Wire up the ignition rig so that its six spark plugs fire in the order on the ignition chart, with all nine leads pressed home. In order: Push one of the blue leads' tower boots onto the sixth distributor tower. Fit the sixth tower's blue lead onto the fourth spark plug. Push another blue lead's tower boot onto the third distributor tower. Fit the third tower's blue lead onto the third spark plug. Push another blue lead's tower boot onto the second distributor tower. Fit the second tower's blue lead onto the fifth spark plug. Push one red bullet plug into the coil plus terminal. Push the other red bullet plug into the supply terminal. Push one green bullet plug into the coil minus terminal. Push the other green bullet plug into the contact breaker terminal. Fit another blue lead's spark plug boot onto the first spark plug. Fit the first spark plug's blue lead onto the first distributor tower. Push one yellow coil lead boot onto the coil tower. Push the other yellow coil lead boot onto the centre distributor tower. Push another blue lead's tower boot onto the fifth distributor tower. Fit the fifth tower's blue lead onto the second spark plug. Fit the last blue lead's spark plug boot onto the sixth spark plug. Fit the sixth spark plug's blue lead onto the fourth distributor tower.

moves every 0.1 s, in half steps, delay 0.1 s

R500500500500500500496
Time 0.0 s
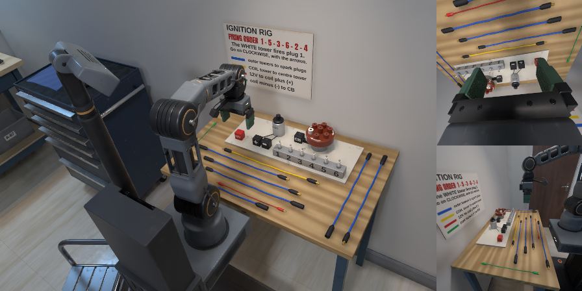C541 R485692496500600500418500558094e449625421

R502502498500498502500
R505508497497494503492
R507514495493488505500
R510518494491484504497
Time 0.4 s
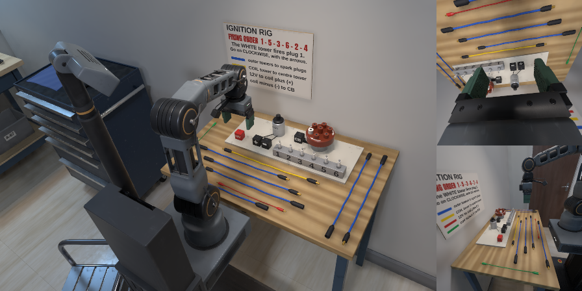C541 R486693495498600498416500555086e449625422

R514524493488480506500
R519530490486476509496
R521532490484474509500
R521532488484474507496
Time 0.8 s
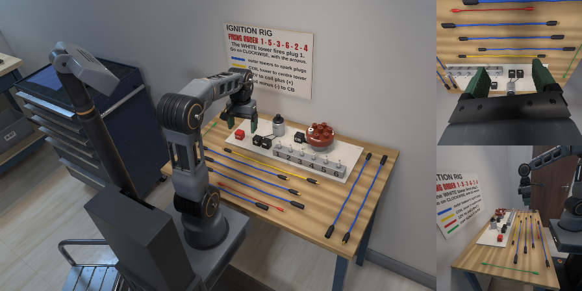C541 R489699494494599488409500541079e452626427

R519532488482472506500
R519532488482472506497
R521532490483474504500
R523530491483474502496
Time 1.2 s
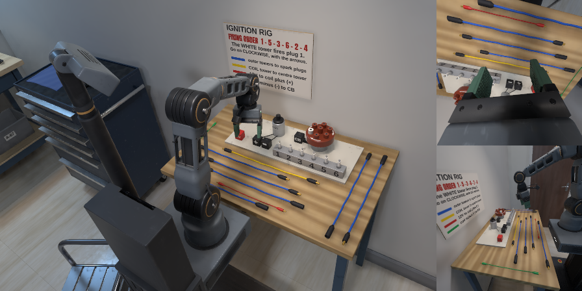C541 R494706491494596474402499521072e457627435

R523530491481472502500
R521532490481472502497
R521532490482472500500
R523532491482472498496
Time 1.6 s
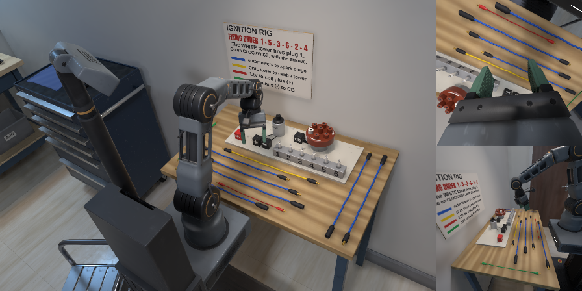C541 R498713489499592460400500501065e461629442

R523532489482472498500
R523532489482474498496
R523532489482474496500
R525532489482472496497
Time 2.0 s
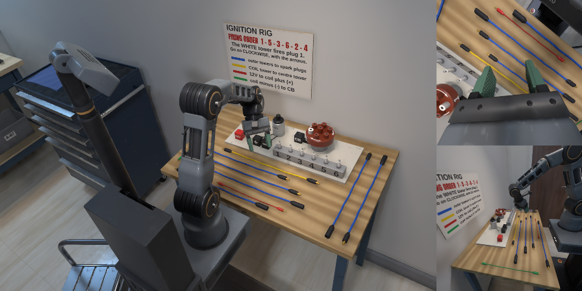C541 R503719488509586450402500482057e464632449

R525530491483472494500
R525530491483472494496
R525530491483472492500
R525532491483474492497
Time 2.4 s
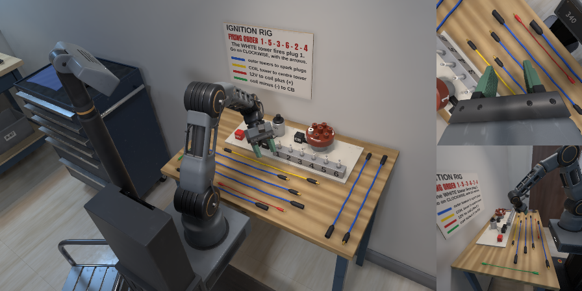C541 R509727485525577442408500460050e466635454

R522532493483472492500
R522532493484472490496
R522530493484472488500
R524532493486472489496
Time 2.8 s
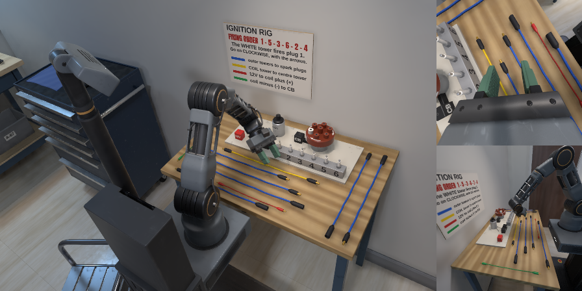C541 R514733484540569440417500444043e467639460

R524530495486472489500
R524530495487472487497
R523528497489476487500
R521526497490480490496
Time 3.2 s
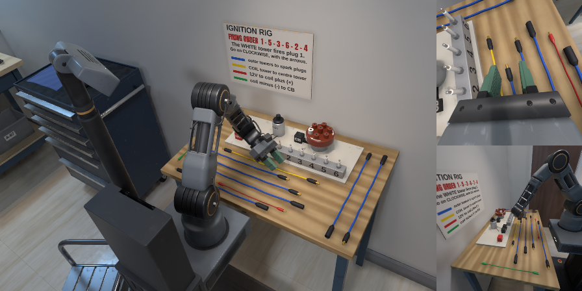C541 R519739483559558443431500428036e469642465

R515518495494484492500
R511514496495486493500
R507508497
hold
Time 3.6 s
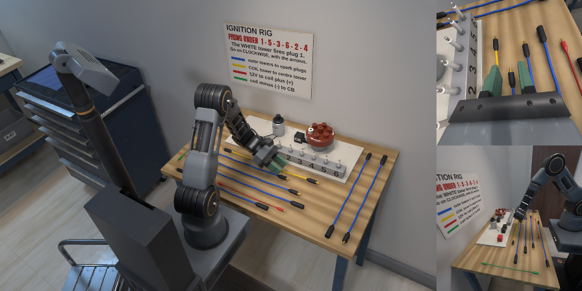C541 R523744482570550449441500419032e470646469

R500500500500500500500
hold
R500500500500500500496
R500512500
R502530500
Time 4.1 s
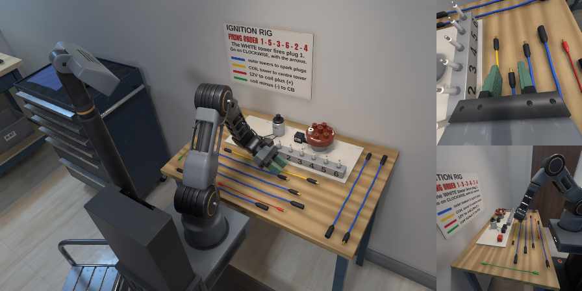C541 R523745482570550449441500419032e470646469

R503540503500498500506
R503542503
R502530500
R502514500
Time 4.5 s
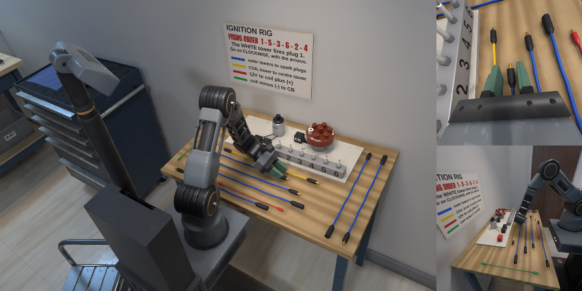C541 R523752483571550450442500419028e472651474

hold
hold
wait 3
R500502500
hold
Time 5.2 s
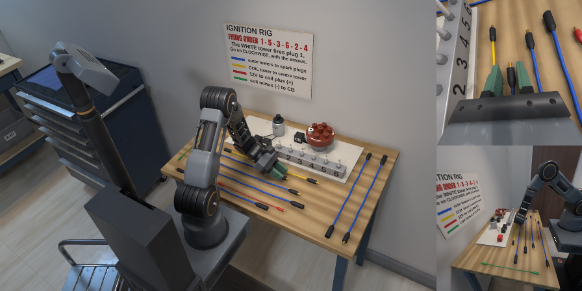C541 R524754483571550450442500419028e473652474

R500504500
hold
R500504500
hold
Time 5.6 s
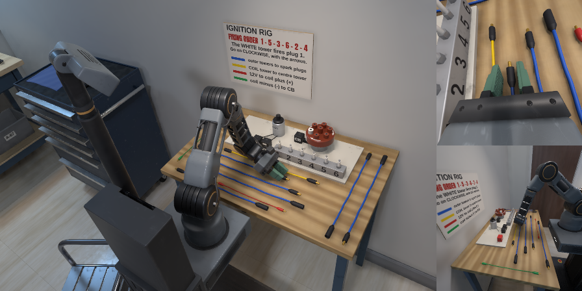C541 R524754483571550450442500419028e473653475

R500502500
R500502500
hold
R500500500
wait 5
R500500500500500500472
hold
hold
hold
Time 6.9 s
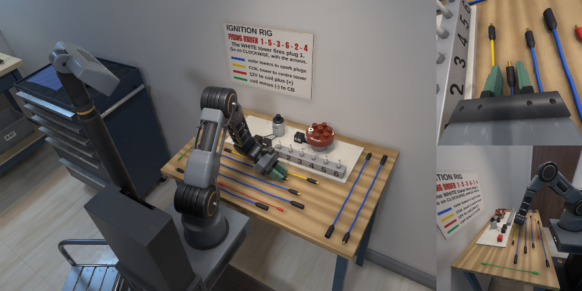C541 R523755483571550450442500419027e473653475

hold
hold
hold
hold
R500488498
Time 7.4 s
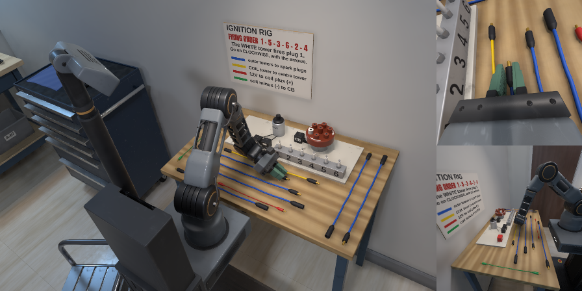C541 R523755483571550450442500419014e473653475

R503476497
R508462494
R510450490
R516436485500500502500
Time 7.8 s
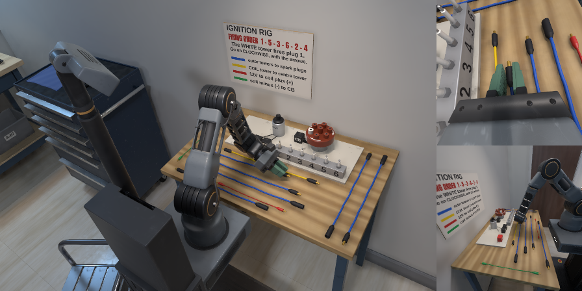C541 R524750482571550450442500418014e472650472

R522426482502502502500
R530426478505502507500
R534428475508502510500
R536432475511502513500
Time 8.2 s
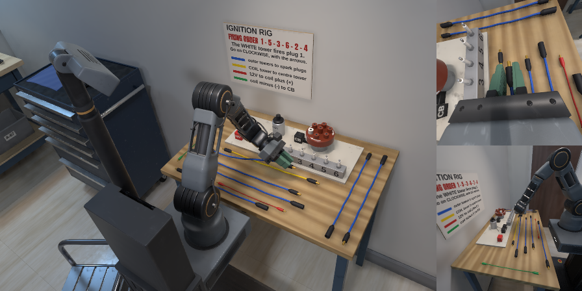C541 R530733478568554451442500419014e470640460

R538432476513504515500
R539434474515504518500
R539434474514504520500
R539436474516506520500
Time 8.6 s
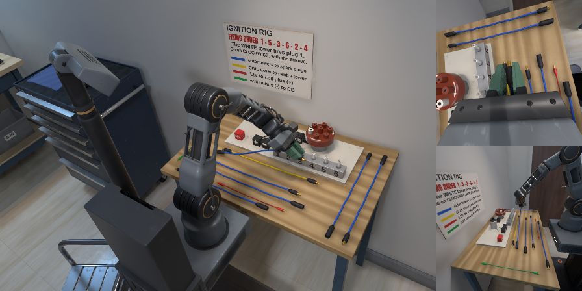C541 R538719472559567455439500420014e468632445

R538440478519506523500
R535444481519506523500
R534450487519508523500
R532458495519508523500
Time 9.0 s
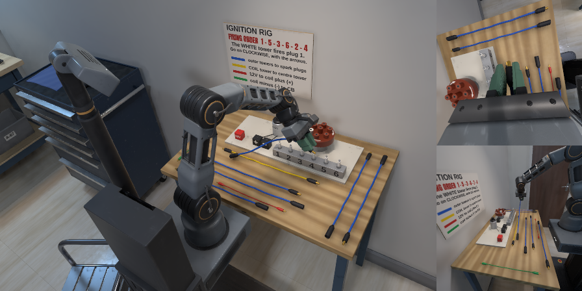C541 R545707468546580462436500423014e466629437

R529464498520508521500
R526468502522510521500
R525472506522510521500
R525474508522510521500
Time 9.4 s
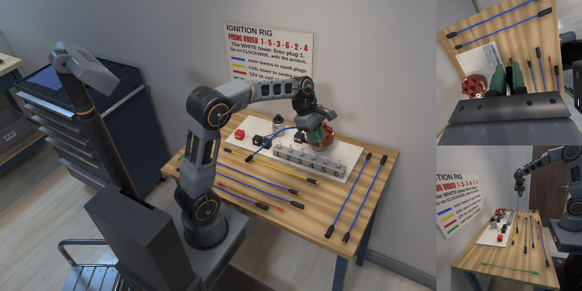C541 R552698468527593474430500428014e470630435

R523476509522512519500
R522480511522512519500
R520484513522512519500
R517490514519510517500
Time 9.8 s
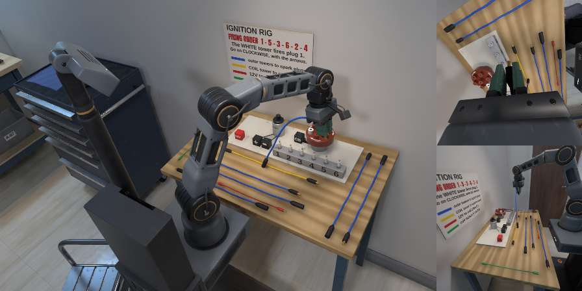C541 R557693470511599488424500434014e477632436

R511494513516508512500
R508498510512508509500
R505498505509506506500
R503498503505502503500
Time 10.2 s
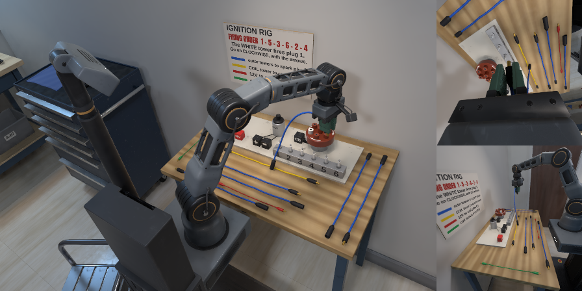C541 R560692473501600498420500439014e483635437

hold
hold
hold
hold
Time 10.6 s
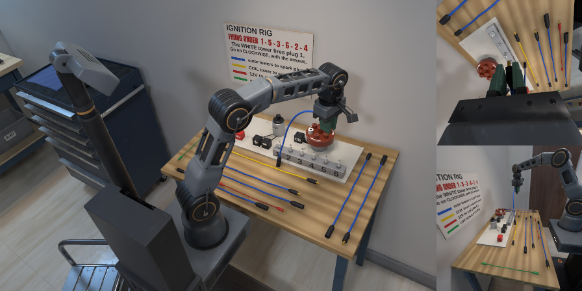C541 R560692473500600500420500440014e483636437

hold
hold
hold
hold
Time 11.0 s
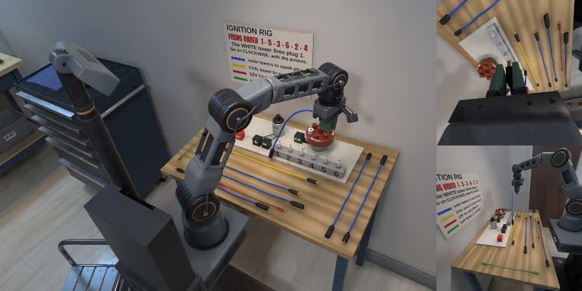C541 R560692473501600500420500440014e483636437

hold
hold
hold
hold
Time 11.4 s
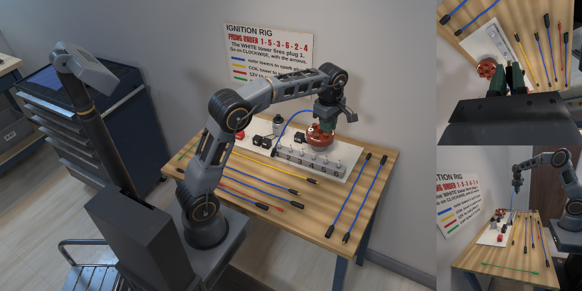C541 R560692473501600500420500440014e483636437

hold
hold
hold
hold
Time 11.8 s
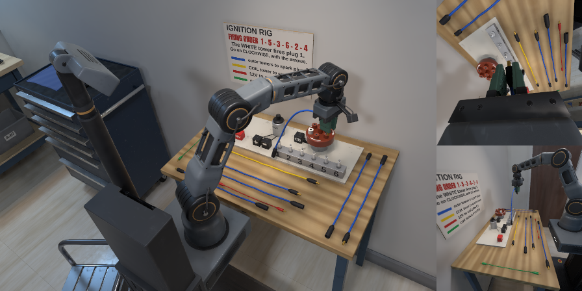C541 R560692473501600500420500440014e483636437

hold
hold
hold
hold
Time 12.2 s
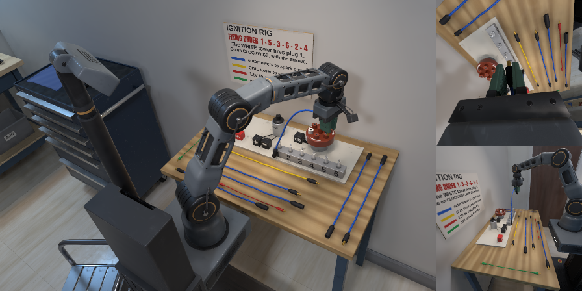C541 R560692473501600500420500440014e483636437

hold
hold
hold
hold
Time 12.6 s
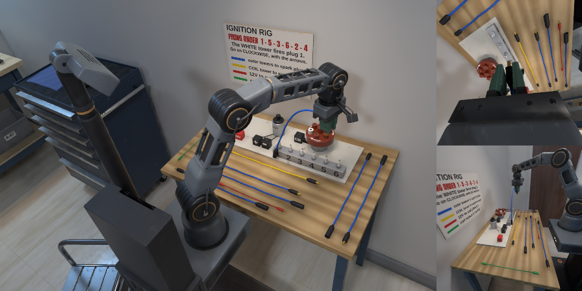C541 R560692473501600500420500440014e483636437

hold
hold
hold
hold
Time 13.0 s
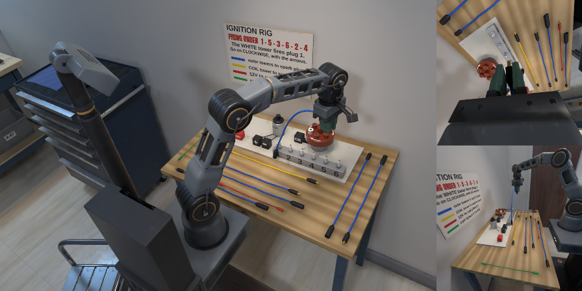C541 R560692473501600500420500440014e483636437

hold
hold
hold
hold
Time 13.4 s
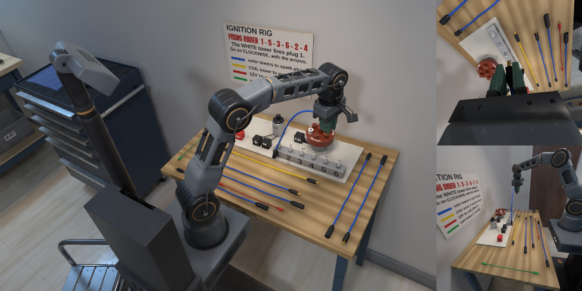C541 R560692473501600500420500440014e483636437

hold
hold
hold
hold
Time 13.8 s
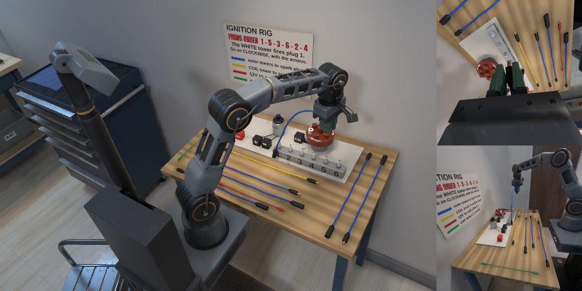C541 R560692473501600500420500440014e483636437

hold
hold
hold
hold
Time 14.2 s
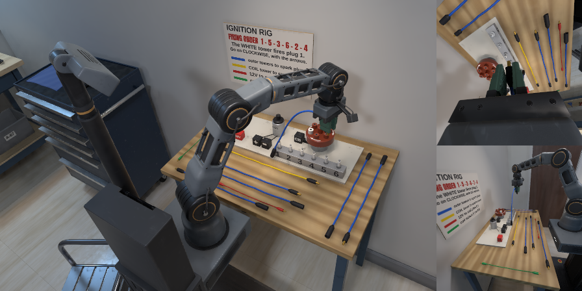C541 R560692473501600500420500440014e483636437

hold
hold
hold
hold
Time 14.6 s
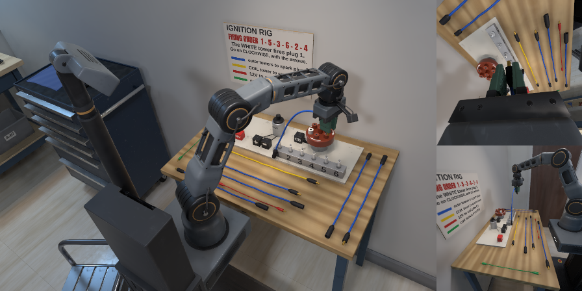C541 R560692473501600500420500440014e483636437

hold
hold
hold
hold
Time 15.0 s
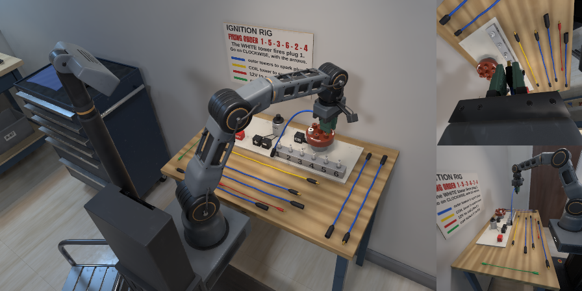C541 R560692473501600500420500440014e483636437

hold
hold
hold
hold
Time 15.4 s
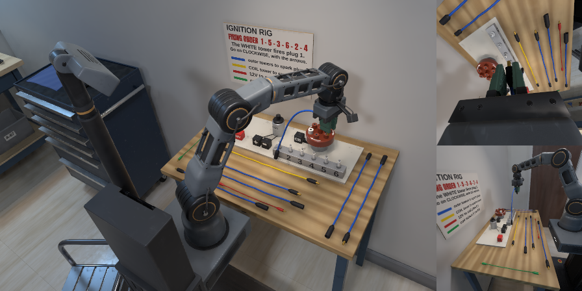C541 R560692473501600500420500440014e483636437

R500498502500498500500
R500496502500492500500
R500494500500488500500
R502492500498484500500
R502490500498478500500
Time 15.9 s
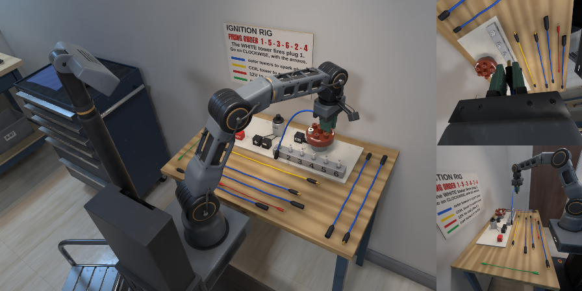C541 R560691473501600499424500435014e483635437

R500490502498474498500
R500490502498474498500
R501490504498474498500
R503492507498474500500
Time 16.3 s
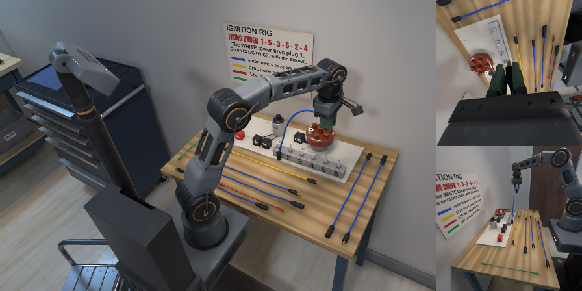C541 R560689474503600498438500421014e483635437

R501494506498474500500
R501494506500474498500
R500494508500474498500
R499496512500474500500
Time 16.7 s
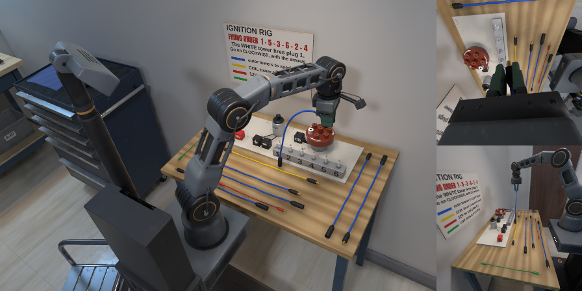C541 R560687475504600498455500411014e483635438

R498500516500474500500
R498510520500478500500
R495524523500484502500
R495534521502488502500
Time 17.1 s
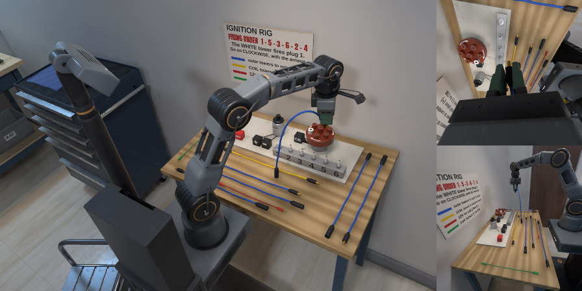C541 R560689479505600498471500404014e483636439

R496540520502492502500
R494544519501496504500
R495546521503498507500
R497544522503500507500
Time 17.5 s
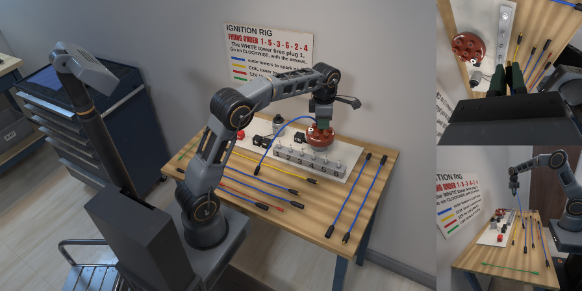C541 R559698484502600499477500403014e484637441

R497544522502504509500
R497540522504510511500
R499536522505516513500
R501530521505520513500
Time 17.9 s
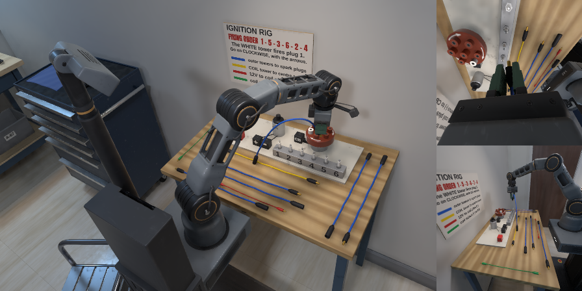C541 R558707488495600501472500404014e488641445

R502528519505522513500
R502524519507522514500
R502522517507524514500
R502518519508524512500
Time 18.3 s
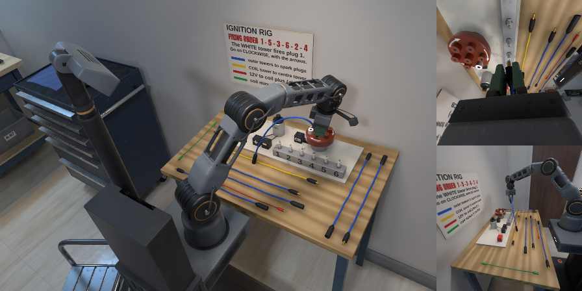C541 R558712492486599506458500409014e494645447

R502516519508522510500
R502514519506522510500
R504514519506524510500
R502512519508524510500
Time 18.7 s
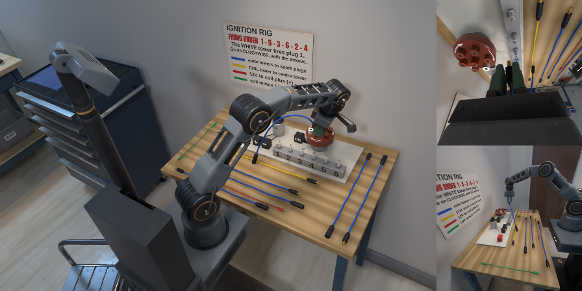C541 R559716496480597514443500418014e497649448

R502510519508524508500
R502508517507524506500
R502508517507524506500
R504508517509526506500
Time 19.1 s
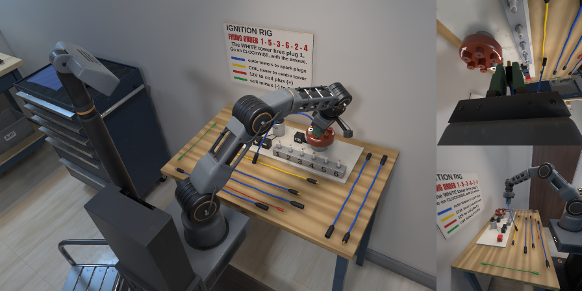C541 R559719501477594524428500431014e499650449

R504508517509526506500
R504508517509524506500
R504508517509524506500
R506510520509524506500
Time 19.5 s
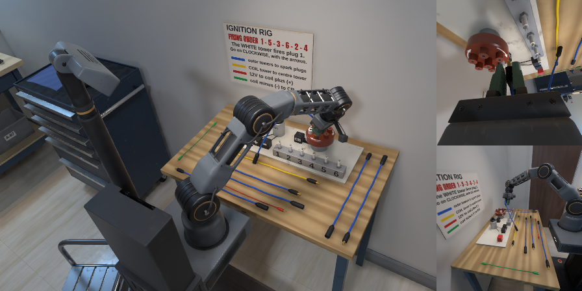C541 R560720504478592533417500444014e499651449

R507510522509524504500
R506510520509520504500
R504508517509516504500
R503506513508512502500
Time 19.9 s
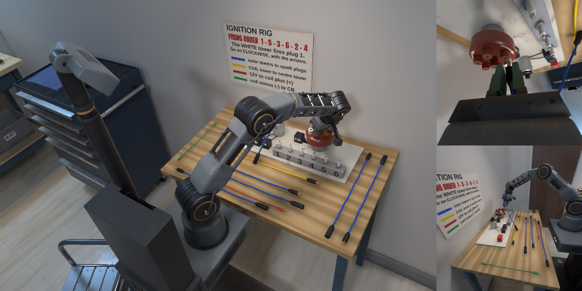C541 R561723509481588543408500461014e500652449

R504502511504510501500
hold
R500500502
hold
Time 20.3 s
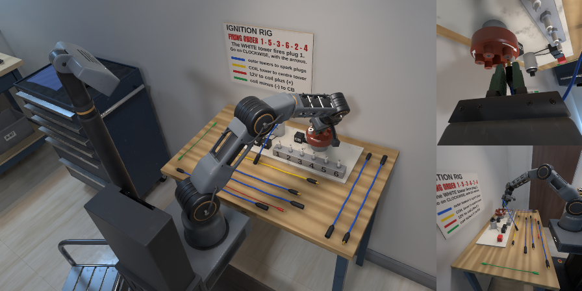C541 R562723511483587547406500466014e500652449

hold
R500500500
R500502500
R500506500
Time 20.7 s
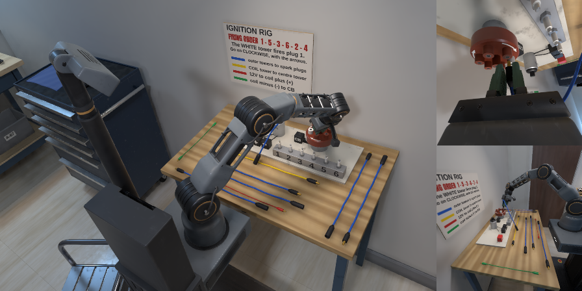C541 R561723511483587547406500466014e500652449

R500508502
R500506502
R500506500
hold
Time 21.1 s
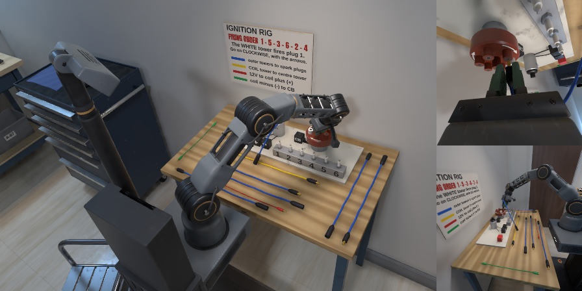C541 R561725511483587547406500466014e500652449

R502504500
R502504500
R500504500
R500504500
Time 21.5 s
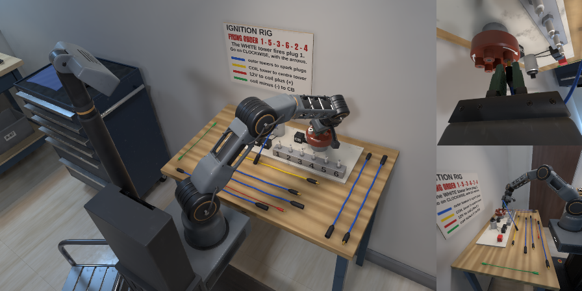C541 R562726511483587547406500466014e501653450

R500504500
R500504500
R498506500
R498508500
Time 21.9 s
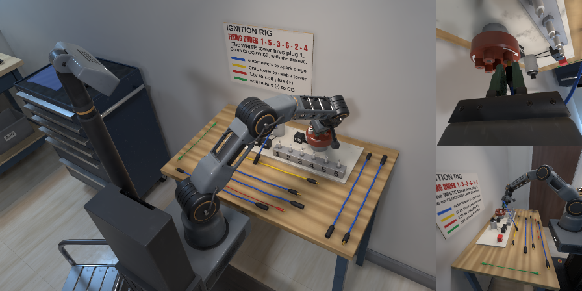C541 R562726511483587547406500466014e501653450

R500500500
hold
hold
hold
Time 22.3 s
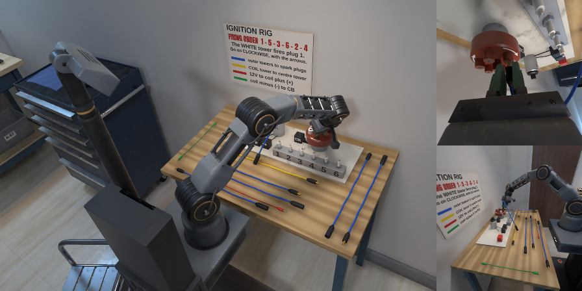C541 R562726511483587547406500466014e501653450

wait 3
R498502500
R498504500
hold
R498506498
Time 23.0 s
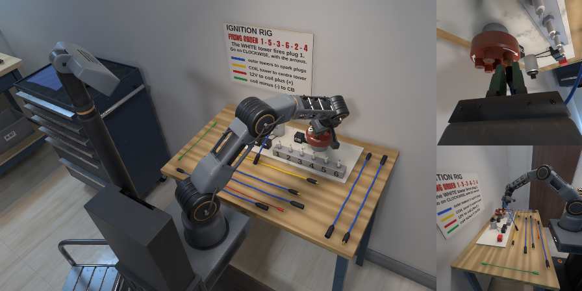C541 R562726511483587547406500466014e501653450

hold
R498508500
R498510500
R498512500
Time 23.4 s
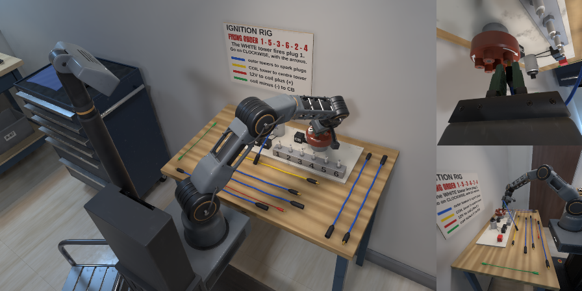C541 R562726511483586548406501466014e501653449

hold
R500514500
R500516500
hold
R500518500
R498518498
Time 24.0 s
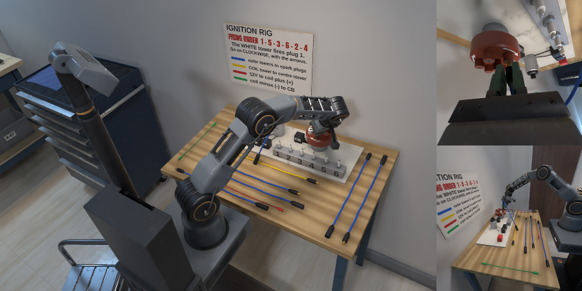C541 R562727512483586548406501466014e501653450

R498510498
R498510498
R498512498
R498512498
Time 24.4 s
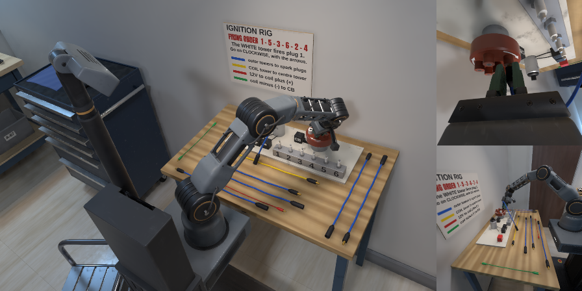C541 R562728512483586548406501466014e501653450

R498514498
R498516498
hold
R498516498
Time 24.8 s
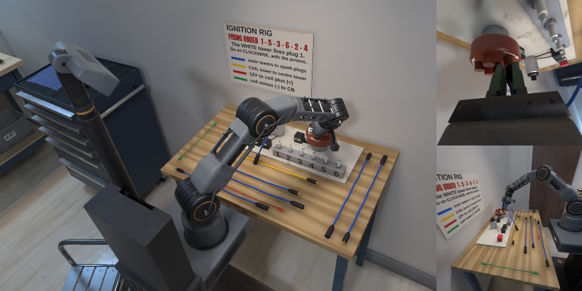C541 R562728512483586548406501466014e501654450

hold
hold
R498512498
R500514498
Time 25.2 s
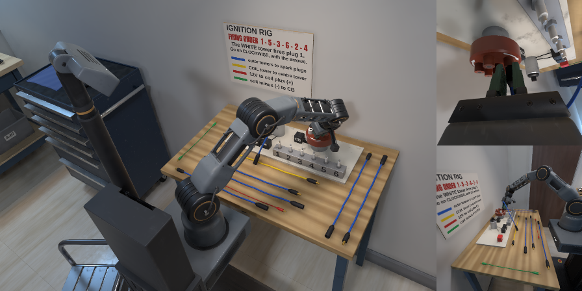C541 R562729512483586548406501466014e501654450

hold
R500514498
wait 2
R498508498
R498504498
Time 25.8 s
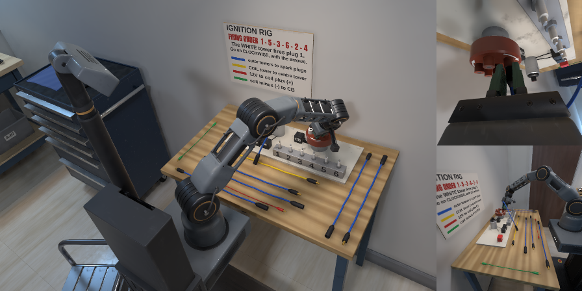C541 R562729512483586548406500466014e502654450

R498498498
R498494498
hold
hold
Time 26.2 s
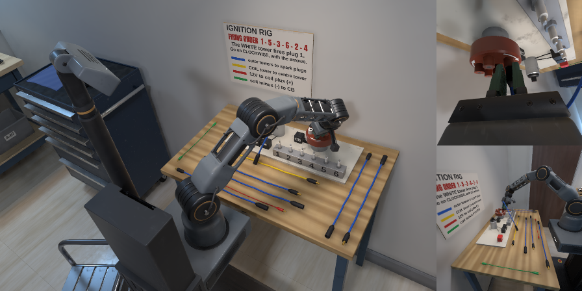C541 R562729512483587547406500466014e501654450

hold
hold
hold
R498498500500500500500
hold
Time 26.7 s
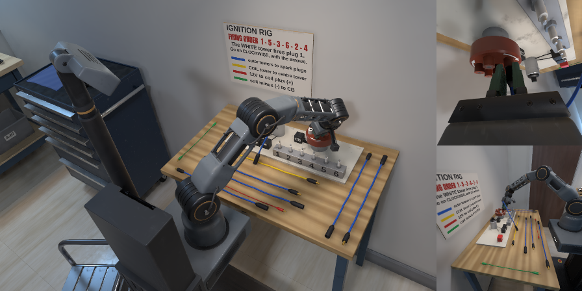C541 R562729512483587547406500466014e501654450

hold
hold
R500500500500500500500
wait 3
R500500500500500500515
R500500500500500500508
hold
hold
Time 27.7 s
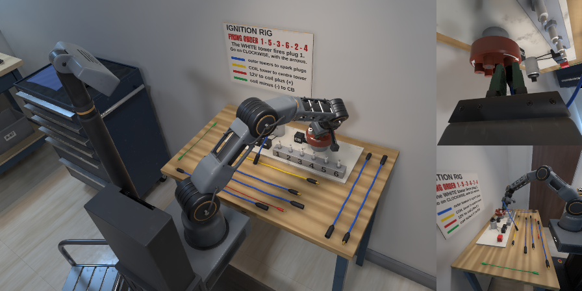C541 R562729512484587547406501466014e501654450

hold
hold
hold
hold
R504488493
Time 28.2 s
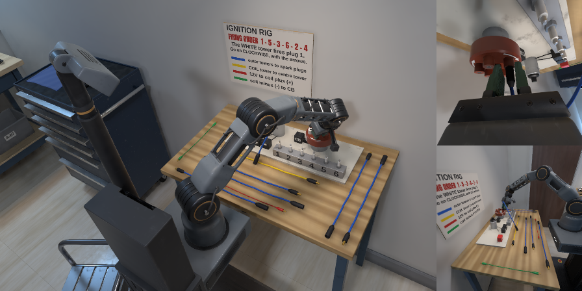C541 R562729512484587547406501466022e501654450

R507476485
R509468477500500502500
R508464471
R493464459498506500500
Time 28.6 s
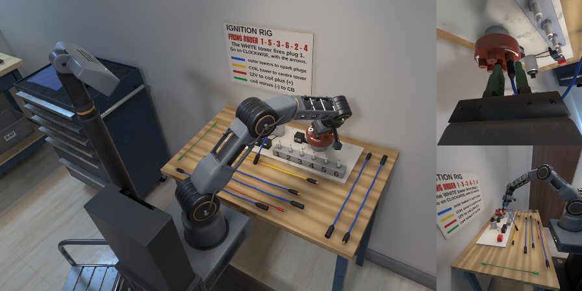C541 R563724508483587547406500466022e501652448

R473468449496516499500
R465476447494524499500
R467486454492528498511
R470492459492532498500
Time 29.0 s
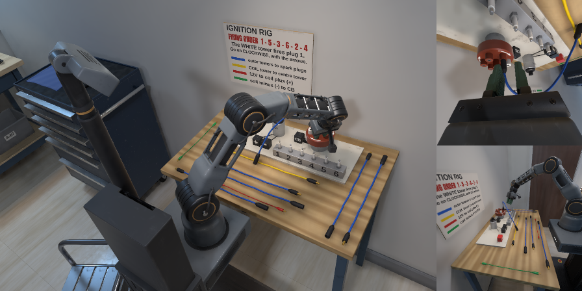C541 R558718498490588546402500479022e494643442

R472492461492532500500
R471496465492530500500
R470500471492530500500
R464504480491532502500
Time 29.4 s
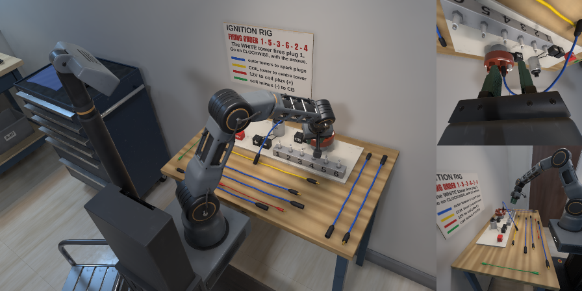C541 R552717489501591542400500503033e483635437

R458506487491532502500
R453512491491530502500
R446514494491530502500
R441516499491532504500
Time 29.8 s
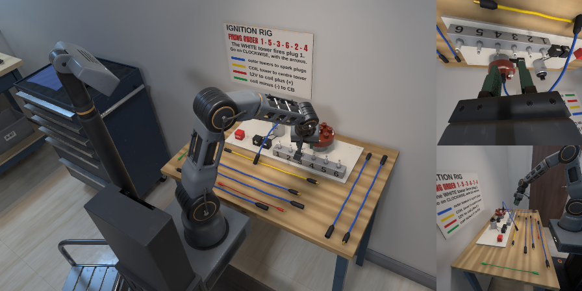C541 R543719486509593535404500526033e474631434

R439518505491532504500
R439522509491530504500
R436522512493530505500
R433522518492532506500
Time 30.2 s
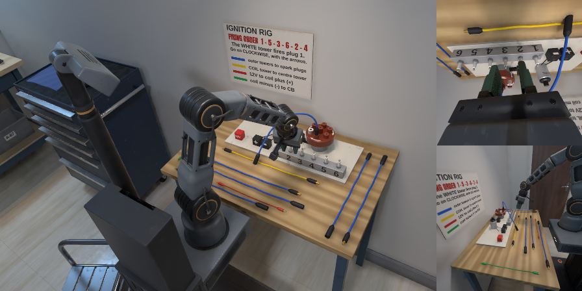C541 R529723487514596526412500548033e466628433

R434522522492532506500
R436524529492532506500
R437528533492530508500
R441536536494530509500
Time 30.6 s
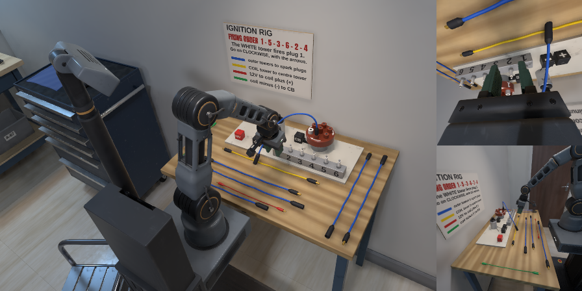C541 R517727491516597518424500565033e461628434

R444540539494528509500
R449542538494526509500
R454542539494524509500
R463540537496518507500
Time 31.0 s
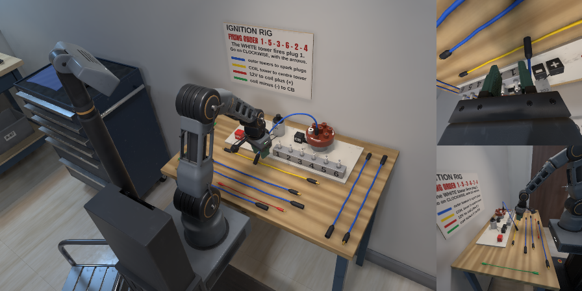C541 R504736499513599509439500580033e463630442

R473534531499514506500
R481526522499510504500
R486518517499506504500
R492508508
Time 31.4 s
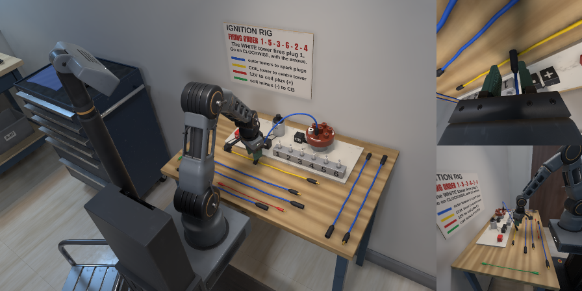C541 R497744506509599505450500586033e464633450

R498502502
hold
R500500500
R500500500500500500496
R500506500
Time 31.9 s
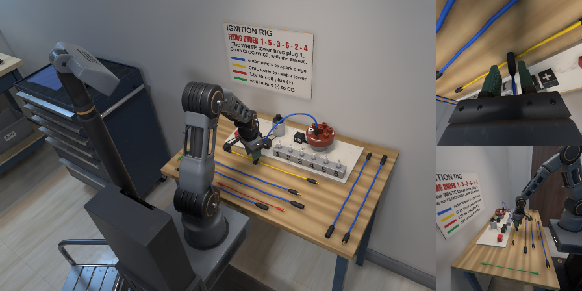C541 R496745506509600505450500587033e465634452

R500514500
R502522502500500500506
R502526502
R502528502
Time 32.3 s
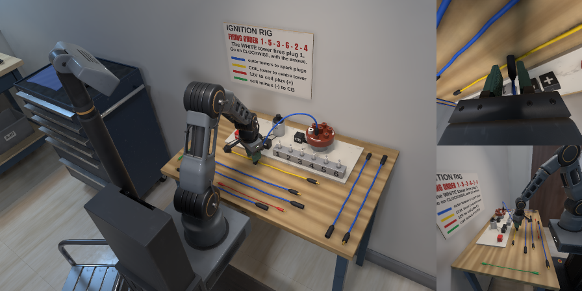C541 R496747506509600505450500587029e466635454

R502528502
R502524502
R500518500
R500508500
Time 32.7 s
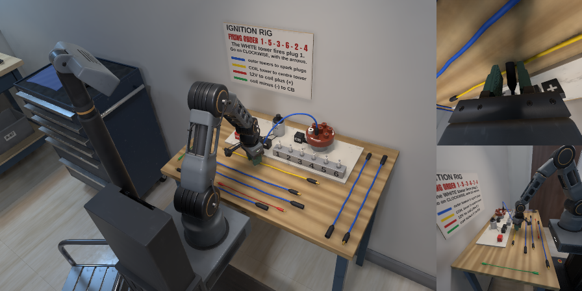C541 R497754507509600505450500587029e468637458

hold
hold
R500500500500500498470
hold
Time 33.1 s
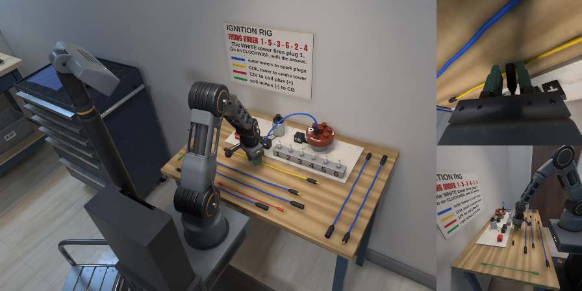C541 R497754507509599505450500587029e468638458

hold
hold
hold
hold
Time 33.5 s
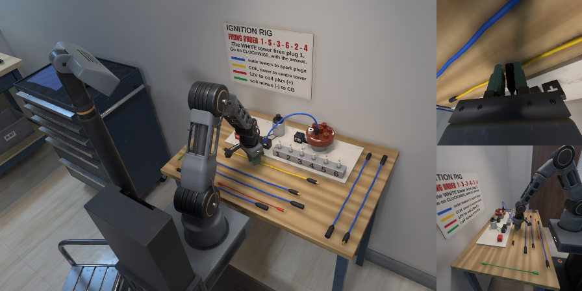C541 R497754507509599506450500587017e468638458

hold
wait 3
R500490500
R502480500
R504468499
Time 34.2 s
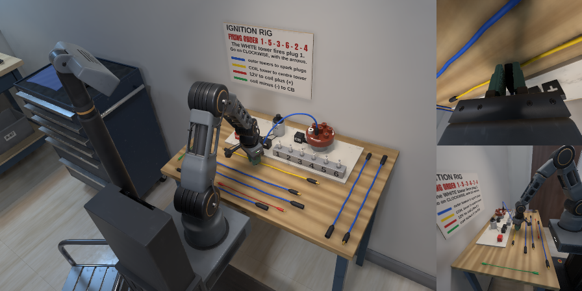C541 R497754507509599505450500587016e468637458

R509458496
R516448491
R523442489500498500500
R535448483503492497500
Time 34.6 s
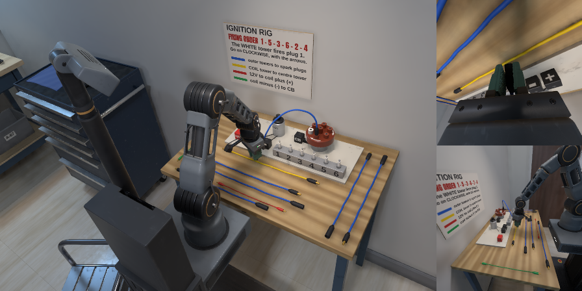C541 R499745506509599506450500587016e466634452

R544456477504486491500
R551464473507482487500
R553468473509480486500
R556472471509476486500
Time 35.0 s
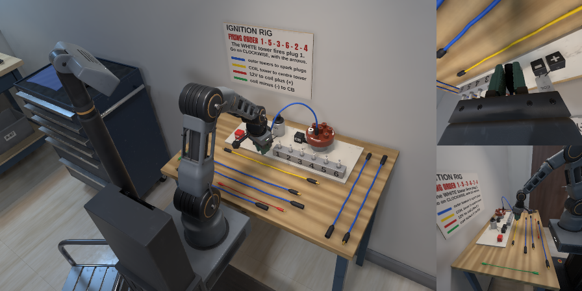C541 R508735502514598510442500581016e464630444

R556474471511476486500
R558476472511476486500
R557480474511474486500
R555486475513474487500
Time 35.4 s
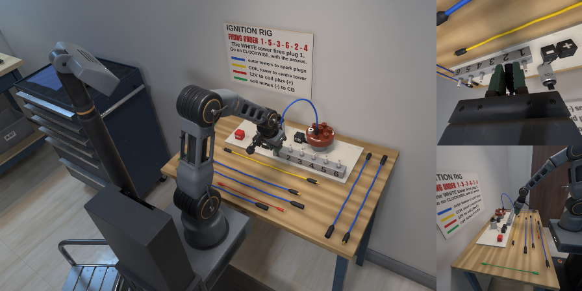C541 R520729496521595522428500570016e464629437

R555490475515474489500
R556494478515472489500
R557498482513472489500
R557502484512472490500
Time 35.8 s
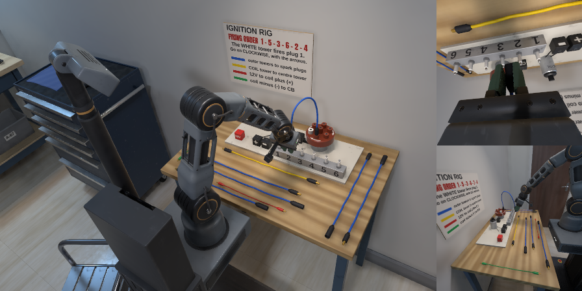C541 R532726491523590537416499554016e467629434

R557502484514472493500
R558504486514472493500
R557506492514474493500
R548512505509482496500
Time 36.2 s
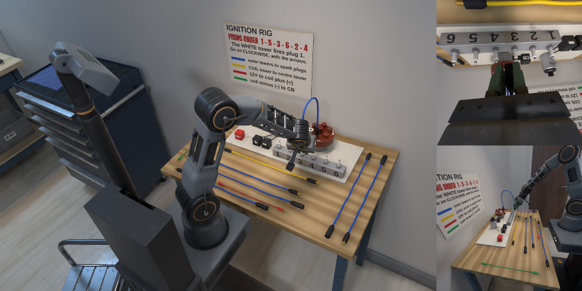C541 R545727488518585550406499535016e476632434

R535514516505490497500
R524514520502496498500
R515512518
R506508510
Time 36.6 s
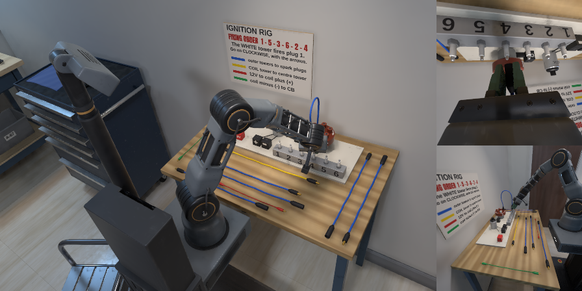C541 R553729490515582556404500526016e485636436

hold
hold
hold
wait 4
R502504500
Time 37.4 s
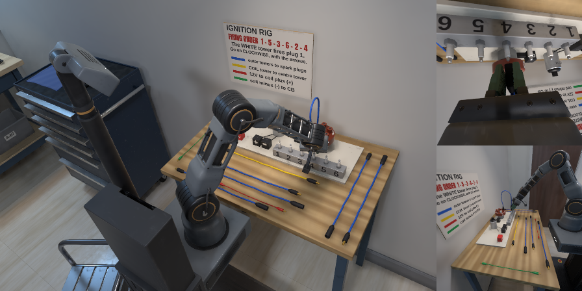C541 R554731492515582556404500526016e486637437

R502508500
R500508500
R498506500
R500506500
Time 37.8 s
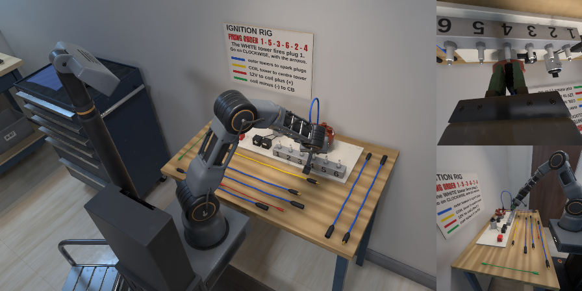C541 R554732492515582556404500526016e487637438

R500508500
R500508500
R500508498
R500508498
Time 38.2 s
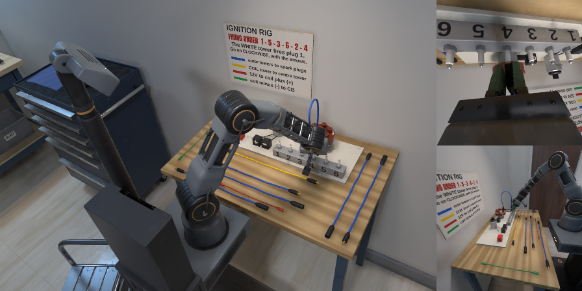C541 R554734492515582556404500526016e487638438

R500506500
R500506502
R500506502
R502506500
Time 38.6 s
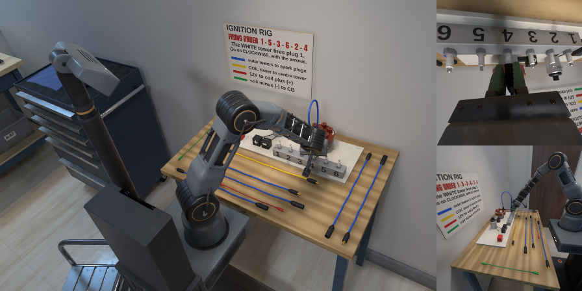C541 R554735492515582556404500526016e488639438

R500506500
R500508500
R500508500
R500508498
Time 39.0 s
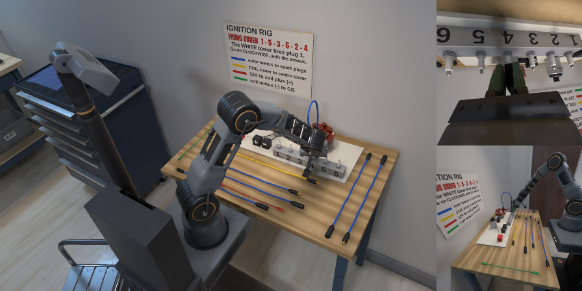C541 R554737492515581556404500526016e489639439

R500508498
R500508498
R500510498
R500510498
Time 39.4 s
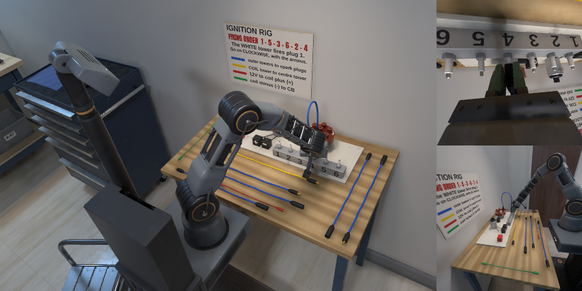C541 R554738492515581556404500526016e490640439

R500510498
R500510498
R498510498
R498512498
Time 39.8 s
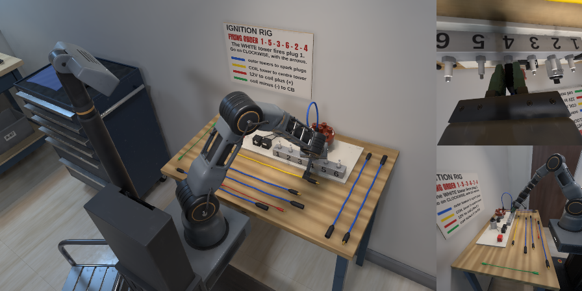C541 R554739492515581556403500526016e490640439

R500500500
hold
hold
hold
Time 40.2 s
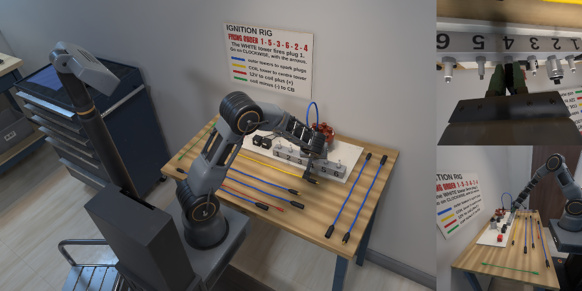C541 R554739492515582556404500526016e490640439

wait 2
R500500498
R498500498
R498502498
R498504498
R498506498
R500508498
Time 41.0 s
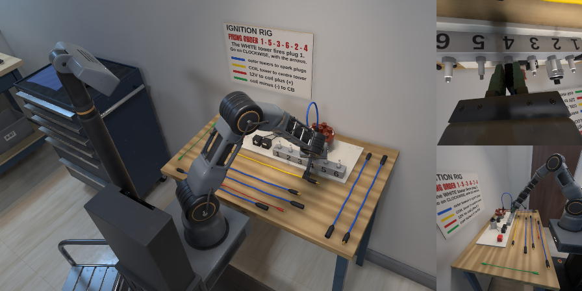C541 R554739492515581556404500526016e490640439

R500510498
R500514498
hold
R500516498
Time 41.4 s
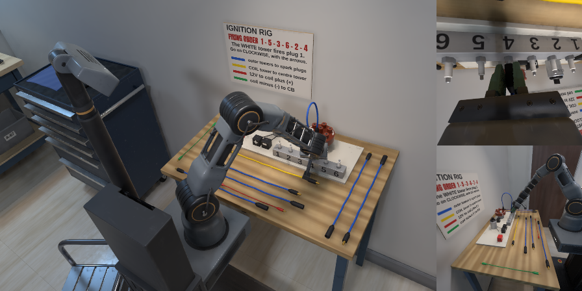C541 R554739492515581557403500526016e491640439

R498516498
R498514498
R498514498
R498514498
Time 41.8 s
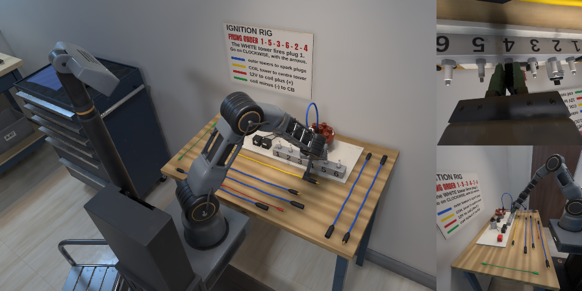C541 R554740492516581557404500526016e491641439

hold
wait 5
R498506498
R499502496
R499498496
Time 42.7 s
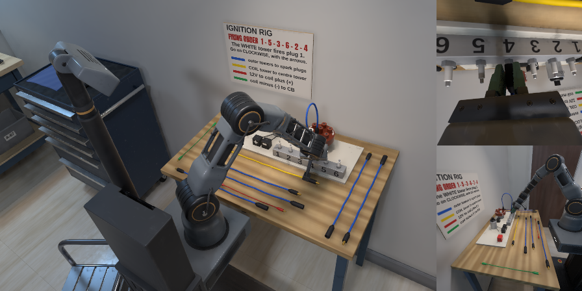C541 R554741492516581557404500526016e491641440

R498496498
hold
hold
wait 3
R500500500
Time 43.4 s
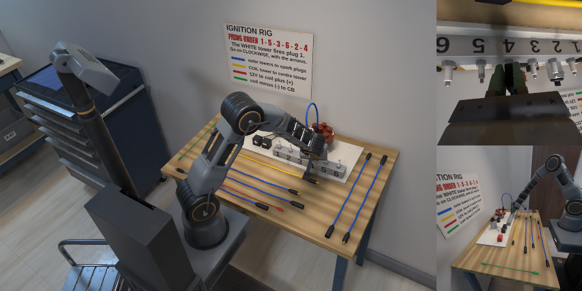C541 R554741492515582556404500526016e491641440

hold
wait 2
R500500500500500500515
R500500500500500500508
hold
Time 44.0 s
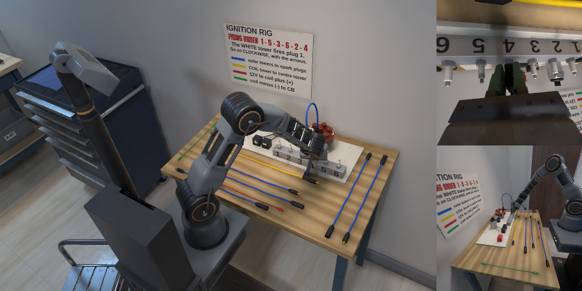C541 R554741492515582556404500526016e491641440

hold
hold
hold
hold
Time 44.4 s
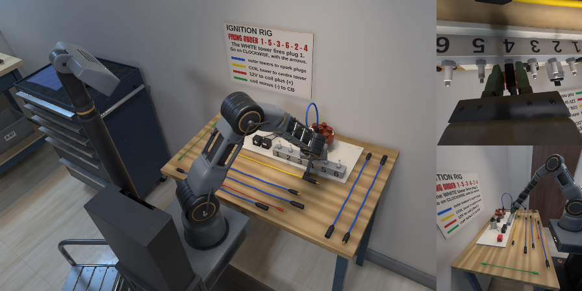C541 R554741492515582556404500526024e491641440

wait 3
R498488491
R497474485
R495462478
R492460472
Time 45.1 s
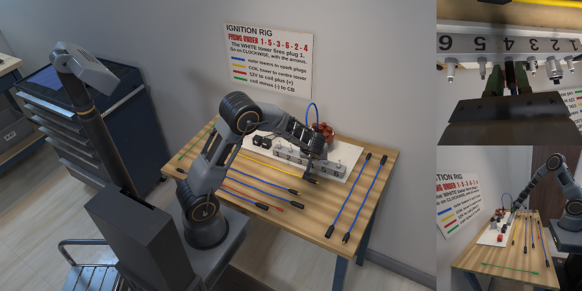C541 R554738491515582556404500526024e489639438

R483464465491496502500
R476470462482492506500
R476480468476488507500
R481490475472486508503
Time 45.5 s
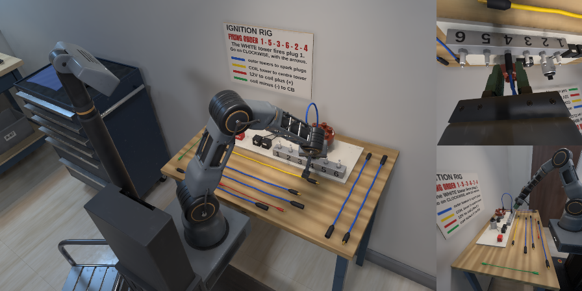C541 R551730484512585551403500524024e483635434

R486494480470486508500
R487494483468486505500
R487496483468486505500
R491498484470486504500
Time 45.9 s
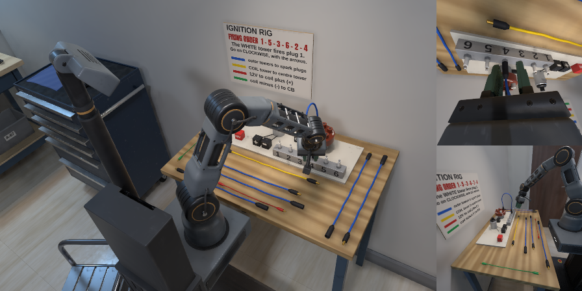C541 R548729479505594535401500515027e481634435

R491498484470486504500
R491498484469486503500
R491498486469484501500
R491498486469484499500
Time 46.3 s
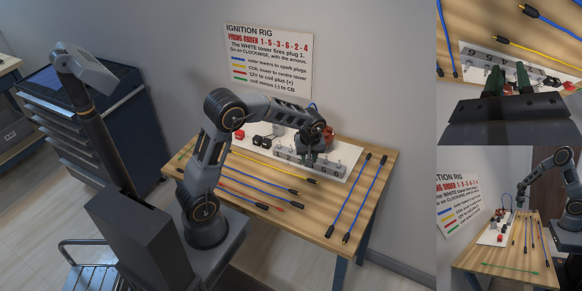C541 R545728475500600510400500503027e481634437

R491498486471486500500
R491496484471486500500
R491498484472484498500
R491498484472482498500
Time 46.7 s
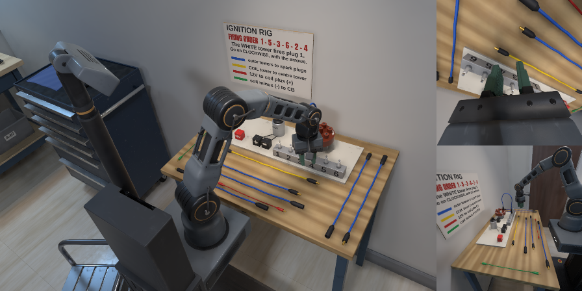C541 R543727471501599488400500491027e480635440

R491500484472482496500
R491502484472480496500
R489504485475480494500
R489508487475480494500
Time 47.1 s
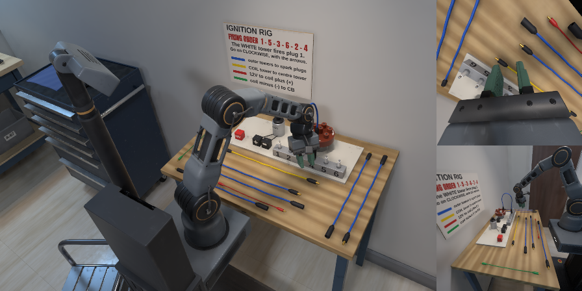C541 R542727468507595470402500479027e479635442

R488512489475480492500
R488514489475478492500
R488516489477478491500
R488520491477478491500
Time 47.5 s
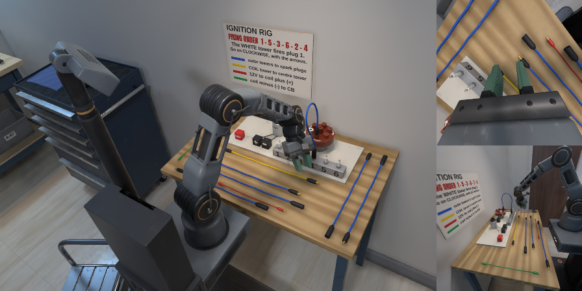C541 R540729465518587455407500464027e478635445

R487524493478476489500
R487524493480476489500
R487526495482476488500
R486528497482476488500
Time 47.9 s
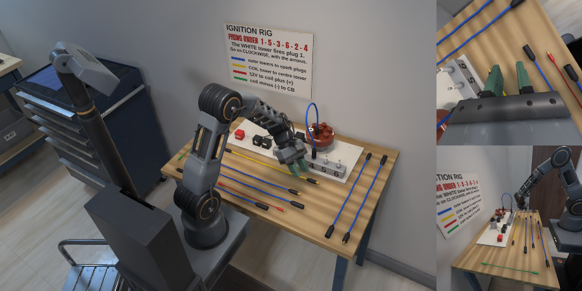C541 R537734463533577445414500449027e477636449

R486530497482476488500
R489530495483476486500
R489532495483474486500
R488532497485474486500
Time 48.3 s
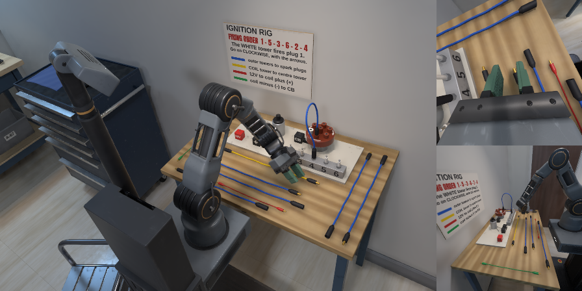C541 R534740462552564444427500432027e477639454

R488528499489478487500
R490522500492482490500
R494518501494486492500
R496514499495490493500
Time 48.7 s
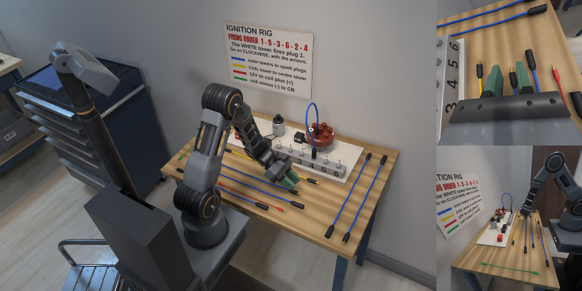C541 R532746462567553449439500421027e477642460

R498508500
R498502500500498500500
R500500500
hold
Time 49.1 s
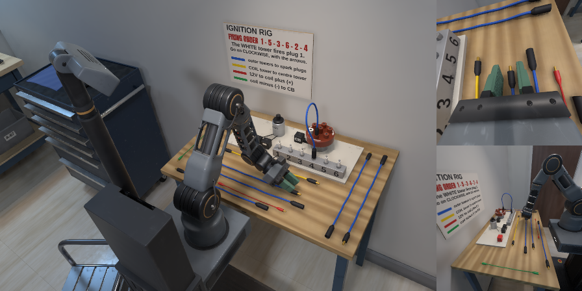C541 R531749462571550451443501418027e478644462

hold
R500504500500500500496
R498508500
R498512502
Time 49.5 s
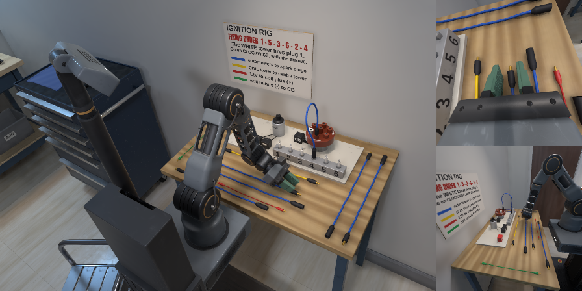C541 R531749462571550451443501418027e478644462

R500516502500502500506
R500518502
R500518500
R500514502
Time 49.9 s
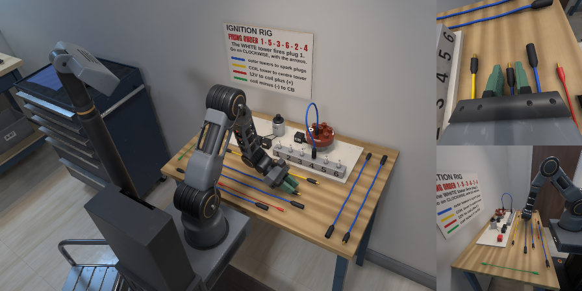C541 R531753462571550450442501418023e479647465

R500512502
hold
hold
hold
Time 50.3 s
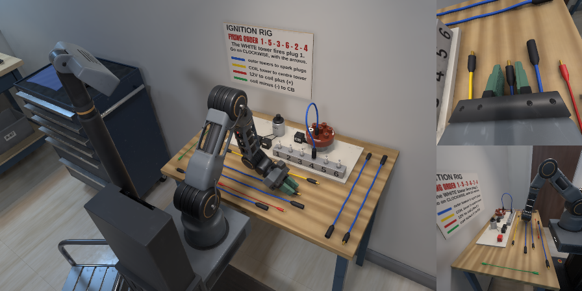C541 R531755462571550450442501418023e480649466

R500500500500500500476
hold
hold
hold
hold
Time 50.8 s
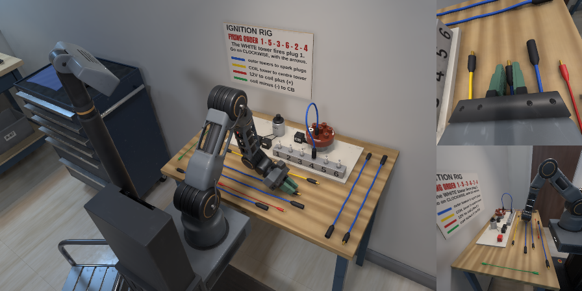C541 R531755462571550450442501418015e480649466

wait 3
R502490498
R503480497
R506472493
R510464494
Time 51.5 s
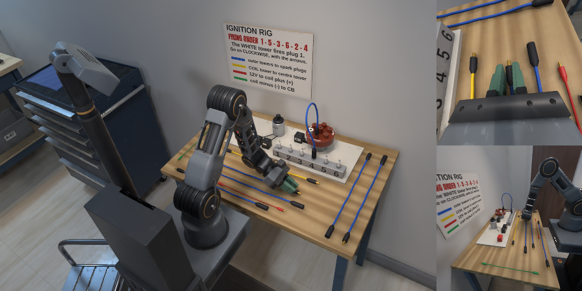C541 R531753462571550450442501418014e480647465

R512452492
R512444490
R515442489501502504500
R517442489505500507500
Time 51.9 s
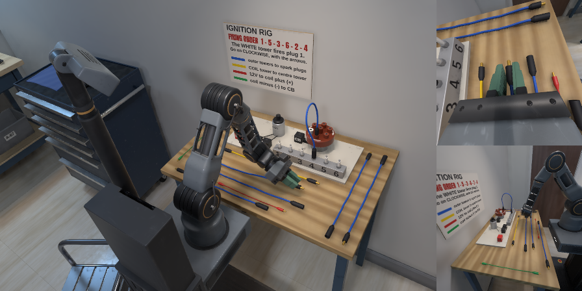C541 R533743461571551451442501418014e476640457

R517442489510500510500
R514442491511500515500
R516444491513500517500
R518446492515500518500
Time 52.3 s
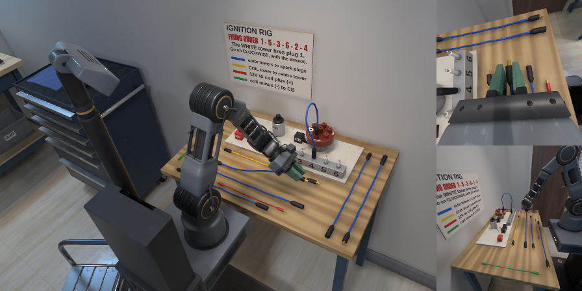C541 R537730458566559454442500418014e470632445

R516448491514500520500
R514450493516500522500
R513452495516500522500
R513454497516500522500
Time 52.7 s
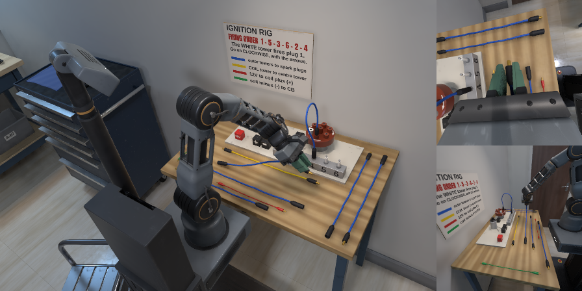C541 R540719457556573461442500418014e463628434

R512456501516500522500
R510456502516500520500
R507458504516500520500
R505460505516498522500
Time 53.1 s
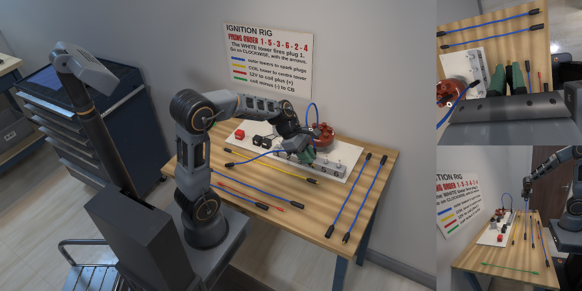C541 R543709457543585470442500419014e460627429

R502466517516498522500
R497468530516500522500
R495472542516500522500
R495474552516500522500
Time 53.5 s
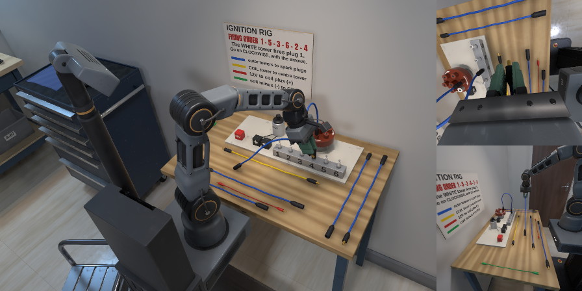C541 R543701460528594480442500418014e460627428

R493476558514500520500
R493478560513500517500
R492482562513500517500
R495486560513500515500
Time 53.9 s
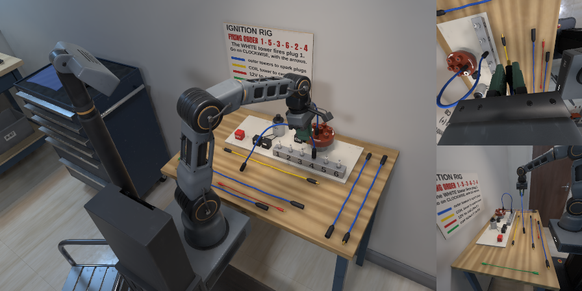C541 R541696471516598489442500418014e465628432

R497492561510500512500
R499496561508500510500
R502500564506500508500
R504502564505502507500
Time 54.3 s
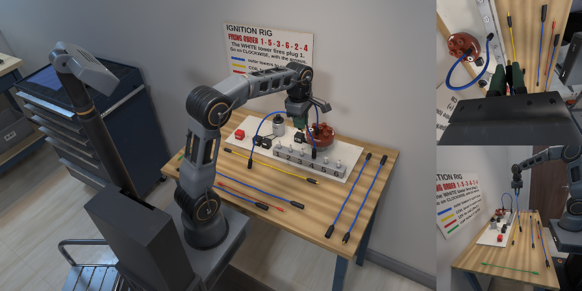C541 R540694486504600497443500418014e471630437

R504504562505502505500
R506506563505502503500
R509506561503502503500
R513506560503502505500
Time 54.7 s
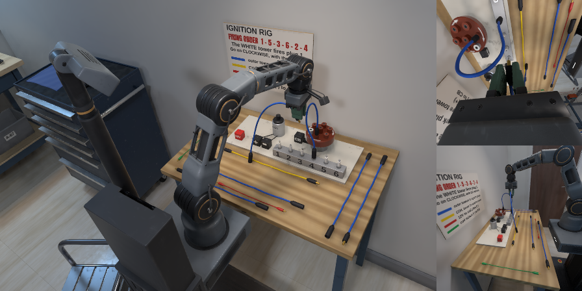C541 R540694498500600500442500419014e476635445

R518506557505502505500
R523506554505504505500
R529510552505504505500
R537516547505506505500
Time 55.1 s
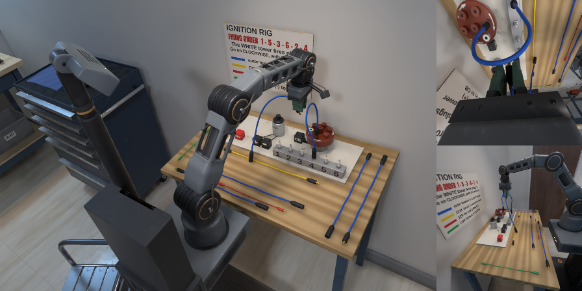C541 R544695512496600502440500420014e484642453

R542522542507508506500
R545524539507508506500
R545526537506510508500
R546530535506512508500
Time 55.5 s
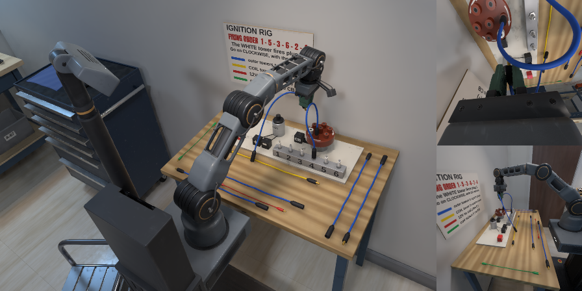C541 R551699521493600506437500423014e493654462

R543534528508514508500
R539534519510516508500
R531532509512516509500e539594509
R522530501514516511500
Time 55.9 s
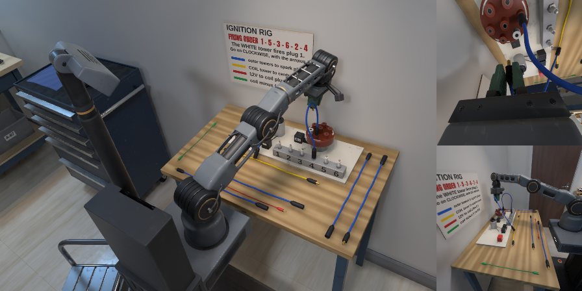C541 R561707528487598513428500430014e505677469

R521524499516518512500
R521520499516518512500
R521518499518518512500e511492480
R519518496518518510500
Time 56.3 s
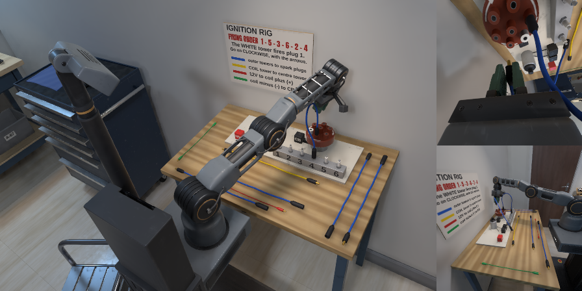C541 R566712529481595525420500440014e509684466

R520518494518518510500
R520522494516518510500
R518530494513512507500
R514532493509508504500
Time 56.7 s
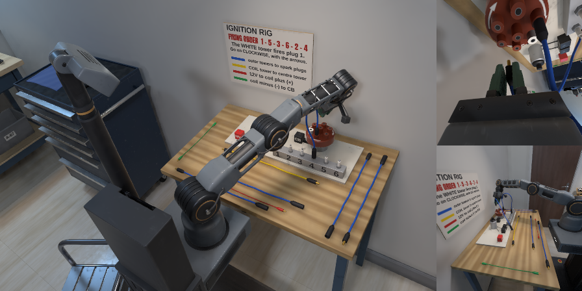C541 R569716528478590538414500450014e511679462

R508526494
R502520492502502500500
R499510494
hold
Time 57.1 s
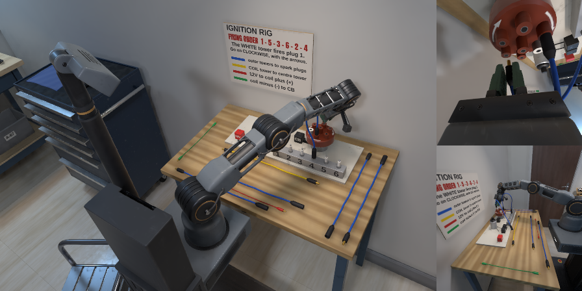C541 R572723527477587545411500455014e511677459

R500500500
hold
hold
hold
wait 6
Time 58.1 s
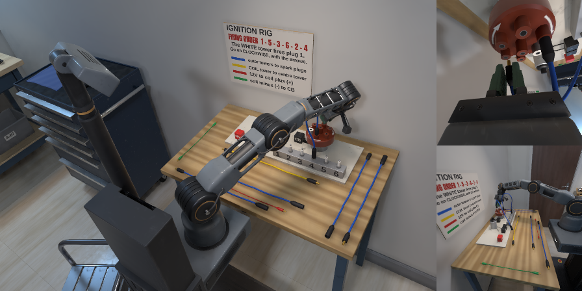C541 R572723526477587545411500455014e511676459

hold
hold
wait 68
R502502502
R505504505
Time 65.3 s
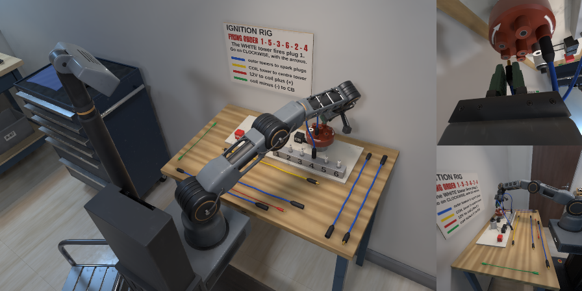C541 R572723526477587545411500455014e511676459

R505504505
R503504505
R501502504
hold
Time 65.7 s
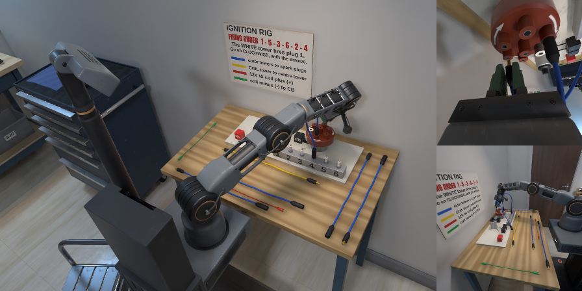C541 R573724527477587545411500455014e512680460

hold
R500500498
hold
hold
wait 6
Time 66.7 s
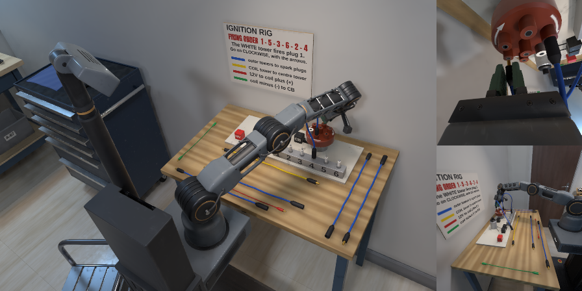C541 R573724527477587545411500455014e512680460

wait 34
R500502500
R500504500
R500506500
R500506500
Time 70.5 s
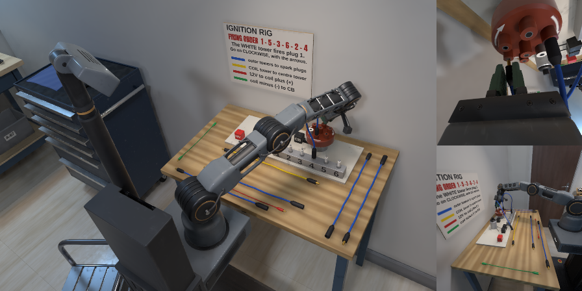C541 R573725527477587545411500455014e512681460

R500506498
R500506498
R500508500
R500508502
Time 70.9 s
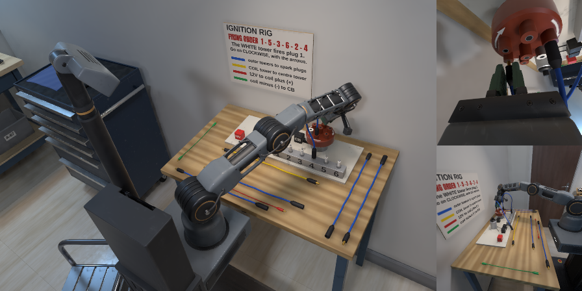C541 R573726527477586545411500455014e512680460

R500508500
R500508500
R500510500
R500508502
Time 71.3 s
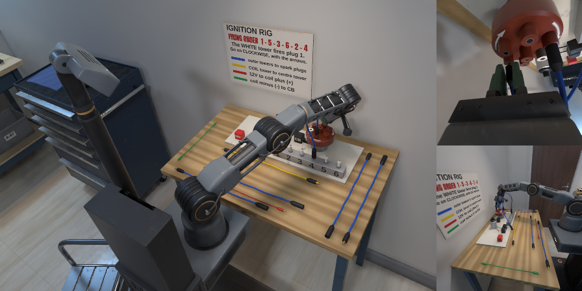C541 R573727527477586545411500454014e512680460

R500510502
R500512502
R500512502
R500514502
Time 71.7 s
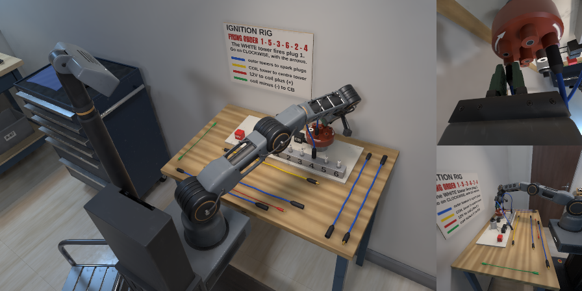C541 R573728527478586545411501454014e512681460

R500516502
R500518502
R500518502
R502518502
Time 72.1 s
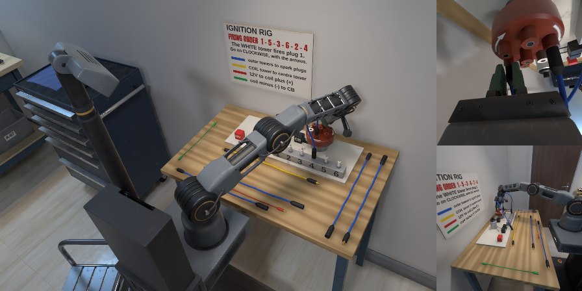C541 R573728527478586546411501455014e512680460

hold
hold
R500512502
hold
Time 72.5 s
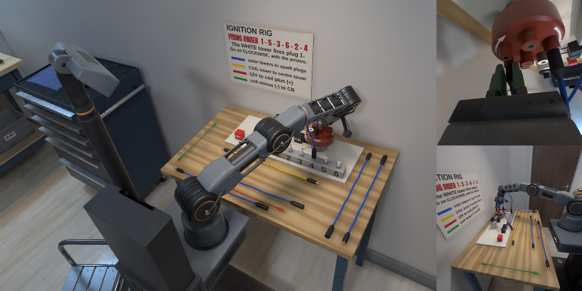C541 R573729527477586545411501454014e512681460

hold
R502506502
R502500502
R502496502
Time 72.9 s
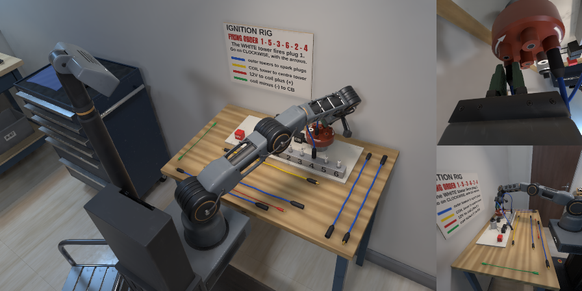C541 R573729527477586545411500454014e512681460

R502492502
hold
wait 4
R500500500500500500500
hold
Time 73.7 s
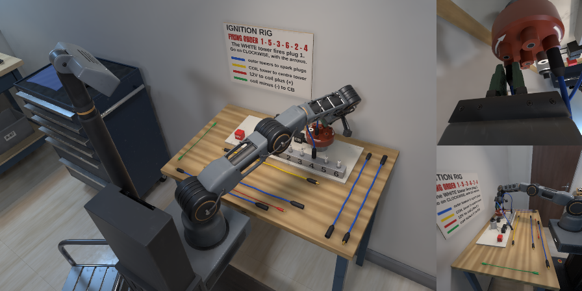C541 R573729527477587544411500454014e512682460

hold
hold
R500500500500500500514
R500500500500500500507
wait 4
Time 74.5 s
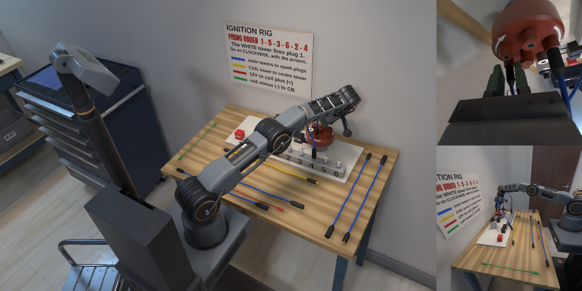C541 R573729527477587544411500454021e513682460

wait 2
R503484497
R505468489502500500500
R507460477
R510458465500504498500
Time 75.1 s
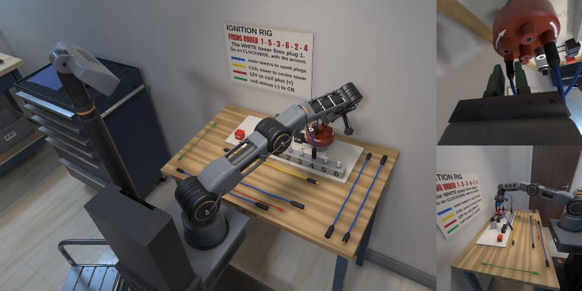C541 R574725525477586545411500454021e513681460

R514466454493514496500
R518474447489522495500
R516484448487528495500
R511492451486530497510
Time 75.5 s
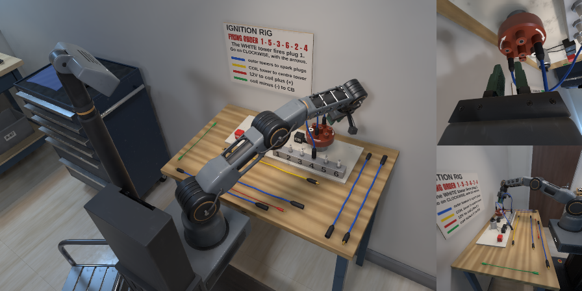C541 R577718517483589543407500463021e511671455

R502496453486530497500
R497498450486530497500
R488496444488532499500
R481496438490532500500
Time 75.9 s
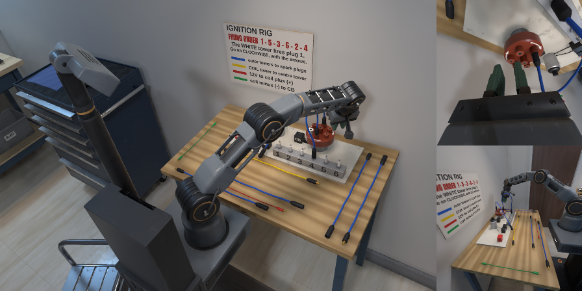C541 R578717506495593537401500485021e506659450

R476496435490532500500
R474496435492530500500
R471500436491530502500
R469502438491532502500
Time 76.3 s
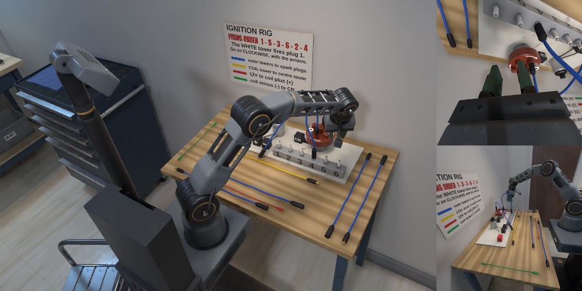C541 R573716490504595530401500512031e498647443

R469502444491532502500
R468500450491532502500
R462502461491532504500
R451502471491532504500
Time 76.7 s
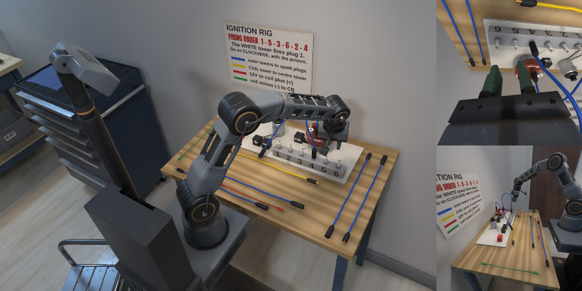C541 R566717478509597522407500536031e489639437

R434504483493532505500
R419506494493532505500
R415510506493530505500
R415512514493528505500
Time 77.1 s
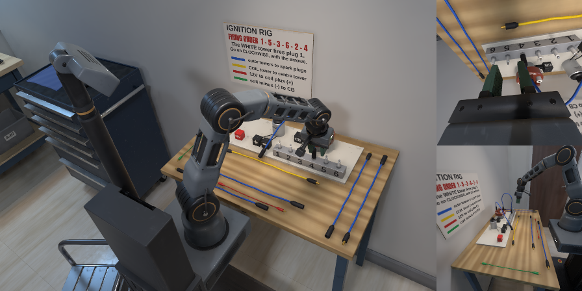C541 R553718475511598516416500555031e478633435

R415514522494528507500
R416514528494526507500
R420514535494526507500
R423516542496526507500
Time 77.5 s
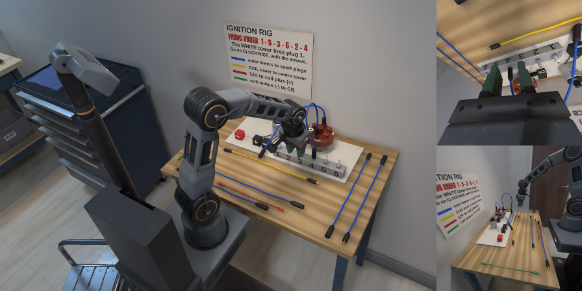C541 R533721480509599508431501573031e468629434

R430518548496524507500
R435520553496522507500
R440522558496522507500
R443524561496520507500
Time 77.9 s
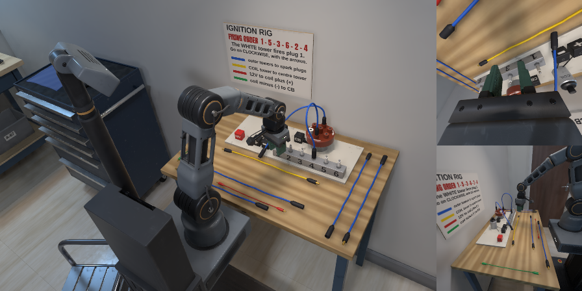C541 R519724488507600504444501583031e465629437

R445528563498518508500
R449534564498518508500
R461540563499518506500
R474544562499516506500
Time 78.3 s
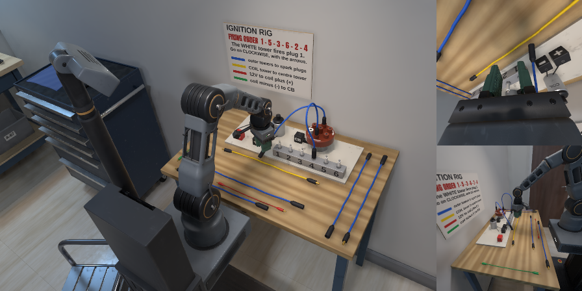C541 R505732503501600500458501591031e466631445

R488546553499512504500
R501544543502508502500
R505534532502504502500
R505524522
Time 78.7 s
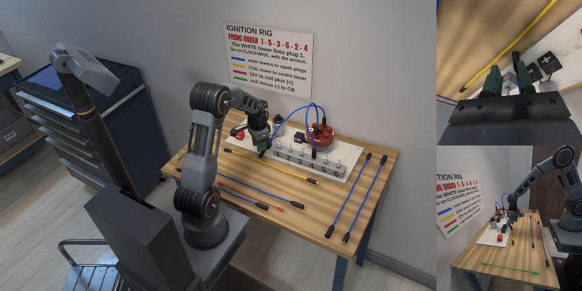C541 R503741514499600499466500594031e469637456

R504512511
hold
R500500500
hold
hold
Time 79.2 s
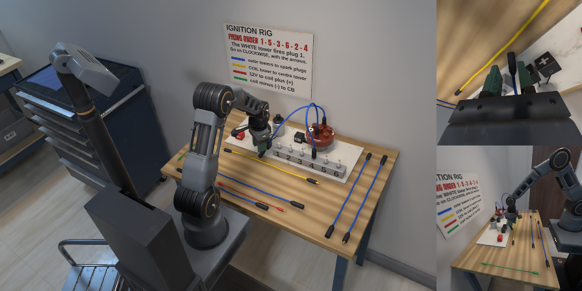C541 R503744516499600499466500594031e471640460

R500504500500500500496
R500510502
R500516502
R500520502500500500506
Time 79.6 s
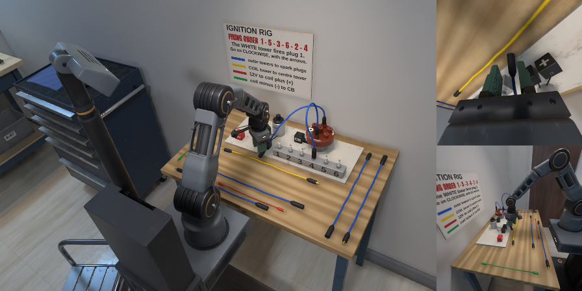C541 R503745516499600499466500594031e471640460

R500524502
R499530504
R499528504
R500522502
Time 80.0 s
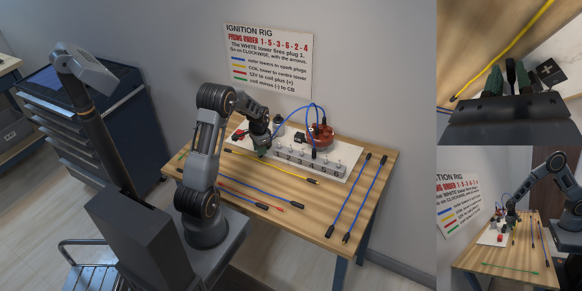C541 R503751517498600499466500594027e473642463

R502516500
R502510500
R500506500
hold
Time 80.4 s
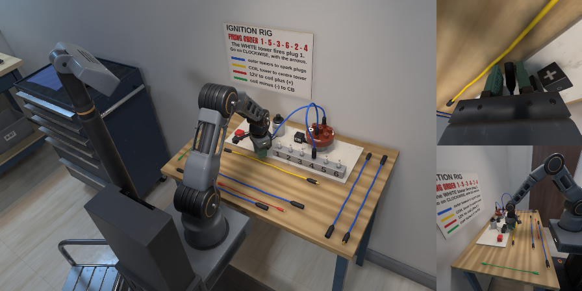C541 R503754517498600499466500594027e474644465

R500500500
hold
hold
hold
R500500500500500500472
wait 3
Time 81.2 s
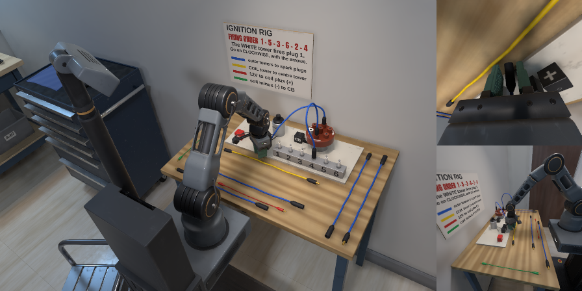C541 R503754517499600499466500594023e474644465

hold
hold
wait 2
R498490500
R498480500
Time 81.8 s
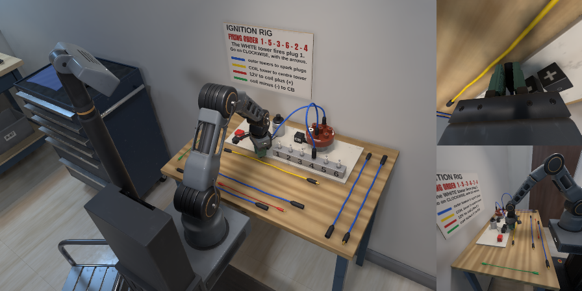C541 R503754517499600499466500594017e474644465

R498468498
R500460498
R501448496
R504440491500496498500
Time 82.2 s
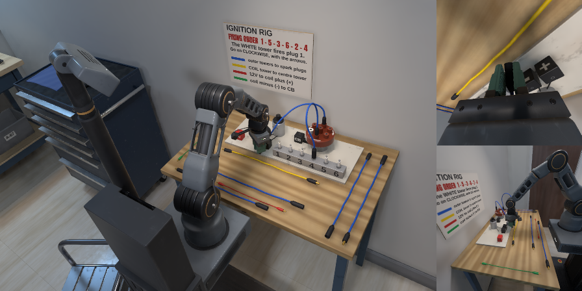C541 R503748517499600500466500594017e472641462

R514442483502488492500
R526450477505478487500
R530460474507474485500
R533468472507472485500
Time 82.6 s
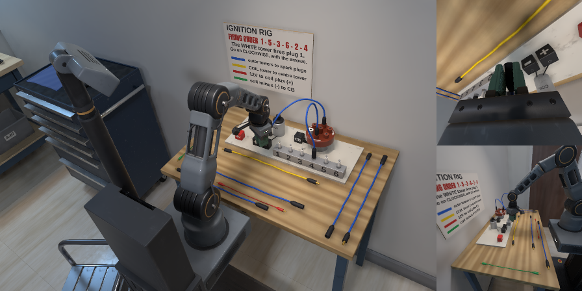C541 R507734513505600503455500589017e469636454

R532474474508472483500
R532478474510472484500
R530480474510472484500
R532482474511472486500
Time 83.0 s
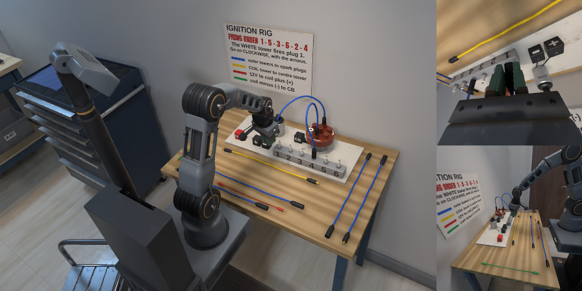C541 R514729507515598512437500578017e466632446

R534488477511474486500
R535492479513474487500
R537494480515472487500
R538498478515472489500
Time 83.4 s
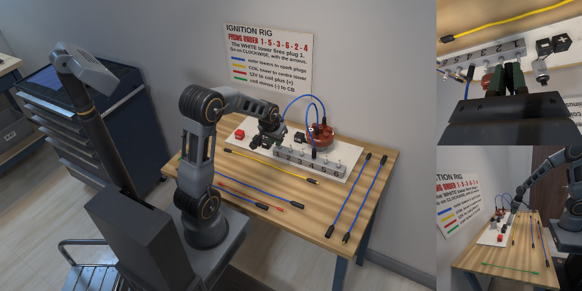C541 R521727503520595524424500565017e465630440

R541502481515472489500
R545504483515472489500
R551506485514472491500
R556510488516474491500
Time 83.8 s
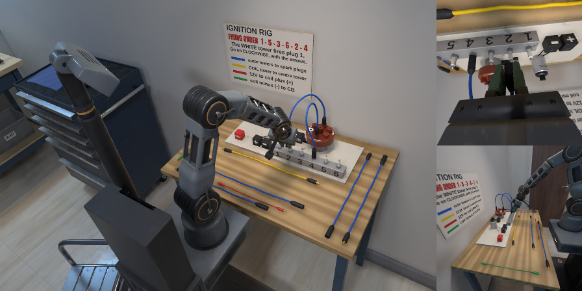C541 R531727499521589540411500546017e468630437

R552512495516480491500
R543512499514488491500
R530512505510496494500
R521510507507500497500
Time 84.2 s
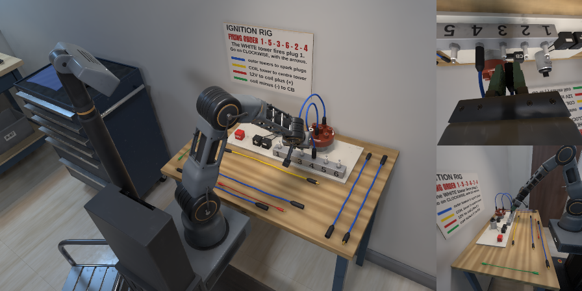C541 R541730498519583552406500534017e476633438

R511506507
hold
hold
hold
hold
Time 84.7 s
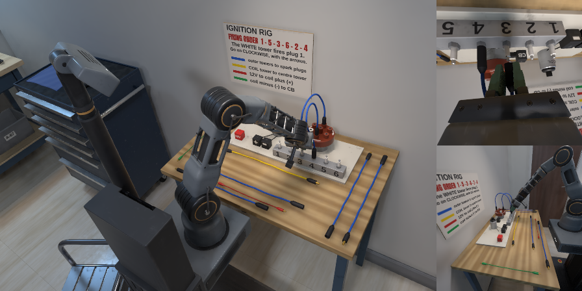C541 R544731499520582554406500535017e479634439

hold
R501500504500498500500
R503502505
R503504503
R502504500
R500504500
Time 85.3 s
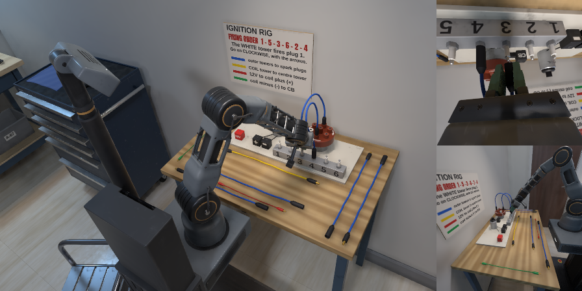C541 R544731500519582554406500534017e480634440

R500506500
R500508500
R500508500
R500508500
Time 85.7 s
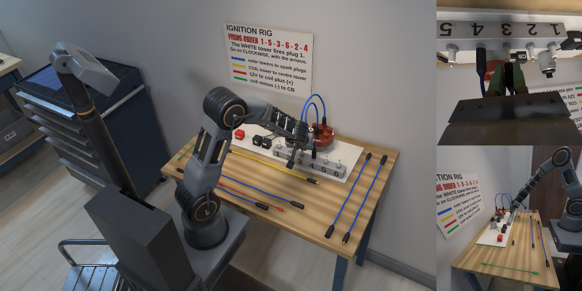C541 R544733500520582554406500534017e480635440

R500508500
R500508500
R500508500
R500506500
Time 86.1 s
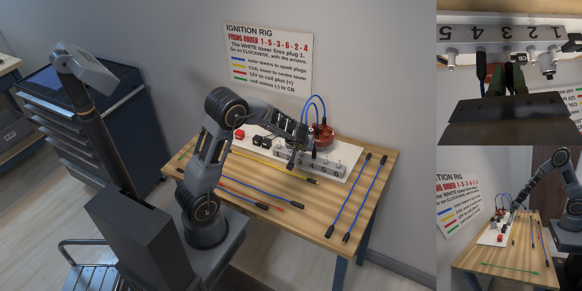C541 R544734500520582554406500534017e481636440

R500506500
R500508500
R500510498
R500510498
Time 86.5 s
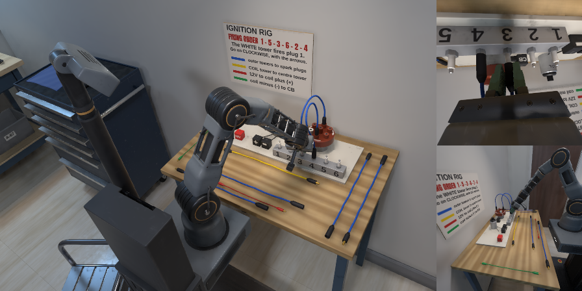C541 R544736500520581555406500534017e482636441

R500506500
R498508500
R498510500
R498512500
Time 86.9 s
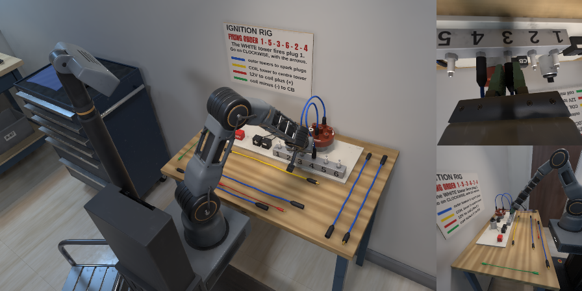C541 R544737500520581555406500534017e483636441

R498512498
R498512498
R498512498
R498512498
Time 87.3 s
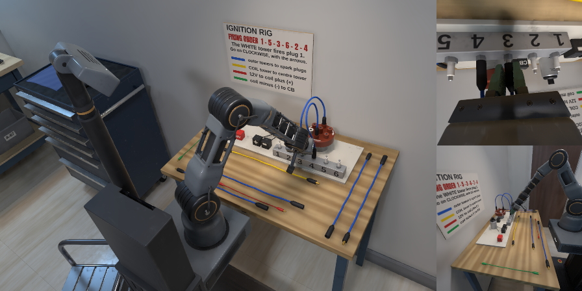C541 R544739500520581555406500534017e484637442

R498514500
R498516500
R498518500
R498520500
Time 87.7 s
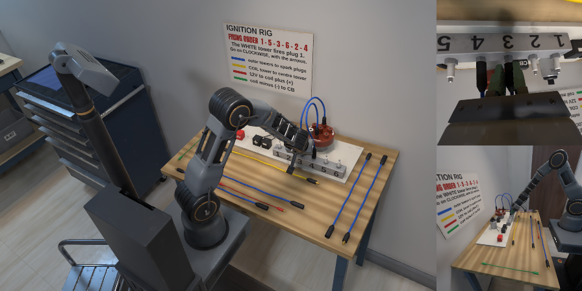C541 R544739500520581555406500534017e484637442

R498516500
hold
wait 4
R498506498
R498500498
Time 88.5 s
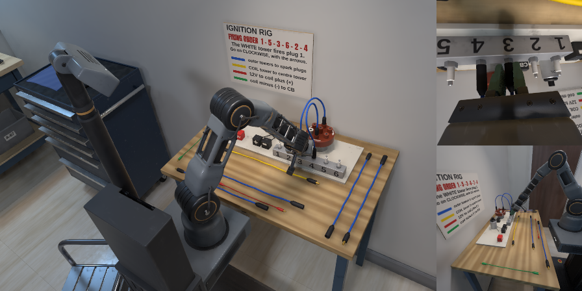C541 R544740500520581555406500534017e485638443

R498496500
R498492500
hold
hold
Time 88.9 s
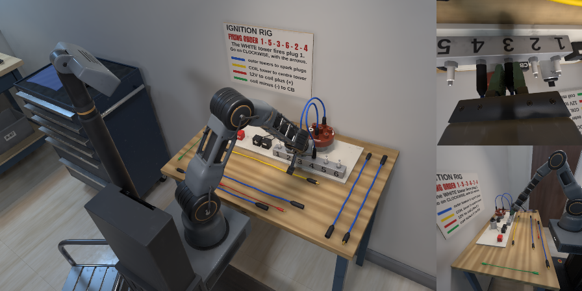C541 R544740500520582554406500534017e484638442

hold
hold
hold
R498498500500500500500
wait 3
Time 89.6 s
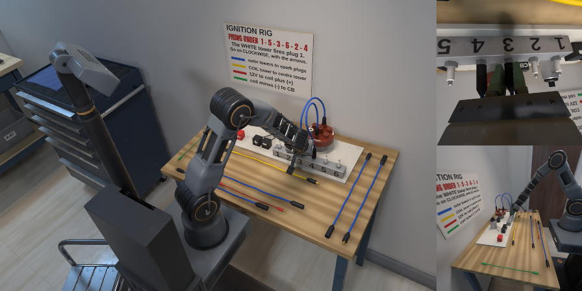C541 R544740500520582554406500534017e484638443

R500500500
hold
hold
hold
R500500500500500500515
R500500500500500500508
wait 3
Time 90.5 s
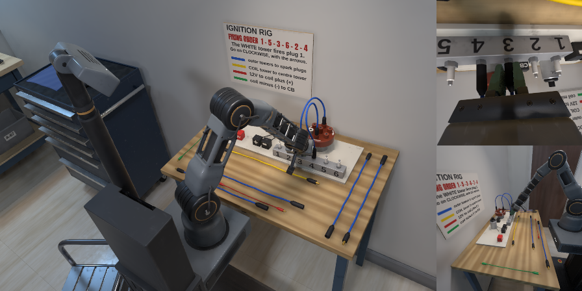C541 R544740500520582554406500534017e484638443

hold
hold
hold
R497484493
R495470485
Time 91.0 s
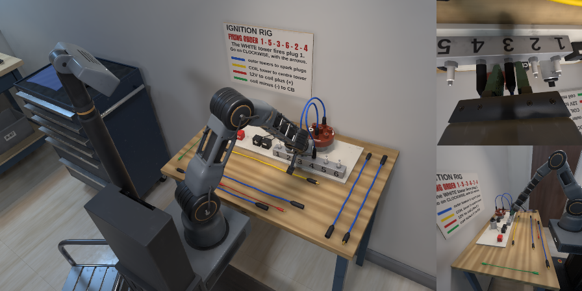C541 R544740500520582554406500534025e484638443

R489458475
R483456474
R466454476493508503500
R450458485486518507500
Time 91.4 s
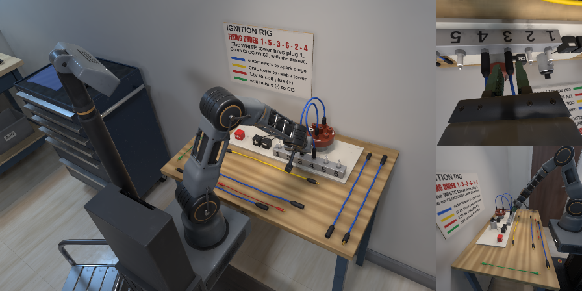C541 R541731494520582553406500535025e478633438

R444468496484522509500
R446480502481524510503
R447486509481526512500
R446488513480526514500
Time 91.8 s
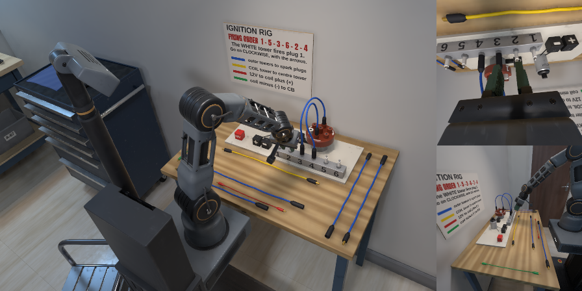C541 R529725493522590539413500550025e466629433

R448490513482526515500
R450490511482526515500
R450492513484526515500
R452492514484526515500
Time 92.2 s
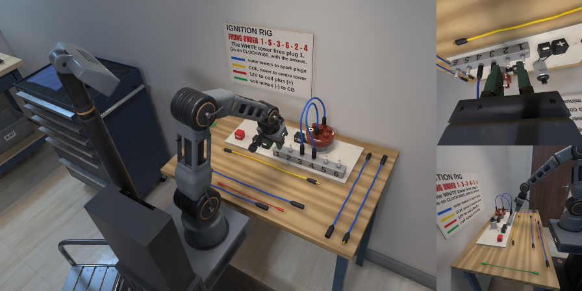C541 R519723495520595524423500564028e460627433

R450494513484526517500
R446496513486526517500
R446498513488524518500
R446498511487524520500
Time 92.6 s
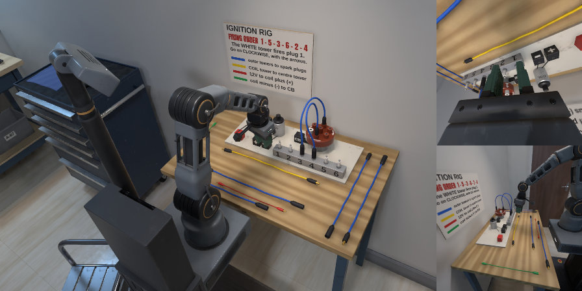C541 R508721498512599509437500578028e459628435

R444498510489524520500
R443498510491524521500
R441500509491526521500
R439502509491526521500
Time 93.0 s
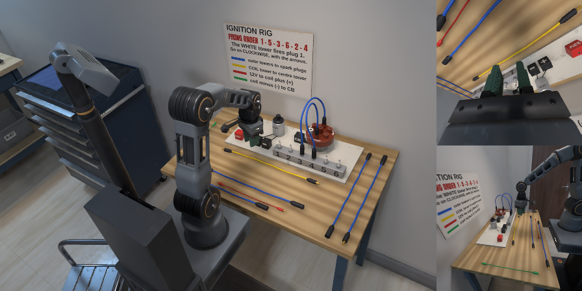C541 R494721500497600499454500589028e458628437

R437504508491524521500
R437504508493524521500
R437504508495526521500
R435506508497526522500
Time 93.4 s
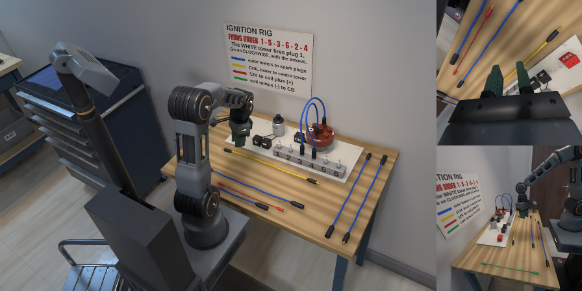C541 R480722501481598494472500596028e458628439

R435506508497524522500
R436508510497524522500
R436508510499526522500
R436510510501526523500
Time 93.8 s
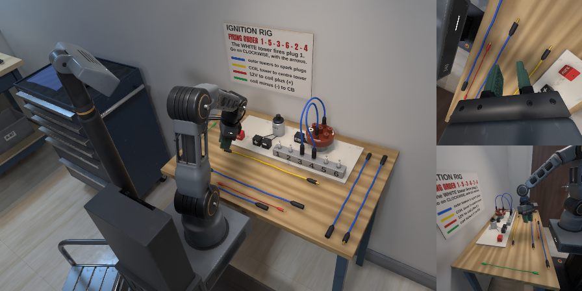C541 R466723503465594497491500600028e457628440

R437510508501526523500
R439512509501526523500
R439512509503524521500
R439512509505524522500
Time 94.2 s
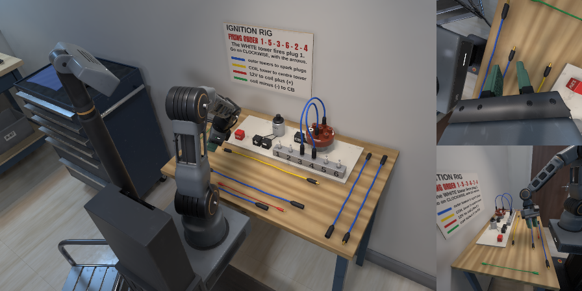C541 R452725505450587505511501599028e455628440

R438512511507526522500
R438512511507526522500
R438514511507524522500
R441516509509524523500
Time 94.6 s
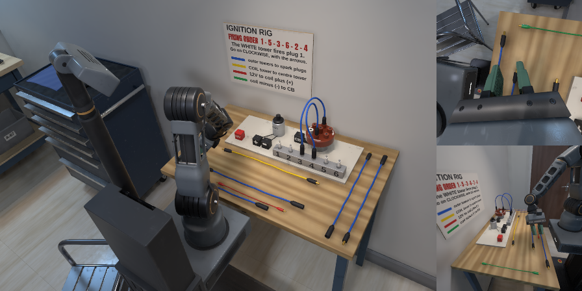C541 R438728506439577518529500596028e454628441

R443520508512524521500
R445526506512524521500
R445540506512522521500
R447552507514520521500
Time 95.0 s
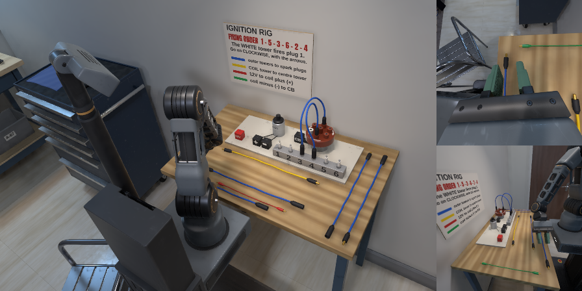C541 R425733508432564535545500589028e453629444

R456556505513518517500
R467552503510516512500
R477542501508512510500
R483532502507508506500
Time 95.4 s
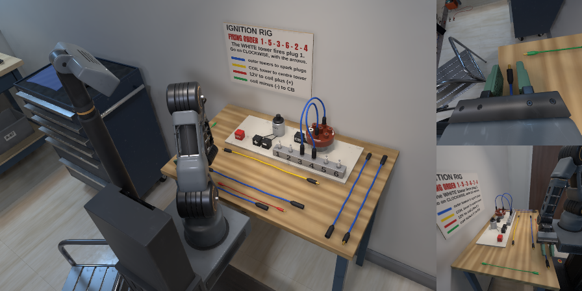C541 R416744509430553548556500583028e451636459

R492516500503504503500
hold
hold
R500502500
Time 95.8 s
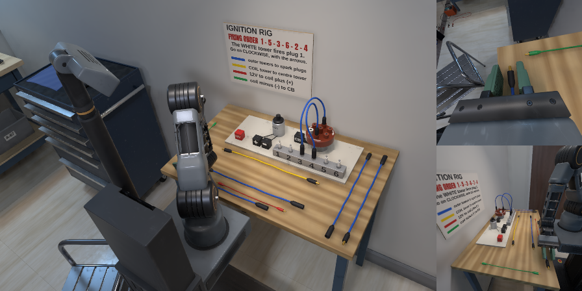C541 R415747509430550551558500581028e449639465

hold
R500500500
R500500500500500500496
R500504498
R498508498
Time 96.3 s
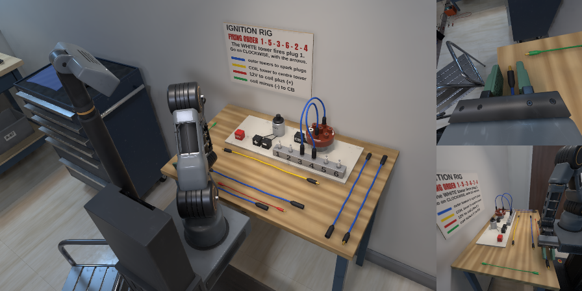C541 R415748509430550551558500581028e449640465

R498512498500498500506
R498516500
R500520500
R500518500
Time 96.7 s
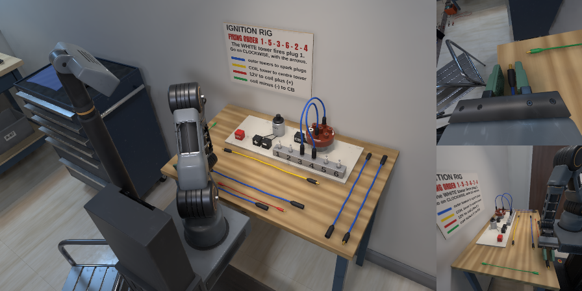C541 R414750508429550550558500582024e449642468

R500514498
R500510498
hold
hold
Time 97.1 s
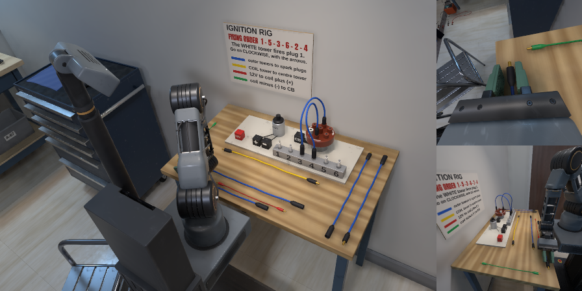C541 R414753508429550550558500582024e449644472

hold
R500500500
R500502500
R500504500
R500504500
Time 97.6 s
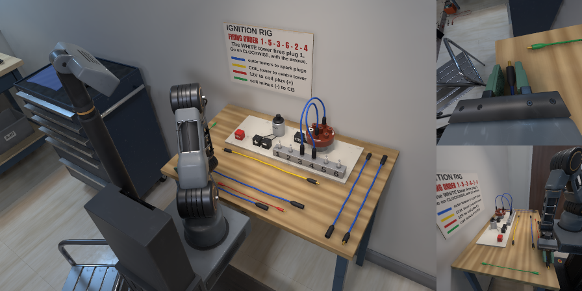C541 R414754508429550550558500582024e449645472

R500504500
hold
R500502500
R502502500
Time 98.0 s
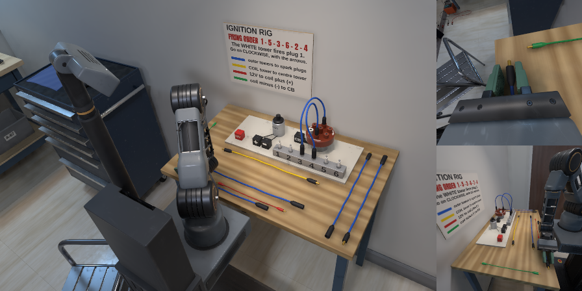C541 R414755508429550550558500582024e449645473

R502502500
R500502500
hold
R500500500
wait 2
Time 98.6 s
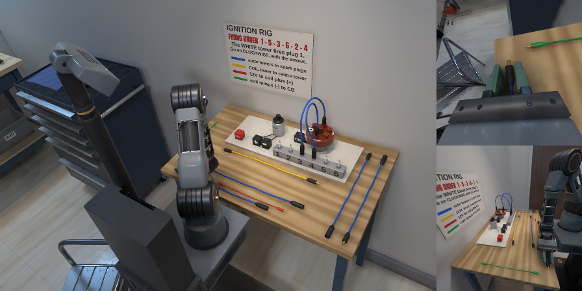C541 R414755508429550550558500582024e450646473

hold
hold
hold
R500500500500500500476
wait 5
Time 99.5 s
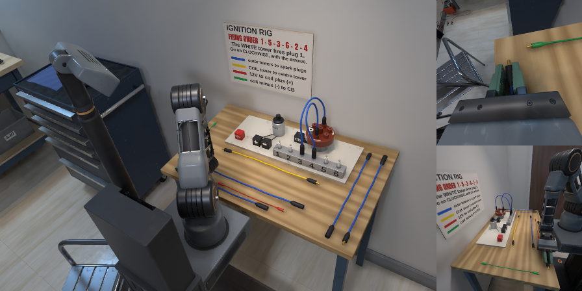C541 R414755508429550550558500582014e450646473

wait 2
R497492503498500498500
R497482505
R496470507497500495500
R498462510494500490500
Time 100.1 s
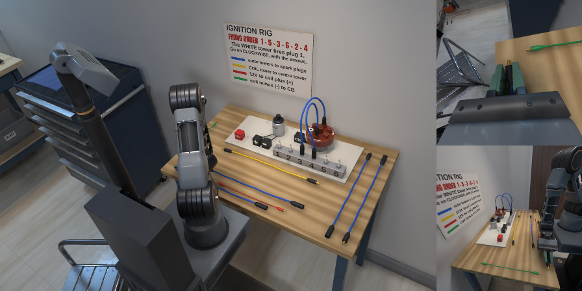C541 R414752509430552549558500582014e449644471

R502450511490500488500
R508442512489500485500
R513438513489502485500
R520438513489502485500
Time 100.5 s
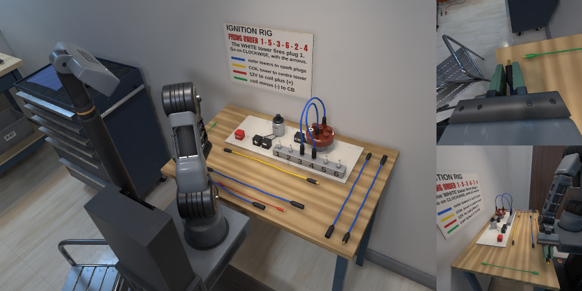C541 R415741511436562546558500582014e448634456

R524440512489504485500
R526442510489504485500
R528444510489504487500
R530446513489506487500
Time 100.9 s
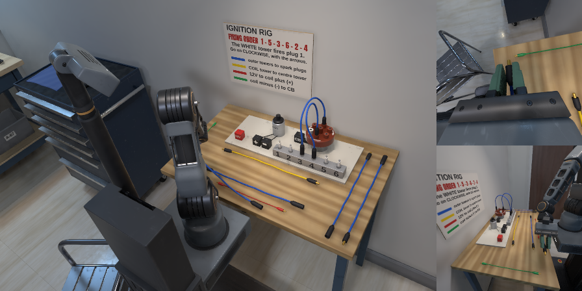C541 R420728514444572542560499580014e448628440

R534446512489506485500
R537448510487506485500
R541450511487506487500
R543450512487508485500
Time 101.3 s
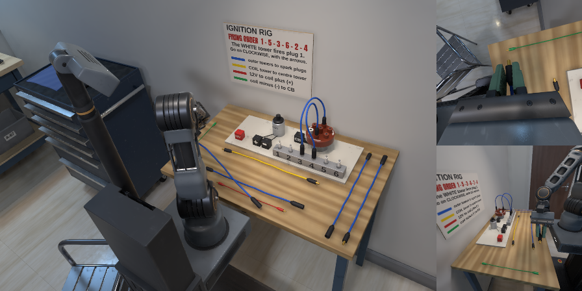C541 R427716517454580538563500578014e449626430

R548452513485508484500
R552456514485508484500
R556464517485506484500
R558470517483506484500
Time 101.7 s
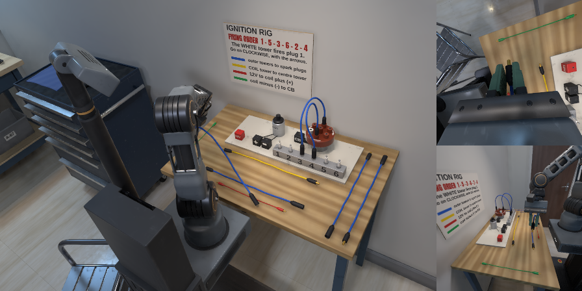C541 R438706520466588532567499574014e449626427

R559478519483508484500
R561482520485508484500
R562484518487506487500
R562484518486506489500
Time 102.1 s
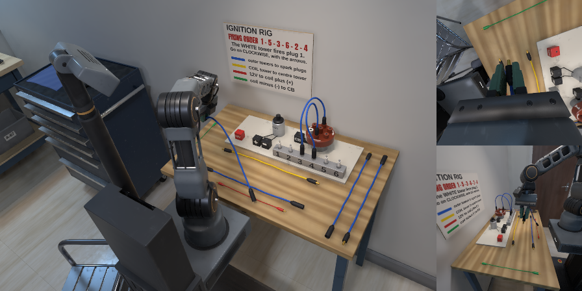C541 R449702524476594524571500571014e450627433

R564486518486508489500
R564488518489506487500
R566490517489506487500
R566494517488506489500
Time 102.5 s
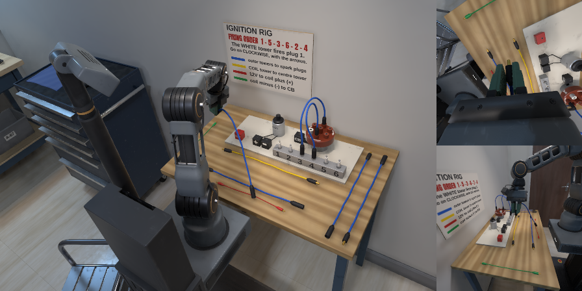C541 R465698528487598515574500567014e453628440

R566494515488504491500
R564494514490502492500
R567494513490502492500
R567496513492502492500
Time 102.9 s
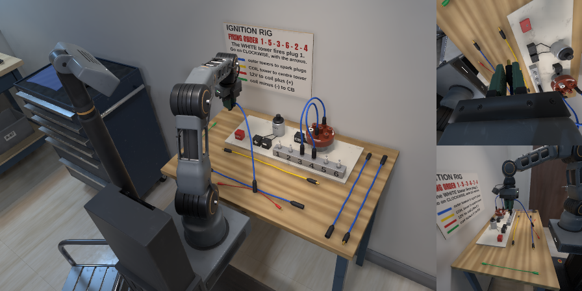C541 R477697532493599508576500565014e457631448

R567500511492500492500
R570502509494498492500
R569506511493498494500
R567508511493498494500
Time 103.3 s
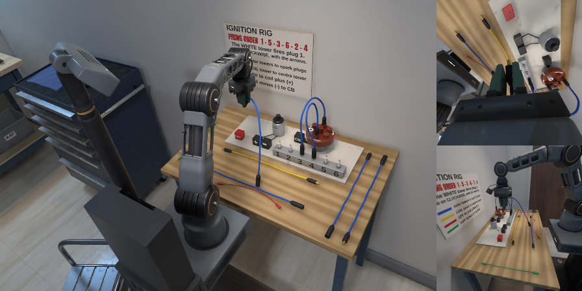C541 R494697535499600501576500565014e462635456

R567510511495498495500
R566512509495496495500
R566512507495496495500
R566512507495496495500
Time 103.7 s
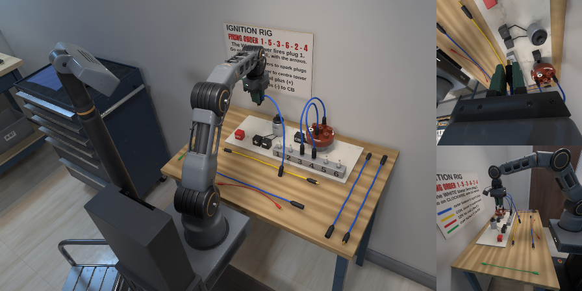C541 R508699537503600497575500567014e469641463

R566514507495494495500
R567516505493494494500
R566518500494494492500
R565518494494494490500
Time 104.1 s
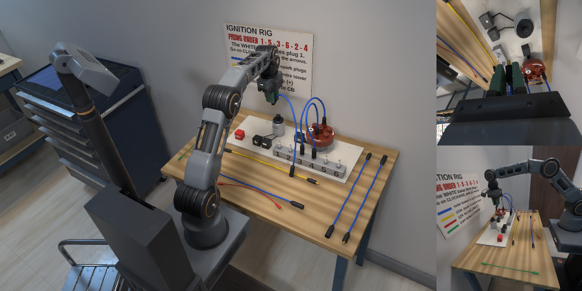C541 R521702539506600493572500569014e476649469

R564518490490494490500
R564522490488494489500
R564530488487492487500
R563532485487490485500
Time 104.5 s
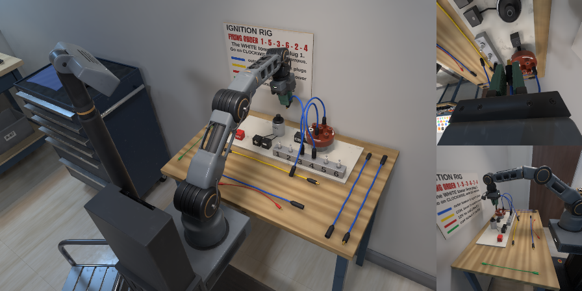C541 R537707537515598486569500573014e482656473

R559532484485490482500
R556532486485490482500
R555534484485490482500
R553536481487490483500
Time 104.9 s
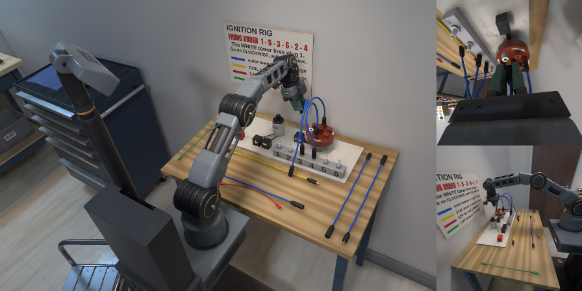C541 R550714534528593478563500578014e487664476

R544534485489492485500
R536528487490494488500
R525524491492494490500
R518516494495496495500
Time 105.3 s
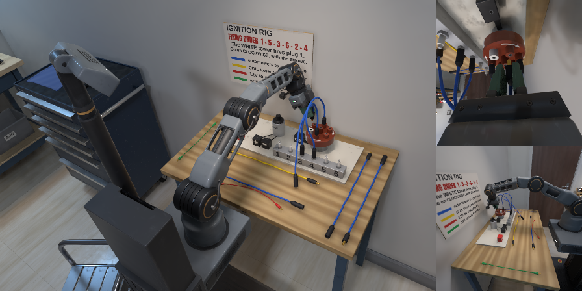C541 R558721532538588473559499581014e490668477

R509508496497498497500
hold
hold
hold
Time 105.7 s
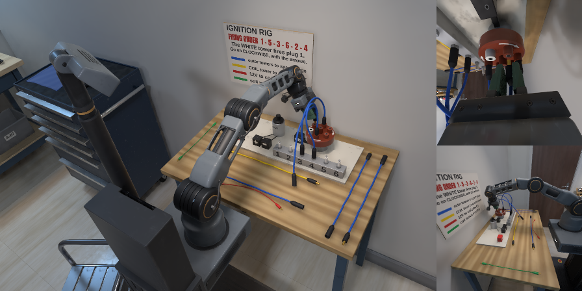C541 R561723531541587471557500582014e490670478

hold
R500500500
R500502502
R500504502
R500504502
R500504500
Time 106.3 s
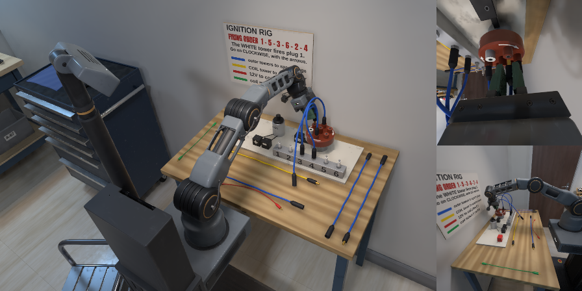C541 R561723531541587472557500582014e490670478

R500506500
R500506498
R500506498
R500504500
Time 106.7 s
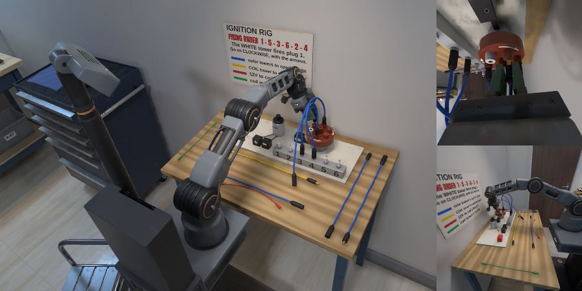C541 R561725531541587472557500582014e490670478

R500504500
R500504500
R500506500
R500506500
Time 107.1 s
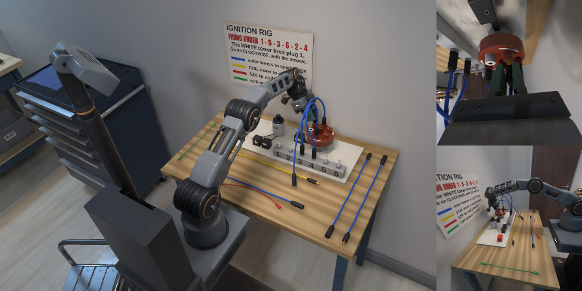C541 R561726531541587472557500582014e490671478

R500508502
R500508502
R500508502
R500510502
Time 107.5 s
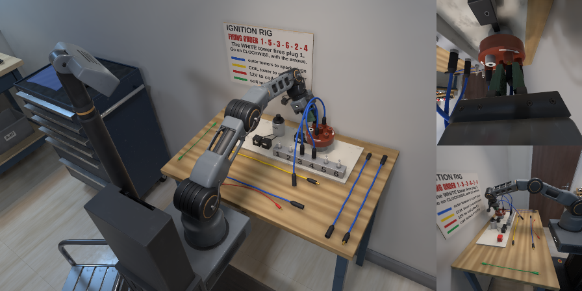C541 R561726531541586471557500582014e491671478

R500510502
R500510502
R500510502
R500512502
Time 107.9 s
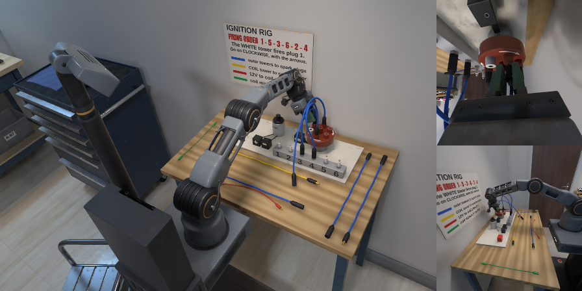C541 R561727531542586471557500582014e491671478

R500514502
R500516502
R500516502502500502500
R502518502
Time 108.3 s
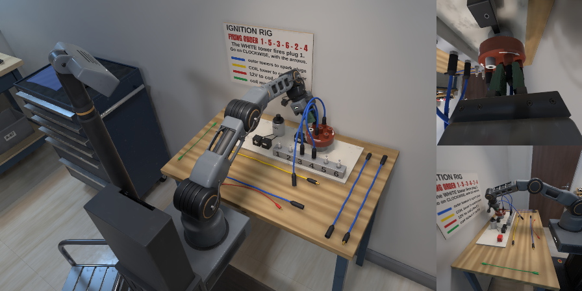C541 R561728531542586471557499582014e490671478

R502518500
hold
hold
hold
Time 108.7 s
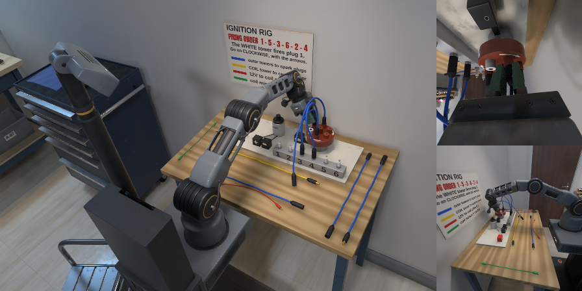C541 R561729531542586471558499582014e491671478

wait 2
R500506502
R500500500
R500496500
hold
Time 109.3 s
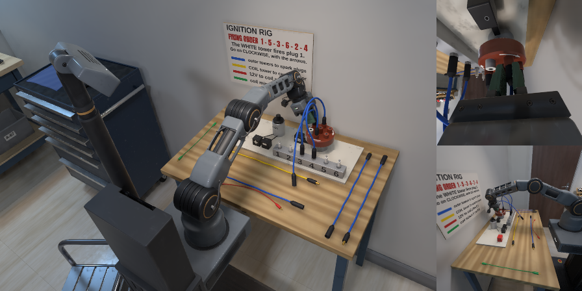C541 R561729531541586471557500582014e491671478

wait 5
R500500500
hold
hold
hold
R500500500500500500514
R500500500500500500507
hold
hold
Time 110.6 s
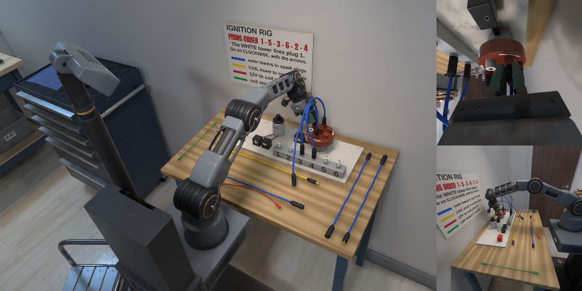C541 R561729531541587472557499582014e491671478

hold
hold
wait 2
R495486503
R490470508
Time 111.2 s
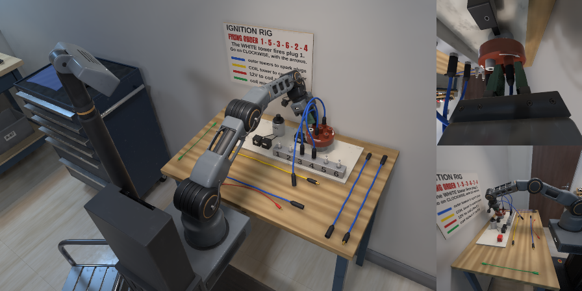C541 R561729531541587472557499582021e491671478

R482458515
R473454519500498500500
R455454517503488505500
R441456509504478509500
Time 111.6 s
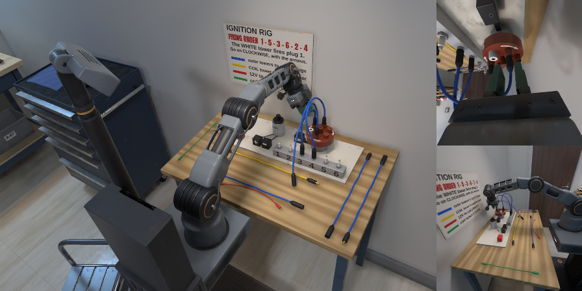C541 R556720534541587473556499583021e488669478

R439464499506472510500
R444476492506470512510
R452484485506468512500
R455488482506468512500
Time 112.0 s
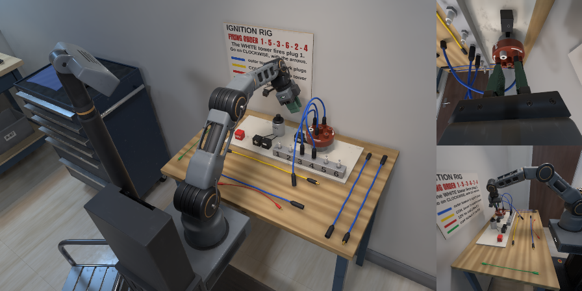C541 R543713533539591485537500593021e480654472

R458490476503468513500
R463494471501468513500
R471500467502468511500
R471504463502468511500
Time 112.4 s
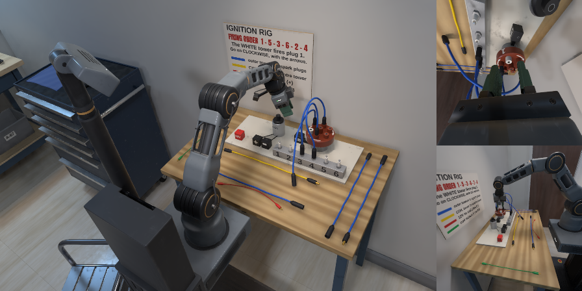C541 R536711529534594495517500599031e475643462

R472506461500468510500
R472506459500468508500
R473508457500468508500
R473508455498468510500
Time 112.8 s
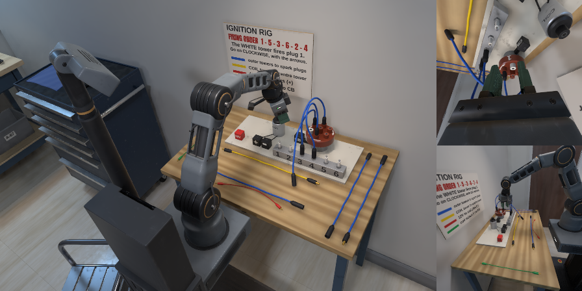C541 R529713519527596504489499599031e471636453

R475510457496468509500
R475512455496468507500
R479512456498468508500
R481512459498468508500
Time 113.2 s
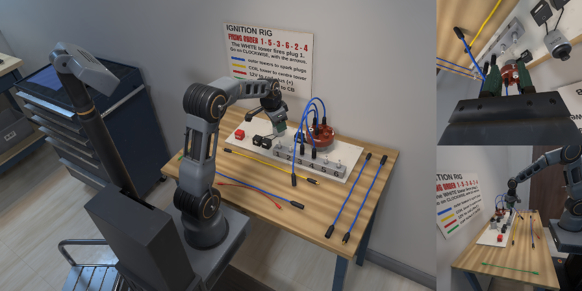C541 R524715510521598507468500595031e467632445

R482512461496466507500
R484512462495466505500
R488514462495468505500
R489514465497468505500
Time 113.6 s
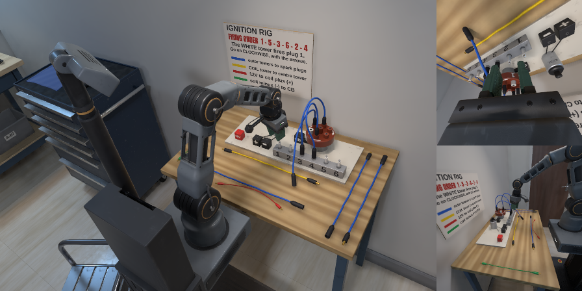C541 R521717501514599509445500584031e465630439

R493514468497468505500
R495514466495466505500
R497514467495466505500
R500514465495466503500
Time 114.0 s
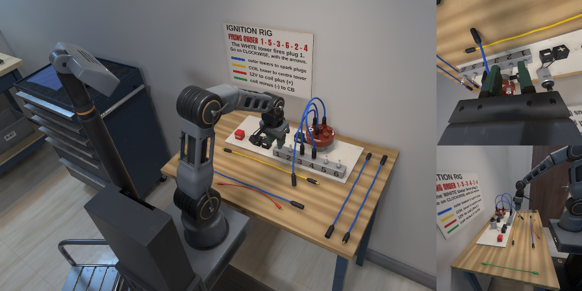C541 R519721493507599509424500565031e464629437

R504514464495468503500
R506514462495468503500
R510516463493466503500
R512516464493466503500
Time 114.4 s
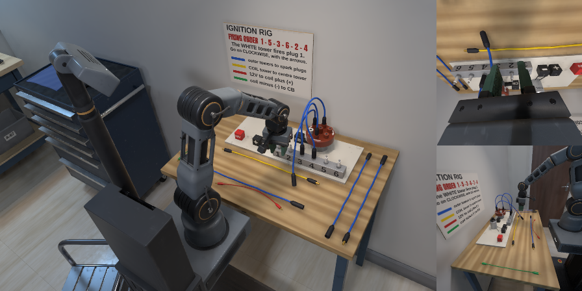C541 R520724485503600507410500544031e465629435

R515520462496468501500
R519526461496468501500
R527538463496466501500
R534550469496468499500
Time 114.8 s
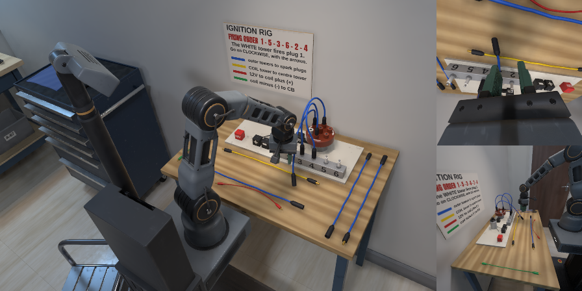C541 R524729477501600503402500520031e467629435

R531556478498478500500
R525554489500488500500
R519542496500492500500
R515530499
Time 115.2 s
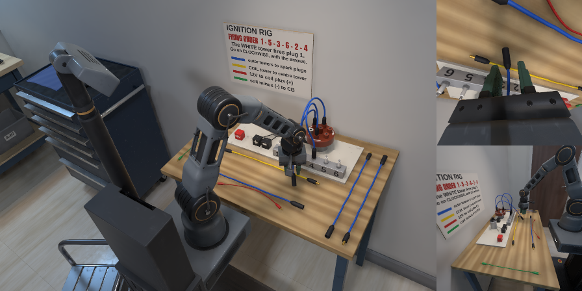C541 R531741473500600503400500505031e477633438

R506514499
R502504500
R500500500
hold
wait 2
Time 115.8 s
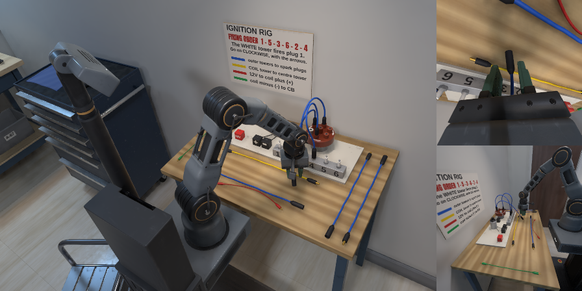C541 R532744473500600502400500504031e480635440

R500502500500498500496
R500508500
R498514498
R498518498500500500506
R500524498
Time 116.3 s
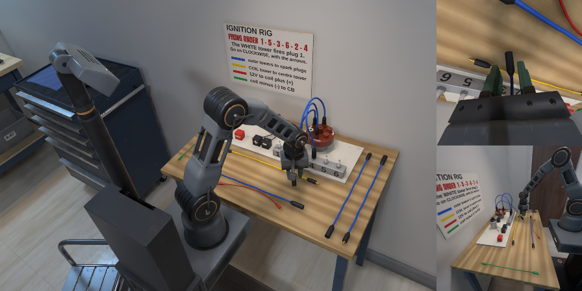C541 R532745473500600502400500503031e481635440

R500528498
R498526498
R497520497
R498514498
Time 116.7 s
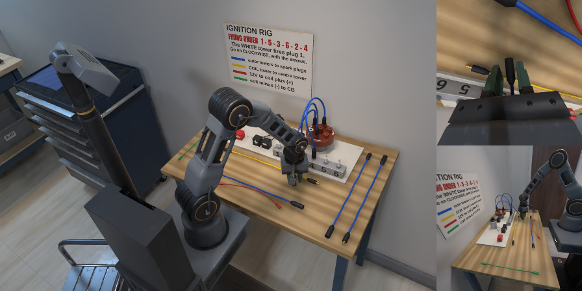C541 R532750473500600502400500503027e484637442

R500510498
R500506500
hold
hold
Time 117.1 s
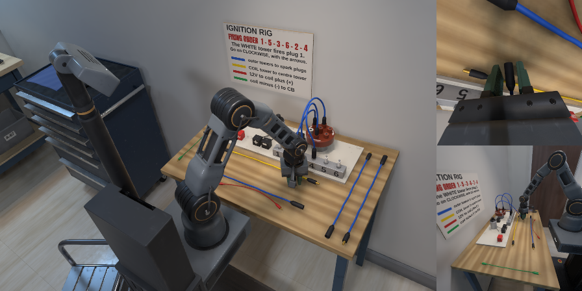C541 R532753472500600502400500503027e485638443

hold
R500500500500500500472
hold
hold
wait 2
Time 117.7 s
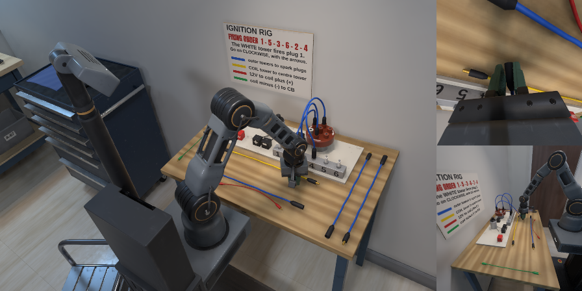C541 R531753472500600502400500503017e485638443

hold
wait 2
R500490500
R498480502
R497468505
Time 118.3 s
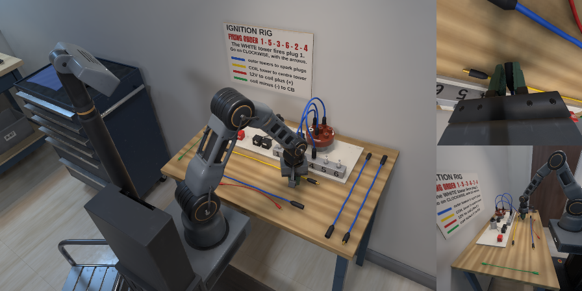C541 R531753472500600502400500503016e484638443

R498456508
R498442508
R499430506
R503426507
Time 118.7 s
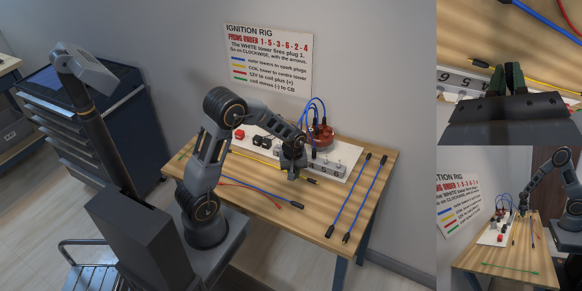C541 R531743474500600502400500503016e479634440

R506428510502502500500
R510432512504504499500
R508432512504504499500
R508428512506504499500
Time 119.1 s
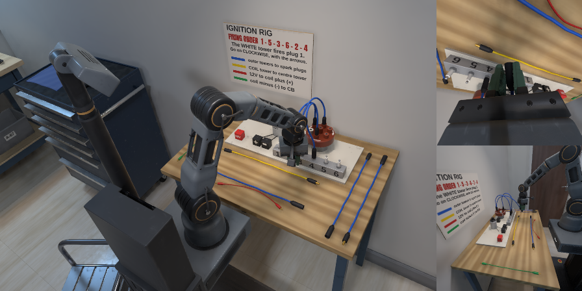C541 R532729475500600504400500504016e472631436

R509426514508504500500
R513428517508504500500
R518434520510504500500
R533446518513502499500
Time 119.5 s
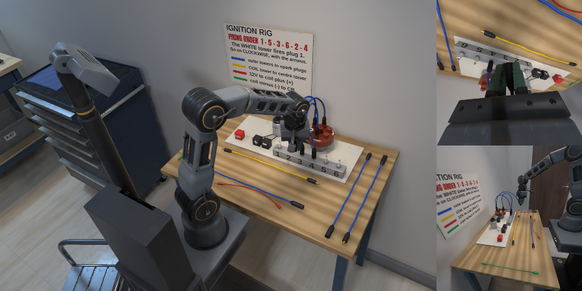C541 R533714478501600509400501508016e467629432

R549458511515500499500
R561472501515500499500
R568482491515500497500
R568492489517500498500
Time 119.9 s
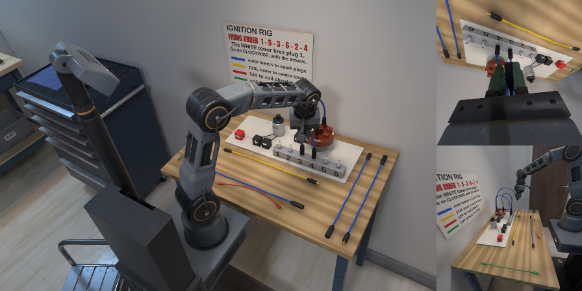C541 R543702481502598519400500509016e471630433

R568502491519500496500
R556528496521500497500
R543552501523500497500
R532564505523500497500
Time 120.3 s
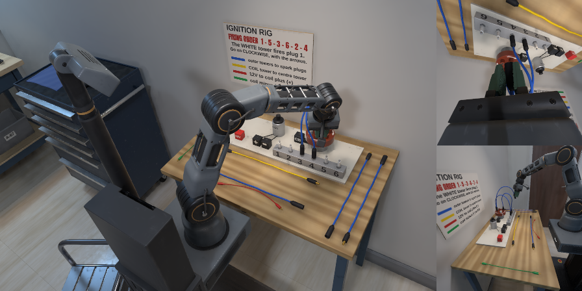C541 R556702480503595531400500509016e480633433

R527568506521502497500
R521568509519502496500
R513566513519500496500
R509558514515500497500
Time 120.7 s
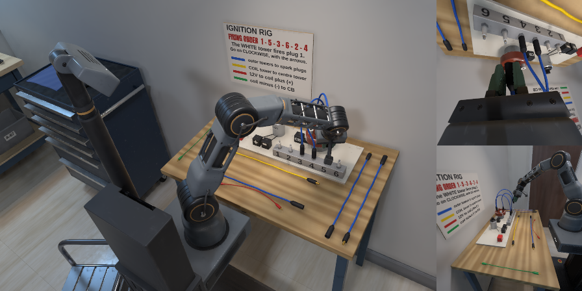C541 R563718482504588548400500509016e488638434

R506548512513500499500
R500536510508500500500
R498526508506500499500
R497512505
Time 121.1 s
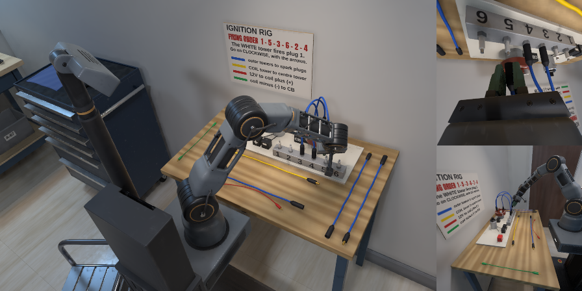C541 R565728484505583556400500509016e494642435

hold
R500500500
hold
R500500500
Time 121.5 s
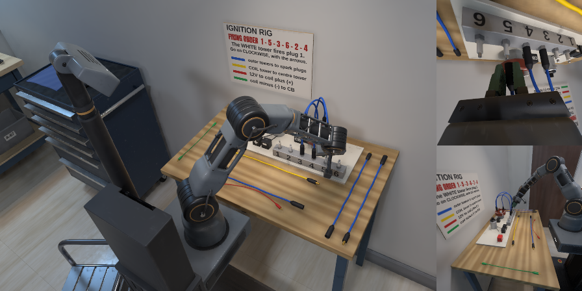C541 R564730485505582557400500509016e494642435

hold
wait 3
R502500498
R503502497
hold
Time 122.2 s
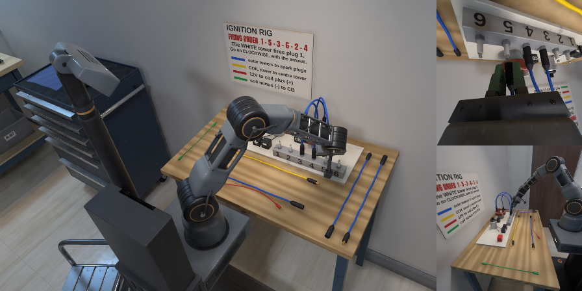C541 R565730485505582557400500509016e494642435

R498504500
R498506500
R500508500
R502508500
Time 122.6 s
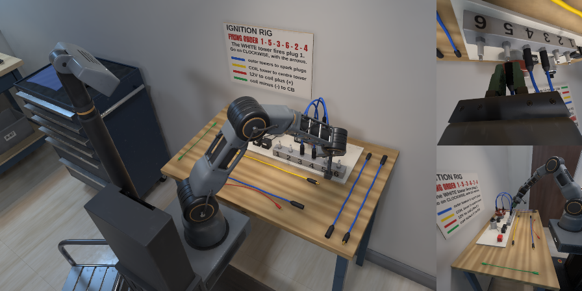C541 R564731484505582557400500509016e495642435

R500508500
R500508500
R500506500
R502506500
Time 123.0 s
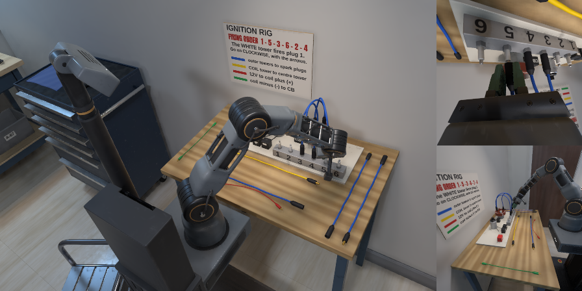C541 R564733484505582557400500509016e496643435

R500508500
R500508500
R500508500
R500508500
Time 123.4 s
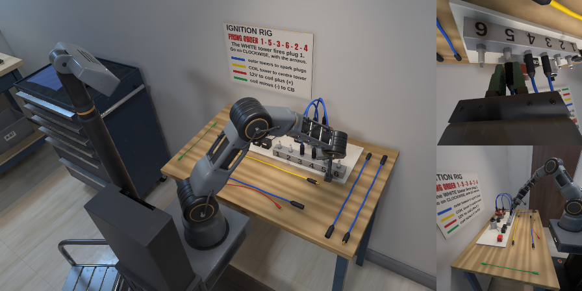C541 R565734484505582557400500509016e496644436

R500508500
R500510498
R500508498
R500508498
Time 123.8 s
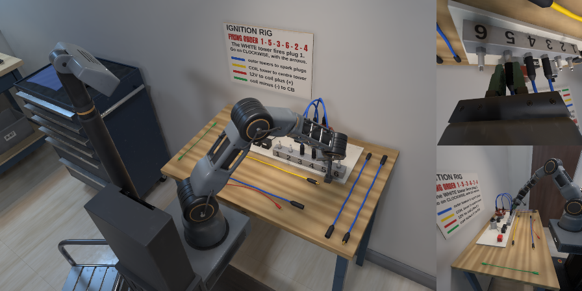C541 R565736485505582557400500509016e497644436

R500510498
R500510498
R500510498
R498510498
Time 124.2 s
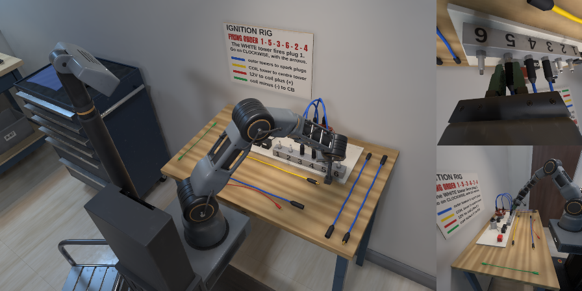C541 R565738485505582558400500508016e498645436

R498512498
R498512498
R498514498
R498516498
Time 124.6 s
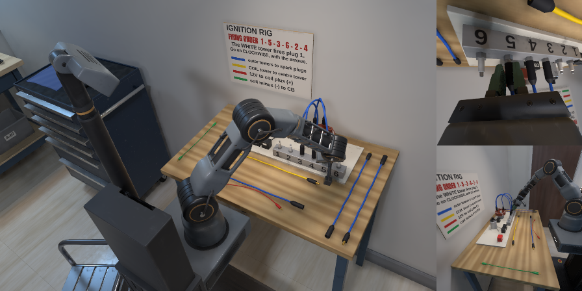C541 R565738485505581558400501509016e498645436

R498518498
R498520498
R498516498
hold
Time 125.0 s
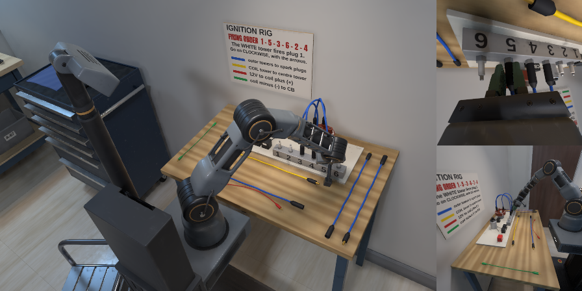C541 R565740485505581558400501509016e499646436

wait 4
R498504498
R498498498
R498496498
R498494498
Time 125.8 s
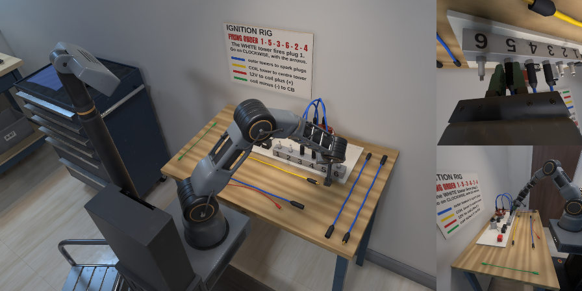C541 R565740485505582557400500509016e499646436

R498492498
hold
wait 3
R498498500500500500500
hold
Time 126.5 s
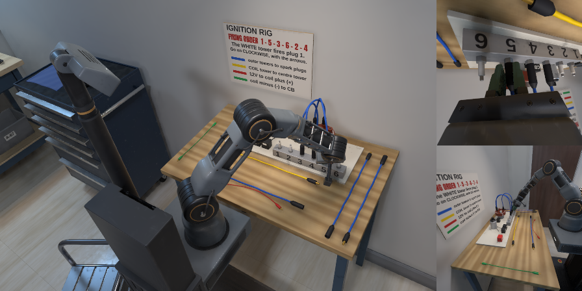C541 R565740485505582557400500509016e499646436

hold
hold
R500500500
hold
hold
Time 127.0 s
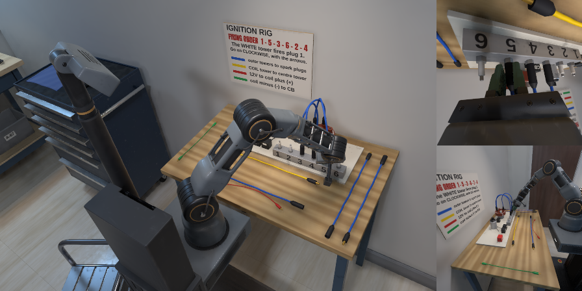C541 R565740485505582557400500509016e499646436

hold
R500500500500500500515
R500500500500500500508
hold
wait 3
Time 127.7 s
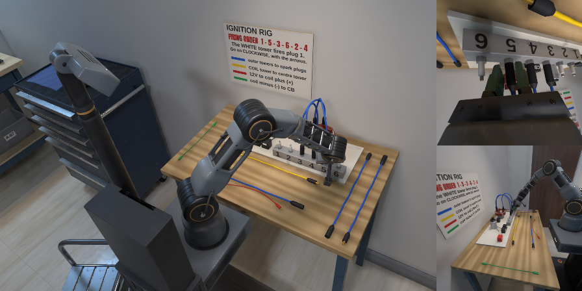C541 R565740485505582557400500509024e499646436

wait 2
R500484492
R500468482
R496456472
R491454467
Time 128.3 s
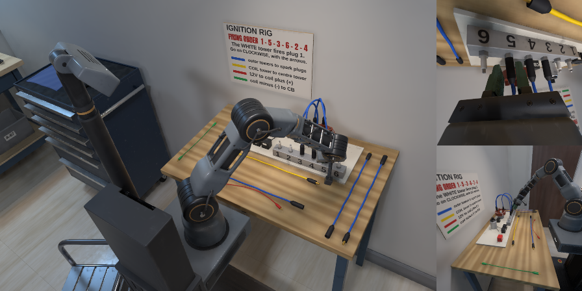C541 R565735482505582557400500509024e497644435

R468458468492508500500
R444464473483518502500
R433474487478522505500
R437484498476524507503
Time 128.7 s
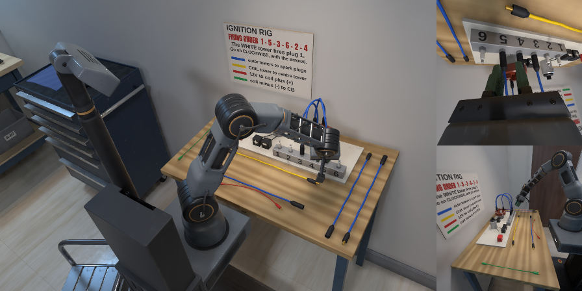C541 R558728476508585552401501515024e487637431

R442490503476524507500
R440492503478524507500
R440494503477524509500
R444494504477524511494
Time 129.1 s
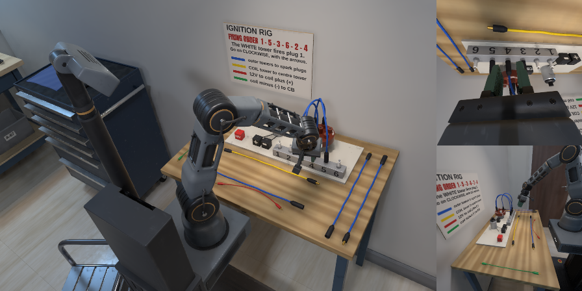C541 R543725475512594532406500535027e474631431

R446496502479524512500
R449498501479524512500
R449498501480524514500
R448498503480526514500
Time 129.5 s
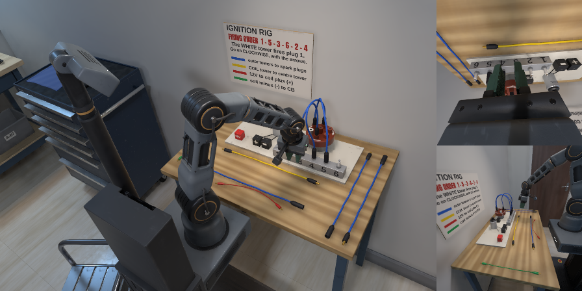C541 R531724475509599514414500551021e467629431

R448500503480526514500
R448502503482526516500
R451502501484524517500
R451504501484524517500
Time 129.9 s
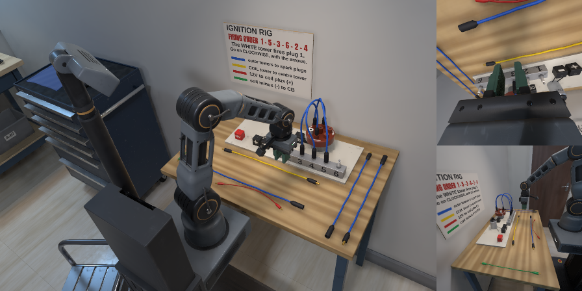C541 R520724476500600499426500567021e464628432

R450504503483526519500
R452504506485526519500
R452506506487526520500
R452508506489524520500
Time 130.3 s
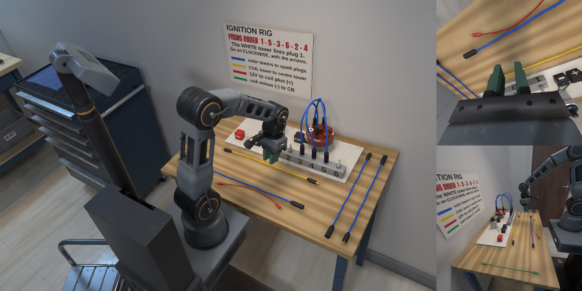C541 R510725476485598489440500580021e464628434

R452508506489524520500
R452508504489526520500
R452510504491526521500
R454510506491526521500
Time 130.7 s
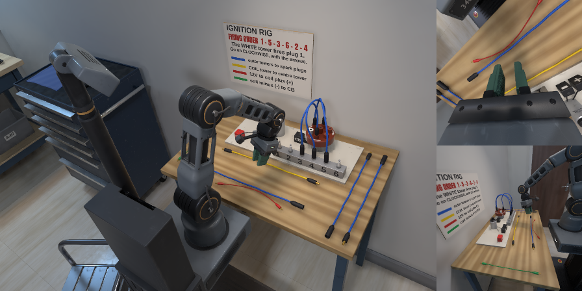C541 R500726477471594485454500589021e465629437

R455512508493526523500
R455512508495524523500
R455512508495524523500
R453510508495526523500
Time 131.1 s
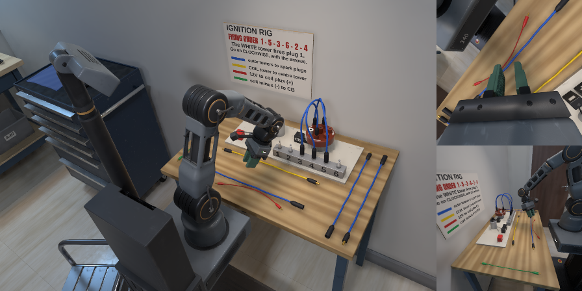C541 R489729478451586487474500597021e467630439

R455512508497526524500
R453514508499524524500
R453516508499524522500
R453516508501524523500
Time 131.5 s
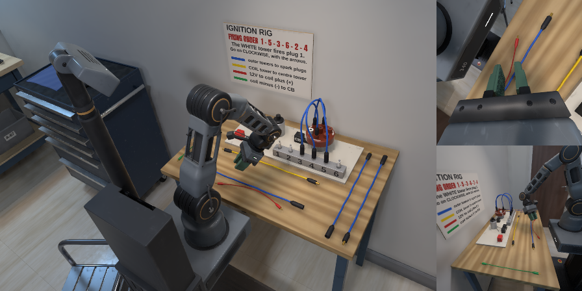C541 R478732480435576495492500600021e470631442

R453518510503524525500
R451524509503524525500
R453536510503524525500
R453546510505522526500
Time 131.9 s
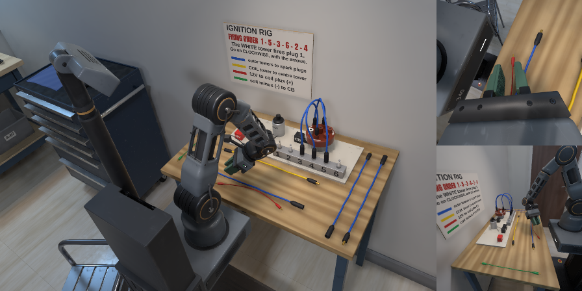C541 R469736481424565507508499600021e473633445

R461546510505520522500
R468542507504516517500
R474532505503512513500
R481524504502508509500
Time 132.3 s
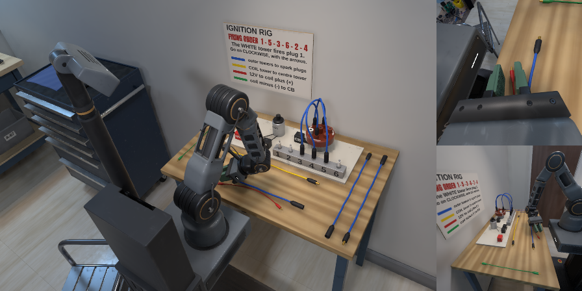C541 R459746483416550521524500597021e481640453

R489512502
hold
hold
hold
R502502502500500500503
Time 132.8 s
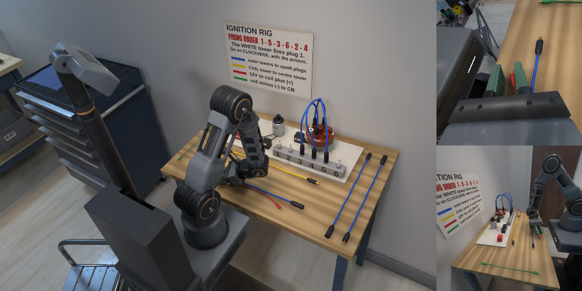C541 R457749483415548524527500596021e484643456

R500506502
R500512502500498500500
R502514502500496500500
R502516502500496500494
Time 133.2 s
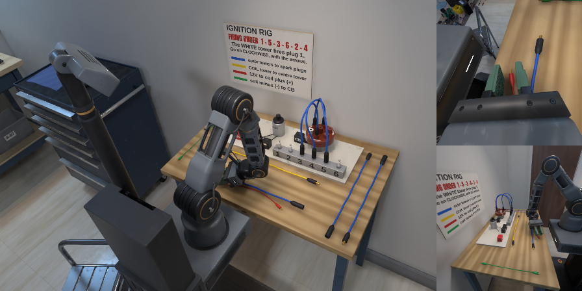C541 R457750484415548523526500597024e484644457

R500514502
R500512502500498500500
R500510502500498500504
hold
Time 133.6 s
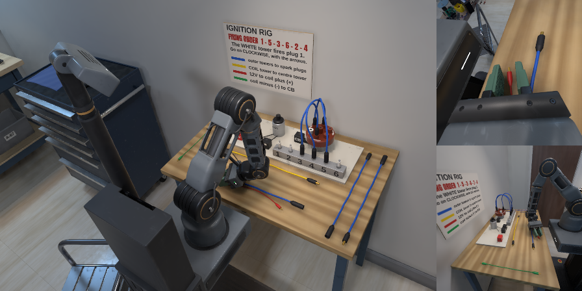C541 R458753484414547521524500597023e486647459

R498500500500500500514
hold
R500500500
hold
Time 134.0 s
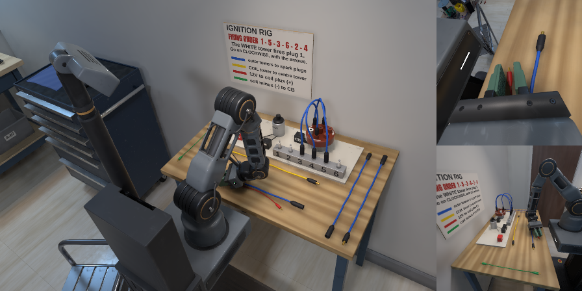C541 R457754484414547521524500597019e486648460

R500500498500500500491
hold
R500500500
hold
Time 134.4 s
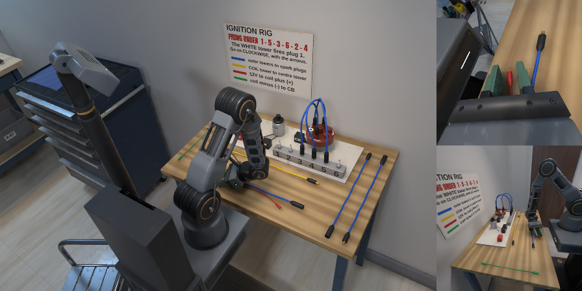C541 R457754484414547521524500597024e486648460

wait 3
R500502498
hold
R500502498
hold
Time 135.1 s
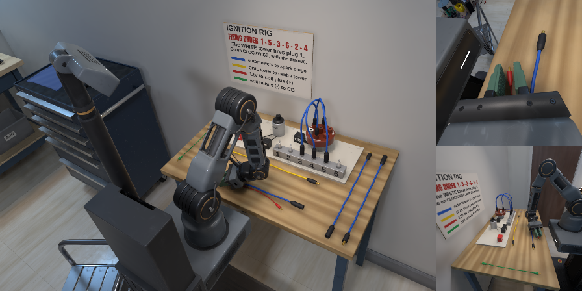C541 R457754484414547521524500597019e487648460

R502502500
R502502500
R500502500
R500502500
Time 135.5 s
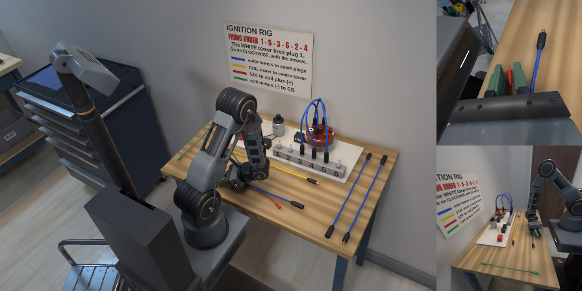C541 R458754484414547521523500597019e487648460

R500502500
R500502500
R500502498
R500504500
R500500500
hold
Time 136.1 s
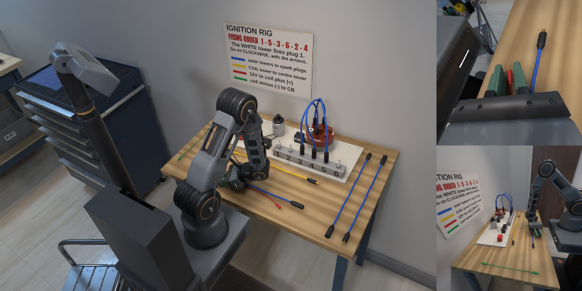C541 R458755484414547521524500597019e487649460

hold
hold
hold
hold
R500500498500500500481
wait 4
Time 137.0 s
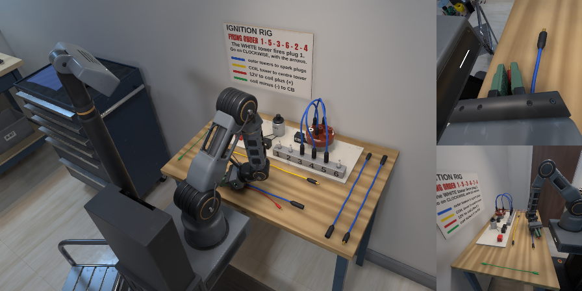C541 R458755484414547521524500597009e487648460

hold
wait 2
R500492502
R500482502500500498500
R500472502499500494500
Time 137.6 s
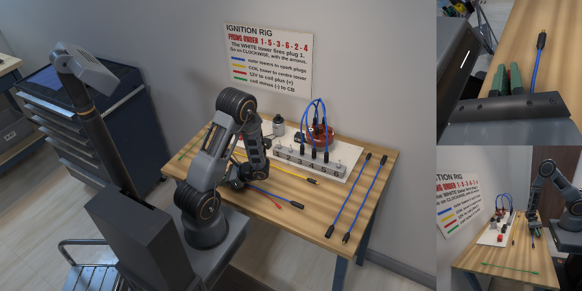C541 R458754484415547521524500597009e487648460

R497464503498500491500
R497454512495500485500
R500448520494500480500
R506450530495502478500
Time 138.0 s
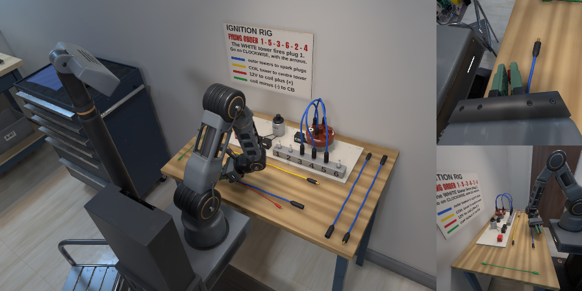C541 R457747485418554520524499597009e479640454

R513458536493506478500
R516466540493506476500
R517470545493508476500
R517472545493508476500
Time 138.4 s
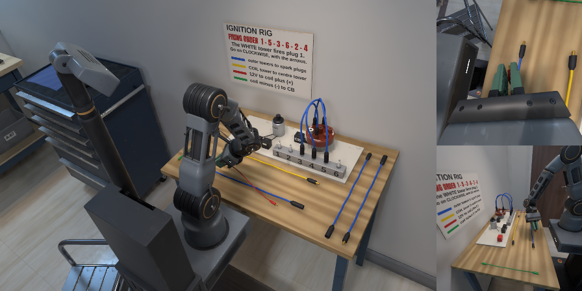C541 R459736494431570519527500596009e467632446

R519474543493508476500
R521478544491508475500
R523480542491508475500
R523484542491508477500
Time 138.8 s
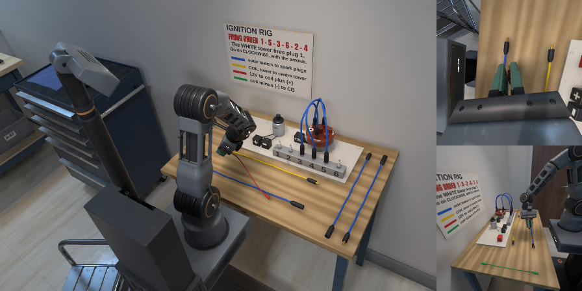C541 R464731504447583519533500594009e461630442

R524488540491510477500
R526494539491510475500
R527496535491508475500
R529498533491506477500
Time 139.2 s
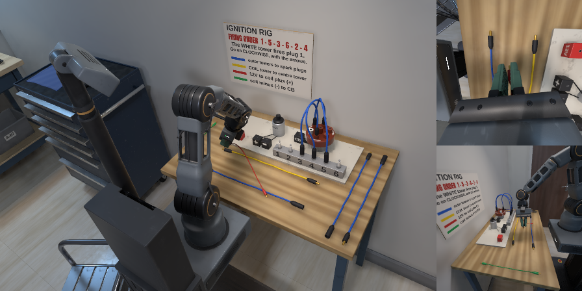C541 R469729512464592516539499592009e459630444

R528500531489506477500
R529502527489508477500
R527500525489508477500
R529500525489508477500
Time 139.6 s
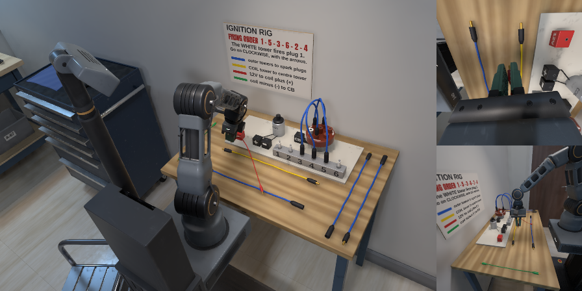C541 R475729519481598510544500590009e459631448

R529502527489508477500
R527504526489508477500
R527502526487506477500
R527502525486506479500
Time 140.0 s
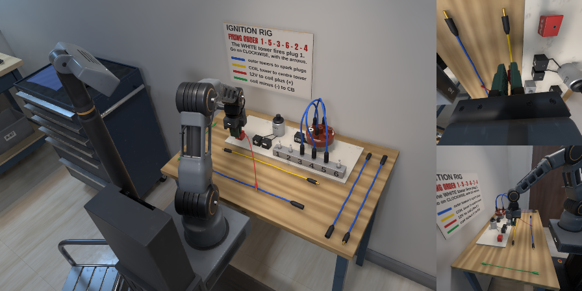C541 R480729524496600503548499587009e460634454

R529502525486508479500
R529502527486508479500
R529502527486506479500
R531506525486504479500
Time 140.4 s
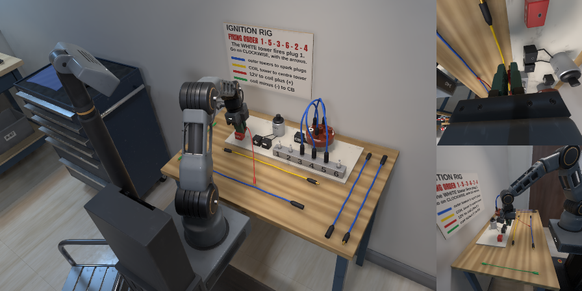C541 R487730531515599491554499584009e460639462

R536510524484504478500
R538522523484504478500
R538530521486504479500
R533532516489504483500
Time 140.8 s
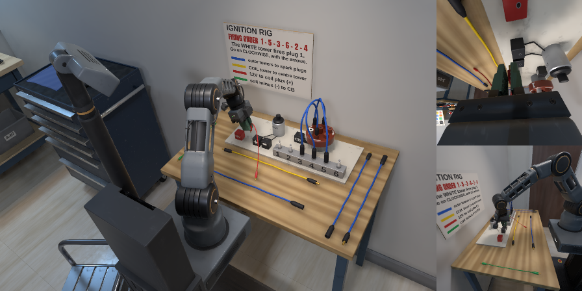C541 R494733536530593480556500583009e461646472

R528530512490502488500
R521524509494500490500
R513518505495500493500
R508510502
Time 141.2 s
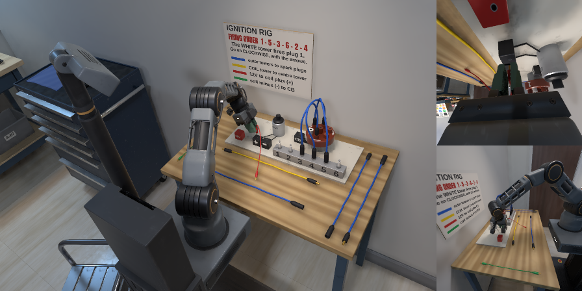C541 R500739539538589474557499582009e463654479

hold
hold
R498498500
hold
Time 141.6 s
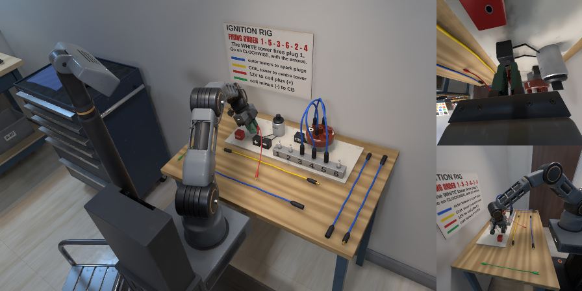C541 R501740539539588474557499582009e463655480

hold
hold
R500504500
R500506498
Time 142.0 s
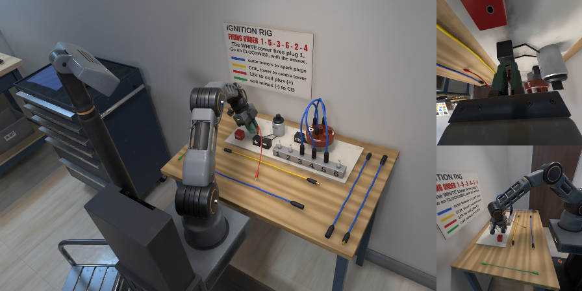C541 R500740539539588474557499582009e463655480

R502508498
R502508498
hold
hold
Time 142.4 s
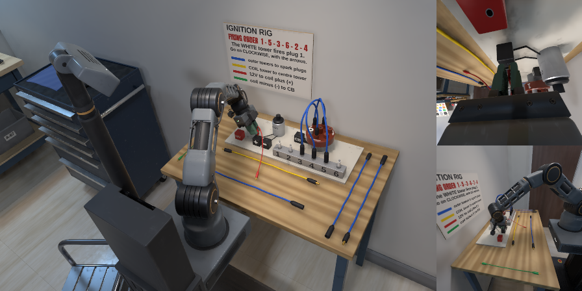C541 R501742539539588473557500582009e463655480

hold
hold
hold
hold
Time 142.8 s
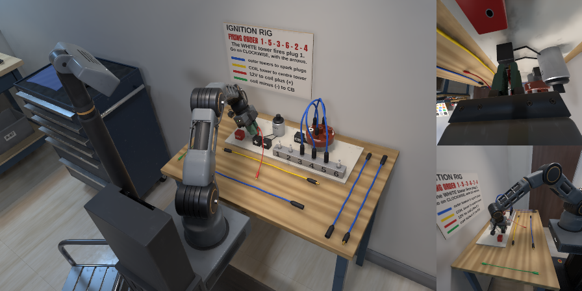C541 R501742539539588474557499582009e463655480

R498500500
hold
R500502500
hold
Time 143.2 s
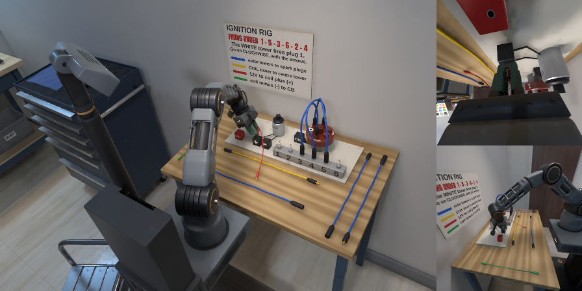C541 R500742539539588474557499582009e463655480

R500504500
R500504502
R500504502
R500504502
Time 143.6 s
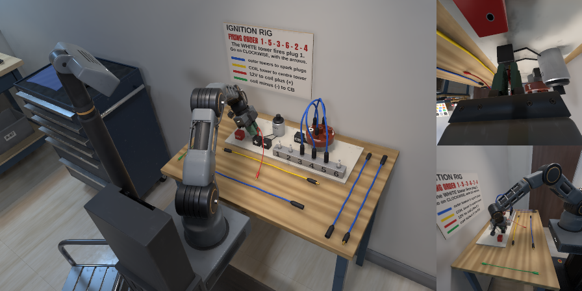C541 R500742539539588474557499582009e463656481

R500506500
R500506500
R498506500
R498506500
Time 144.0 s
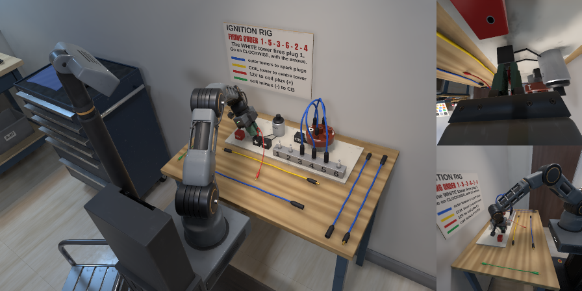C541 R500743539539588473557499582009e463656481

R498508500
R498508500
hold
R498508500
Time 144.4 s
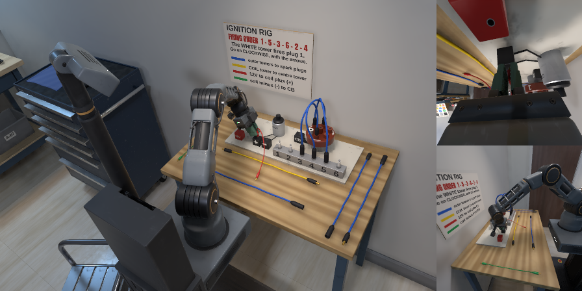C541 R500744539539588474557499582009e463656481

R498510500
R498512500
R498512500
R498512500
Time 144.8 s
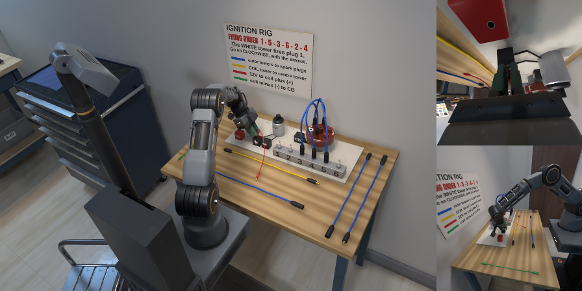C541 R500744539539588474557499582009e463657482

R498512500
hold
hold
hold
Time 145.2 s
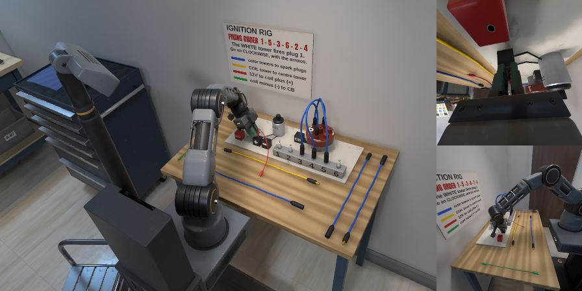C541 R500745539539588474557499582009e463657482

hold
hold
hold
hold
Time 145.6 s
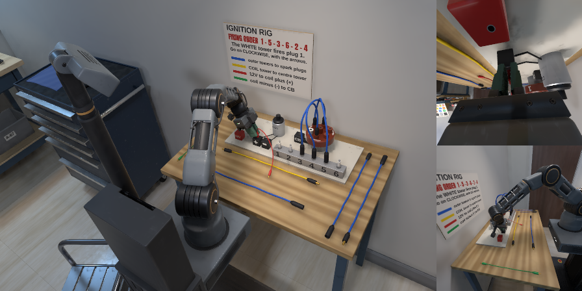C541 R500745539540588473557499582009e463657482

hold
hold
hold
hold
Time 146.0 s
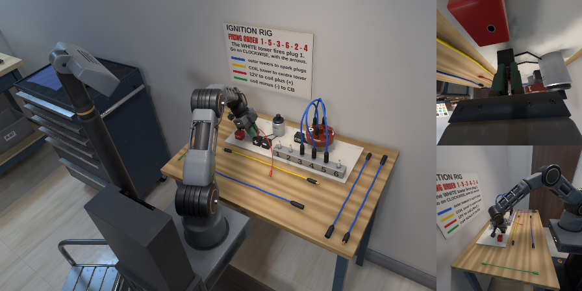C541 R500745539540588473557499582009e463657482

hold
hold
hold
hold
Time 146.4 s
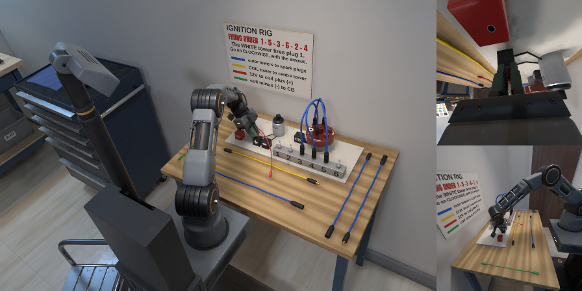C541 R500745539539588473557499582009e463657482

hold
hold
hold
hold
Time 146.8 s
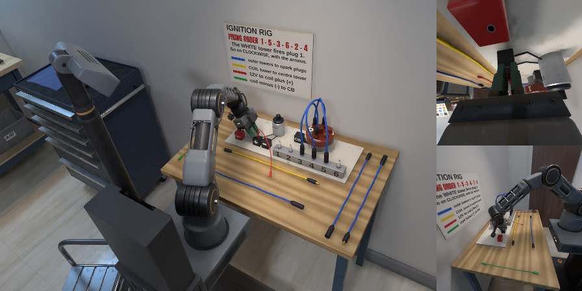C541 R500745539539588473557499582009e463657482

hold
hold
hold
hold
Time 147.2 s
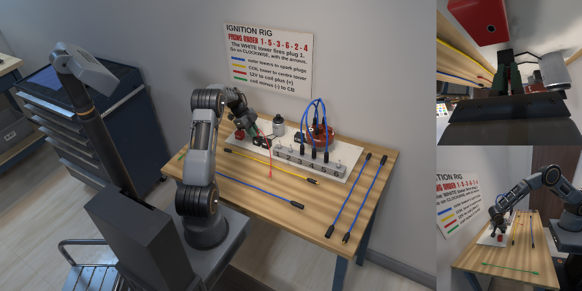C541 R500745539539588473557499582009e463657482

hold
hold
hold
hold
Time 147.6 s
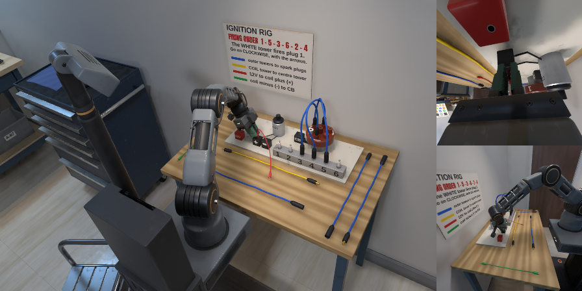C541 R500745539539588473557499582009e463657482

hold
R498502500
R498496500
R500494498
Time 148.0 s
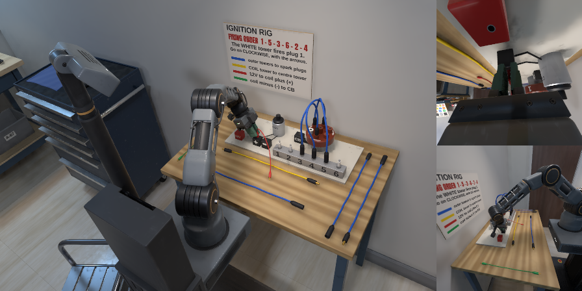C541 R500745539539588473557499582009e463657482

R500492498
hold
hold
hold
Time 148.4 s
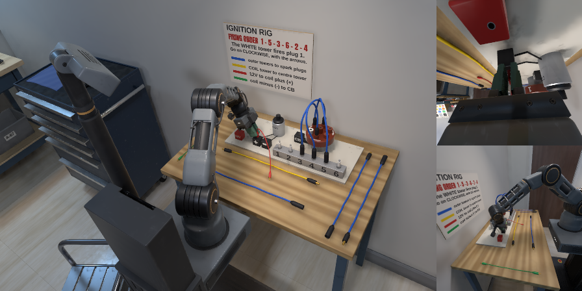C541 R500745539538589474557499582009e464656481

hold
hold
hold
R498498500
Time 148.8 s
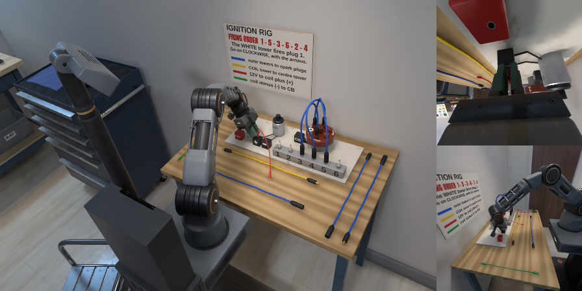C541 R500745539538589474557499582009e464656481

R498500500
R500502498
R500504498
R500506498
R500508498
hold
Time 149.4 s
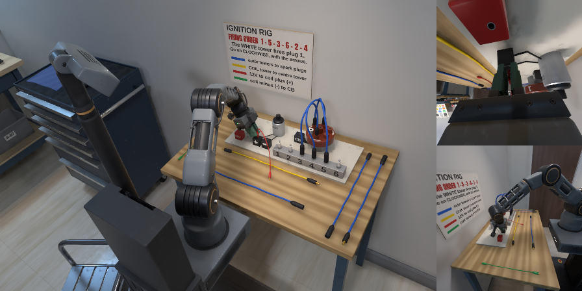C541 R500745539539588474557499582009e463657481

R500510500
hold
hold
hold
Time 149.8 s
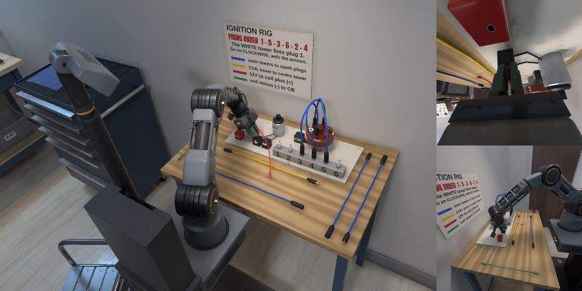C541 R500745539539588473557499582009e463657482

hold
hold
R500504500
R500502500
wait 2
R500502500500500500514
R500502500500500500509
hold
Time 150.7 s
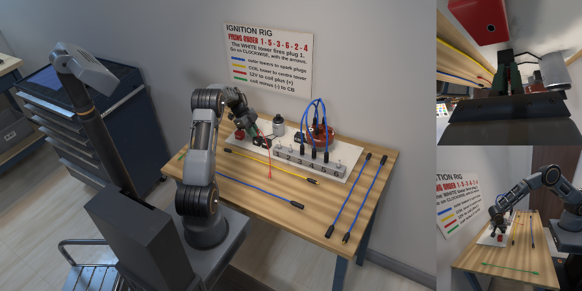C541 R500745539539588473557499582009e463657482

hold
hold
hold
hold
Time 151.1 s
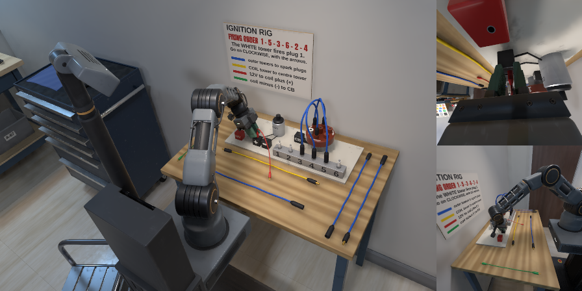C541 R500745539539588473557499582018e463657482

hold
R495490503
R488478508
R483462511
R484452509502498500500
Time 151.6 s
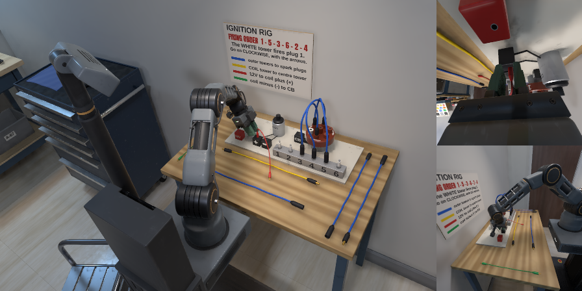C541 R498742540539588474557499582018e463656481

R482446496505490507500
R481446483508480512500
R482456478509474514500
R483470476509472516504
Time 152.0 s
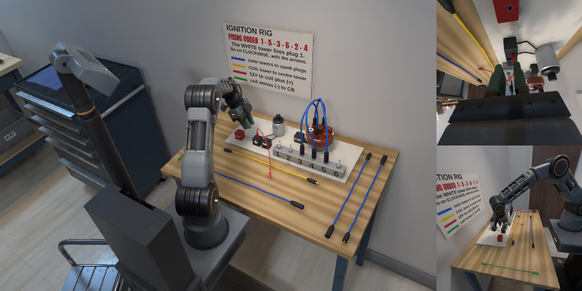C541 R494731538536591481549499587018e460649475

R483476476508470518500
R483478476506472518500
R483482476504472517500
R483486476504472519500
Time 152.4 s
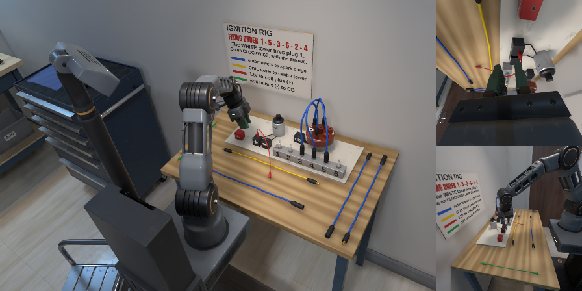C541 R491726533526596493529499596022e459640464

R483488476504470519500
R483492476504472519500
R484496478502472519500
R488498479500470518500
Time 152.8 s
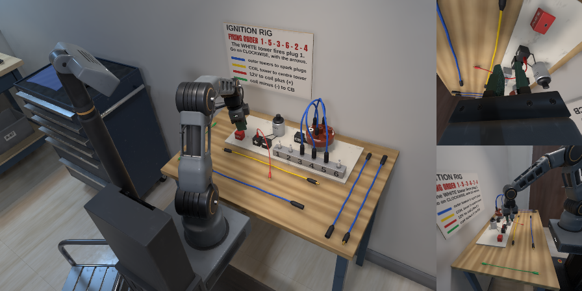C541 R487724527513599500507499600022e459635456

R491500475500470518500
R494502474498472518500
R496502472498470516500
R500502473497470516500
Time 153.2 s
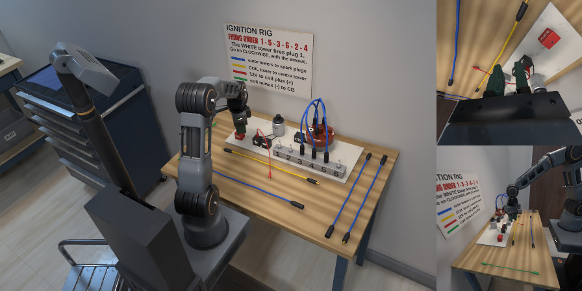C541 R485724522500600500485500599022e460633452

R501504467494470517500
R504504466494470517500
R505504466495470515500
R507504467495470515500
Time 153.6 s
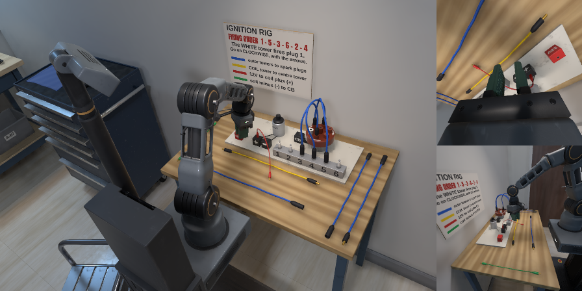C541 R486724515488599495463500593022e462633451

R509506467493470515500
R514506466491470514500
R516506465491470514500
R516506465489470512500
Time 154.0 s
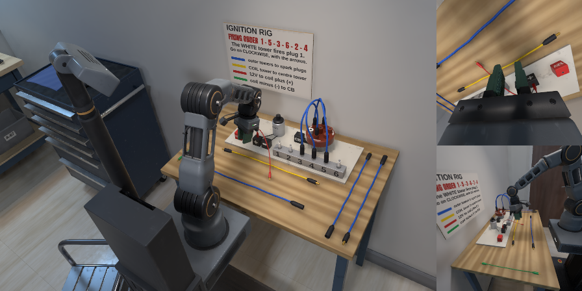C541 R488725509480597487445500583022e464633451

R518506465489470512500
R520508466489468512500
R522512466487468511500
R522512468486470509500
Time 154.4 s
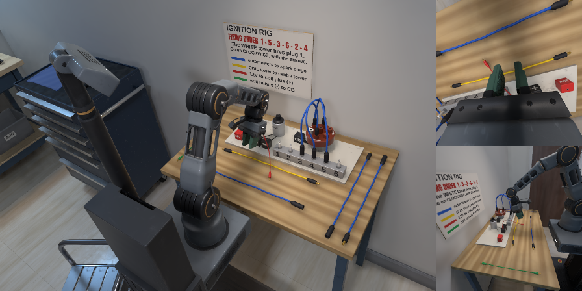C541 R493727500476593473425499566022e468635452

R525514471486470509500
R528516474486470509500
R529524472486470509500
R529536472484470507500
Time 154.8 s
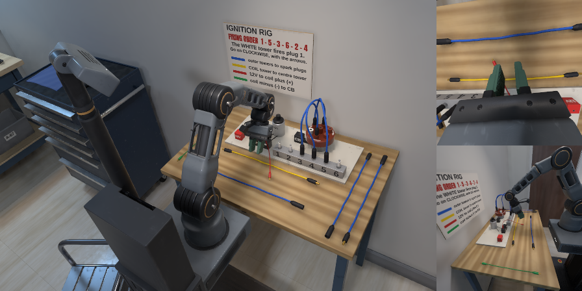C541 R498730495477588460413500550022e472638456

R533550472485470505500
R535560473485472505500
R530558474487476505500
R525550479489480504500
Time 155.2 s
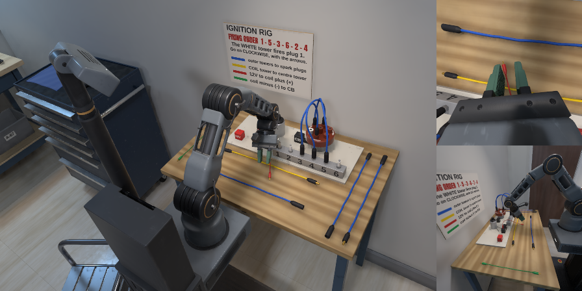C541 R506742488484581444404500528022e477644463

R518538484492484500500
R513528489496488499500
R506514493498494500500
R502504498
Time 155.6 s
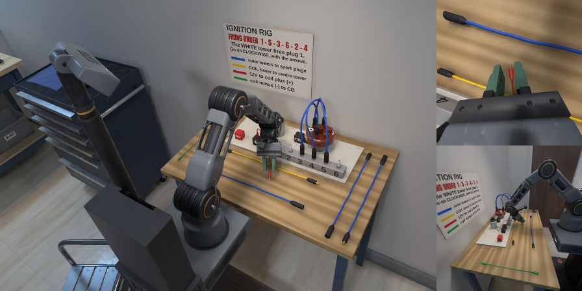C541 R510749485489578438401500517022e481650467

hold
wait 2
R500502498500500500497
R500506498
R498512500500500500507
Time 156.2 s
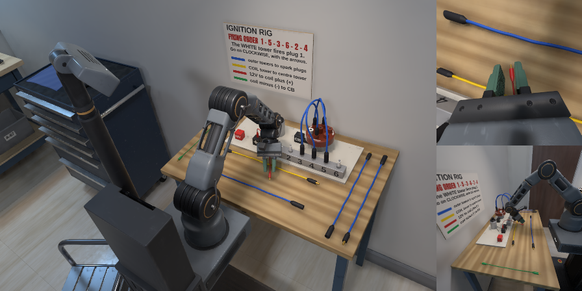C541 R510749485490578438401501517022e481650468

R498514500
R498516500
R498516498
R500512500
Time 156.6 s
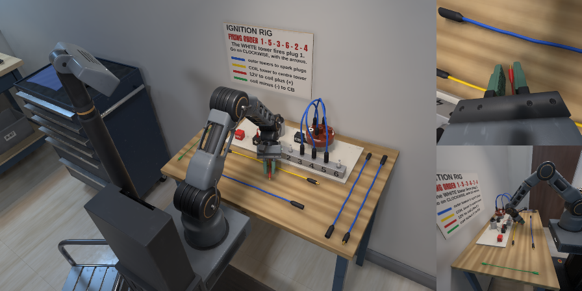C541 R510752485490578438401501517019e482652469

R500508500
hold
hold
hold
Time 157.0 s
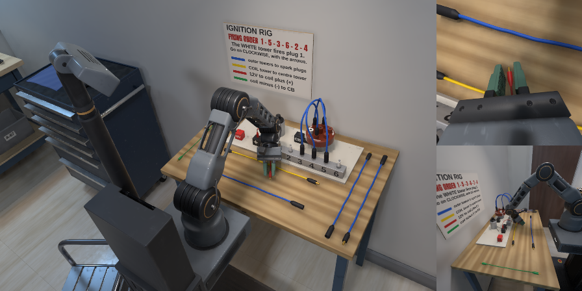C541 R509754485490578438401501517019e482653469

hold
hold
R502500502500498500500
R503500505500496500500
R503500503500496500500
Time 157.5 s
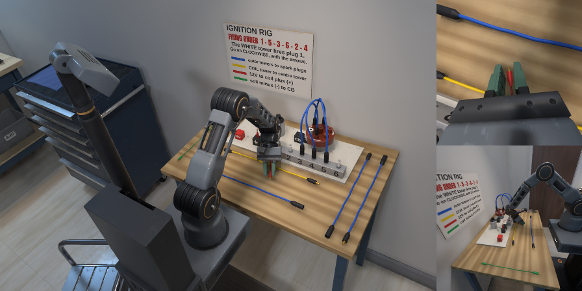C541 R510754485490578438401501516019e482653469

hold
R500500500
hold
hold
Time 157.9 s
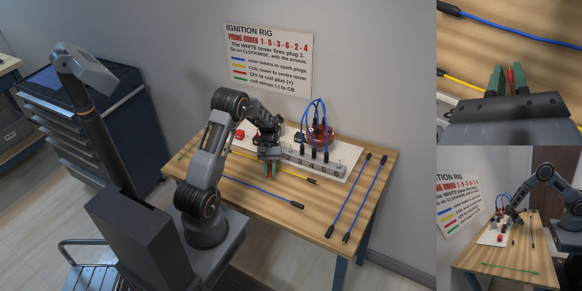C541 R510754485491578438401501515019e482653470

hold
R500500500500500500481
hold
hold
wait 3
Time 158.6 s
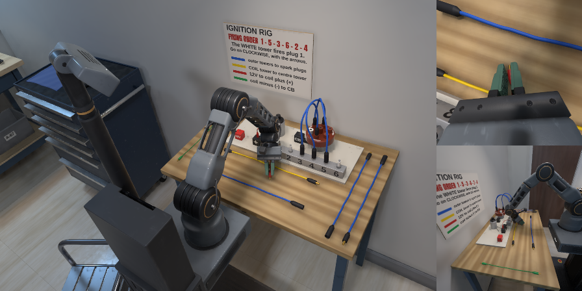C541 R510754486491578438401501515009e482653470

hold
hold
R500494502504502499500
R499486504508502500500
R496476507513504499500
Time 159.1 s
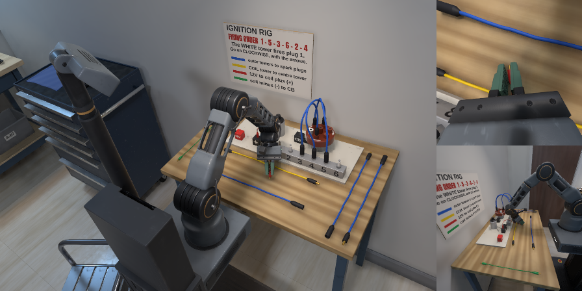C541 R510753486491579439401501515009e482652469

R493468511517508496500
R491464514520512494500
R489462520522514495500
R487466522524516495500
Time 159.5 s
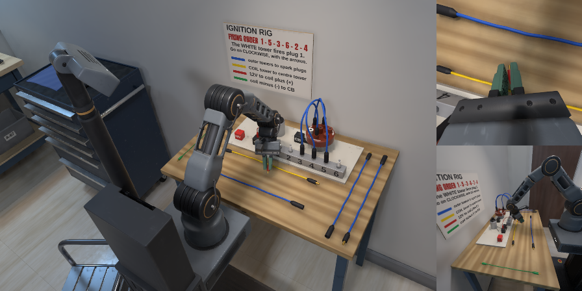C541 R508747489490587451402501522009e479646464

R485472521524518493500
R481478522522518493500
R478478524520520492500
R478480524518522492500
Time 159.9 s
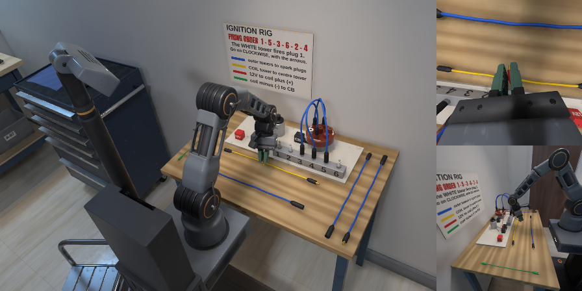C541 R504741493489594468406501535009e474639457

R478482524518522492500
R476484525516522491500
R476484525516522491500
R475486527516522491500
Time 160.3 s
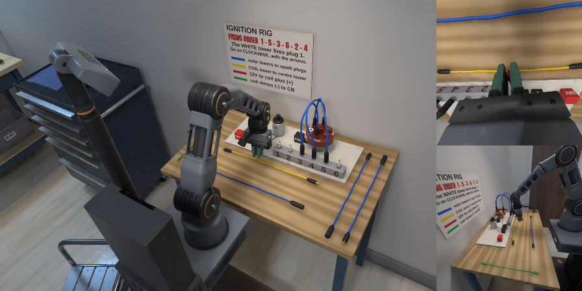C541 R500737498490598481412501548009e469635452

R476486525514524491500
R474488525512524490500
R474490525512524490500
R478494526513524489500
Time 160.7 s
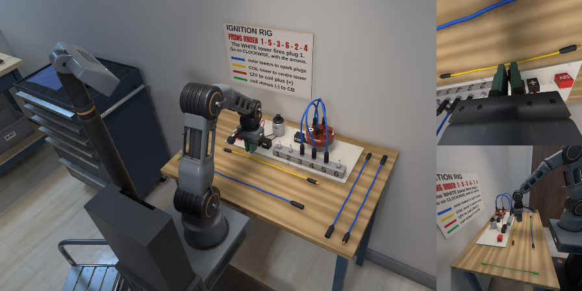C541 R493734504496600494424500565009e464632449

R478496526511524488500
R478498526510524490500
R478498526508526490500
R480498526508526490500
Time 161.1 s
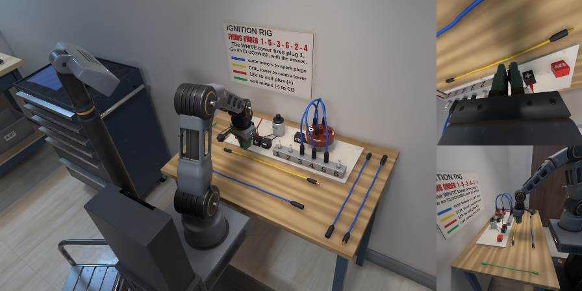C541 R488734509504600503437500578009e460631447

R479498528508526490500
R479500530507526489500
R478502534507526489500
R480502534505526489500
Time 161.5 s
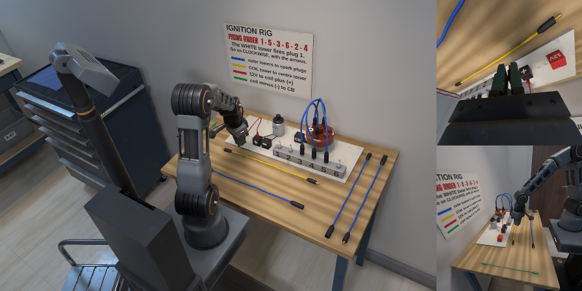C541 R484733516513599506454500589009e458631448

R482500535505526489500
R482500535505528489500
R482502535505528489500
R486500536503528488500
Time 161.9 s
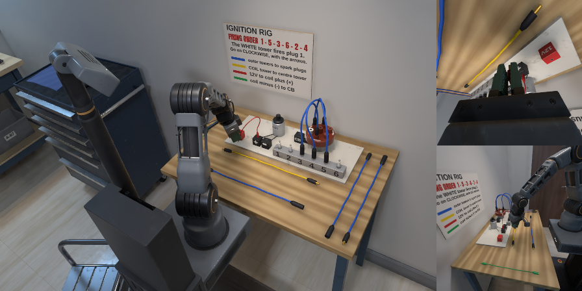C541 R479734523523597506473500596009e455633453

R488500534502526490500
R491500531500526490500
R491500531500528490500
R493500531500528490500
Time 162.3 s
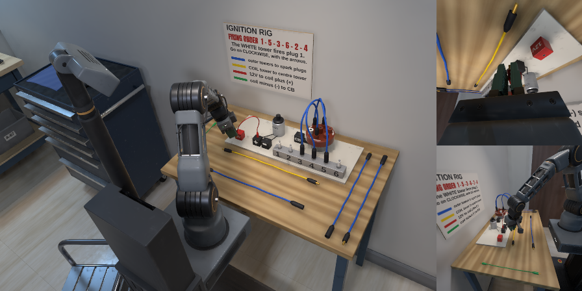C541 R476734530531595502493500600009e453636460

R495502530500528490500
R500502529500528490500
R502504529498526489500
R506506528498526489500
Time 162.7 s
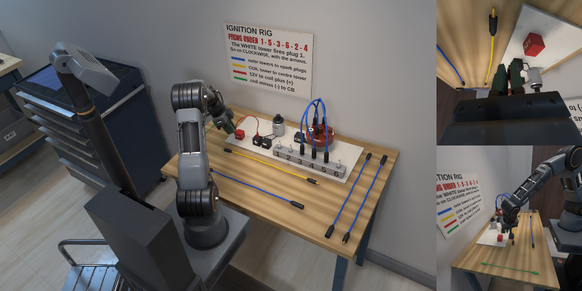C541 R476734536537593496512500599009e452641468

R508508528498528491500
R510510531498528491500
R511512533496526491500
R513516534496526491500
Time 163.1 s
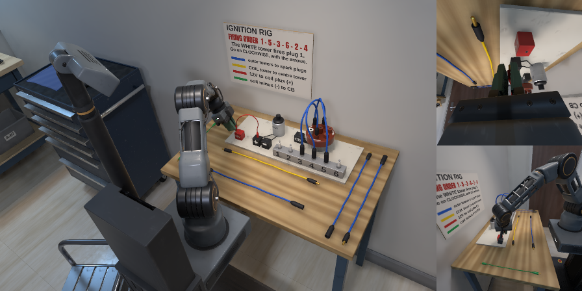C541 R477736544542589484535500594009e452649476

R513518532498528491500
R514518528497524493500
R516514522497520495500
R515512516499514496500
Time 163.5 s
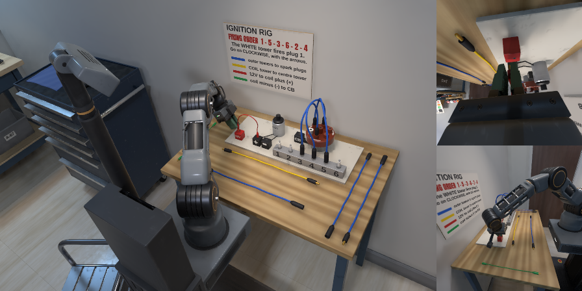C541 R480739550543586474552500585009e453660485

R510508510498510498500
hold
R502502502
R500500500
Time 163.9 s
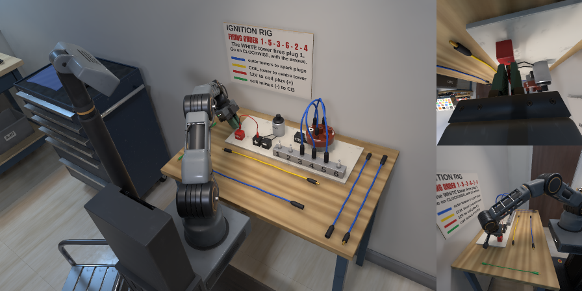C541 R481741552543585470558500582009e454666489

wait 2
R497500503497500497500
R495502505495500493500
R495506503
hold
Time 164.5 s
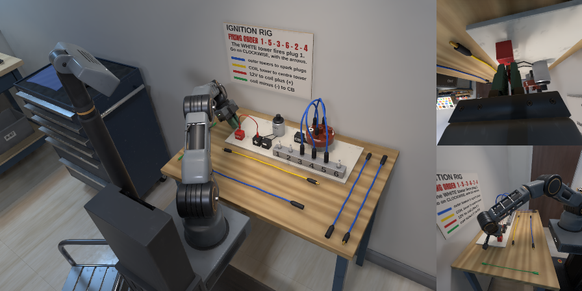C541 R481741553544584469557500582009e453667490

hold
hold
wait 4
R500500498
hold
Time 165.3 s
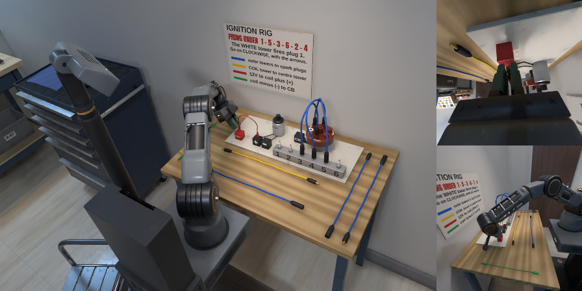C541 R481742553545583469557500582009e453668490

R500502500
hold
R500504500
R500504498
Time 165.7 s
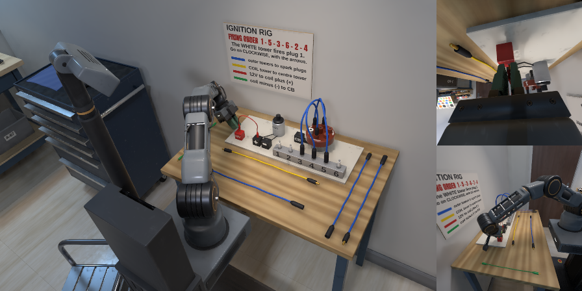C541 R481742553545583469557500582009e453668490

R500504498
R500504500
R498504500
R498504500
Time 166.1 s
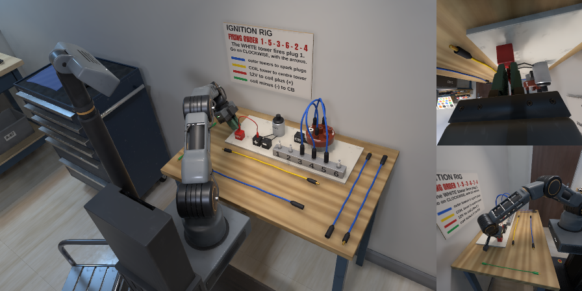C541 R481743553545583469557499582009e453668490

R500504500
R500506500
hold
R500506500
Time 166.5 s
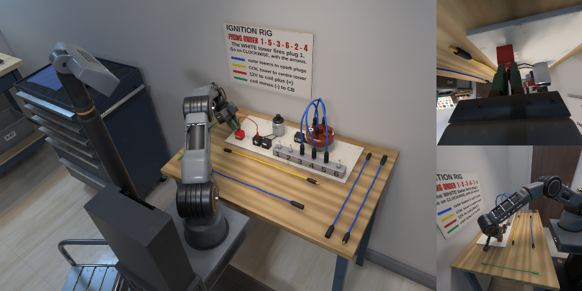C541 R481743553546583469557499582009e453668491

R500506498
R500508498
R500508498
R500510498
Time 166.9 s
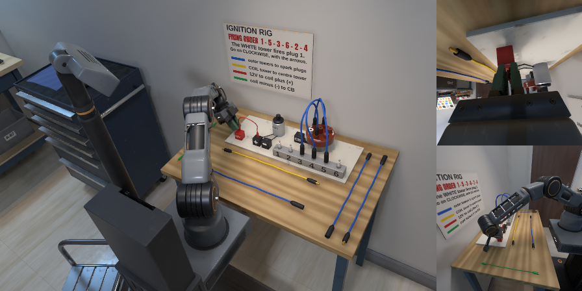C541 R481744553546583469557499582009e453668491

R500510498
R500512498
hold
R500512498
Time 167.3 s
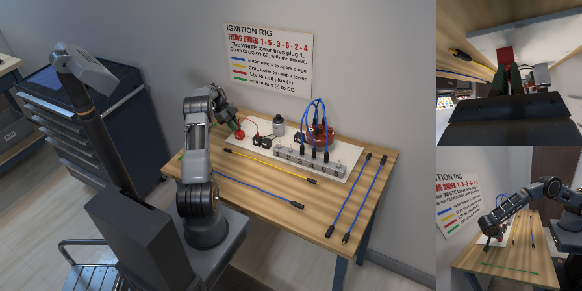C541 R481745552546583469557499582009e453669491

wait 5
R500502498
R500500498
hold
hold
R500500498500502500515
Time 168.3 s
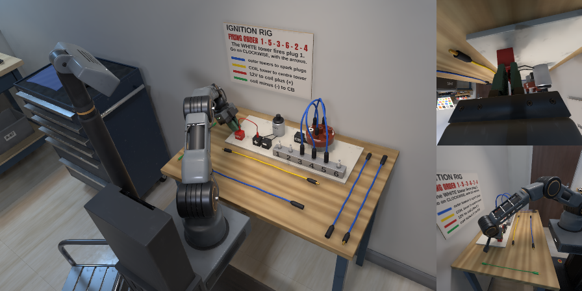C541 R481745552546583469557499582009e453669491

R500500498500502500510
hold
hold
hold
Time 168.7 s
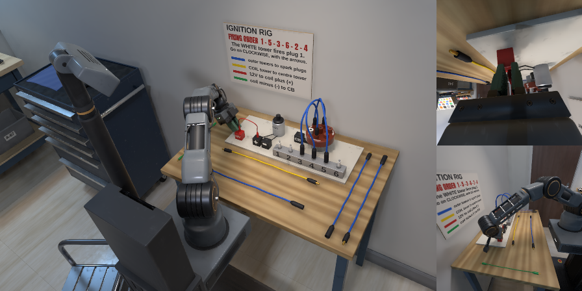C541 R481745552545584469558499582016e453669491

hold
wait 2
R495490505
R490478508
R483464513
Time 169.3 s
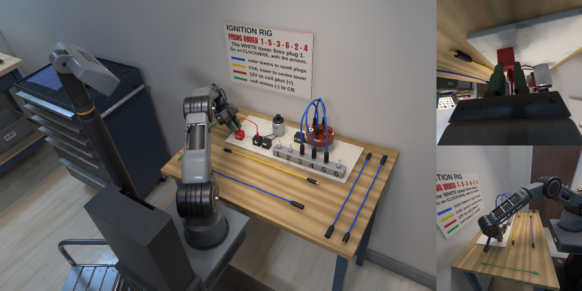C541 R480744553545584469558499581019e453669491

R476456517500498502500
R464450523503492505500
R460450524505488507500
R472466514505492507500
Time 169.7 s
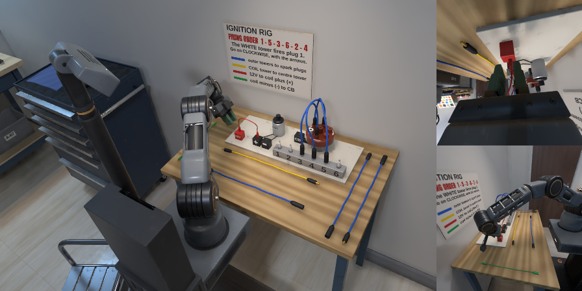C541 R475735556545584470556500583019e450668490

hold
hold
hold
R485488505505490507500
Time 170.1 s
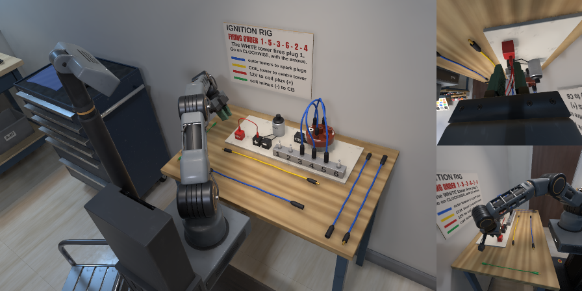C541 R471731558543586474553500585019e449666489

R472476508509480516500
R468474505510476519500
R470482504510476521500
R470486504510476521500
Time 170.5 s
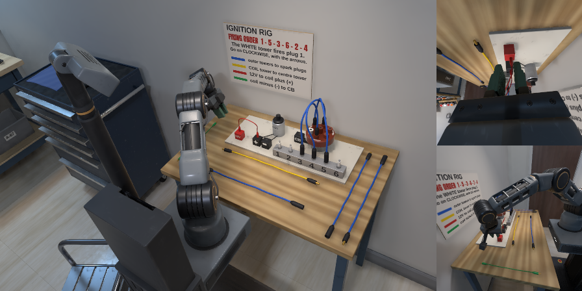C541 R466727559537591482542500591019e448660486

R473486502510476521500
R471490500507476522500
R471494500505476522500
R469498499505476522500
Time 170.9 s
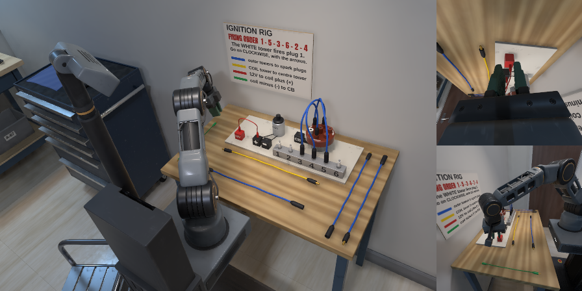C541 R461725559526596493527500596019e448653481

R466500496505476524500
R463500492503476523500
R461502489501476523500
R459504489501476523500
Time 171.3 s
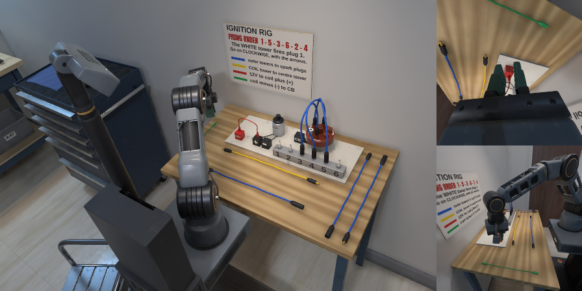C541 R453725558508600500507500600019e449650477

R460504487499476524500
R460502485499476524500
R461502483497476524500
R461504481497478524500
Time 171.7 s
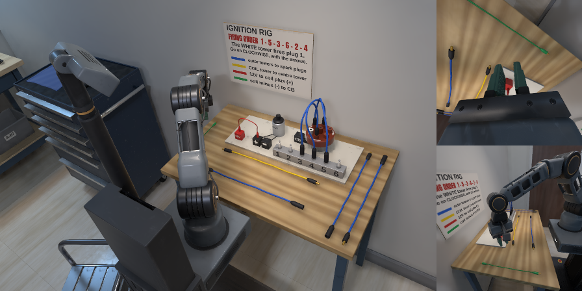C541 R445725555493600499491500600019e448648476

R461506481495478523500
R462506479495478523500
R462508479493476523500
R464506478493476523500
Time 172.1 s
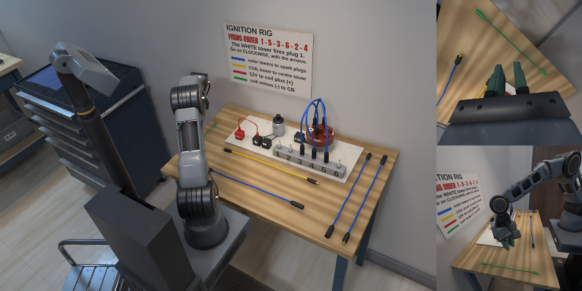C541 R435726551474596492472500596019e448648475

R466506478491478523500
R468506477491478523500
R470508477489478522500
R472508477487480522500
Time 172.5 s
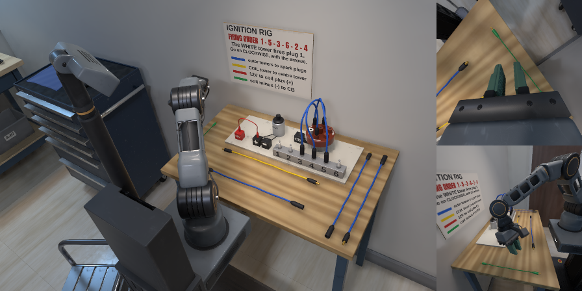C541 R429728546463591482457500590019e448650477

R476508478487480522500
R480508479487480524500
R482508480485480523500
R482508482483480521500
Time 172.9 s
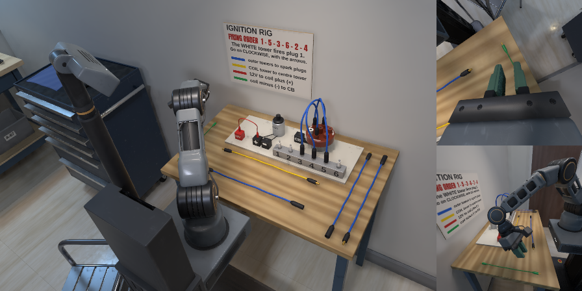C541 R423729541453582467443500582019e448654481

R482510482483480521500
R484512482483480521500
R484512482481482520500
R482516482480482518500
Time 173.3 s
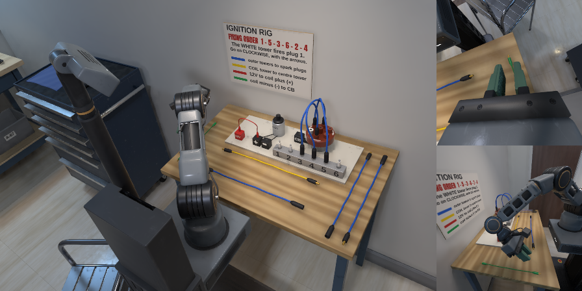C541 R419732536447567448430500571019e447661486

R482520478480480518500
R479532473482482516500
R478544470482486515500
R483552476490492508500
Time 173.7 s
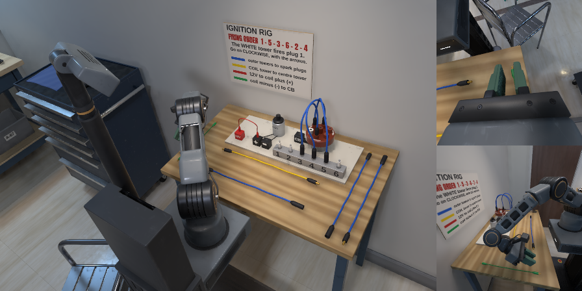C541 R415736531448551432421500561019e445670491

R491554486
R494544490500500500500
R495532493
R498518498
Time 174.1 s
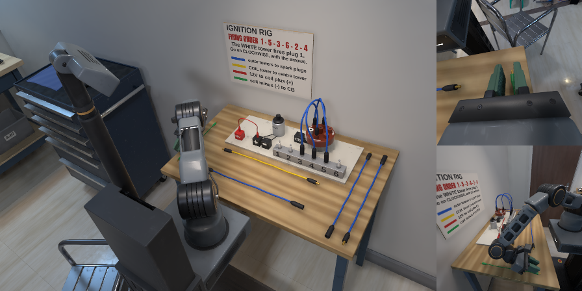C541 R413747527448545427419501558019e443677494

hold
hold
hold
R500502500
R500504500
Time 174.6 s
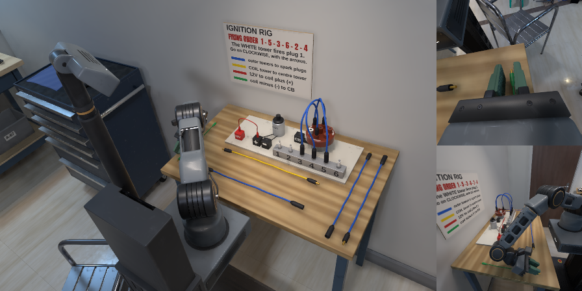C541 R412749527448546427419501558019e443678494

R500508500
R500510500
R500512500500498500500
R500510500
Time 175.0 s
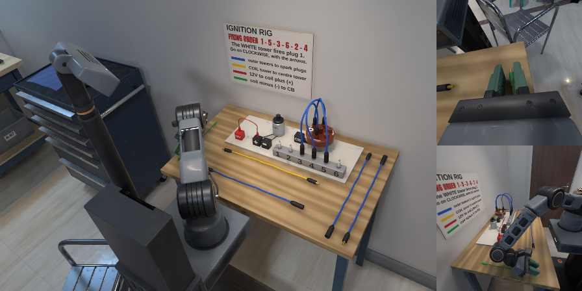C541 R412751527449546427419501558019e443679495

R500508500
R500506500
R500504500
hold
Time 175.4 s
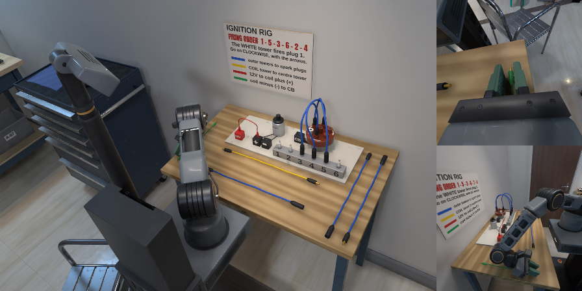C541 R412753527449546427418501557019e443681495

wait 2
R498504500
R498506498
R498506498
R500504500
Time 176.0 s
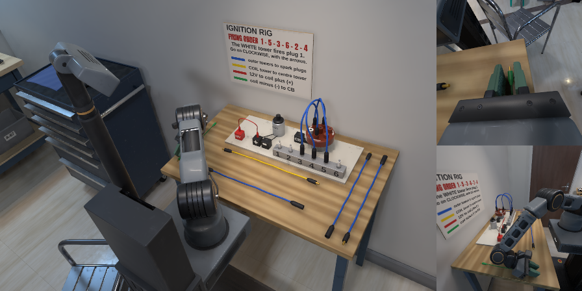C541 R412754527449546427418501557019e443681496

R500504500
hold
hold
R500502500
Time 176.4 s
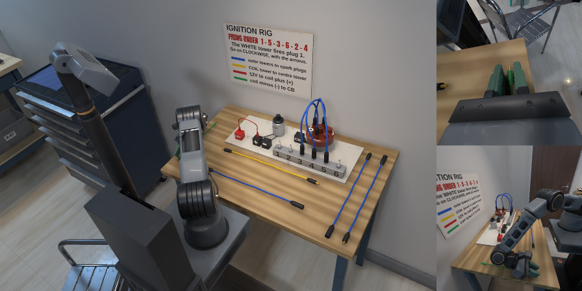C541 R412755527449546427418501557019e443681496

hold
R500500500
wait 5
R502500500500500500481
hold
hold
hold
hold
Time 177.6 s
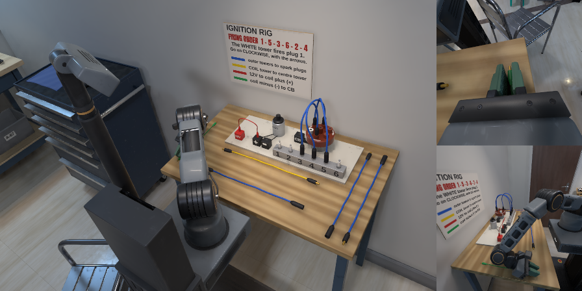C541 R412755527449546427418501557013e443682496

hold
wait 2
R500488500
R500472500
R503456503
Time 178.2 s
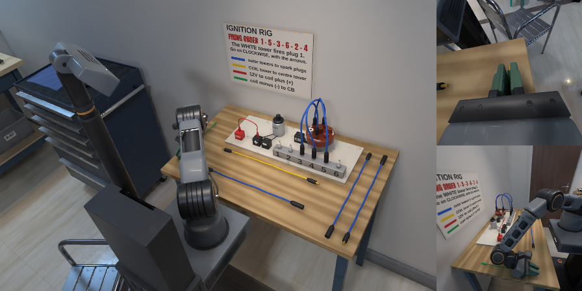C541 R412755527449546427418501557009e443681496

R507446504502498498500
R521438505510492494500
R532436503517484489500
R537446500520480486500
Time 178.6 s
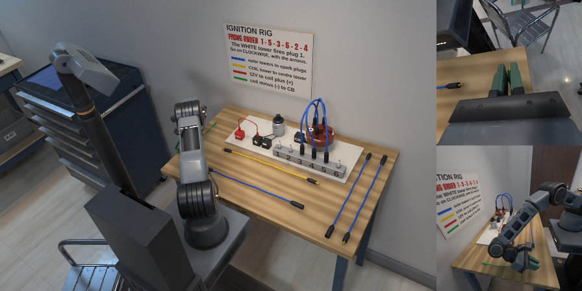C541 R413745528451548427417500556009e443673493

R537456500521480486500
R537462500521480486500
R537462498523478489500
R540464497523476489500
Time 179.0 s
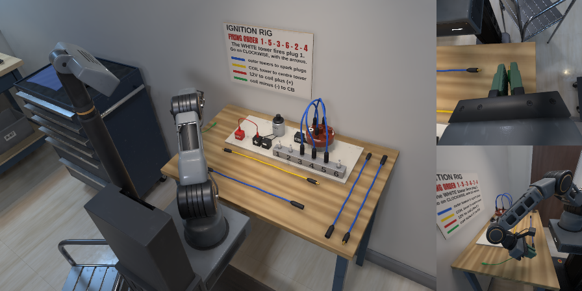C541 R422732528467565431410501543009e444663487

R542464495523476491500
R543464493523476491500
R543464493524478493500
R543466491524478495500
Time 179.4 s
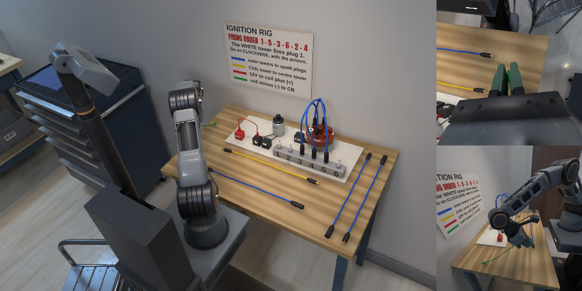C541 R431725528484578439404500526009e445653480

R545468492524476495500
R545470490524474495500
R542472487521476497500
R542476487521476499500
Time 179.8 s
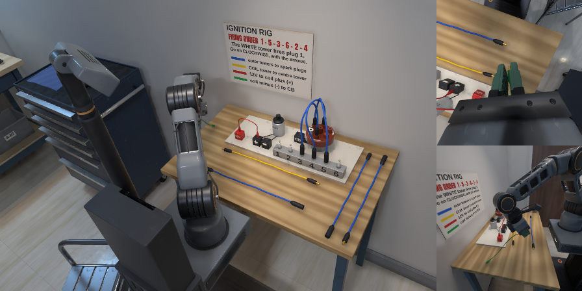C541 R440718526494587451401500511009e446643470

R542480487523474499500
R540488484523474499500
R539492482522474501500
R538496478522476503500
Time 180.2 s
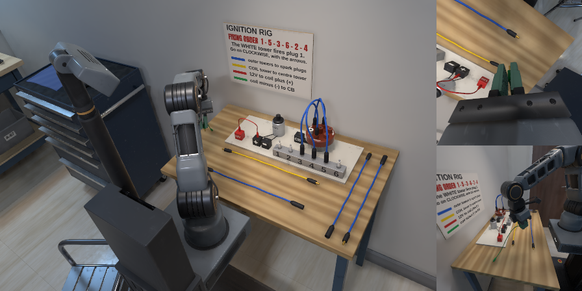C541 R449714524503594466400500492009e448636460

R539498474520476502500
R539500474520474504500
R539500474519472506500
R539500472519474506500
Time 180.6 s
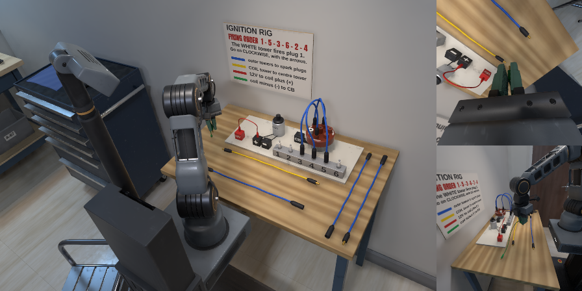C541 R459713518505599484404500471009e450631448

R537500471517474506500
R539500472517472508500
R539502474517472508500
R539504472517472508500
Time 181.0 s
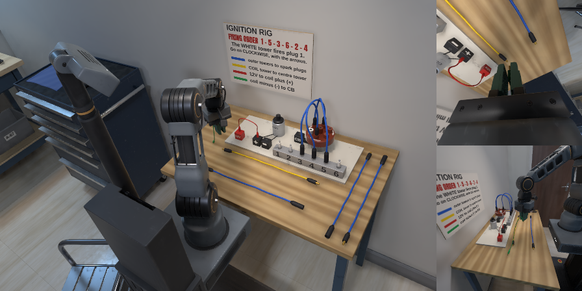C541 R467714512501600498412500452009e452628438

R540504470516472510500
R539502472514472511500
R537502471514472511500
R537510471513472513500
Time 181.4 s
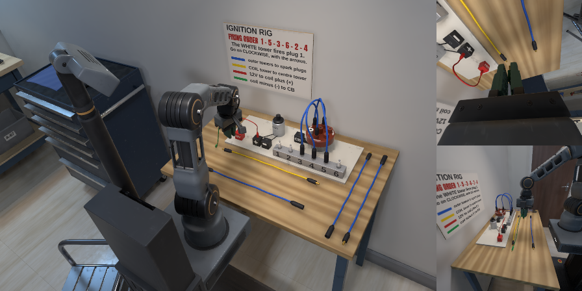C541 R475714507493599509423500437009e453626431

R539518474513472513500
R541530474511472513500
R542536477511472515500
R540538484511472515500
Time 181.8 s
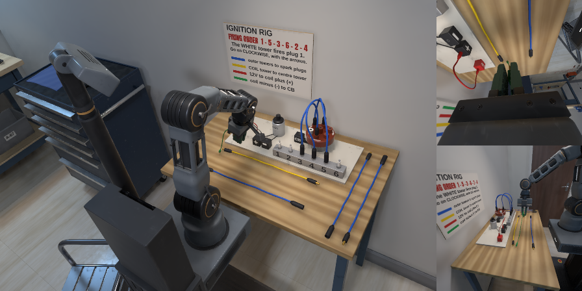C541 R483717502481597516437500422009e455627431

R534534495509474514500
R520522500505484507500
R506508499502494502500
hold
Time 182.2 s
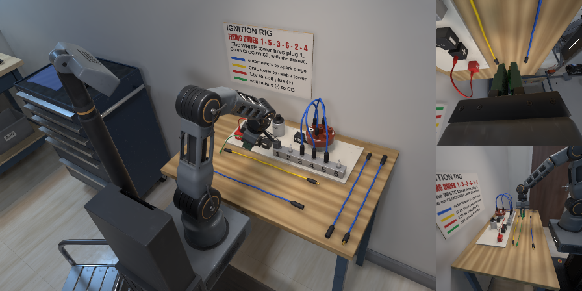C541 R491725499467593517454500411009e463629438

hold
hold
R503494503500496500500
R507490504502490502500
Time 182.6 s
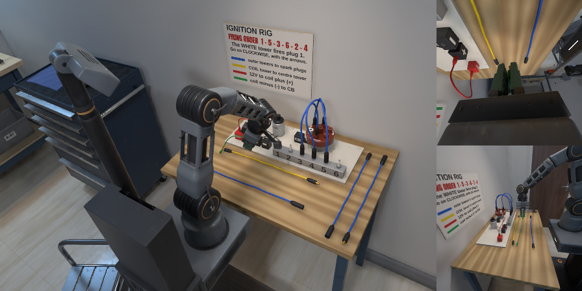C541 R491725499467593517455500411009e463629438

R511484505503486505500
R515480507503482507500
R519476508503474507500
R523476509503470507500
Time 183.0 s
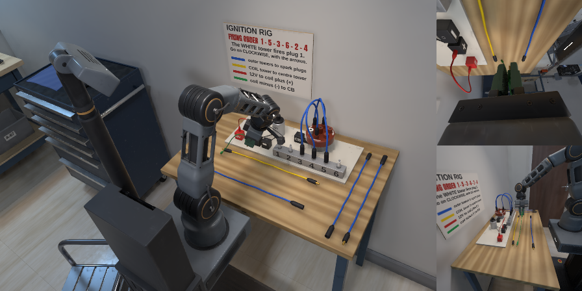C541 R494722500462591515464500407009e465630440

R525480510501468506500
R525486510499468504500
R525494508499468504500
R523498505500468502500
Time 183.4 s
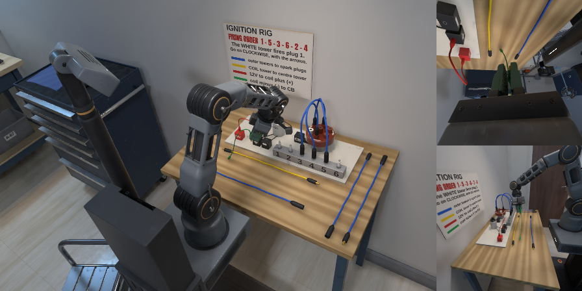C541 R498718502456590507484500401009e470632444

R521502505500468500500
R520502504500468500500
R520502504500466500500
R521506505500468500500
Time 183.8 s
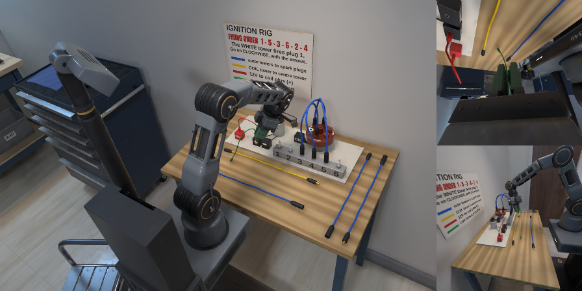C541 R503717503455589496508499400009e475636450

R525516516500472500500
R527526525500478500500
R520538529
R508544526500500498500
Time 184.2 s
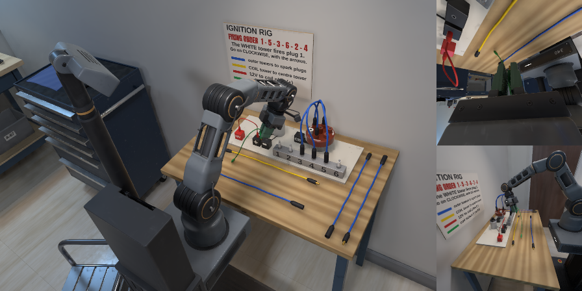C541 R509721507457589485532499405009e479641456

R501540521502506498500
R499532514
R501516506500502500500
hold
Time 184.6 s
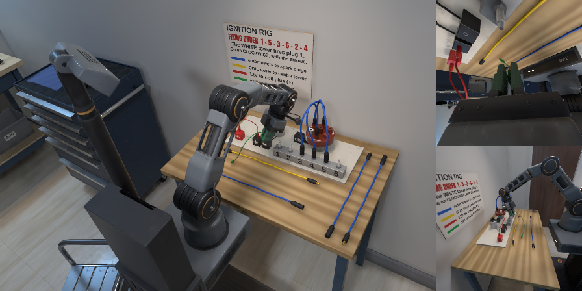C541 R510729512457589486531500405009e482646461

R500500500
hold
hold
hold
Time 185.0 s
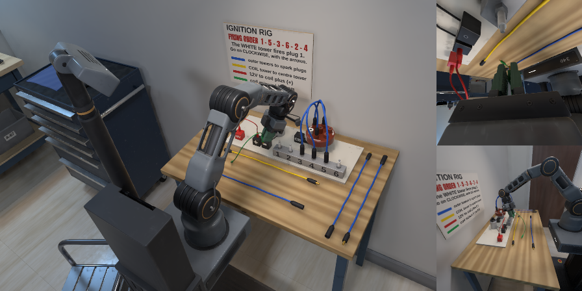C541 R510730512457589486531500405009e483646461

hold
hold
hold
R502500500500502500500
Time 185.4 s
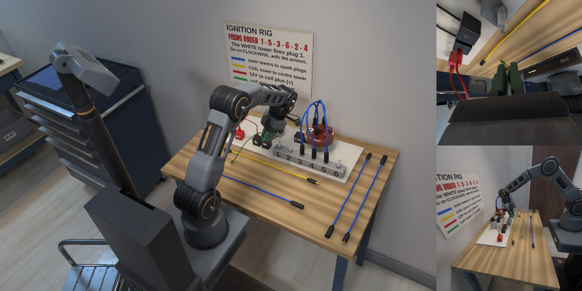C541 R510730512457589486531500405009e483646461

R502500509500506500500
R502502519500510500500
R503504531500514500500
R506504538500518500500
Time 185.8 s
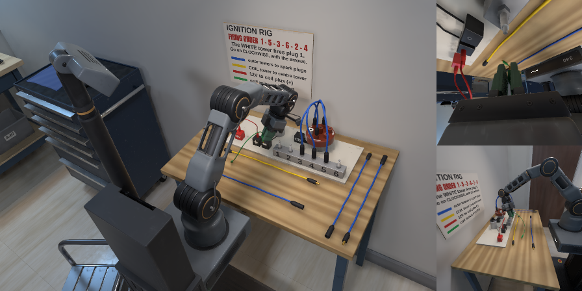C541 R510730514457589487527500404009e483647462

R508506539500524500500
R510508539502530500500
R511510533502532500500
R511510525500530500500
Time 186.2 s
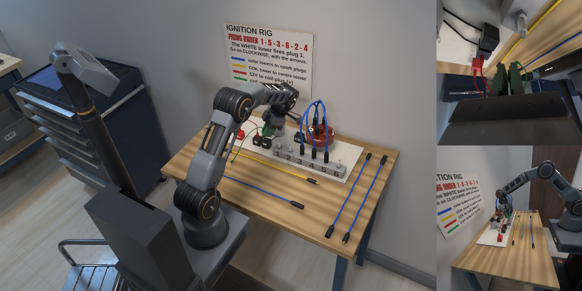C541 R511731522455589495510500400009e485651465

R508508518500530500500
R507506516500530500500
R507510514500532500500
R508514512500530498500
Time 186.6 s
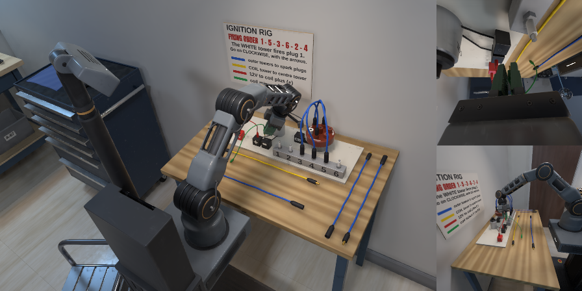C541 R513733526455589504489499401009e486652466

R506518510500526498500
R505520507502522500500
R503526505502516500500
R502526502500510500500
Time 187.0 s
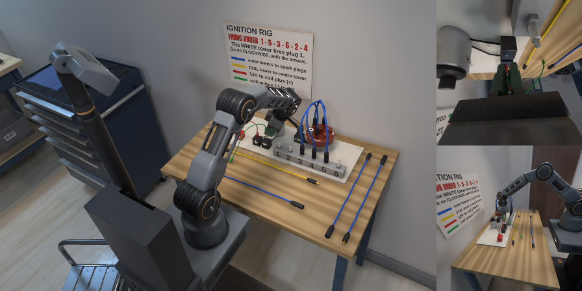C541 R514737529457589515467500406009e487652465

R500516500
R500506500500502500500
hold
hold
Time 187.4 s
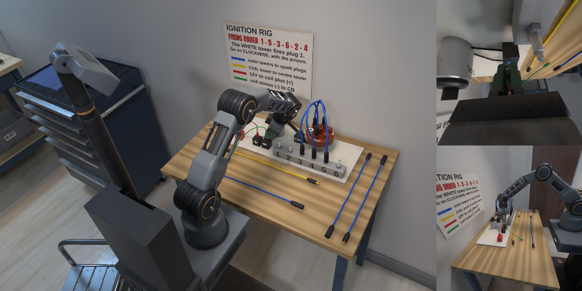C541 R515740530458589517462500407009e488653466

hold
hold
hold
hold
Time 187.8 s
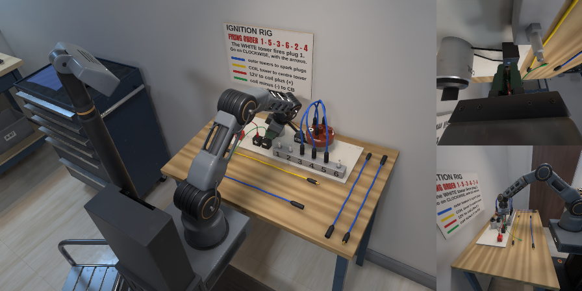C541 R515741530458589517462500407009e488653466

hold
hold
hold
hold
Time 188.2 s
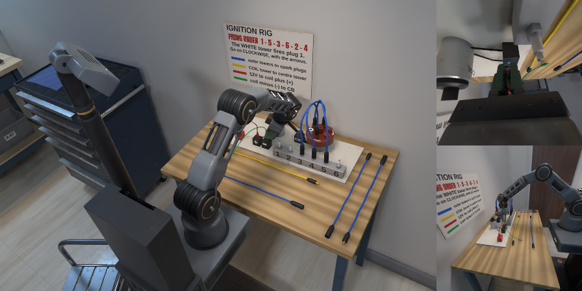C541 R515741530458589517462500407009e488653466

hold
hold
R502502500
R502504500
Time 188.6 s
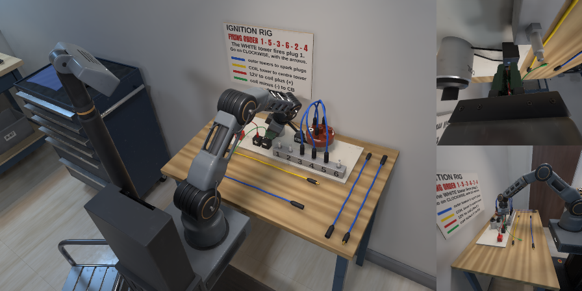C541 R515741530458589517462500407009e488653466

R500506500
R500506500
hold
hold
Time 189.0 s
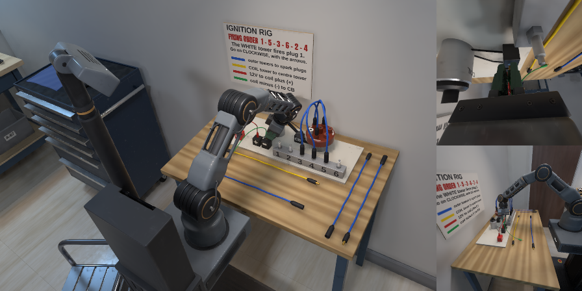C541 R515742530458589517462500407009e488654466

hold
hold
hold
hold
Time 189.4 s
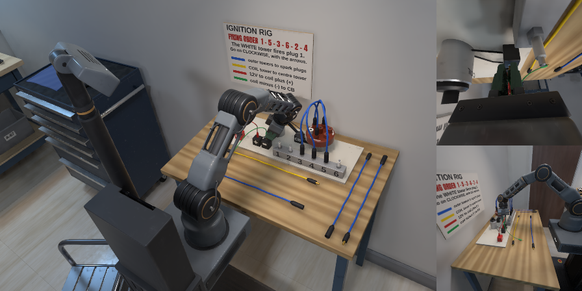C541 R515742530458589517462500407009e488654466

hold
R498500500
hold
R500502500
hold
R500504500
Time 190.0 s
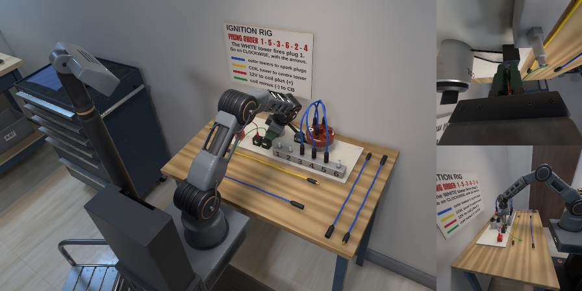C541 R515742530458589517462500407009e488654466

R500504500
R500504500
R500504498
R500506500
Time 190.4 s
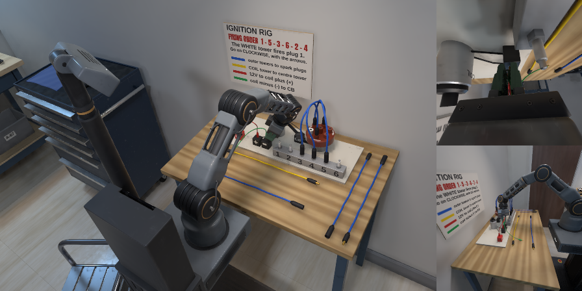C541 R515743530458589517462500407009e488654466

R500506500
R500506500
R500508500
R500508500
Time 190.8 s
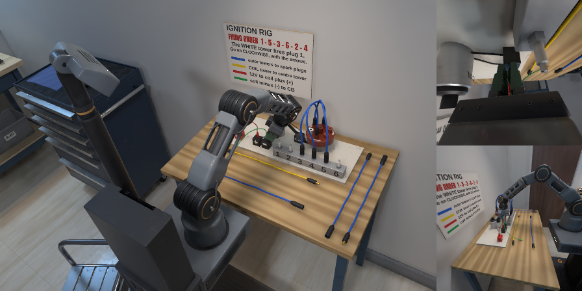C541 R515744530458589517462500407009e488654467

R500508500
R500510500
R500510500
R500510500
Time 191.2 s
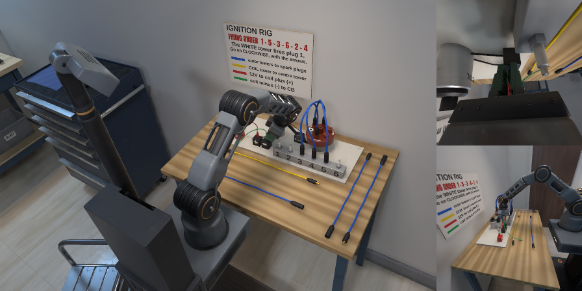C541 R515744530458589518462500407009e489655467

R500512500
hold
R500508500
hold
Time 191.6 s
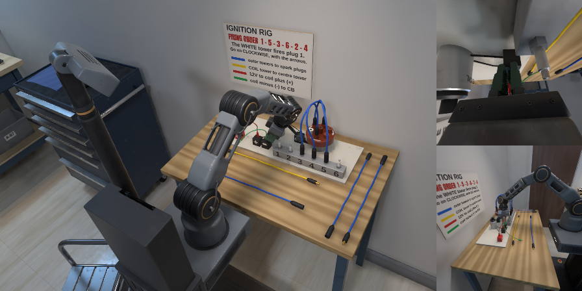C541 R515745530458589517462500407009e489655467

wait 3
R500502500
R500498500
hold
hold
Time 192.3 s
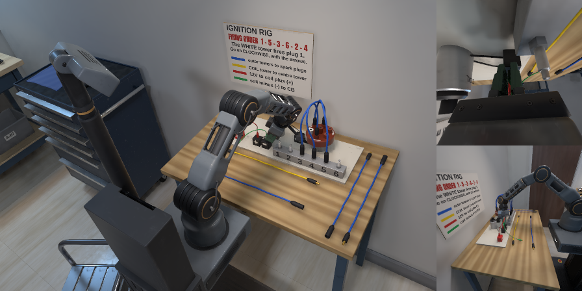C541 R515745530458589517462500407009e489655467

R500498500500500500514
R500498500500500500510
hold
hold
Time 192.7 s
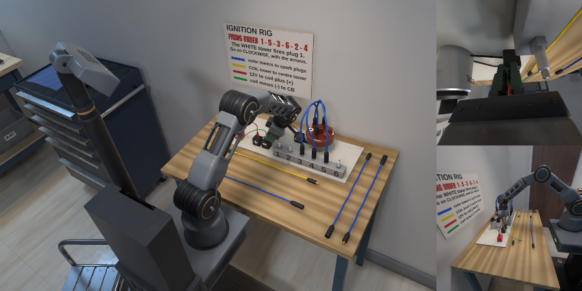C541 R515745530458589517462500407010e489655467

hold
hold
hold
hold
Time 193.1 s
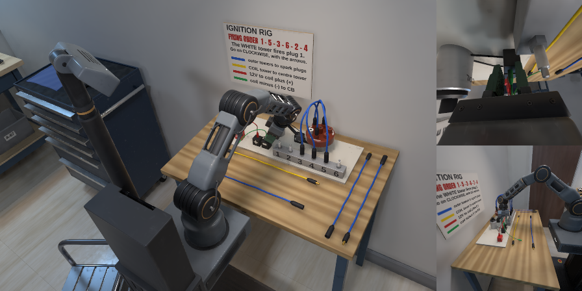C541 R515745530458589517462500407023e489655467

hold
hold
R507490497
R512476494
R512460494
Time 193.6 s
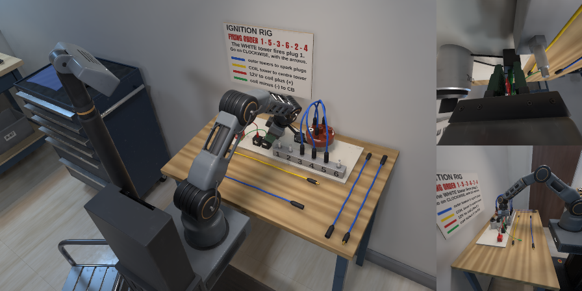C541 R515744530458589517462500407019e489655467

R509450496498500498500
R503434497496504491500
R498424498492510482500
R492428498488514479500
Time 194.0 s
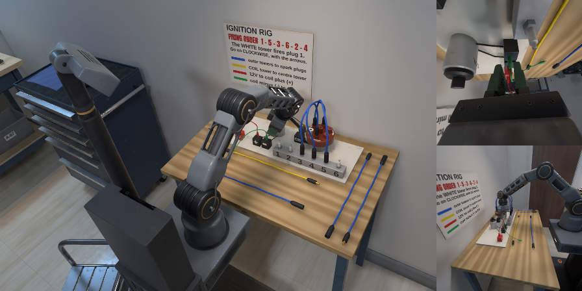C541 R517733529461591517461500408019e486650463

R490446498488516481500
R494470499493512486500
hold
hold
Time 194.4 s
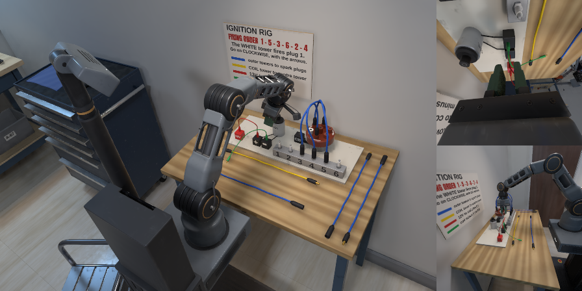C541 R515721528476596514452500412019e479643459

hold
R492486498495512495500
R487472495492524488500
R483468492491528486500
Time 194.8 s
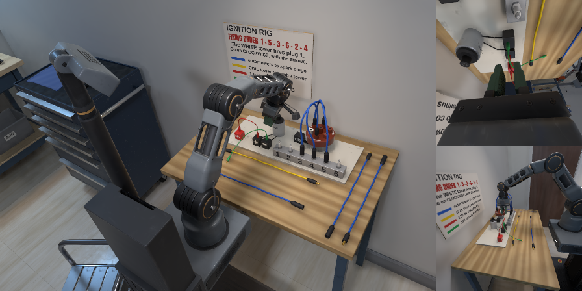C541 R515721528477596513450500413019e478642459

R483474492489528487500
R483480494488528489500
R481482494488528489500
R479486491488528489500
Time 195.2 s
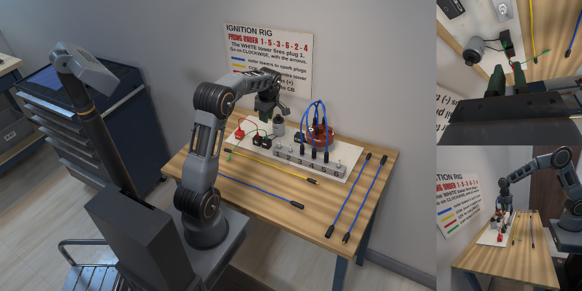C541 R511715526491599509431500427019e472637455

R480490489488528491500
R479492491488528491500
R479494491486528491500
R477498491485528493500
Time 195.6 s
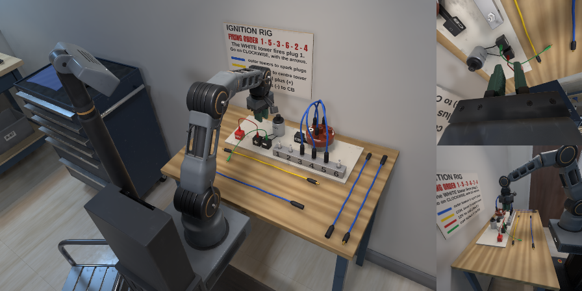C541 R507712524499600501417500444019e467635454

R478498489485530495500
R478498489485530495500
R475498490485528495500
R473498492485528495500
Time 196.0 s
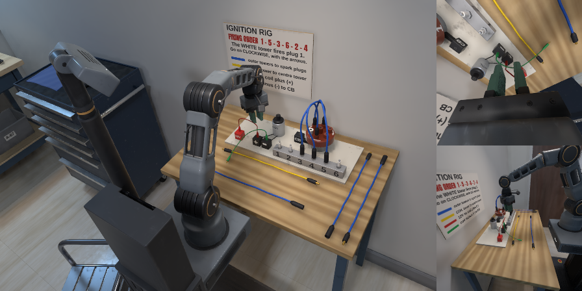C541 R502711522504599490407500463019e465635455

R473496492486528497500
R477498491488524499500
R481498492490520500500
R485500495492516498500
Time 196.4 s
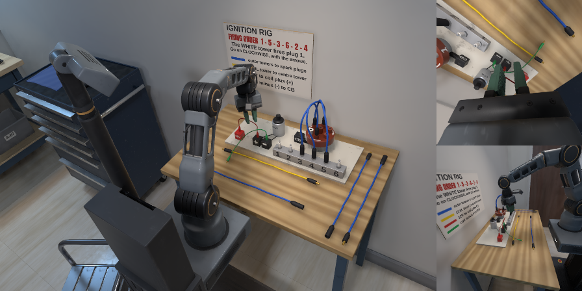C541 R497711520504598479402500483019e463636456

R490500498494512499500
R496500499
hold
hold
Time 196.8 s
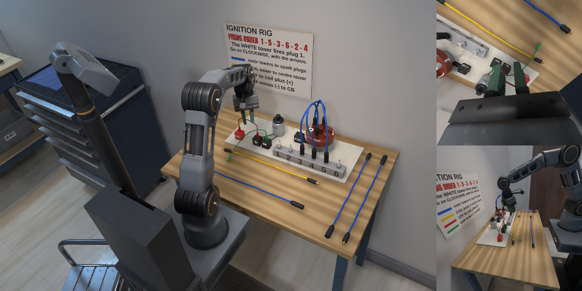C541 R495711519503597474400501492019e463636457

R494500499500504502503
R490500500500510502500
R484502498498516500500
R478506497498520500500
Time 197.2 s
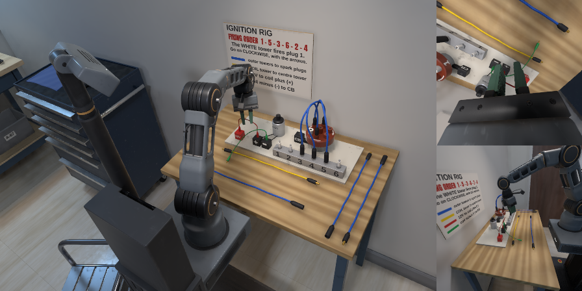C541 R493711519501597474400500495019e463636457

R469514499496526499500
R465520500496530501500
R462526498496532501500
R460530497496532501500
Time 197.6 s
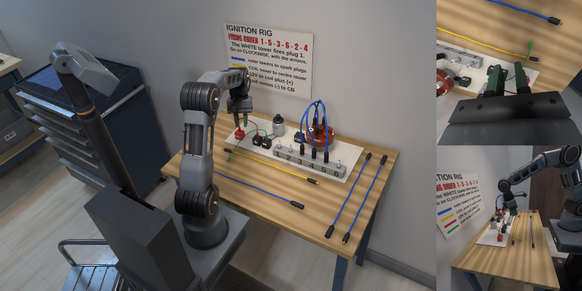C541 R486714518495596471401500517022e462636458

R460534497496532501500
R462538498498532502500
R462544496497532503500
R462546496497532503500
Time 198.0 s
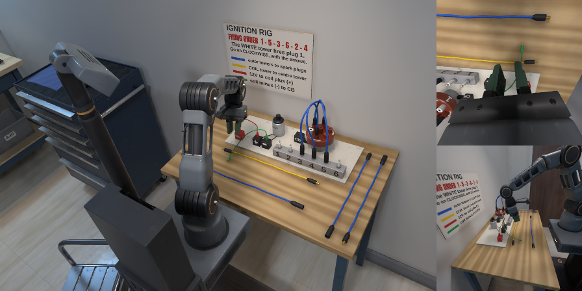C541 R478722517488595471408500540022e461637459

R460554497497532503500
R460560495498532502500
R464570494498530502500
R471574493497524503500
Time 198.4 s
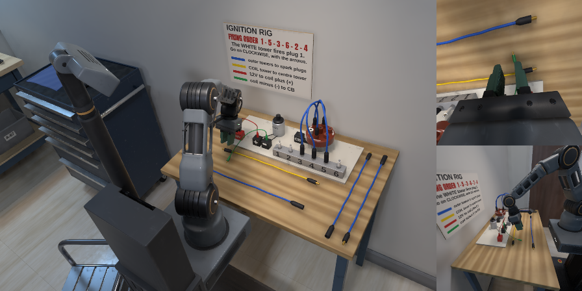C541 R469734516479594473421500561022e460639462

R482570496500514502500
R494558499500506500500
R500544500
R502530500
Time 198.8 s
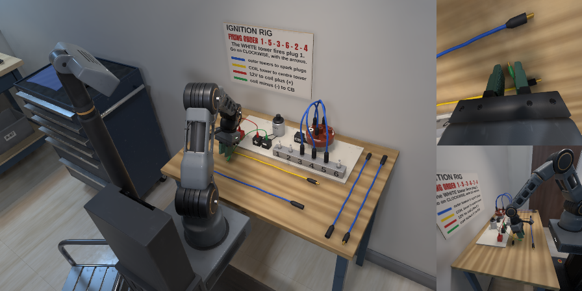C541 R466749515476593473427501568022e461643469

R500516500
hold
R500500500
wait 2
R500504500
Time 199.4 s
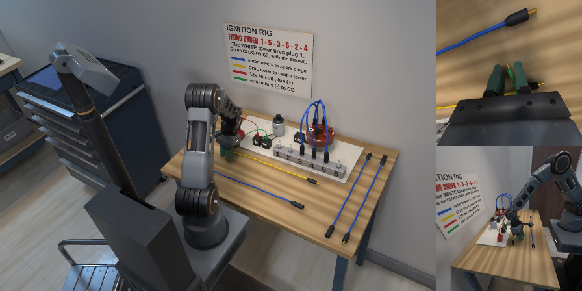C541 R466752515476593474427500568022e462645471

R500510500
R500514500
R500516498500502500492
R500514498500508502500
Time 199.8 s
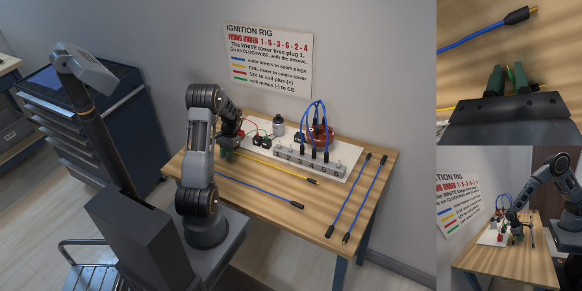C541 R466754515476593474427500568022e462646472

R500510498497514503500
R500506498497518503500
R502502498497522503500
R502500498497524503500
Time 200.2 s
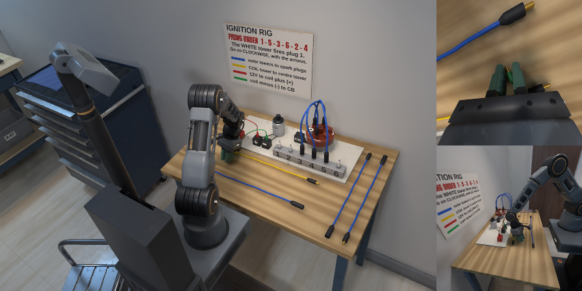C541 R466756515472592475434500575015e464647473

R502498498497526505500
R500498498497526505500
R502498498497524505500
R502500498496524507500
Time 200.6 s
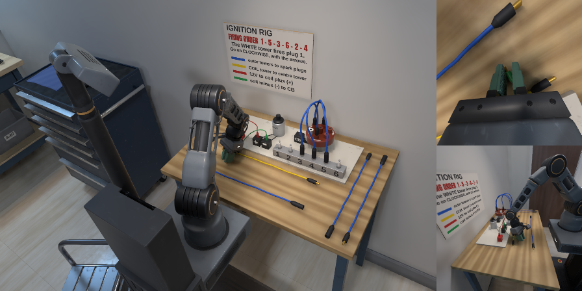C541 R466756515463591479451500587014e466647472

R502500498496524507500
R502500498498524510500
R502498500497522512500
R502498498495520513500
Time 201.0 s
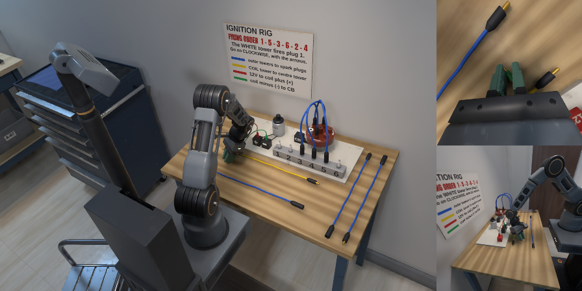C541 R467756514454587484467500595014e469647471

R502498498497518516500
R504498499496516518500
R504498499496516520500
R502498498497514522500
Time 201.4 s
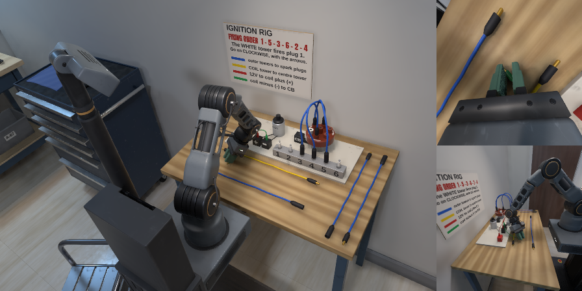C541 R467755514442581488480500598014e472649471

R502496498499512522500
R504498499498510518500
R502498500498508516500
R500498500499506512500
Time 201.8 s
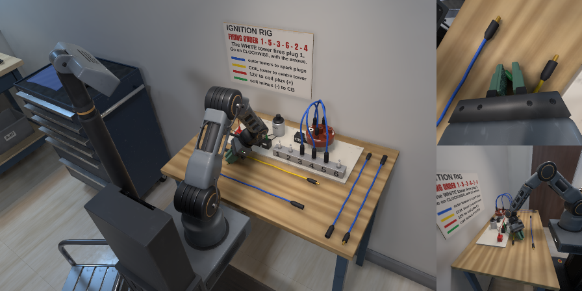C541 R468755514430571492489500599014e477652472

R500498498500504508500
R500498498499502504500
R500500500
hold
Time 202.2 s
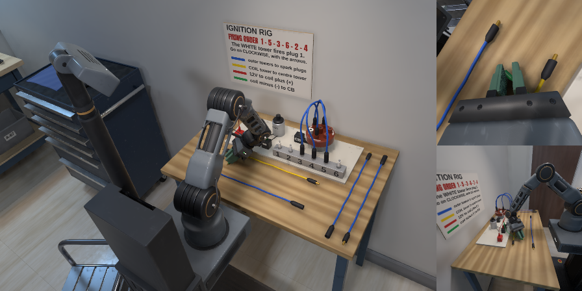C541 R468754514426567494491500600014e479654472

hold
hold
R500500500500500500497
hold
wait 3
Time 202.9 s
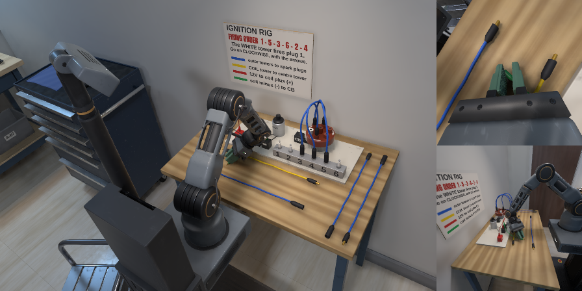C541 R468754514426567493491500600013e479654473

R500500500500500500497
hold
R500500498500500500497
hold
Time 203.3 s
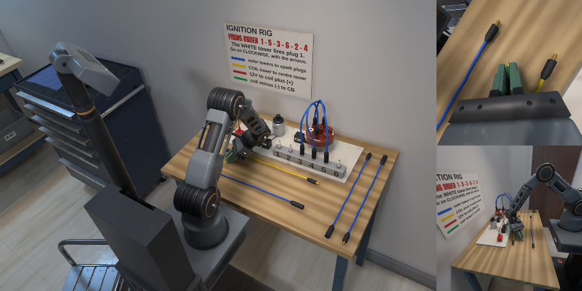C541 R468754514426567494491500600007e479654473

R500500500
hold
hold
hold
R500500500500500500507
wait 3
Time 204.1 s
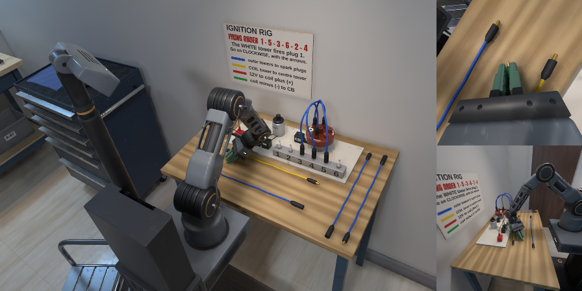C541 R468754514426567493491500600006e479654473

hold
hold
hold
hold
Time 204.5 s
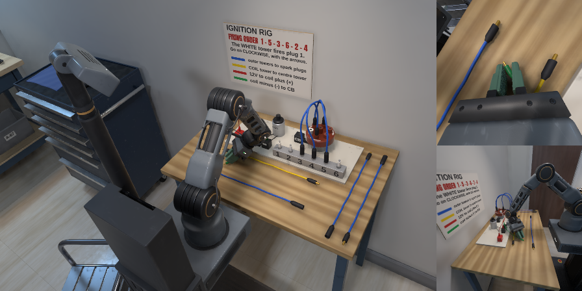C541 R468754514426567493491500600013e479654473

R500500500499500504500
R500500500501500506500
R498500500500498508500
R497500497500496510500
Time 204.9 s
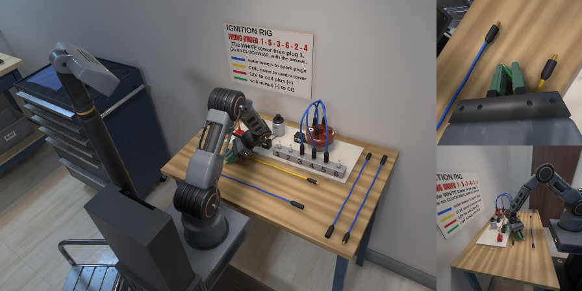C541 R468754514425565493491500600013e479654473

R497500497499496514500
R498500500498496516500
R498500500499496514500
R496500499499498512500
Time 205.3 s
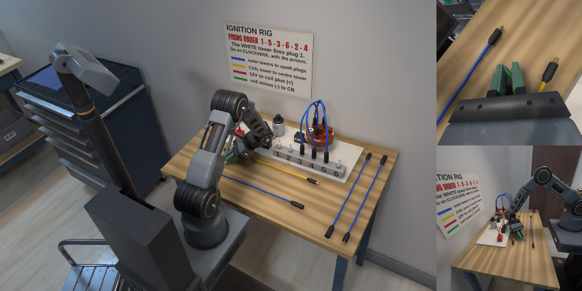C541 R467754514420559491489500599013e481658475

R497500497498498510500
R498500498499498506500
R500500500
hold
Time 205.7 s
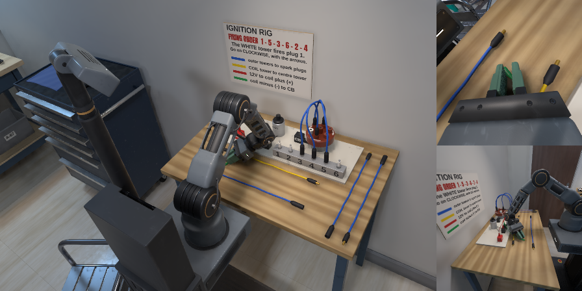C541 R467754513415552488487500599013e483660476

hold
hold
hold
R498500498500498500504
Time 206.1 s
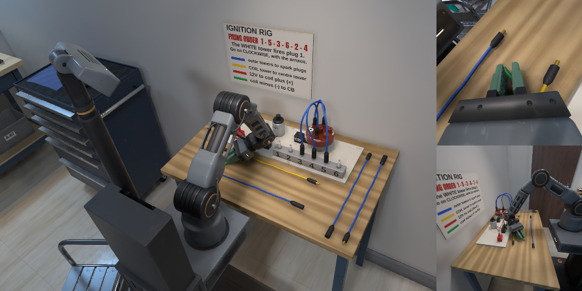C541 R467754513415552488487500599013e483660476

R495500497
R493500496500496500500
R491500494500496500500
R491500494500496500500
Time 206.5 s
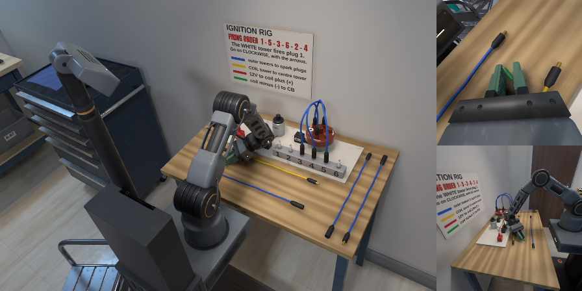C541 R466754513415552488485500599017e482660476

R493498494500496500500
R495500495500496500500
R495500497
hold
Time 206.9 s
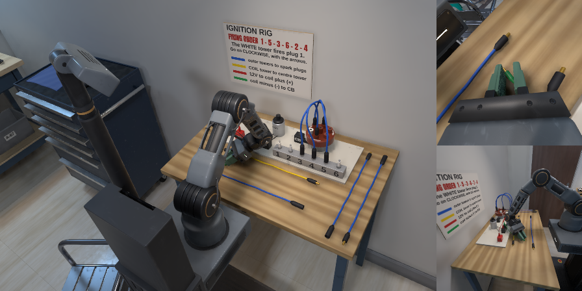C541 R464754511416552484482500598017e481660476

hold
hold
hold
hold
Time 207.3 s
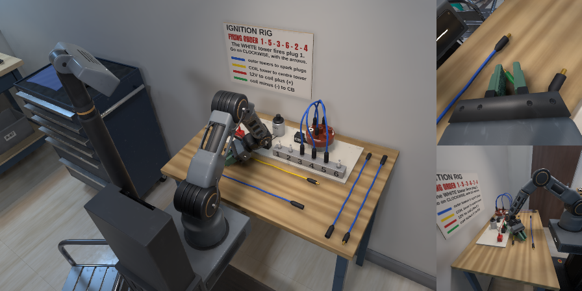C541 R464754511416552484482500598017e481660477

hold
hold
R500502500
hold
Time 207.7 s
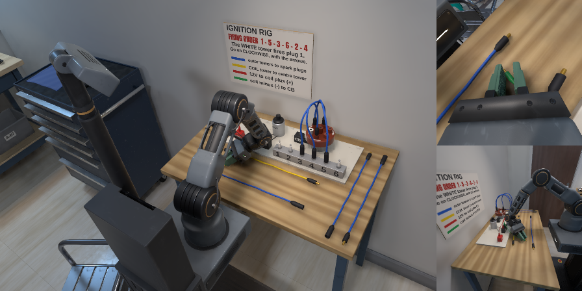C541 R464754511416552484482500598017e481660476

R500502500
R500502500
R500504500
hold
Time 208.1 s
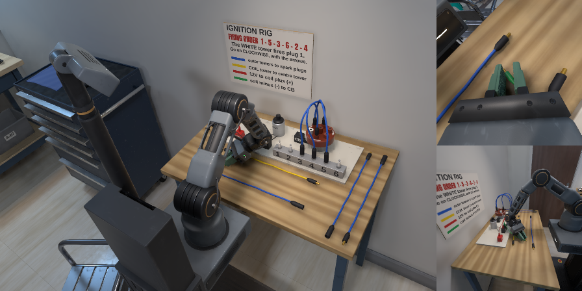C541 R464755511416552484482500598017e481660477

R500502500
R500500500
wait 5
R500500500500500500497
hold
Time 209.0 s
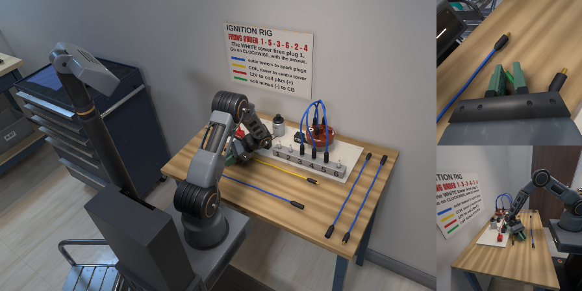C541 R464755511416552484482500598017e481660477

hold
R500500500500498500497
hold
R500500500500500500497
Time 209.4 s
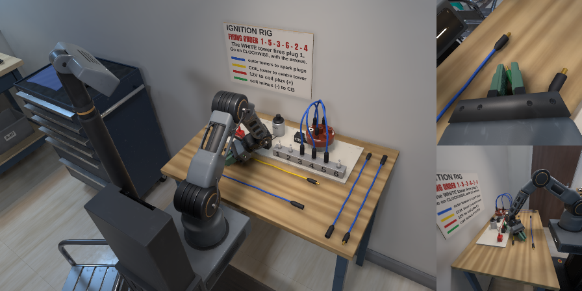C541 R464755511416552484481500598012e481660477

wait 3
R500500500500500500497
hold
hold
R500500500500500500495
hold
hold
R500488498
R499472496
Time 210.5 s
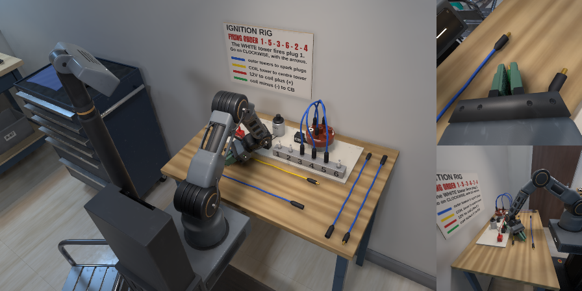C541 R464755511416552484481500598009e481660477

R499456496
R500446498500500498500
R515438497503498488500
R530438492503496478500
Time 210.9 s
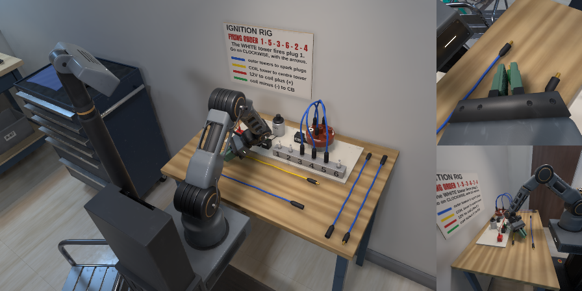C541 R464746511416552484481500598009e479654473

R539444490505494470500
R543454491505494466500
R545462492507494467500
R547466492507494467500
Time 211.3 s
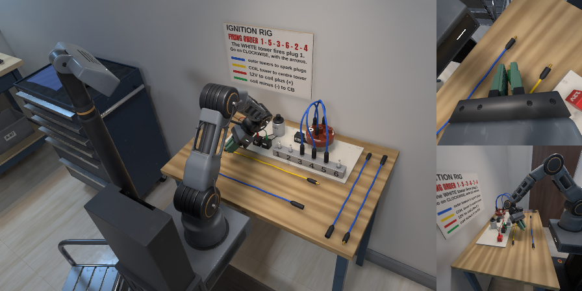C541 R472734509429569484478500598009e474643463

R549468491507494467500
R551468491507494467500
R554468489507492467500
R558470488507492467500
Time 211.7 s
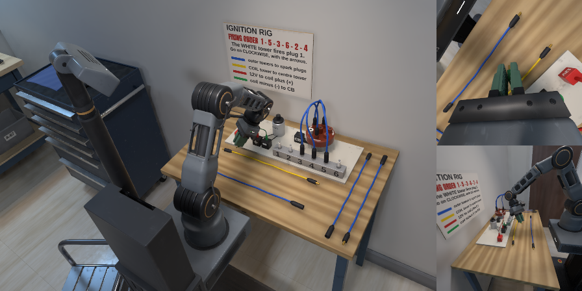C541 R481728508446583486474500597009e470637455

R564472490509494467500
R565474492509492467500
R564480498509492469500
R563486502509492469500
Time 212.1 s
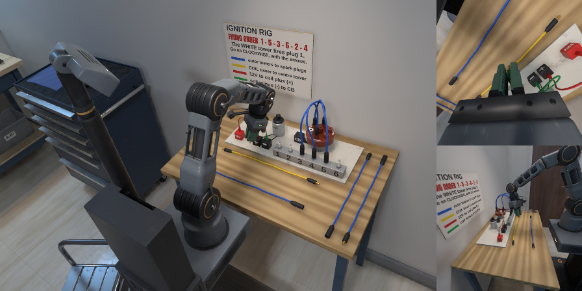C541 R494722506469594490469500595009e468633449

R566492507511492468500
R569494513511492468500
R573494522511490468500
R577496532513490468500
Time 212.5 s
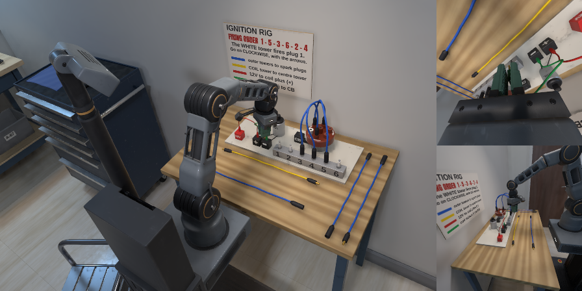C541 R508719507492600497463500593009e468633447

R578498538513492468500
R576498544513492468500
R573502549515492469500
R571510551515494469500
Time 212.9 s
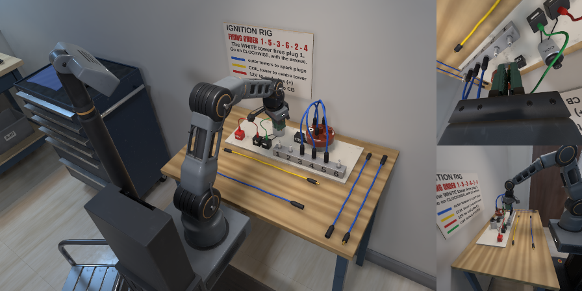C541 R527718516518598508456500590009e471635450

R566522554515496471500
R557532556514496474500
R535524536510496484500
R511510515
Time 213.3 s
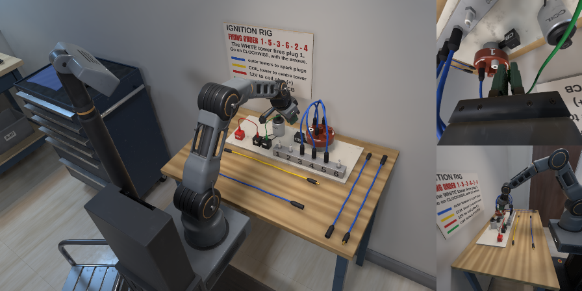C541 R541722527537591520453500588009e476640457

hold
hold
hold
hold
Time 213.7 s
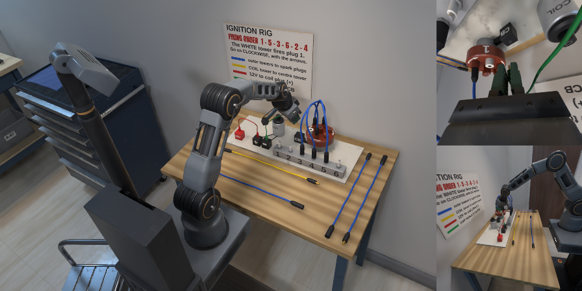C541 R542723529539589522452499588009e477641458

R503506503500500498500
R511514507501500494500
R514524511504500493500
R515530514504500493500
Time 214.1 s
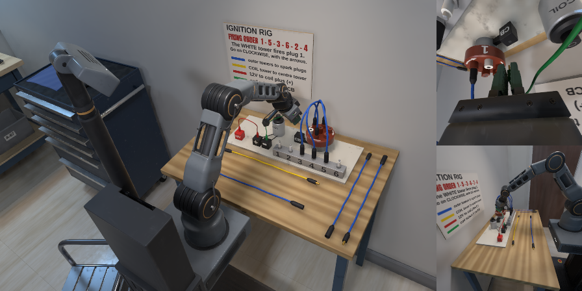C541 R544725530541588523452500588009e477642459

R511542513503500495500
R508550510503500497500
R503550505
R502542502500500498500
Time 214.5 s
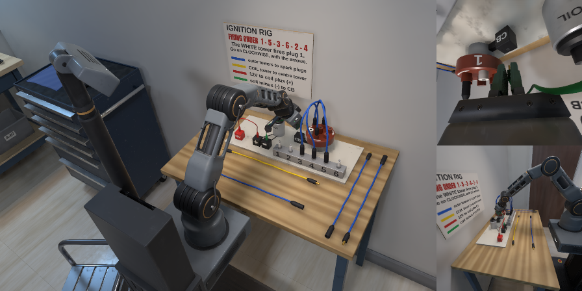C541 R546733533544586525452500588009e480646463

R502532500
R500522500
R500510500
R500504500
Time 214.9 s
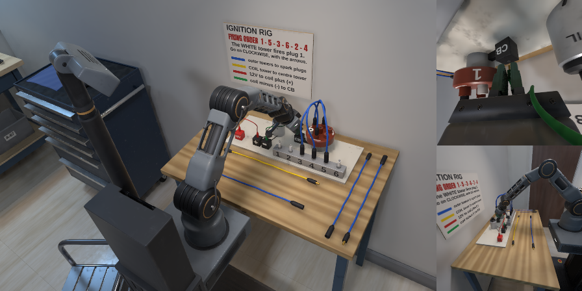C541 R546741533545586525452500588009e482649465

hold
hold
hold
R496502499
R494504499
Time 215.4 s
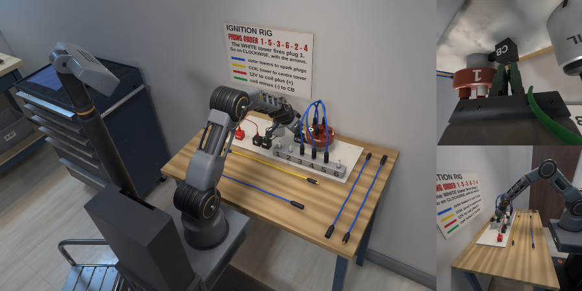C541 R546741533545586525452500588009e482649466

R496504499
hold
R500502498
hold
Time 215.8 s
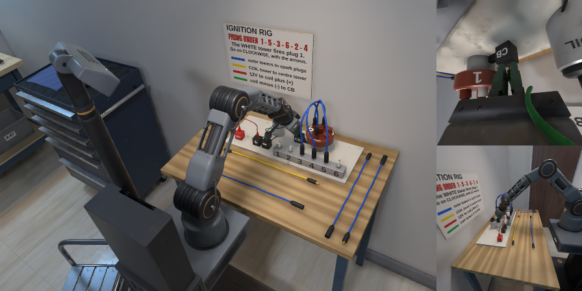C541 R545742533545586525452500588009e482649466

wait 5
R502502500
hold
R500502500
R500502500
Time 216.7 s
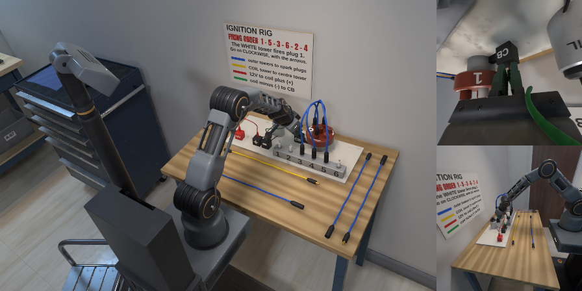C541 R546742533545586525452500588009e482649466

R500504500
R500504500
R498504500
R498506500
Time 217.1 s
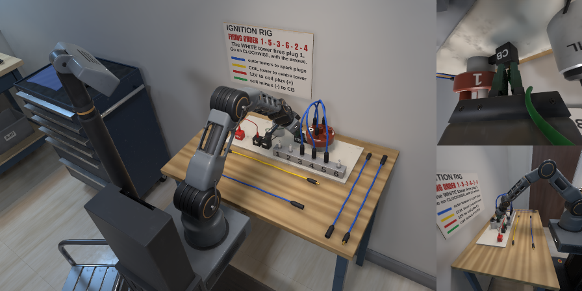C541 R545743533545586525452500588009e482649466

hold
R498506500
R498506500
R500508500
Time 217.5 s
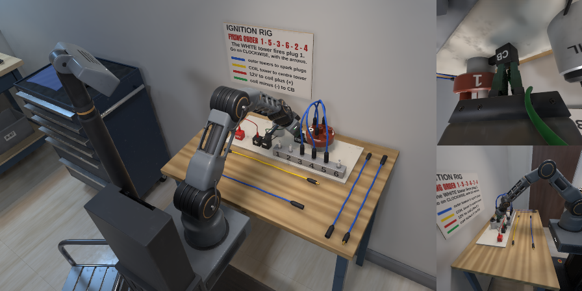C541 R545743533545585525452500588009e482650466

R500508498
R500508498
R498510498
R498512500
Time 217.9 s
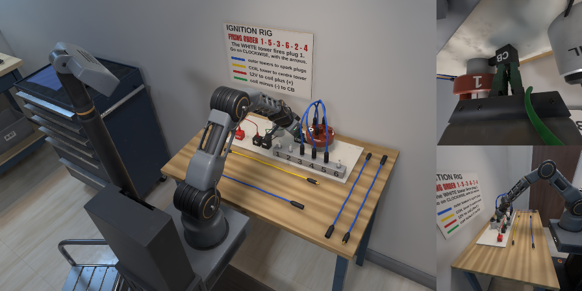C541 R545744533545585525452500588009e482650466

R500512500
R500514500
hold
hold
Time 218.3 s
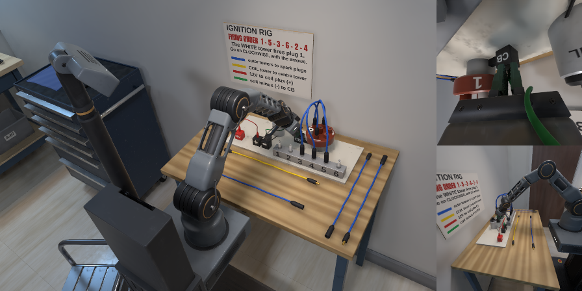C541 R545744533546585525452500588009e483650467

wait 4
R500508500
R500504500
hold
hold
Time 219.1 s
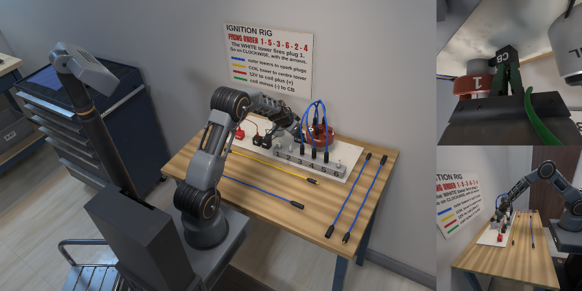C541 R545744533545586525452500588009e483650466

R500504500500500502515
R500504500500500502506
hold
hold
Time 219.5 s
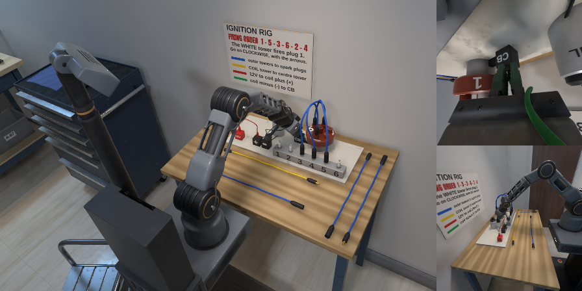C541 R545744533545586525452500588009e483650466

hold
hold
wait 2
R500502502
R502502502500500502500
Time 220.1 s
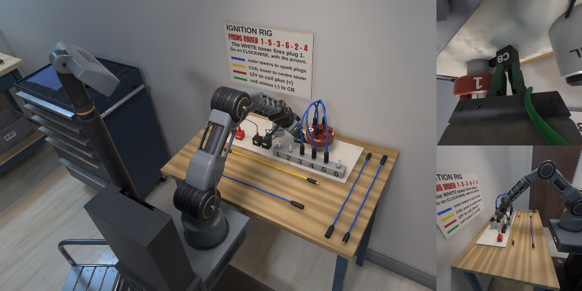C541 R546744533545586525452500588015e483650466

R502500502497500503500
R503498503497500505500
R503496503499500506500
R504496501499500506500
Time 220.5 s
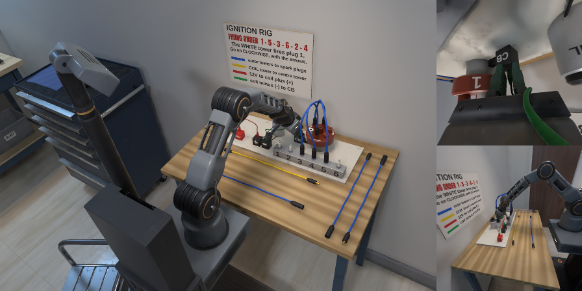C541 R546744533542588523452500588015e483651467

R504496501497500503500
hold
R502498500500500502500
hold
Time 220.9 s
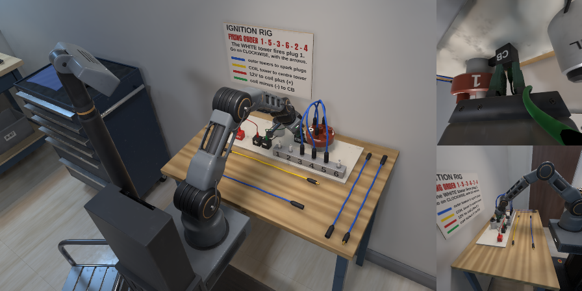C541 R546744533540589522452500588015e484651467

hold
hold
R500500500500500500485
hold
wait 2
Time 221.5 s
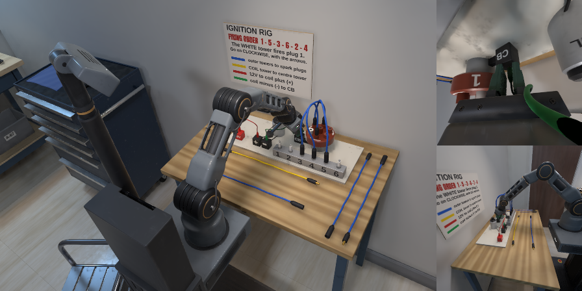C541 R547744533539589522452500588012e484651467

hold
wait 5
R498502500
R498504500
R498506500
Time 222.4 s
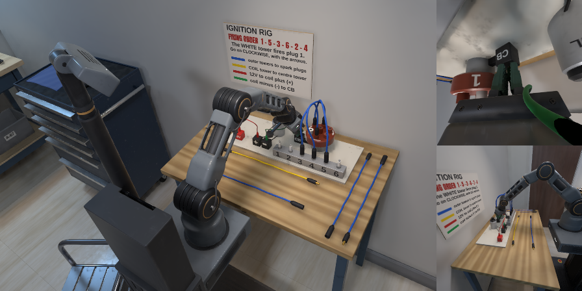C541 R547744533540589522452500588009e484651467

hold
R500508500
R500510500
hold
R500510500
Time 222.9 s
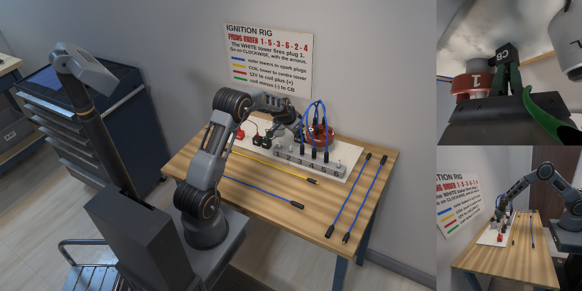C541 R547744533540589522452500588009e484651467

hold
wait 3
R498504500
R498502500
hold
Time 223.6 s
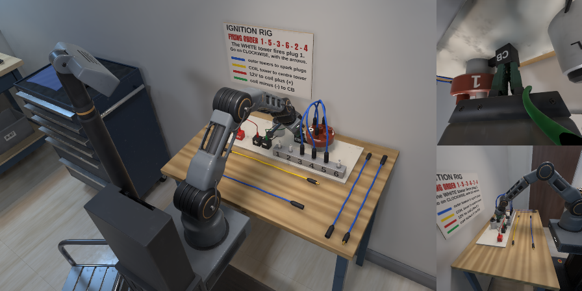C541 R547744533540589522452500588009e484652467

hold
R498502500500500500514
R498502500500500500510
hold
hold
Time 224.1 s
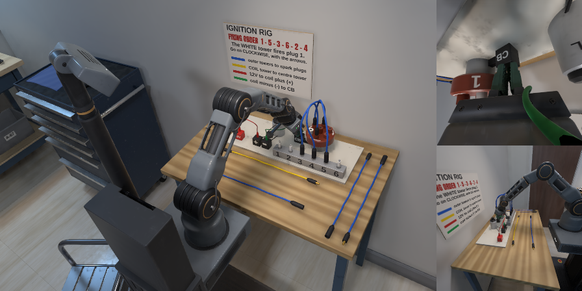C541 R547744533540589522452500588009e484651467

R500498500
hold
hold
hold
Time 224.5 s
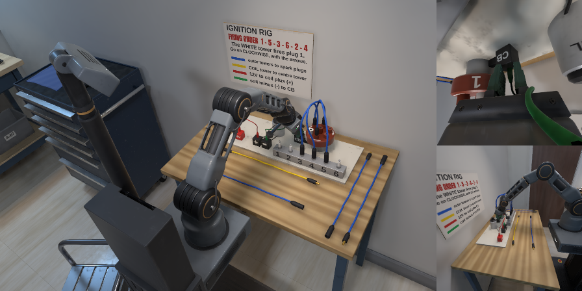C541 R546744533540589522452500588019e484651467

R498488500
R495474497
R489458493
R485448493498500502500
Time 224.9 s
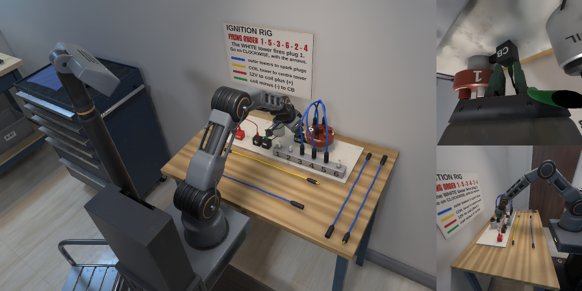C541 R546740533540589522452500588019e483650466

R481432492497498505500
R480422489493498511500
R477422483490496518500
R474432480489494522500
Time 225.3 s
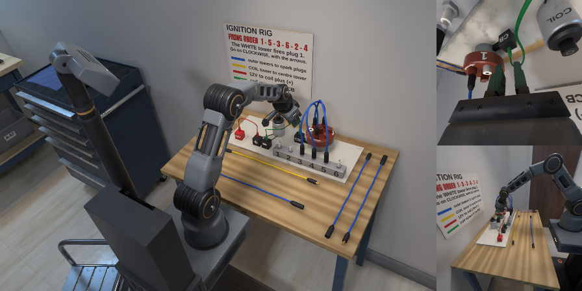C541 R542725530535592519451500587019e479643460

R483460486492496517500
R493486494496498507500
hold
hold
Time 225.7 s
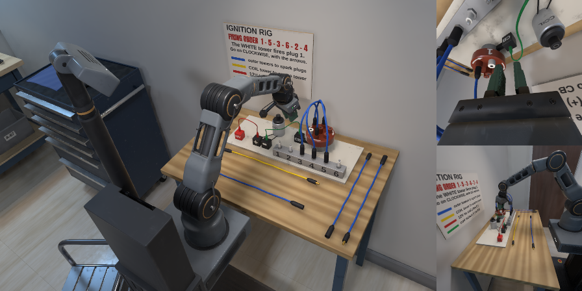C541 R538718528525595516448500586019e477641457

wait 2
R502500500
R502500498
R502502498
hold
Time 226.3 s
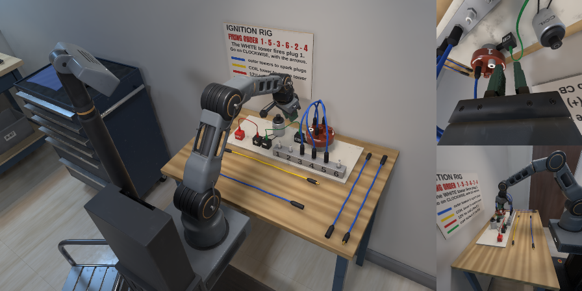C541 R539718528525595516448500586019e477641457

hold
hold
R484488480494492509508
R466478460488482518500
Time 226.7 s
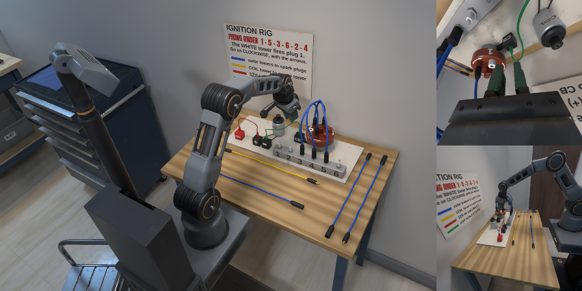C541 R539718528525595516448500586019e477641457

R459474452487476520500
R463482453488474518500
R465488453488472516500
R467490454486472515500
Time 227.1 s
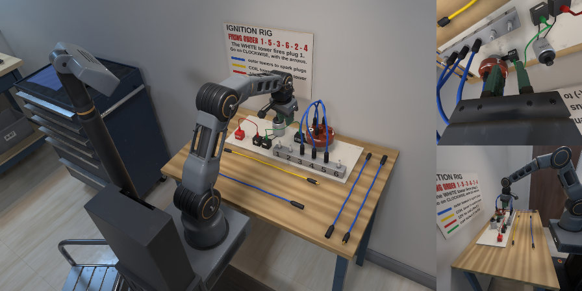C541 R531714517510599509433500575027e475637452

R469492456487472513500
R470496459485472513500
R475500457485472513500
R479504458485472511500
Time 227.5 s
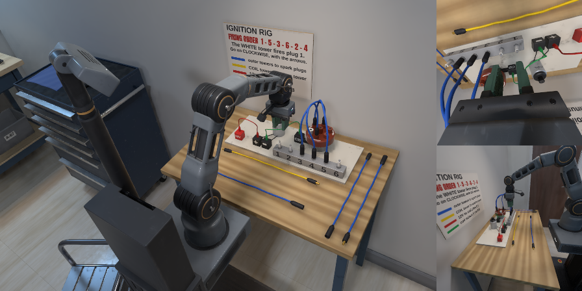C541 R525712508501600501421500561027e472634448

R483504457486472509500
R487504456484472509500
R491508457484472509500
R493510459484470507500
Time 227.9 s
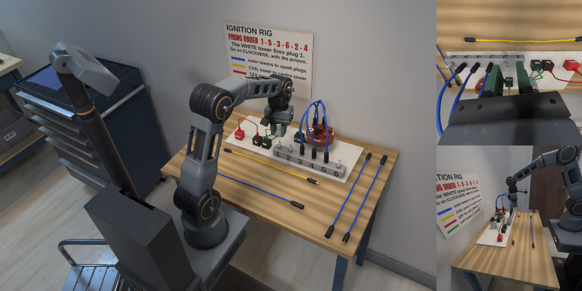C541 R522713499495599489410500543027e471633446

R495510458485470505500
R495510456485470505500
R499510457485472505500
R501510457483472502500
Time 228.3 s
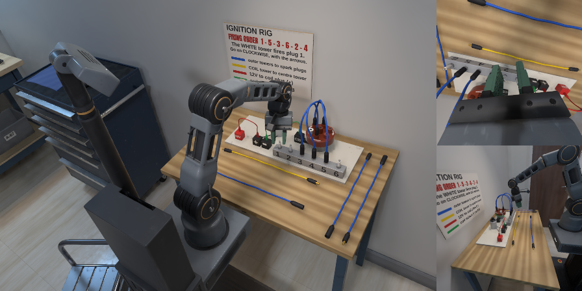C541 R521716488495597475402500519027e471633445

R501512457484470500500
R503512458484470500500
R505514460484472500500
R507514461484472500500
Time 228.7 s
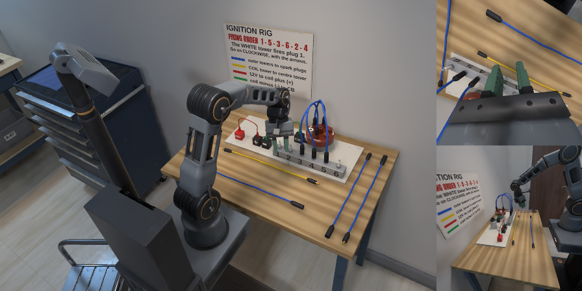C541 R521718480500593464400500499027e470632443

R506514462482472498500
R504512462482472496500
R504512464482472496500
R504512464480472496500
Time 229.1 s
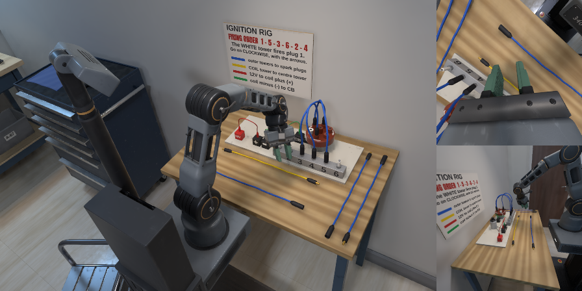C541 R523721471512587453403500476027e469632443

R504514466481472494500
R505516468481472492500
R507516471481474492500
R508516473482474490500
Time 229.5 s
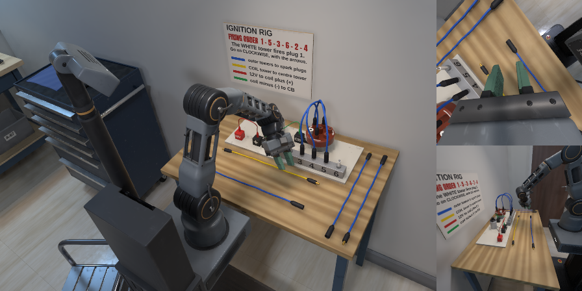C541 R524724464527579445410500456027e468631442

R508516473482474490500
R508516473482474488500
R510518474482476488500
R510520474482476488500
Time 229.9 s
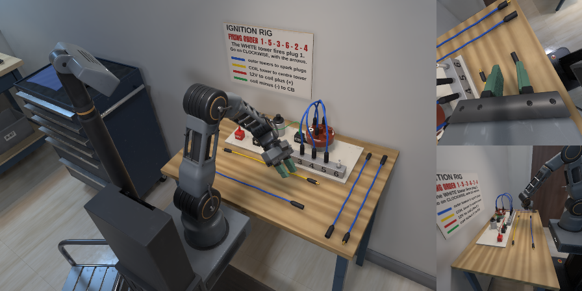C541 R526728458545568442420500439027e467631443

R510522472483474486500
R512526472485474484500
R515540471487476485500
R517554469489480487500
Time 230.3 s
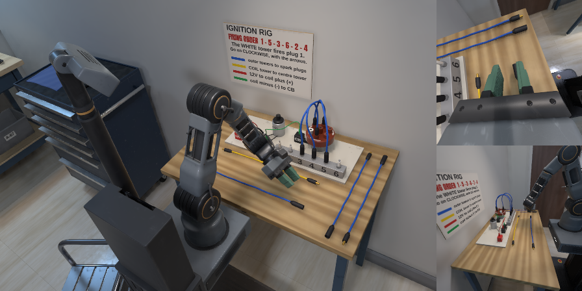C541 R529732453560557444432500427027e469633446

R513560476494488492500
R507558485
R504546491
R503532495
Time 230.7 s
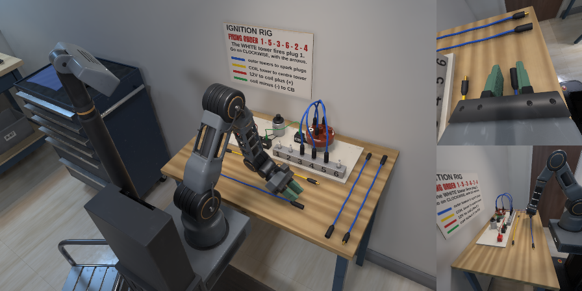C541 R532746447569550447439500421027e479640454

R501516496
R500506498
hold
hold
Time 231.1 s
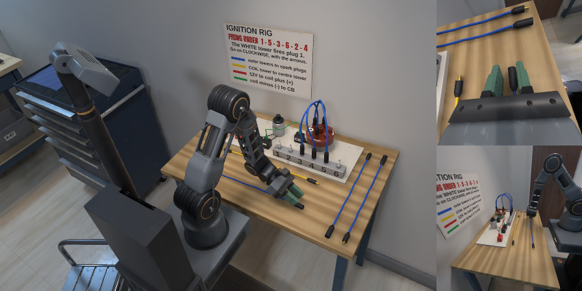C541 R532749447569550447439500421027e482643456

hold
hold
R500498500
R498498502
hold
R500500500
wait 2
R500502500
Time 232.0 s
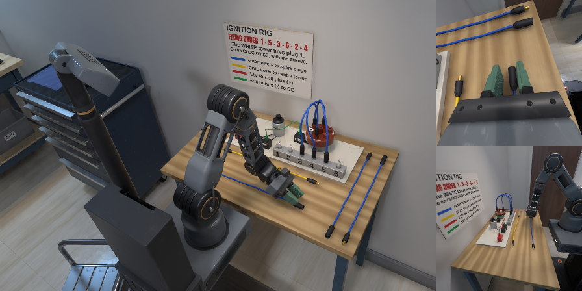C541 R532749447569550447439500421027e482642456

R498504500
R498510500
R498512498
R500514498
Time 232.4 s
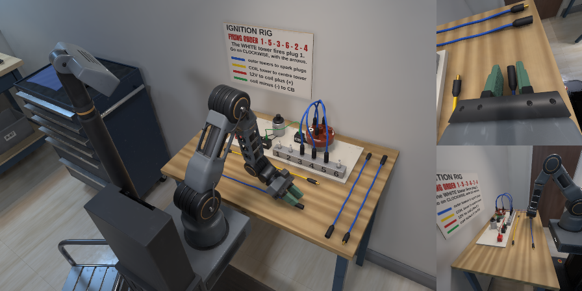C541 R532750447569550447439500421027e482643457

R500512498
R500510498
R500508498
hold
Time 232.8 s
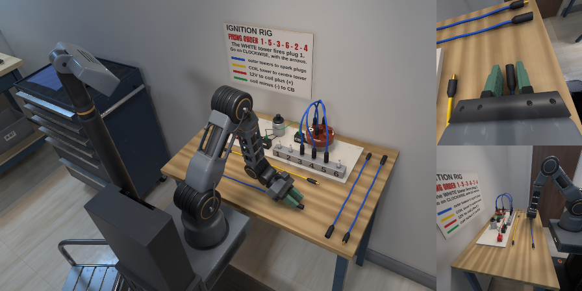C541 R532753446569550447439500421027e484645458

hold
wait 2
R498504500
hold
R500504500
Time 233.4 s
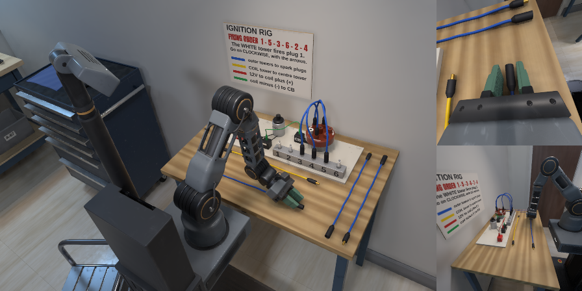C541 R532754446569550447439501421027e485646459

R500504500
R500504500
hold
R500502500
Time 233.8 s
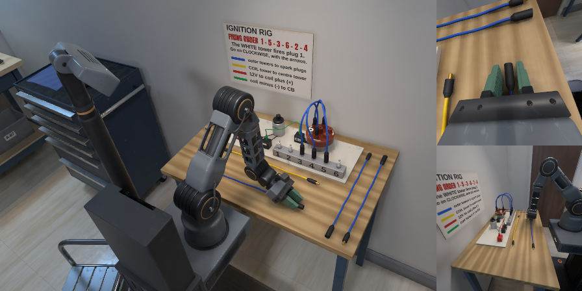C541 R532754446569550447439500421027e485647460

hold
R500502500
R500502500
R500504500
R500500500
hold
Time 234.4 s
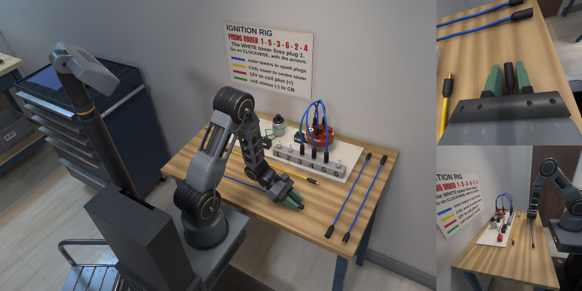C541 R532755446569550447439500421027e485647460

hold
hold
hold
hold
R500500500500500500473
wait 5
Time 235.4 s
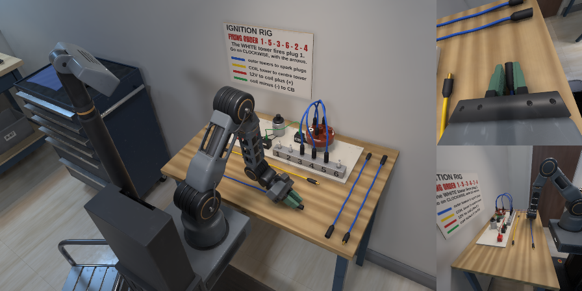C541 R532755446569550447439500421017e485647460

hold
hold
R498488502
R495472503
R492456506
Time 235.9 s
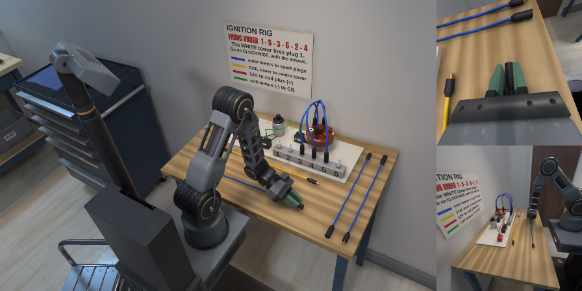C541 R531753446569550447439500421016e485646459

R488446510502502502500
R485446519510506512500
R485452529516510520500
R486464534521512523500
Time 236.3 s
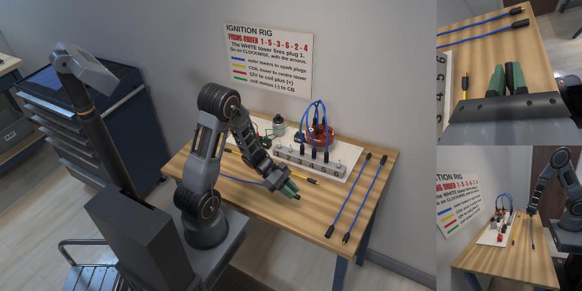C541 R528742449564557448437500423016e476637452

R488474534521512523500
R491478531523512524500
R491482531523512524500
R489484530524514522500
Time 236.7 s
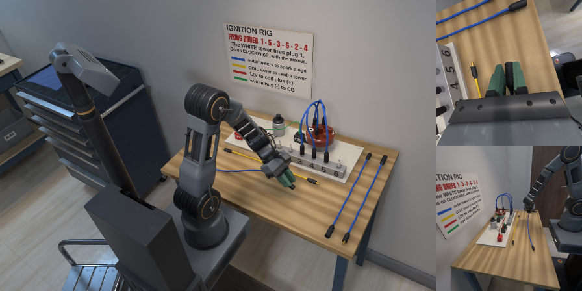C541 R526736456548575453430500429016e468631443

R490484535524514522500
R490484535524514520500
R490486535524514520500
R492486537524514520500
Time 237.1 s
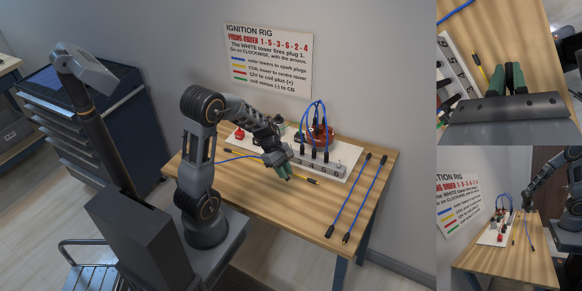C541 R523733463532587462424500435016e466630439

R493484539527516518500
R493482541527516516500
R495482542525518516500
R495486542525518516500
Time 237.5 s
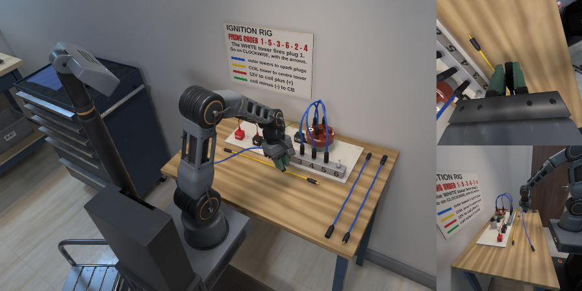C541 R521729473514597479416500446016e465629437

R495488542526520514500
R497486540526520512500
R499486541526520510500
R501488543526520510500
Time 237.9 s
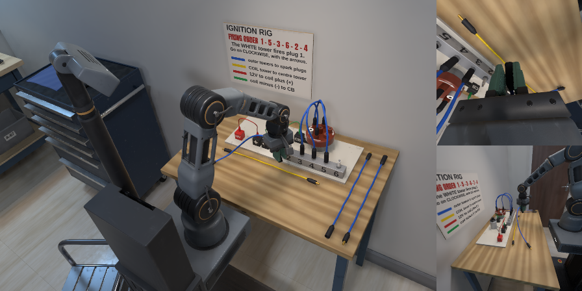C541 R520727481503600494409500458016e466629437

R501490543526522510500
R503492544525522508500
R505492544525522506500
R505494544525522506500
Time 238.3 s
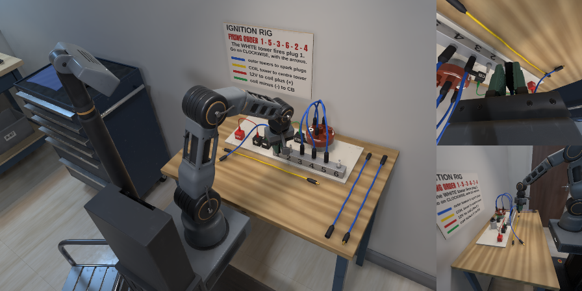C541 R520724491496599515403500475016e467630437

R505498542526522504500
R505500542526522502500
R505500540526524502500
R507504541526524502500
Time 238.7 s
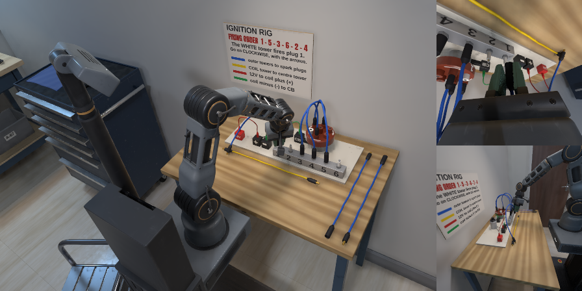C541 R521724500497595532401500489016e468630438

R511508541525524499500
R511514541518518500500
R509520541513512499500
R508524530506506499500
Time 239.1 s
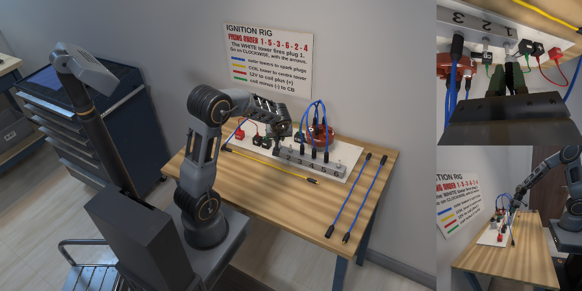C541 R523726510503587548400500507016e470631440

R505526515
R503516505
hold
hold
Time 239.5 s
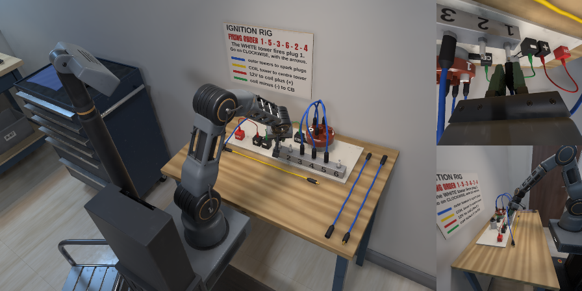C541 R524730513504587550400500509016e473633444

hold
hold
hold
hold
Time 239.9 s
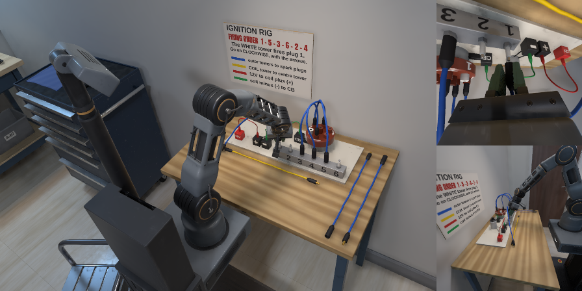C541 R524730513504587550400500509016e473633444

R500500502
hold
R500502502
R500504502
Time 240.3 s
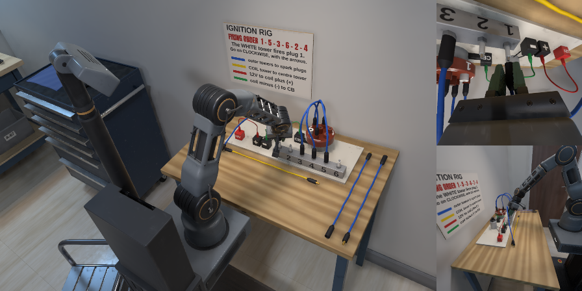C541 R524730513504587550400500509016e473633444

R500506502
R500506500
R500506500
R500506500
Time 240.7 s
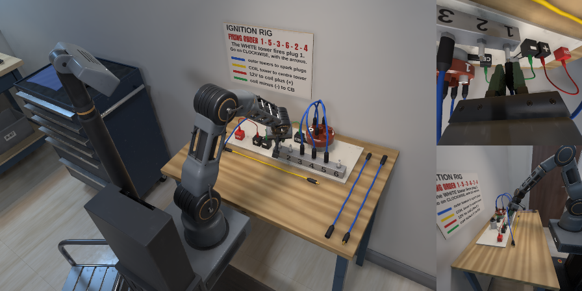C541 R524732514504587550400500509016e474634444

R500506500
R500506500
R502508500
R502508500
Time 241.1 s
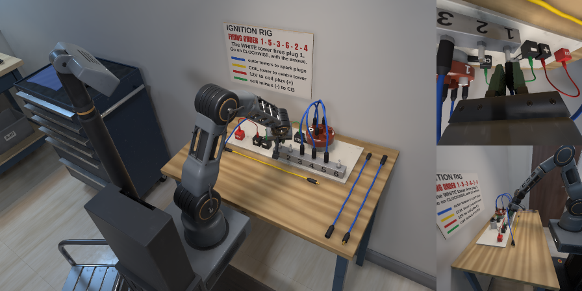C541 R524733514504587550400500509016e475634445

R502506500
R500506500
R500506500
R500508500
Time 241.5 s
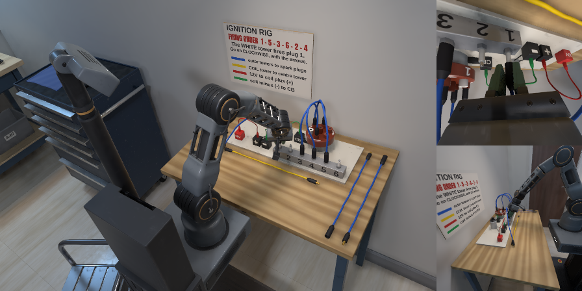C541 R524734514504587550400500509016e475635446

R500512500
R500514500
R500516500
R500520500
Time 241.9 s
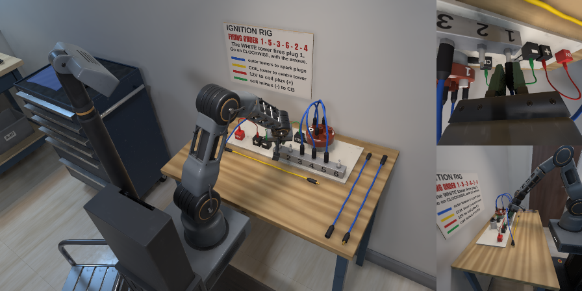C541 R524735514504586551400500509016e476635446

R500524502
R502500502500500500500
hold
hold
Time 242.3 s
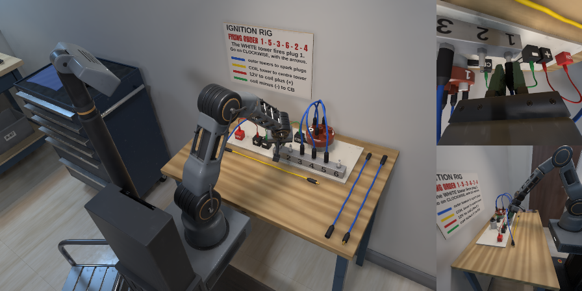C541 R524735513504586550400500509016e476635446

R502500502500500500500
hold
hold
hold
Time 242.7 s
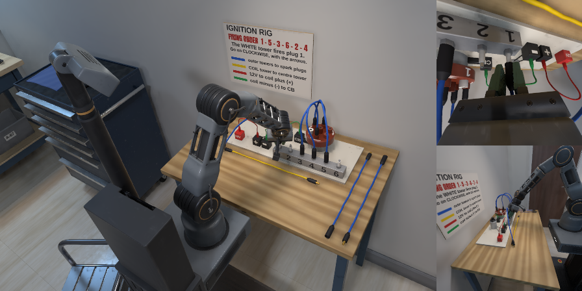C541 R524735513504586550400500509016e476635446

R500500500
hold
hold
R498502500498500500500
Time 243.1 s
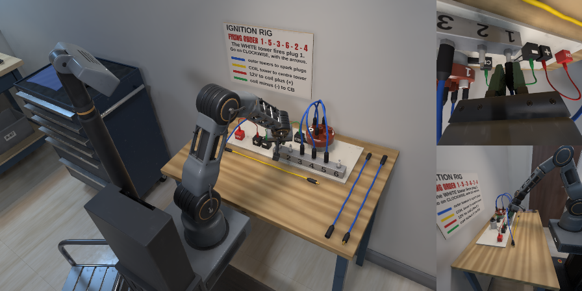C541 R524735513504586550400500509016e476635446

R500504500
R500504500
R500504500
R500506500
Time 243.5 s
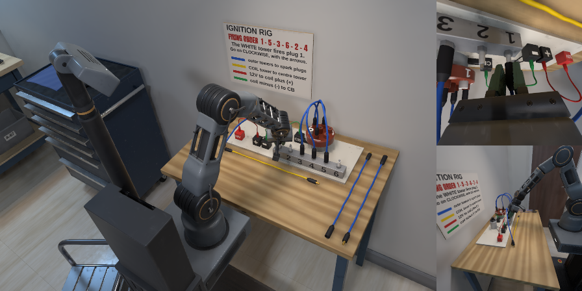C541 R524735513505587550400500509016e476635446

R500506500
R500508500
R500510500
R500510500
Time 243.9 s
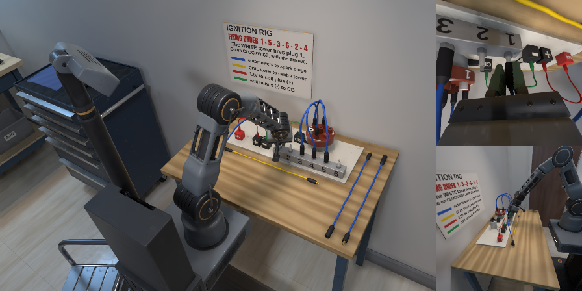C541 R524736513505586550400500509016e476635446

R500510500
R500510500
R500510500
R500510500
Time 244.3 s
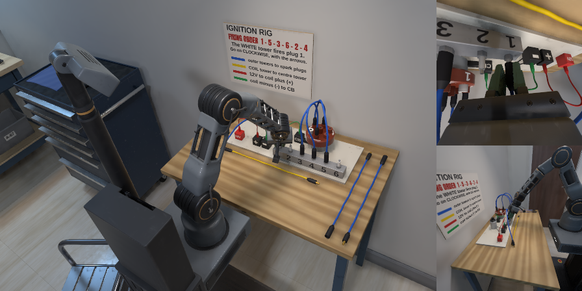C541 R524738513505586550400500509016e477636447

R500512500
R500514502
R500516502
R500518500
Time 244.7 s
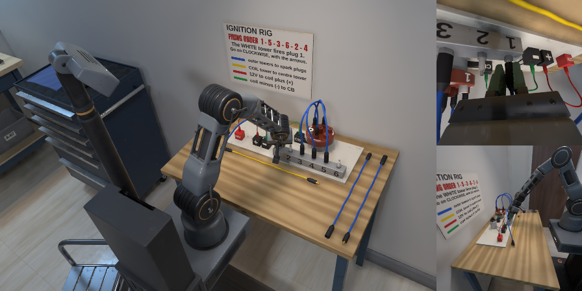C541 R524738513505586551400500509016e477636447

R500518500
R500516500
hold
hold
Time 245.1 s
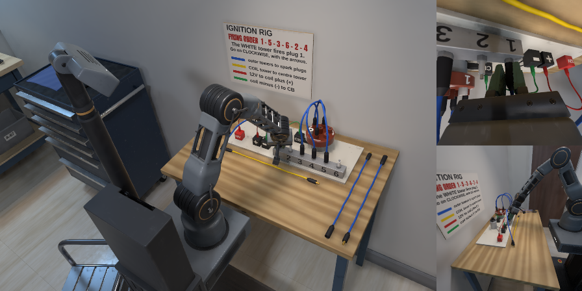C541 R524740513505586551400500509016e478636448

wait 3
R500506500
R500502502
R500498502
R500496500
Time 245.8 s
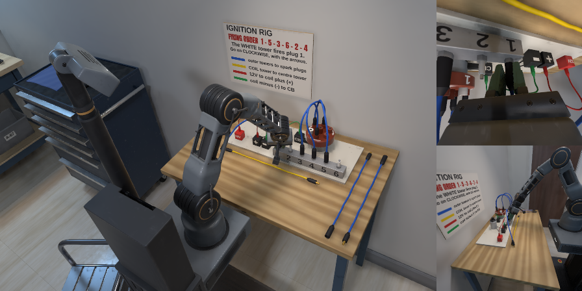C541 R524740513505587550400500509016e478636448

hold
hold
hold
hold
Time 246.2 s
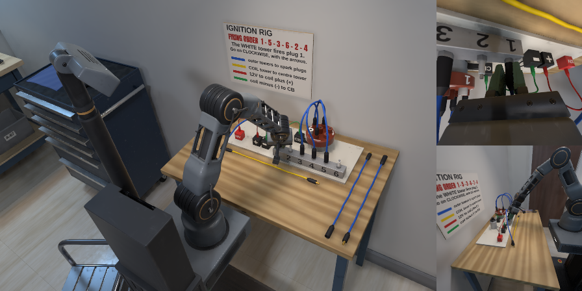C541 R524740513504587549400500509016e478636448

hold
hold
R500498500
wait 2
R500498500502500500514
R500498500502500500510
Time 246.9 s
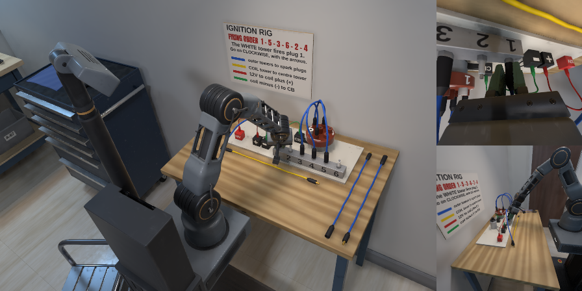C541 R524740513504587550400500509016e478636448

hold
hold
hold
hold
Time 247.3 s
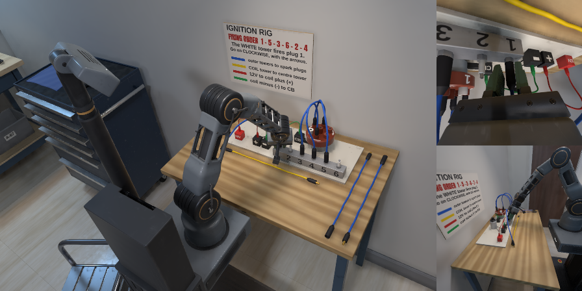C541 R524739513504586550400500509022e478636448

R500502498
hold
hold
hold
R499490496
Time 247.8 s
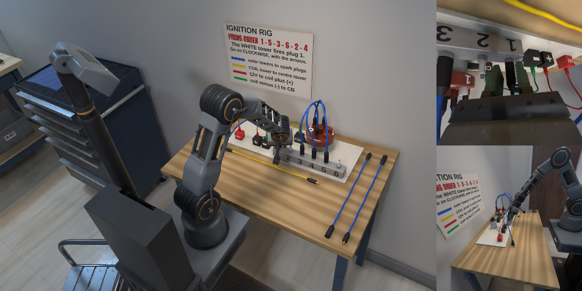C541 R524740513504586550400500509026e478636448

R498476489
R496462483
R493454478498502500500
R484446470492506500500
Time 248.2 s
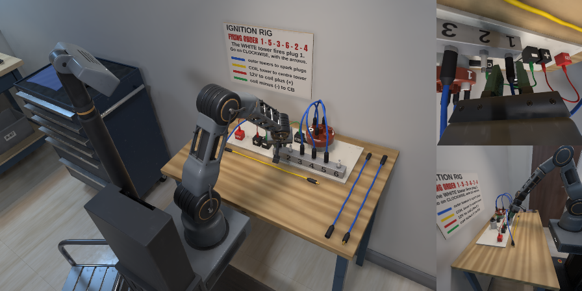C541 R524735511504586550400500509026e475634444

R476442462487508503500
R472446459483512504500
R474454459476518505500
R475468466476522505500
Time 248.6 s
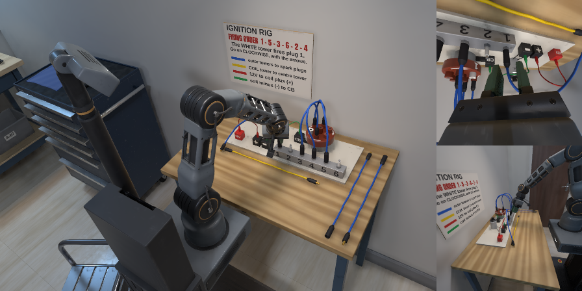C541 R519723503506590542401500515026e465629436

R478478470478522505500
R486490480487514503500
hold
hold
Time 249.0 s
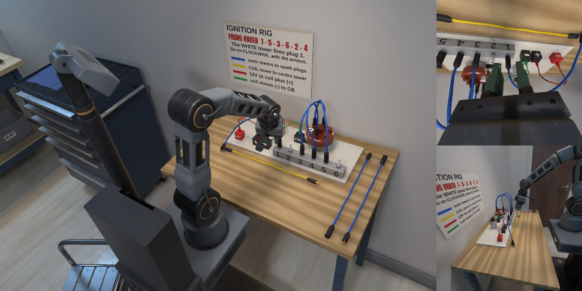C541 R515718497509596528404500529026e459627431

hold
hold
R484494497493510505500
R469488491486522507500
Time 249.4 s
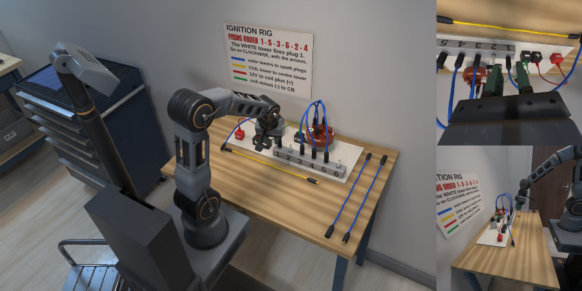C541 R515718497509596528404500529026e459627431

R459488493485526505500
R455490498485528505500
R452492504486528507500
R449492509488528510500
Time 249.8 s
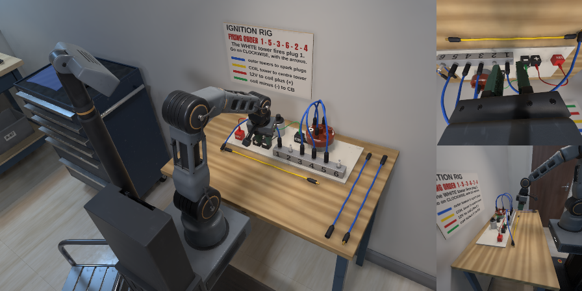C541 R507716495509598516411501546026e455626429

R446496513490528508500
R447498517492528508500
R455498517492526508500
R464500516494522507500
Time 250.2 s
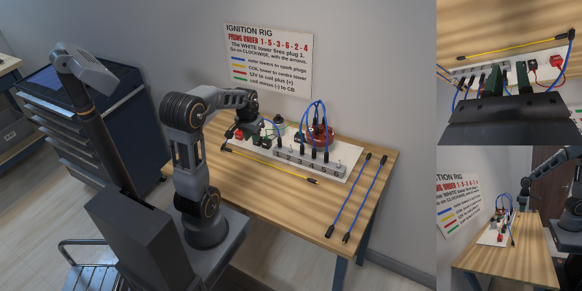C541 R495714497506600506423500564026e454626429

R472500514497516503500
R479498510497510503500
R491498504500506502500
R498500502
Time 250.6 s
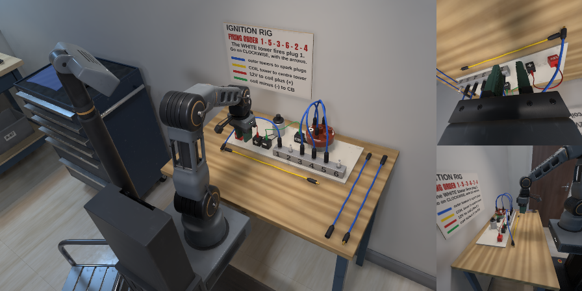C541 R489714500503600502431501573026e454626431

R500500500500500500500
hold
R500500502
R490500506500504500500
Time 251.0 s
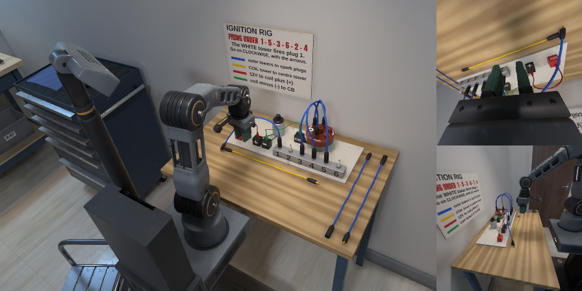C541 R488714500503600502432501574026e454626431

R481502512500510502500
R471502520500516502500
R462504531500520502500
R452508539500524502500
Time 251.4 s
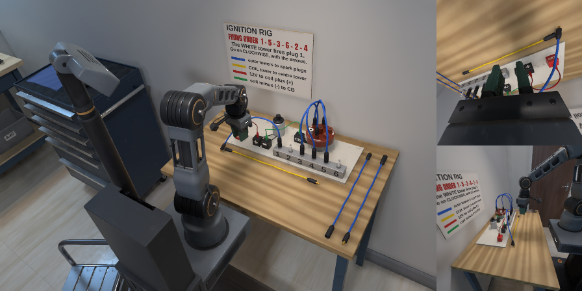C541 R485714503502600501438500578026e453627432

R447512544498528502500
R445516545500532502500
R444520547500532502500
R448524548500532502500
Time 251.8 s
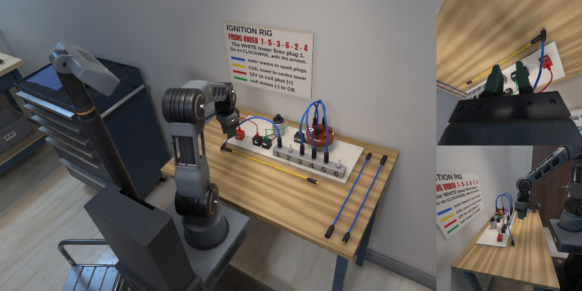C541 R473717511501600500455501589026e453628439

R454528551500532502500
R461534555502532502500
R468544559502530502500
R481554557502524502500
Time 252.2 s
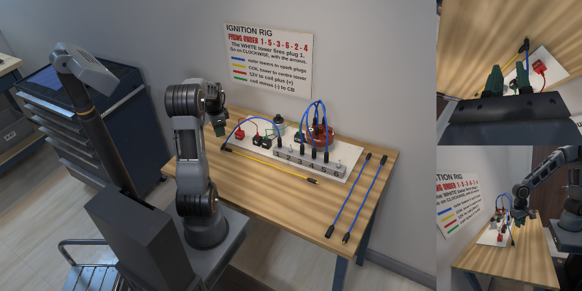C541 R464722521501600499475501597026e452631450

R491562549502518502500
R501562533502510502500
R508556518
R510544508
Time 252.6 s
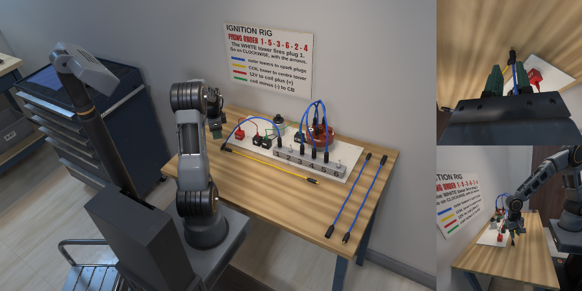C541 R460736532499600499492501600026e453638463

R507532506
R502516502
hold
R500500498
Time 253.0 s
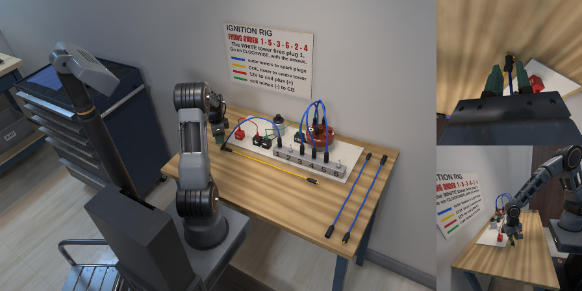C541 R461743534499600500492500600026e454641468

hold
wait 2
R500502500
R500508500
R500514500
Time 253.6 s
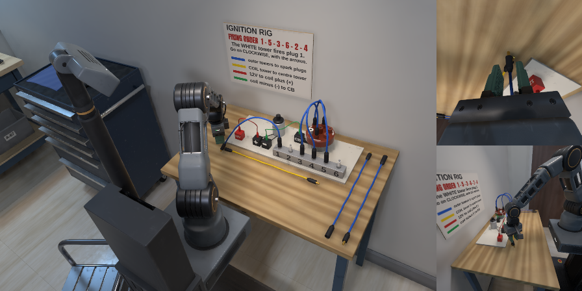C541 R461743534499600500492500600026e454641467

R500518500500502500500
R500522500
R500524498
R500522498500502500500
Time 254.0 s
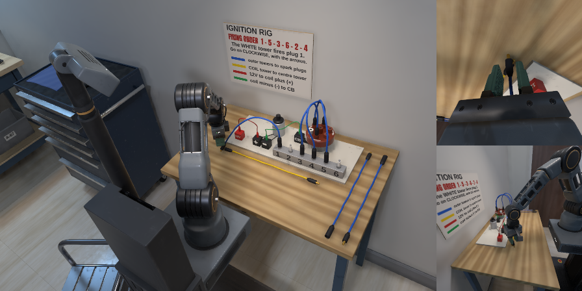C541 R461747534499600500493500600026e454643469

R500520498
R500516498
R500510498
R500504500
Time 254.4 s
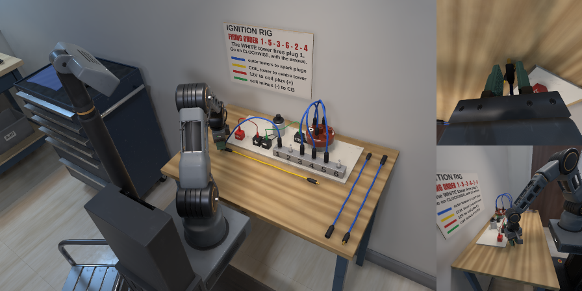C541 R461751534499600500494500600026e454644471

hold
hold
R500500500
R500500500500500500473
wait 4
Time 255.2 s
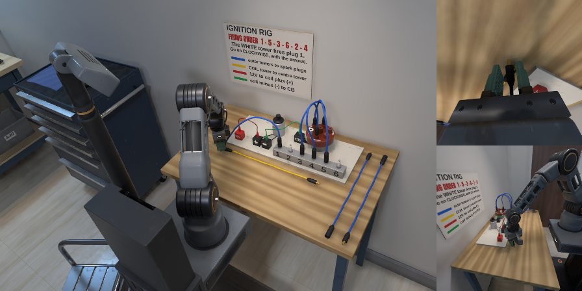C541 R461752534499600500494500600025e454645472

hold
hold
hold
R500488500
R500472498
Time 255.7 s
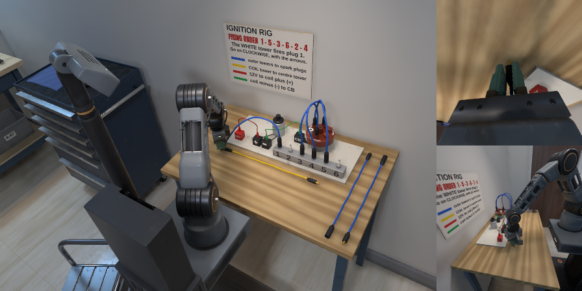C541 R461752534499600500494500600015e454645472

R500456498
R502448500498502500500
R509434504498504498500
R517422506499504494500
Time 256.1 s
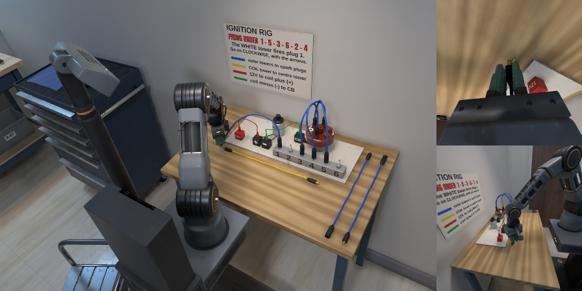C541 R461743533499600499494500600015e454641467

R525418508500508490500
R532420511499512485500
R540424513500516484500
R546426512500518484500
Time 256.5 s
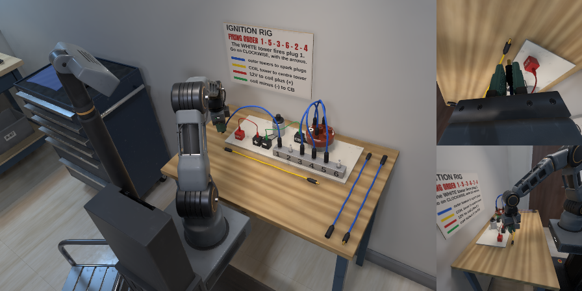C541 R465728535504600500499500600015e454637461

R555432512498520483500
R561438514498522483500
R564446514497522485500
R569450511495524485500
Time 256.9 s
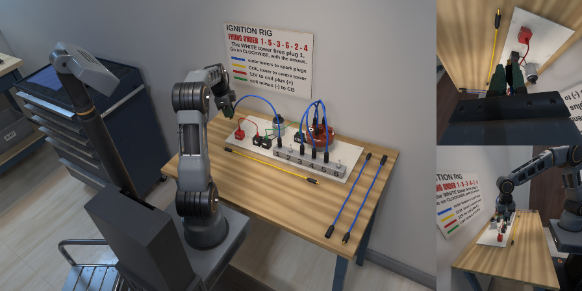C541 R478711539518598497515500599015e455637460

R574452508495524485500
R577458505495524487500
R582466502495524487500
R587476497495524487500
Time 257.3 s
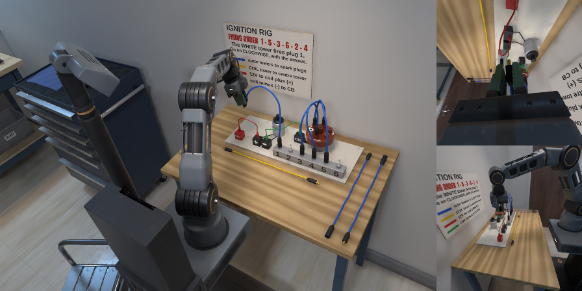C541 R493701541527596490533501594015e459640465

R588490491495524487500
R587498487494524488500
R585504484494522488500
R584506480494522490500
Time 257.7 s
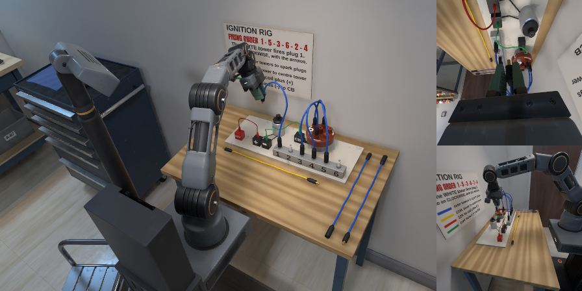C541 R512697540533593481550500587015e467646470

R583508476494520490500
R582510473494520490500
R582514471494518492500
R579518468494516492500
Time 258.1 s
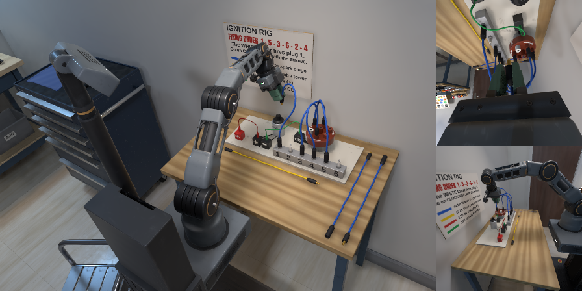C541 R530699535535589471563500578015e475653474

R570528462495514495500
R562540463495512495500
R554552467495508495500
R549562472497506495500
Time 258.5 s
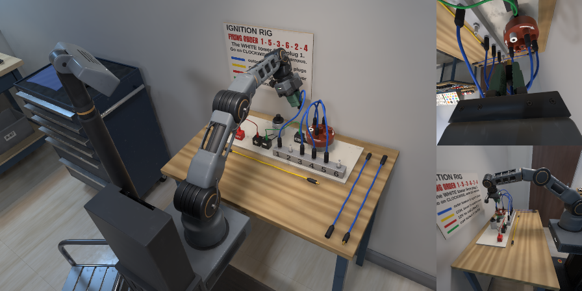C541 R545704529535587465571500571015e483659475

R535562479498504498500
R521556486
R510546494
R503532495
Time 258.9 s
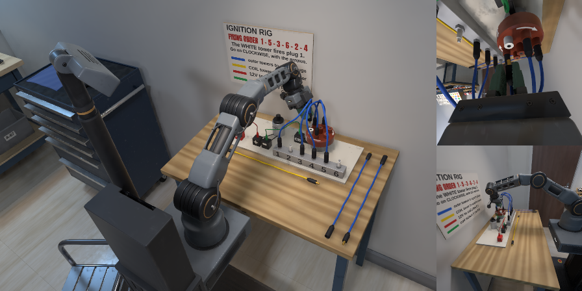C541 R555718524536585461574500568015e488663475

R501516496
hold
hold
R502504502
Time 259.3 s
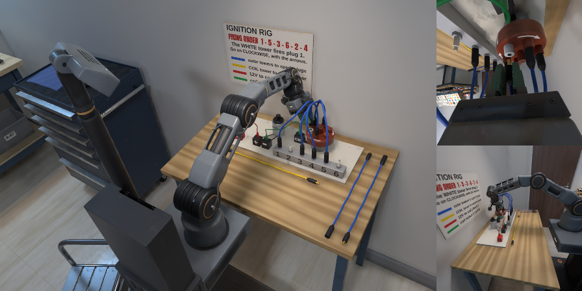C541 R555723523536585461574500568015e488664475

R503510505
R503512503
R502510500
hold
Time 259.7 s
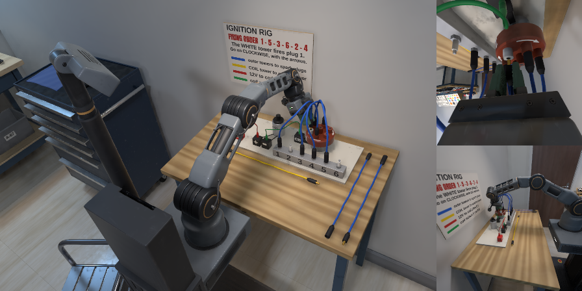C541 R556725524536585461574500568015e489665476

hold
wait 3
R500502500
R500504500
R498504500
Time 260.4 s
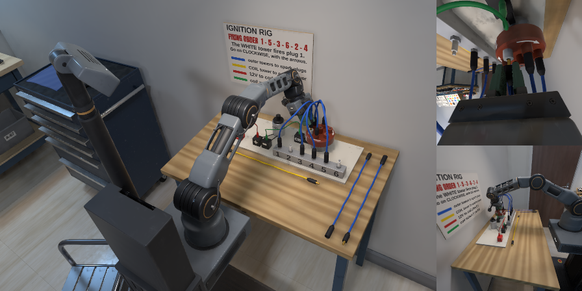C541 R556725524536585461574500568015e489666476

R500504500
R500504500
R500506498
R500506498
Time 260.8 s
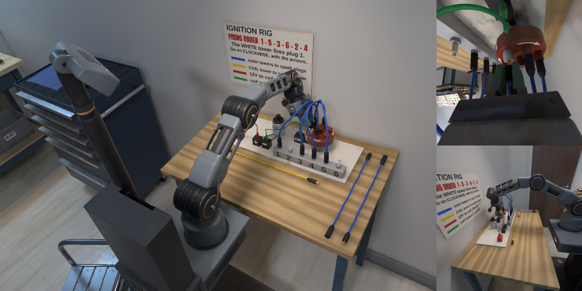C541 R555726524536585461574500568015e489666476

R500508498
R500508500
R500508500
R500510498
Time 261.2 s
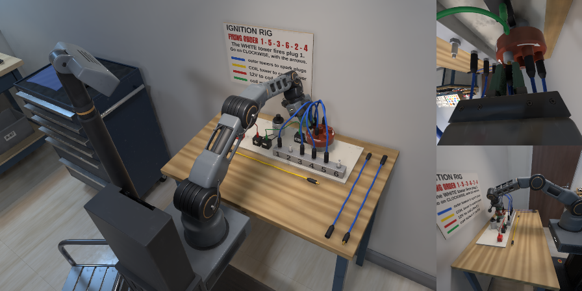C541 R555727524536585461573500568015e489666476

R500510498
R500510498
R500512500
R500514500
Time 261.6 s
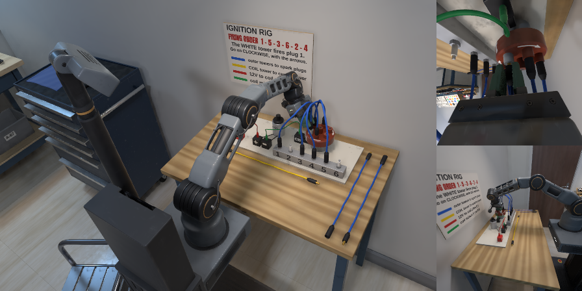C541 R555727524536585462573499568015e489666476

R500516498
R500518498
R500518498
R500518498
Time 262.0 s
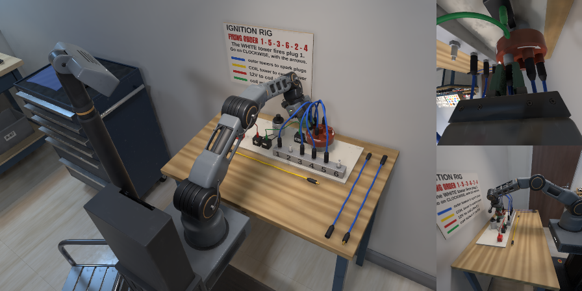C541 R555728524537585461573499568015e489666476

hold
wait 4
R498506498
R498502498
R498498498
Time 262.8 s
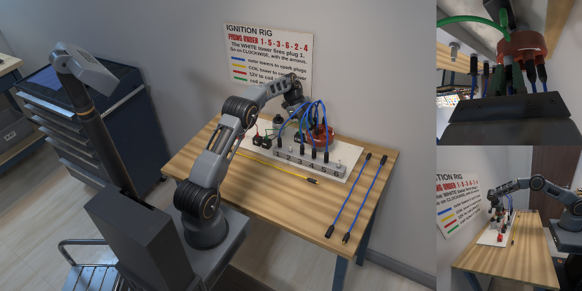C541 R555729524537585461573499568015e489666476

R498496500
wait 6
R498498498
hold
hold
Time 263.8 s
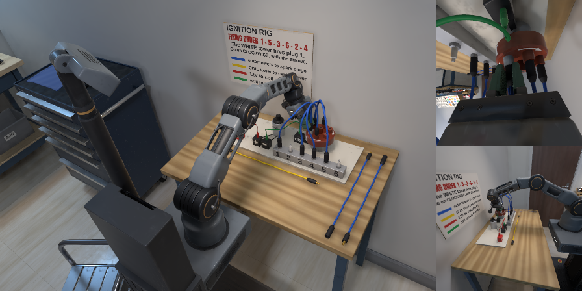C541 R555729524536585462573500568015e489666476

R500500500500500500500
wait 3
R500500500500500500514
R500500500500500500506
hold
hold
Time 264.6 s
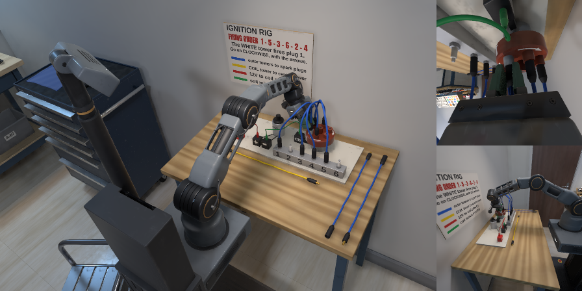C541 R555729524536585462573500568015e489666476

hold
hold
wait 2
R497488505
R495478511
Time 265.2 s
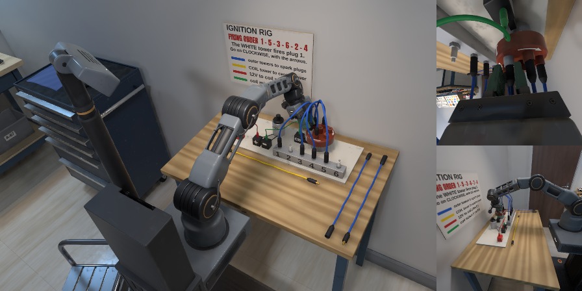C541 R555729524536585462573500568021e489666476

R488464518
R480456524
R469444528503500503500
R459440530506500508500
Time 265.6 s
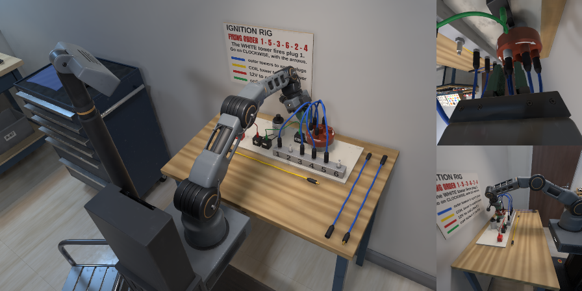C541 R554723526536585462573500568021e487666477

R450438532512498511500
R449442534514496511500
R469466520508496508500
R490490508
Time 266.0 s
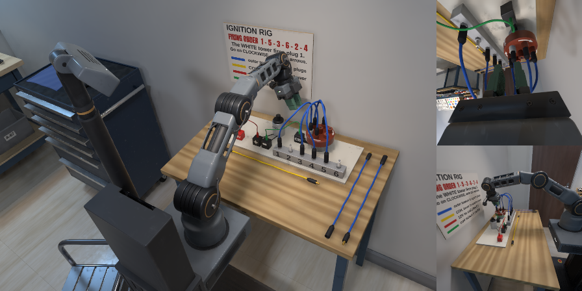C541 R543709534531590469572499569021e483662477

R500500500
hold
hold
R469492518508498508504
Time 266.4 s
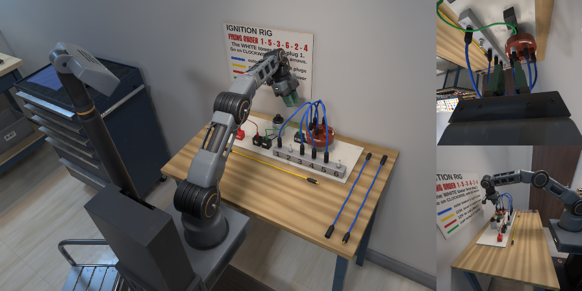C541 R541707535529591470572500570021e483662477

R437486535515496514500
R418484535517496516500
R418492529516496518500
R417494522518496518500
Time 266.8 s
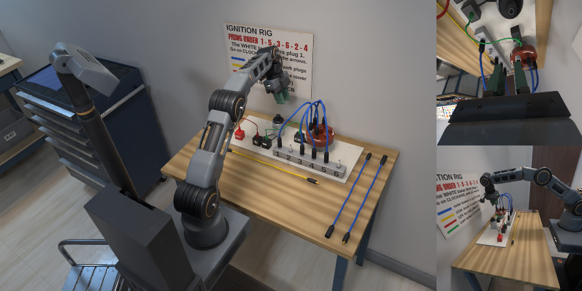C541 R532705539524594477570500571021e478657476

R413496515518496518500
R408496510520494521500
R406498506520494521500
R415500504521496523500
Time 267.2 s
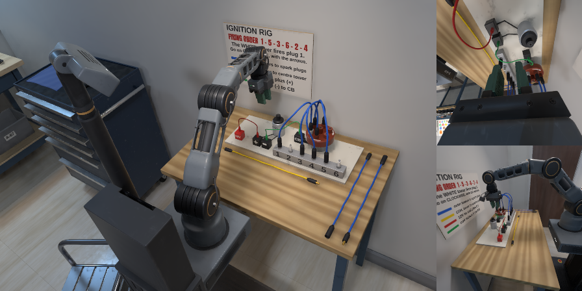C541 R511704543509599492567500574025e471648470

R423504503521496525500
R431514499523496526500
R431522495523496526500
R432530491523498526500
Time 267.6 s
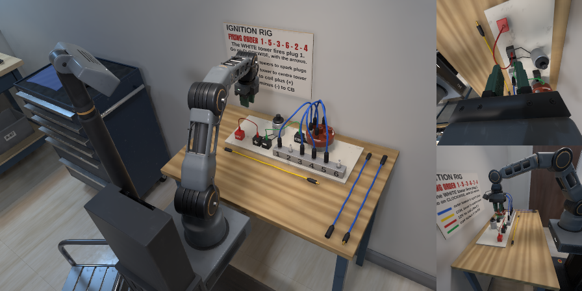C541 R493706543491599508565500576025e466640462

R436536492521498525500
R441540491521496525500
R447540490521496525500
R453540490521496525500
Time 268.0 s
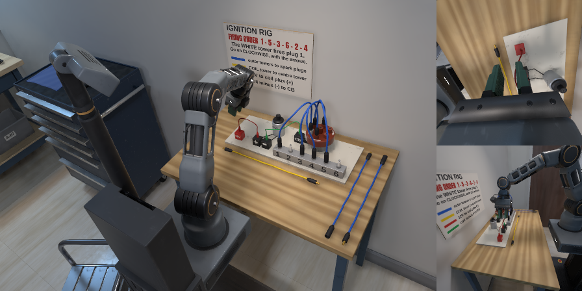C541 R479713541472593523563500577025e463636456

R461544489521496525500
R470544489521496525500
R480542489521496527500
R488536491521494527500
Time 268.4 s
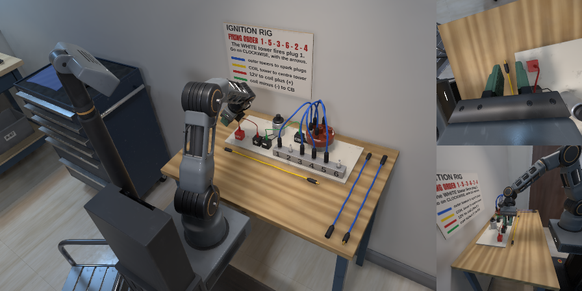C541 R470722538454582535561500579025e464636456

R494534492521494525500
R496534491519494525500
R498538489519494527500
R498548489519494525500
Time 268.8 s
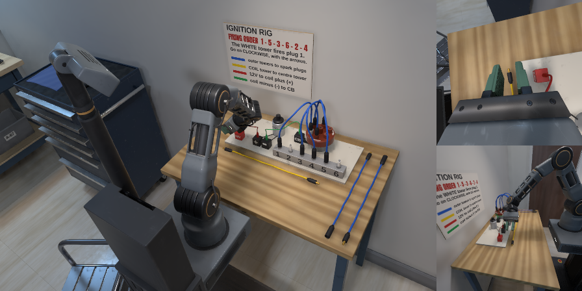C541 R468730536438565544558500582025e470640460

R498556489516494520500
R495558493510496512500
R495556495
R497546497
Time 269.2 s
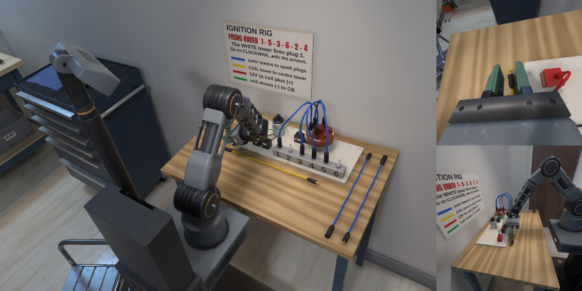C541 R468741534427550547554500584025e477648468

R498532498
R500518498
hold
hold
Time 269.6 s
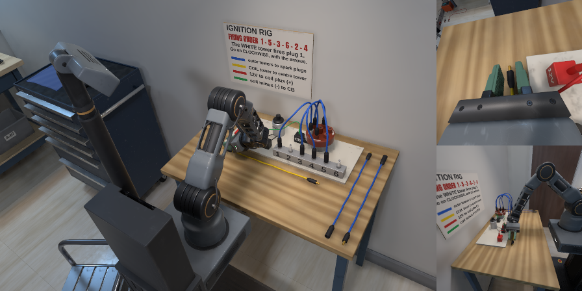C541 R467749534427550547554500584025e480653471

hold
R500502500
R500506500
R500510498
R498512498500502500500
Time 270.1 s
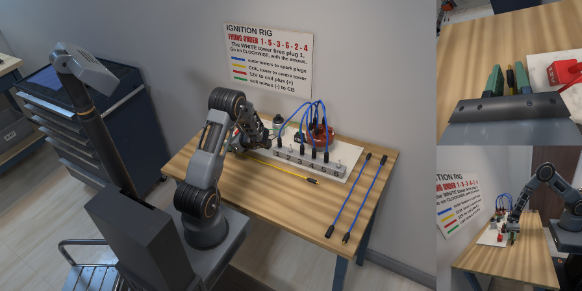C541 R467750534427550547554500584025e480653471

R498514498
R498514498
R500510498
R500508498
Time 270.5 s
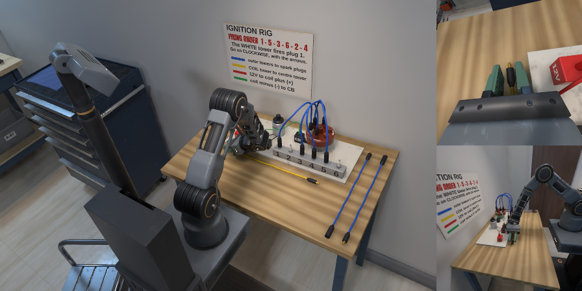C541 R467753533428550548555500584025e481655472

hold
hold
hold
R500502500
R500504500
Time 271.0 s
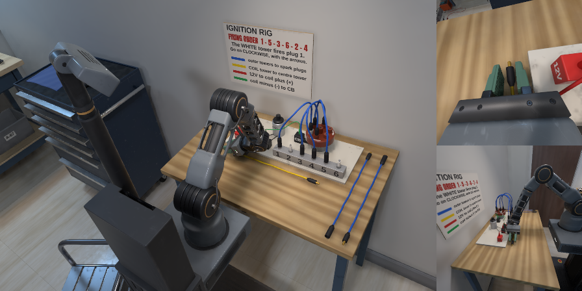C541 R467753533428550548555500584025e481655473

R500506500
R500506500
hold
R500502500
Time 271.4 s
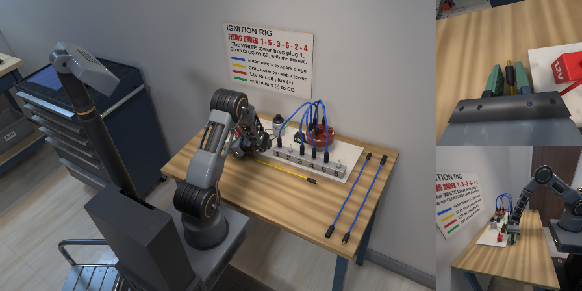C541 R467754533428550548555500584025e481656473

R500504500
hold
R500504500
R500500500
hold
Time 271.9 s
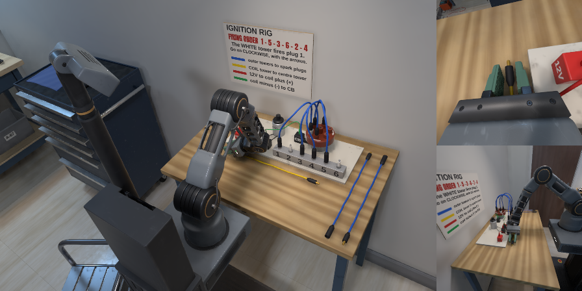C541 R467755533428550548555500584025e481656474

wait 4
R500500500500502500475
hold
hold
R500500500500500502500
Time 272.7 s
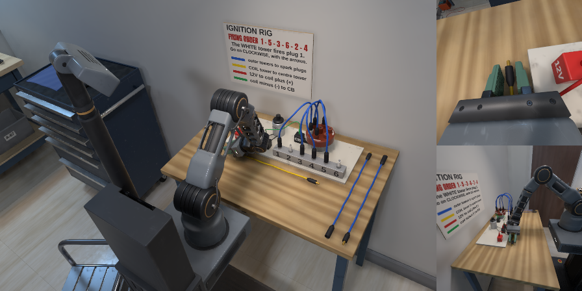C541 R467755533428550548555500583025e481656474

hold
hold
hold
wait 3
R498488500
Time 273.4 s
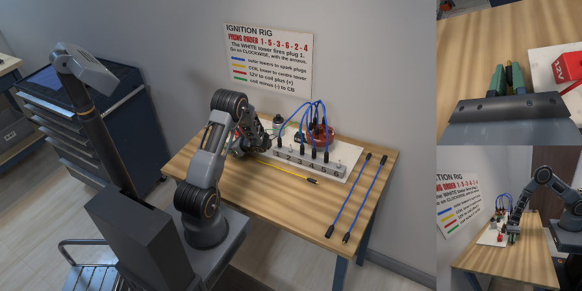C541 R467755533428550548555500583014e481656474

R496472499
R492456498
R486446499497500495500
R478448497491500486500
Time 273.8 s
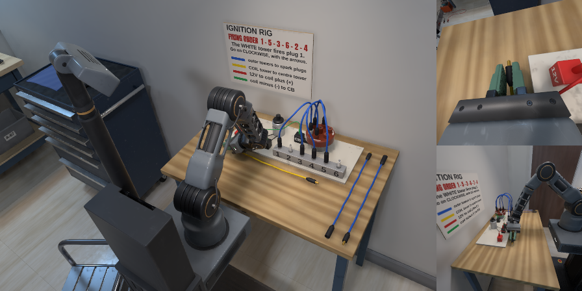C541 R466749533428550548556500583014e479652471

R470456495484500478500
R470468495479500473500
R474476496479500473500
R478482497479500473500
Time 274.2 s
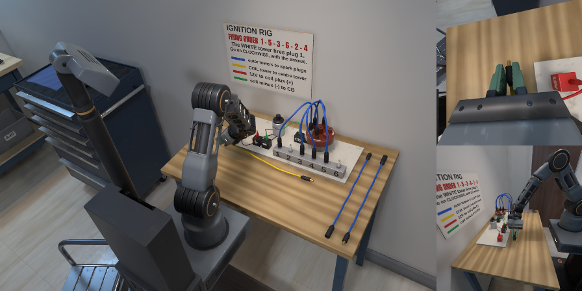C541 R460739532439567541556500583014e469642463

R480484498480500471500
R481482502480500471500
R483480504479500473500
R488478508479502473500
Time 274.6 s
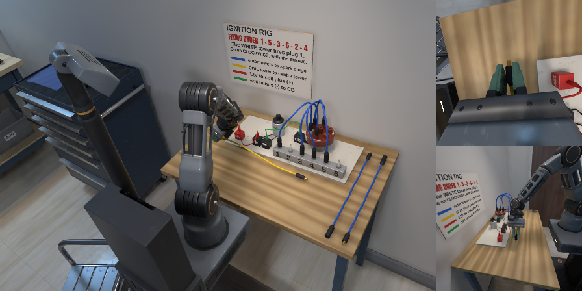C541 R456736532455584530556500583014e461636458

R492476510479502473500
R494476517481502473500
R497478522480502471500
R503478525480504471500
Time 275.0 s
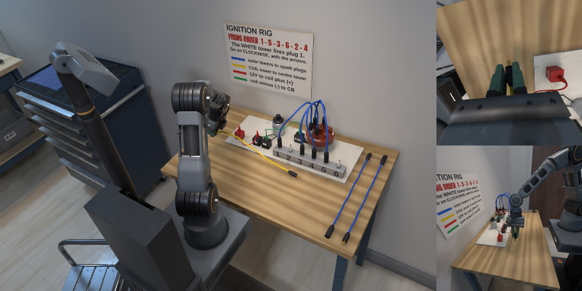C541 R454731535474595518557500582014e455635457

R506476530479504473500
R513476534479506473500
R522474538479506473500
R541474546481508477500
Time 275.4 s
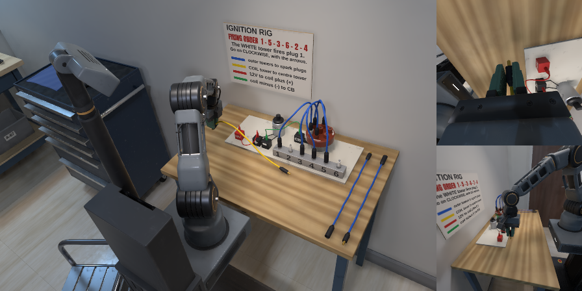C541 R456725542495600504560500580014e452638463

R558478554484508480500
R567484558487508485500
R562488553490508488500
R540494533
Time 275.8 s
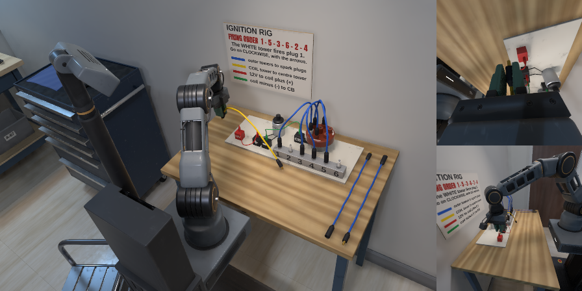C541 R468721554509599492565501576014e454647475

hold
hold
hold
hold
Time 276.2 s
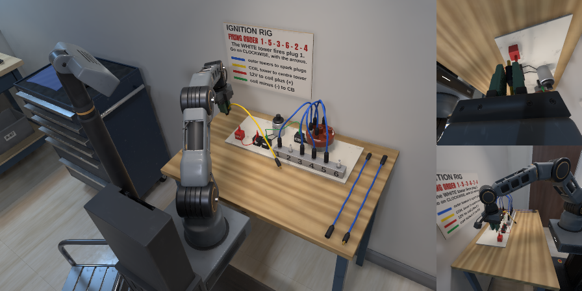C541 R471720556511599491565500576014e456652479

hold
hold
hold
hold
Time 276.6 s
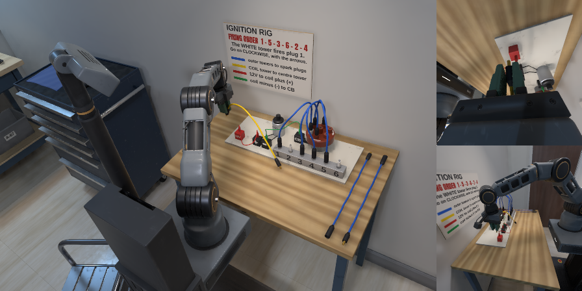C541 R471720556511599491565500576014e456652479

R503502503497502495500
R507506506492502492500
R512512509488502489500
R520512511485502484500
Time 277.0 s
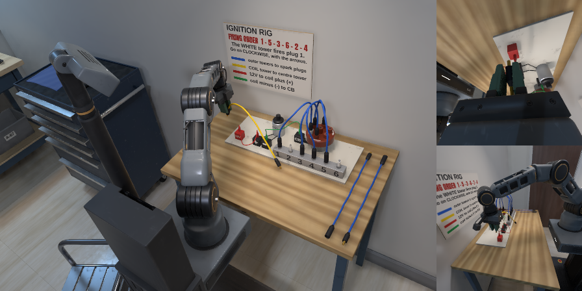C541 R472721557514598487566500575014e455654481

R536512514480502479500
R554508516479502477500
R574502508482500480500
R589496495487498485500
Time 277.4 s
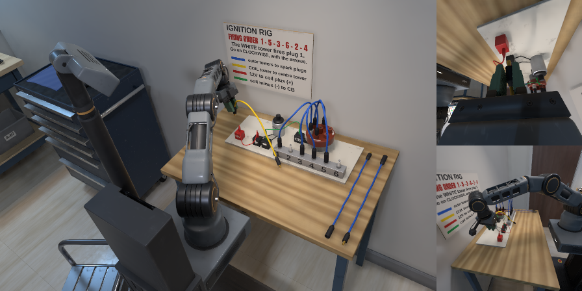C541 R481723561528592474567500574014e456666489

R593492486492498490500
R592490482494496492500
R591488479495496495500
R588486475497494495500
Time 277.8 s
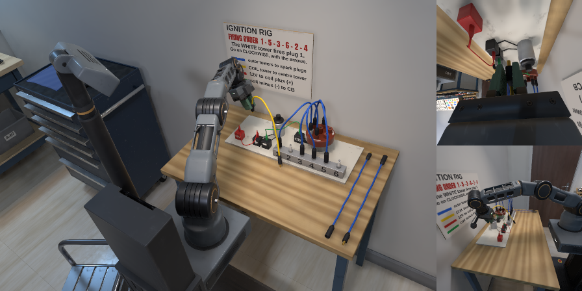C541 R501722558535588469566500575014e463673491

R584484474497492495500
R579482475497492497500
R573490477498494498500
R560504479
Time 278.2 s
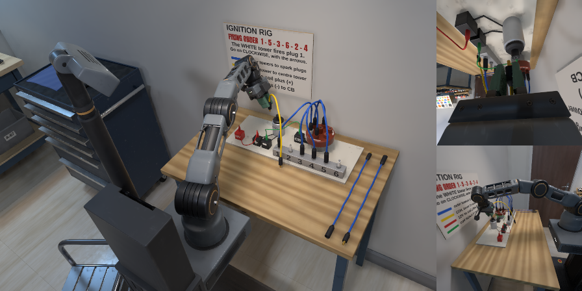C541 R519718553539587469562500579014e471672489

R536516486500498500500
R513522495500498500500
R502516498
hold
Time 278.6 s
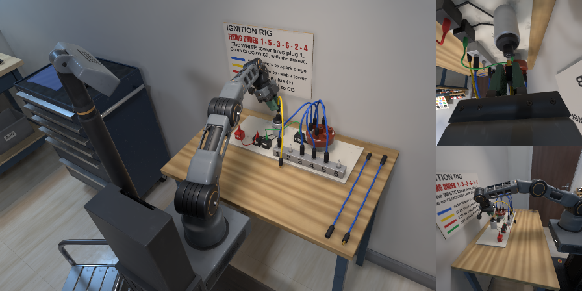C541 R526722551540587470561500580014e475672487

hold
hold
R497502503
R497504505
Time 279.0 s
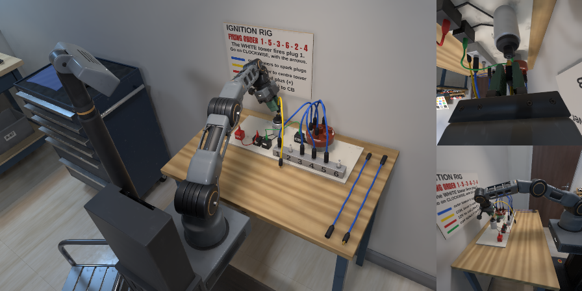C541 R526722551540587470561500580014e475672487

R497506505
hold
R500502500
hold
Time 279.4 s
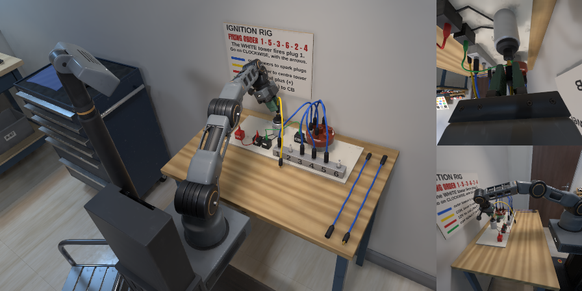C541 R525723552540587470561500580014e475673488

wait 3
R500502500
R502504500
R502506500
hold
R500504500
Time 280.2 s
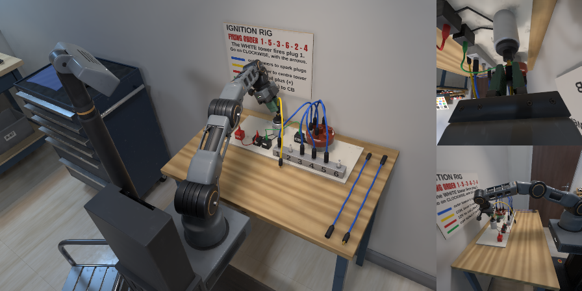C541 R526724552540587470561500580014e475674488

R500506500
R500506500
R500508500
R500510500
R500512500
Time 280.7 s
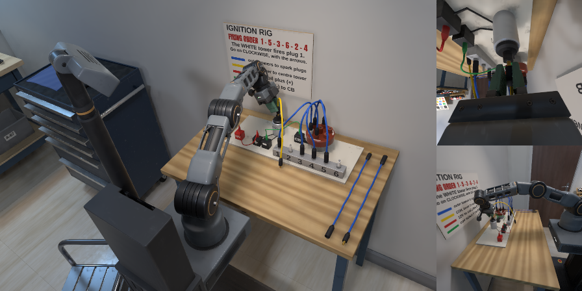C541 R526724552540586470561499580014e475674488

R500514500
R500518500
R500512500
R500510500
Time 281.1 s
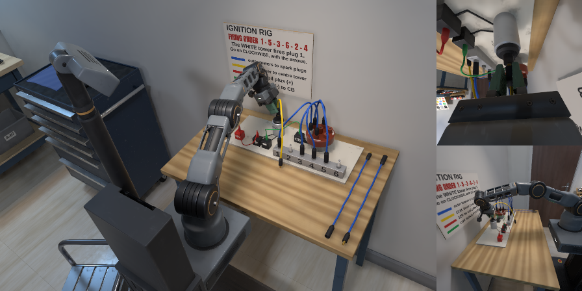C541 R526726552540586470561500580014e475674488

R500512500
R502514500
R500514500
R500516500
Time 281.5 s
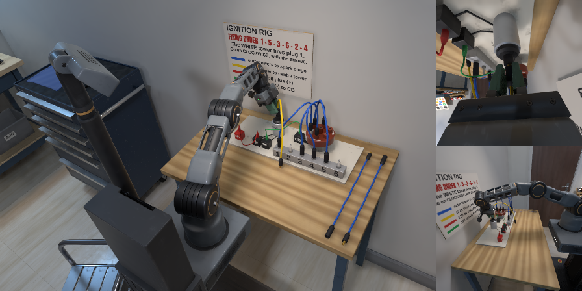C541 R526726552541586470561499580014e475674488

R500518500
R500520500
R500518500
hold
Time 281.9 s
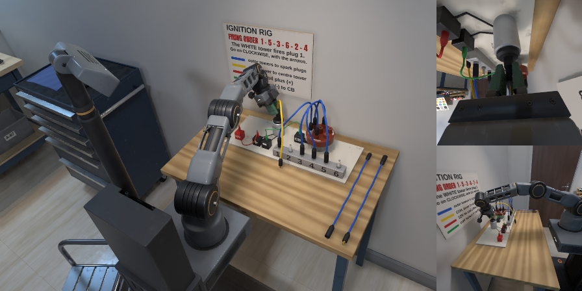C541 R526727552541586470561499580014e475675489

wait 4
R502512500
R502508500
R502504500
R500502500
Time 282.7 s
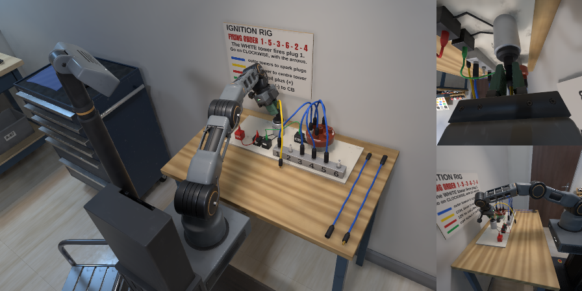C541 R526727552541586470561500579014e475675489

hold
hold
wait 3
R500498502
R500496502
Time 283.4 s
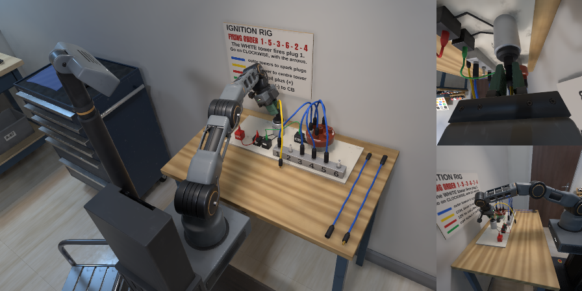C541 R526727552540586470561500580014e475675488

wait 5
R500498502
R500500502
hold
hold
R500502502500500500514
R500502502500500500510
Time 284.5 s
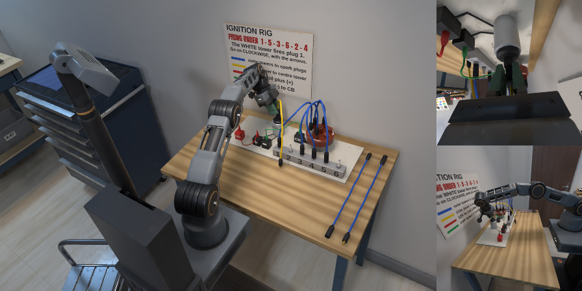C541 R526727552540587470561500579014e475675489

hold
hold
hold
hold
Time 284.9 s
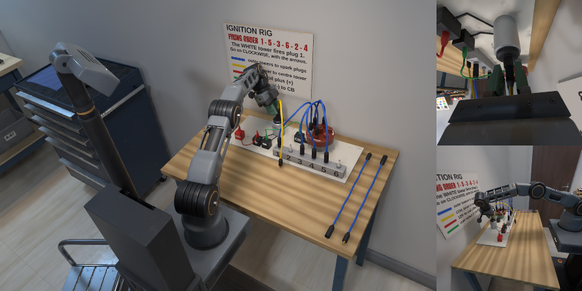C541 R526727552540586469561500579022e475675489

hold
hold
R497488503
R492474508
R485462511
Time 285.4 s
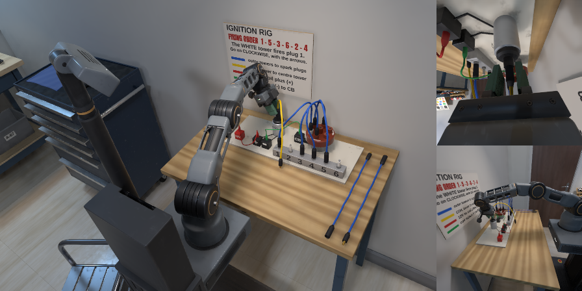C541 R525727552540587470561500579024e475675489

R479454514502498500500
R465446511505492505500
R456448503506486508500
R469466499505488505500
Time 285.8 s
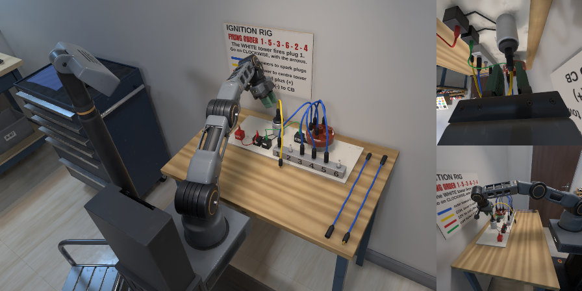C541 R521719555540587471560500580024e472673489

hold
hold
hold
R480490489503488507500
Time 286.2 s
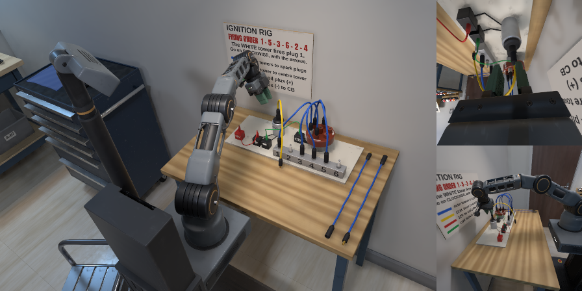C541 R516713555538589476554499584024e470667486

R461482481507476514500
R455478473509472514500
R461486471507472514500
R468494468503470513500
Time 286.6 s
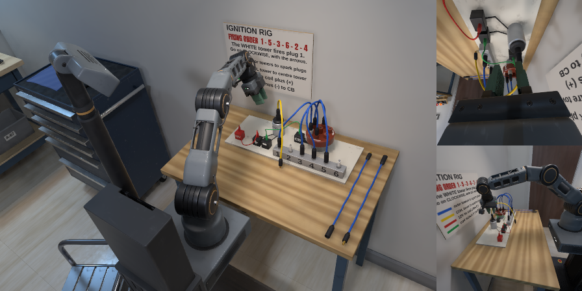C541 R511710552535592483544500590024e467654479

R471496463504470511500
R472500461504470511500
R474502459502468511500
R481502459500468508500
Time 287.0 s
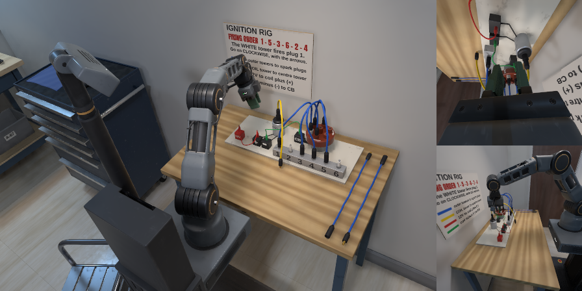C541 R503709543529596495520499598024e464643467

R483502457500468508500
R483504457500468508500
R485504458500468508500
R487504458498468508500
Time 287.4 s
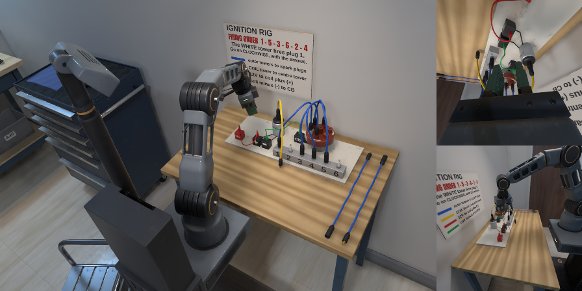C541 R500710534523597501495500600024e461636457

R491504459499468506500
R494504462499468506500
R494504462499468504500
R498506463500468502500
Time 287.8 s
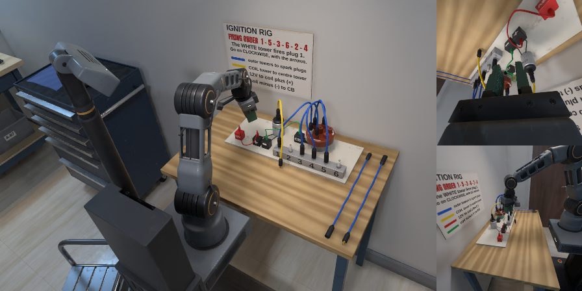C541 R498711525518598506471500596024e460632449

R500506465498468502500
R504508466498468502500
R508510465500468500500
R511512461500468500500
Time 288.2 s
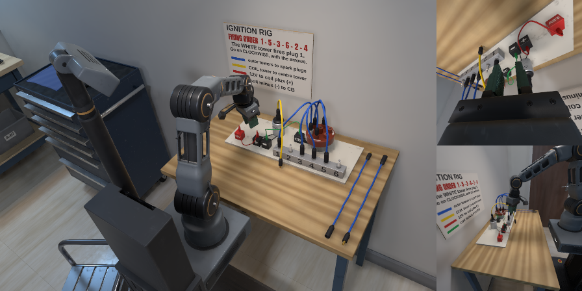C541 R498713517515598509449500586024e458629442

R515514460500466500500
R519518461500466498500
R522520458500468498500
R523520460500468498500
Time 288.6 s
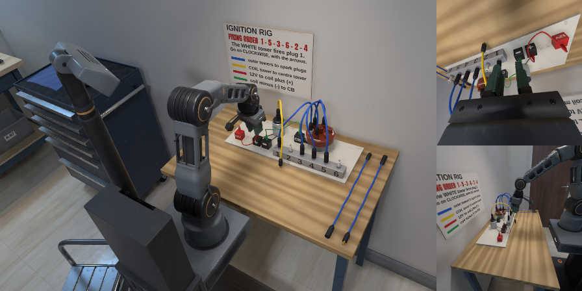C541 R501716509513598513429500570024e458628437

R525522461502468498500
R529524463502468498500
R531524464500466498500
R532526466500466498500
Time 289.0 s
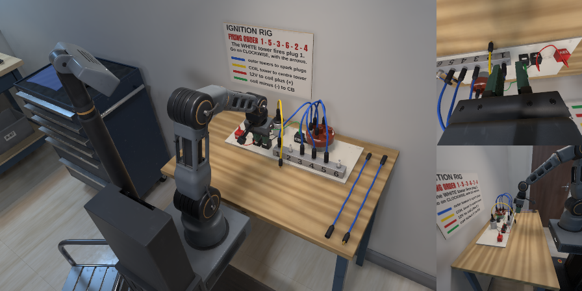C541 R507721500510598517414500551024e459627434

R532526468504468499500
R530524474507468497500
R531522478511470496500
R531524482515470497500
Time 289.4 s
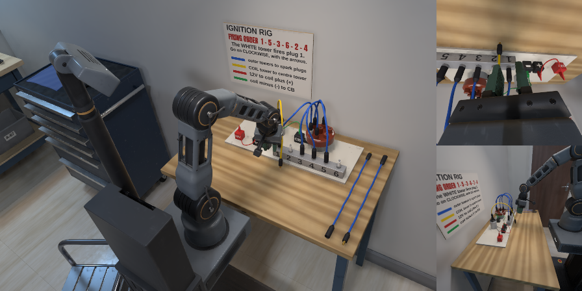C541 R513726494506597521405499532024e462628434

R528526484517472496500
R528532486517472496500
R527540488517474498500
R521548499513484497500
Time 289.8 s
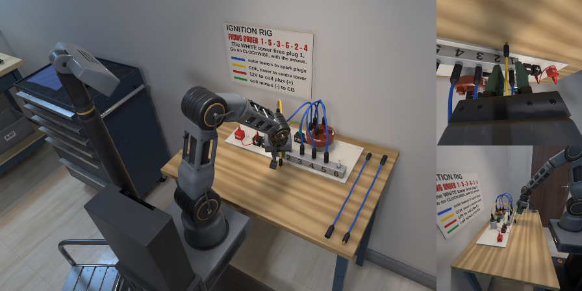C541 R520732491502594535400499508024e468629435

R508548508
R499540512
R499528512
R501514506
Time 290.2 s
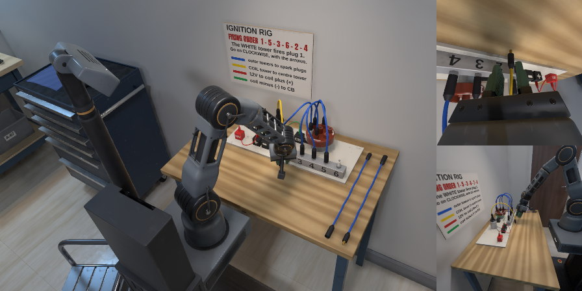C541 R523742492500591540400500500024e476633439

R500504502
hold
hold
R499502504
R499506506
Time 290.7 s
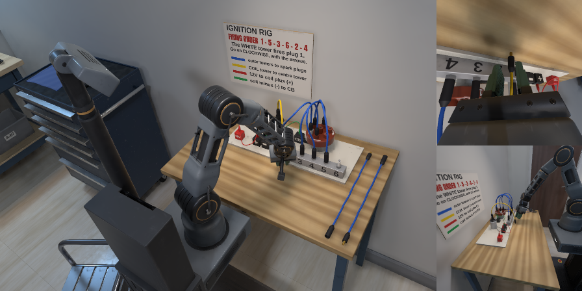C541 R523744492500591540400500501024e477634441

R500512508
R500518510
R500522510
R500522510
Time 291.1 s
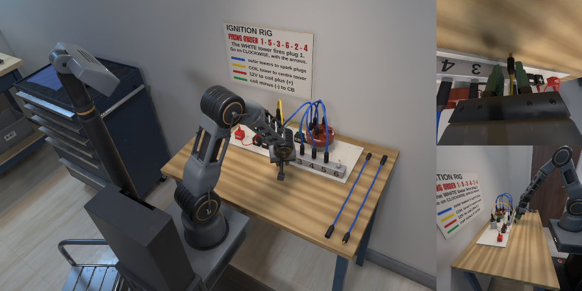C541 R523746494500592540400500501024e479635443

R498522510
R498518510
R498512508
R499508504
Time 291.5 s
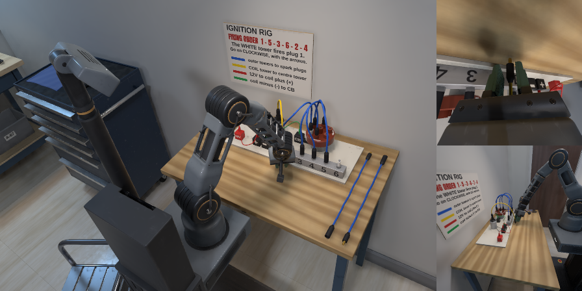C541 R522751496500592540400500501024e482637446

hold
R500502500
hold
hold
R500500500500500500475
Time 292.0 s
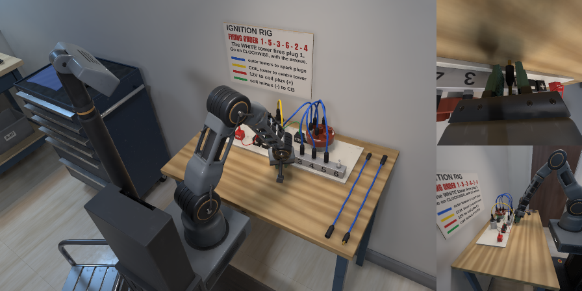C541 R522752497500591540400500501024e482638446

hold
hold
hold
hold
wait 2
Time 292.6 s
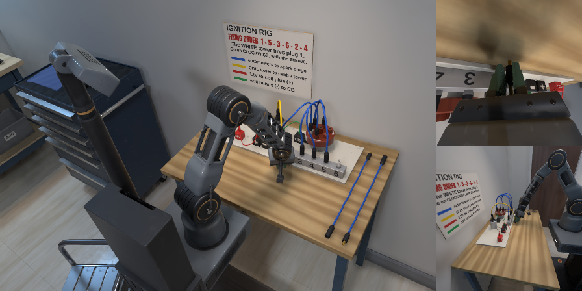C541 R522752497500591540400500501015e482638446

hold
R500496500
R500484500e502484500
R500468500e502468500
R502454500e500456500
R502446500e495454497
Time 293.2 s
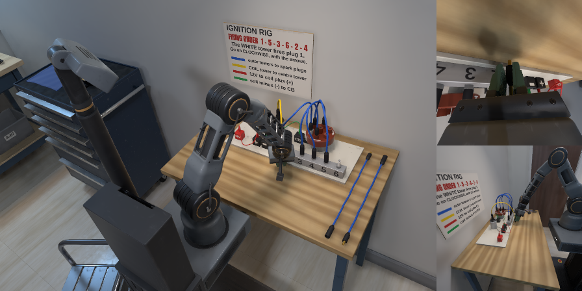C541 R522748497500591540400500501015e482634446

R500448500e497454497
R500454500e498456500
R500458500e502458500
R500460500e502460500
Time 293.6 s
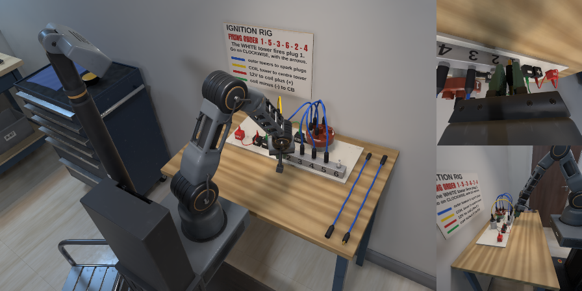C541 R522739497500592540400500501015e481624446

R500468500e507464504
R500484500e509476506
hold
hold
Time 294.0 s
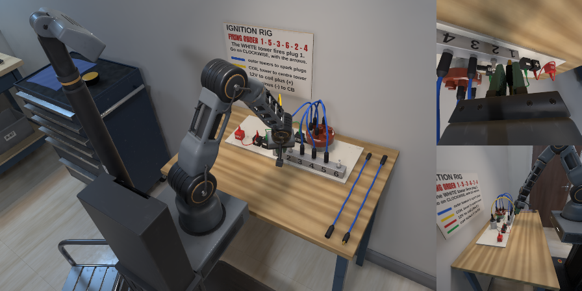C541 R522731497500591540400500501015e482617446

hold
hold
R500488500498498502500
R500474500
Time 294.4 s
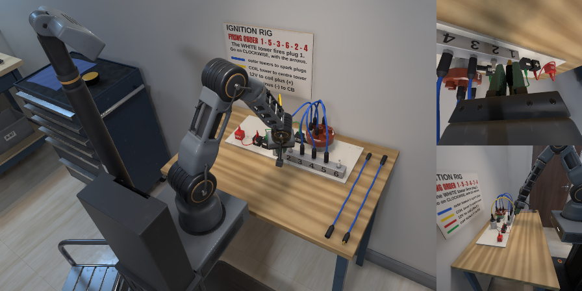C541 R522731497500591540400500501015e482617447

R500460498496496499500
R500450498494494499500
R503436497494492501500
R503426495492492500500
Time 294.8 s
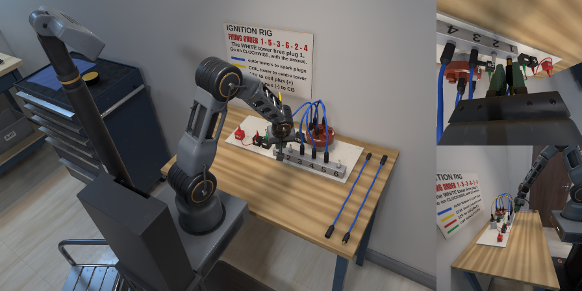C541 R522725497499592538400500498015e478614443

R503420495490492500500
R500420498490490500500
R502420498492488500500
R507422497492486500500
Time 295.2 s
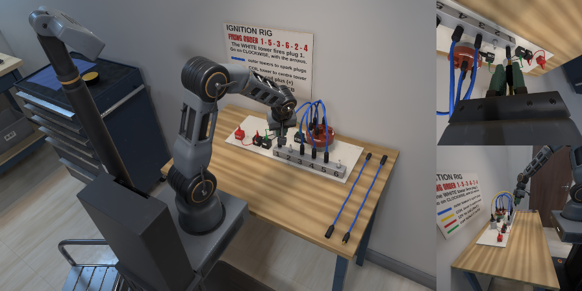C541 R523706496497595531400500491015e470609438

R511422498492486500500
R514426503490486500500
R515436505492488498500
R515446505494490499500
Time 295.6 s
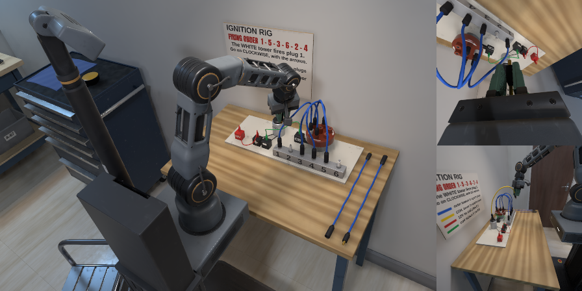C541 R525689495495597524402500481015e466608435

R511458505496492499500
R507472504496494499500
R504486501
hold
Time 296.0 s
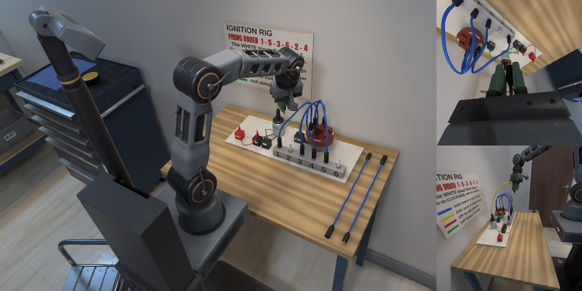C541 R527681496495598520403500475015e467608435

hold
hold
B501500500
B510500500
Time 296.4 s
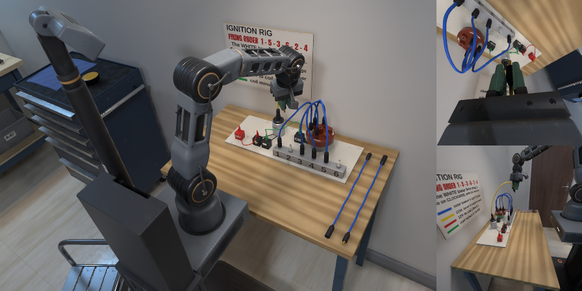C541 R528680496495598520403500474015e467608435

B525500500
B537500500
B540500500
B532500501
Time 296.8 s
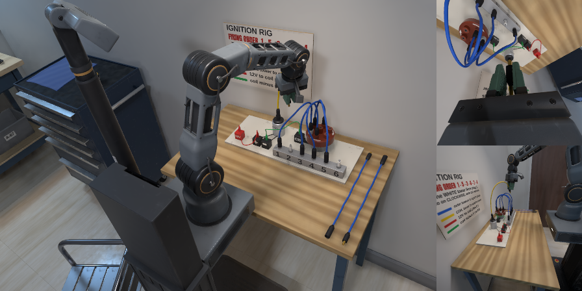C541 R535680506495598520403500474015e472608443

B517500501
hold
hold
hold
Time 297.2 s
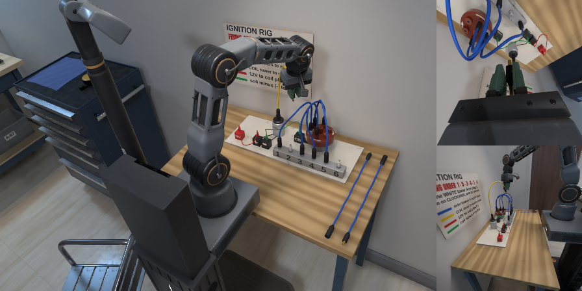C541 R538680511495598520403500474015e477608450

hold
hold
hold
R510500502500496500500
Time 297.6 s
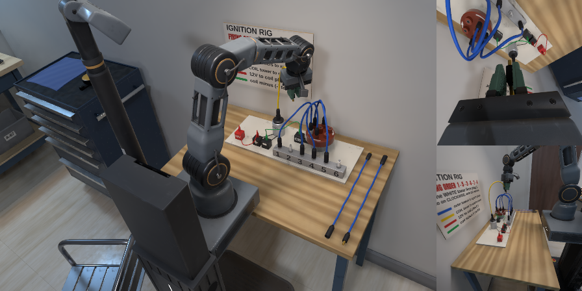C541 R538680511495598520403500474015e477608450

R521500505500492500500
R536500506500486500500
R543500508500482500500
R557500511502476500500
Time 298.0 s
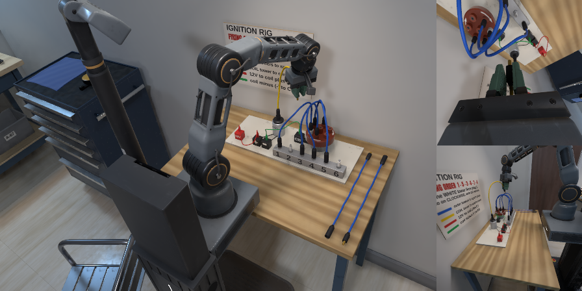C541 R543679512493598519406500467015e481609452

R567502513502472500500
R571504512502470500500
R570506509500468498500
R568510509500468498500
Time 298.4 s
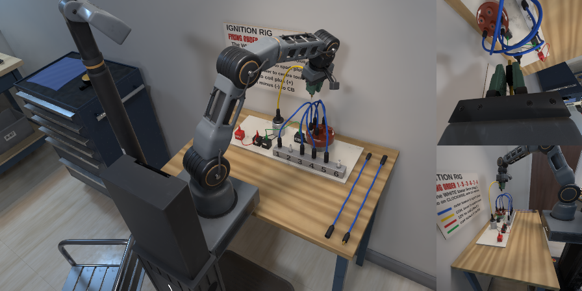C541 R558680515488598518415500447015e492616459

R566516509502470500500
R564526508502470502500
R559534503503470503500
R546548498507472506500
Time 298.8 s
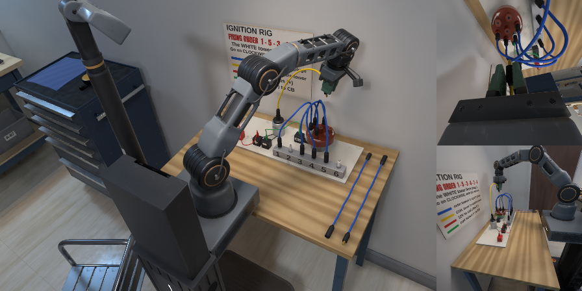C541 R572684517484598515430499429015e506627465

R530560494512476511500
R515566495513482513500
R504566499513486515500
R489566504513490517500
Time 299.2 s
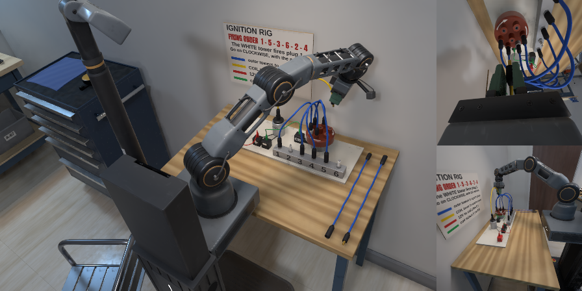C541 R577697517473594519443500418015e516639467

R480562508513494517500
R482538506508498510500
hold
R498498500500500500500
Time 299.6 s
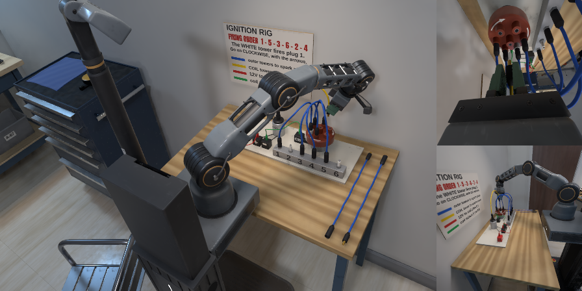C541 R574708518463590524446500416015e519644467

hold
hold
R498506502502500502500
R493512503
R489520504503498505500
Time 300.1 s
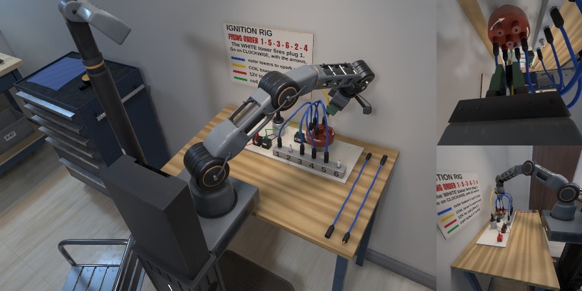C541 R574708518462589524446500416015e520644467

R484524507503498505500
R480534508503500505500
R477538509
R482534508502500502500
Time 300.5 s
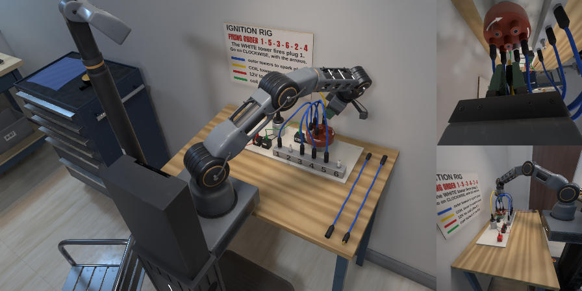C541 R571712519460588525447500415015e519645468

R488528506
R493524503
R497518503
R500508502
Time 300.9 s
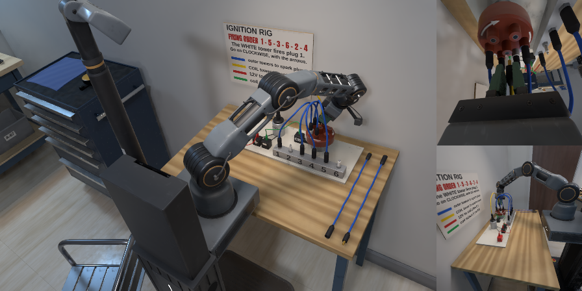C541 R568720520458587526447500415015e519646469

R500502500
hold
hold
hold
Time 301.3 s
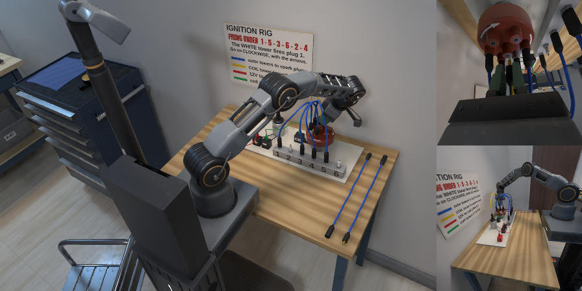C541 R568721520458587526447500415015e520646469

R504502501
R508504502
R506508499
R502508498
hold
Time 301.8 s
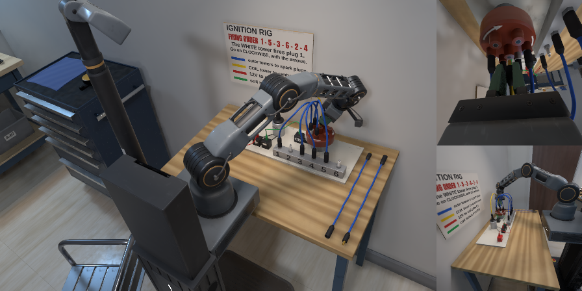C541 R569722520458587526447500415015e520648469

hold
hold
R500500500
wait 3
R498502502
hold
R500502502
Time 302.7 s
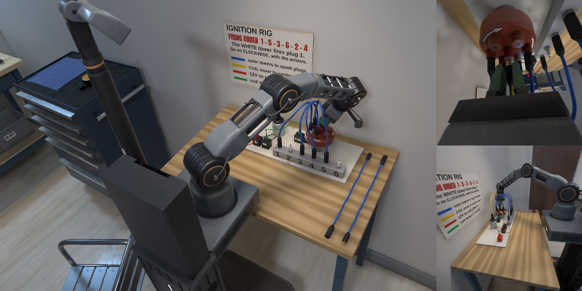C541 R568723521458587526447500415015e520648469

R500504500
R500506500
R500504500
R500504500
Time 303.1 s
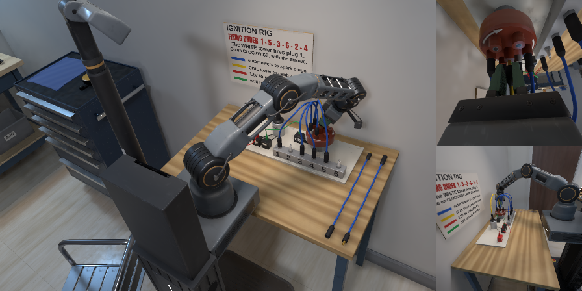C541 R569724521458587526447500415015e521648470

R500506498
R500506500
R500508500
R500508500
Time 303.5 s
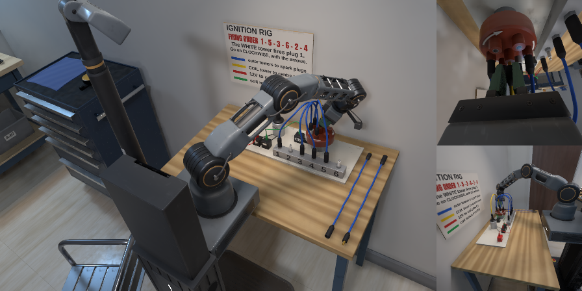C541 R569725521458587526447500415015e521649470

R500510500
R500510500
R500508500
R500510500
R502512500
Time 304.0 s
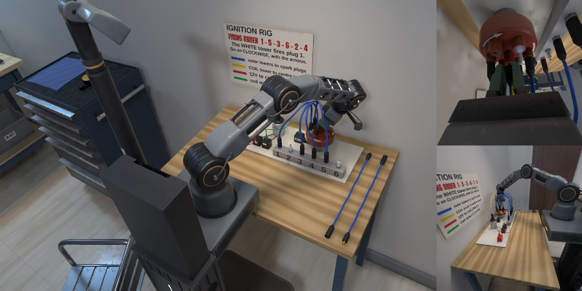C541 R569726521458587527447500415015e521649470

R502514502
R502514502
R502516502
R500518502
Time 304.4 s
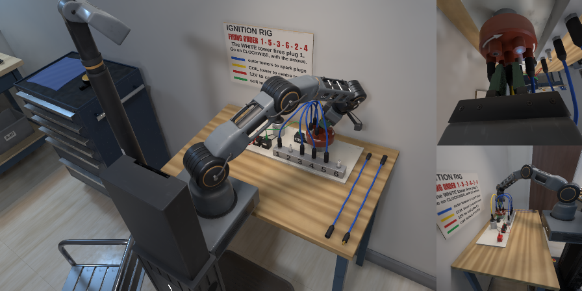C541 R569726521458587527447500415015e521650470

R500520502
R502520502
hold
hold
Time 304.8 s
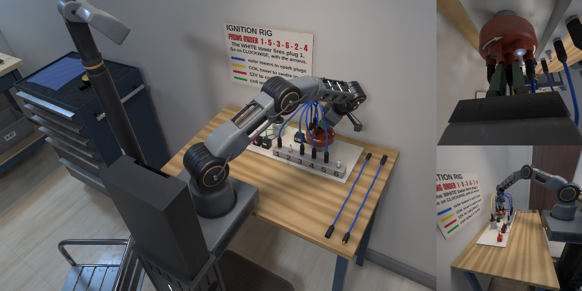C541 R568727520458587527447500415015e522651470

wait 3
R502510502
R502504502
R502500502
R502498502
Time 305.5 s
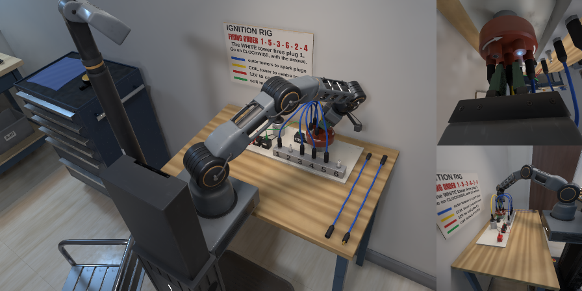C541 R568727521458587526447500415015e522650470

R502496502
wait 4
R502498500
R502500500
hold
hold
R502502500500500500515
R502502500500500500506
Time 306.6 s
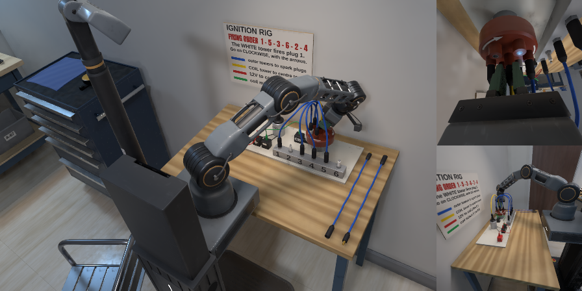C541 R568727521458587526447500415015e521650470

hold
hold
hold
hold
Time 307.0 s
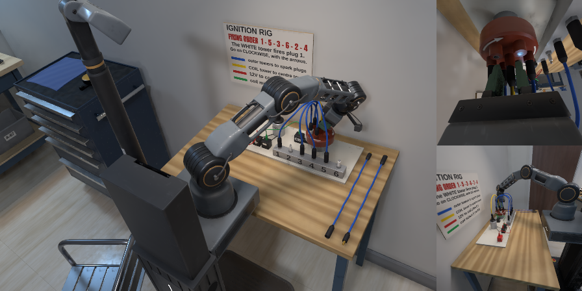C541 R569727521458587526447500415021e521650470

hold
hold
R504490499
R509478496
R515466489
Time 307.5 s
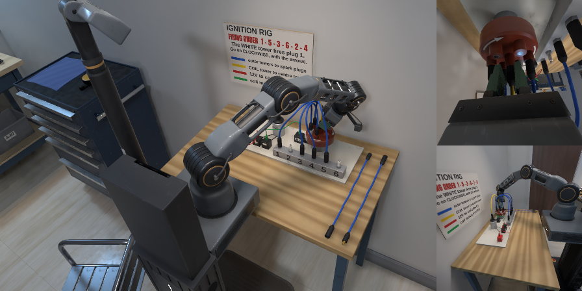C541 R569727521458587526447500415021e521650470

R520458484
R527450479499498496500
R528448477497494495500
R518464484497494497500
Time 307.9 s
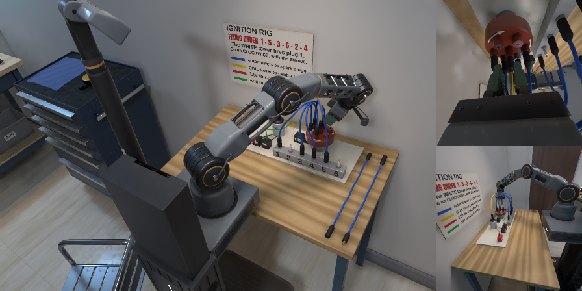C541 R574718517459588526447500415021e522649468

hold
hold
hold
hold
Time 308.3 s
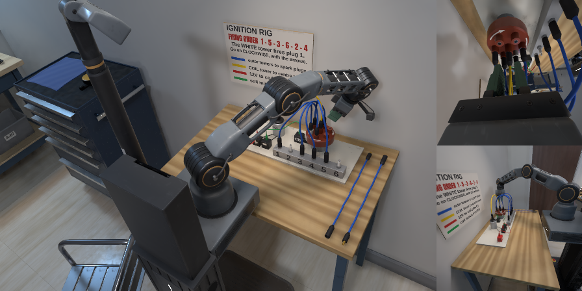C541 R576713515460589523450500414021e522649467

hold
R510484490497496495503
R521468480496492491500
R519466480495494493500
R516480483495496493500
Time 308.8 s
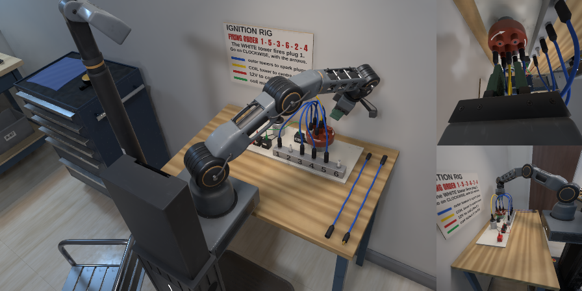C541 R578711514462590521451500413021e522649466

R530508476493498484500
R547532465489502475500
R556544459486502470500
R558542460487502468500
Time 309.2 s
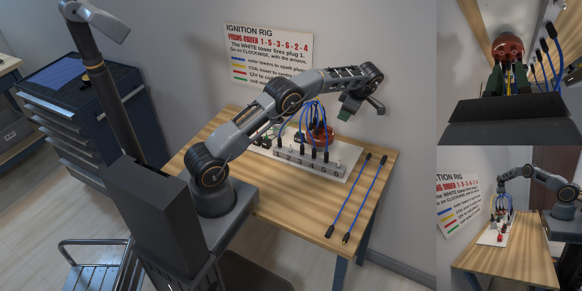C541 R585711508473595516453501412024e523648465

R554536459487500468500
R552530458487498468500
R553528456487496468500
R555526457487494466500
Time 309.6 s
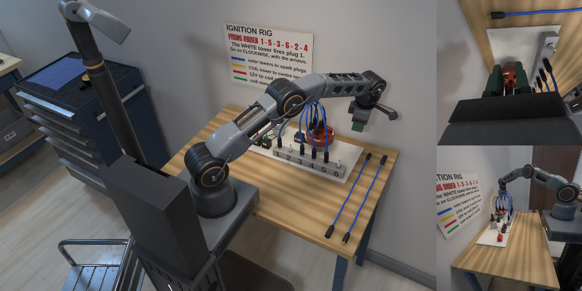C541 R597719500495600506454504411024e524649464

R552522458487492468500
R548518461489490469500
R545516463489488469500
R545512465489486469500
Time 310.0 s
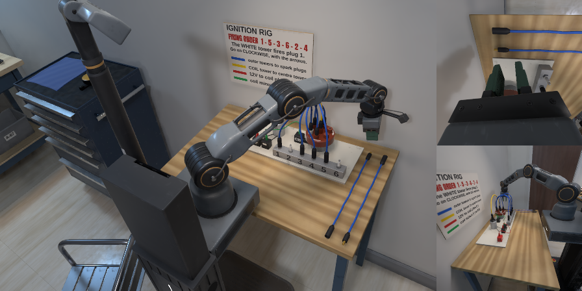C541 R607723492516599499459506409024e524648462

R546510469490484471500
R545508473490484471500
R540506478490482471500
R536502484492480474500
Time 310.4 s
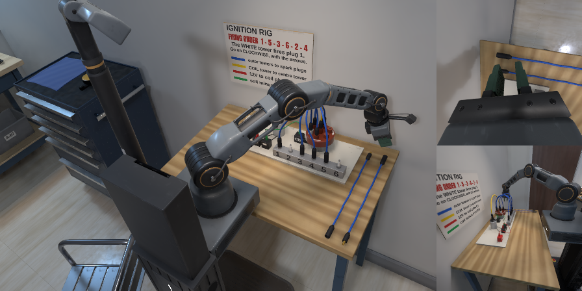C541 R617726485537593495471507405024e525648460

R534500487494478474500
R529500488493478476500
R524500493495476476500
R521500499495474476500
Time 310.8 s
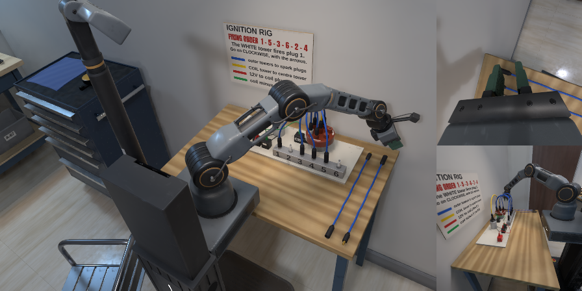C541 R625726482555583498487506401024e525648458

R516500502495474478500
R513500505496474481500
R508500510498472483500
R503502513498470483500
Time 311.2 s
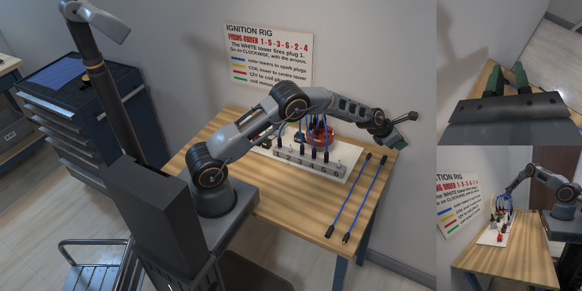C541 R630726482569572508509502400024e526647456

R501502515500470484500
R496504518499470485500
R489504520501470488500
R483506521502468490500
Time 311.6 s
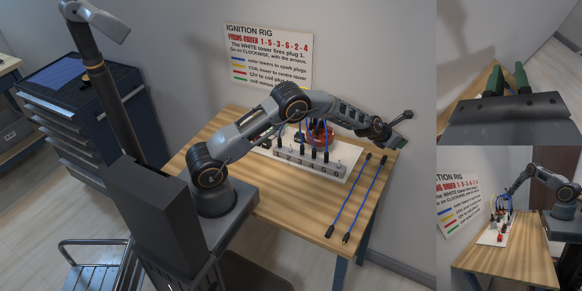C541 R630727485574563524532499405024e526647454

R479506522502468490500
R476506525504468491500
R470506524506466493500
R466508523506466493500
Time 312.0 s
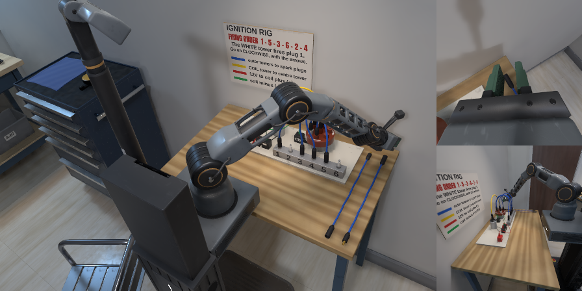C541 R626728489571558540550497414024e526646453

R462508522505468495500
R456508523505466497500
R450504522507466497500
R449504517508470500500
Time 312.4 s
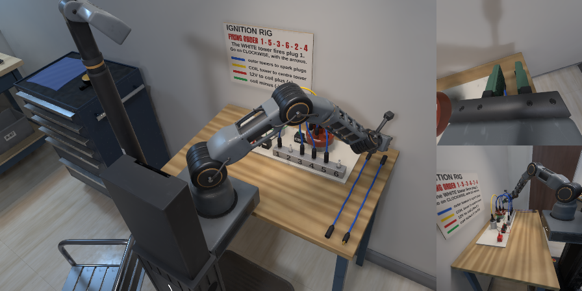C541 R617730495559553561572498431024e526646451

R467502509506482501500
R489500502502492500500
R500500500
hold
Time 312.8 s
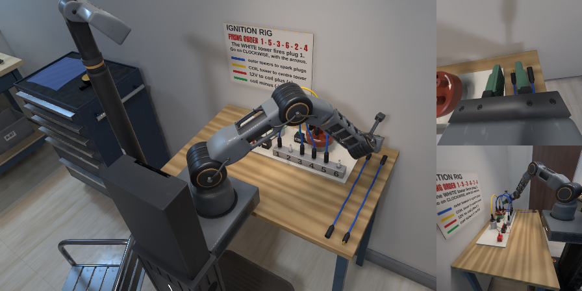C541 R610730497550550571582500443024e526645449

hold
hold
R502510502
R501520504
R503532505
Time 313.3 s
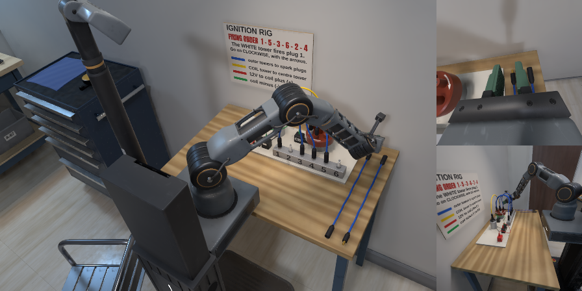C541 R610730497550550571582500443024e527646449

R505538507
R504548509
R506552512
R504550509
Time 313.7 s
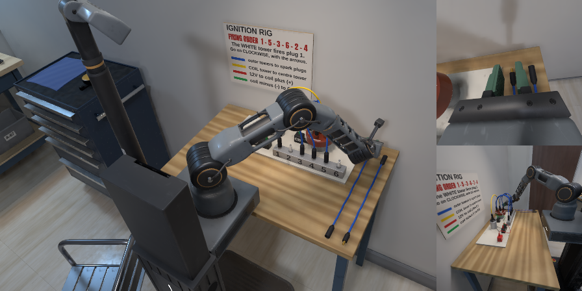C541 R611738498549550571582501443024e529652451

R503542507
R503530505
R503520503
R502512502
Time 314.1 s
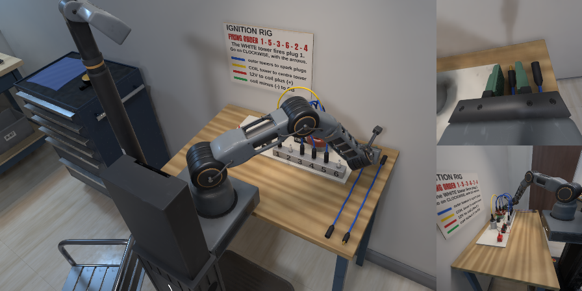C541 R611748500549550571582500443024e532660452

hold
hold
hold
R500502498
R500504498
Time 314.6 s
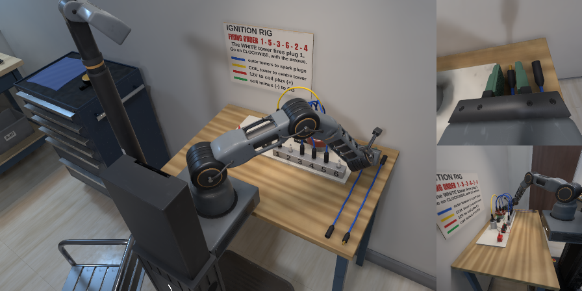C541 R612750501550550571582500443024e532661452

R498508500
R498512500
R498514500
R498512498
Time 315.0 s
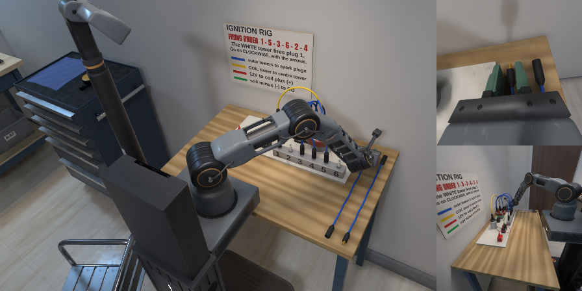C541 R611752500549550571582500443024e533662452

R498510498
R498508498
hold
hold
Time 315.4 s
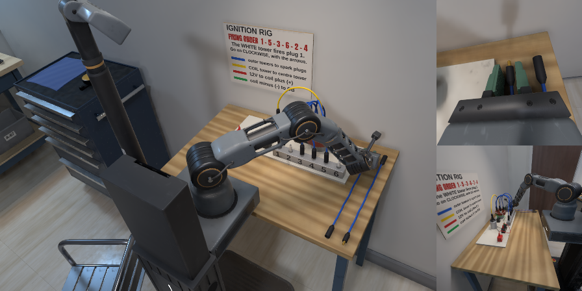C541 R611754500549550571582500443024e533664452

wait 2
R502500500
R504502501
R502504500
hold
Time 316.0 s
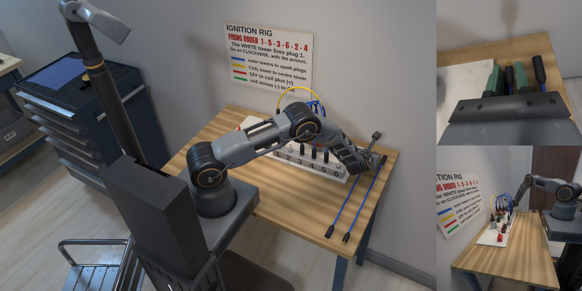C541 R611754500550550571582500443024e533664452

R500502500
hold
R502502500
R500502500
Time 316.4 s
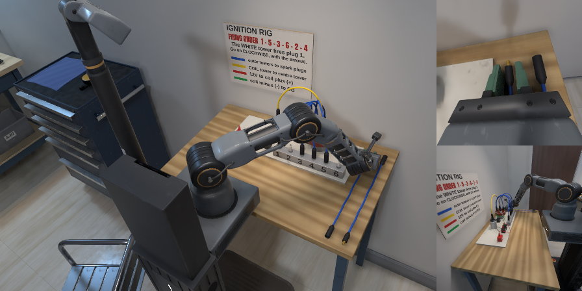C541 R612755500549550571582500443024e533665452

R498504500
hold
R500500500
hold
hold
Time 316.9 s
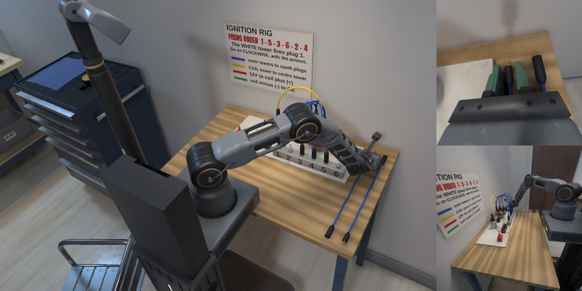C541 R612755500550550571582500443024e534665452

hold
hold
hold
R500500500500500500476
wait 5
R500500500
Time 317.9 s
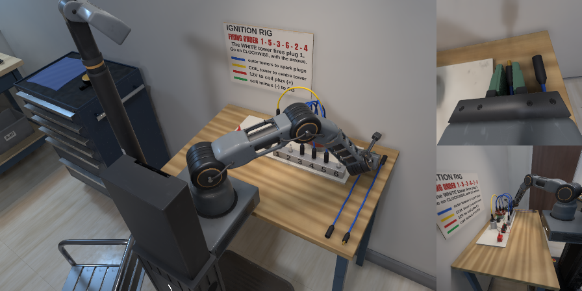C541 R612755500550550571582500443015e533665452

hold
hold
hold
hold
hold
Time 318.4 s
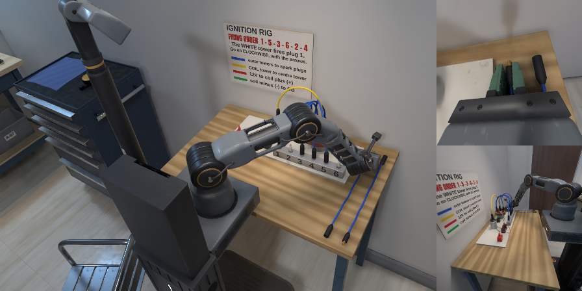C541 R612755500550550571582500443014e533665452

hold
hold
hold
hold
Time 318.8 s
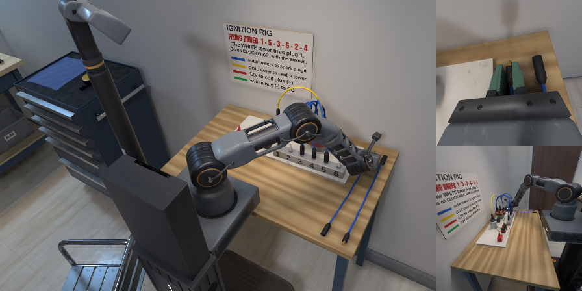C541 R612755500550550571582500443014e533665452

hold
hold
hold
hold
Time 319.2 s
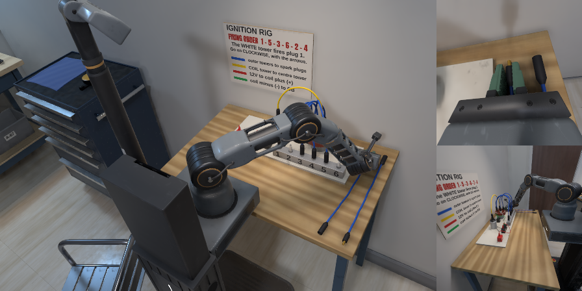C541 R612755500550550571582500443014e533665452

hold
hold
hold
hold
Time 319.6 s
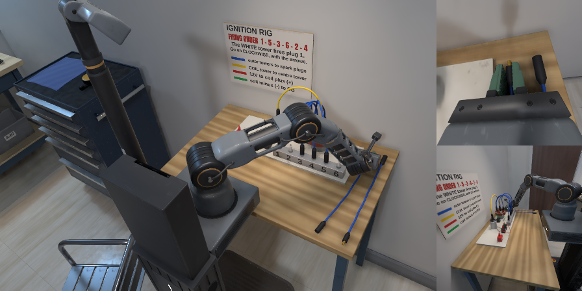C541 R612755500550550571582500443014e533665452

hold
hold
hold
hold
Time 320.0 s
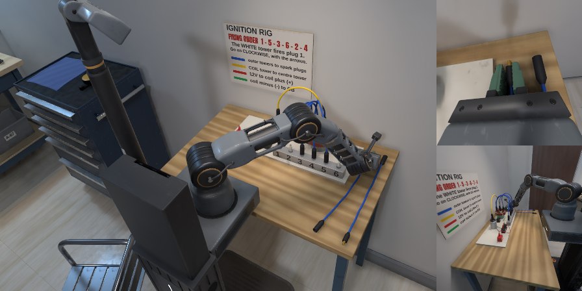C541 R612755500550550571582500443014e533665452

hold
hold
hold
hold
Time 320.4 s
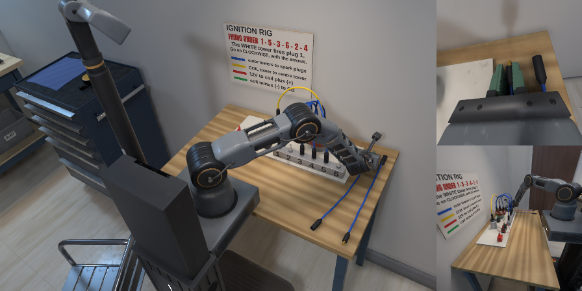C541 R612755500550550571582500443014e533665452

hold
hold
hold
hold
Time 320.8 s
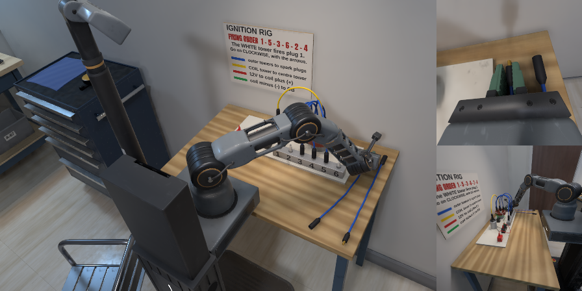C541 R612755500550550571582500443014e533665452

hold
hold
hold
hold
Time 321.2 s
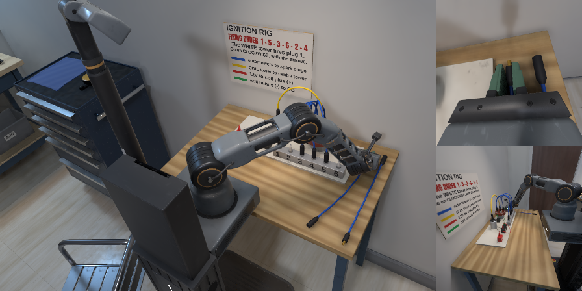C541 R612755500550550571582500443014e533665452

hold
hold
hold
hold
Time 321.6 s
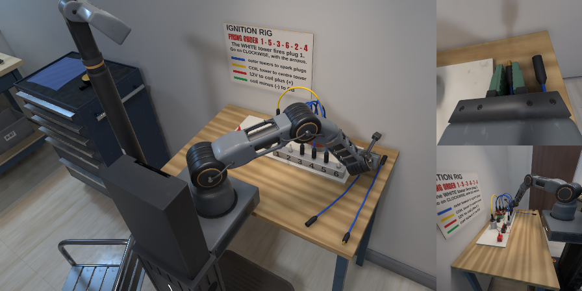C541 R612755500550550571582500443014e533665452

hold
hold
hold
hold
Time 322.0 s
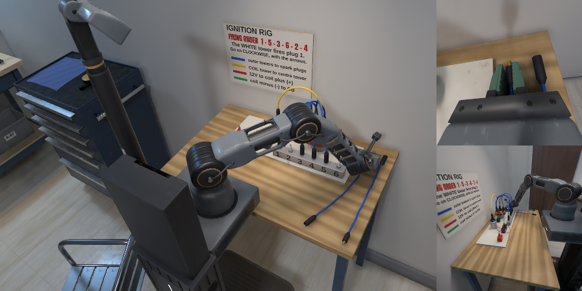C541 R612755500550550571582500443014e533665452

hold
hold
hold
hold
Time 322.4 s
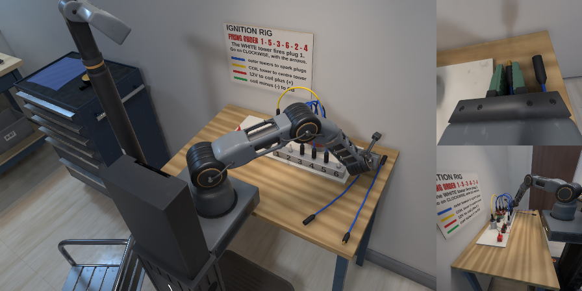C541 R612755500550550571582500443014e533665452

hold
hold
hold
hold
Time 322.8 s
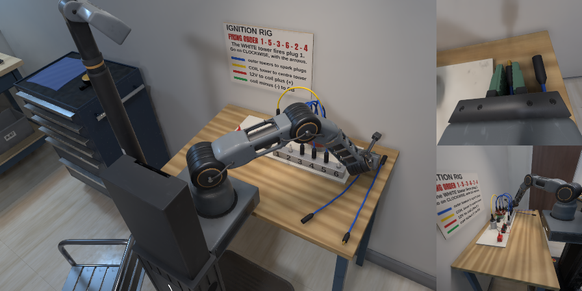C541 R612755500550550571582500443014e533665452

hold
hold
hold
hold
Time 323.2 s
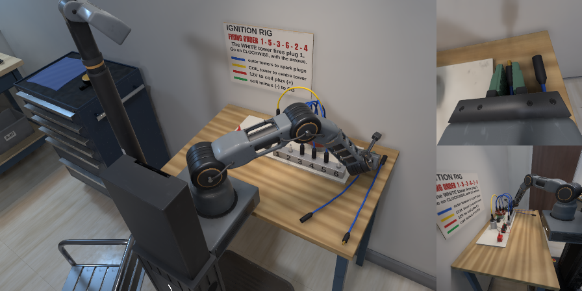C541 R612755500550550571582500443014e533665452

hold
hold
hold
hold
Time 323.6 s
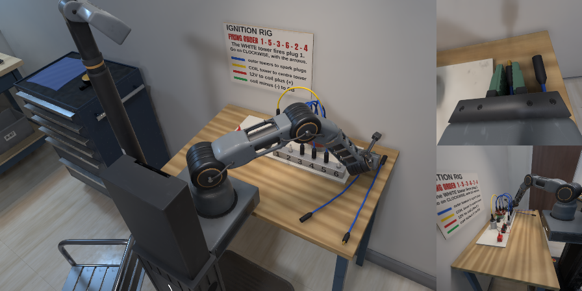C541 R612755500550550571582500443014e533665452

hold
hold
hold
hold
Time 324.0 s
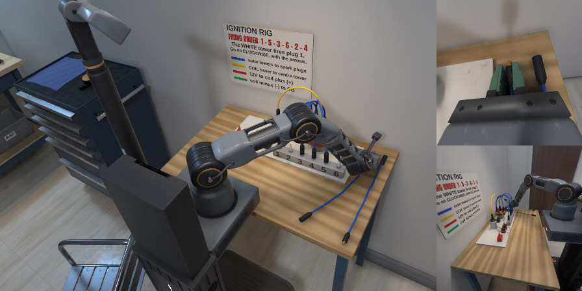C541 R612755500550550571582500443014e533665452

hold
hold
hold
hold
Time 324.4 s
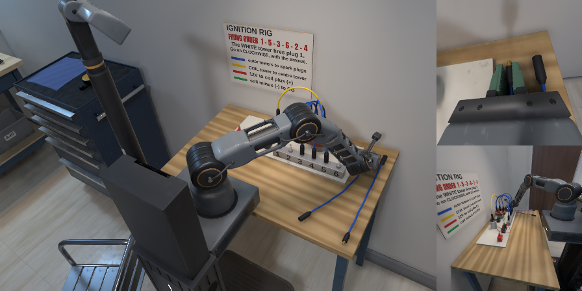C541 R612755500550550571582500443014e533665452

hold
hold
hold
hold
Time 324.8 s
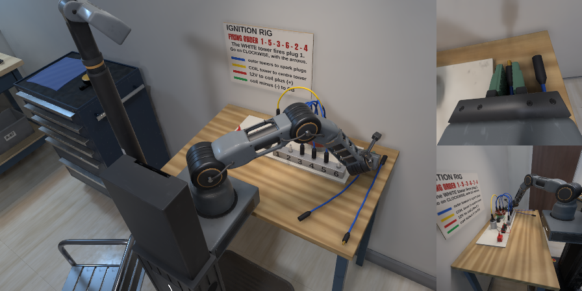C541 R612755500550550571582500443014e533665452

hold
hold
hold
hold
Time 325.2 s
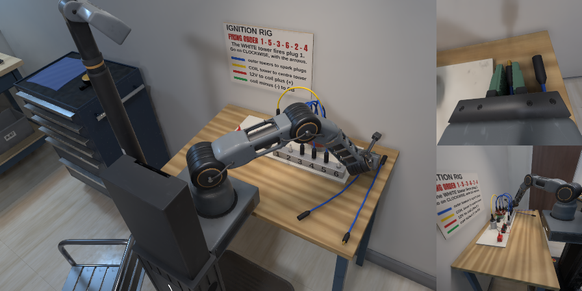C541 R612755500550550571582500443014e533665452

hold
R498488500
R498474498
R498456498
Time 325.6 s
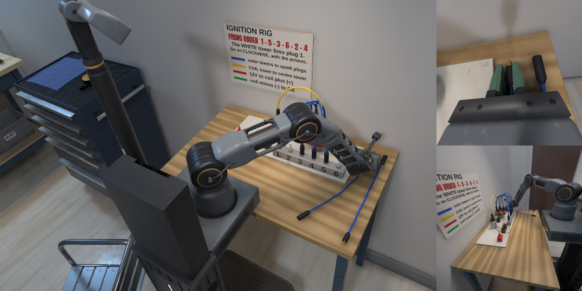C541 R612754500550550571582500443014e533664452

R498446500
R498442500
R498446498
R499456496
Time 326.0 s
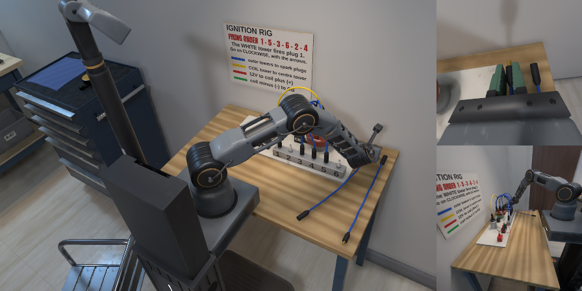C541 R611743500550550571582500443014e531656452

R503470497500502500500
R515482497496512501500
R530494494489522502500
R535500491489526502500
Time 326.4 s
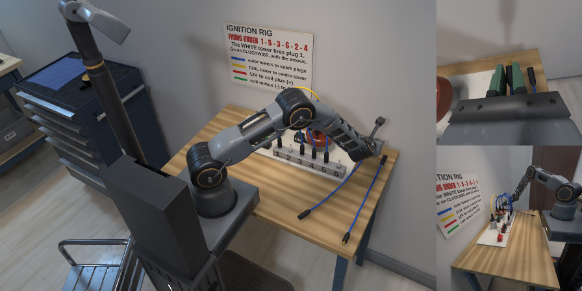C541 R612736499551550570581500441014e529650451

R533502491489528504500
R531500489489528504500
R529496488491528504500
R525496487490528506500
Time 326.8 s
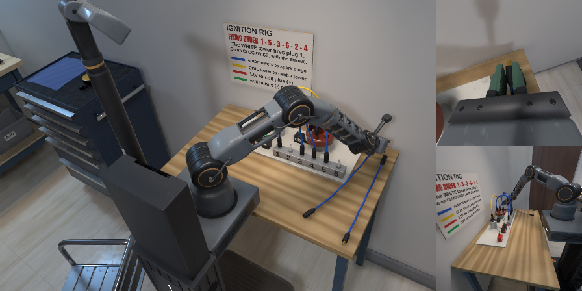C541 R619736497562557555568496427014e528650454

R523496487490530508500
R518496485492528508500
R515496487494528509500
R511494488493528511500
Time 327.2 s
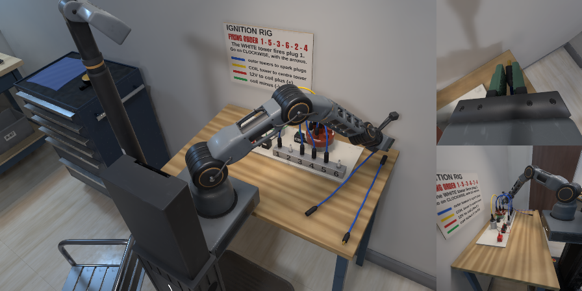C541 R624736495569563536551494414014e527651457

R509494488495528511500
R505494489495526511500
R503494488495526513500
R499494487497526514500
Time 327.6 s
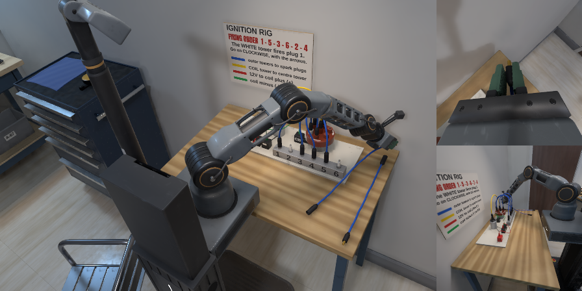C541 R627735492569569519533493406014e527651459

R494494488498526516500
R492492490498524516500
R487494493500524518500
R485494493500524518500
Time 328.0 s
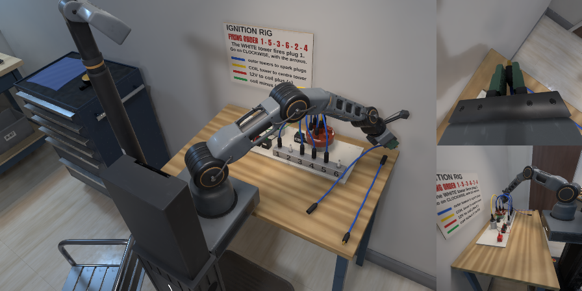C541 R626733489563578503513494401014e526651461

R483492492502522519500
R483494494502522519500
R480494498503522521500
R477496501503520523500
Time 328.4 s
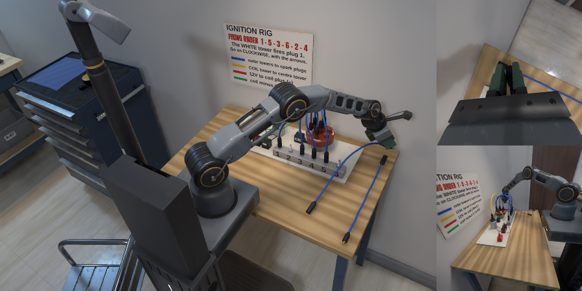C541 R623732488552585495499495400014e526652462

R474496505505518524500
R472496506505516524500
R469496510505516524500
R468496513506514526500
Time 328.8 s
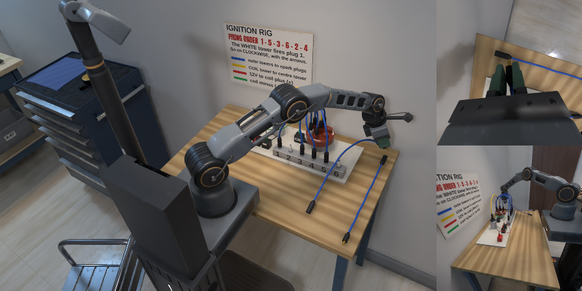C541 R617731488534594491483496401014e526654463

R468496515508514526500
R467494517508512526500
R465492519508510526500
R463490520508508526500
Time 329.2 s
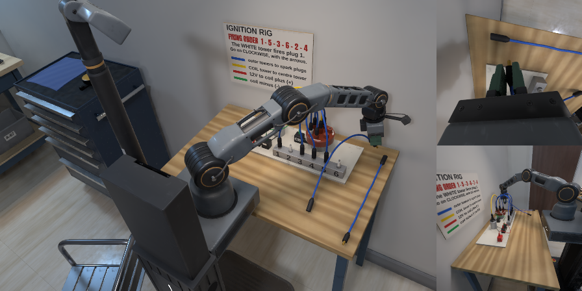C541 R610730491514599493474497404014e527656464

R463488520508508528500
R464486523510506529500
R464488525512506529500
R464486523512504527500
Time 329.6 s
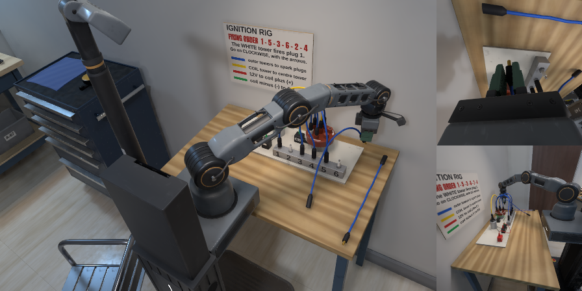C541 R601727496494600499469497405014e528660464

R464482523512502527500
R462478524512500527500
R464478525512498527500
R462474524512496527500
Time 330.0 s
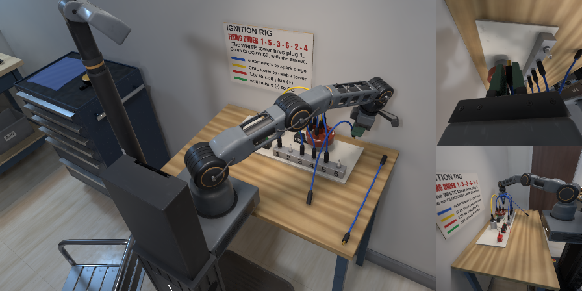C541 R593723501473596508468498405014e529664465

R465474521511496525500
R479482512507496516500
R493494505503498507500
R498500500
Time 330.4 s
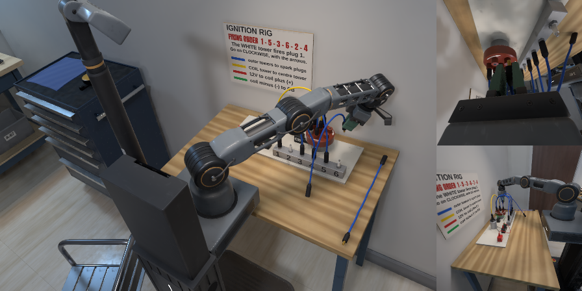C541 R587718505458590513471500404014e530668465

hold
hold
hold
hold
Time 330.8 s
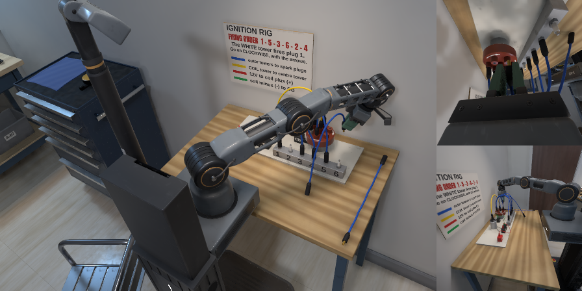C541 R586718505457589513471500404014e530669465

R493500505500502502500
R486500509502502502500
R477500513502502502500
R470500516501504504500
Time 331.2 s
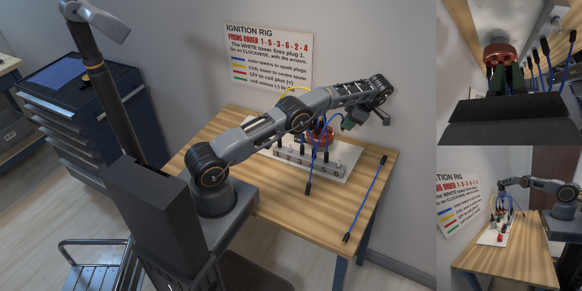C541 R585719506456589514470500405014e529666466

R463504520501504504500
R458508523501504504500
R460510522501502504500
R470514516
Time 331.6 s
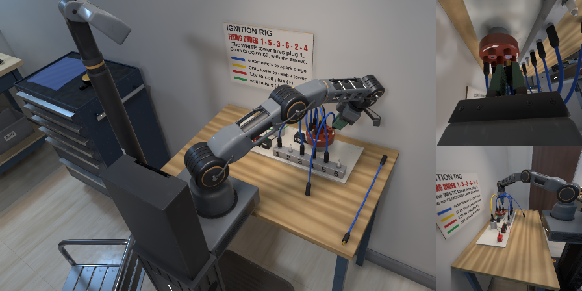C541 R577720510454587516467500405014e526656467

R484516509
R491514504
R495508503
R498502502500502500500
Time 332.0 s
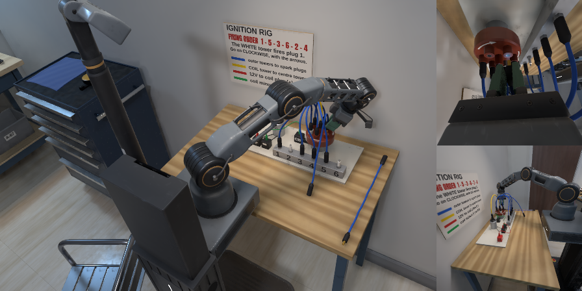C541 R573723512453587516467500406014e524653468

hold
hold
hold
R502502500
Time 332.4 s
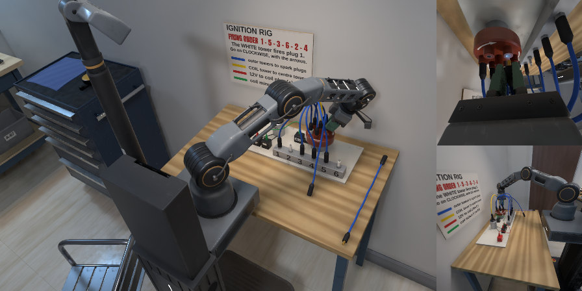C541 R572723512453587517466500406014e524653468

R502506500
R502508500
R500506500
hold
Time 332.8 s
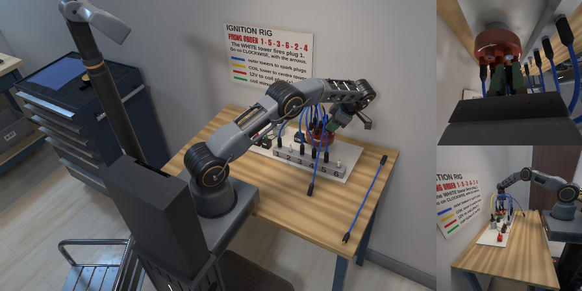C541 R573724512453587517466500406014e524654468

hold
hold
hold
hold
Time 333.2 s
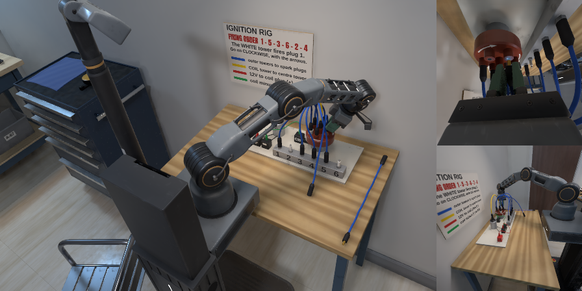C541 R573724512453587517466500406014e524654468

R500502500
R500504500
R498506502
R498506502
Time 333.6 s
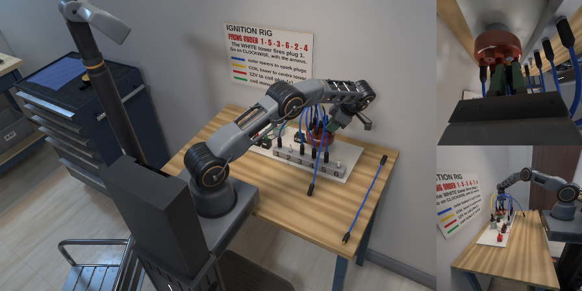C541 R573725512453587517466500406014e524654468

R500504500
R500504498
R500506498
R500506500
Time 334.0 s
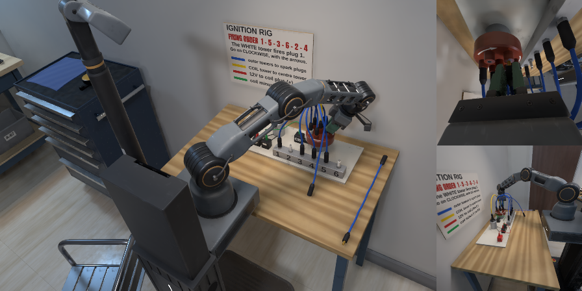C541 R572726512453587517466500406014e524654468

R500506502
R500506502
R498508502
R498508502
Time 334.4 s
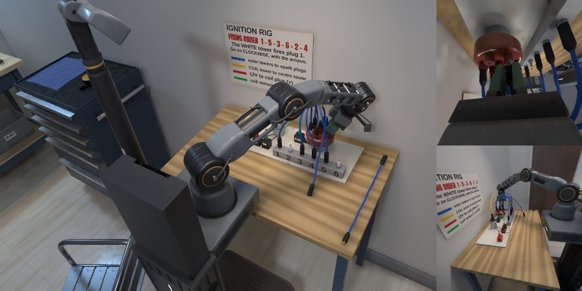C541 R572727512453587517466500406014e525655468

R498508502
R500508502
R500510502
R500512502
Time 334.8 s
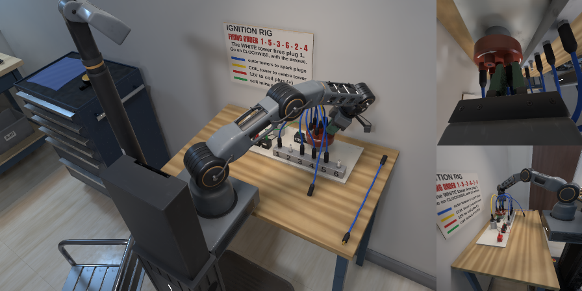C541 R572728512453587517466500406014e525655468

R500514502
R500514502
R500516502
R500518502
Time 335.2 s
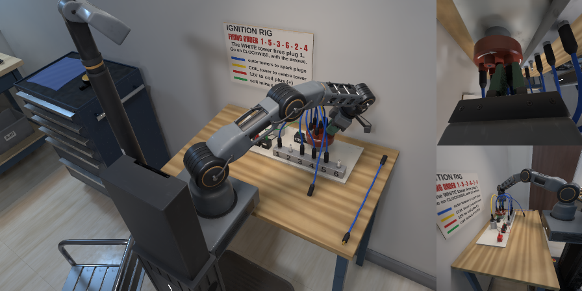C541 R572728512453586517466500406014e525656468

R500518502
hold
hold
hold
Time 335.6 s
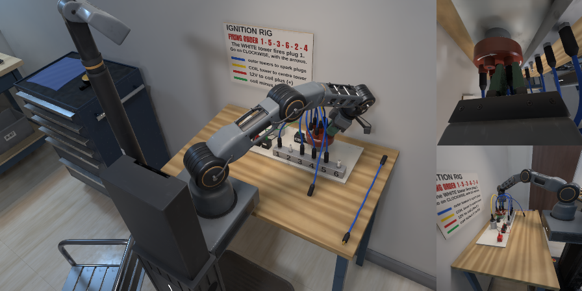C541 R572729512453586517466500406014e525657468

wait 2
R500506502
R500502502
R500498502
R500494502
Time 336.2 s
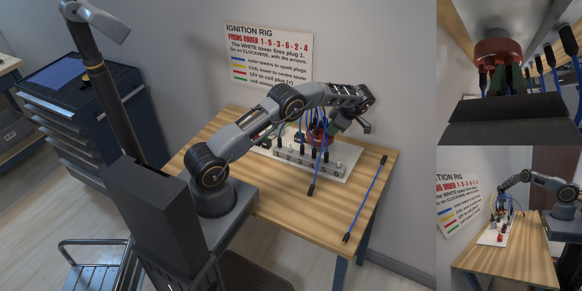C541 R572729512453587517466500406014e525656468

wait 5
R500496502
R500498502
hold
hold
R500498502502500500514
R500498502502500500507
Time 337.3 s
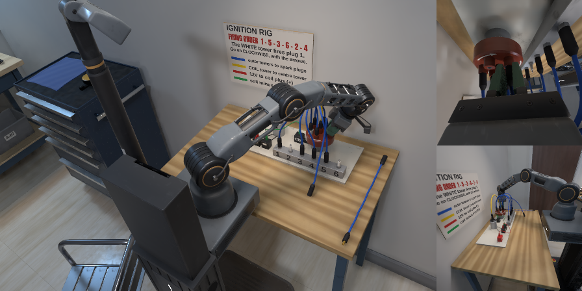C541 R572729512453587516466500406014e525656468

hold
hold
hold
hold
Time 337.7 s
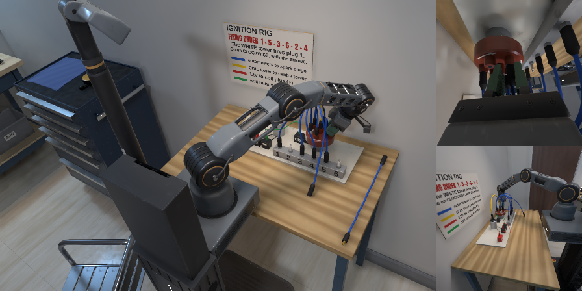C541 R572729513453587517467500406021e525656469

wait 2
R505490497
R509478496500498500500
R517466489
R527458481498500500500
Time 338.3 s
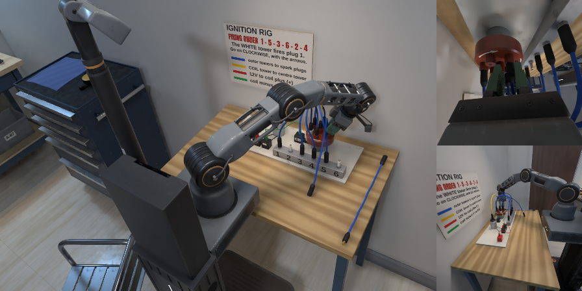C541 R573726512453587517467500406021e525656468

R538454468495506493500
R542456460495510487500
R527472471
R508490490498502498500
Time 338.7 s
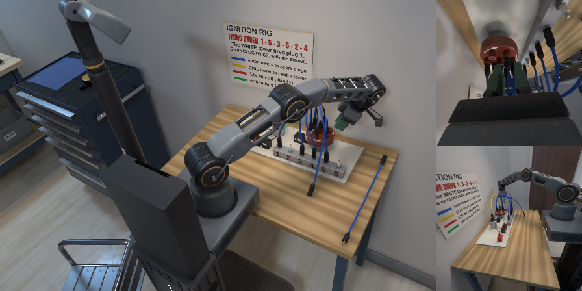C541 R580718507457589516464500407021e526654465

hold
hold
hold
hold
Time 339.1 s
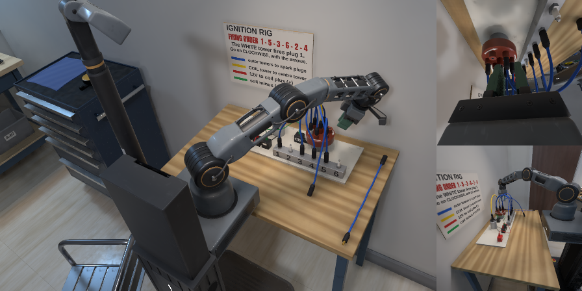C541 R582716505459590516463500407021e526654464

R515490479496508491506
R528480455492518482500
R527482443490524481500
R517496440491528486500
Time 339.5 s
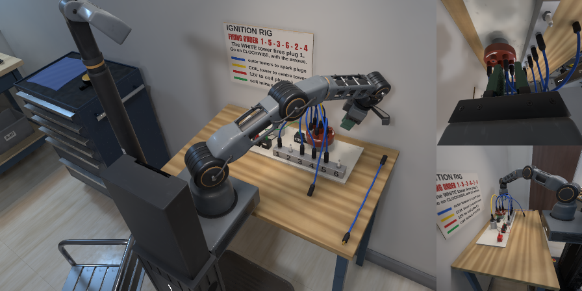C541 R584714502464592516459500409021e525649462

R510502437492530488500
R501500431492530490500
R493500431494530492500
R488502434494530492500
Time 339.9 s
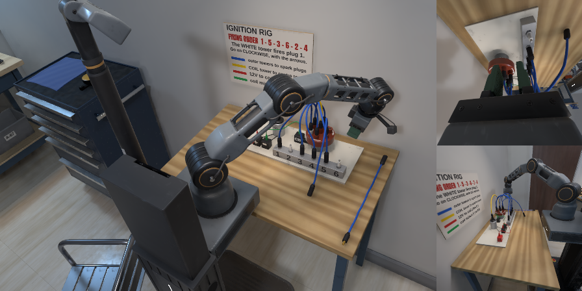C541 R588713488478596517440500420027e521639455

R483502437493530494500
R479502440493530494500
R474504443493530496500
R471506446493530496500
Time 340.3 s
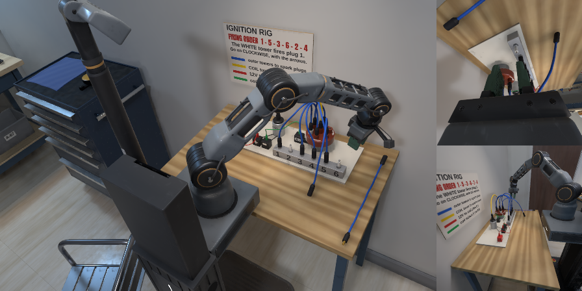C541 R586714474486598516424500435027e516630448

R471508455493530496500
R469508456493532496500
R468510458492530498500
R468512460492530498500
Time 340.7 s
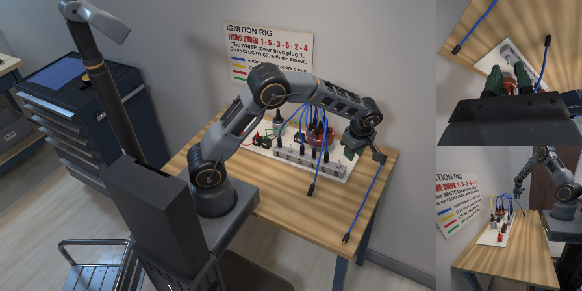C541 R579716462494599513409500458027e510623443

R465516464492532498500
R463518465492532498500
R461522465492530498500
R458524466494530501500
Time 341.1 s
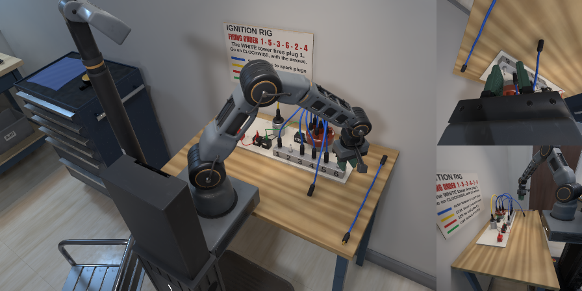C541 R573718454498600509403500477027e505619441

R461520475494526501500
R467516480496522501500
R474512486496516501500
R482508490498512500500
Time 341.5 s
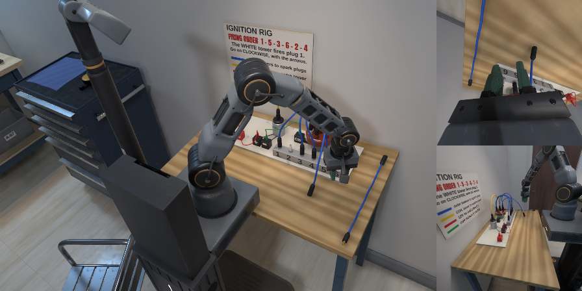C541 R564723447500600505400500500027e501617439

R490504498498506500500
hold
R500500500
hold
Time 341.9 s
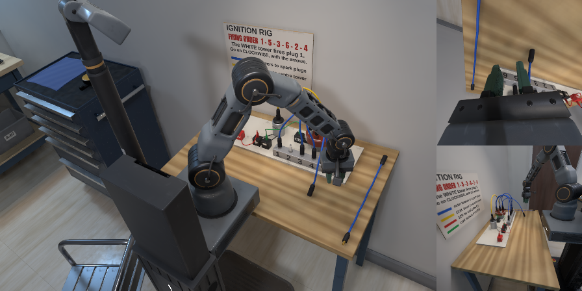C541 R561725446500600503400500506027e500616439

hold
hold
R497502503502504500500
R493504505502510500500
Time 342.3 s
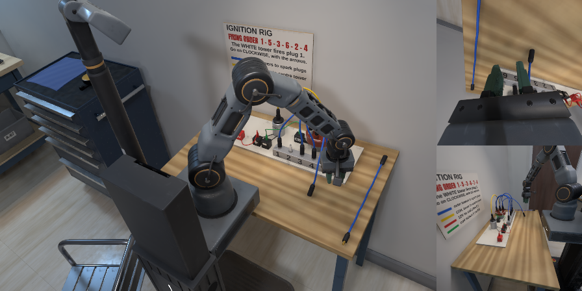C541 R561725446500600503400500506027e500616439

R487508505502516500500
R482512508502520498500
R477516511502526498500
R473518512502530500500
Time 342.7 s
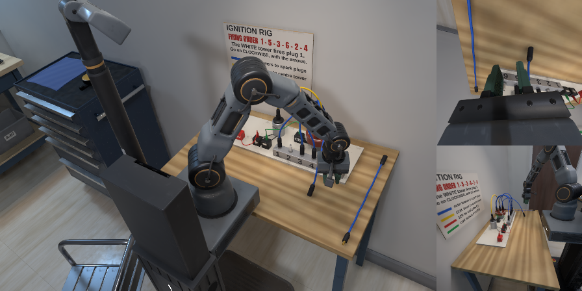C541 R558726447501600505401500516027e499615439

R475520513504532499500
R476520515504532499500
R476522515502532498500
R476526515502532498500
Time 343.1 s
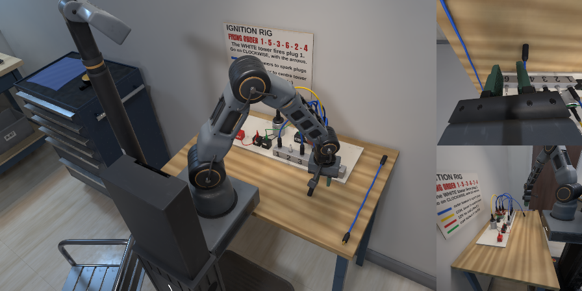C541 R552731450503600507409500541027e498615440

R476528515502532498500
R478528518502532498500
R478528518502532498500
R480528516503532497500
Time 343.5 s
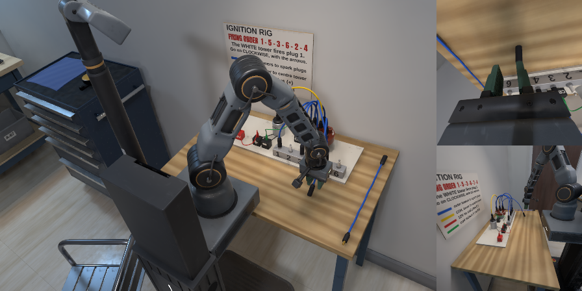C541 R547737453506600508422500562027e499616442

R484526515503528497500
R487524513502522498500
R489518512502518500500
R492512508500512500500
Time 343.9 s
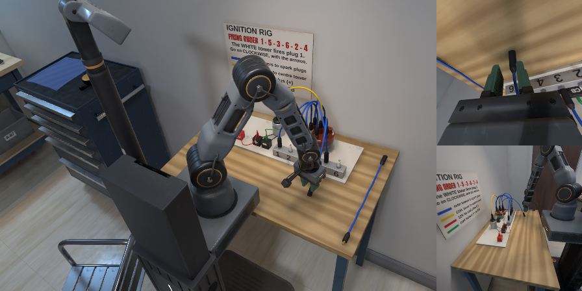C541 R544743456509599508436500576027e501617444

R497506505500506500500
R500502502
hold
hold
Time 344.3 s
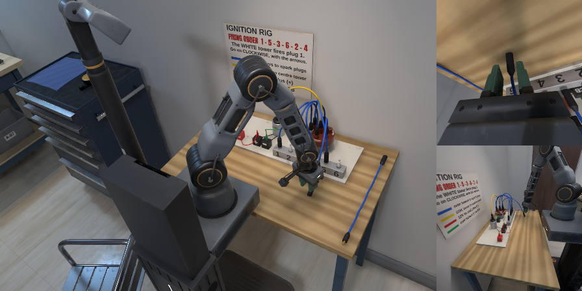C541 R543744457509599508439500579027e502618445

R500504500
R500508500
R502514502
R503518503
R503524503
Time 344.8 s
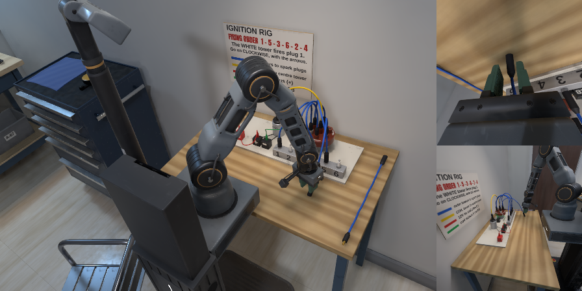C541 R543746457509599508439500579027e504619446

R502526502
R503524503
R503520503
R502516502
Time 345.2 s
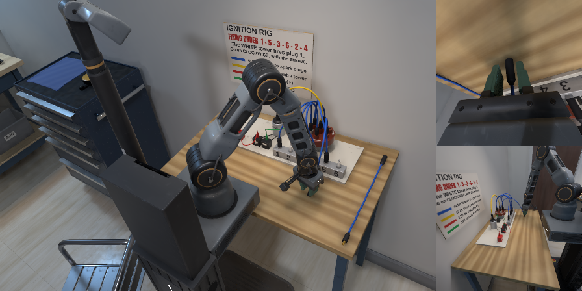C541 R543750458509599508439500579027e508623447

R502510502
R502504502
hold
hold
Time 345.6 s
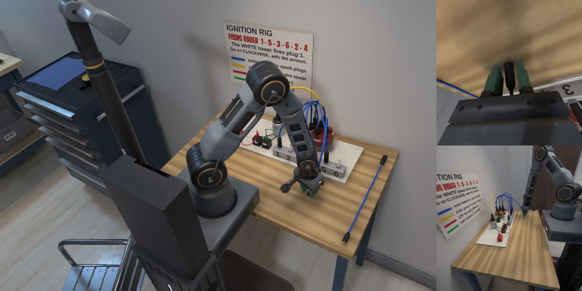C541 R544753458509599508439500579027e510624448

hold
R500500500500500500472
hold
hold
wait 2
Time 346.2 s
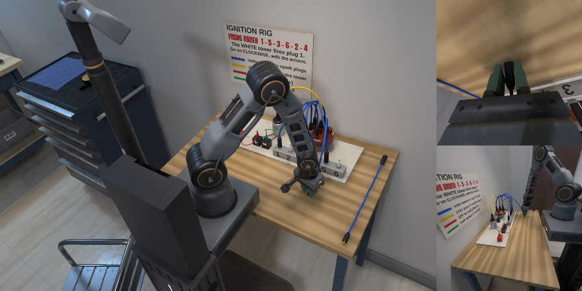C541 R544753459509599508439500579017e510624448

hold
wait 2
R500488500500498500500
R500474500500496500500
R502458500500494500500
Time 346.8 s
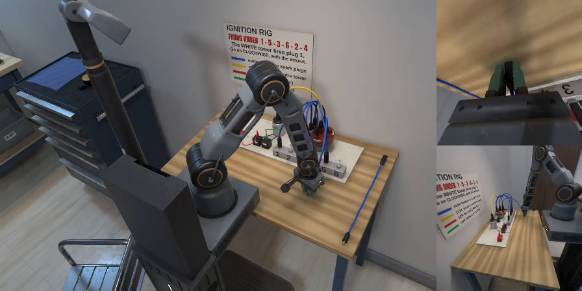C541 R544752459509599508438500579016e509624448

R506444501500492500500
R509428504500488500500
R508418508500486500500
R510414512500486500500
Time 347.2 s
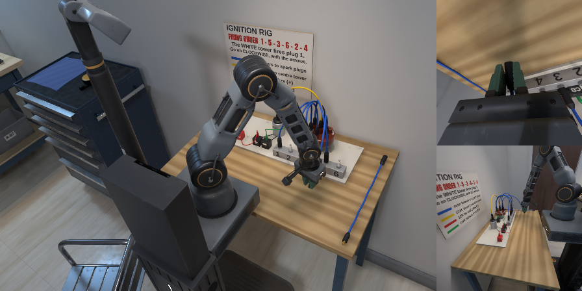C541 R545741459509599508433500575016e500617445

R509414514500486500500
R511416515500486500500
R513414515502484500500
R514416520502484500500
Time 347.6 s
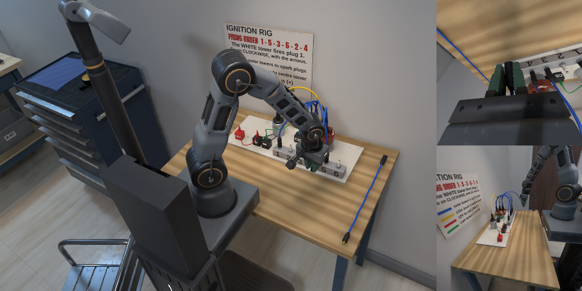C541 R547722462509599509426500567016e487610443

R515416526502482498500
R511418531502482498500
R511418533503482497500
R508422539505482497500
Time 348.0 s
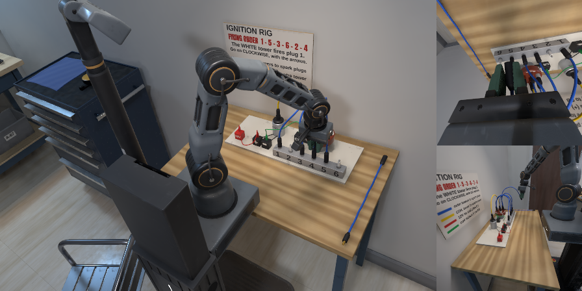C541 R549705466508599511419500558016e478607441

R500428545509480496500
R482450551509476496500
R464474560511472496500
R447494562511474496500
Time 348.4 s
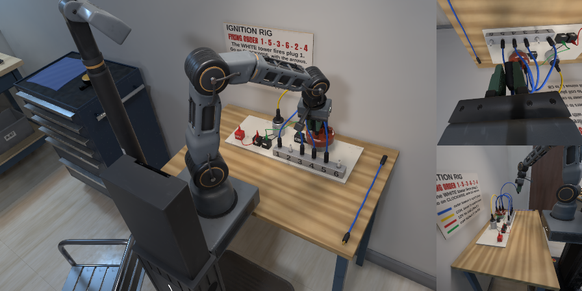C541 R549688477508598518410500543016e472605440

R438506558511476496500
R443530545513478495500
R457554529515482495500
R471574518515488497500
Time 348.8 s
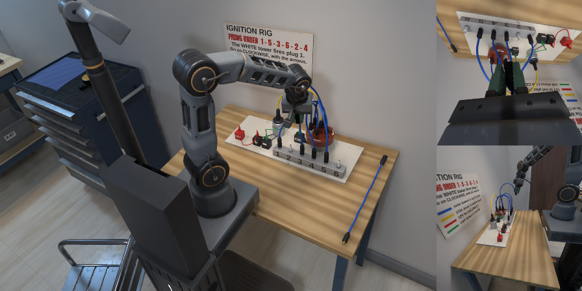C541 R536690488508596527403500526016e466605439

R479582512513492497500
R484584515513496497500
R488582518513500497500
R492572519511500498500
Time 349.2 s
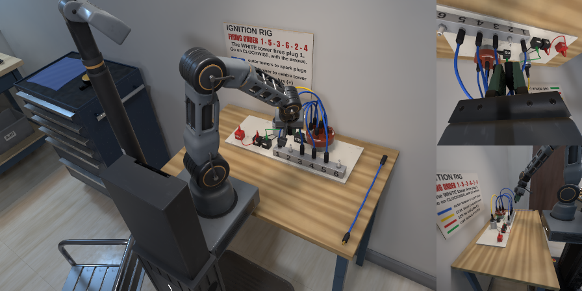C541 R531707492507592538402500519016e471605442

R494560517509500498500
R497544514
R498530510504500499500
R499516506
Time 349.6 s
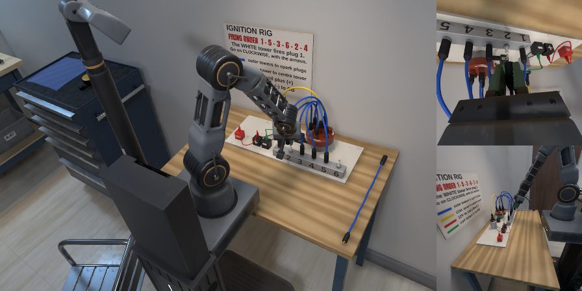C541 R530721496508590543402500519016e481608448

hold
hold
hold
R500502502502502500500
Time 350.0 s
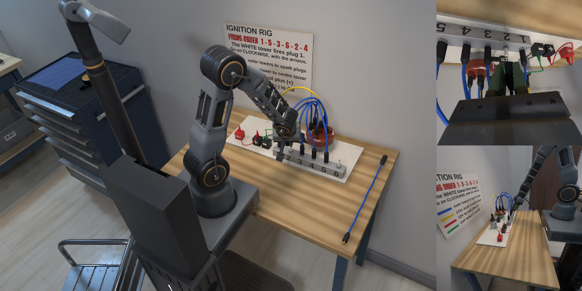C541 R529723496508589545402500519016e482609449

R501504504504502499500
R503504507504504499500
R504506509507506497500
R507508514509508498500
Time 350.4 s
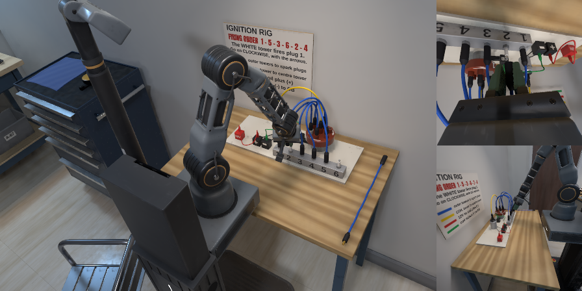C541 R530723497510588546402500521016e483609450

R508512518511508496500
R509516523511508496500
R511518525509508496500
R511518525507506497500
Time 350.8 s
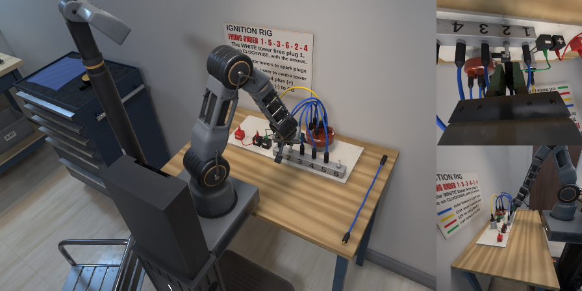C541 R531726501514584552404500527016e487611452

R508516520
R505512515
R504508511
R501504506
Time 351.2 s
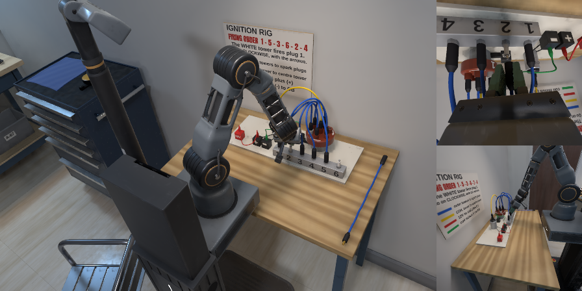C541 R533730506517582554404500529016e490614456

hold
R500500500
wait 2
R502500498
R505502497
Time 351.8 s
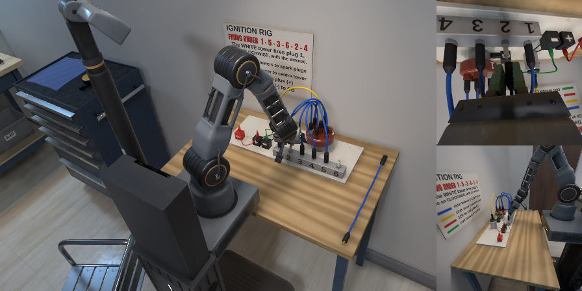C541 R533730506517582554404500529016e491614457

hold
R502502498
R500504500
R500506500
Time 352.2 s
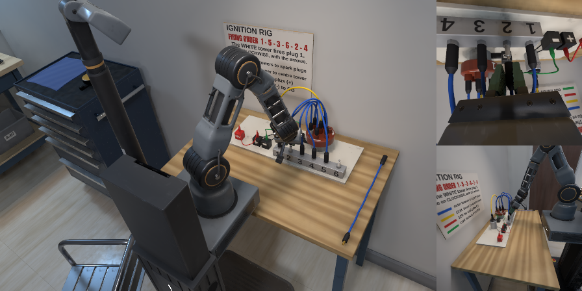C541 R534730506517582554404500529016e492615457

R500508500
R500508500
R500508500
R500508502
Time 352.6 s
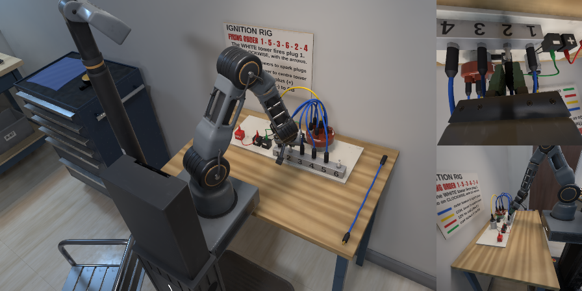C541 R534732506517582554404500529016e493615458

R500508502
R500506500
R500506500
R500508500
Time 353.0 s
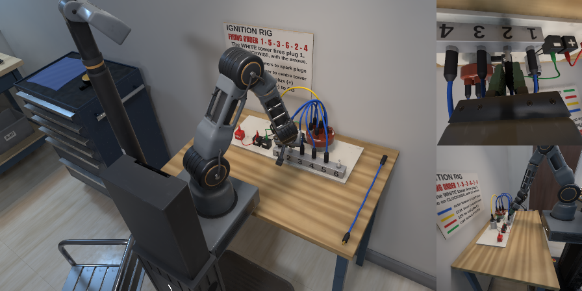C541 R534734506517582554404500529016e494616459

R500508500
R500506500
R500508498
R500510498
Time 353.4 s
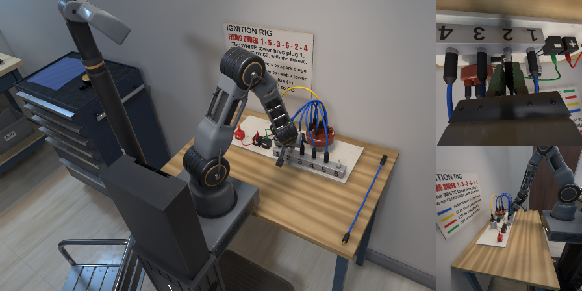C541 R534735506517582555404500529016e495617459

R498508498
R498508498
R498510498
R501510496
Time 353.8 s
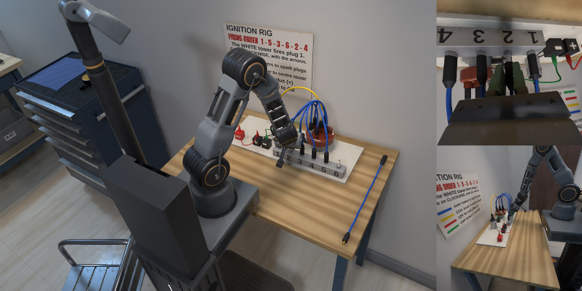C541 R534736506517582555404500529016e496618460

R501512496
R501510496
R500510498
R498510498
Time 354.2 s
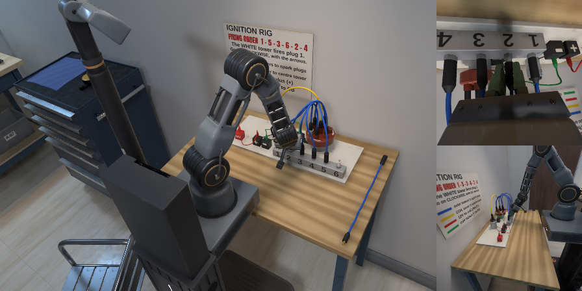C541 R534738506516582555404500529016e497619461

R498512498
R498516498
R498518498
R498518498
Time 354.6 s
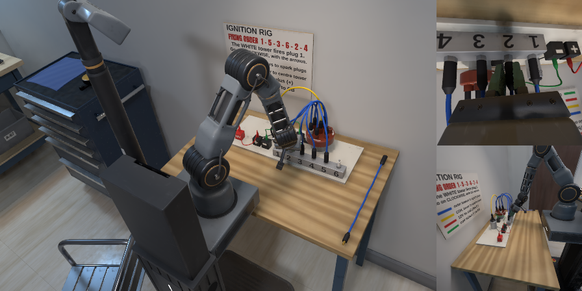C541 R534739506517581555404500529016e498620461

R498514498
hold
hold
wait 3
R498504498
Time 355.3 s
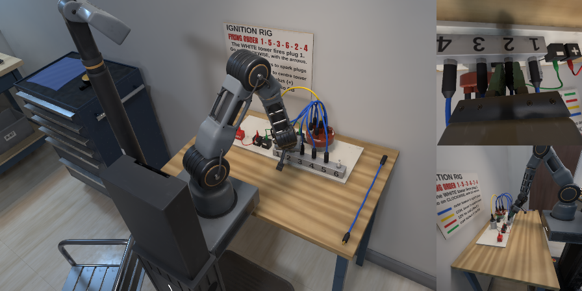C541 R534740506517582555404500529016e499620462

R500498498
R498494498
R498492498
R498490498
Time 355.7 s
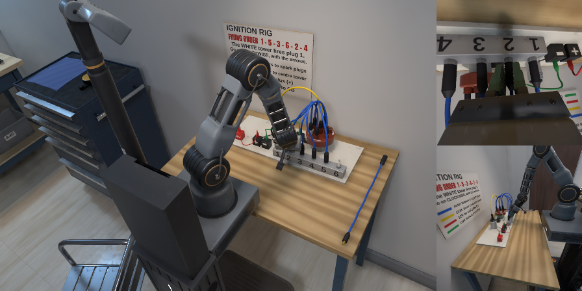C541 R534740507516583554404500529016e498620461

hold
hold
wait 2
R498496498
R498498498
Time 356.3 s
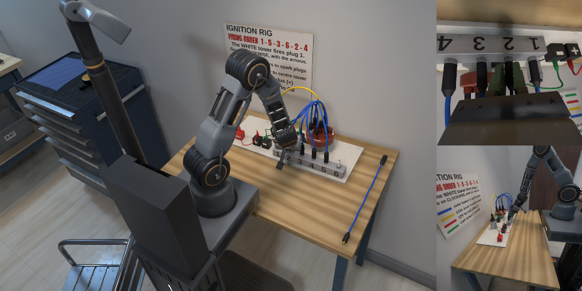C541 R534739507516583554404500530016e498620461

R498500498
hold
hold
R498500498500500500515
R498500498500500500509
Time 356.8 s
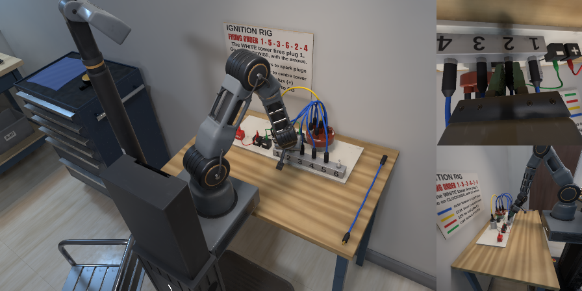C541 R534739506517582554404500529016e498620461

hold
hold
hold
hold
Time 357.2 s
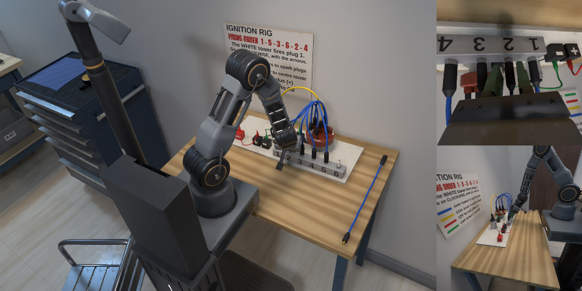C541 R534739506517582554404500530025e498620461

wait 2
R498494498
R497490493
R496486489
R497480487
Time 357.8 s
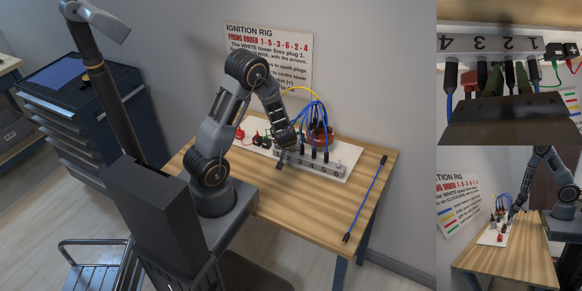C541 R533738505517582554404500529025e497619460

R495474485
R494472480
R496474483
R495478487
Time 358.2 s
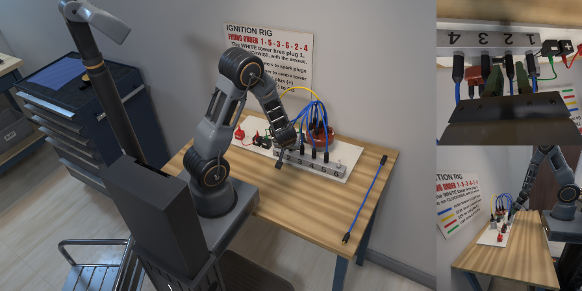C541 R532734503517582554404500529025e493615456

R496484489
R497488493
R498494498
hold
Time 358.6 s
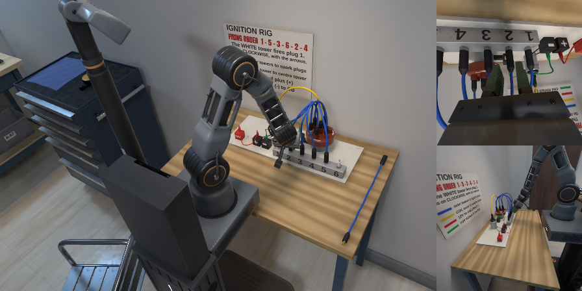C541 R532729500517582554404500530025e490613453

R500500500
hold
R500498500500500500504
R500492500502498502500
R500488498
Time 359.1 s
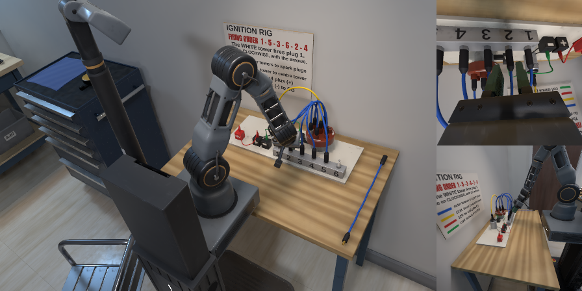C541 R531729499516582554404500529025e489612453

R501486496503496505500
R499488496503496505500
R500486492501494506497
R499486485499492506500
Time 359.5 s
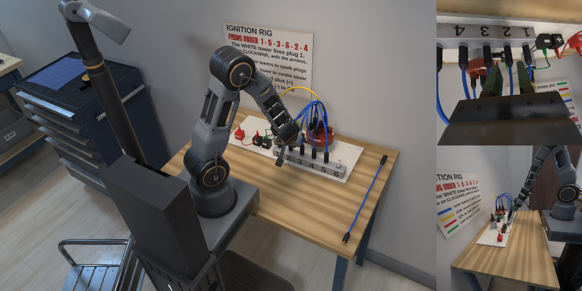C541 R531726499513582556404496527029e488612451

R502486480495492505500
R506490475491492502500
R508492471487490501500
R511494470486488499500
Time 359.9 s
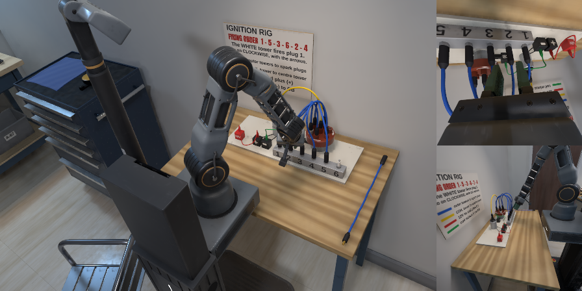C541 R532723494506585553402494520026e487610448

R513496468484486497500
R514500464483484494500
R519502459481484492500
R528502457480482489500
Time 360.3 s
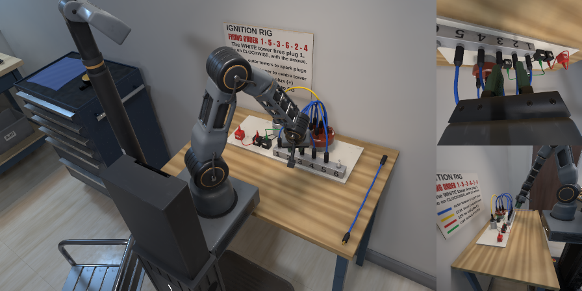C541 R535723486504590543400500510026e486610446

R536502457479484485500
R546500459478484481500
R554496461477486476500
R559494466479486475500
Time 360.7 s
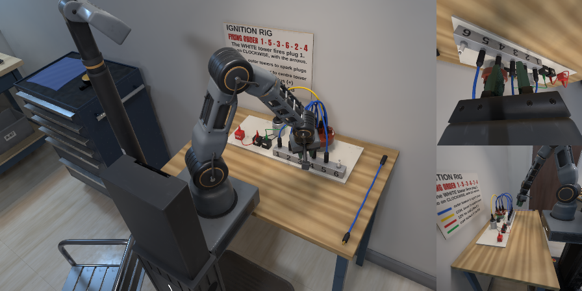C541 R543723478510595531401511498026e487610445

R559494472481486473500
R561492475483486474500
R561488477483484474500
R560486481483482474500
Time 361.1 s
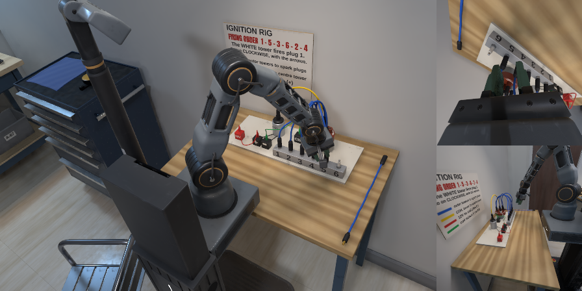C541 R558721471527594519406531483026e489611445

R557486482485482476500
R555486484484480478500
R550488487484478478500
R548490488484478478500
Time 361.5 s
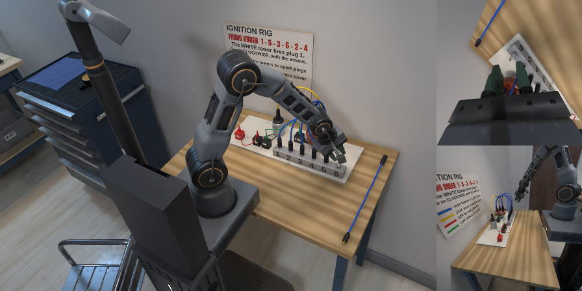C541 R570718468542590514417544465026e492612445

R545494490484476480500
R543498491484476480500
R541500493484476482500
R540500495485474482500
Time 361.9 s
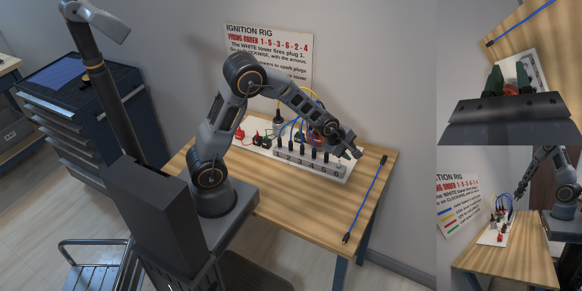C541 R580717467553584512432550446026e496614445

R540502495485474482500
R538502496485474484500
R535504498485474484500
R534506502485472484500
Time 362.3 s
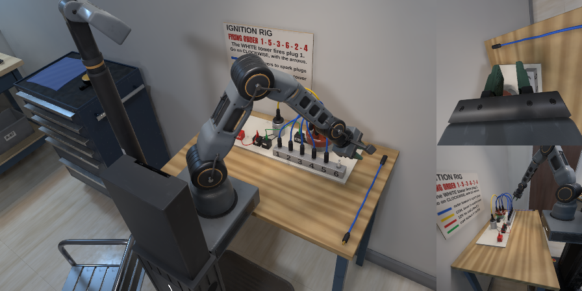C541 R588717466560578515452551429026e500617445

R534508504487472485500
R532508505487472487500
R529510508487472487500
R528512510487472487500
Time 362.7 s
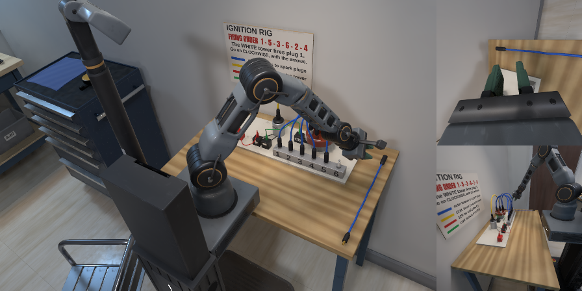C541 R595719467565574519471547417026e506620445

R528514512489470487500
R526512514489470485500
R525512516489472485500
R525514516489472487500
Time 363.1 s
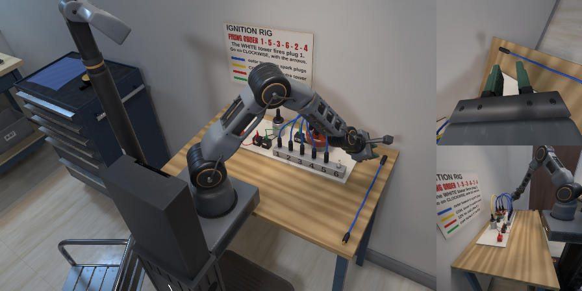C541 R601722470567569528495541409026e511625445

R525518518490470488500
R522518519490470488500
R522518521491470486500
R521516523491468486500
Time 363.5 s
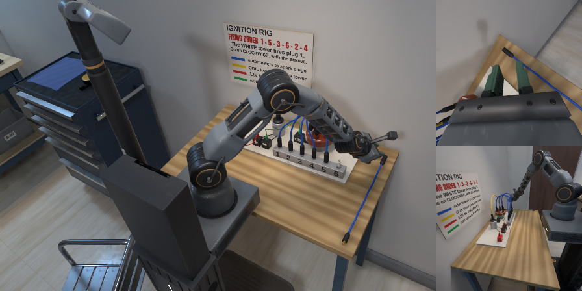C541 R606726474566565537519533408026e516630446

R523516526493468486500
R524514528495470485500
R523512528495470485500
R523512526493470484500
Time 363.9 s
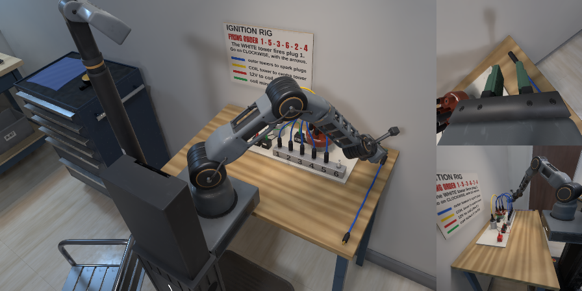C541 R611730481563559551546524415026e522637446

R523512526494472482500
R524514528496472483500
R524518528496470483500
R523524524493470484500
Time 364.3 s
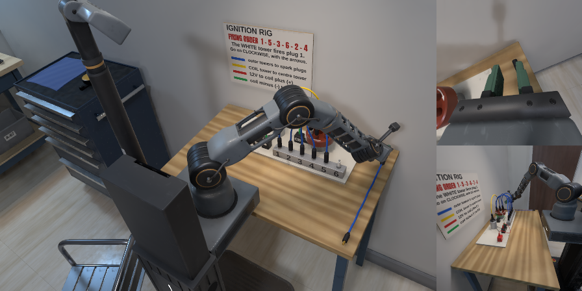C541 R616732487557554562567513427026e527645446

R526534522493472484500
R526544522495476485500
R519552517496484489500
R514550511
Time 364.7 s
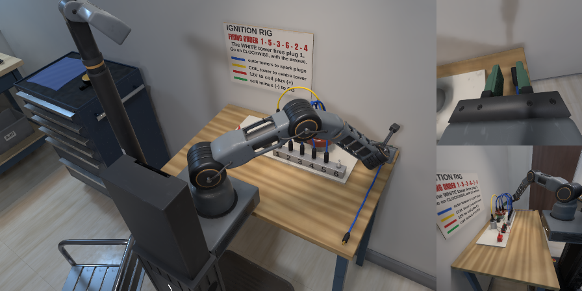C541 R621741492550551570581502441026e532658447

R509542506
R505530503
R503516503
hold
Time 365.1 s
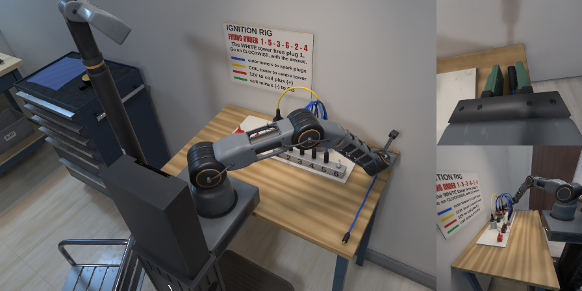C541 R623749493550550571581501442026e535668448

R500500500
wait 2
R500502500
R500506500
R502510500
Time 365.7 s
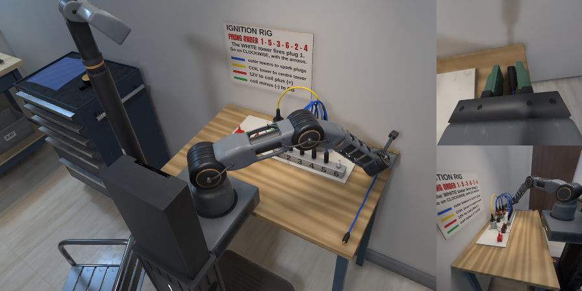C541 R623749493550550570581501442026e535669448

R502512500
R502512500
R500512500
R500510500
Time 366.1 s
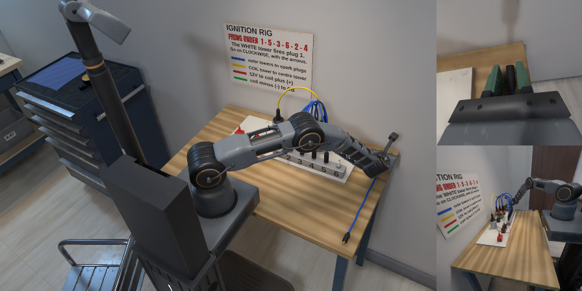C541 R624752494550550570581501442026e535671448

R500508500
hold
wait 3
R500502498
R498502498
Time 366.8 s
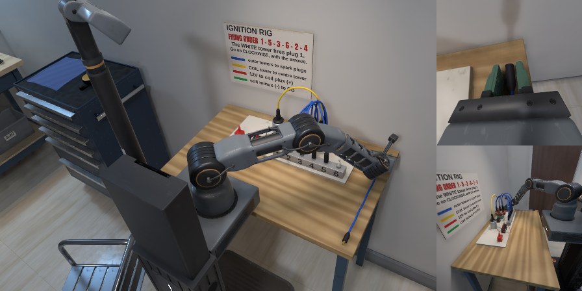C541 R624753494550550570581501442026e536672448

R498502498
R500502500
hold
R500502500
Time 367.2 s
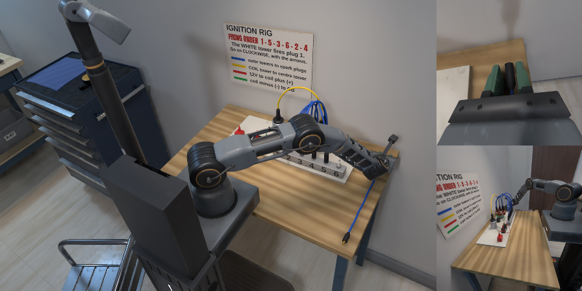C541 R623754493550550570581501442026e536673448

R500504500
hold
R500504500
hold
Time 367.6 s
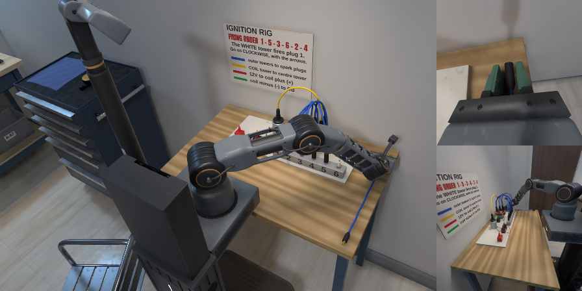C541 R624755493550550570581501442026e536673448

R500502500
R500502500
R500504500
hold
R500500500
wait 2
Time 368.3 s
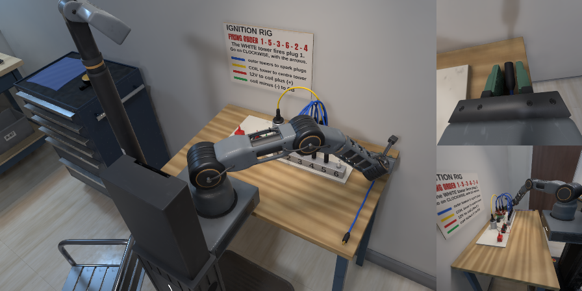C541 R623755493550550570581500442026e536674448

hold
hold
hold
R500500500500500500473
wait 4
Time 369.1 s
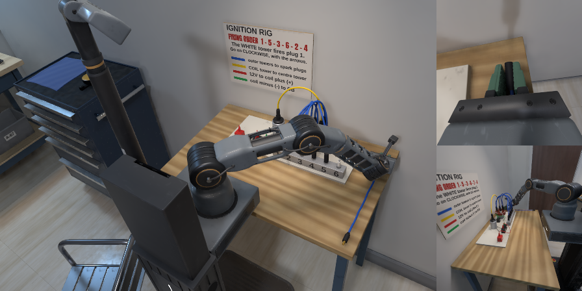C541 R624755493550550570581501442016e536674448

hold
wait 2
R499486504500502500500
R501470506498504502500
R499458506497504503500
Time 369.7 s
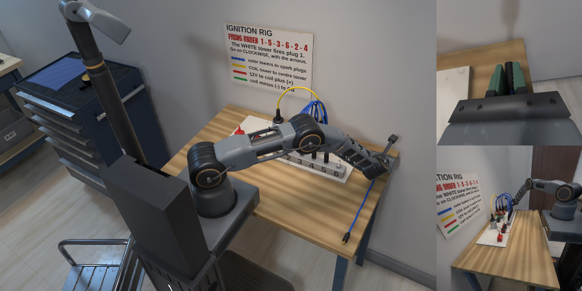C541 R623754493550550570581501441016e536673448

R496450507497504503500
R490440506492506498500
R483430504487508495500
R476434499485510493500
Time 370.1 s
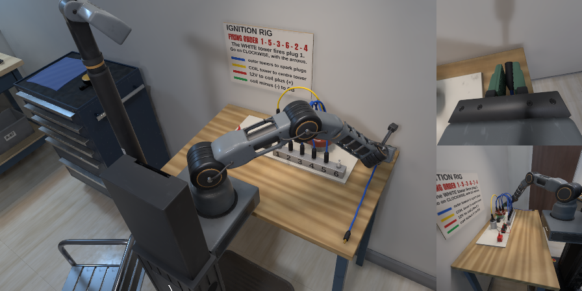C541 R622741495554554565578498438016e533661450

R473442494483512492500
R479446491483514492500
R490440492485518493500
R497434493485522495500
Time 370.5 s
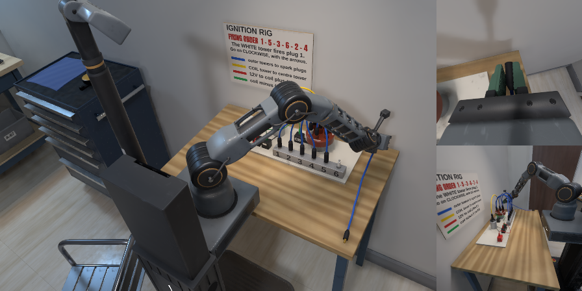C541 R618730493562556555572487432016e526645451

R499432496486526499500
R493438494487528503500
R485450493488528508500
R477468491491526514500
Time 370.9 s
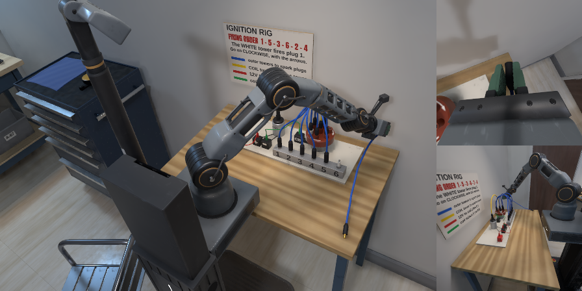C541 R617716492571560537559478422016e517634454

R472482488492526519500
R471498483493524523500
R472510479495524523500
R472518479499524524500
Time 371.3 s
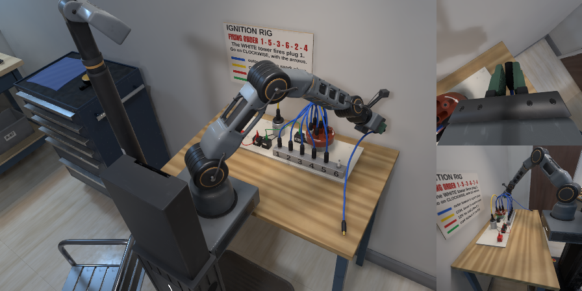C541 R610712488567573517544480412016e512628455

R474520478499524524500
R477518476498524526500
R481512477499524524500
R482506480501524525500
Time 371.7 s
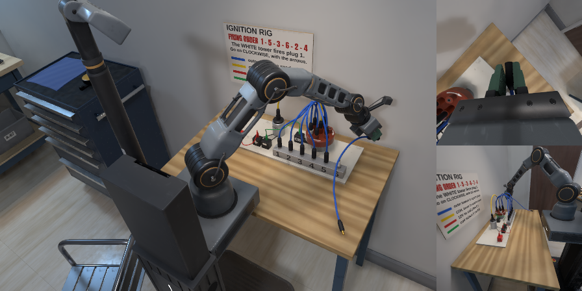C541 R605716483554584505531486406016e511628455

R485500484501524525500
R486496489501524525500
R486492491503522523500
R483490492505522524500
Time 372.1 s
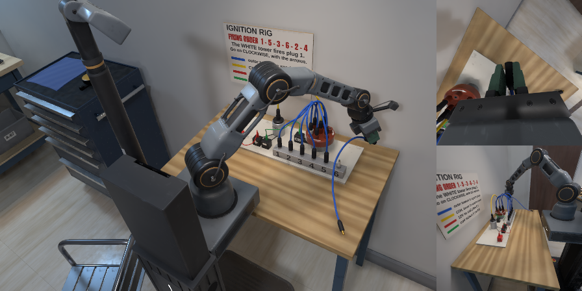C541 R602716480540591498517490402016e512629455

R482490496506522526500
R481492502506522526500
R479494503506520526500
R474496505508518526500
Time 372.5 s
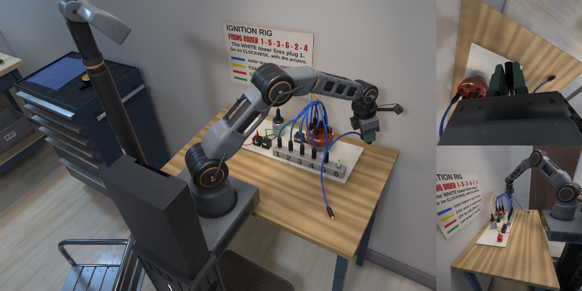C541 R598714480520598496501496400016e514631455

R470500504510518529500
R470506504508518528500
R471508502506518526500
R473510500506520526500
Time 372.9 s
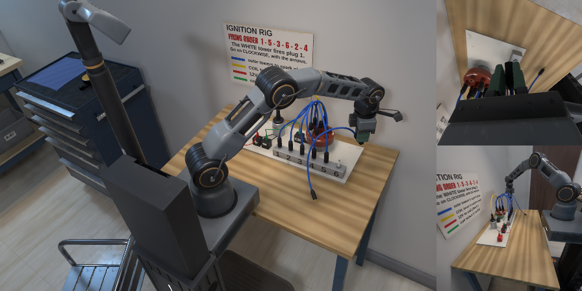C541 R592714480501600500489500401016e517633455

R474510498508520528500
R474512498508520528500
R476512499506520526500
R478512499506520526500
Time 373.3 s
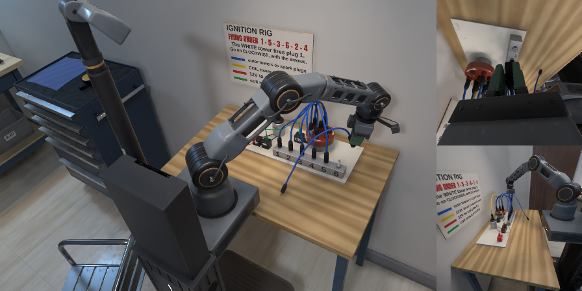C541 R586716480479598507472501404016e520637454

R478516499508520526500
R482522500511520525500
R482528500511518523500
R480538496510516519500
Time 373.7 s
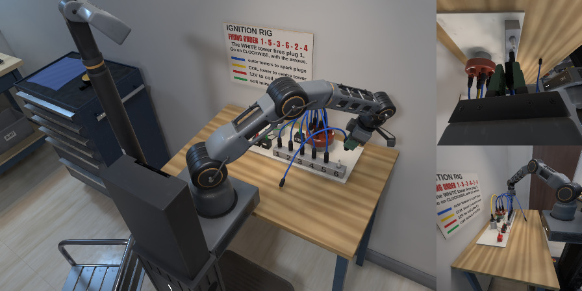C541 R581720480463591518458500409016e523641452

R477544495508512512500
R479540495505508507500
R484528497501506504500
R490514498
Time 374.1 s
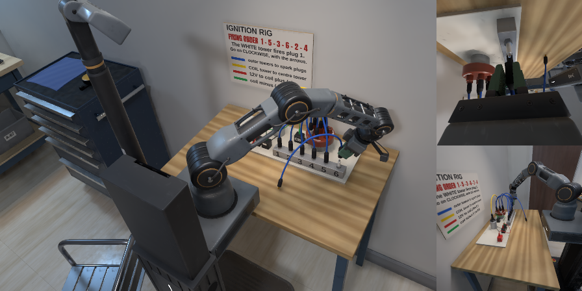C541 R577729479457587525450500413016e526644450

R496506499
hold
hold
hold
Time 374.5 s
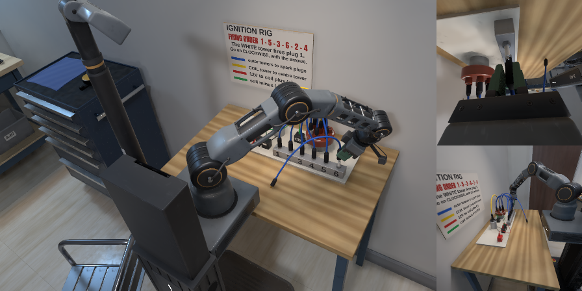C541 R576730478457587525450500414016e526645450

hold
hold
hold
hold
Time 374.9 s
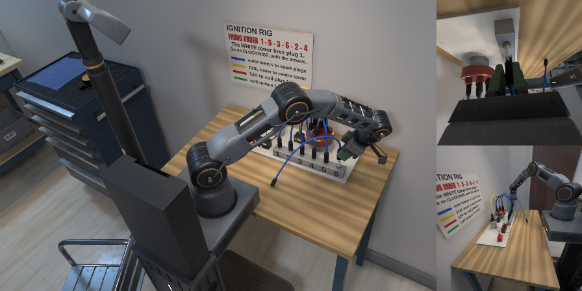C541 R576730478457587525450500414016e526645450

hold
hold
hold
hold
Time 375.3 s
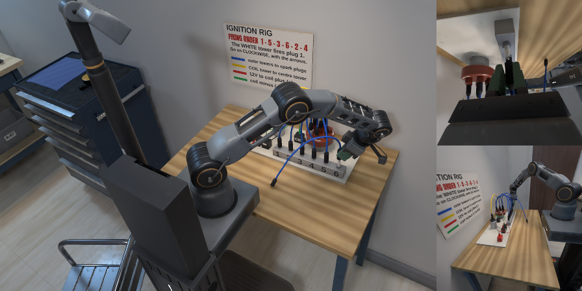C541 R576730478457587525450500414016e526645450

hold
R502500498
R504502499
R504504499502500502500
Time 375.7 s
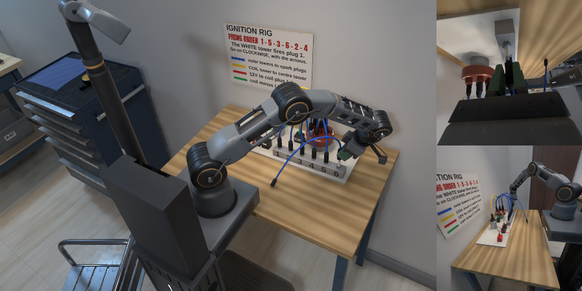C541 R576730478457587525450500414016e526645450

hold
R500504500
R500506500
R500508500
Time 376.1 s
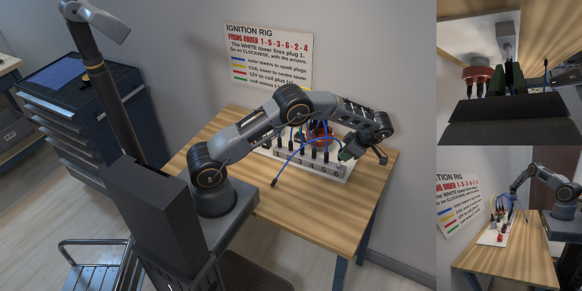C541 R577731478456586526450500414016e527646450

R500508500
R500506500
R500506500
R500508500
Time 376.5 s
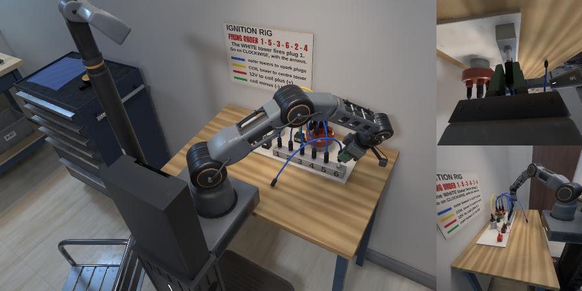C541 R577733478456586526450500414016e527647450

R500508500
R500508500
R500506498
R500508498
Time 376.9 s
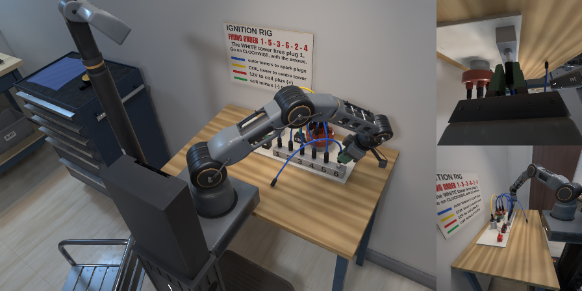C541 R577734478456586526450500414016e528648450

R500512500
R500514500498500498500
R500516500
R502508500
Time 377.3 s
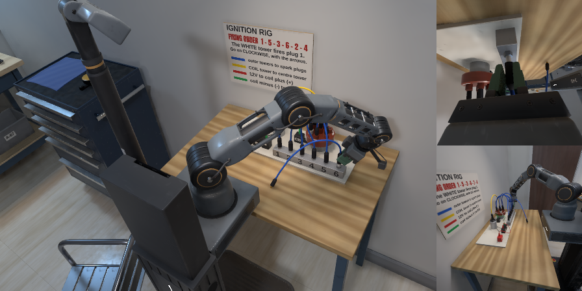C541 R577736478456586526450500414016e528649450

R502508500
R502510498
R500510498
R500510498
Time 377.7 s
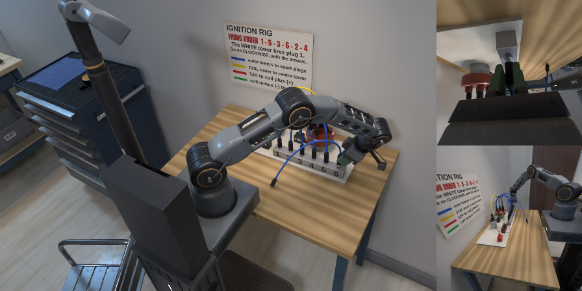C541 R577737478456586526450500414016e528649450

R500510500
R500512500
R500514500
R500516500
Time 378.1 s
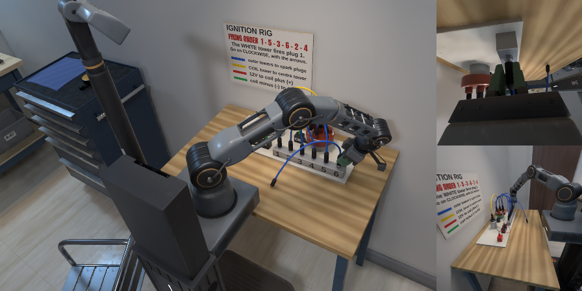C541 R577738478456586526450500414016e529650450

R500518500
R500516500
R500514500
hold
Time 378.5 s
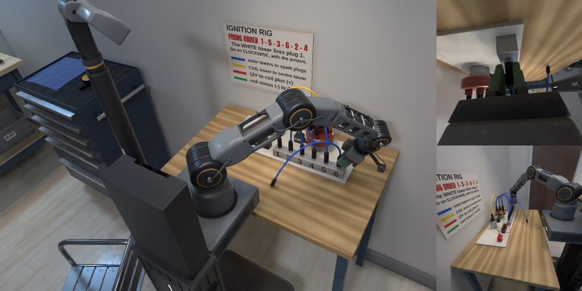C541 R577740478456586526450500414016e529651450

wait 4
R500506500
R500500500
R500496500
R500494500
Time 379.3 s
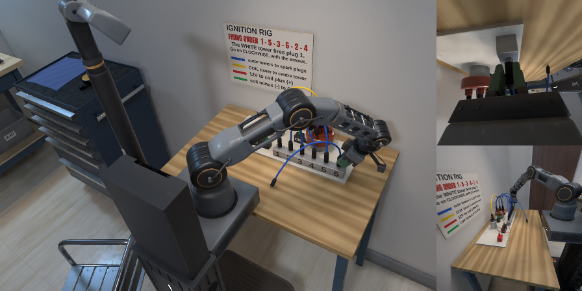C541 R577740478456586526450500414016e529651450

hold
hold
hold
hold
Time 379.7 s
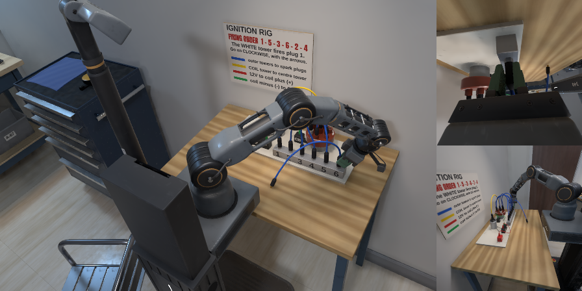C541 R577740478457587525450500414016e529650451

hold
R500496500
R500498500
hold
hold
R500498500500500500515
R500498500500500500509
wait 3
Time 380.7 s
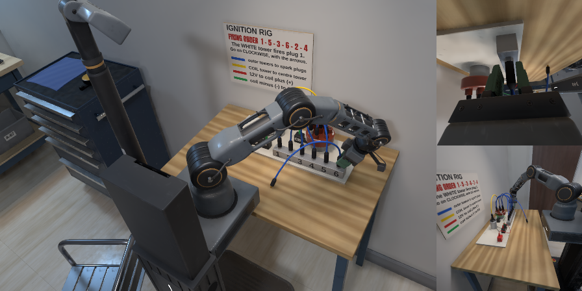C541 R577739478457587525450500414025e529650451

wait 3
R502494498
R507486495
R512476492
R514472491
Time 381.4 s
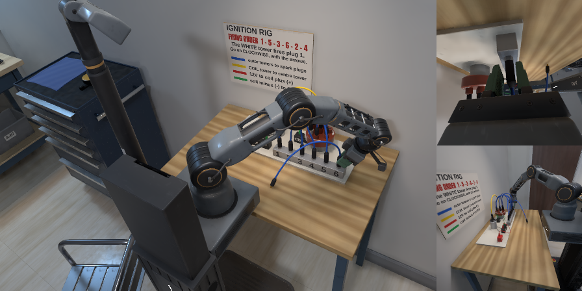C541 R577738478457586525450500414025e529650450

R515468489
R515468489
R512476492
R510484494
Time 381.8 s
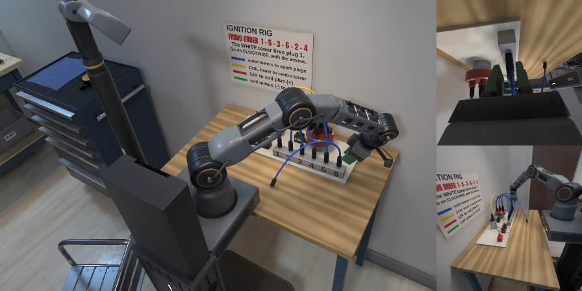C541 R581731476457587525450500414025e528649449

R505492497
hold
hold
R500500500
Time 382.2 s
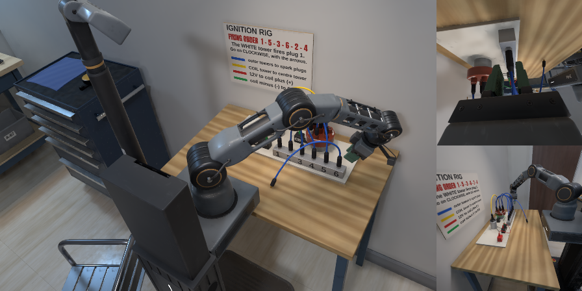C541 R582729475457587525450500414025e528649448

R500500498500502500500
R498496489500508500500
R498492481498514500500
R497492477497516497500
R493494476498518498500
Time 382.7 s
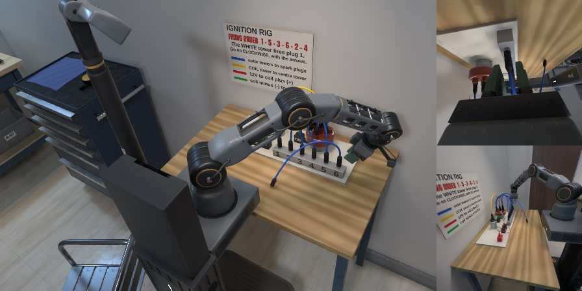C541 R582728473458587527445500417025e528647447

R487492466498522498500
R477494458498526498500
R464494459501526496500
R454496467501522496500
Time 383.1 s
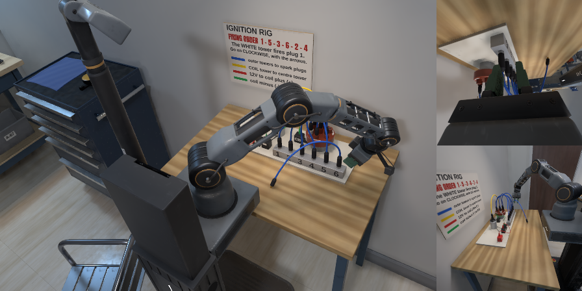C541 R579727466465588532432500427025e524640442

R446498474501520496500
R441502479502518498500
R436506484504518501500
R433510489502518502500
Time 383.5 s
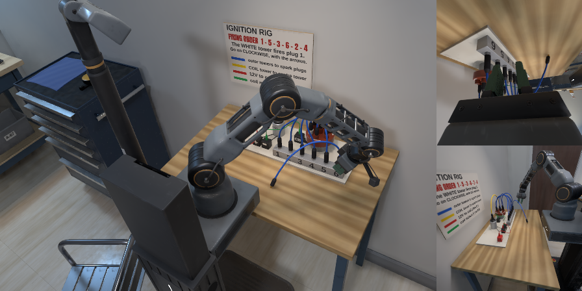C541 R570727460473588538422503437025e516629437

R427514496501518506500
R423518503500516510500
R423520505499518514500
R425520506498522518500
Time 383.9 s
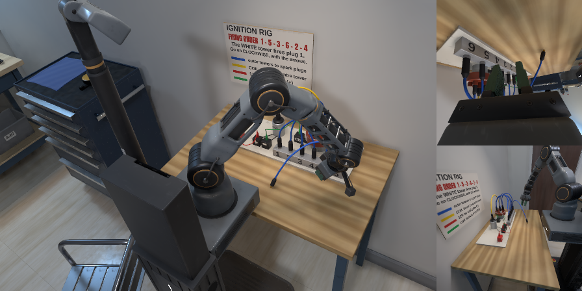C541 R552730458475587543413500450025e509622436

R432518503495524521500
R440516503495526523500
R444512502493526521500
R446510502493524521500
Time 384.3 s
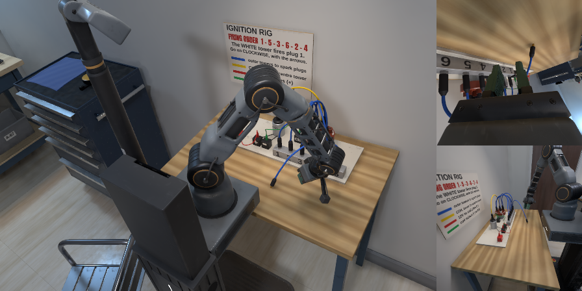C541 R537734458471584545407485467025e507620435

R448510503493524521500
R450510503493526521500
R454508504491526521500
R459508507492528519500
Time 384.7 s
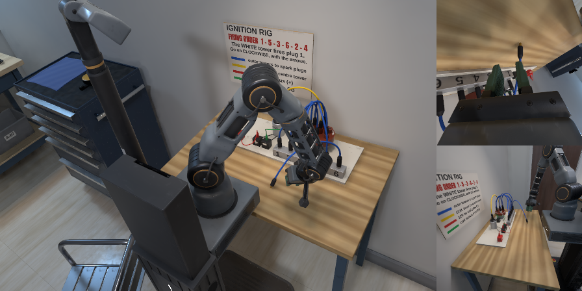C541 R526736458467582547406470486025e505619435

R468516513493526513500
R473522519494524509500
R477528528
R481530531
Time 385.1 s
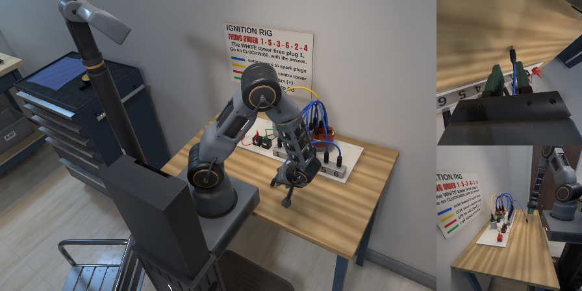C541 R518739461468581549409460507025e505619436

R484528527500496500500
R487520520
R493510511
hold
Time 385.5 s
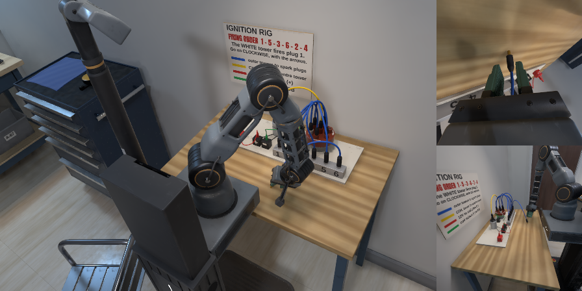C541 R515745466467581548409459507025e509623440

hold
R500506502
R497512505
R495518511
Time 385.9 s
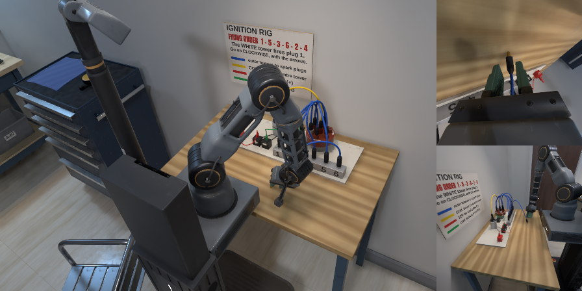C541 R514746467467581548409459507025e510623441

R493520513
R491520512
R490520510
R492518508
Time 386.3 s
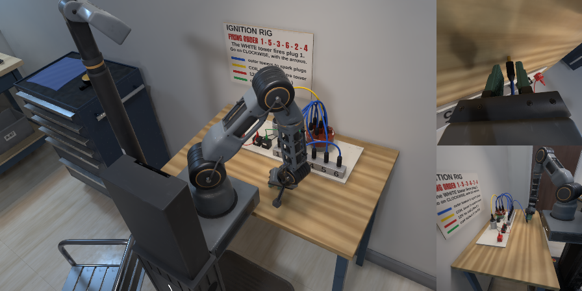C541 R513750470467581548409459507025e513626443

R496512507
R497506503
R498504502
hold
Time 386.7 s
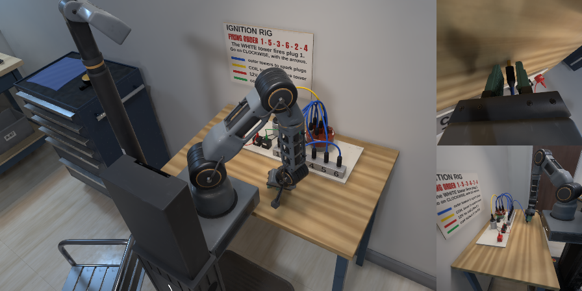C541 R511753471467581548409459507025e515629445

hold
hold
R500500500500500500474
hold
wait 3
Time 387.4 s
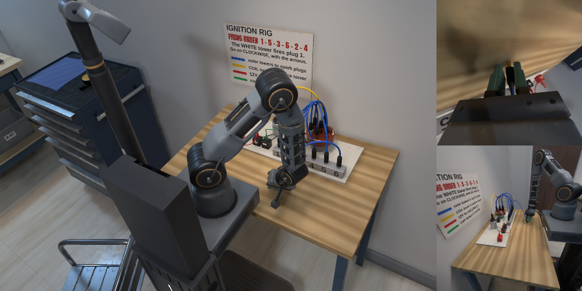C541 R511754471467581548409459507016e515629445

hold
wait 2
R500488500
R500474500502500502500
R502466500501500504500
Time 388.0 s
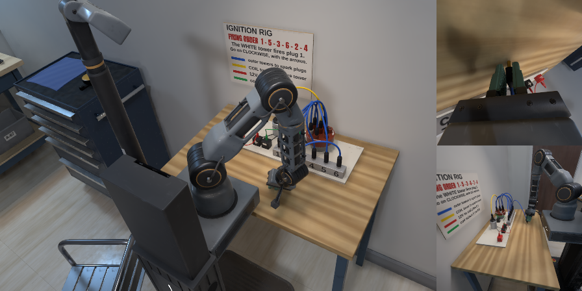C541 R511753471467581548409459507014e515628445

R506462499
R527456490499500494500
R548454476498502481500
R562466461496504472500
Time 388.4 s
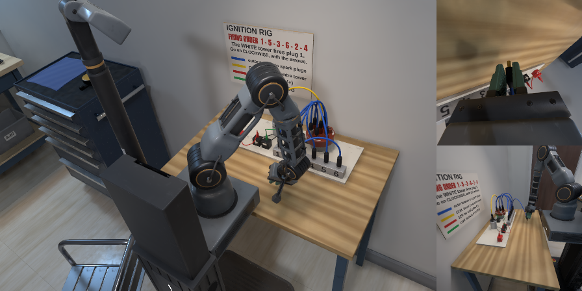C541 R512746471466581548410458507014e508622443

R567482449492506470500
R563490440490508471500
R558490433490510473500
R551492427487512475500
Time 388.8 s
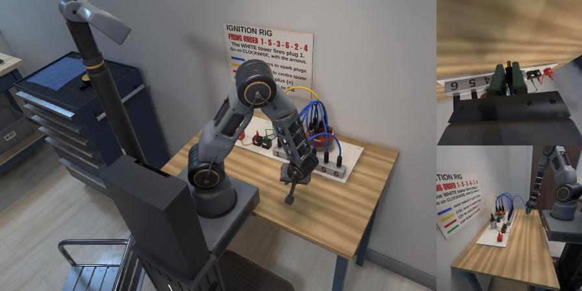C541 R528739460487588546403480512014e501617437

R547494427484512478500
R547496427485514482500
R550498423487516485500
R553504426486516489500
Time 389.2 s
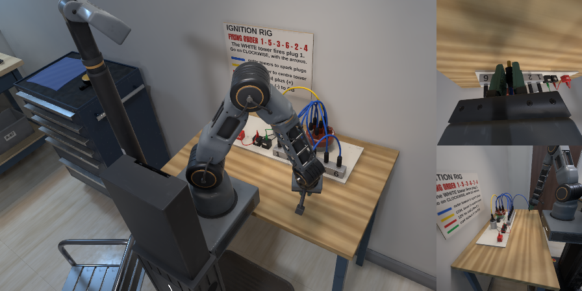C541 R539737445506592538402497522014e499615430

R554508432487516495500
R558512435488516497500
R558516435488514497500
R553524436488514497500
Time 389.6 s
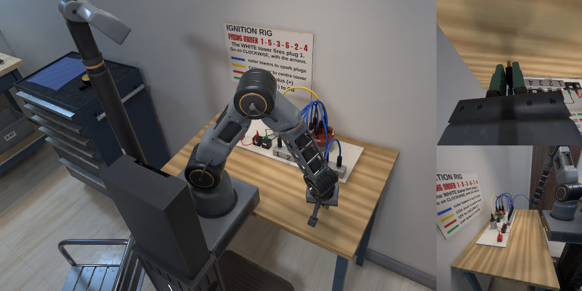C541 R551739430515595528406505533014e502618425

R546534441490514498500
R532542456
R518546473498504500500
R509538486
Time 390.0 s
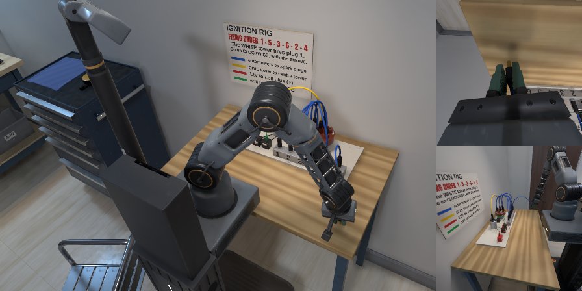C541 R561746418519596521409509540014e510625420

R506526493
R503514497
hold
hold
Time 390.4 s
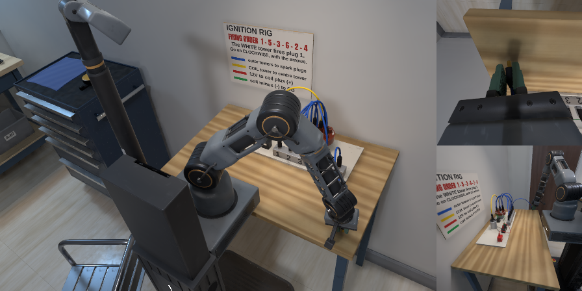C541 R563752416519596521409509541014e514630418

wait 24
R500502500
hold
R500504500
hold
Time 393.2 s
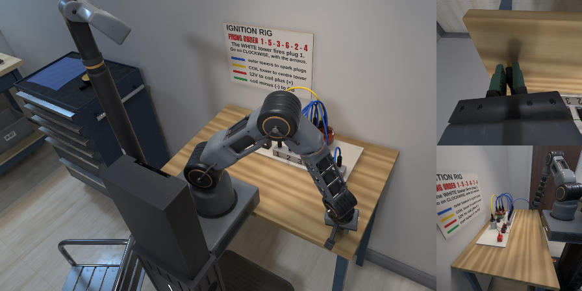C541 R563752416519596521409509541014e514630418

R500502500
R500502500
hold
R500502502
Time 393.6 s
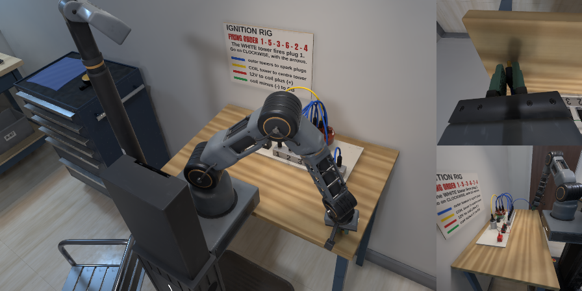C541 R563753416519596521409509541014e515630418

R500502502
R500504500
R500500500
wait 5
R500500500500500500515
R500500500500500500504
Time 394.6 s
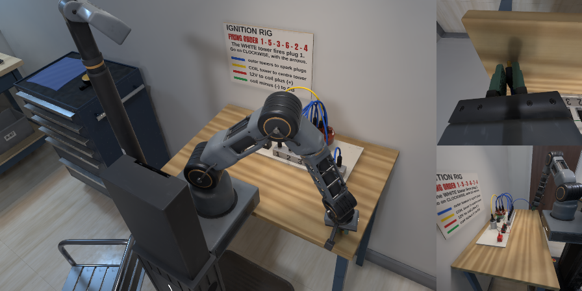C541 R563753416519596521409509541014e515630418

hold
hold
hold
hold
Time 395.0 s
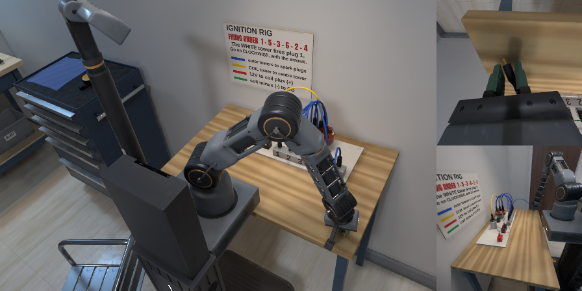C541 R563753416519596521409509541022e515630418

hold
hold
R498500500493500503500
R498502498488502506500
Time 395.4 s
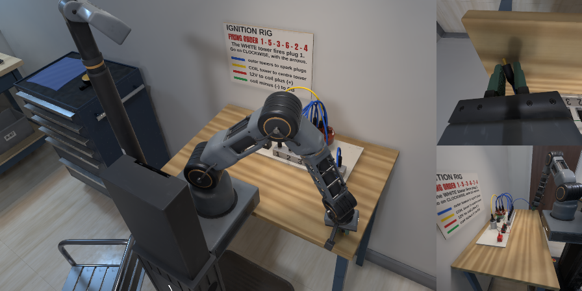C541 R563753416519596520409509541019e515630418

R499502496487502505500
R501502494487502505500
R501500496488502506500
R500500498493500505500
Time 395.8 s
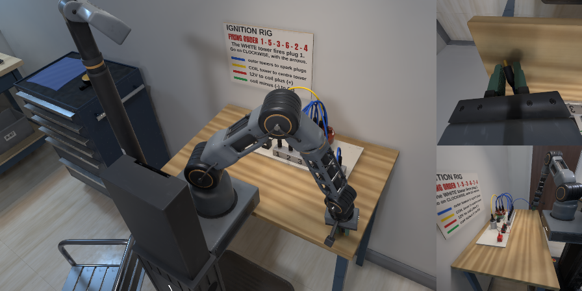C541 R563753415516598511409510541019e515630420

hold
R498500500498500500500
hold
R500498500
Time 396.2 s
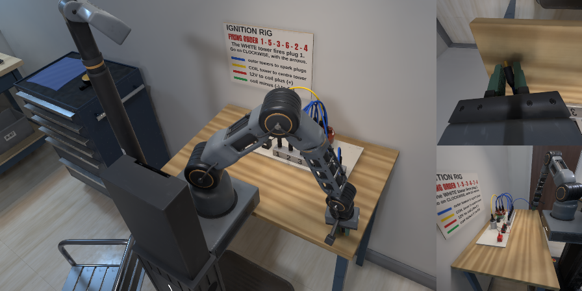C541 R562753415514599508409510541018e515630421

hold
hold
R500500500500500500481
hold
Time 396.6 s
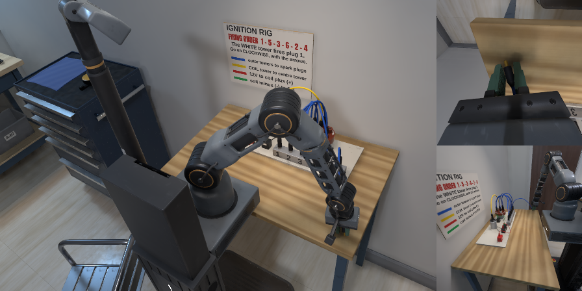C541 R563753414514599507409510541018e515630421

hold
hold
hold
hold
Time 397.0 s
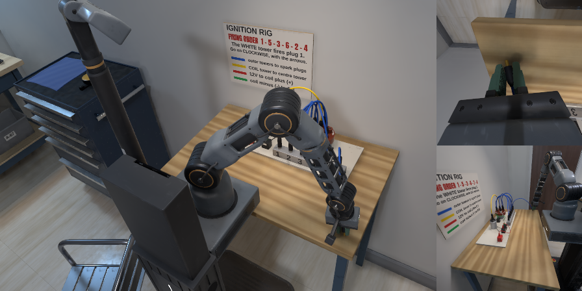C541 R563753414515599507409510541016e515630421

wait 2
R502488502
R503474505
R507462506
R508458510
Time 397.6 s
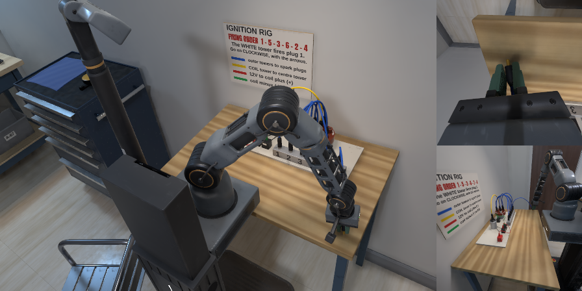C541 R563750415514599507409510541015e514628422

R507466524505492507500
R506480536511484513500
R525484536516478512500
R544482532517472508500
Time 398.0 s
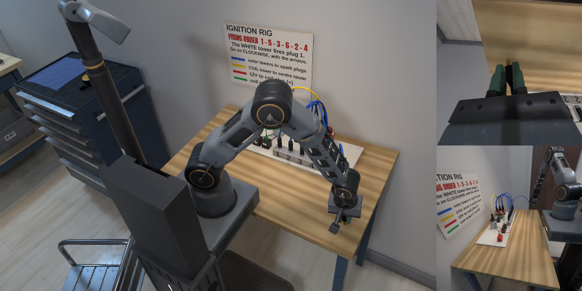C541 R564743419510599510408506538015e511625424

R557480529516470503500
R563476528515470499500
R565472529515472497500
R567472531515472495500
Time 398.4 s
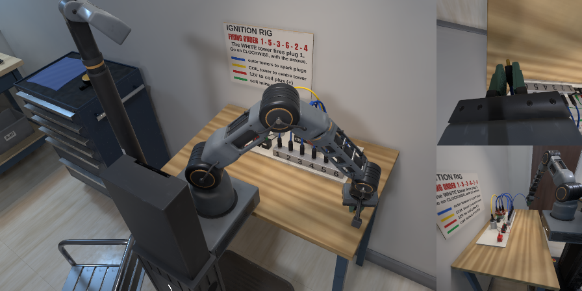C541 R574739426502597522402497518015e516630425

R566470535515472495500
R563470539515472495500
R558474542513476499500
R553478547508478500500
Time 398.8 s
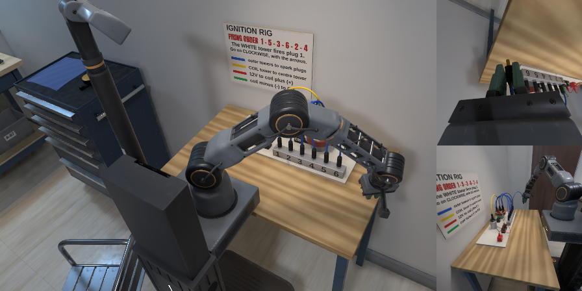C541 R588733433498594533400499496015e522637427

R547482556506478499500
R543486563504478499500
R540490570502478500500
R534494575502478500500
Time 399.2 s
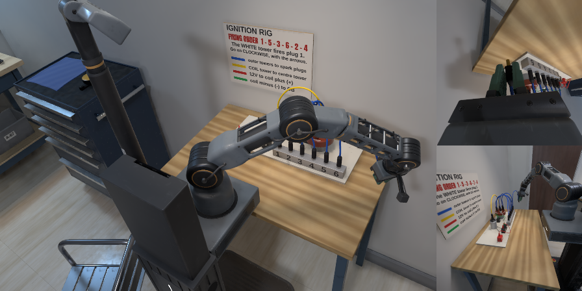C541 R599728447491592538403500477015e528645432

R528496578502478500500
R521496579502478500500
R516496575502480498500
R512496572504480499500
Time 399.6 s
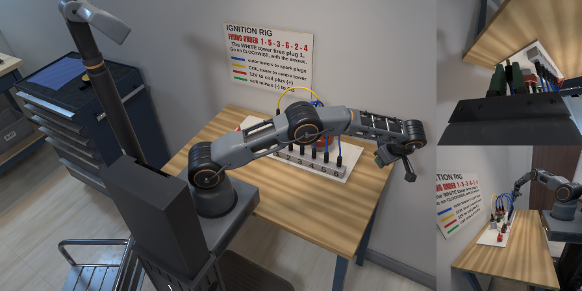C541 R605727461484592537407499462015e533656440

R509494570504482501500
R506496567503484503500
R499496559504486501500
R495496550504488501500
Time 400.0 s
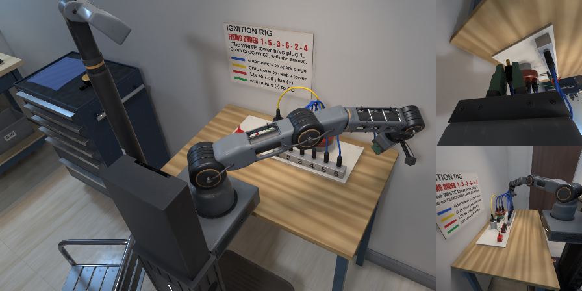C541 R607726479478591536415500448015e535669448

R493494548504490501500e503576523
R483496558503488503500
R478498551503488503500e498532526
R488494524
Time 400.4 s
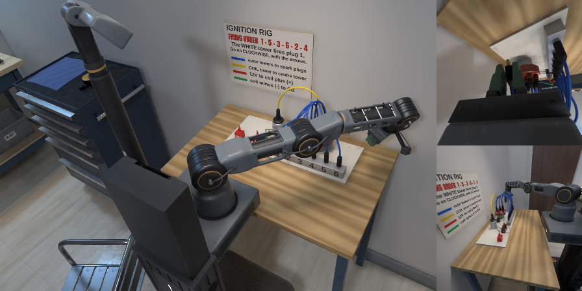C541 R606725488475590536419501441015e535681453

R497502503
R500500498500500500500
hold
hold
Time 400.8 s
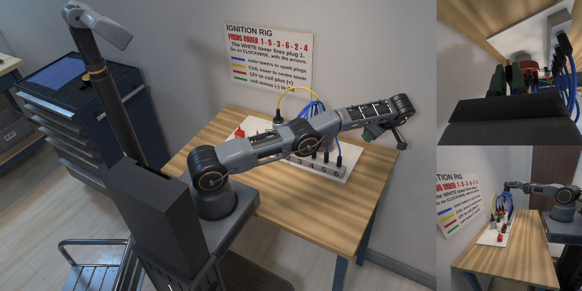C541 R603725493472589536422500438015e535681455

R496498507e497460503
R488498516
R478496524500500500500
R471498530
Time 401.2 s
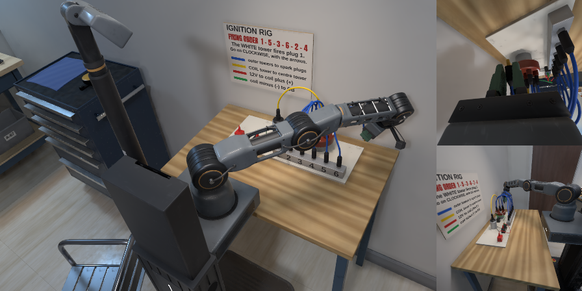C541 R602724495472589536422500438015e534674455

R465494539502498500500
R459496544503498503500
R459496548505492505500
R458494550508486508500
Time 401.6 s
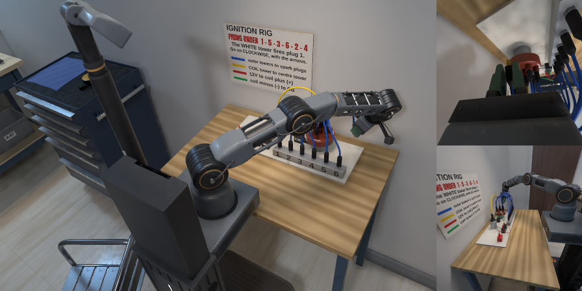C541 R594724503471588537422500437015e530661459

R457494548510480508500
R458496542510478508500
R462500534510478510500
R470502526508482510500
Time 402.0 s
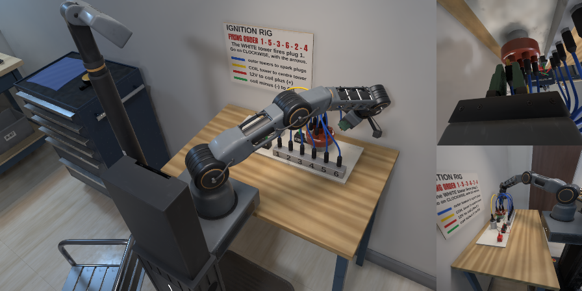C541 R585723513461584538431500427015e528660463

R480502518505486507500
R485502511503490503500
R491502504502494502500
hold
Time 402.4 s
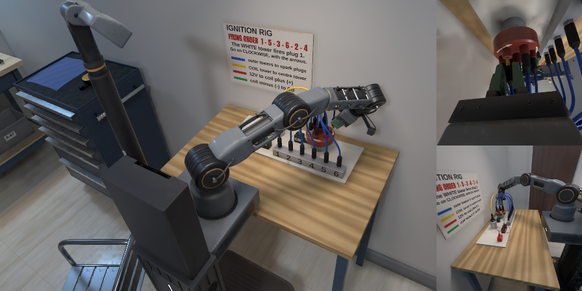C541 R579723517452580536440500420015e528663466

R500500500500500500500
hold
hold
hold
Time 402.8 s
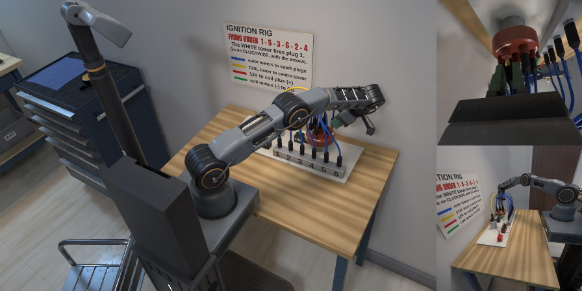C541 R579723517451580536441500419015e528663466

hold
R494504507502500502500
R491506514503500503500
R491508512
R495506505
hold
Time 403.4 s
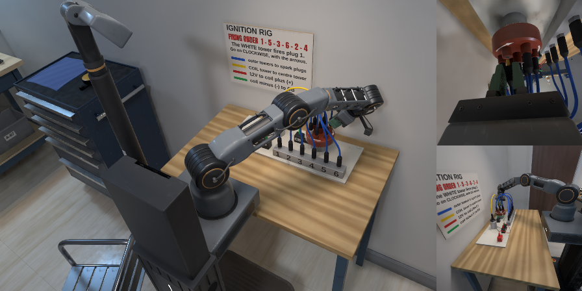C541 R577725519450579537441500419015e528664467

hold
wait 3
R500502500
R500504500
R500504502
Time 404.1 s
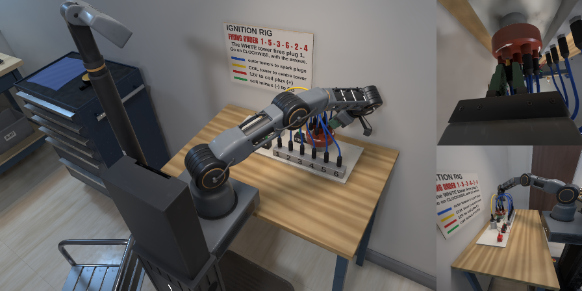C541 R577725519450579537441500419015e528663467

R500504502
R500506500
R500506500
R500506500
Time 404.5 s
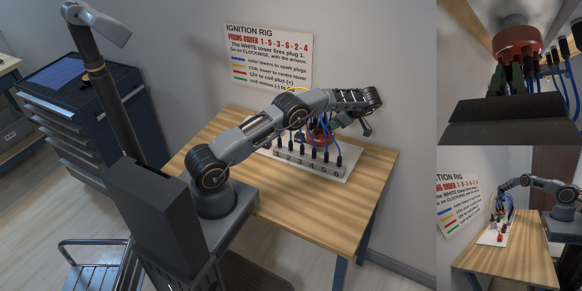C541 R577726519450579537441500419015e528664467

R500506500
R502506500
R502508500
R502510500
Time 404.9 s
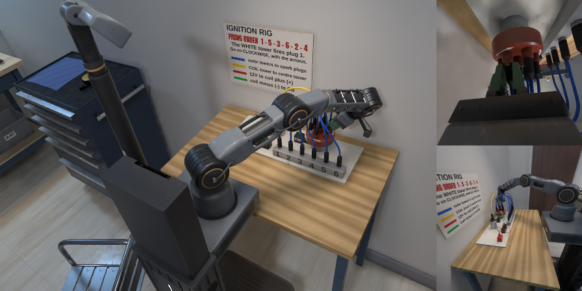C541 R577727519450578537441500419015e528665467

R502510500
R502508500
R502508500
R502510500
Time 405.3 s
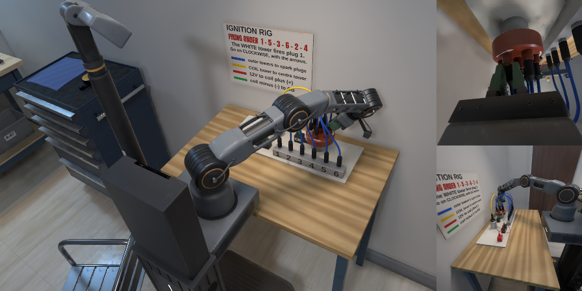C541 R577728519450578537441500419015e528666467

R502512500
R502514500
R502514500
R502516500
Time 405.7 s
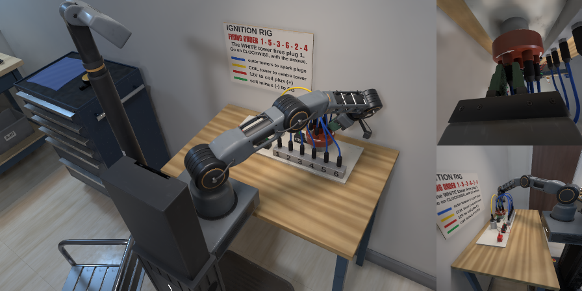C541 R577728519450578537441501419015e528666467

R502518500
R502518500
hold
hold
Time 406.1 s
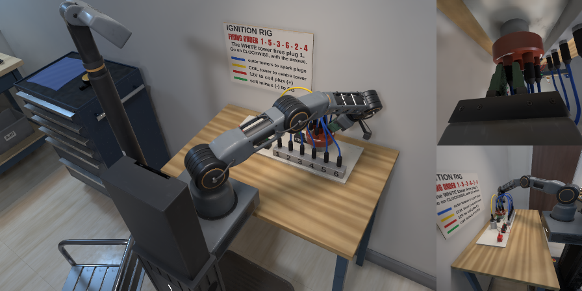C541 R577729519450578537441500419014e529667467

hold
hold
hold
R502508500
R502502500
R502500500
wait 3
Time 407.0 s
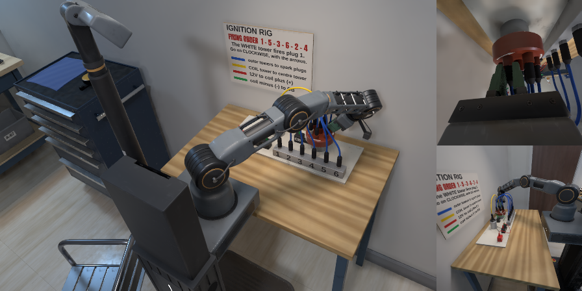C541 R577729519450578537441500419014e528667467

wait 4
R502502500
hold
hold
R502502500500500500514
R502502500500500500506
hold
hold
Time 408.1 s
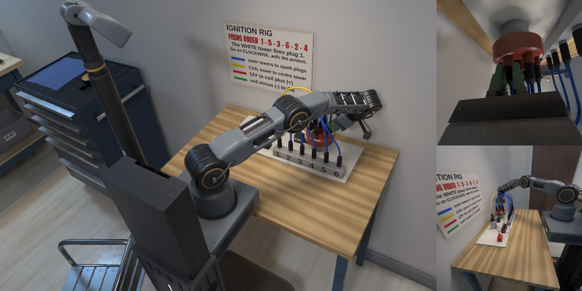C541 R577729519450578537441500419014e528667467

hold
hold
hold
hold
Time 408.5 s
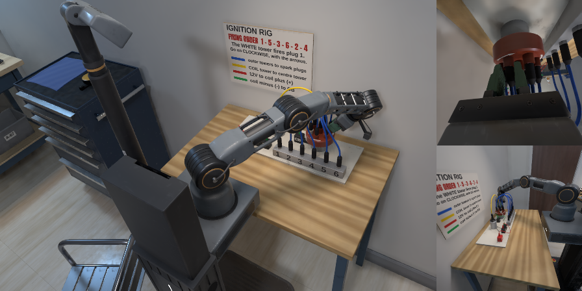C541 R578730519450578537441500419020e528667467

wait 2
R505490495
R510480490497502497500
R520476482494506492500
R530476474492510490500
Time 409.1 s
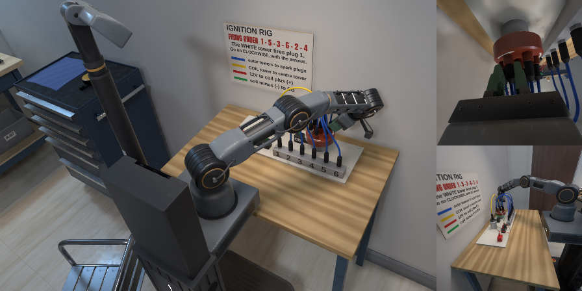C541 R579728518451579536440500420020e528666467

R539482464490516488500
R542484458489524487504e500462480
R540482451487528487500
R540482448486528489519
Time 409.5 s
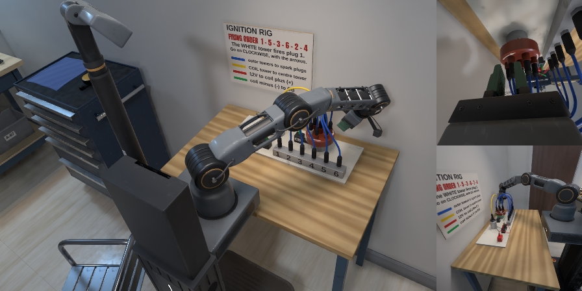C541 R587723511462585536431500427020e529661463

R538484441490528492500
R537482435492528492539
R530482431491526494500
R524484428491524496540
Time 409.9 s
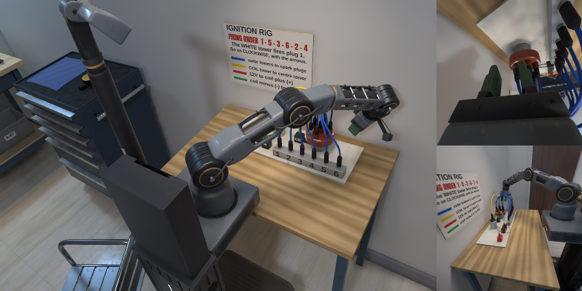C541 R594720501475590535419500442035e528653457

R519486426493524496500
R513484423493524496537
R501484420492526498500
R489484422492524498500
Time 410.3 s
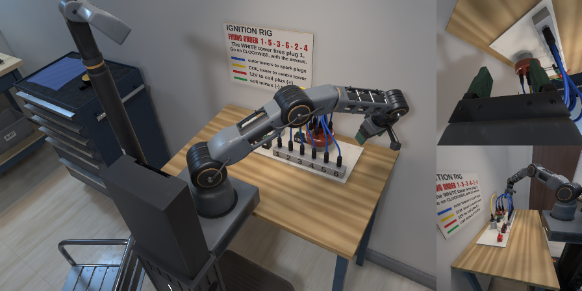C541 R600716483486593533408500460075e527647450

R478486423492522498500
R473488426492520498500
R471488430492518498500
R466488431494516499500
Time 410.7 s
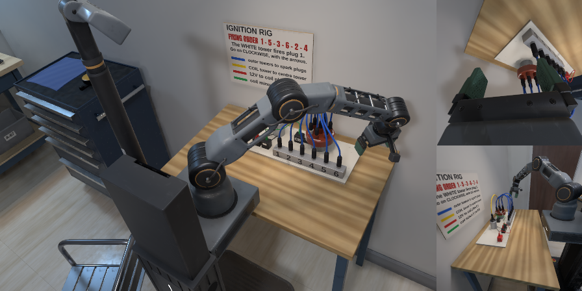C541 R597713468492595531403500475094e521636442

R464488432494514499500
R463490434496512501500
R466490443496510501500
R471492455
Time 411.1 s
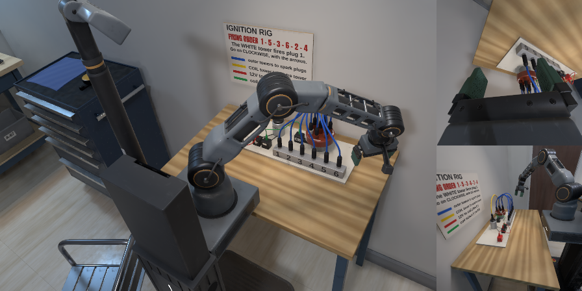C541 R589711451497596527401500488094e514627436

R477496466498504500500
R485498476
R493500486500502502500
hold
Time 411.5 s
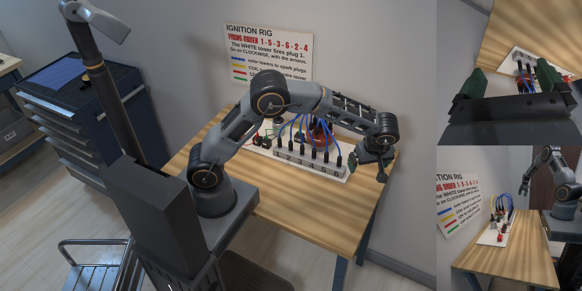C541 R585710443498596526400501491094e510623433

hold
hold
hold
hold
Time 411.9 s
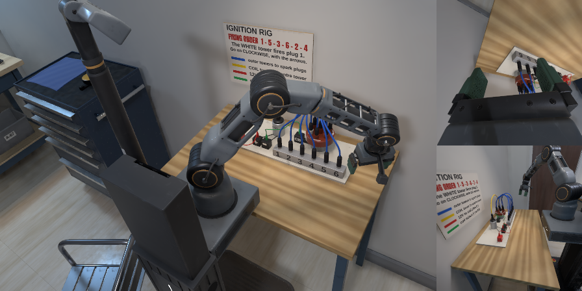C541 R584709442498596526400500492094e510623433

hold
hold
hold
hold
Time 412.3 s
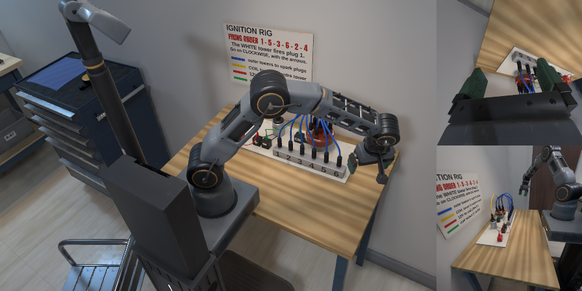C541 R584710442498596526400500492094e510623433

done
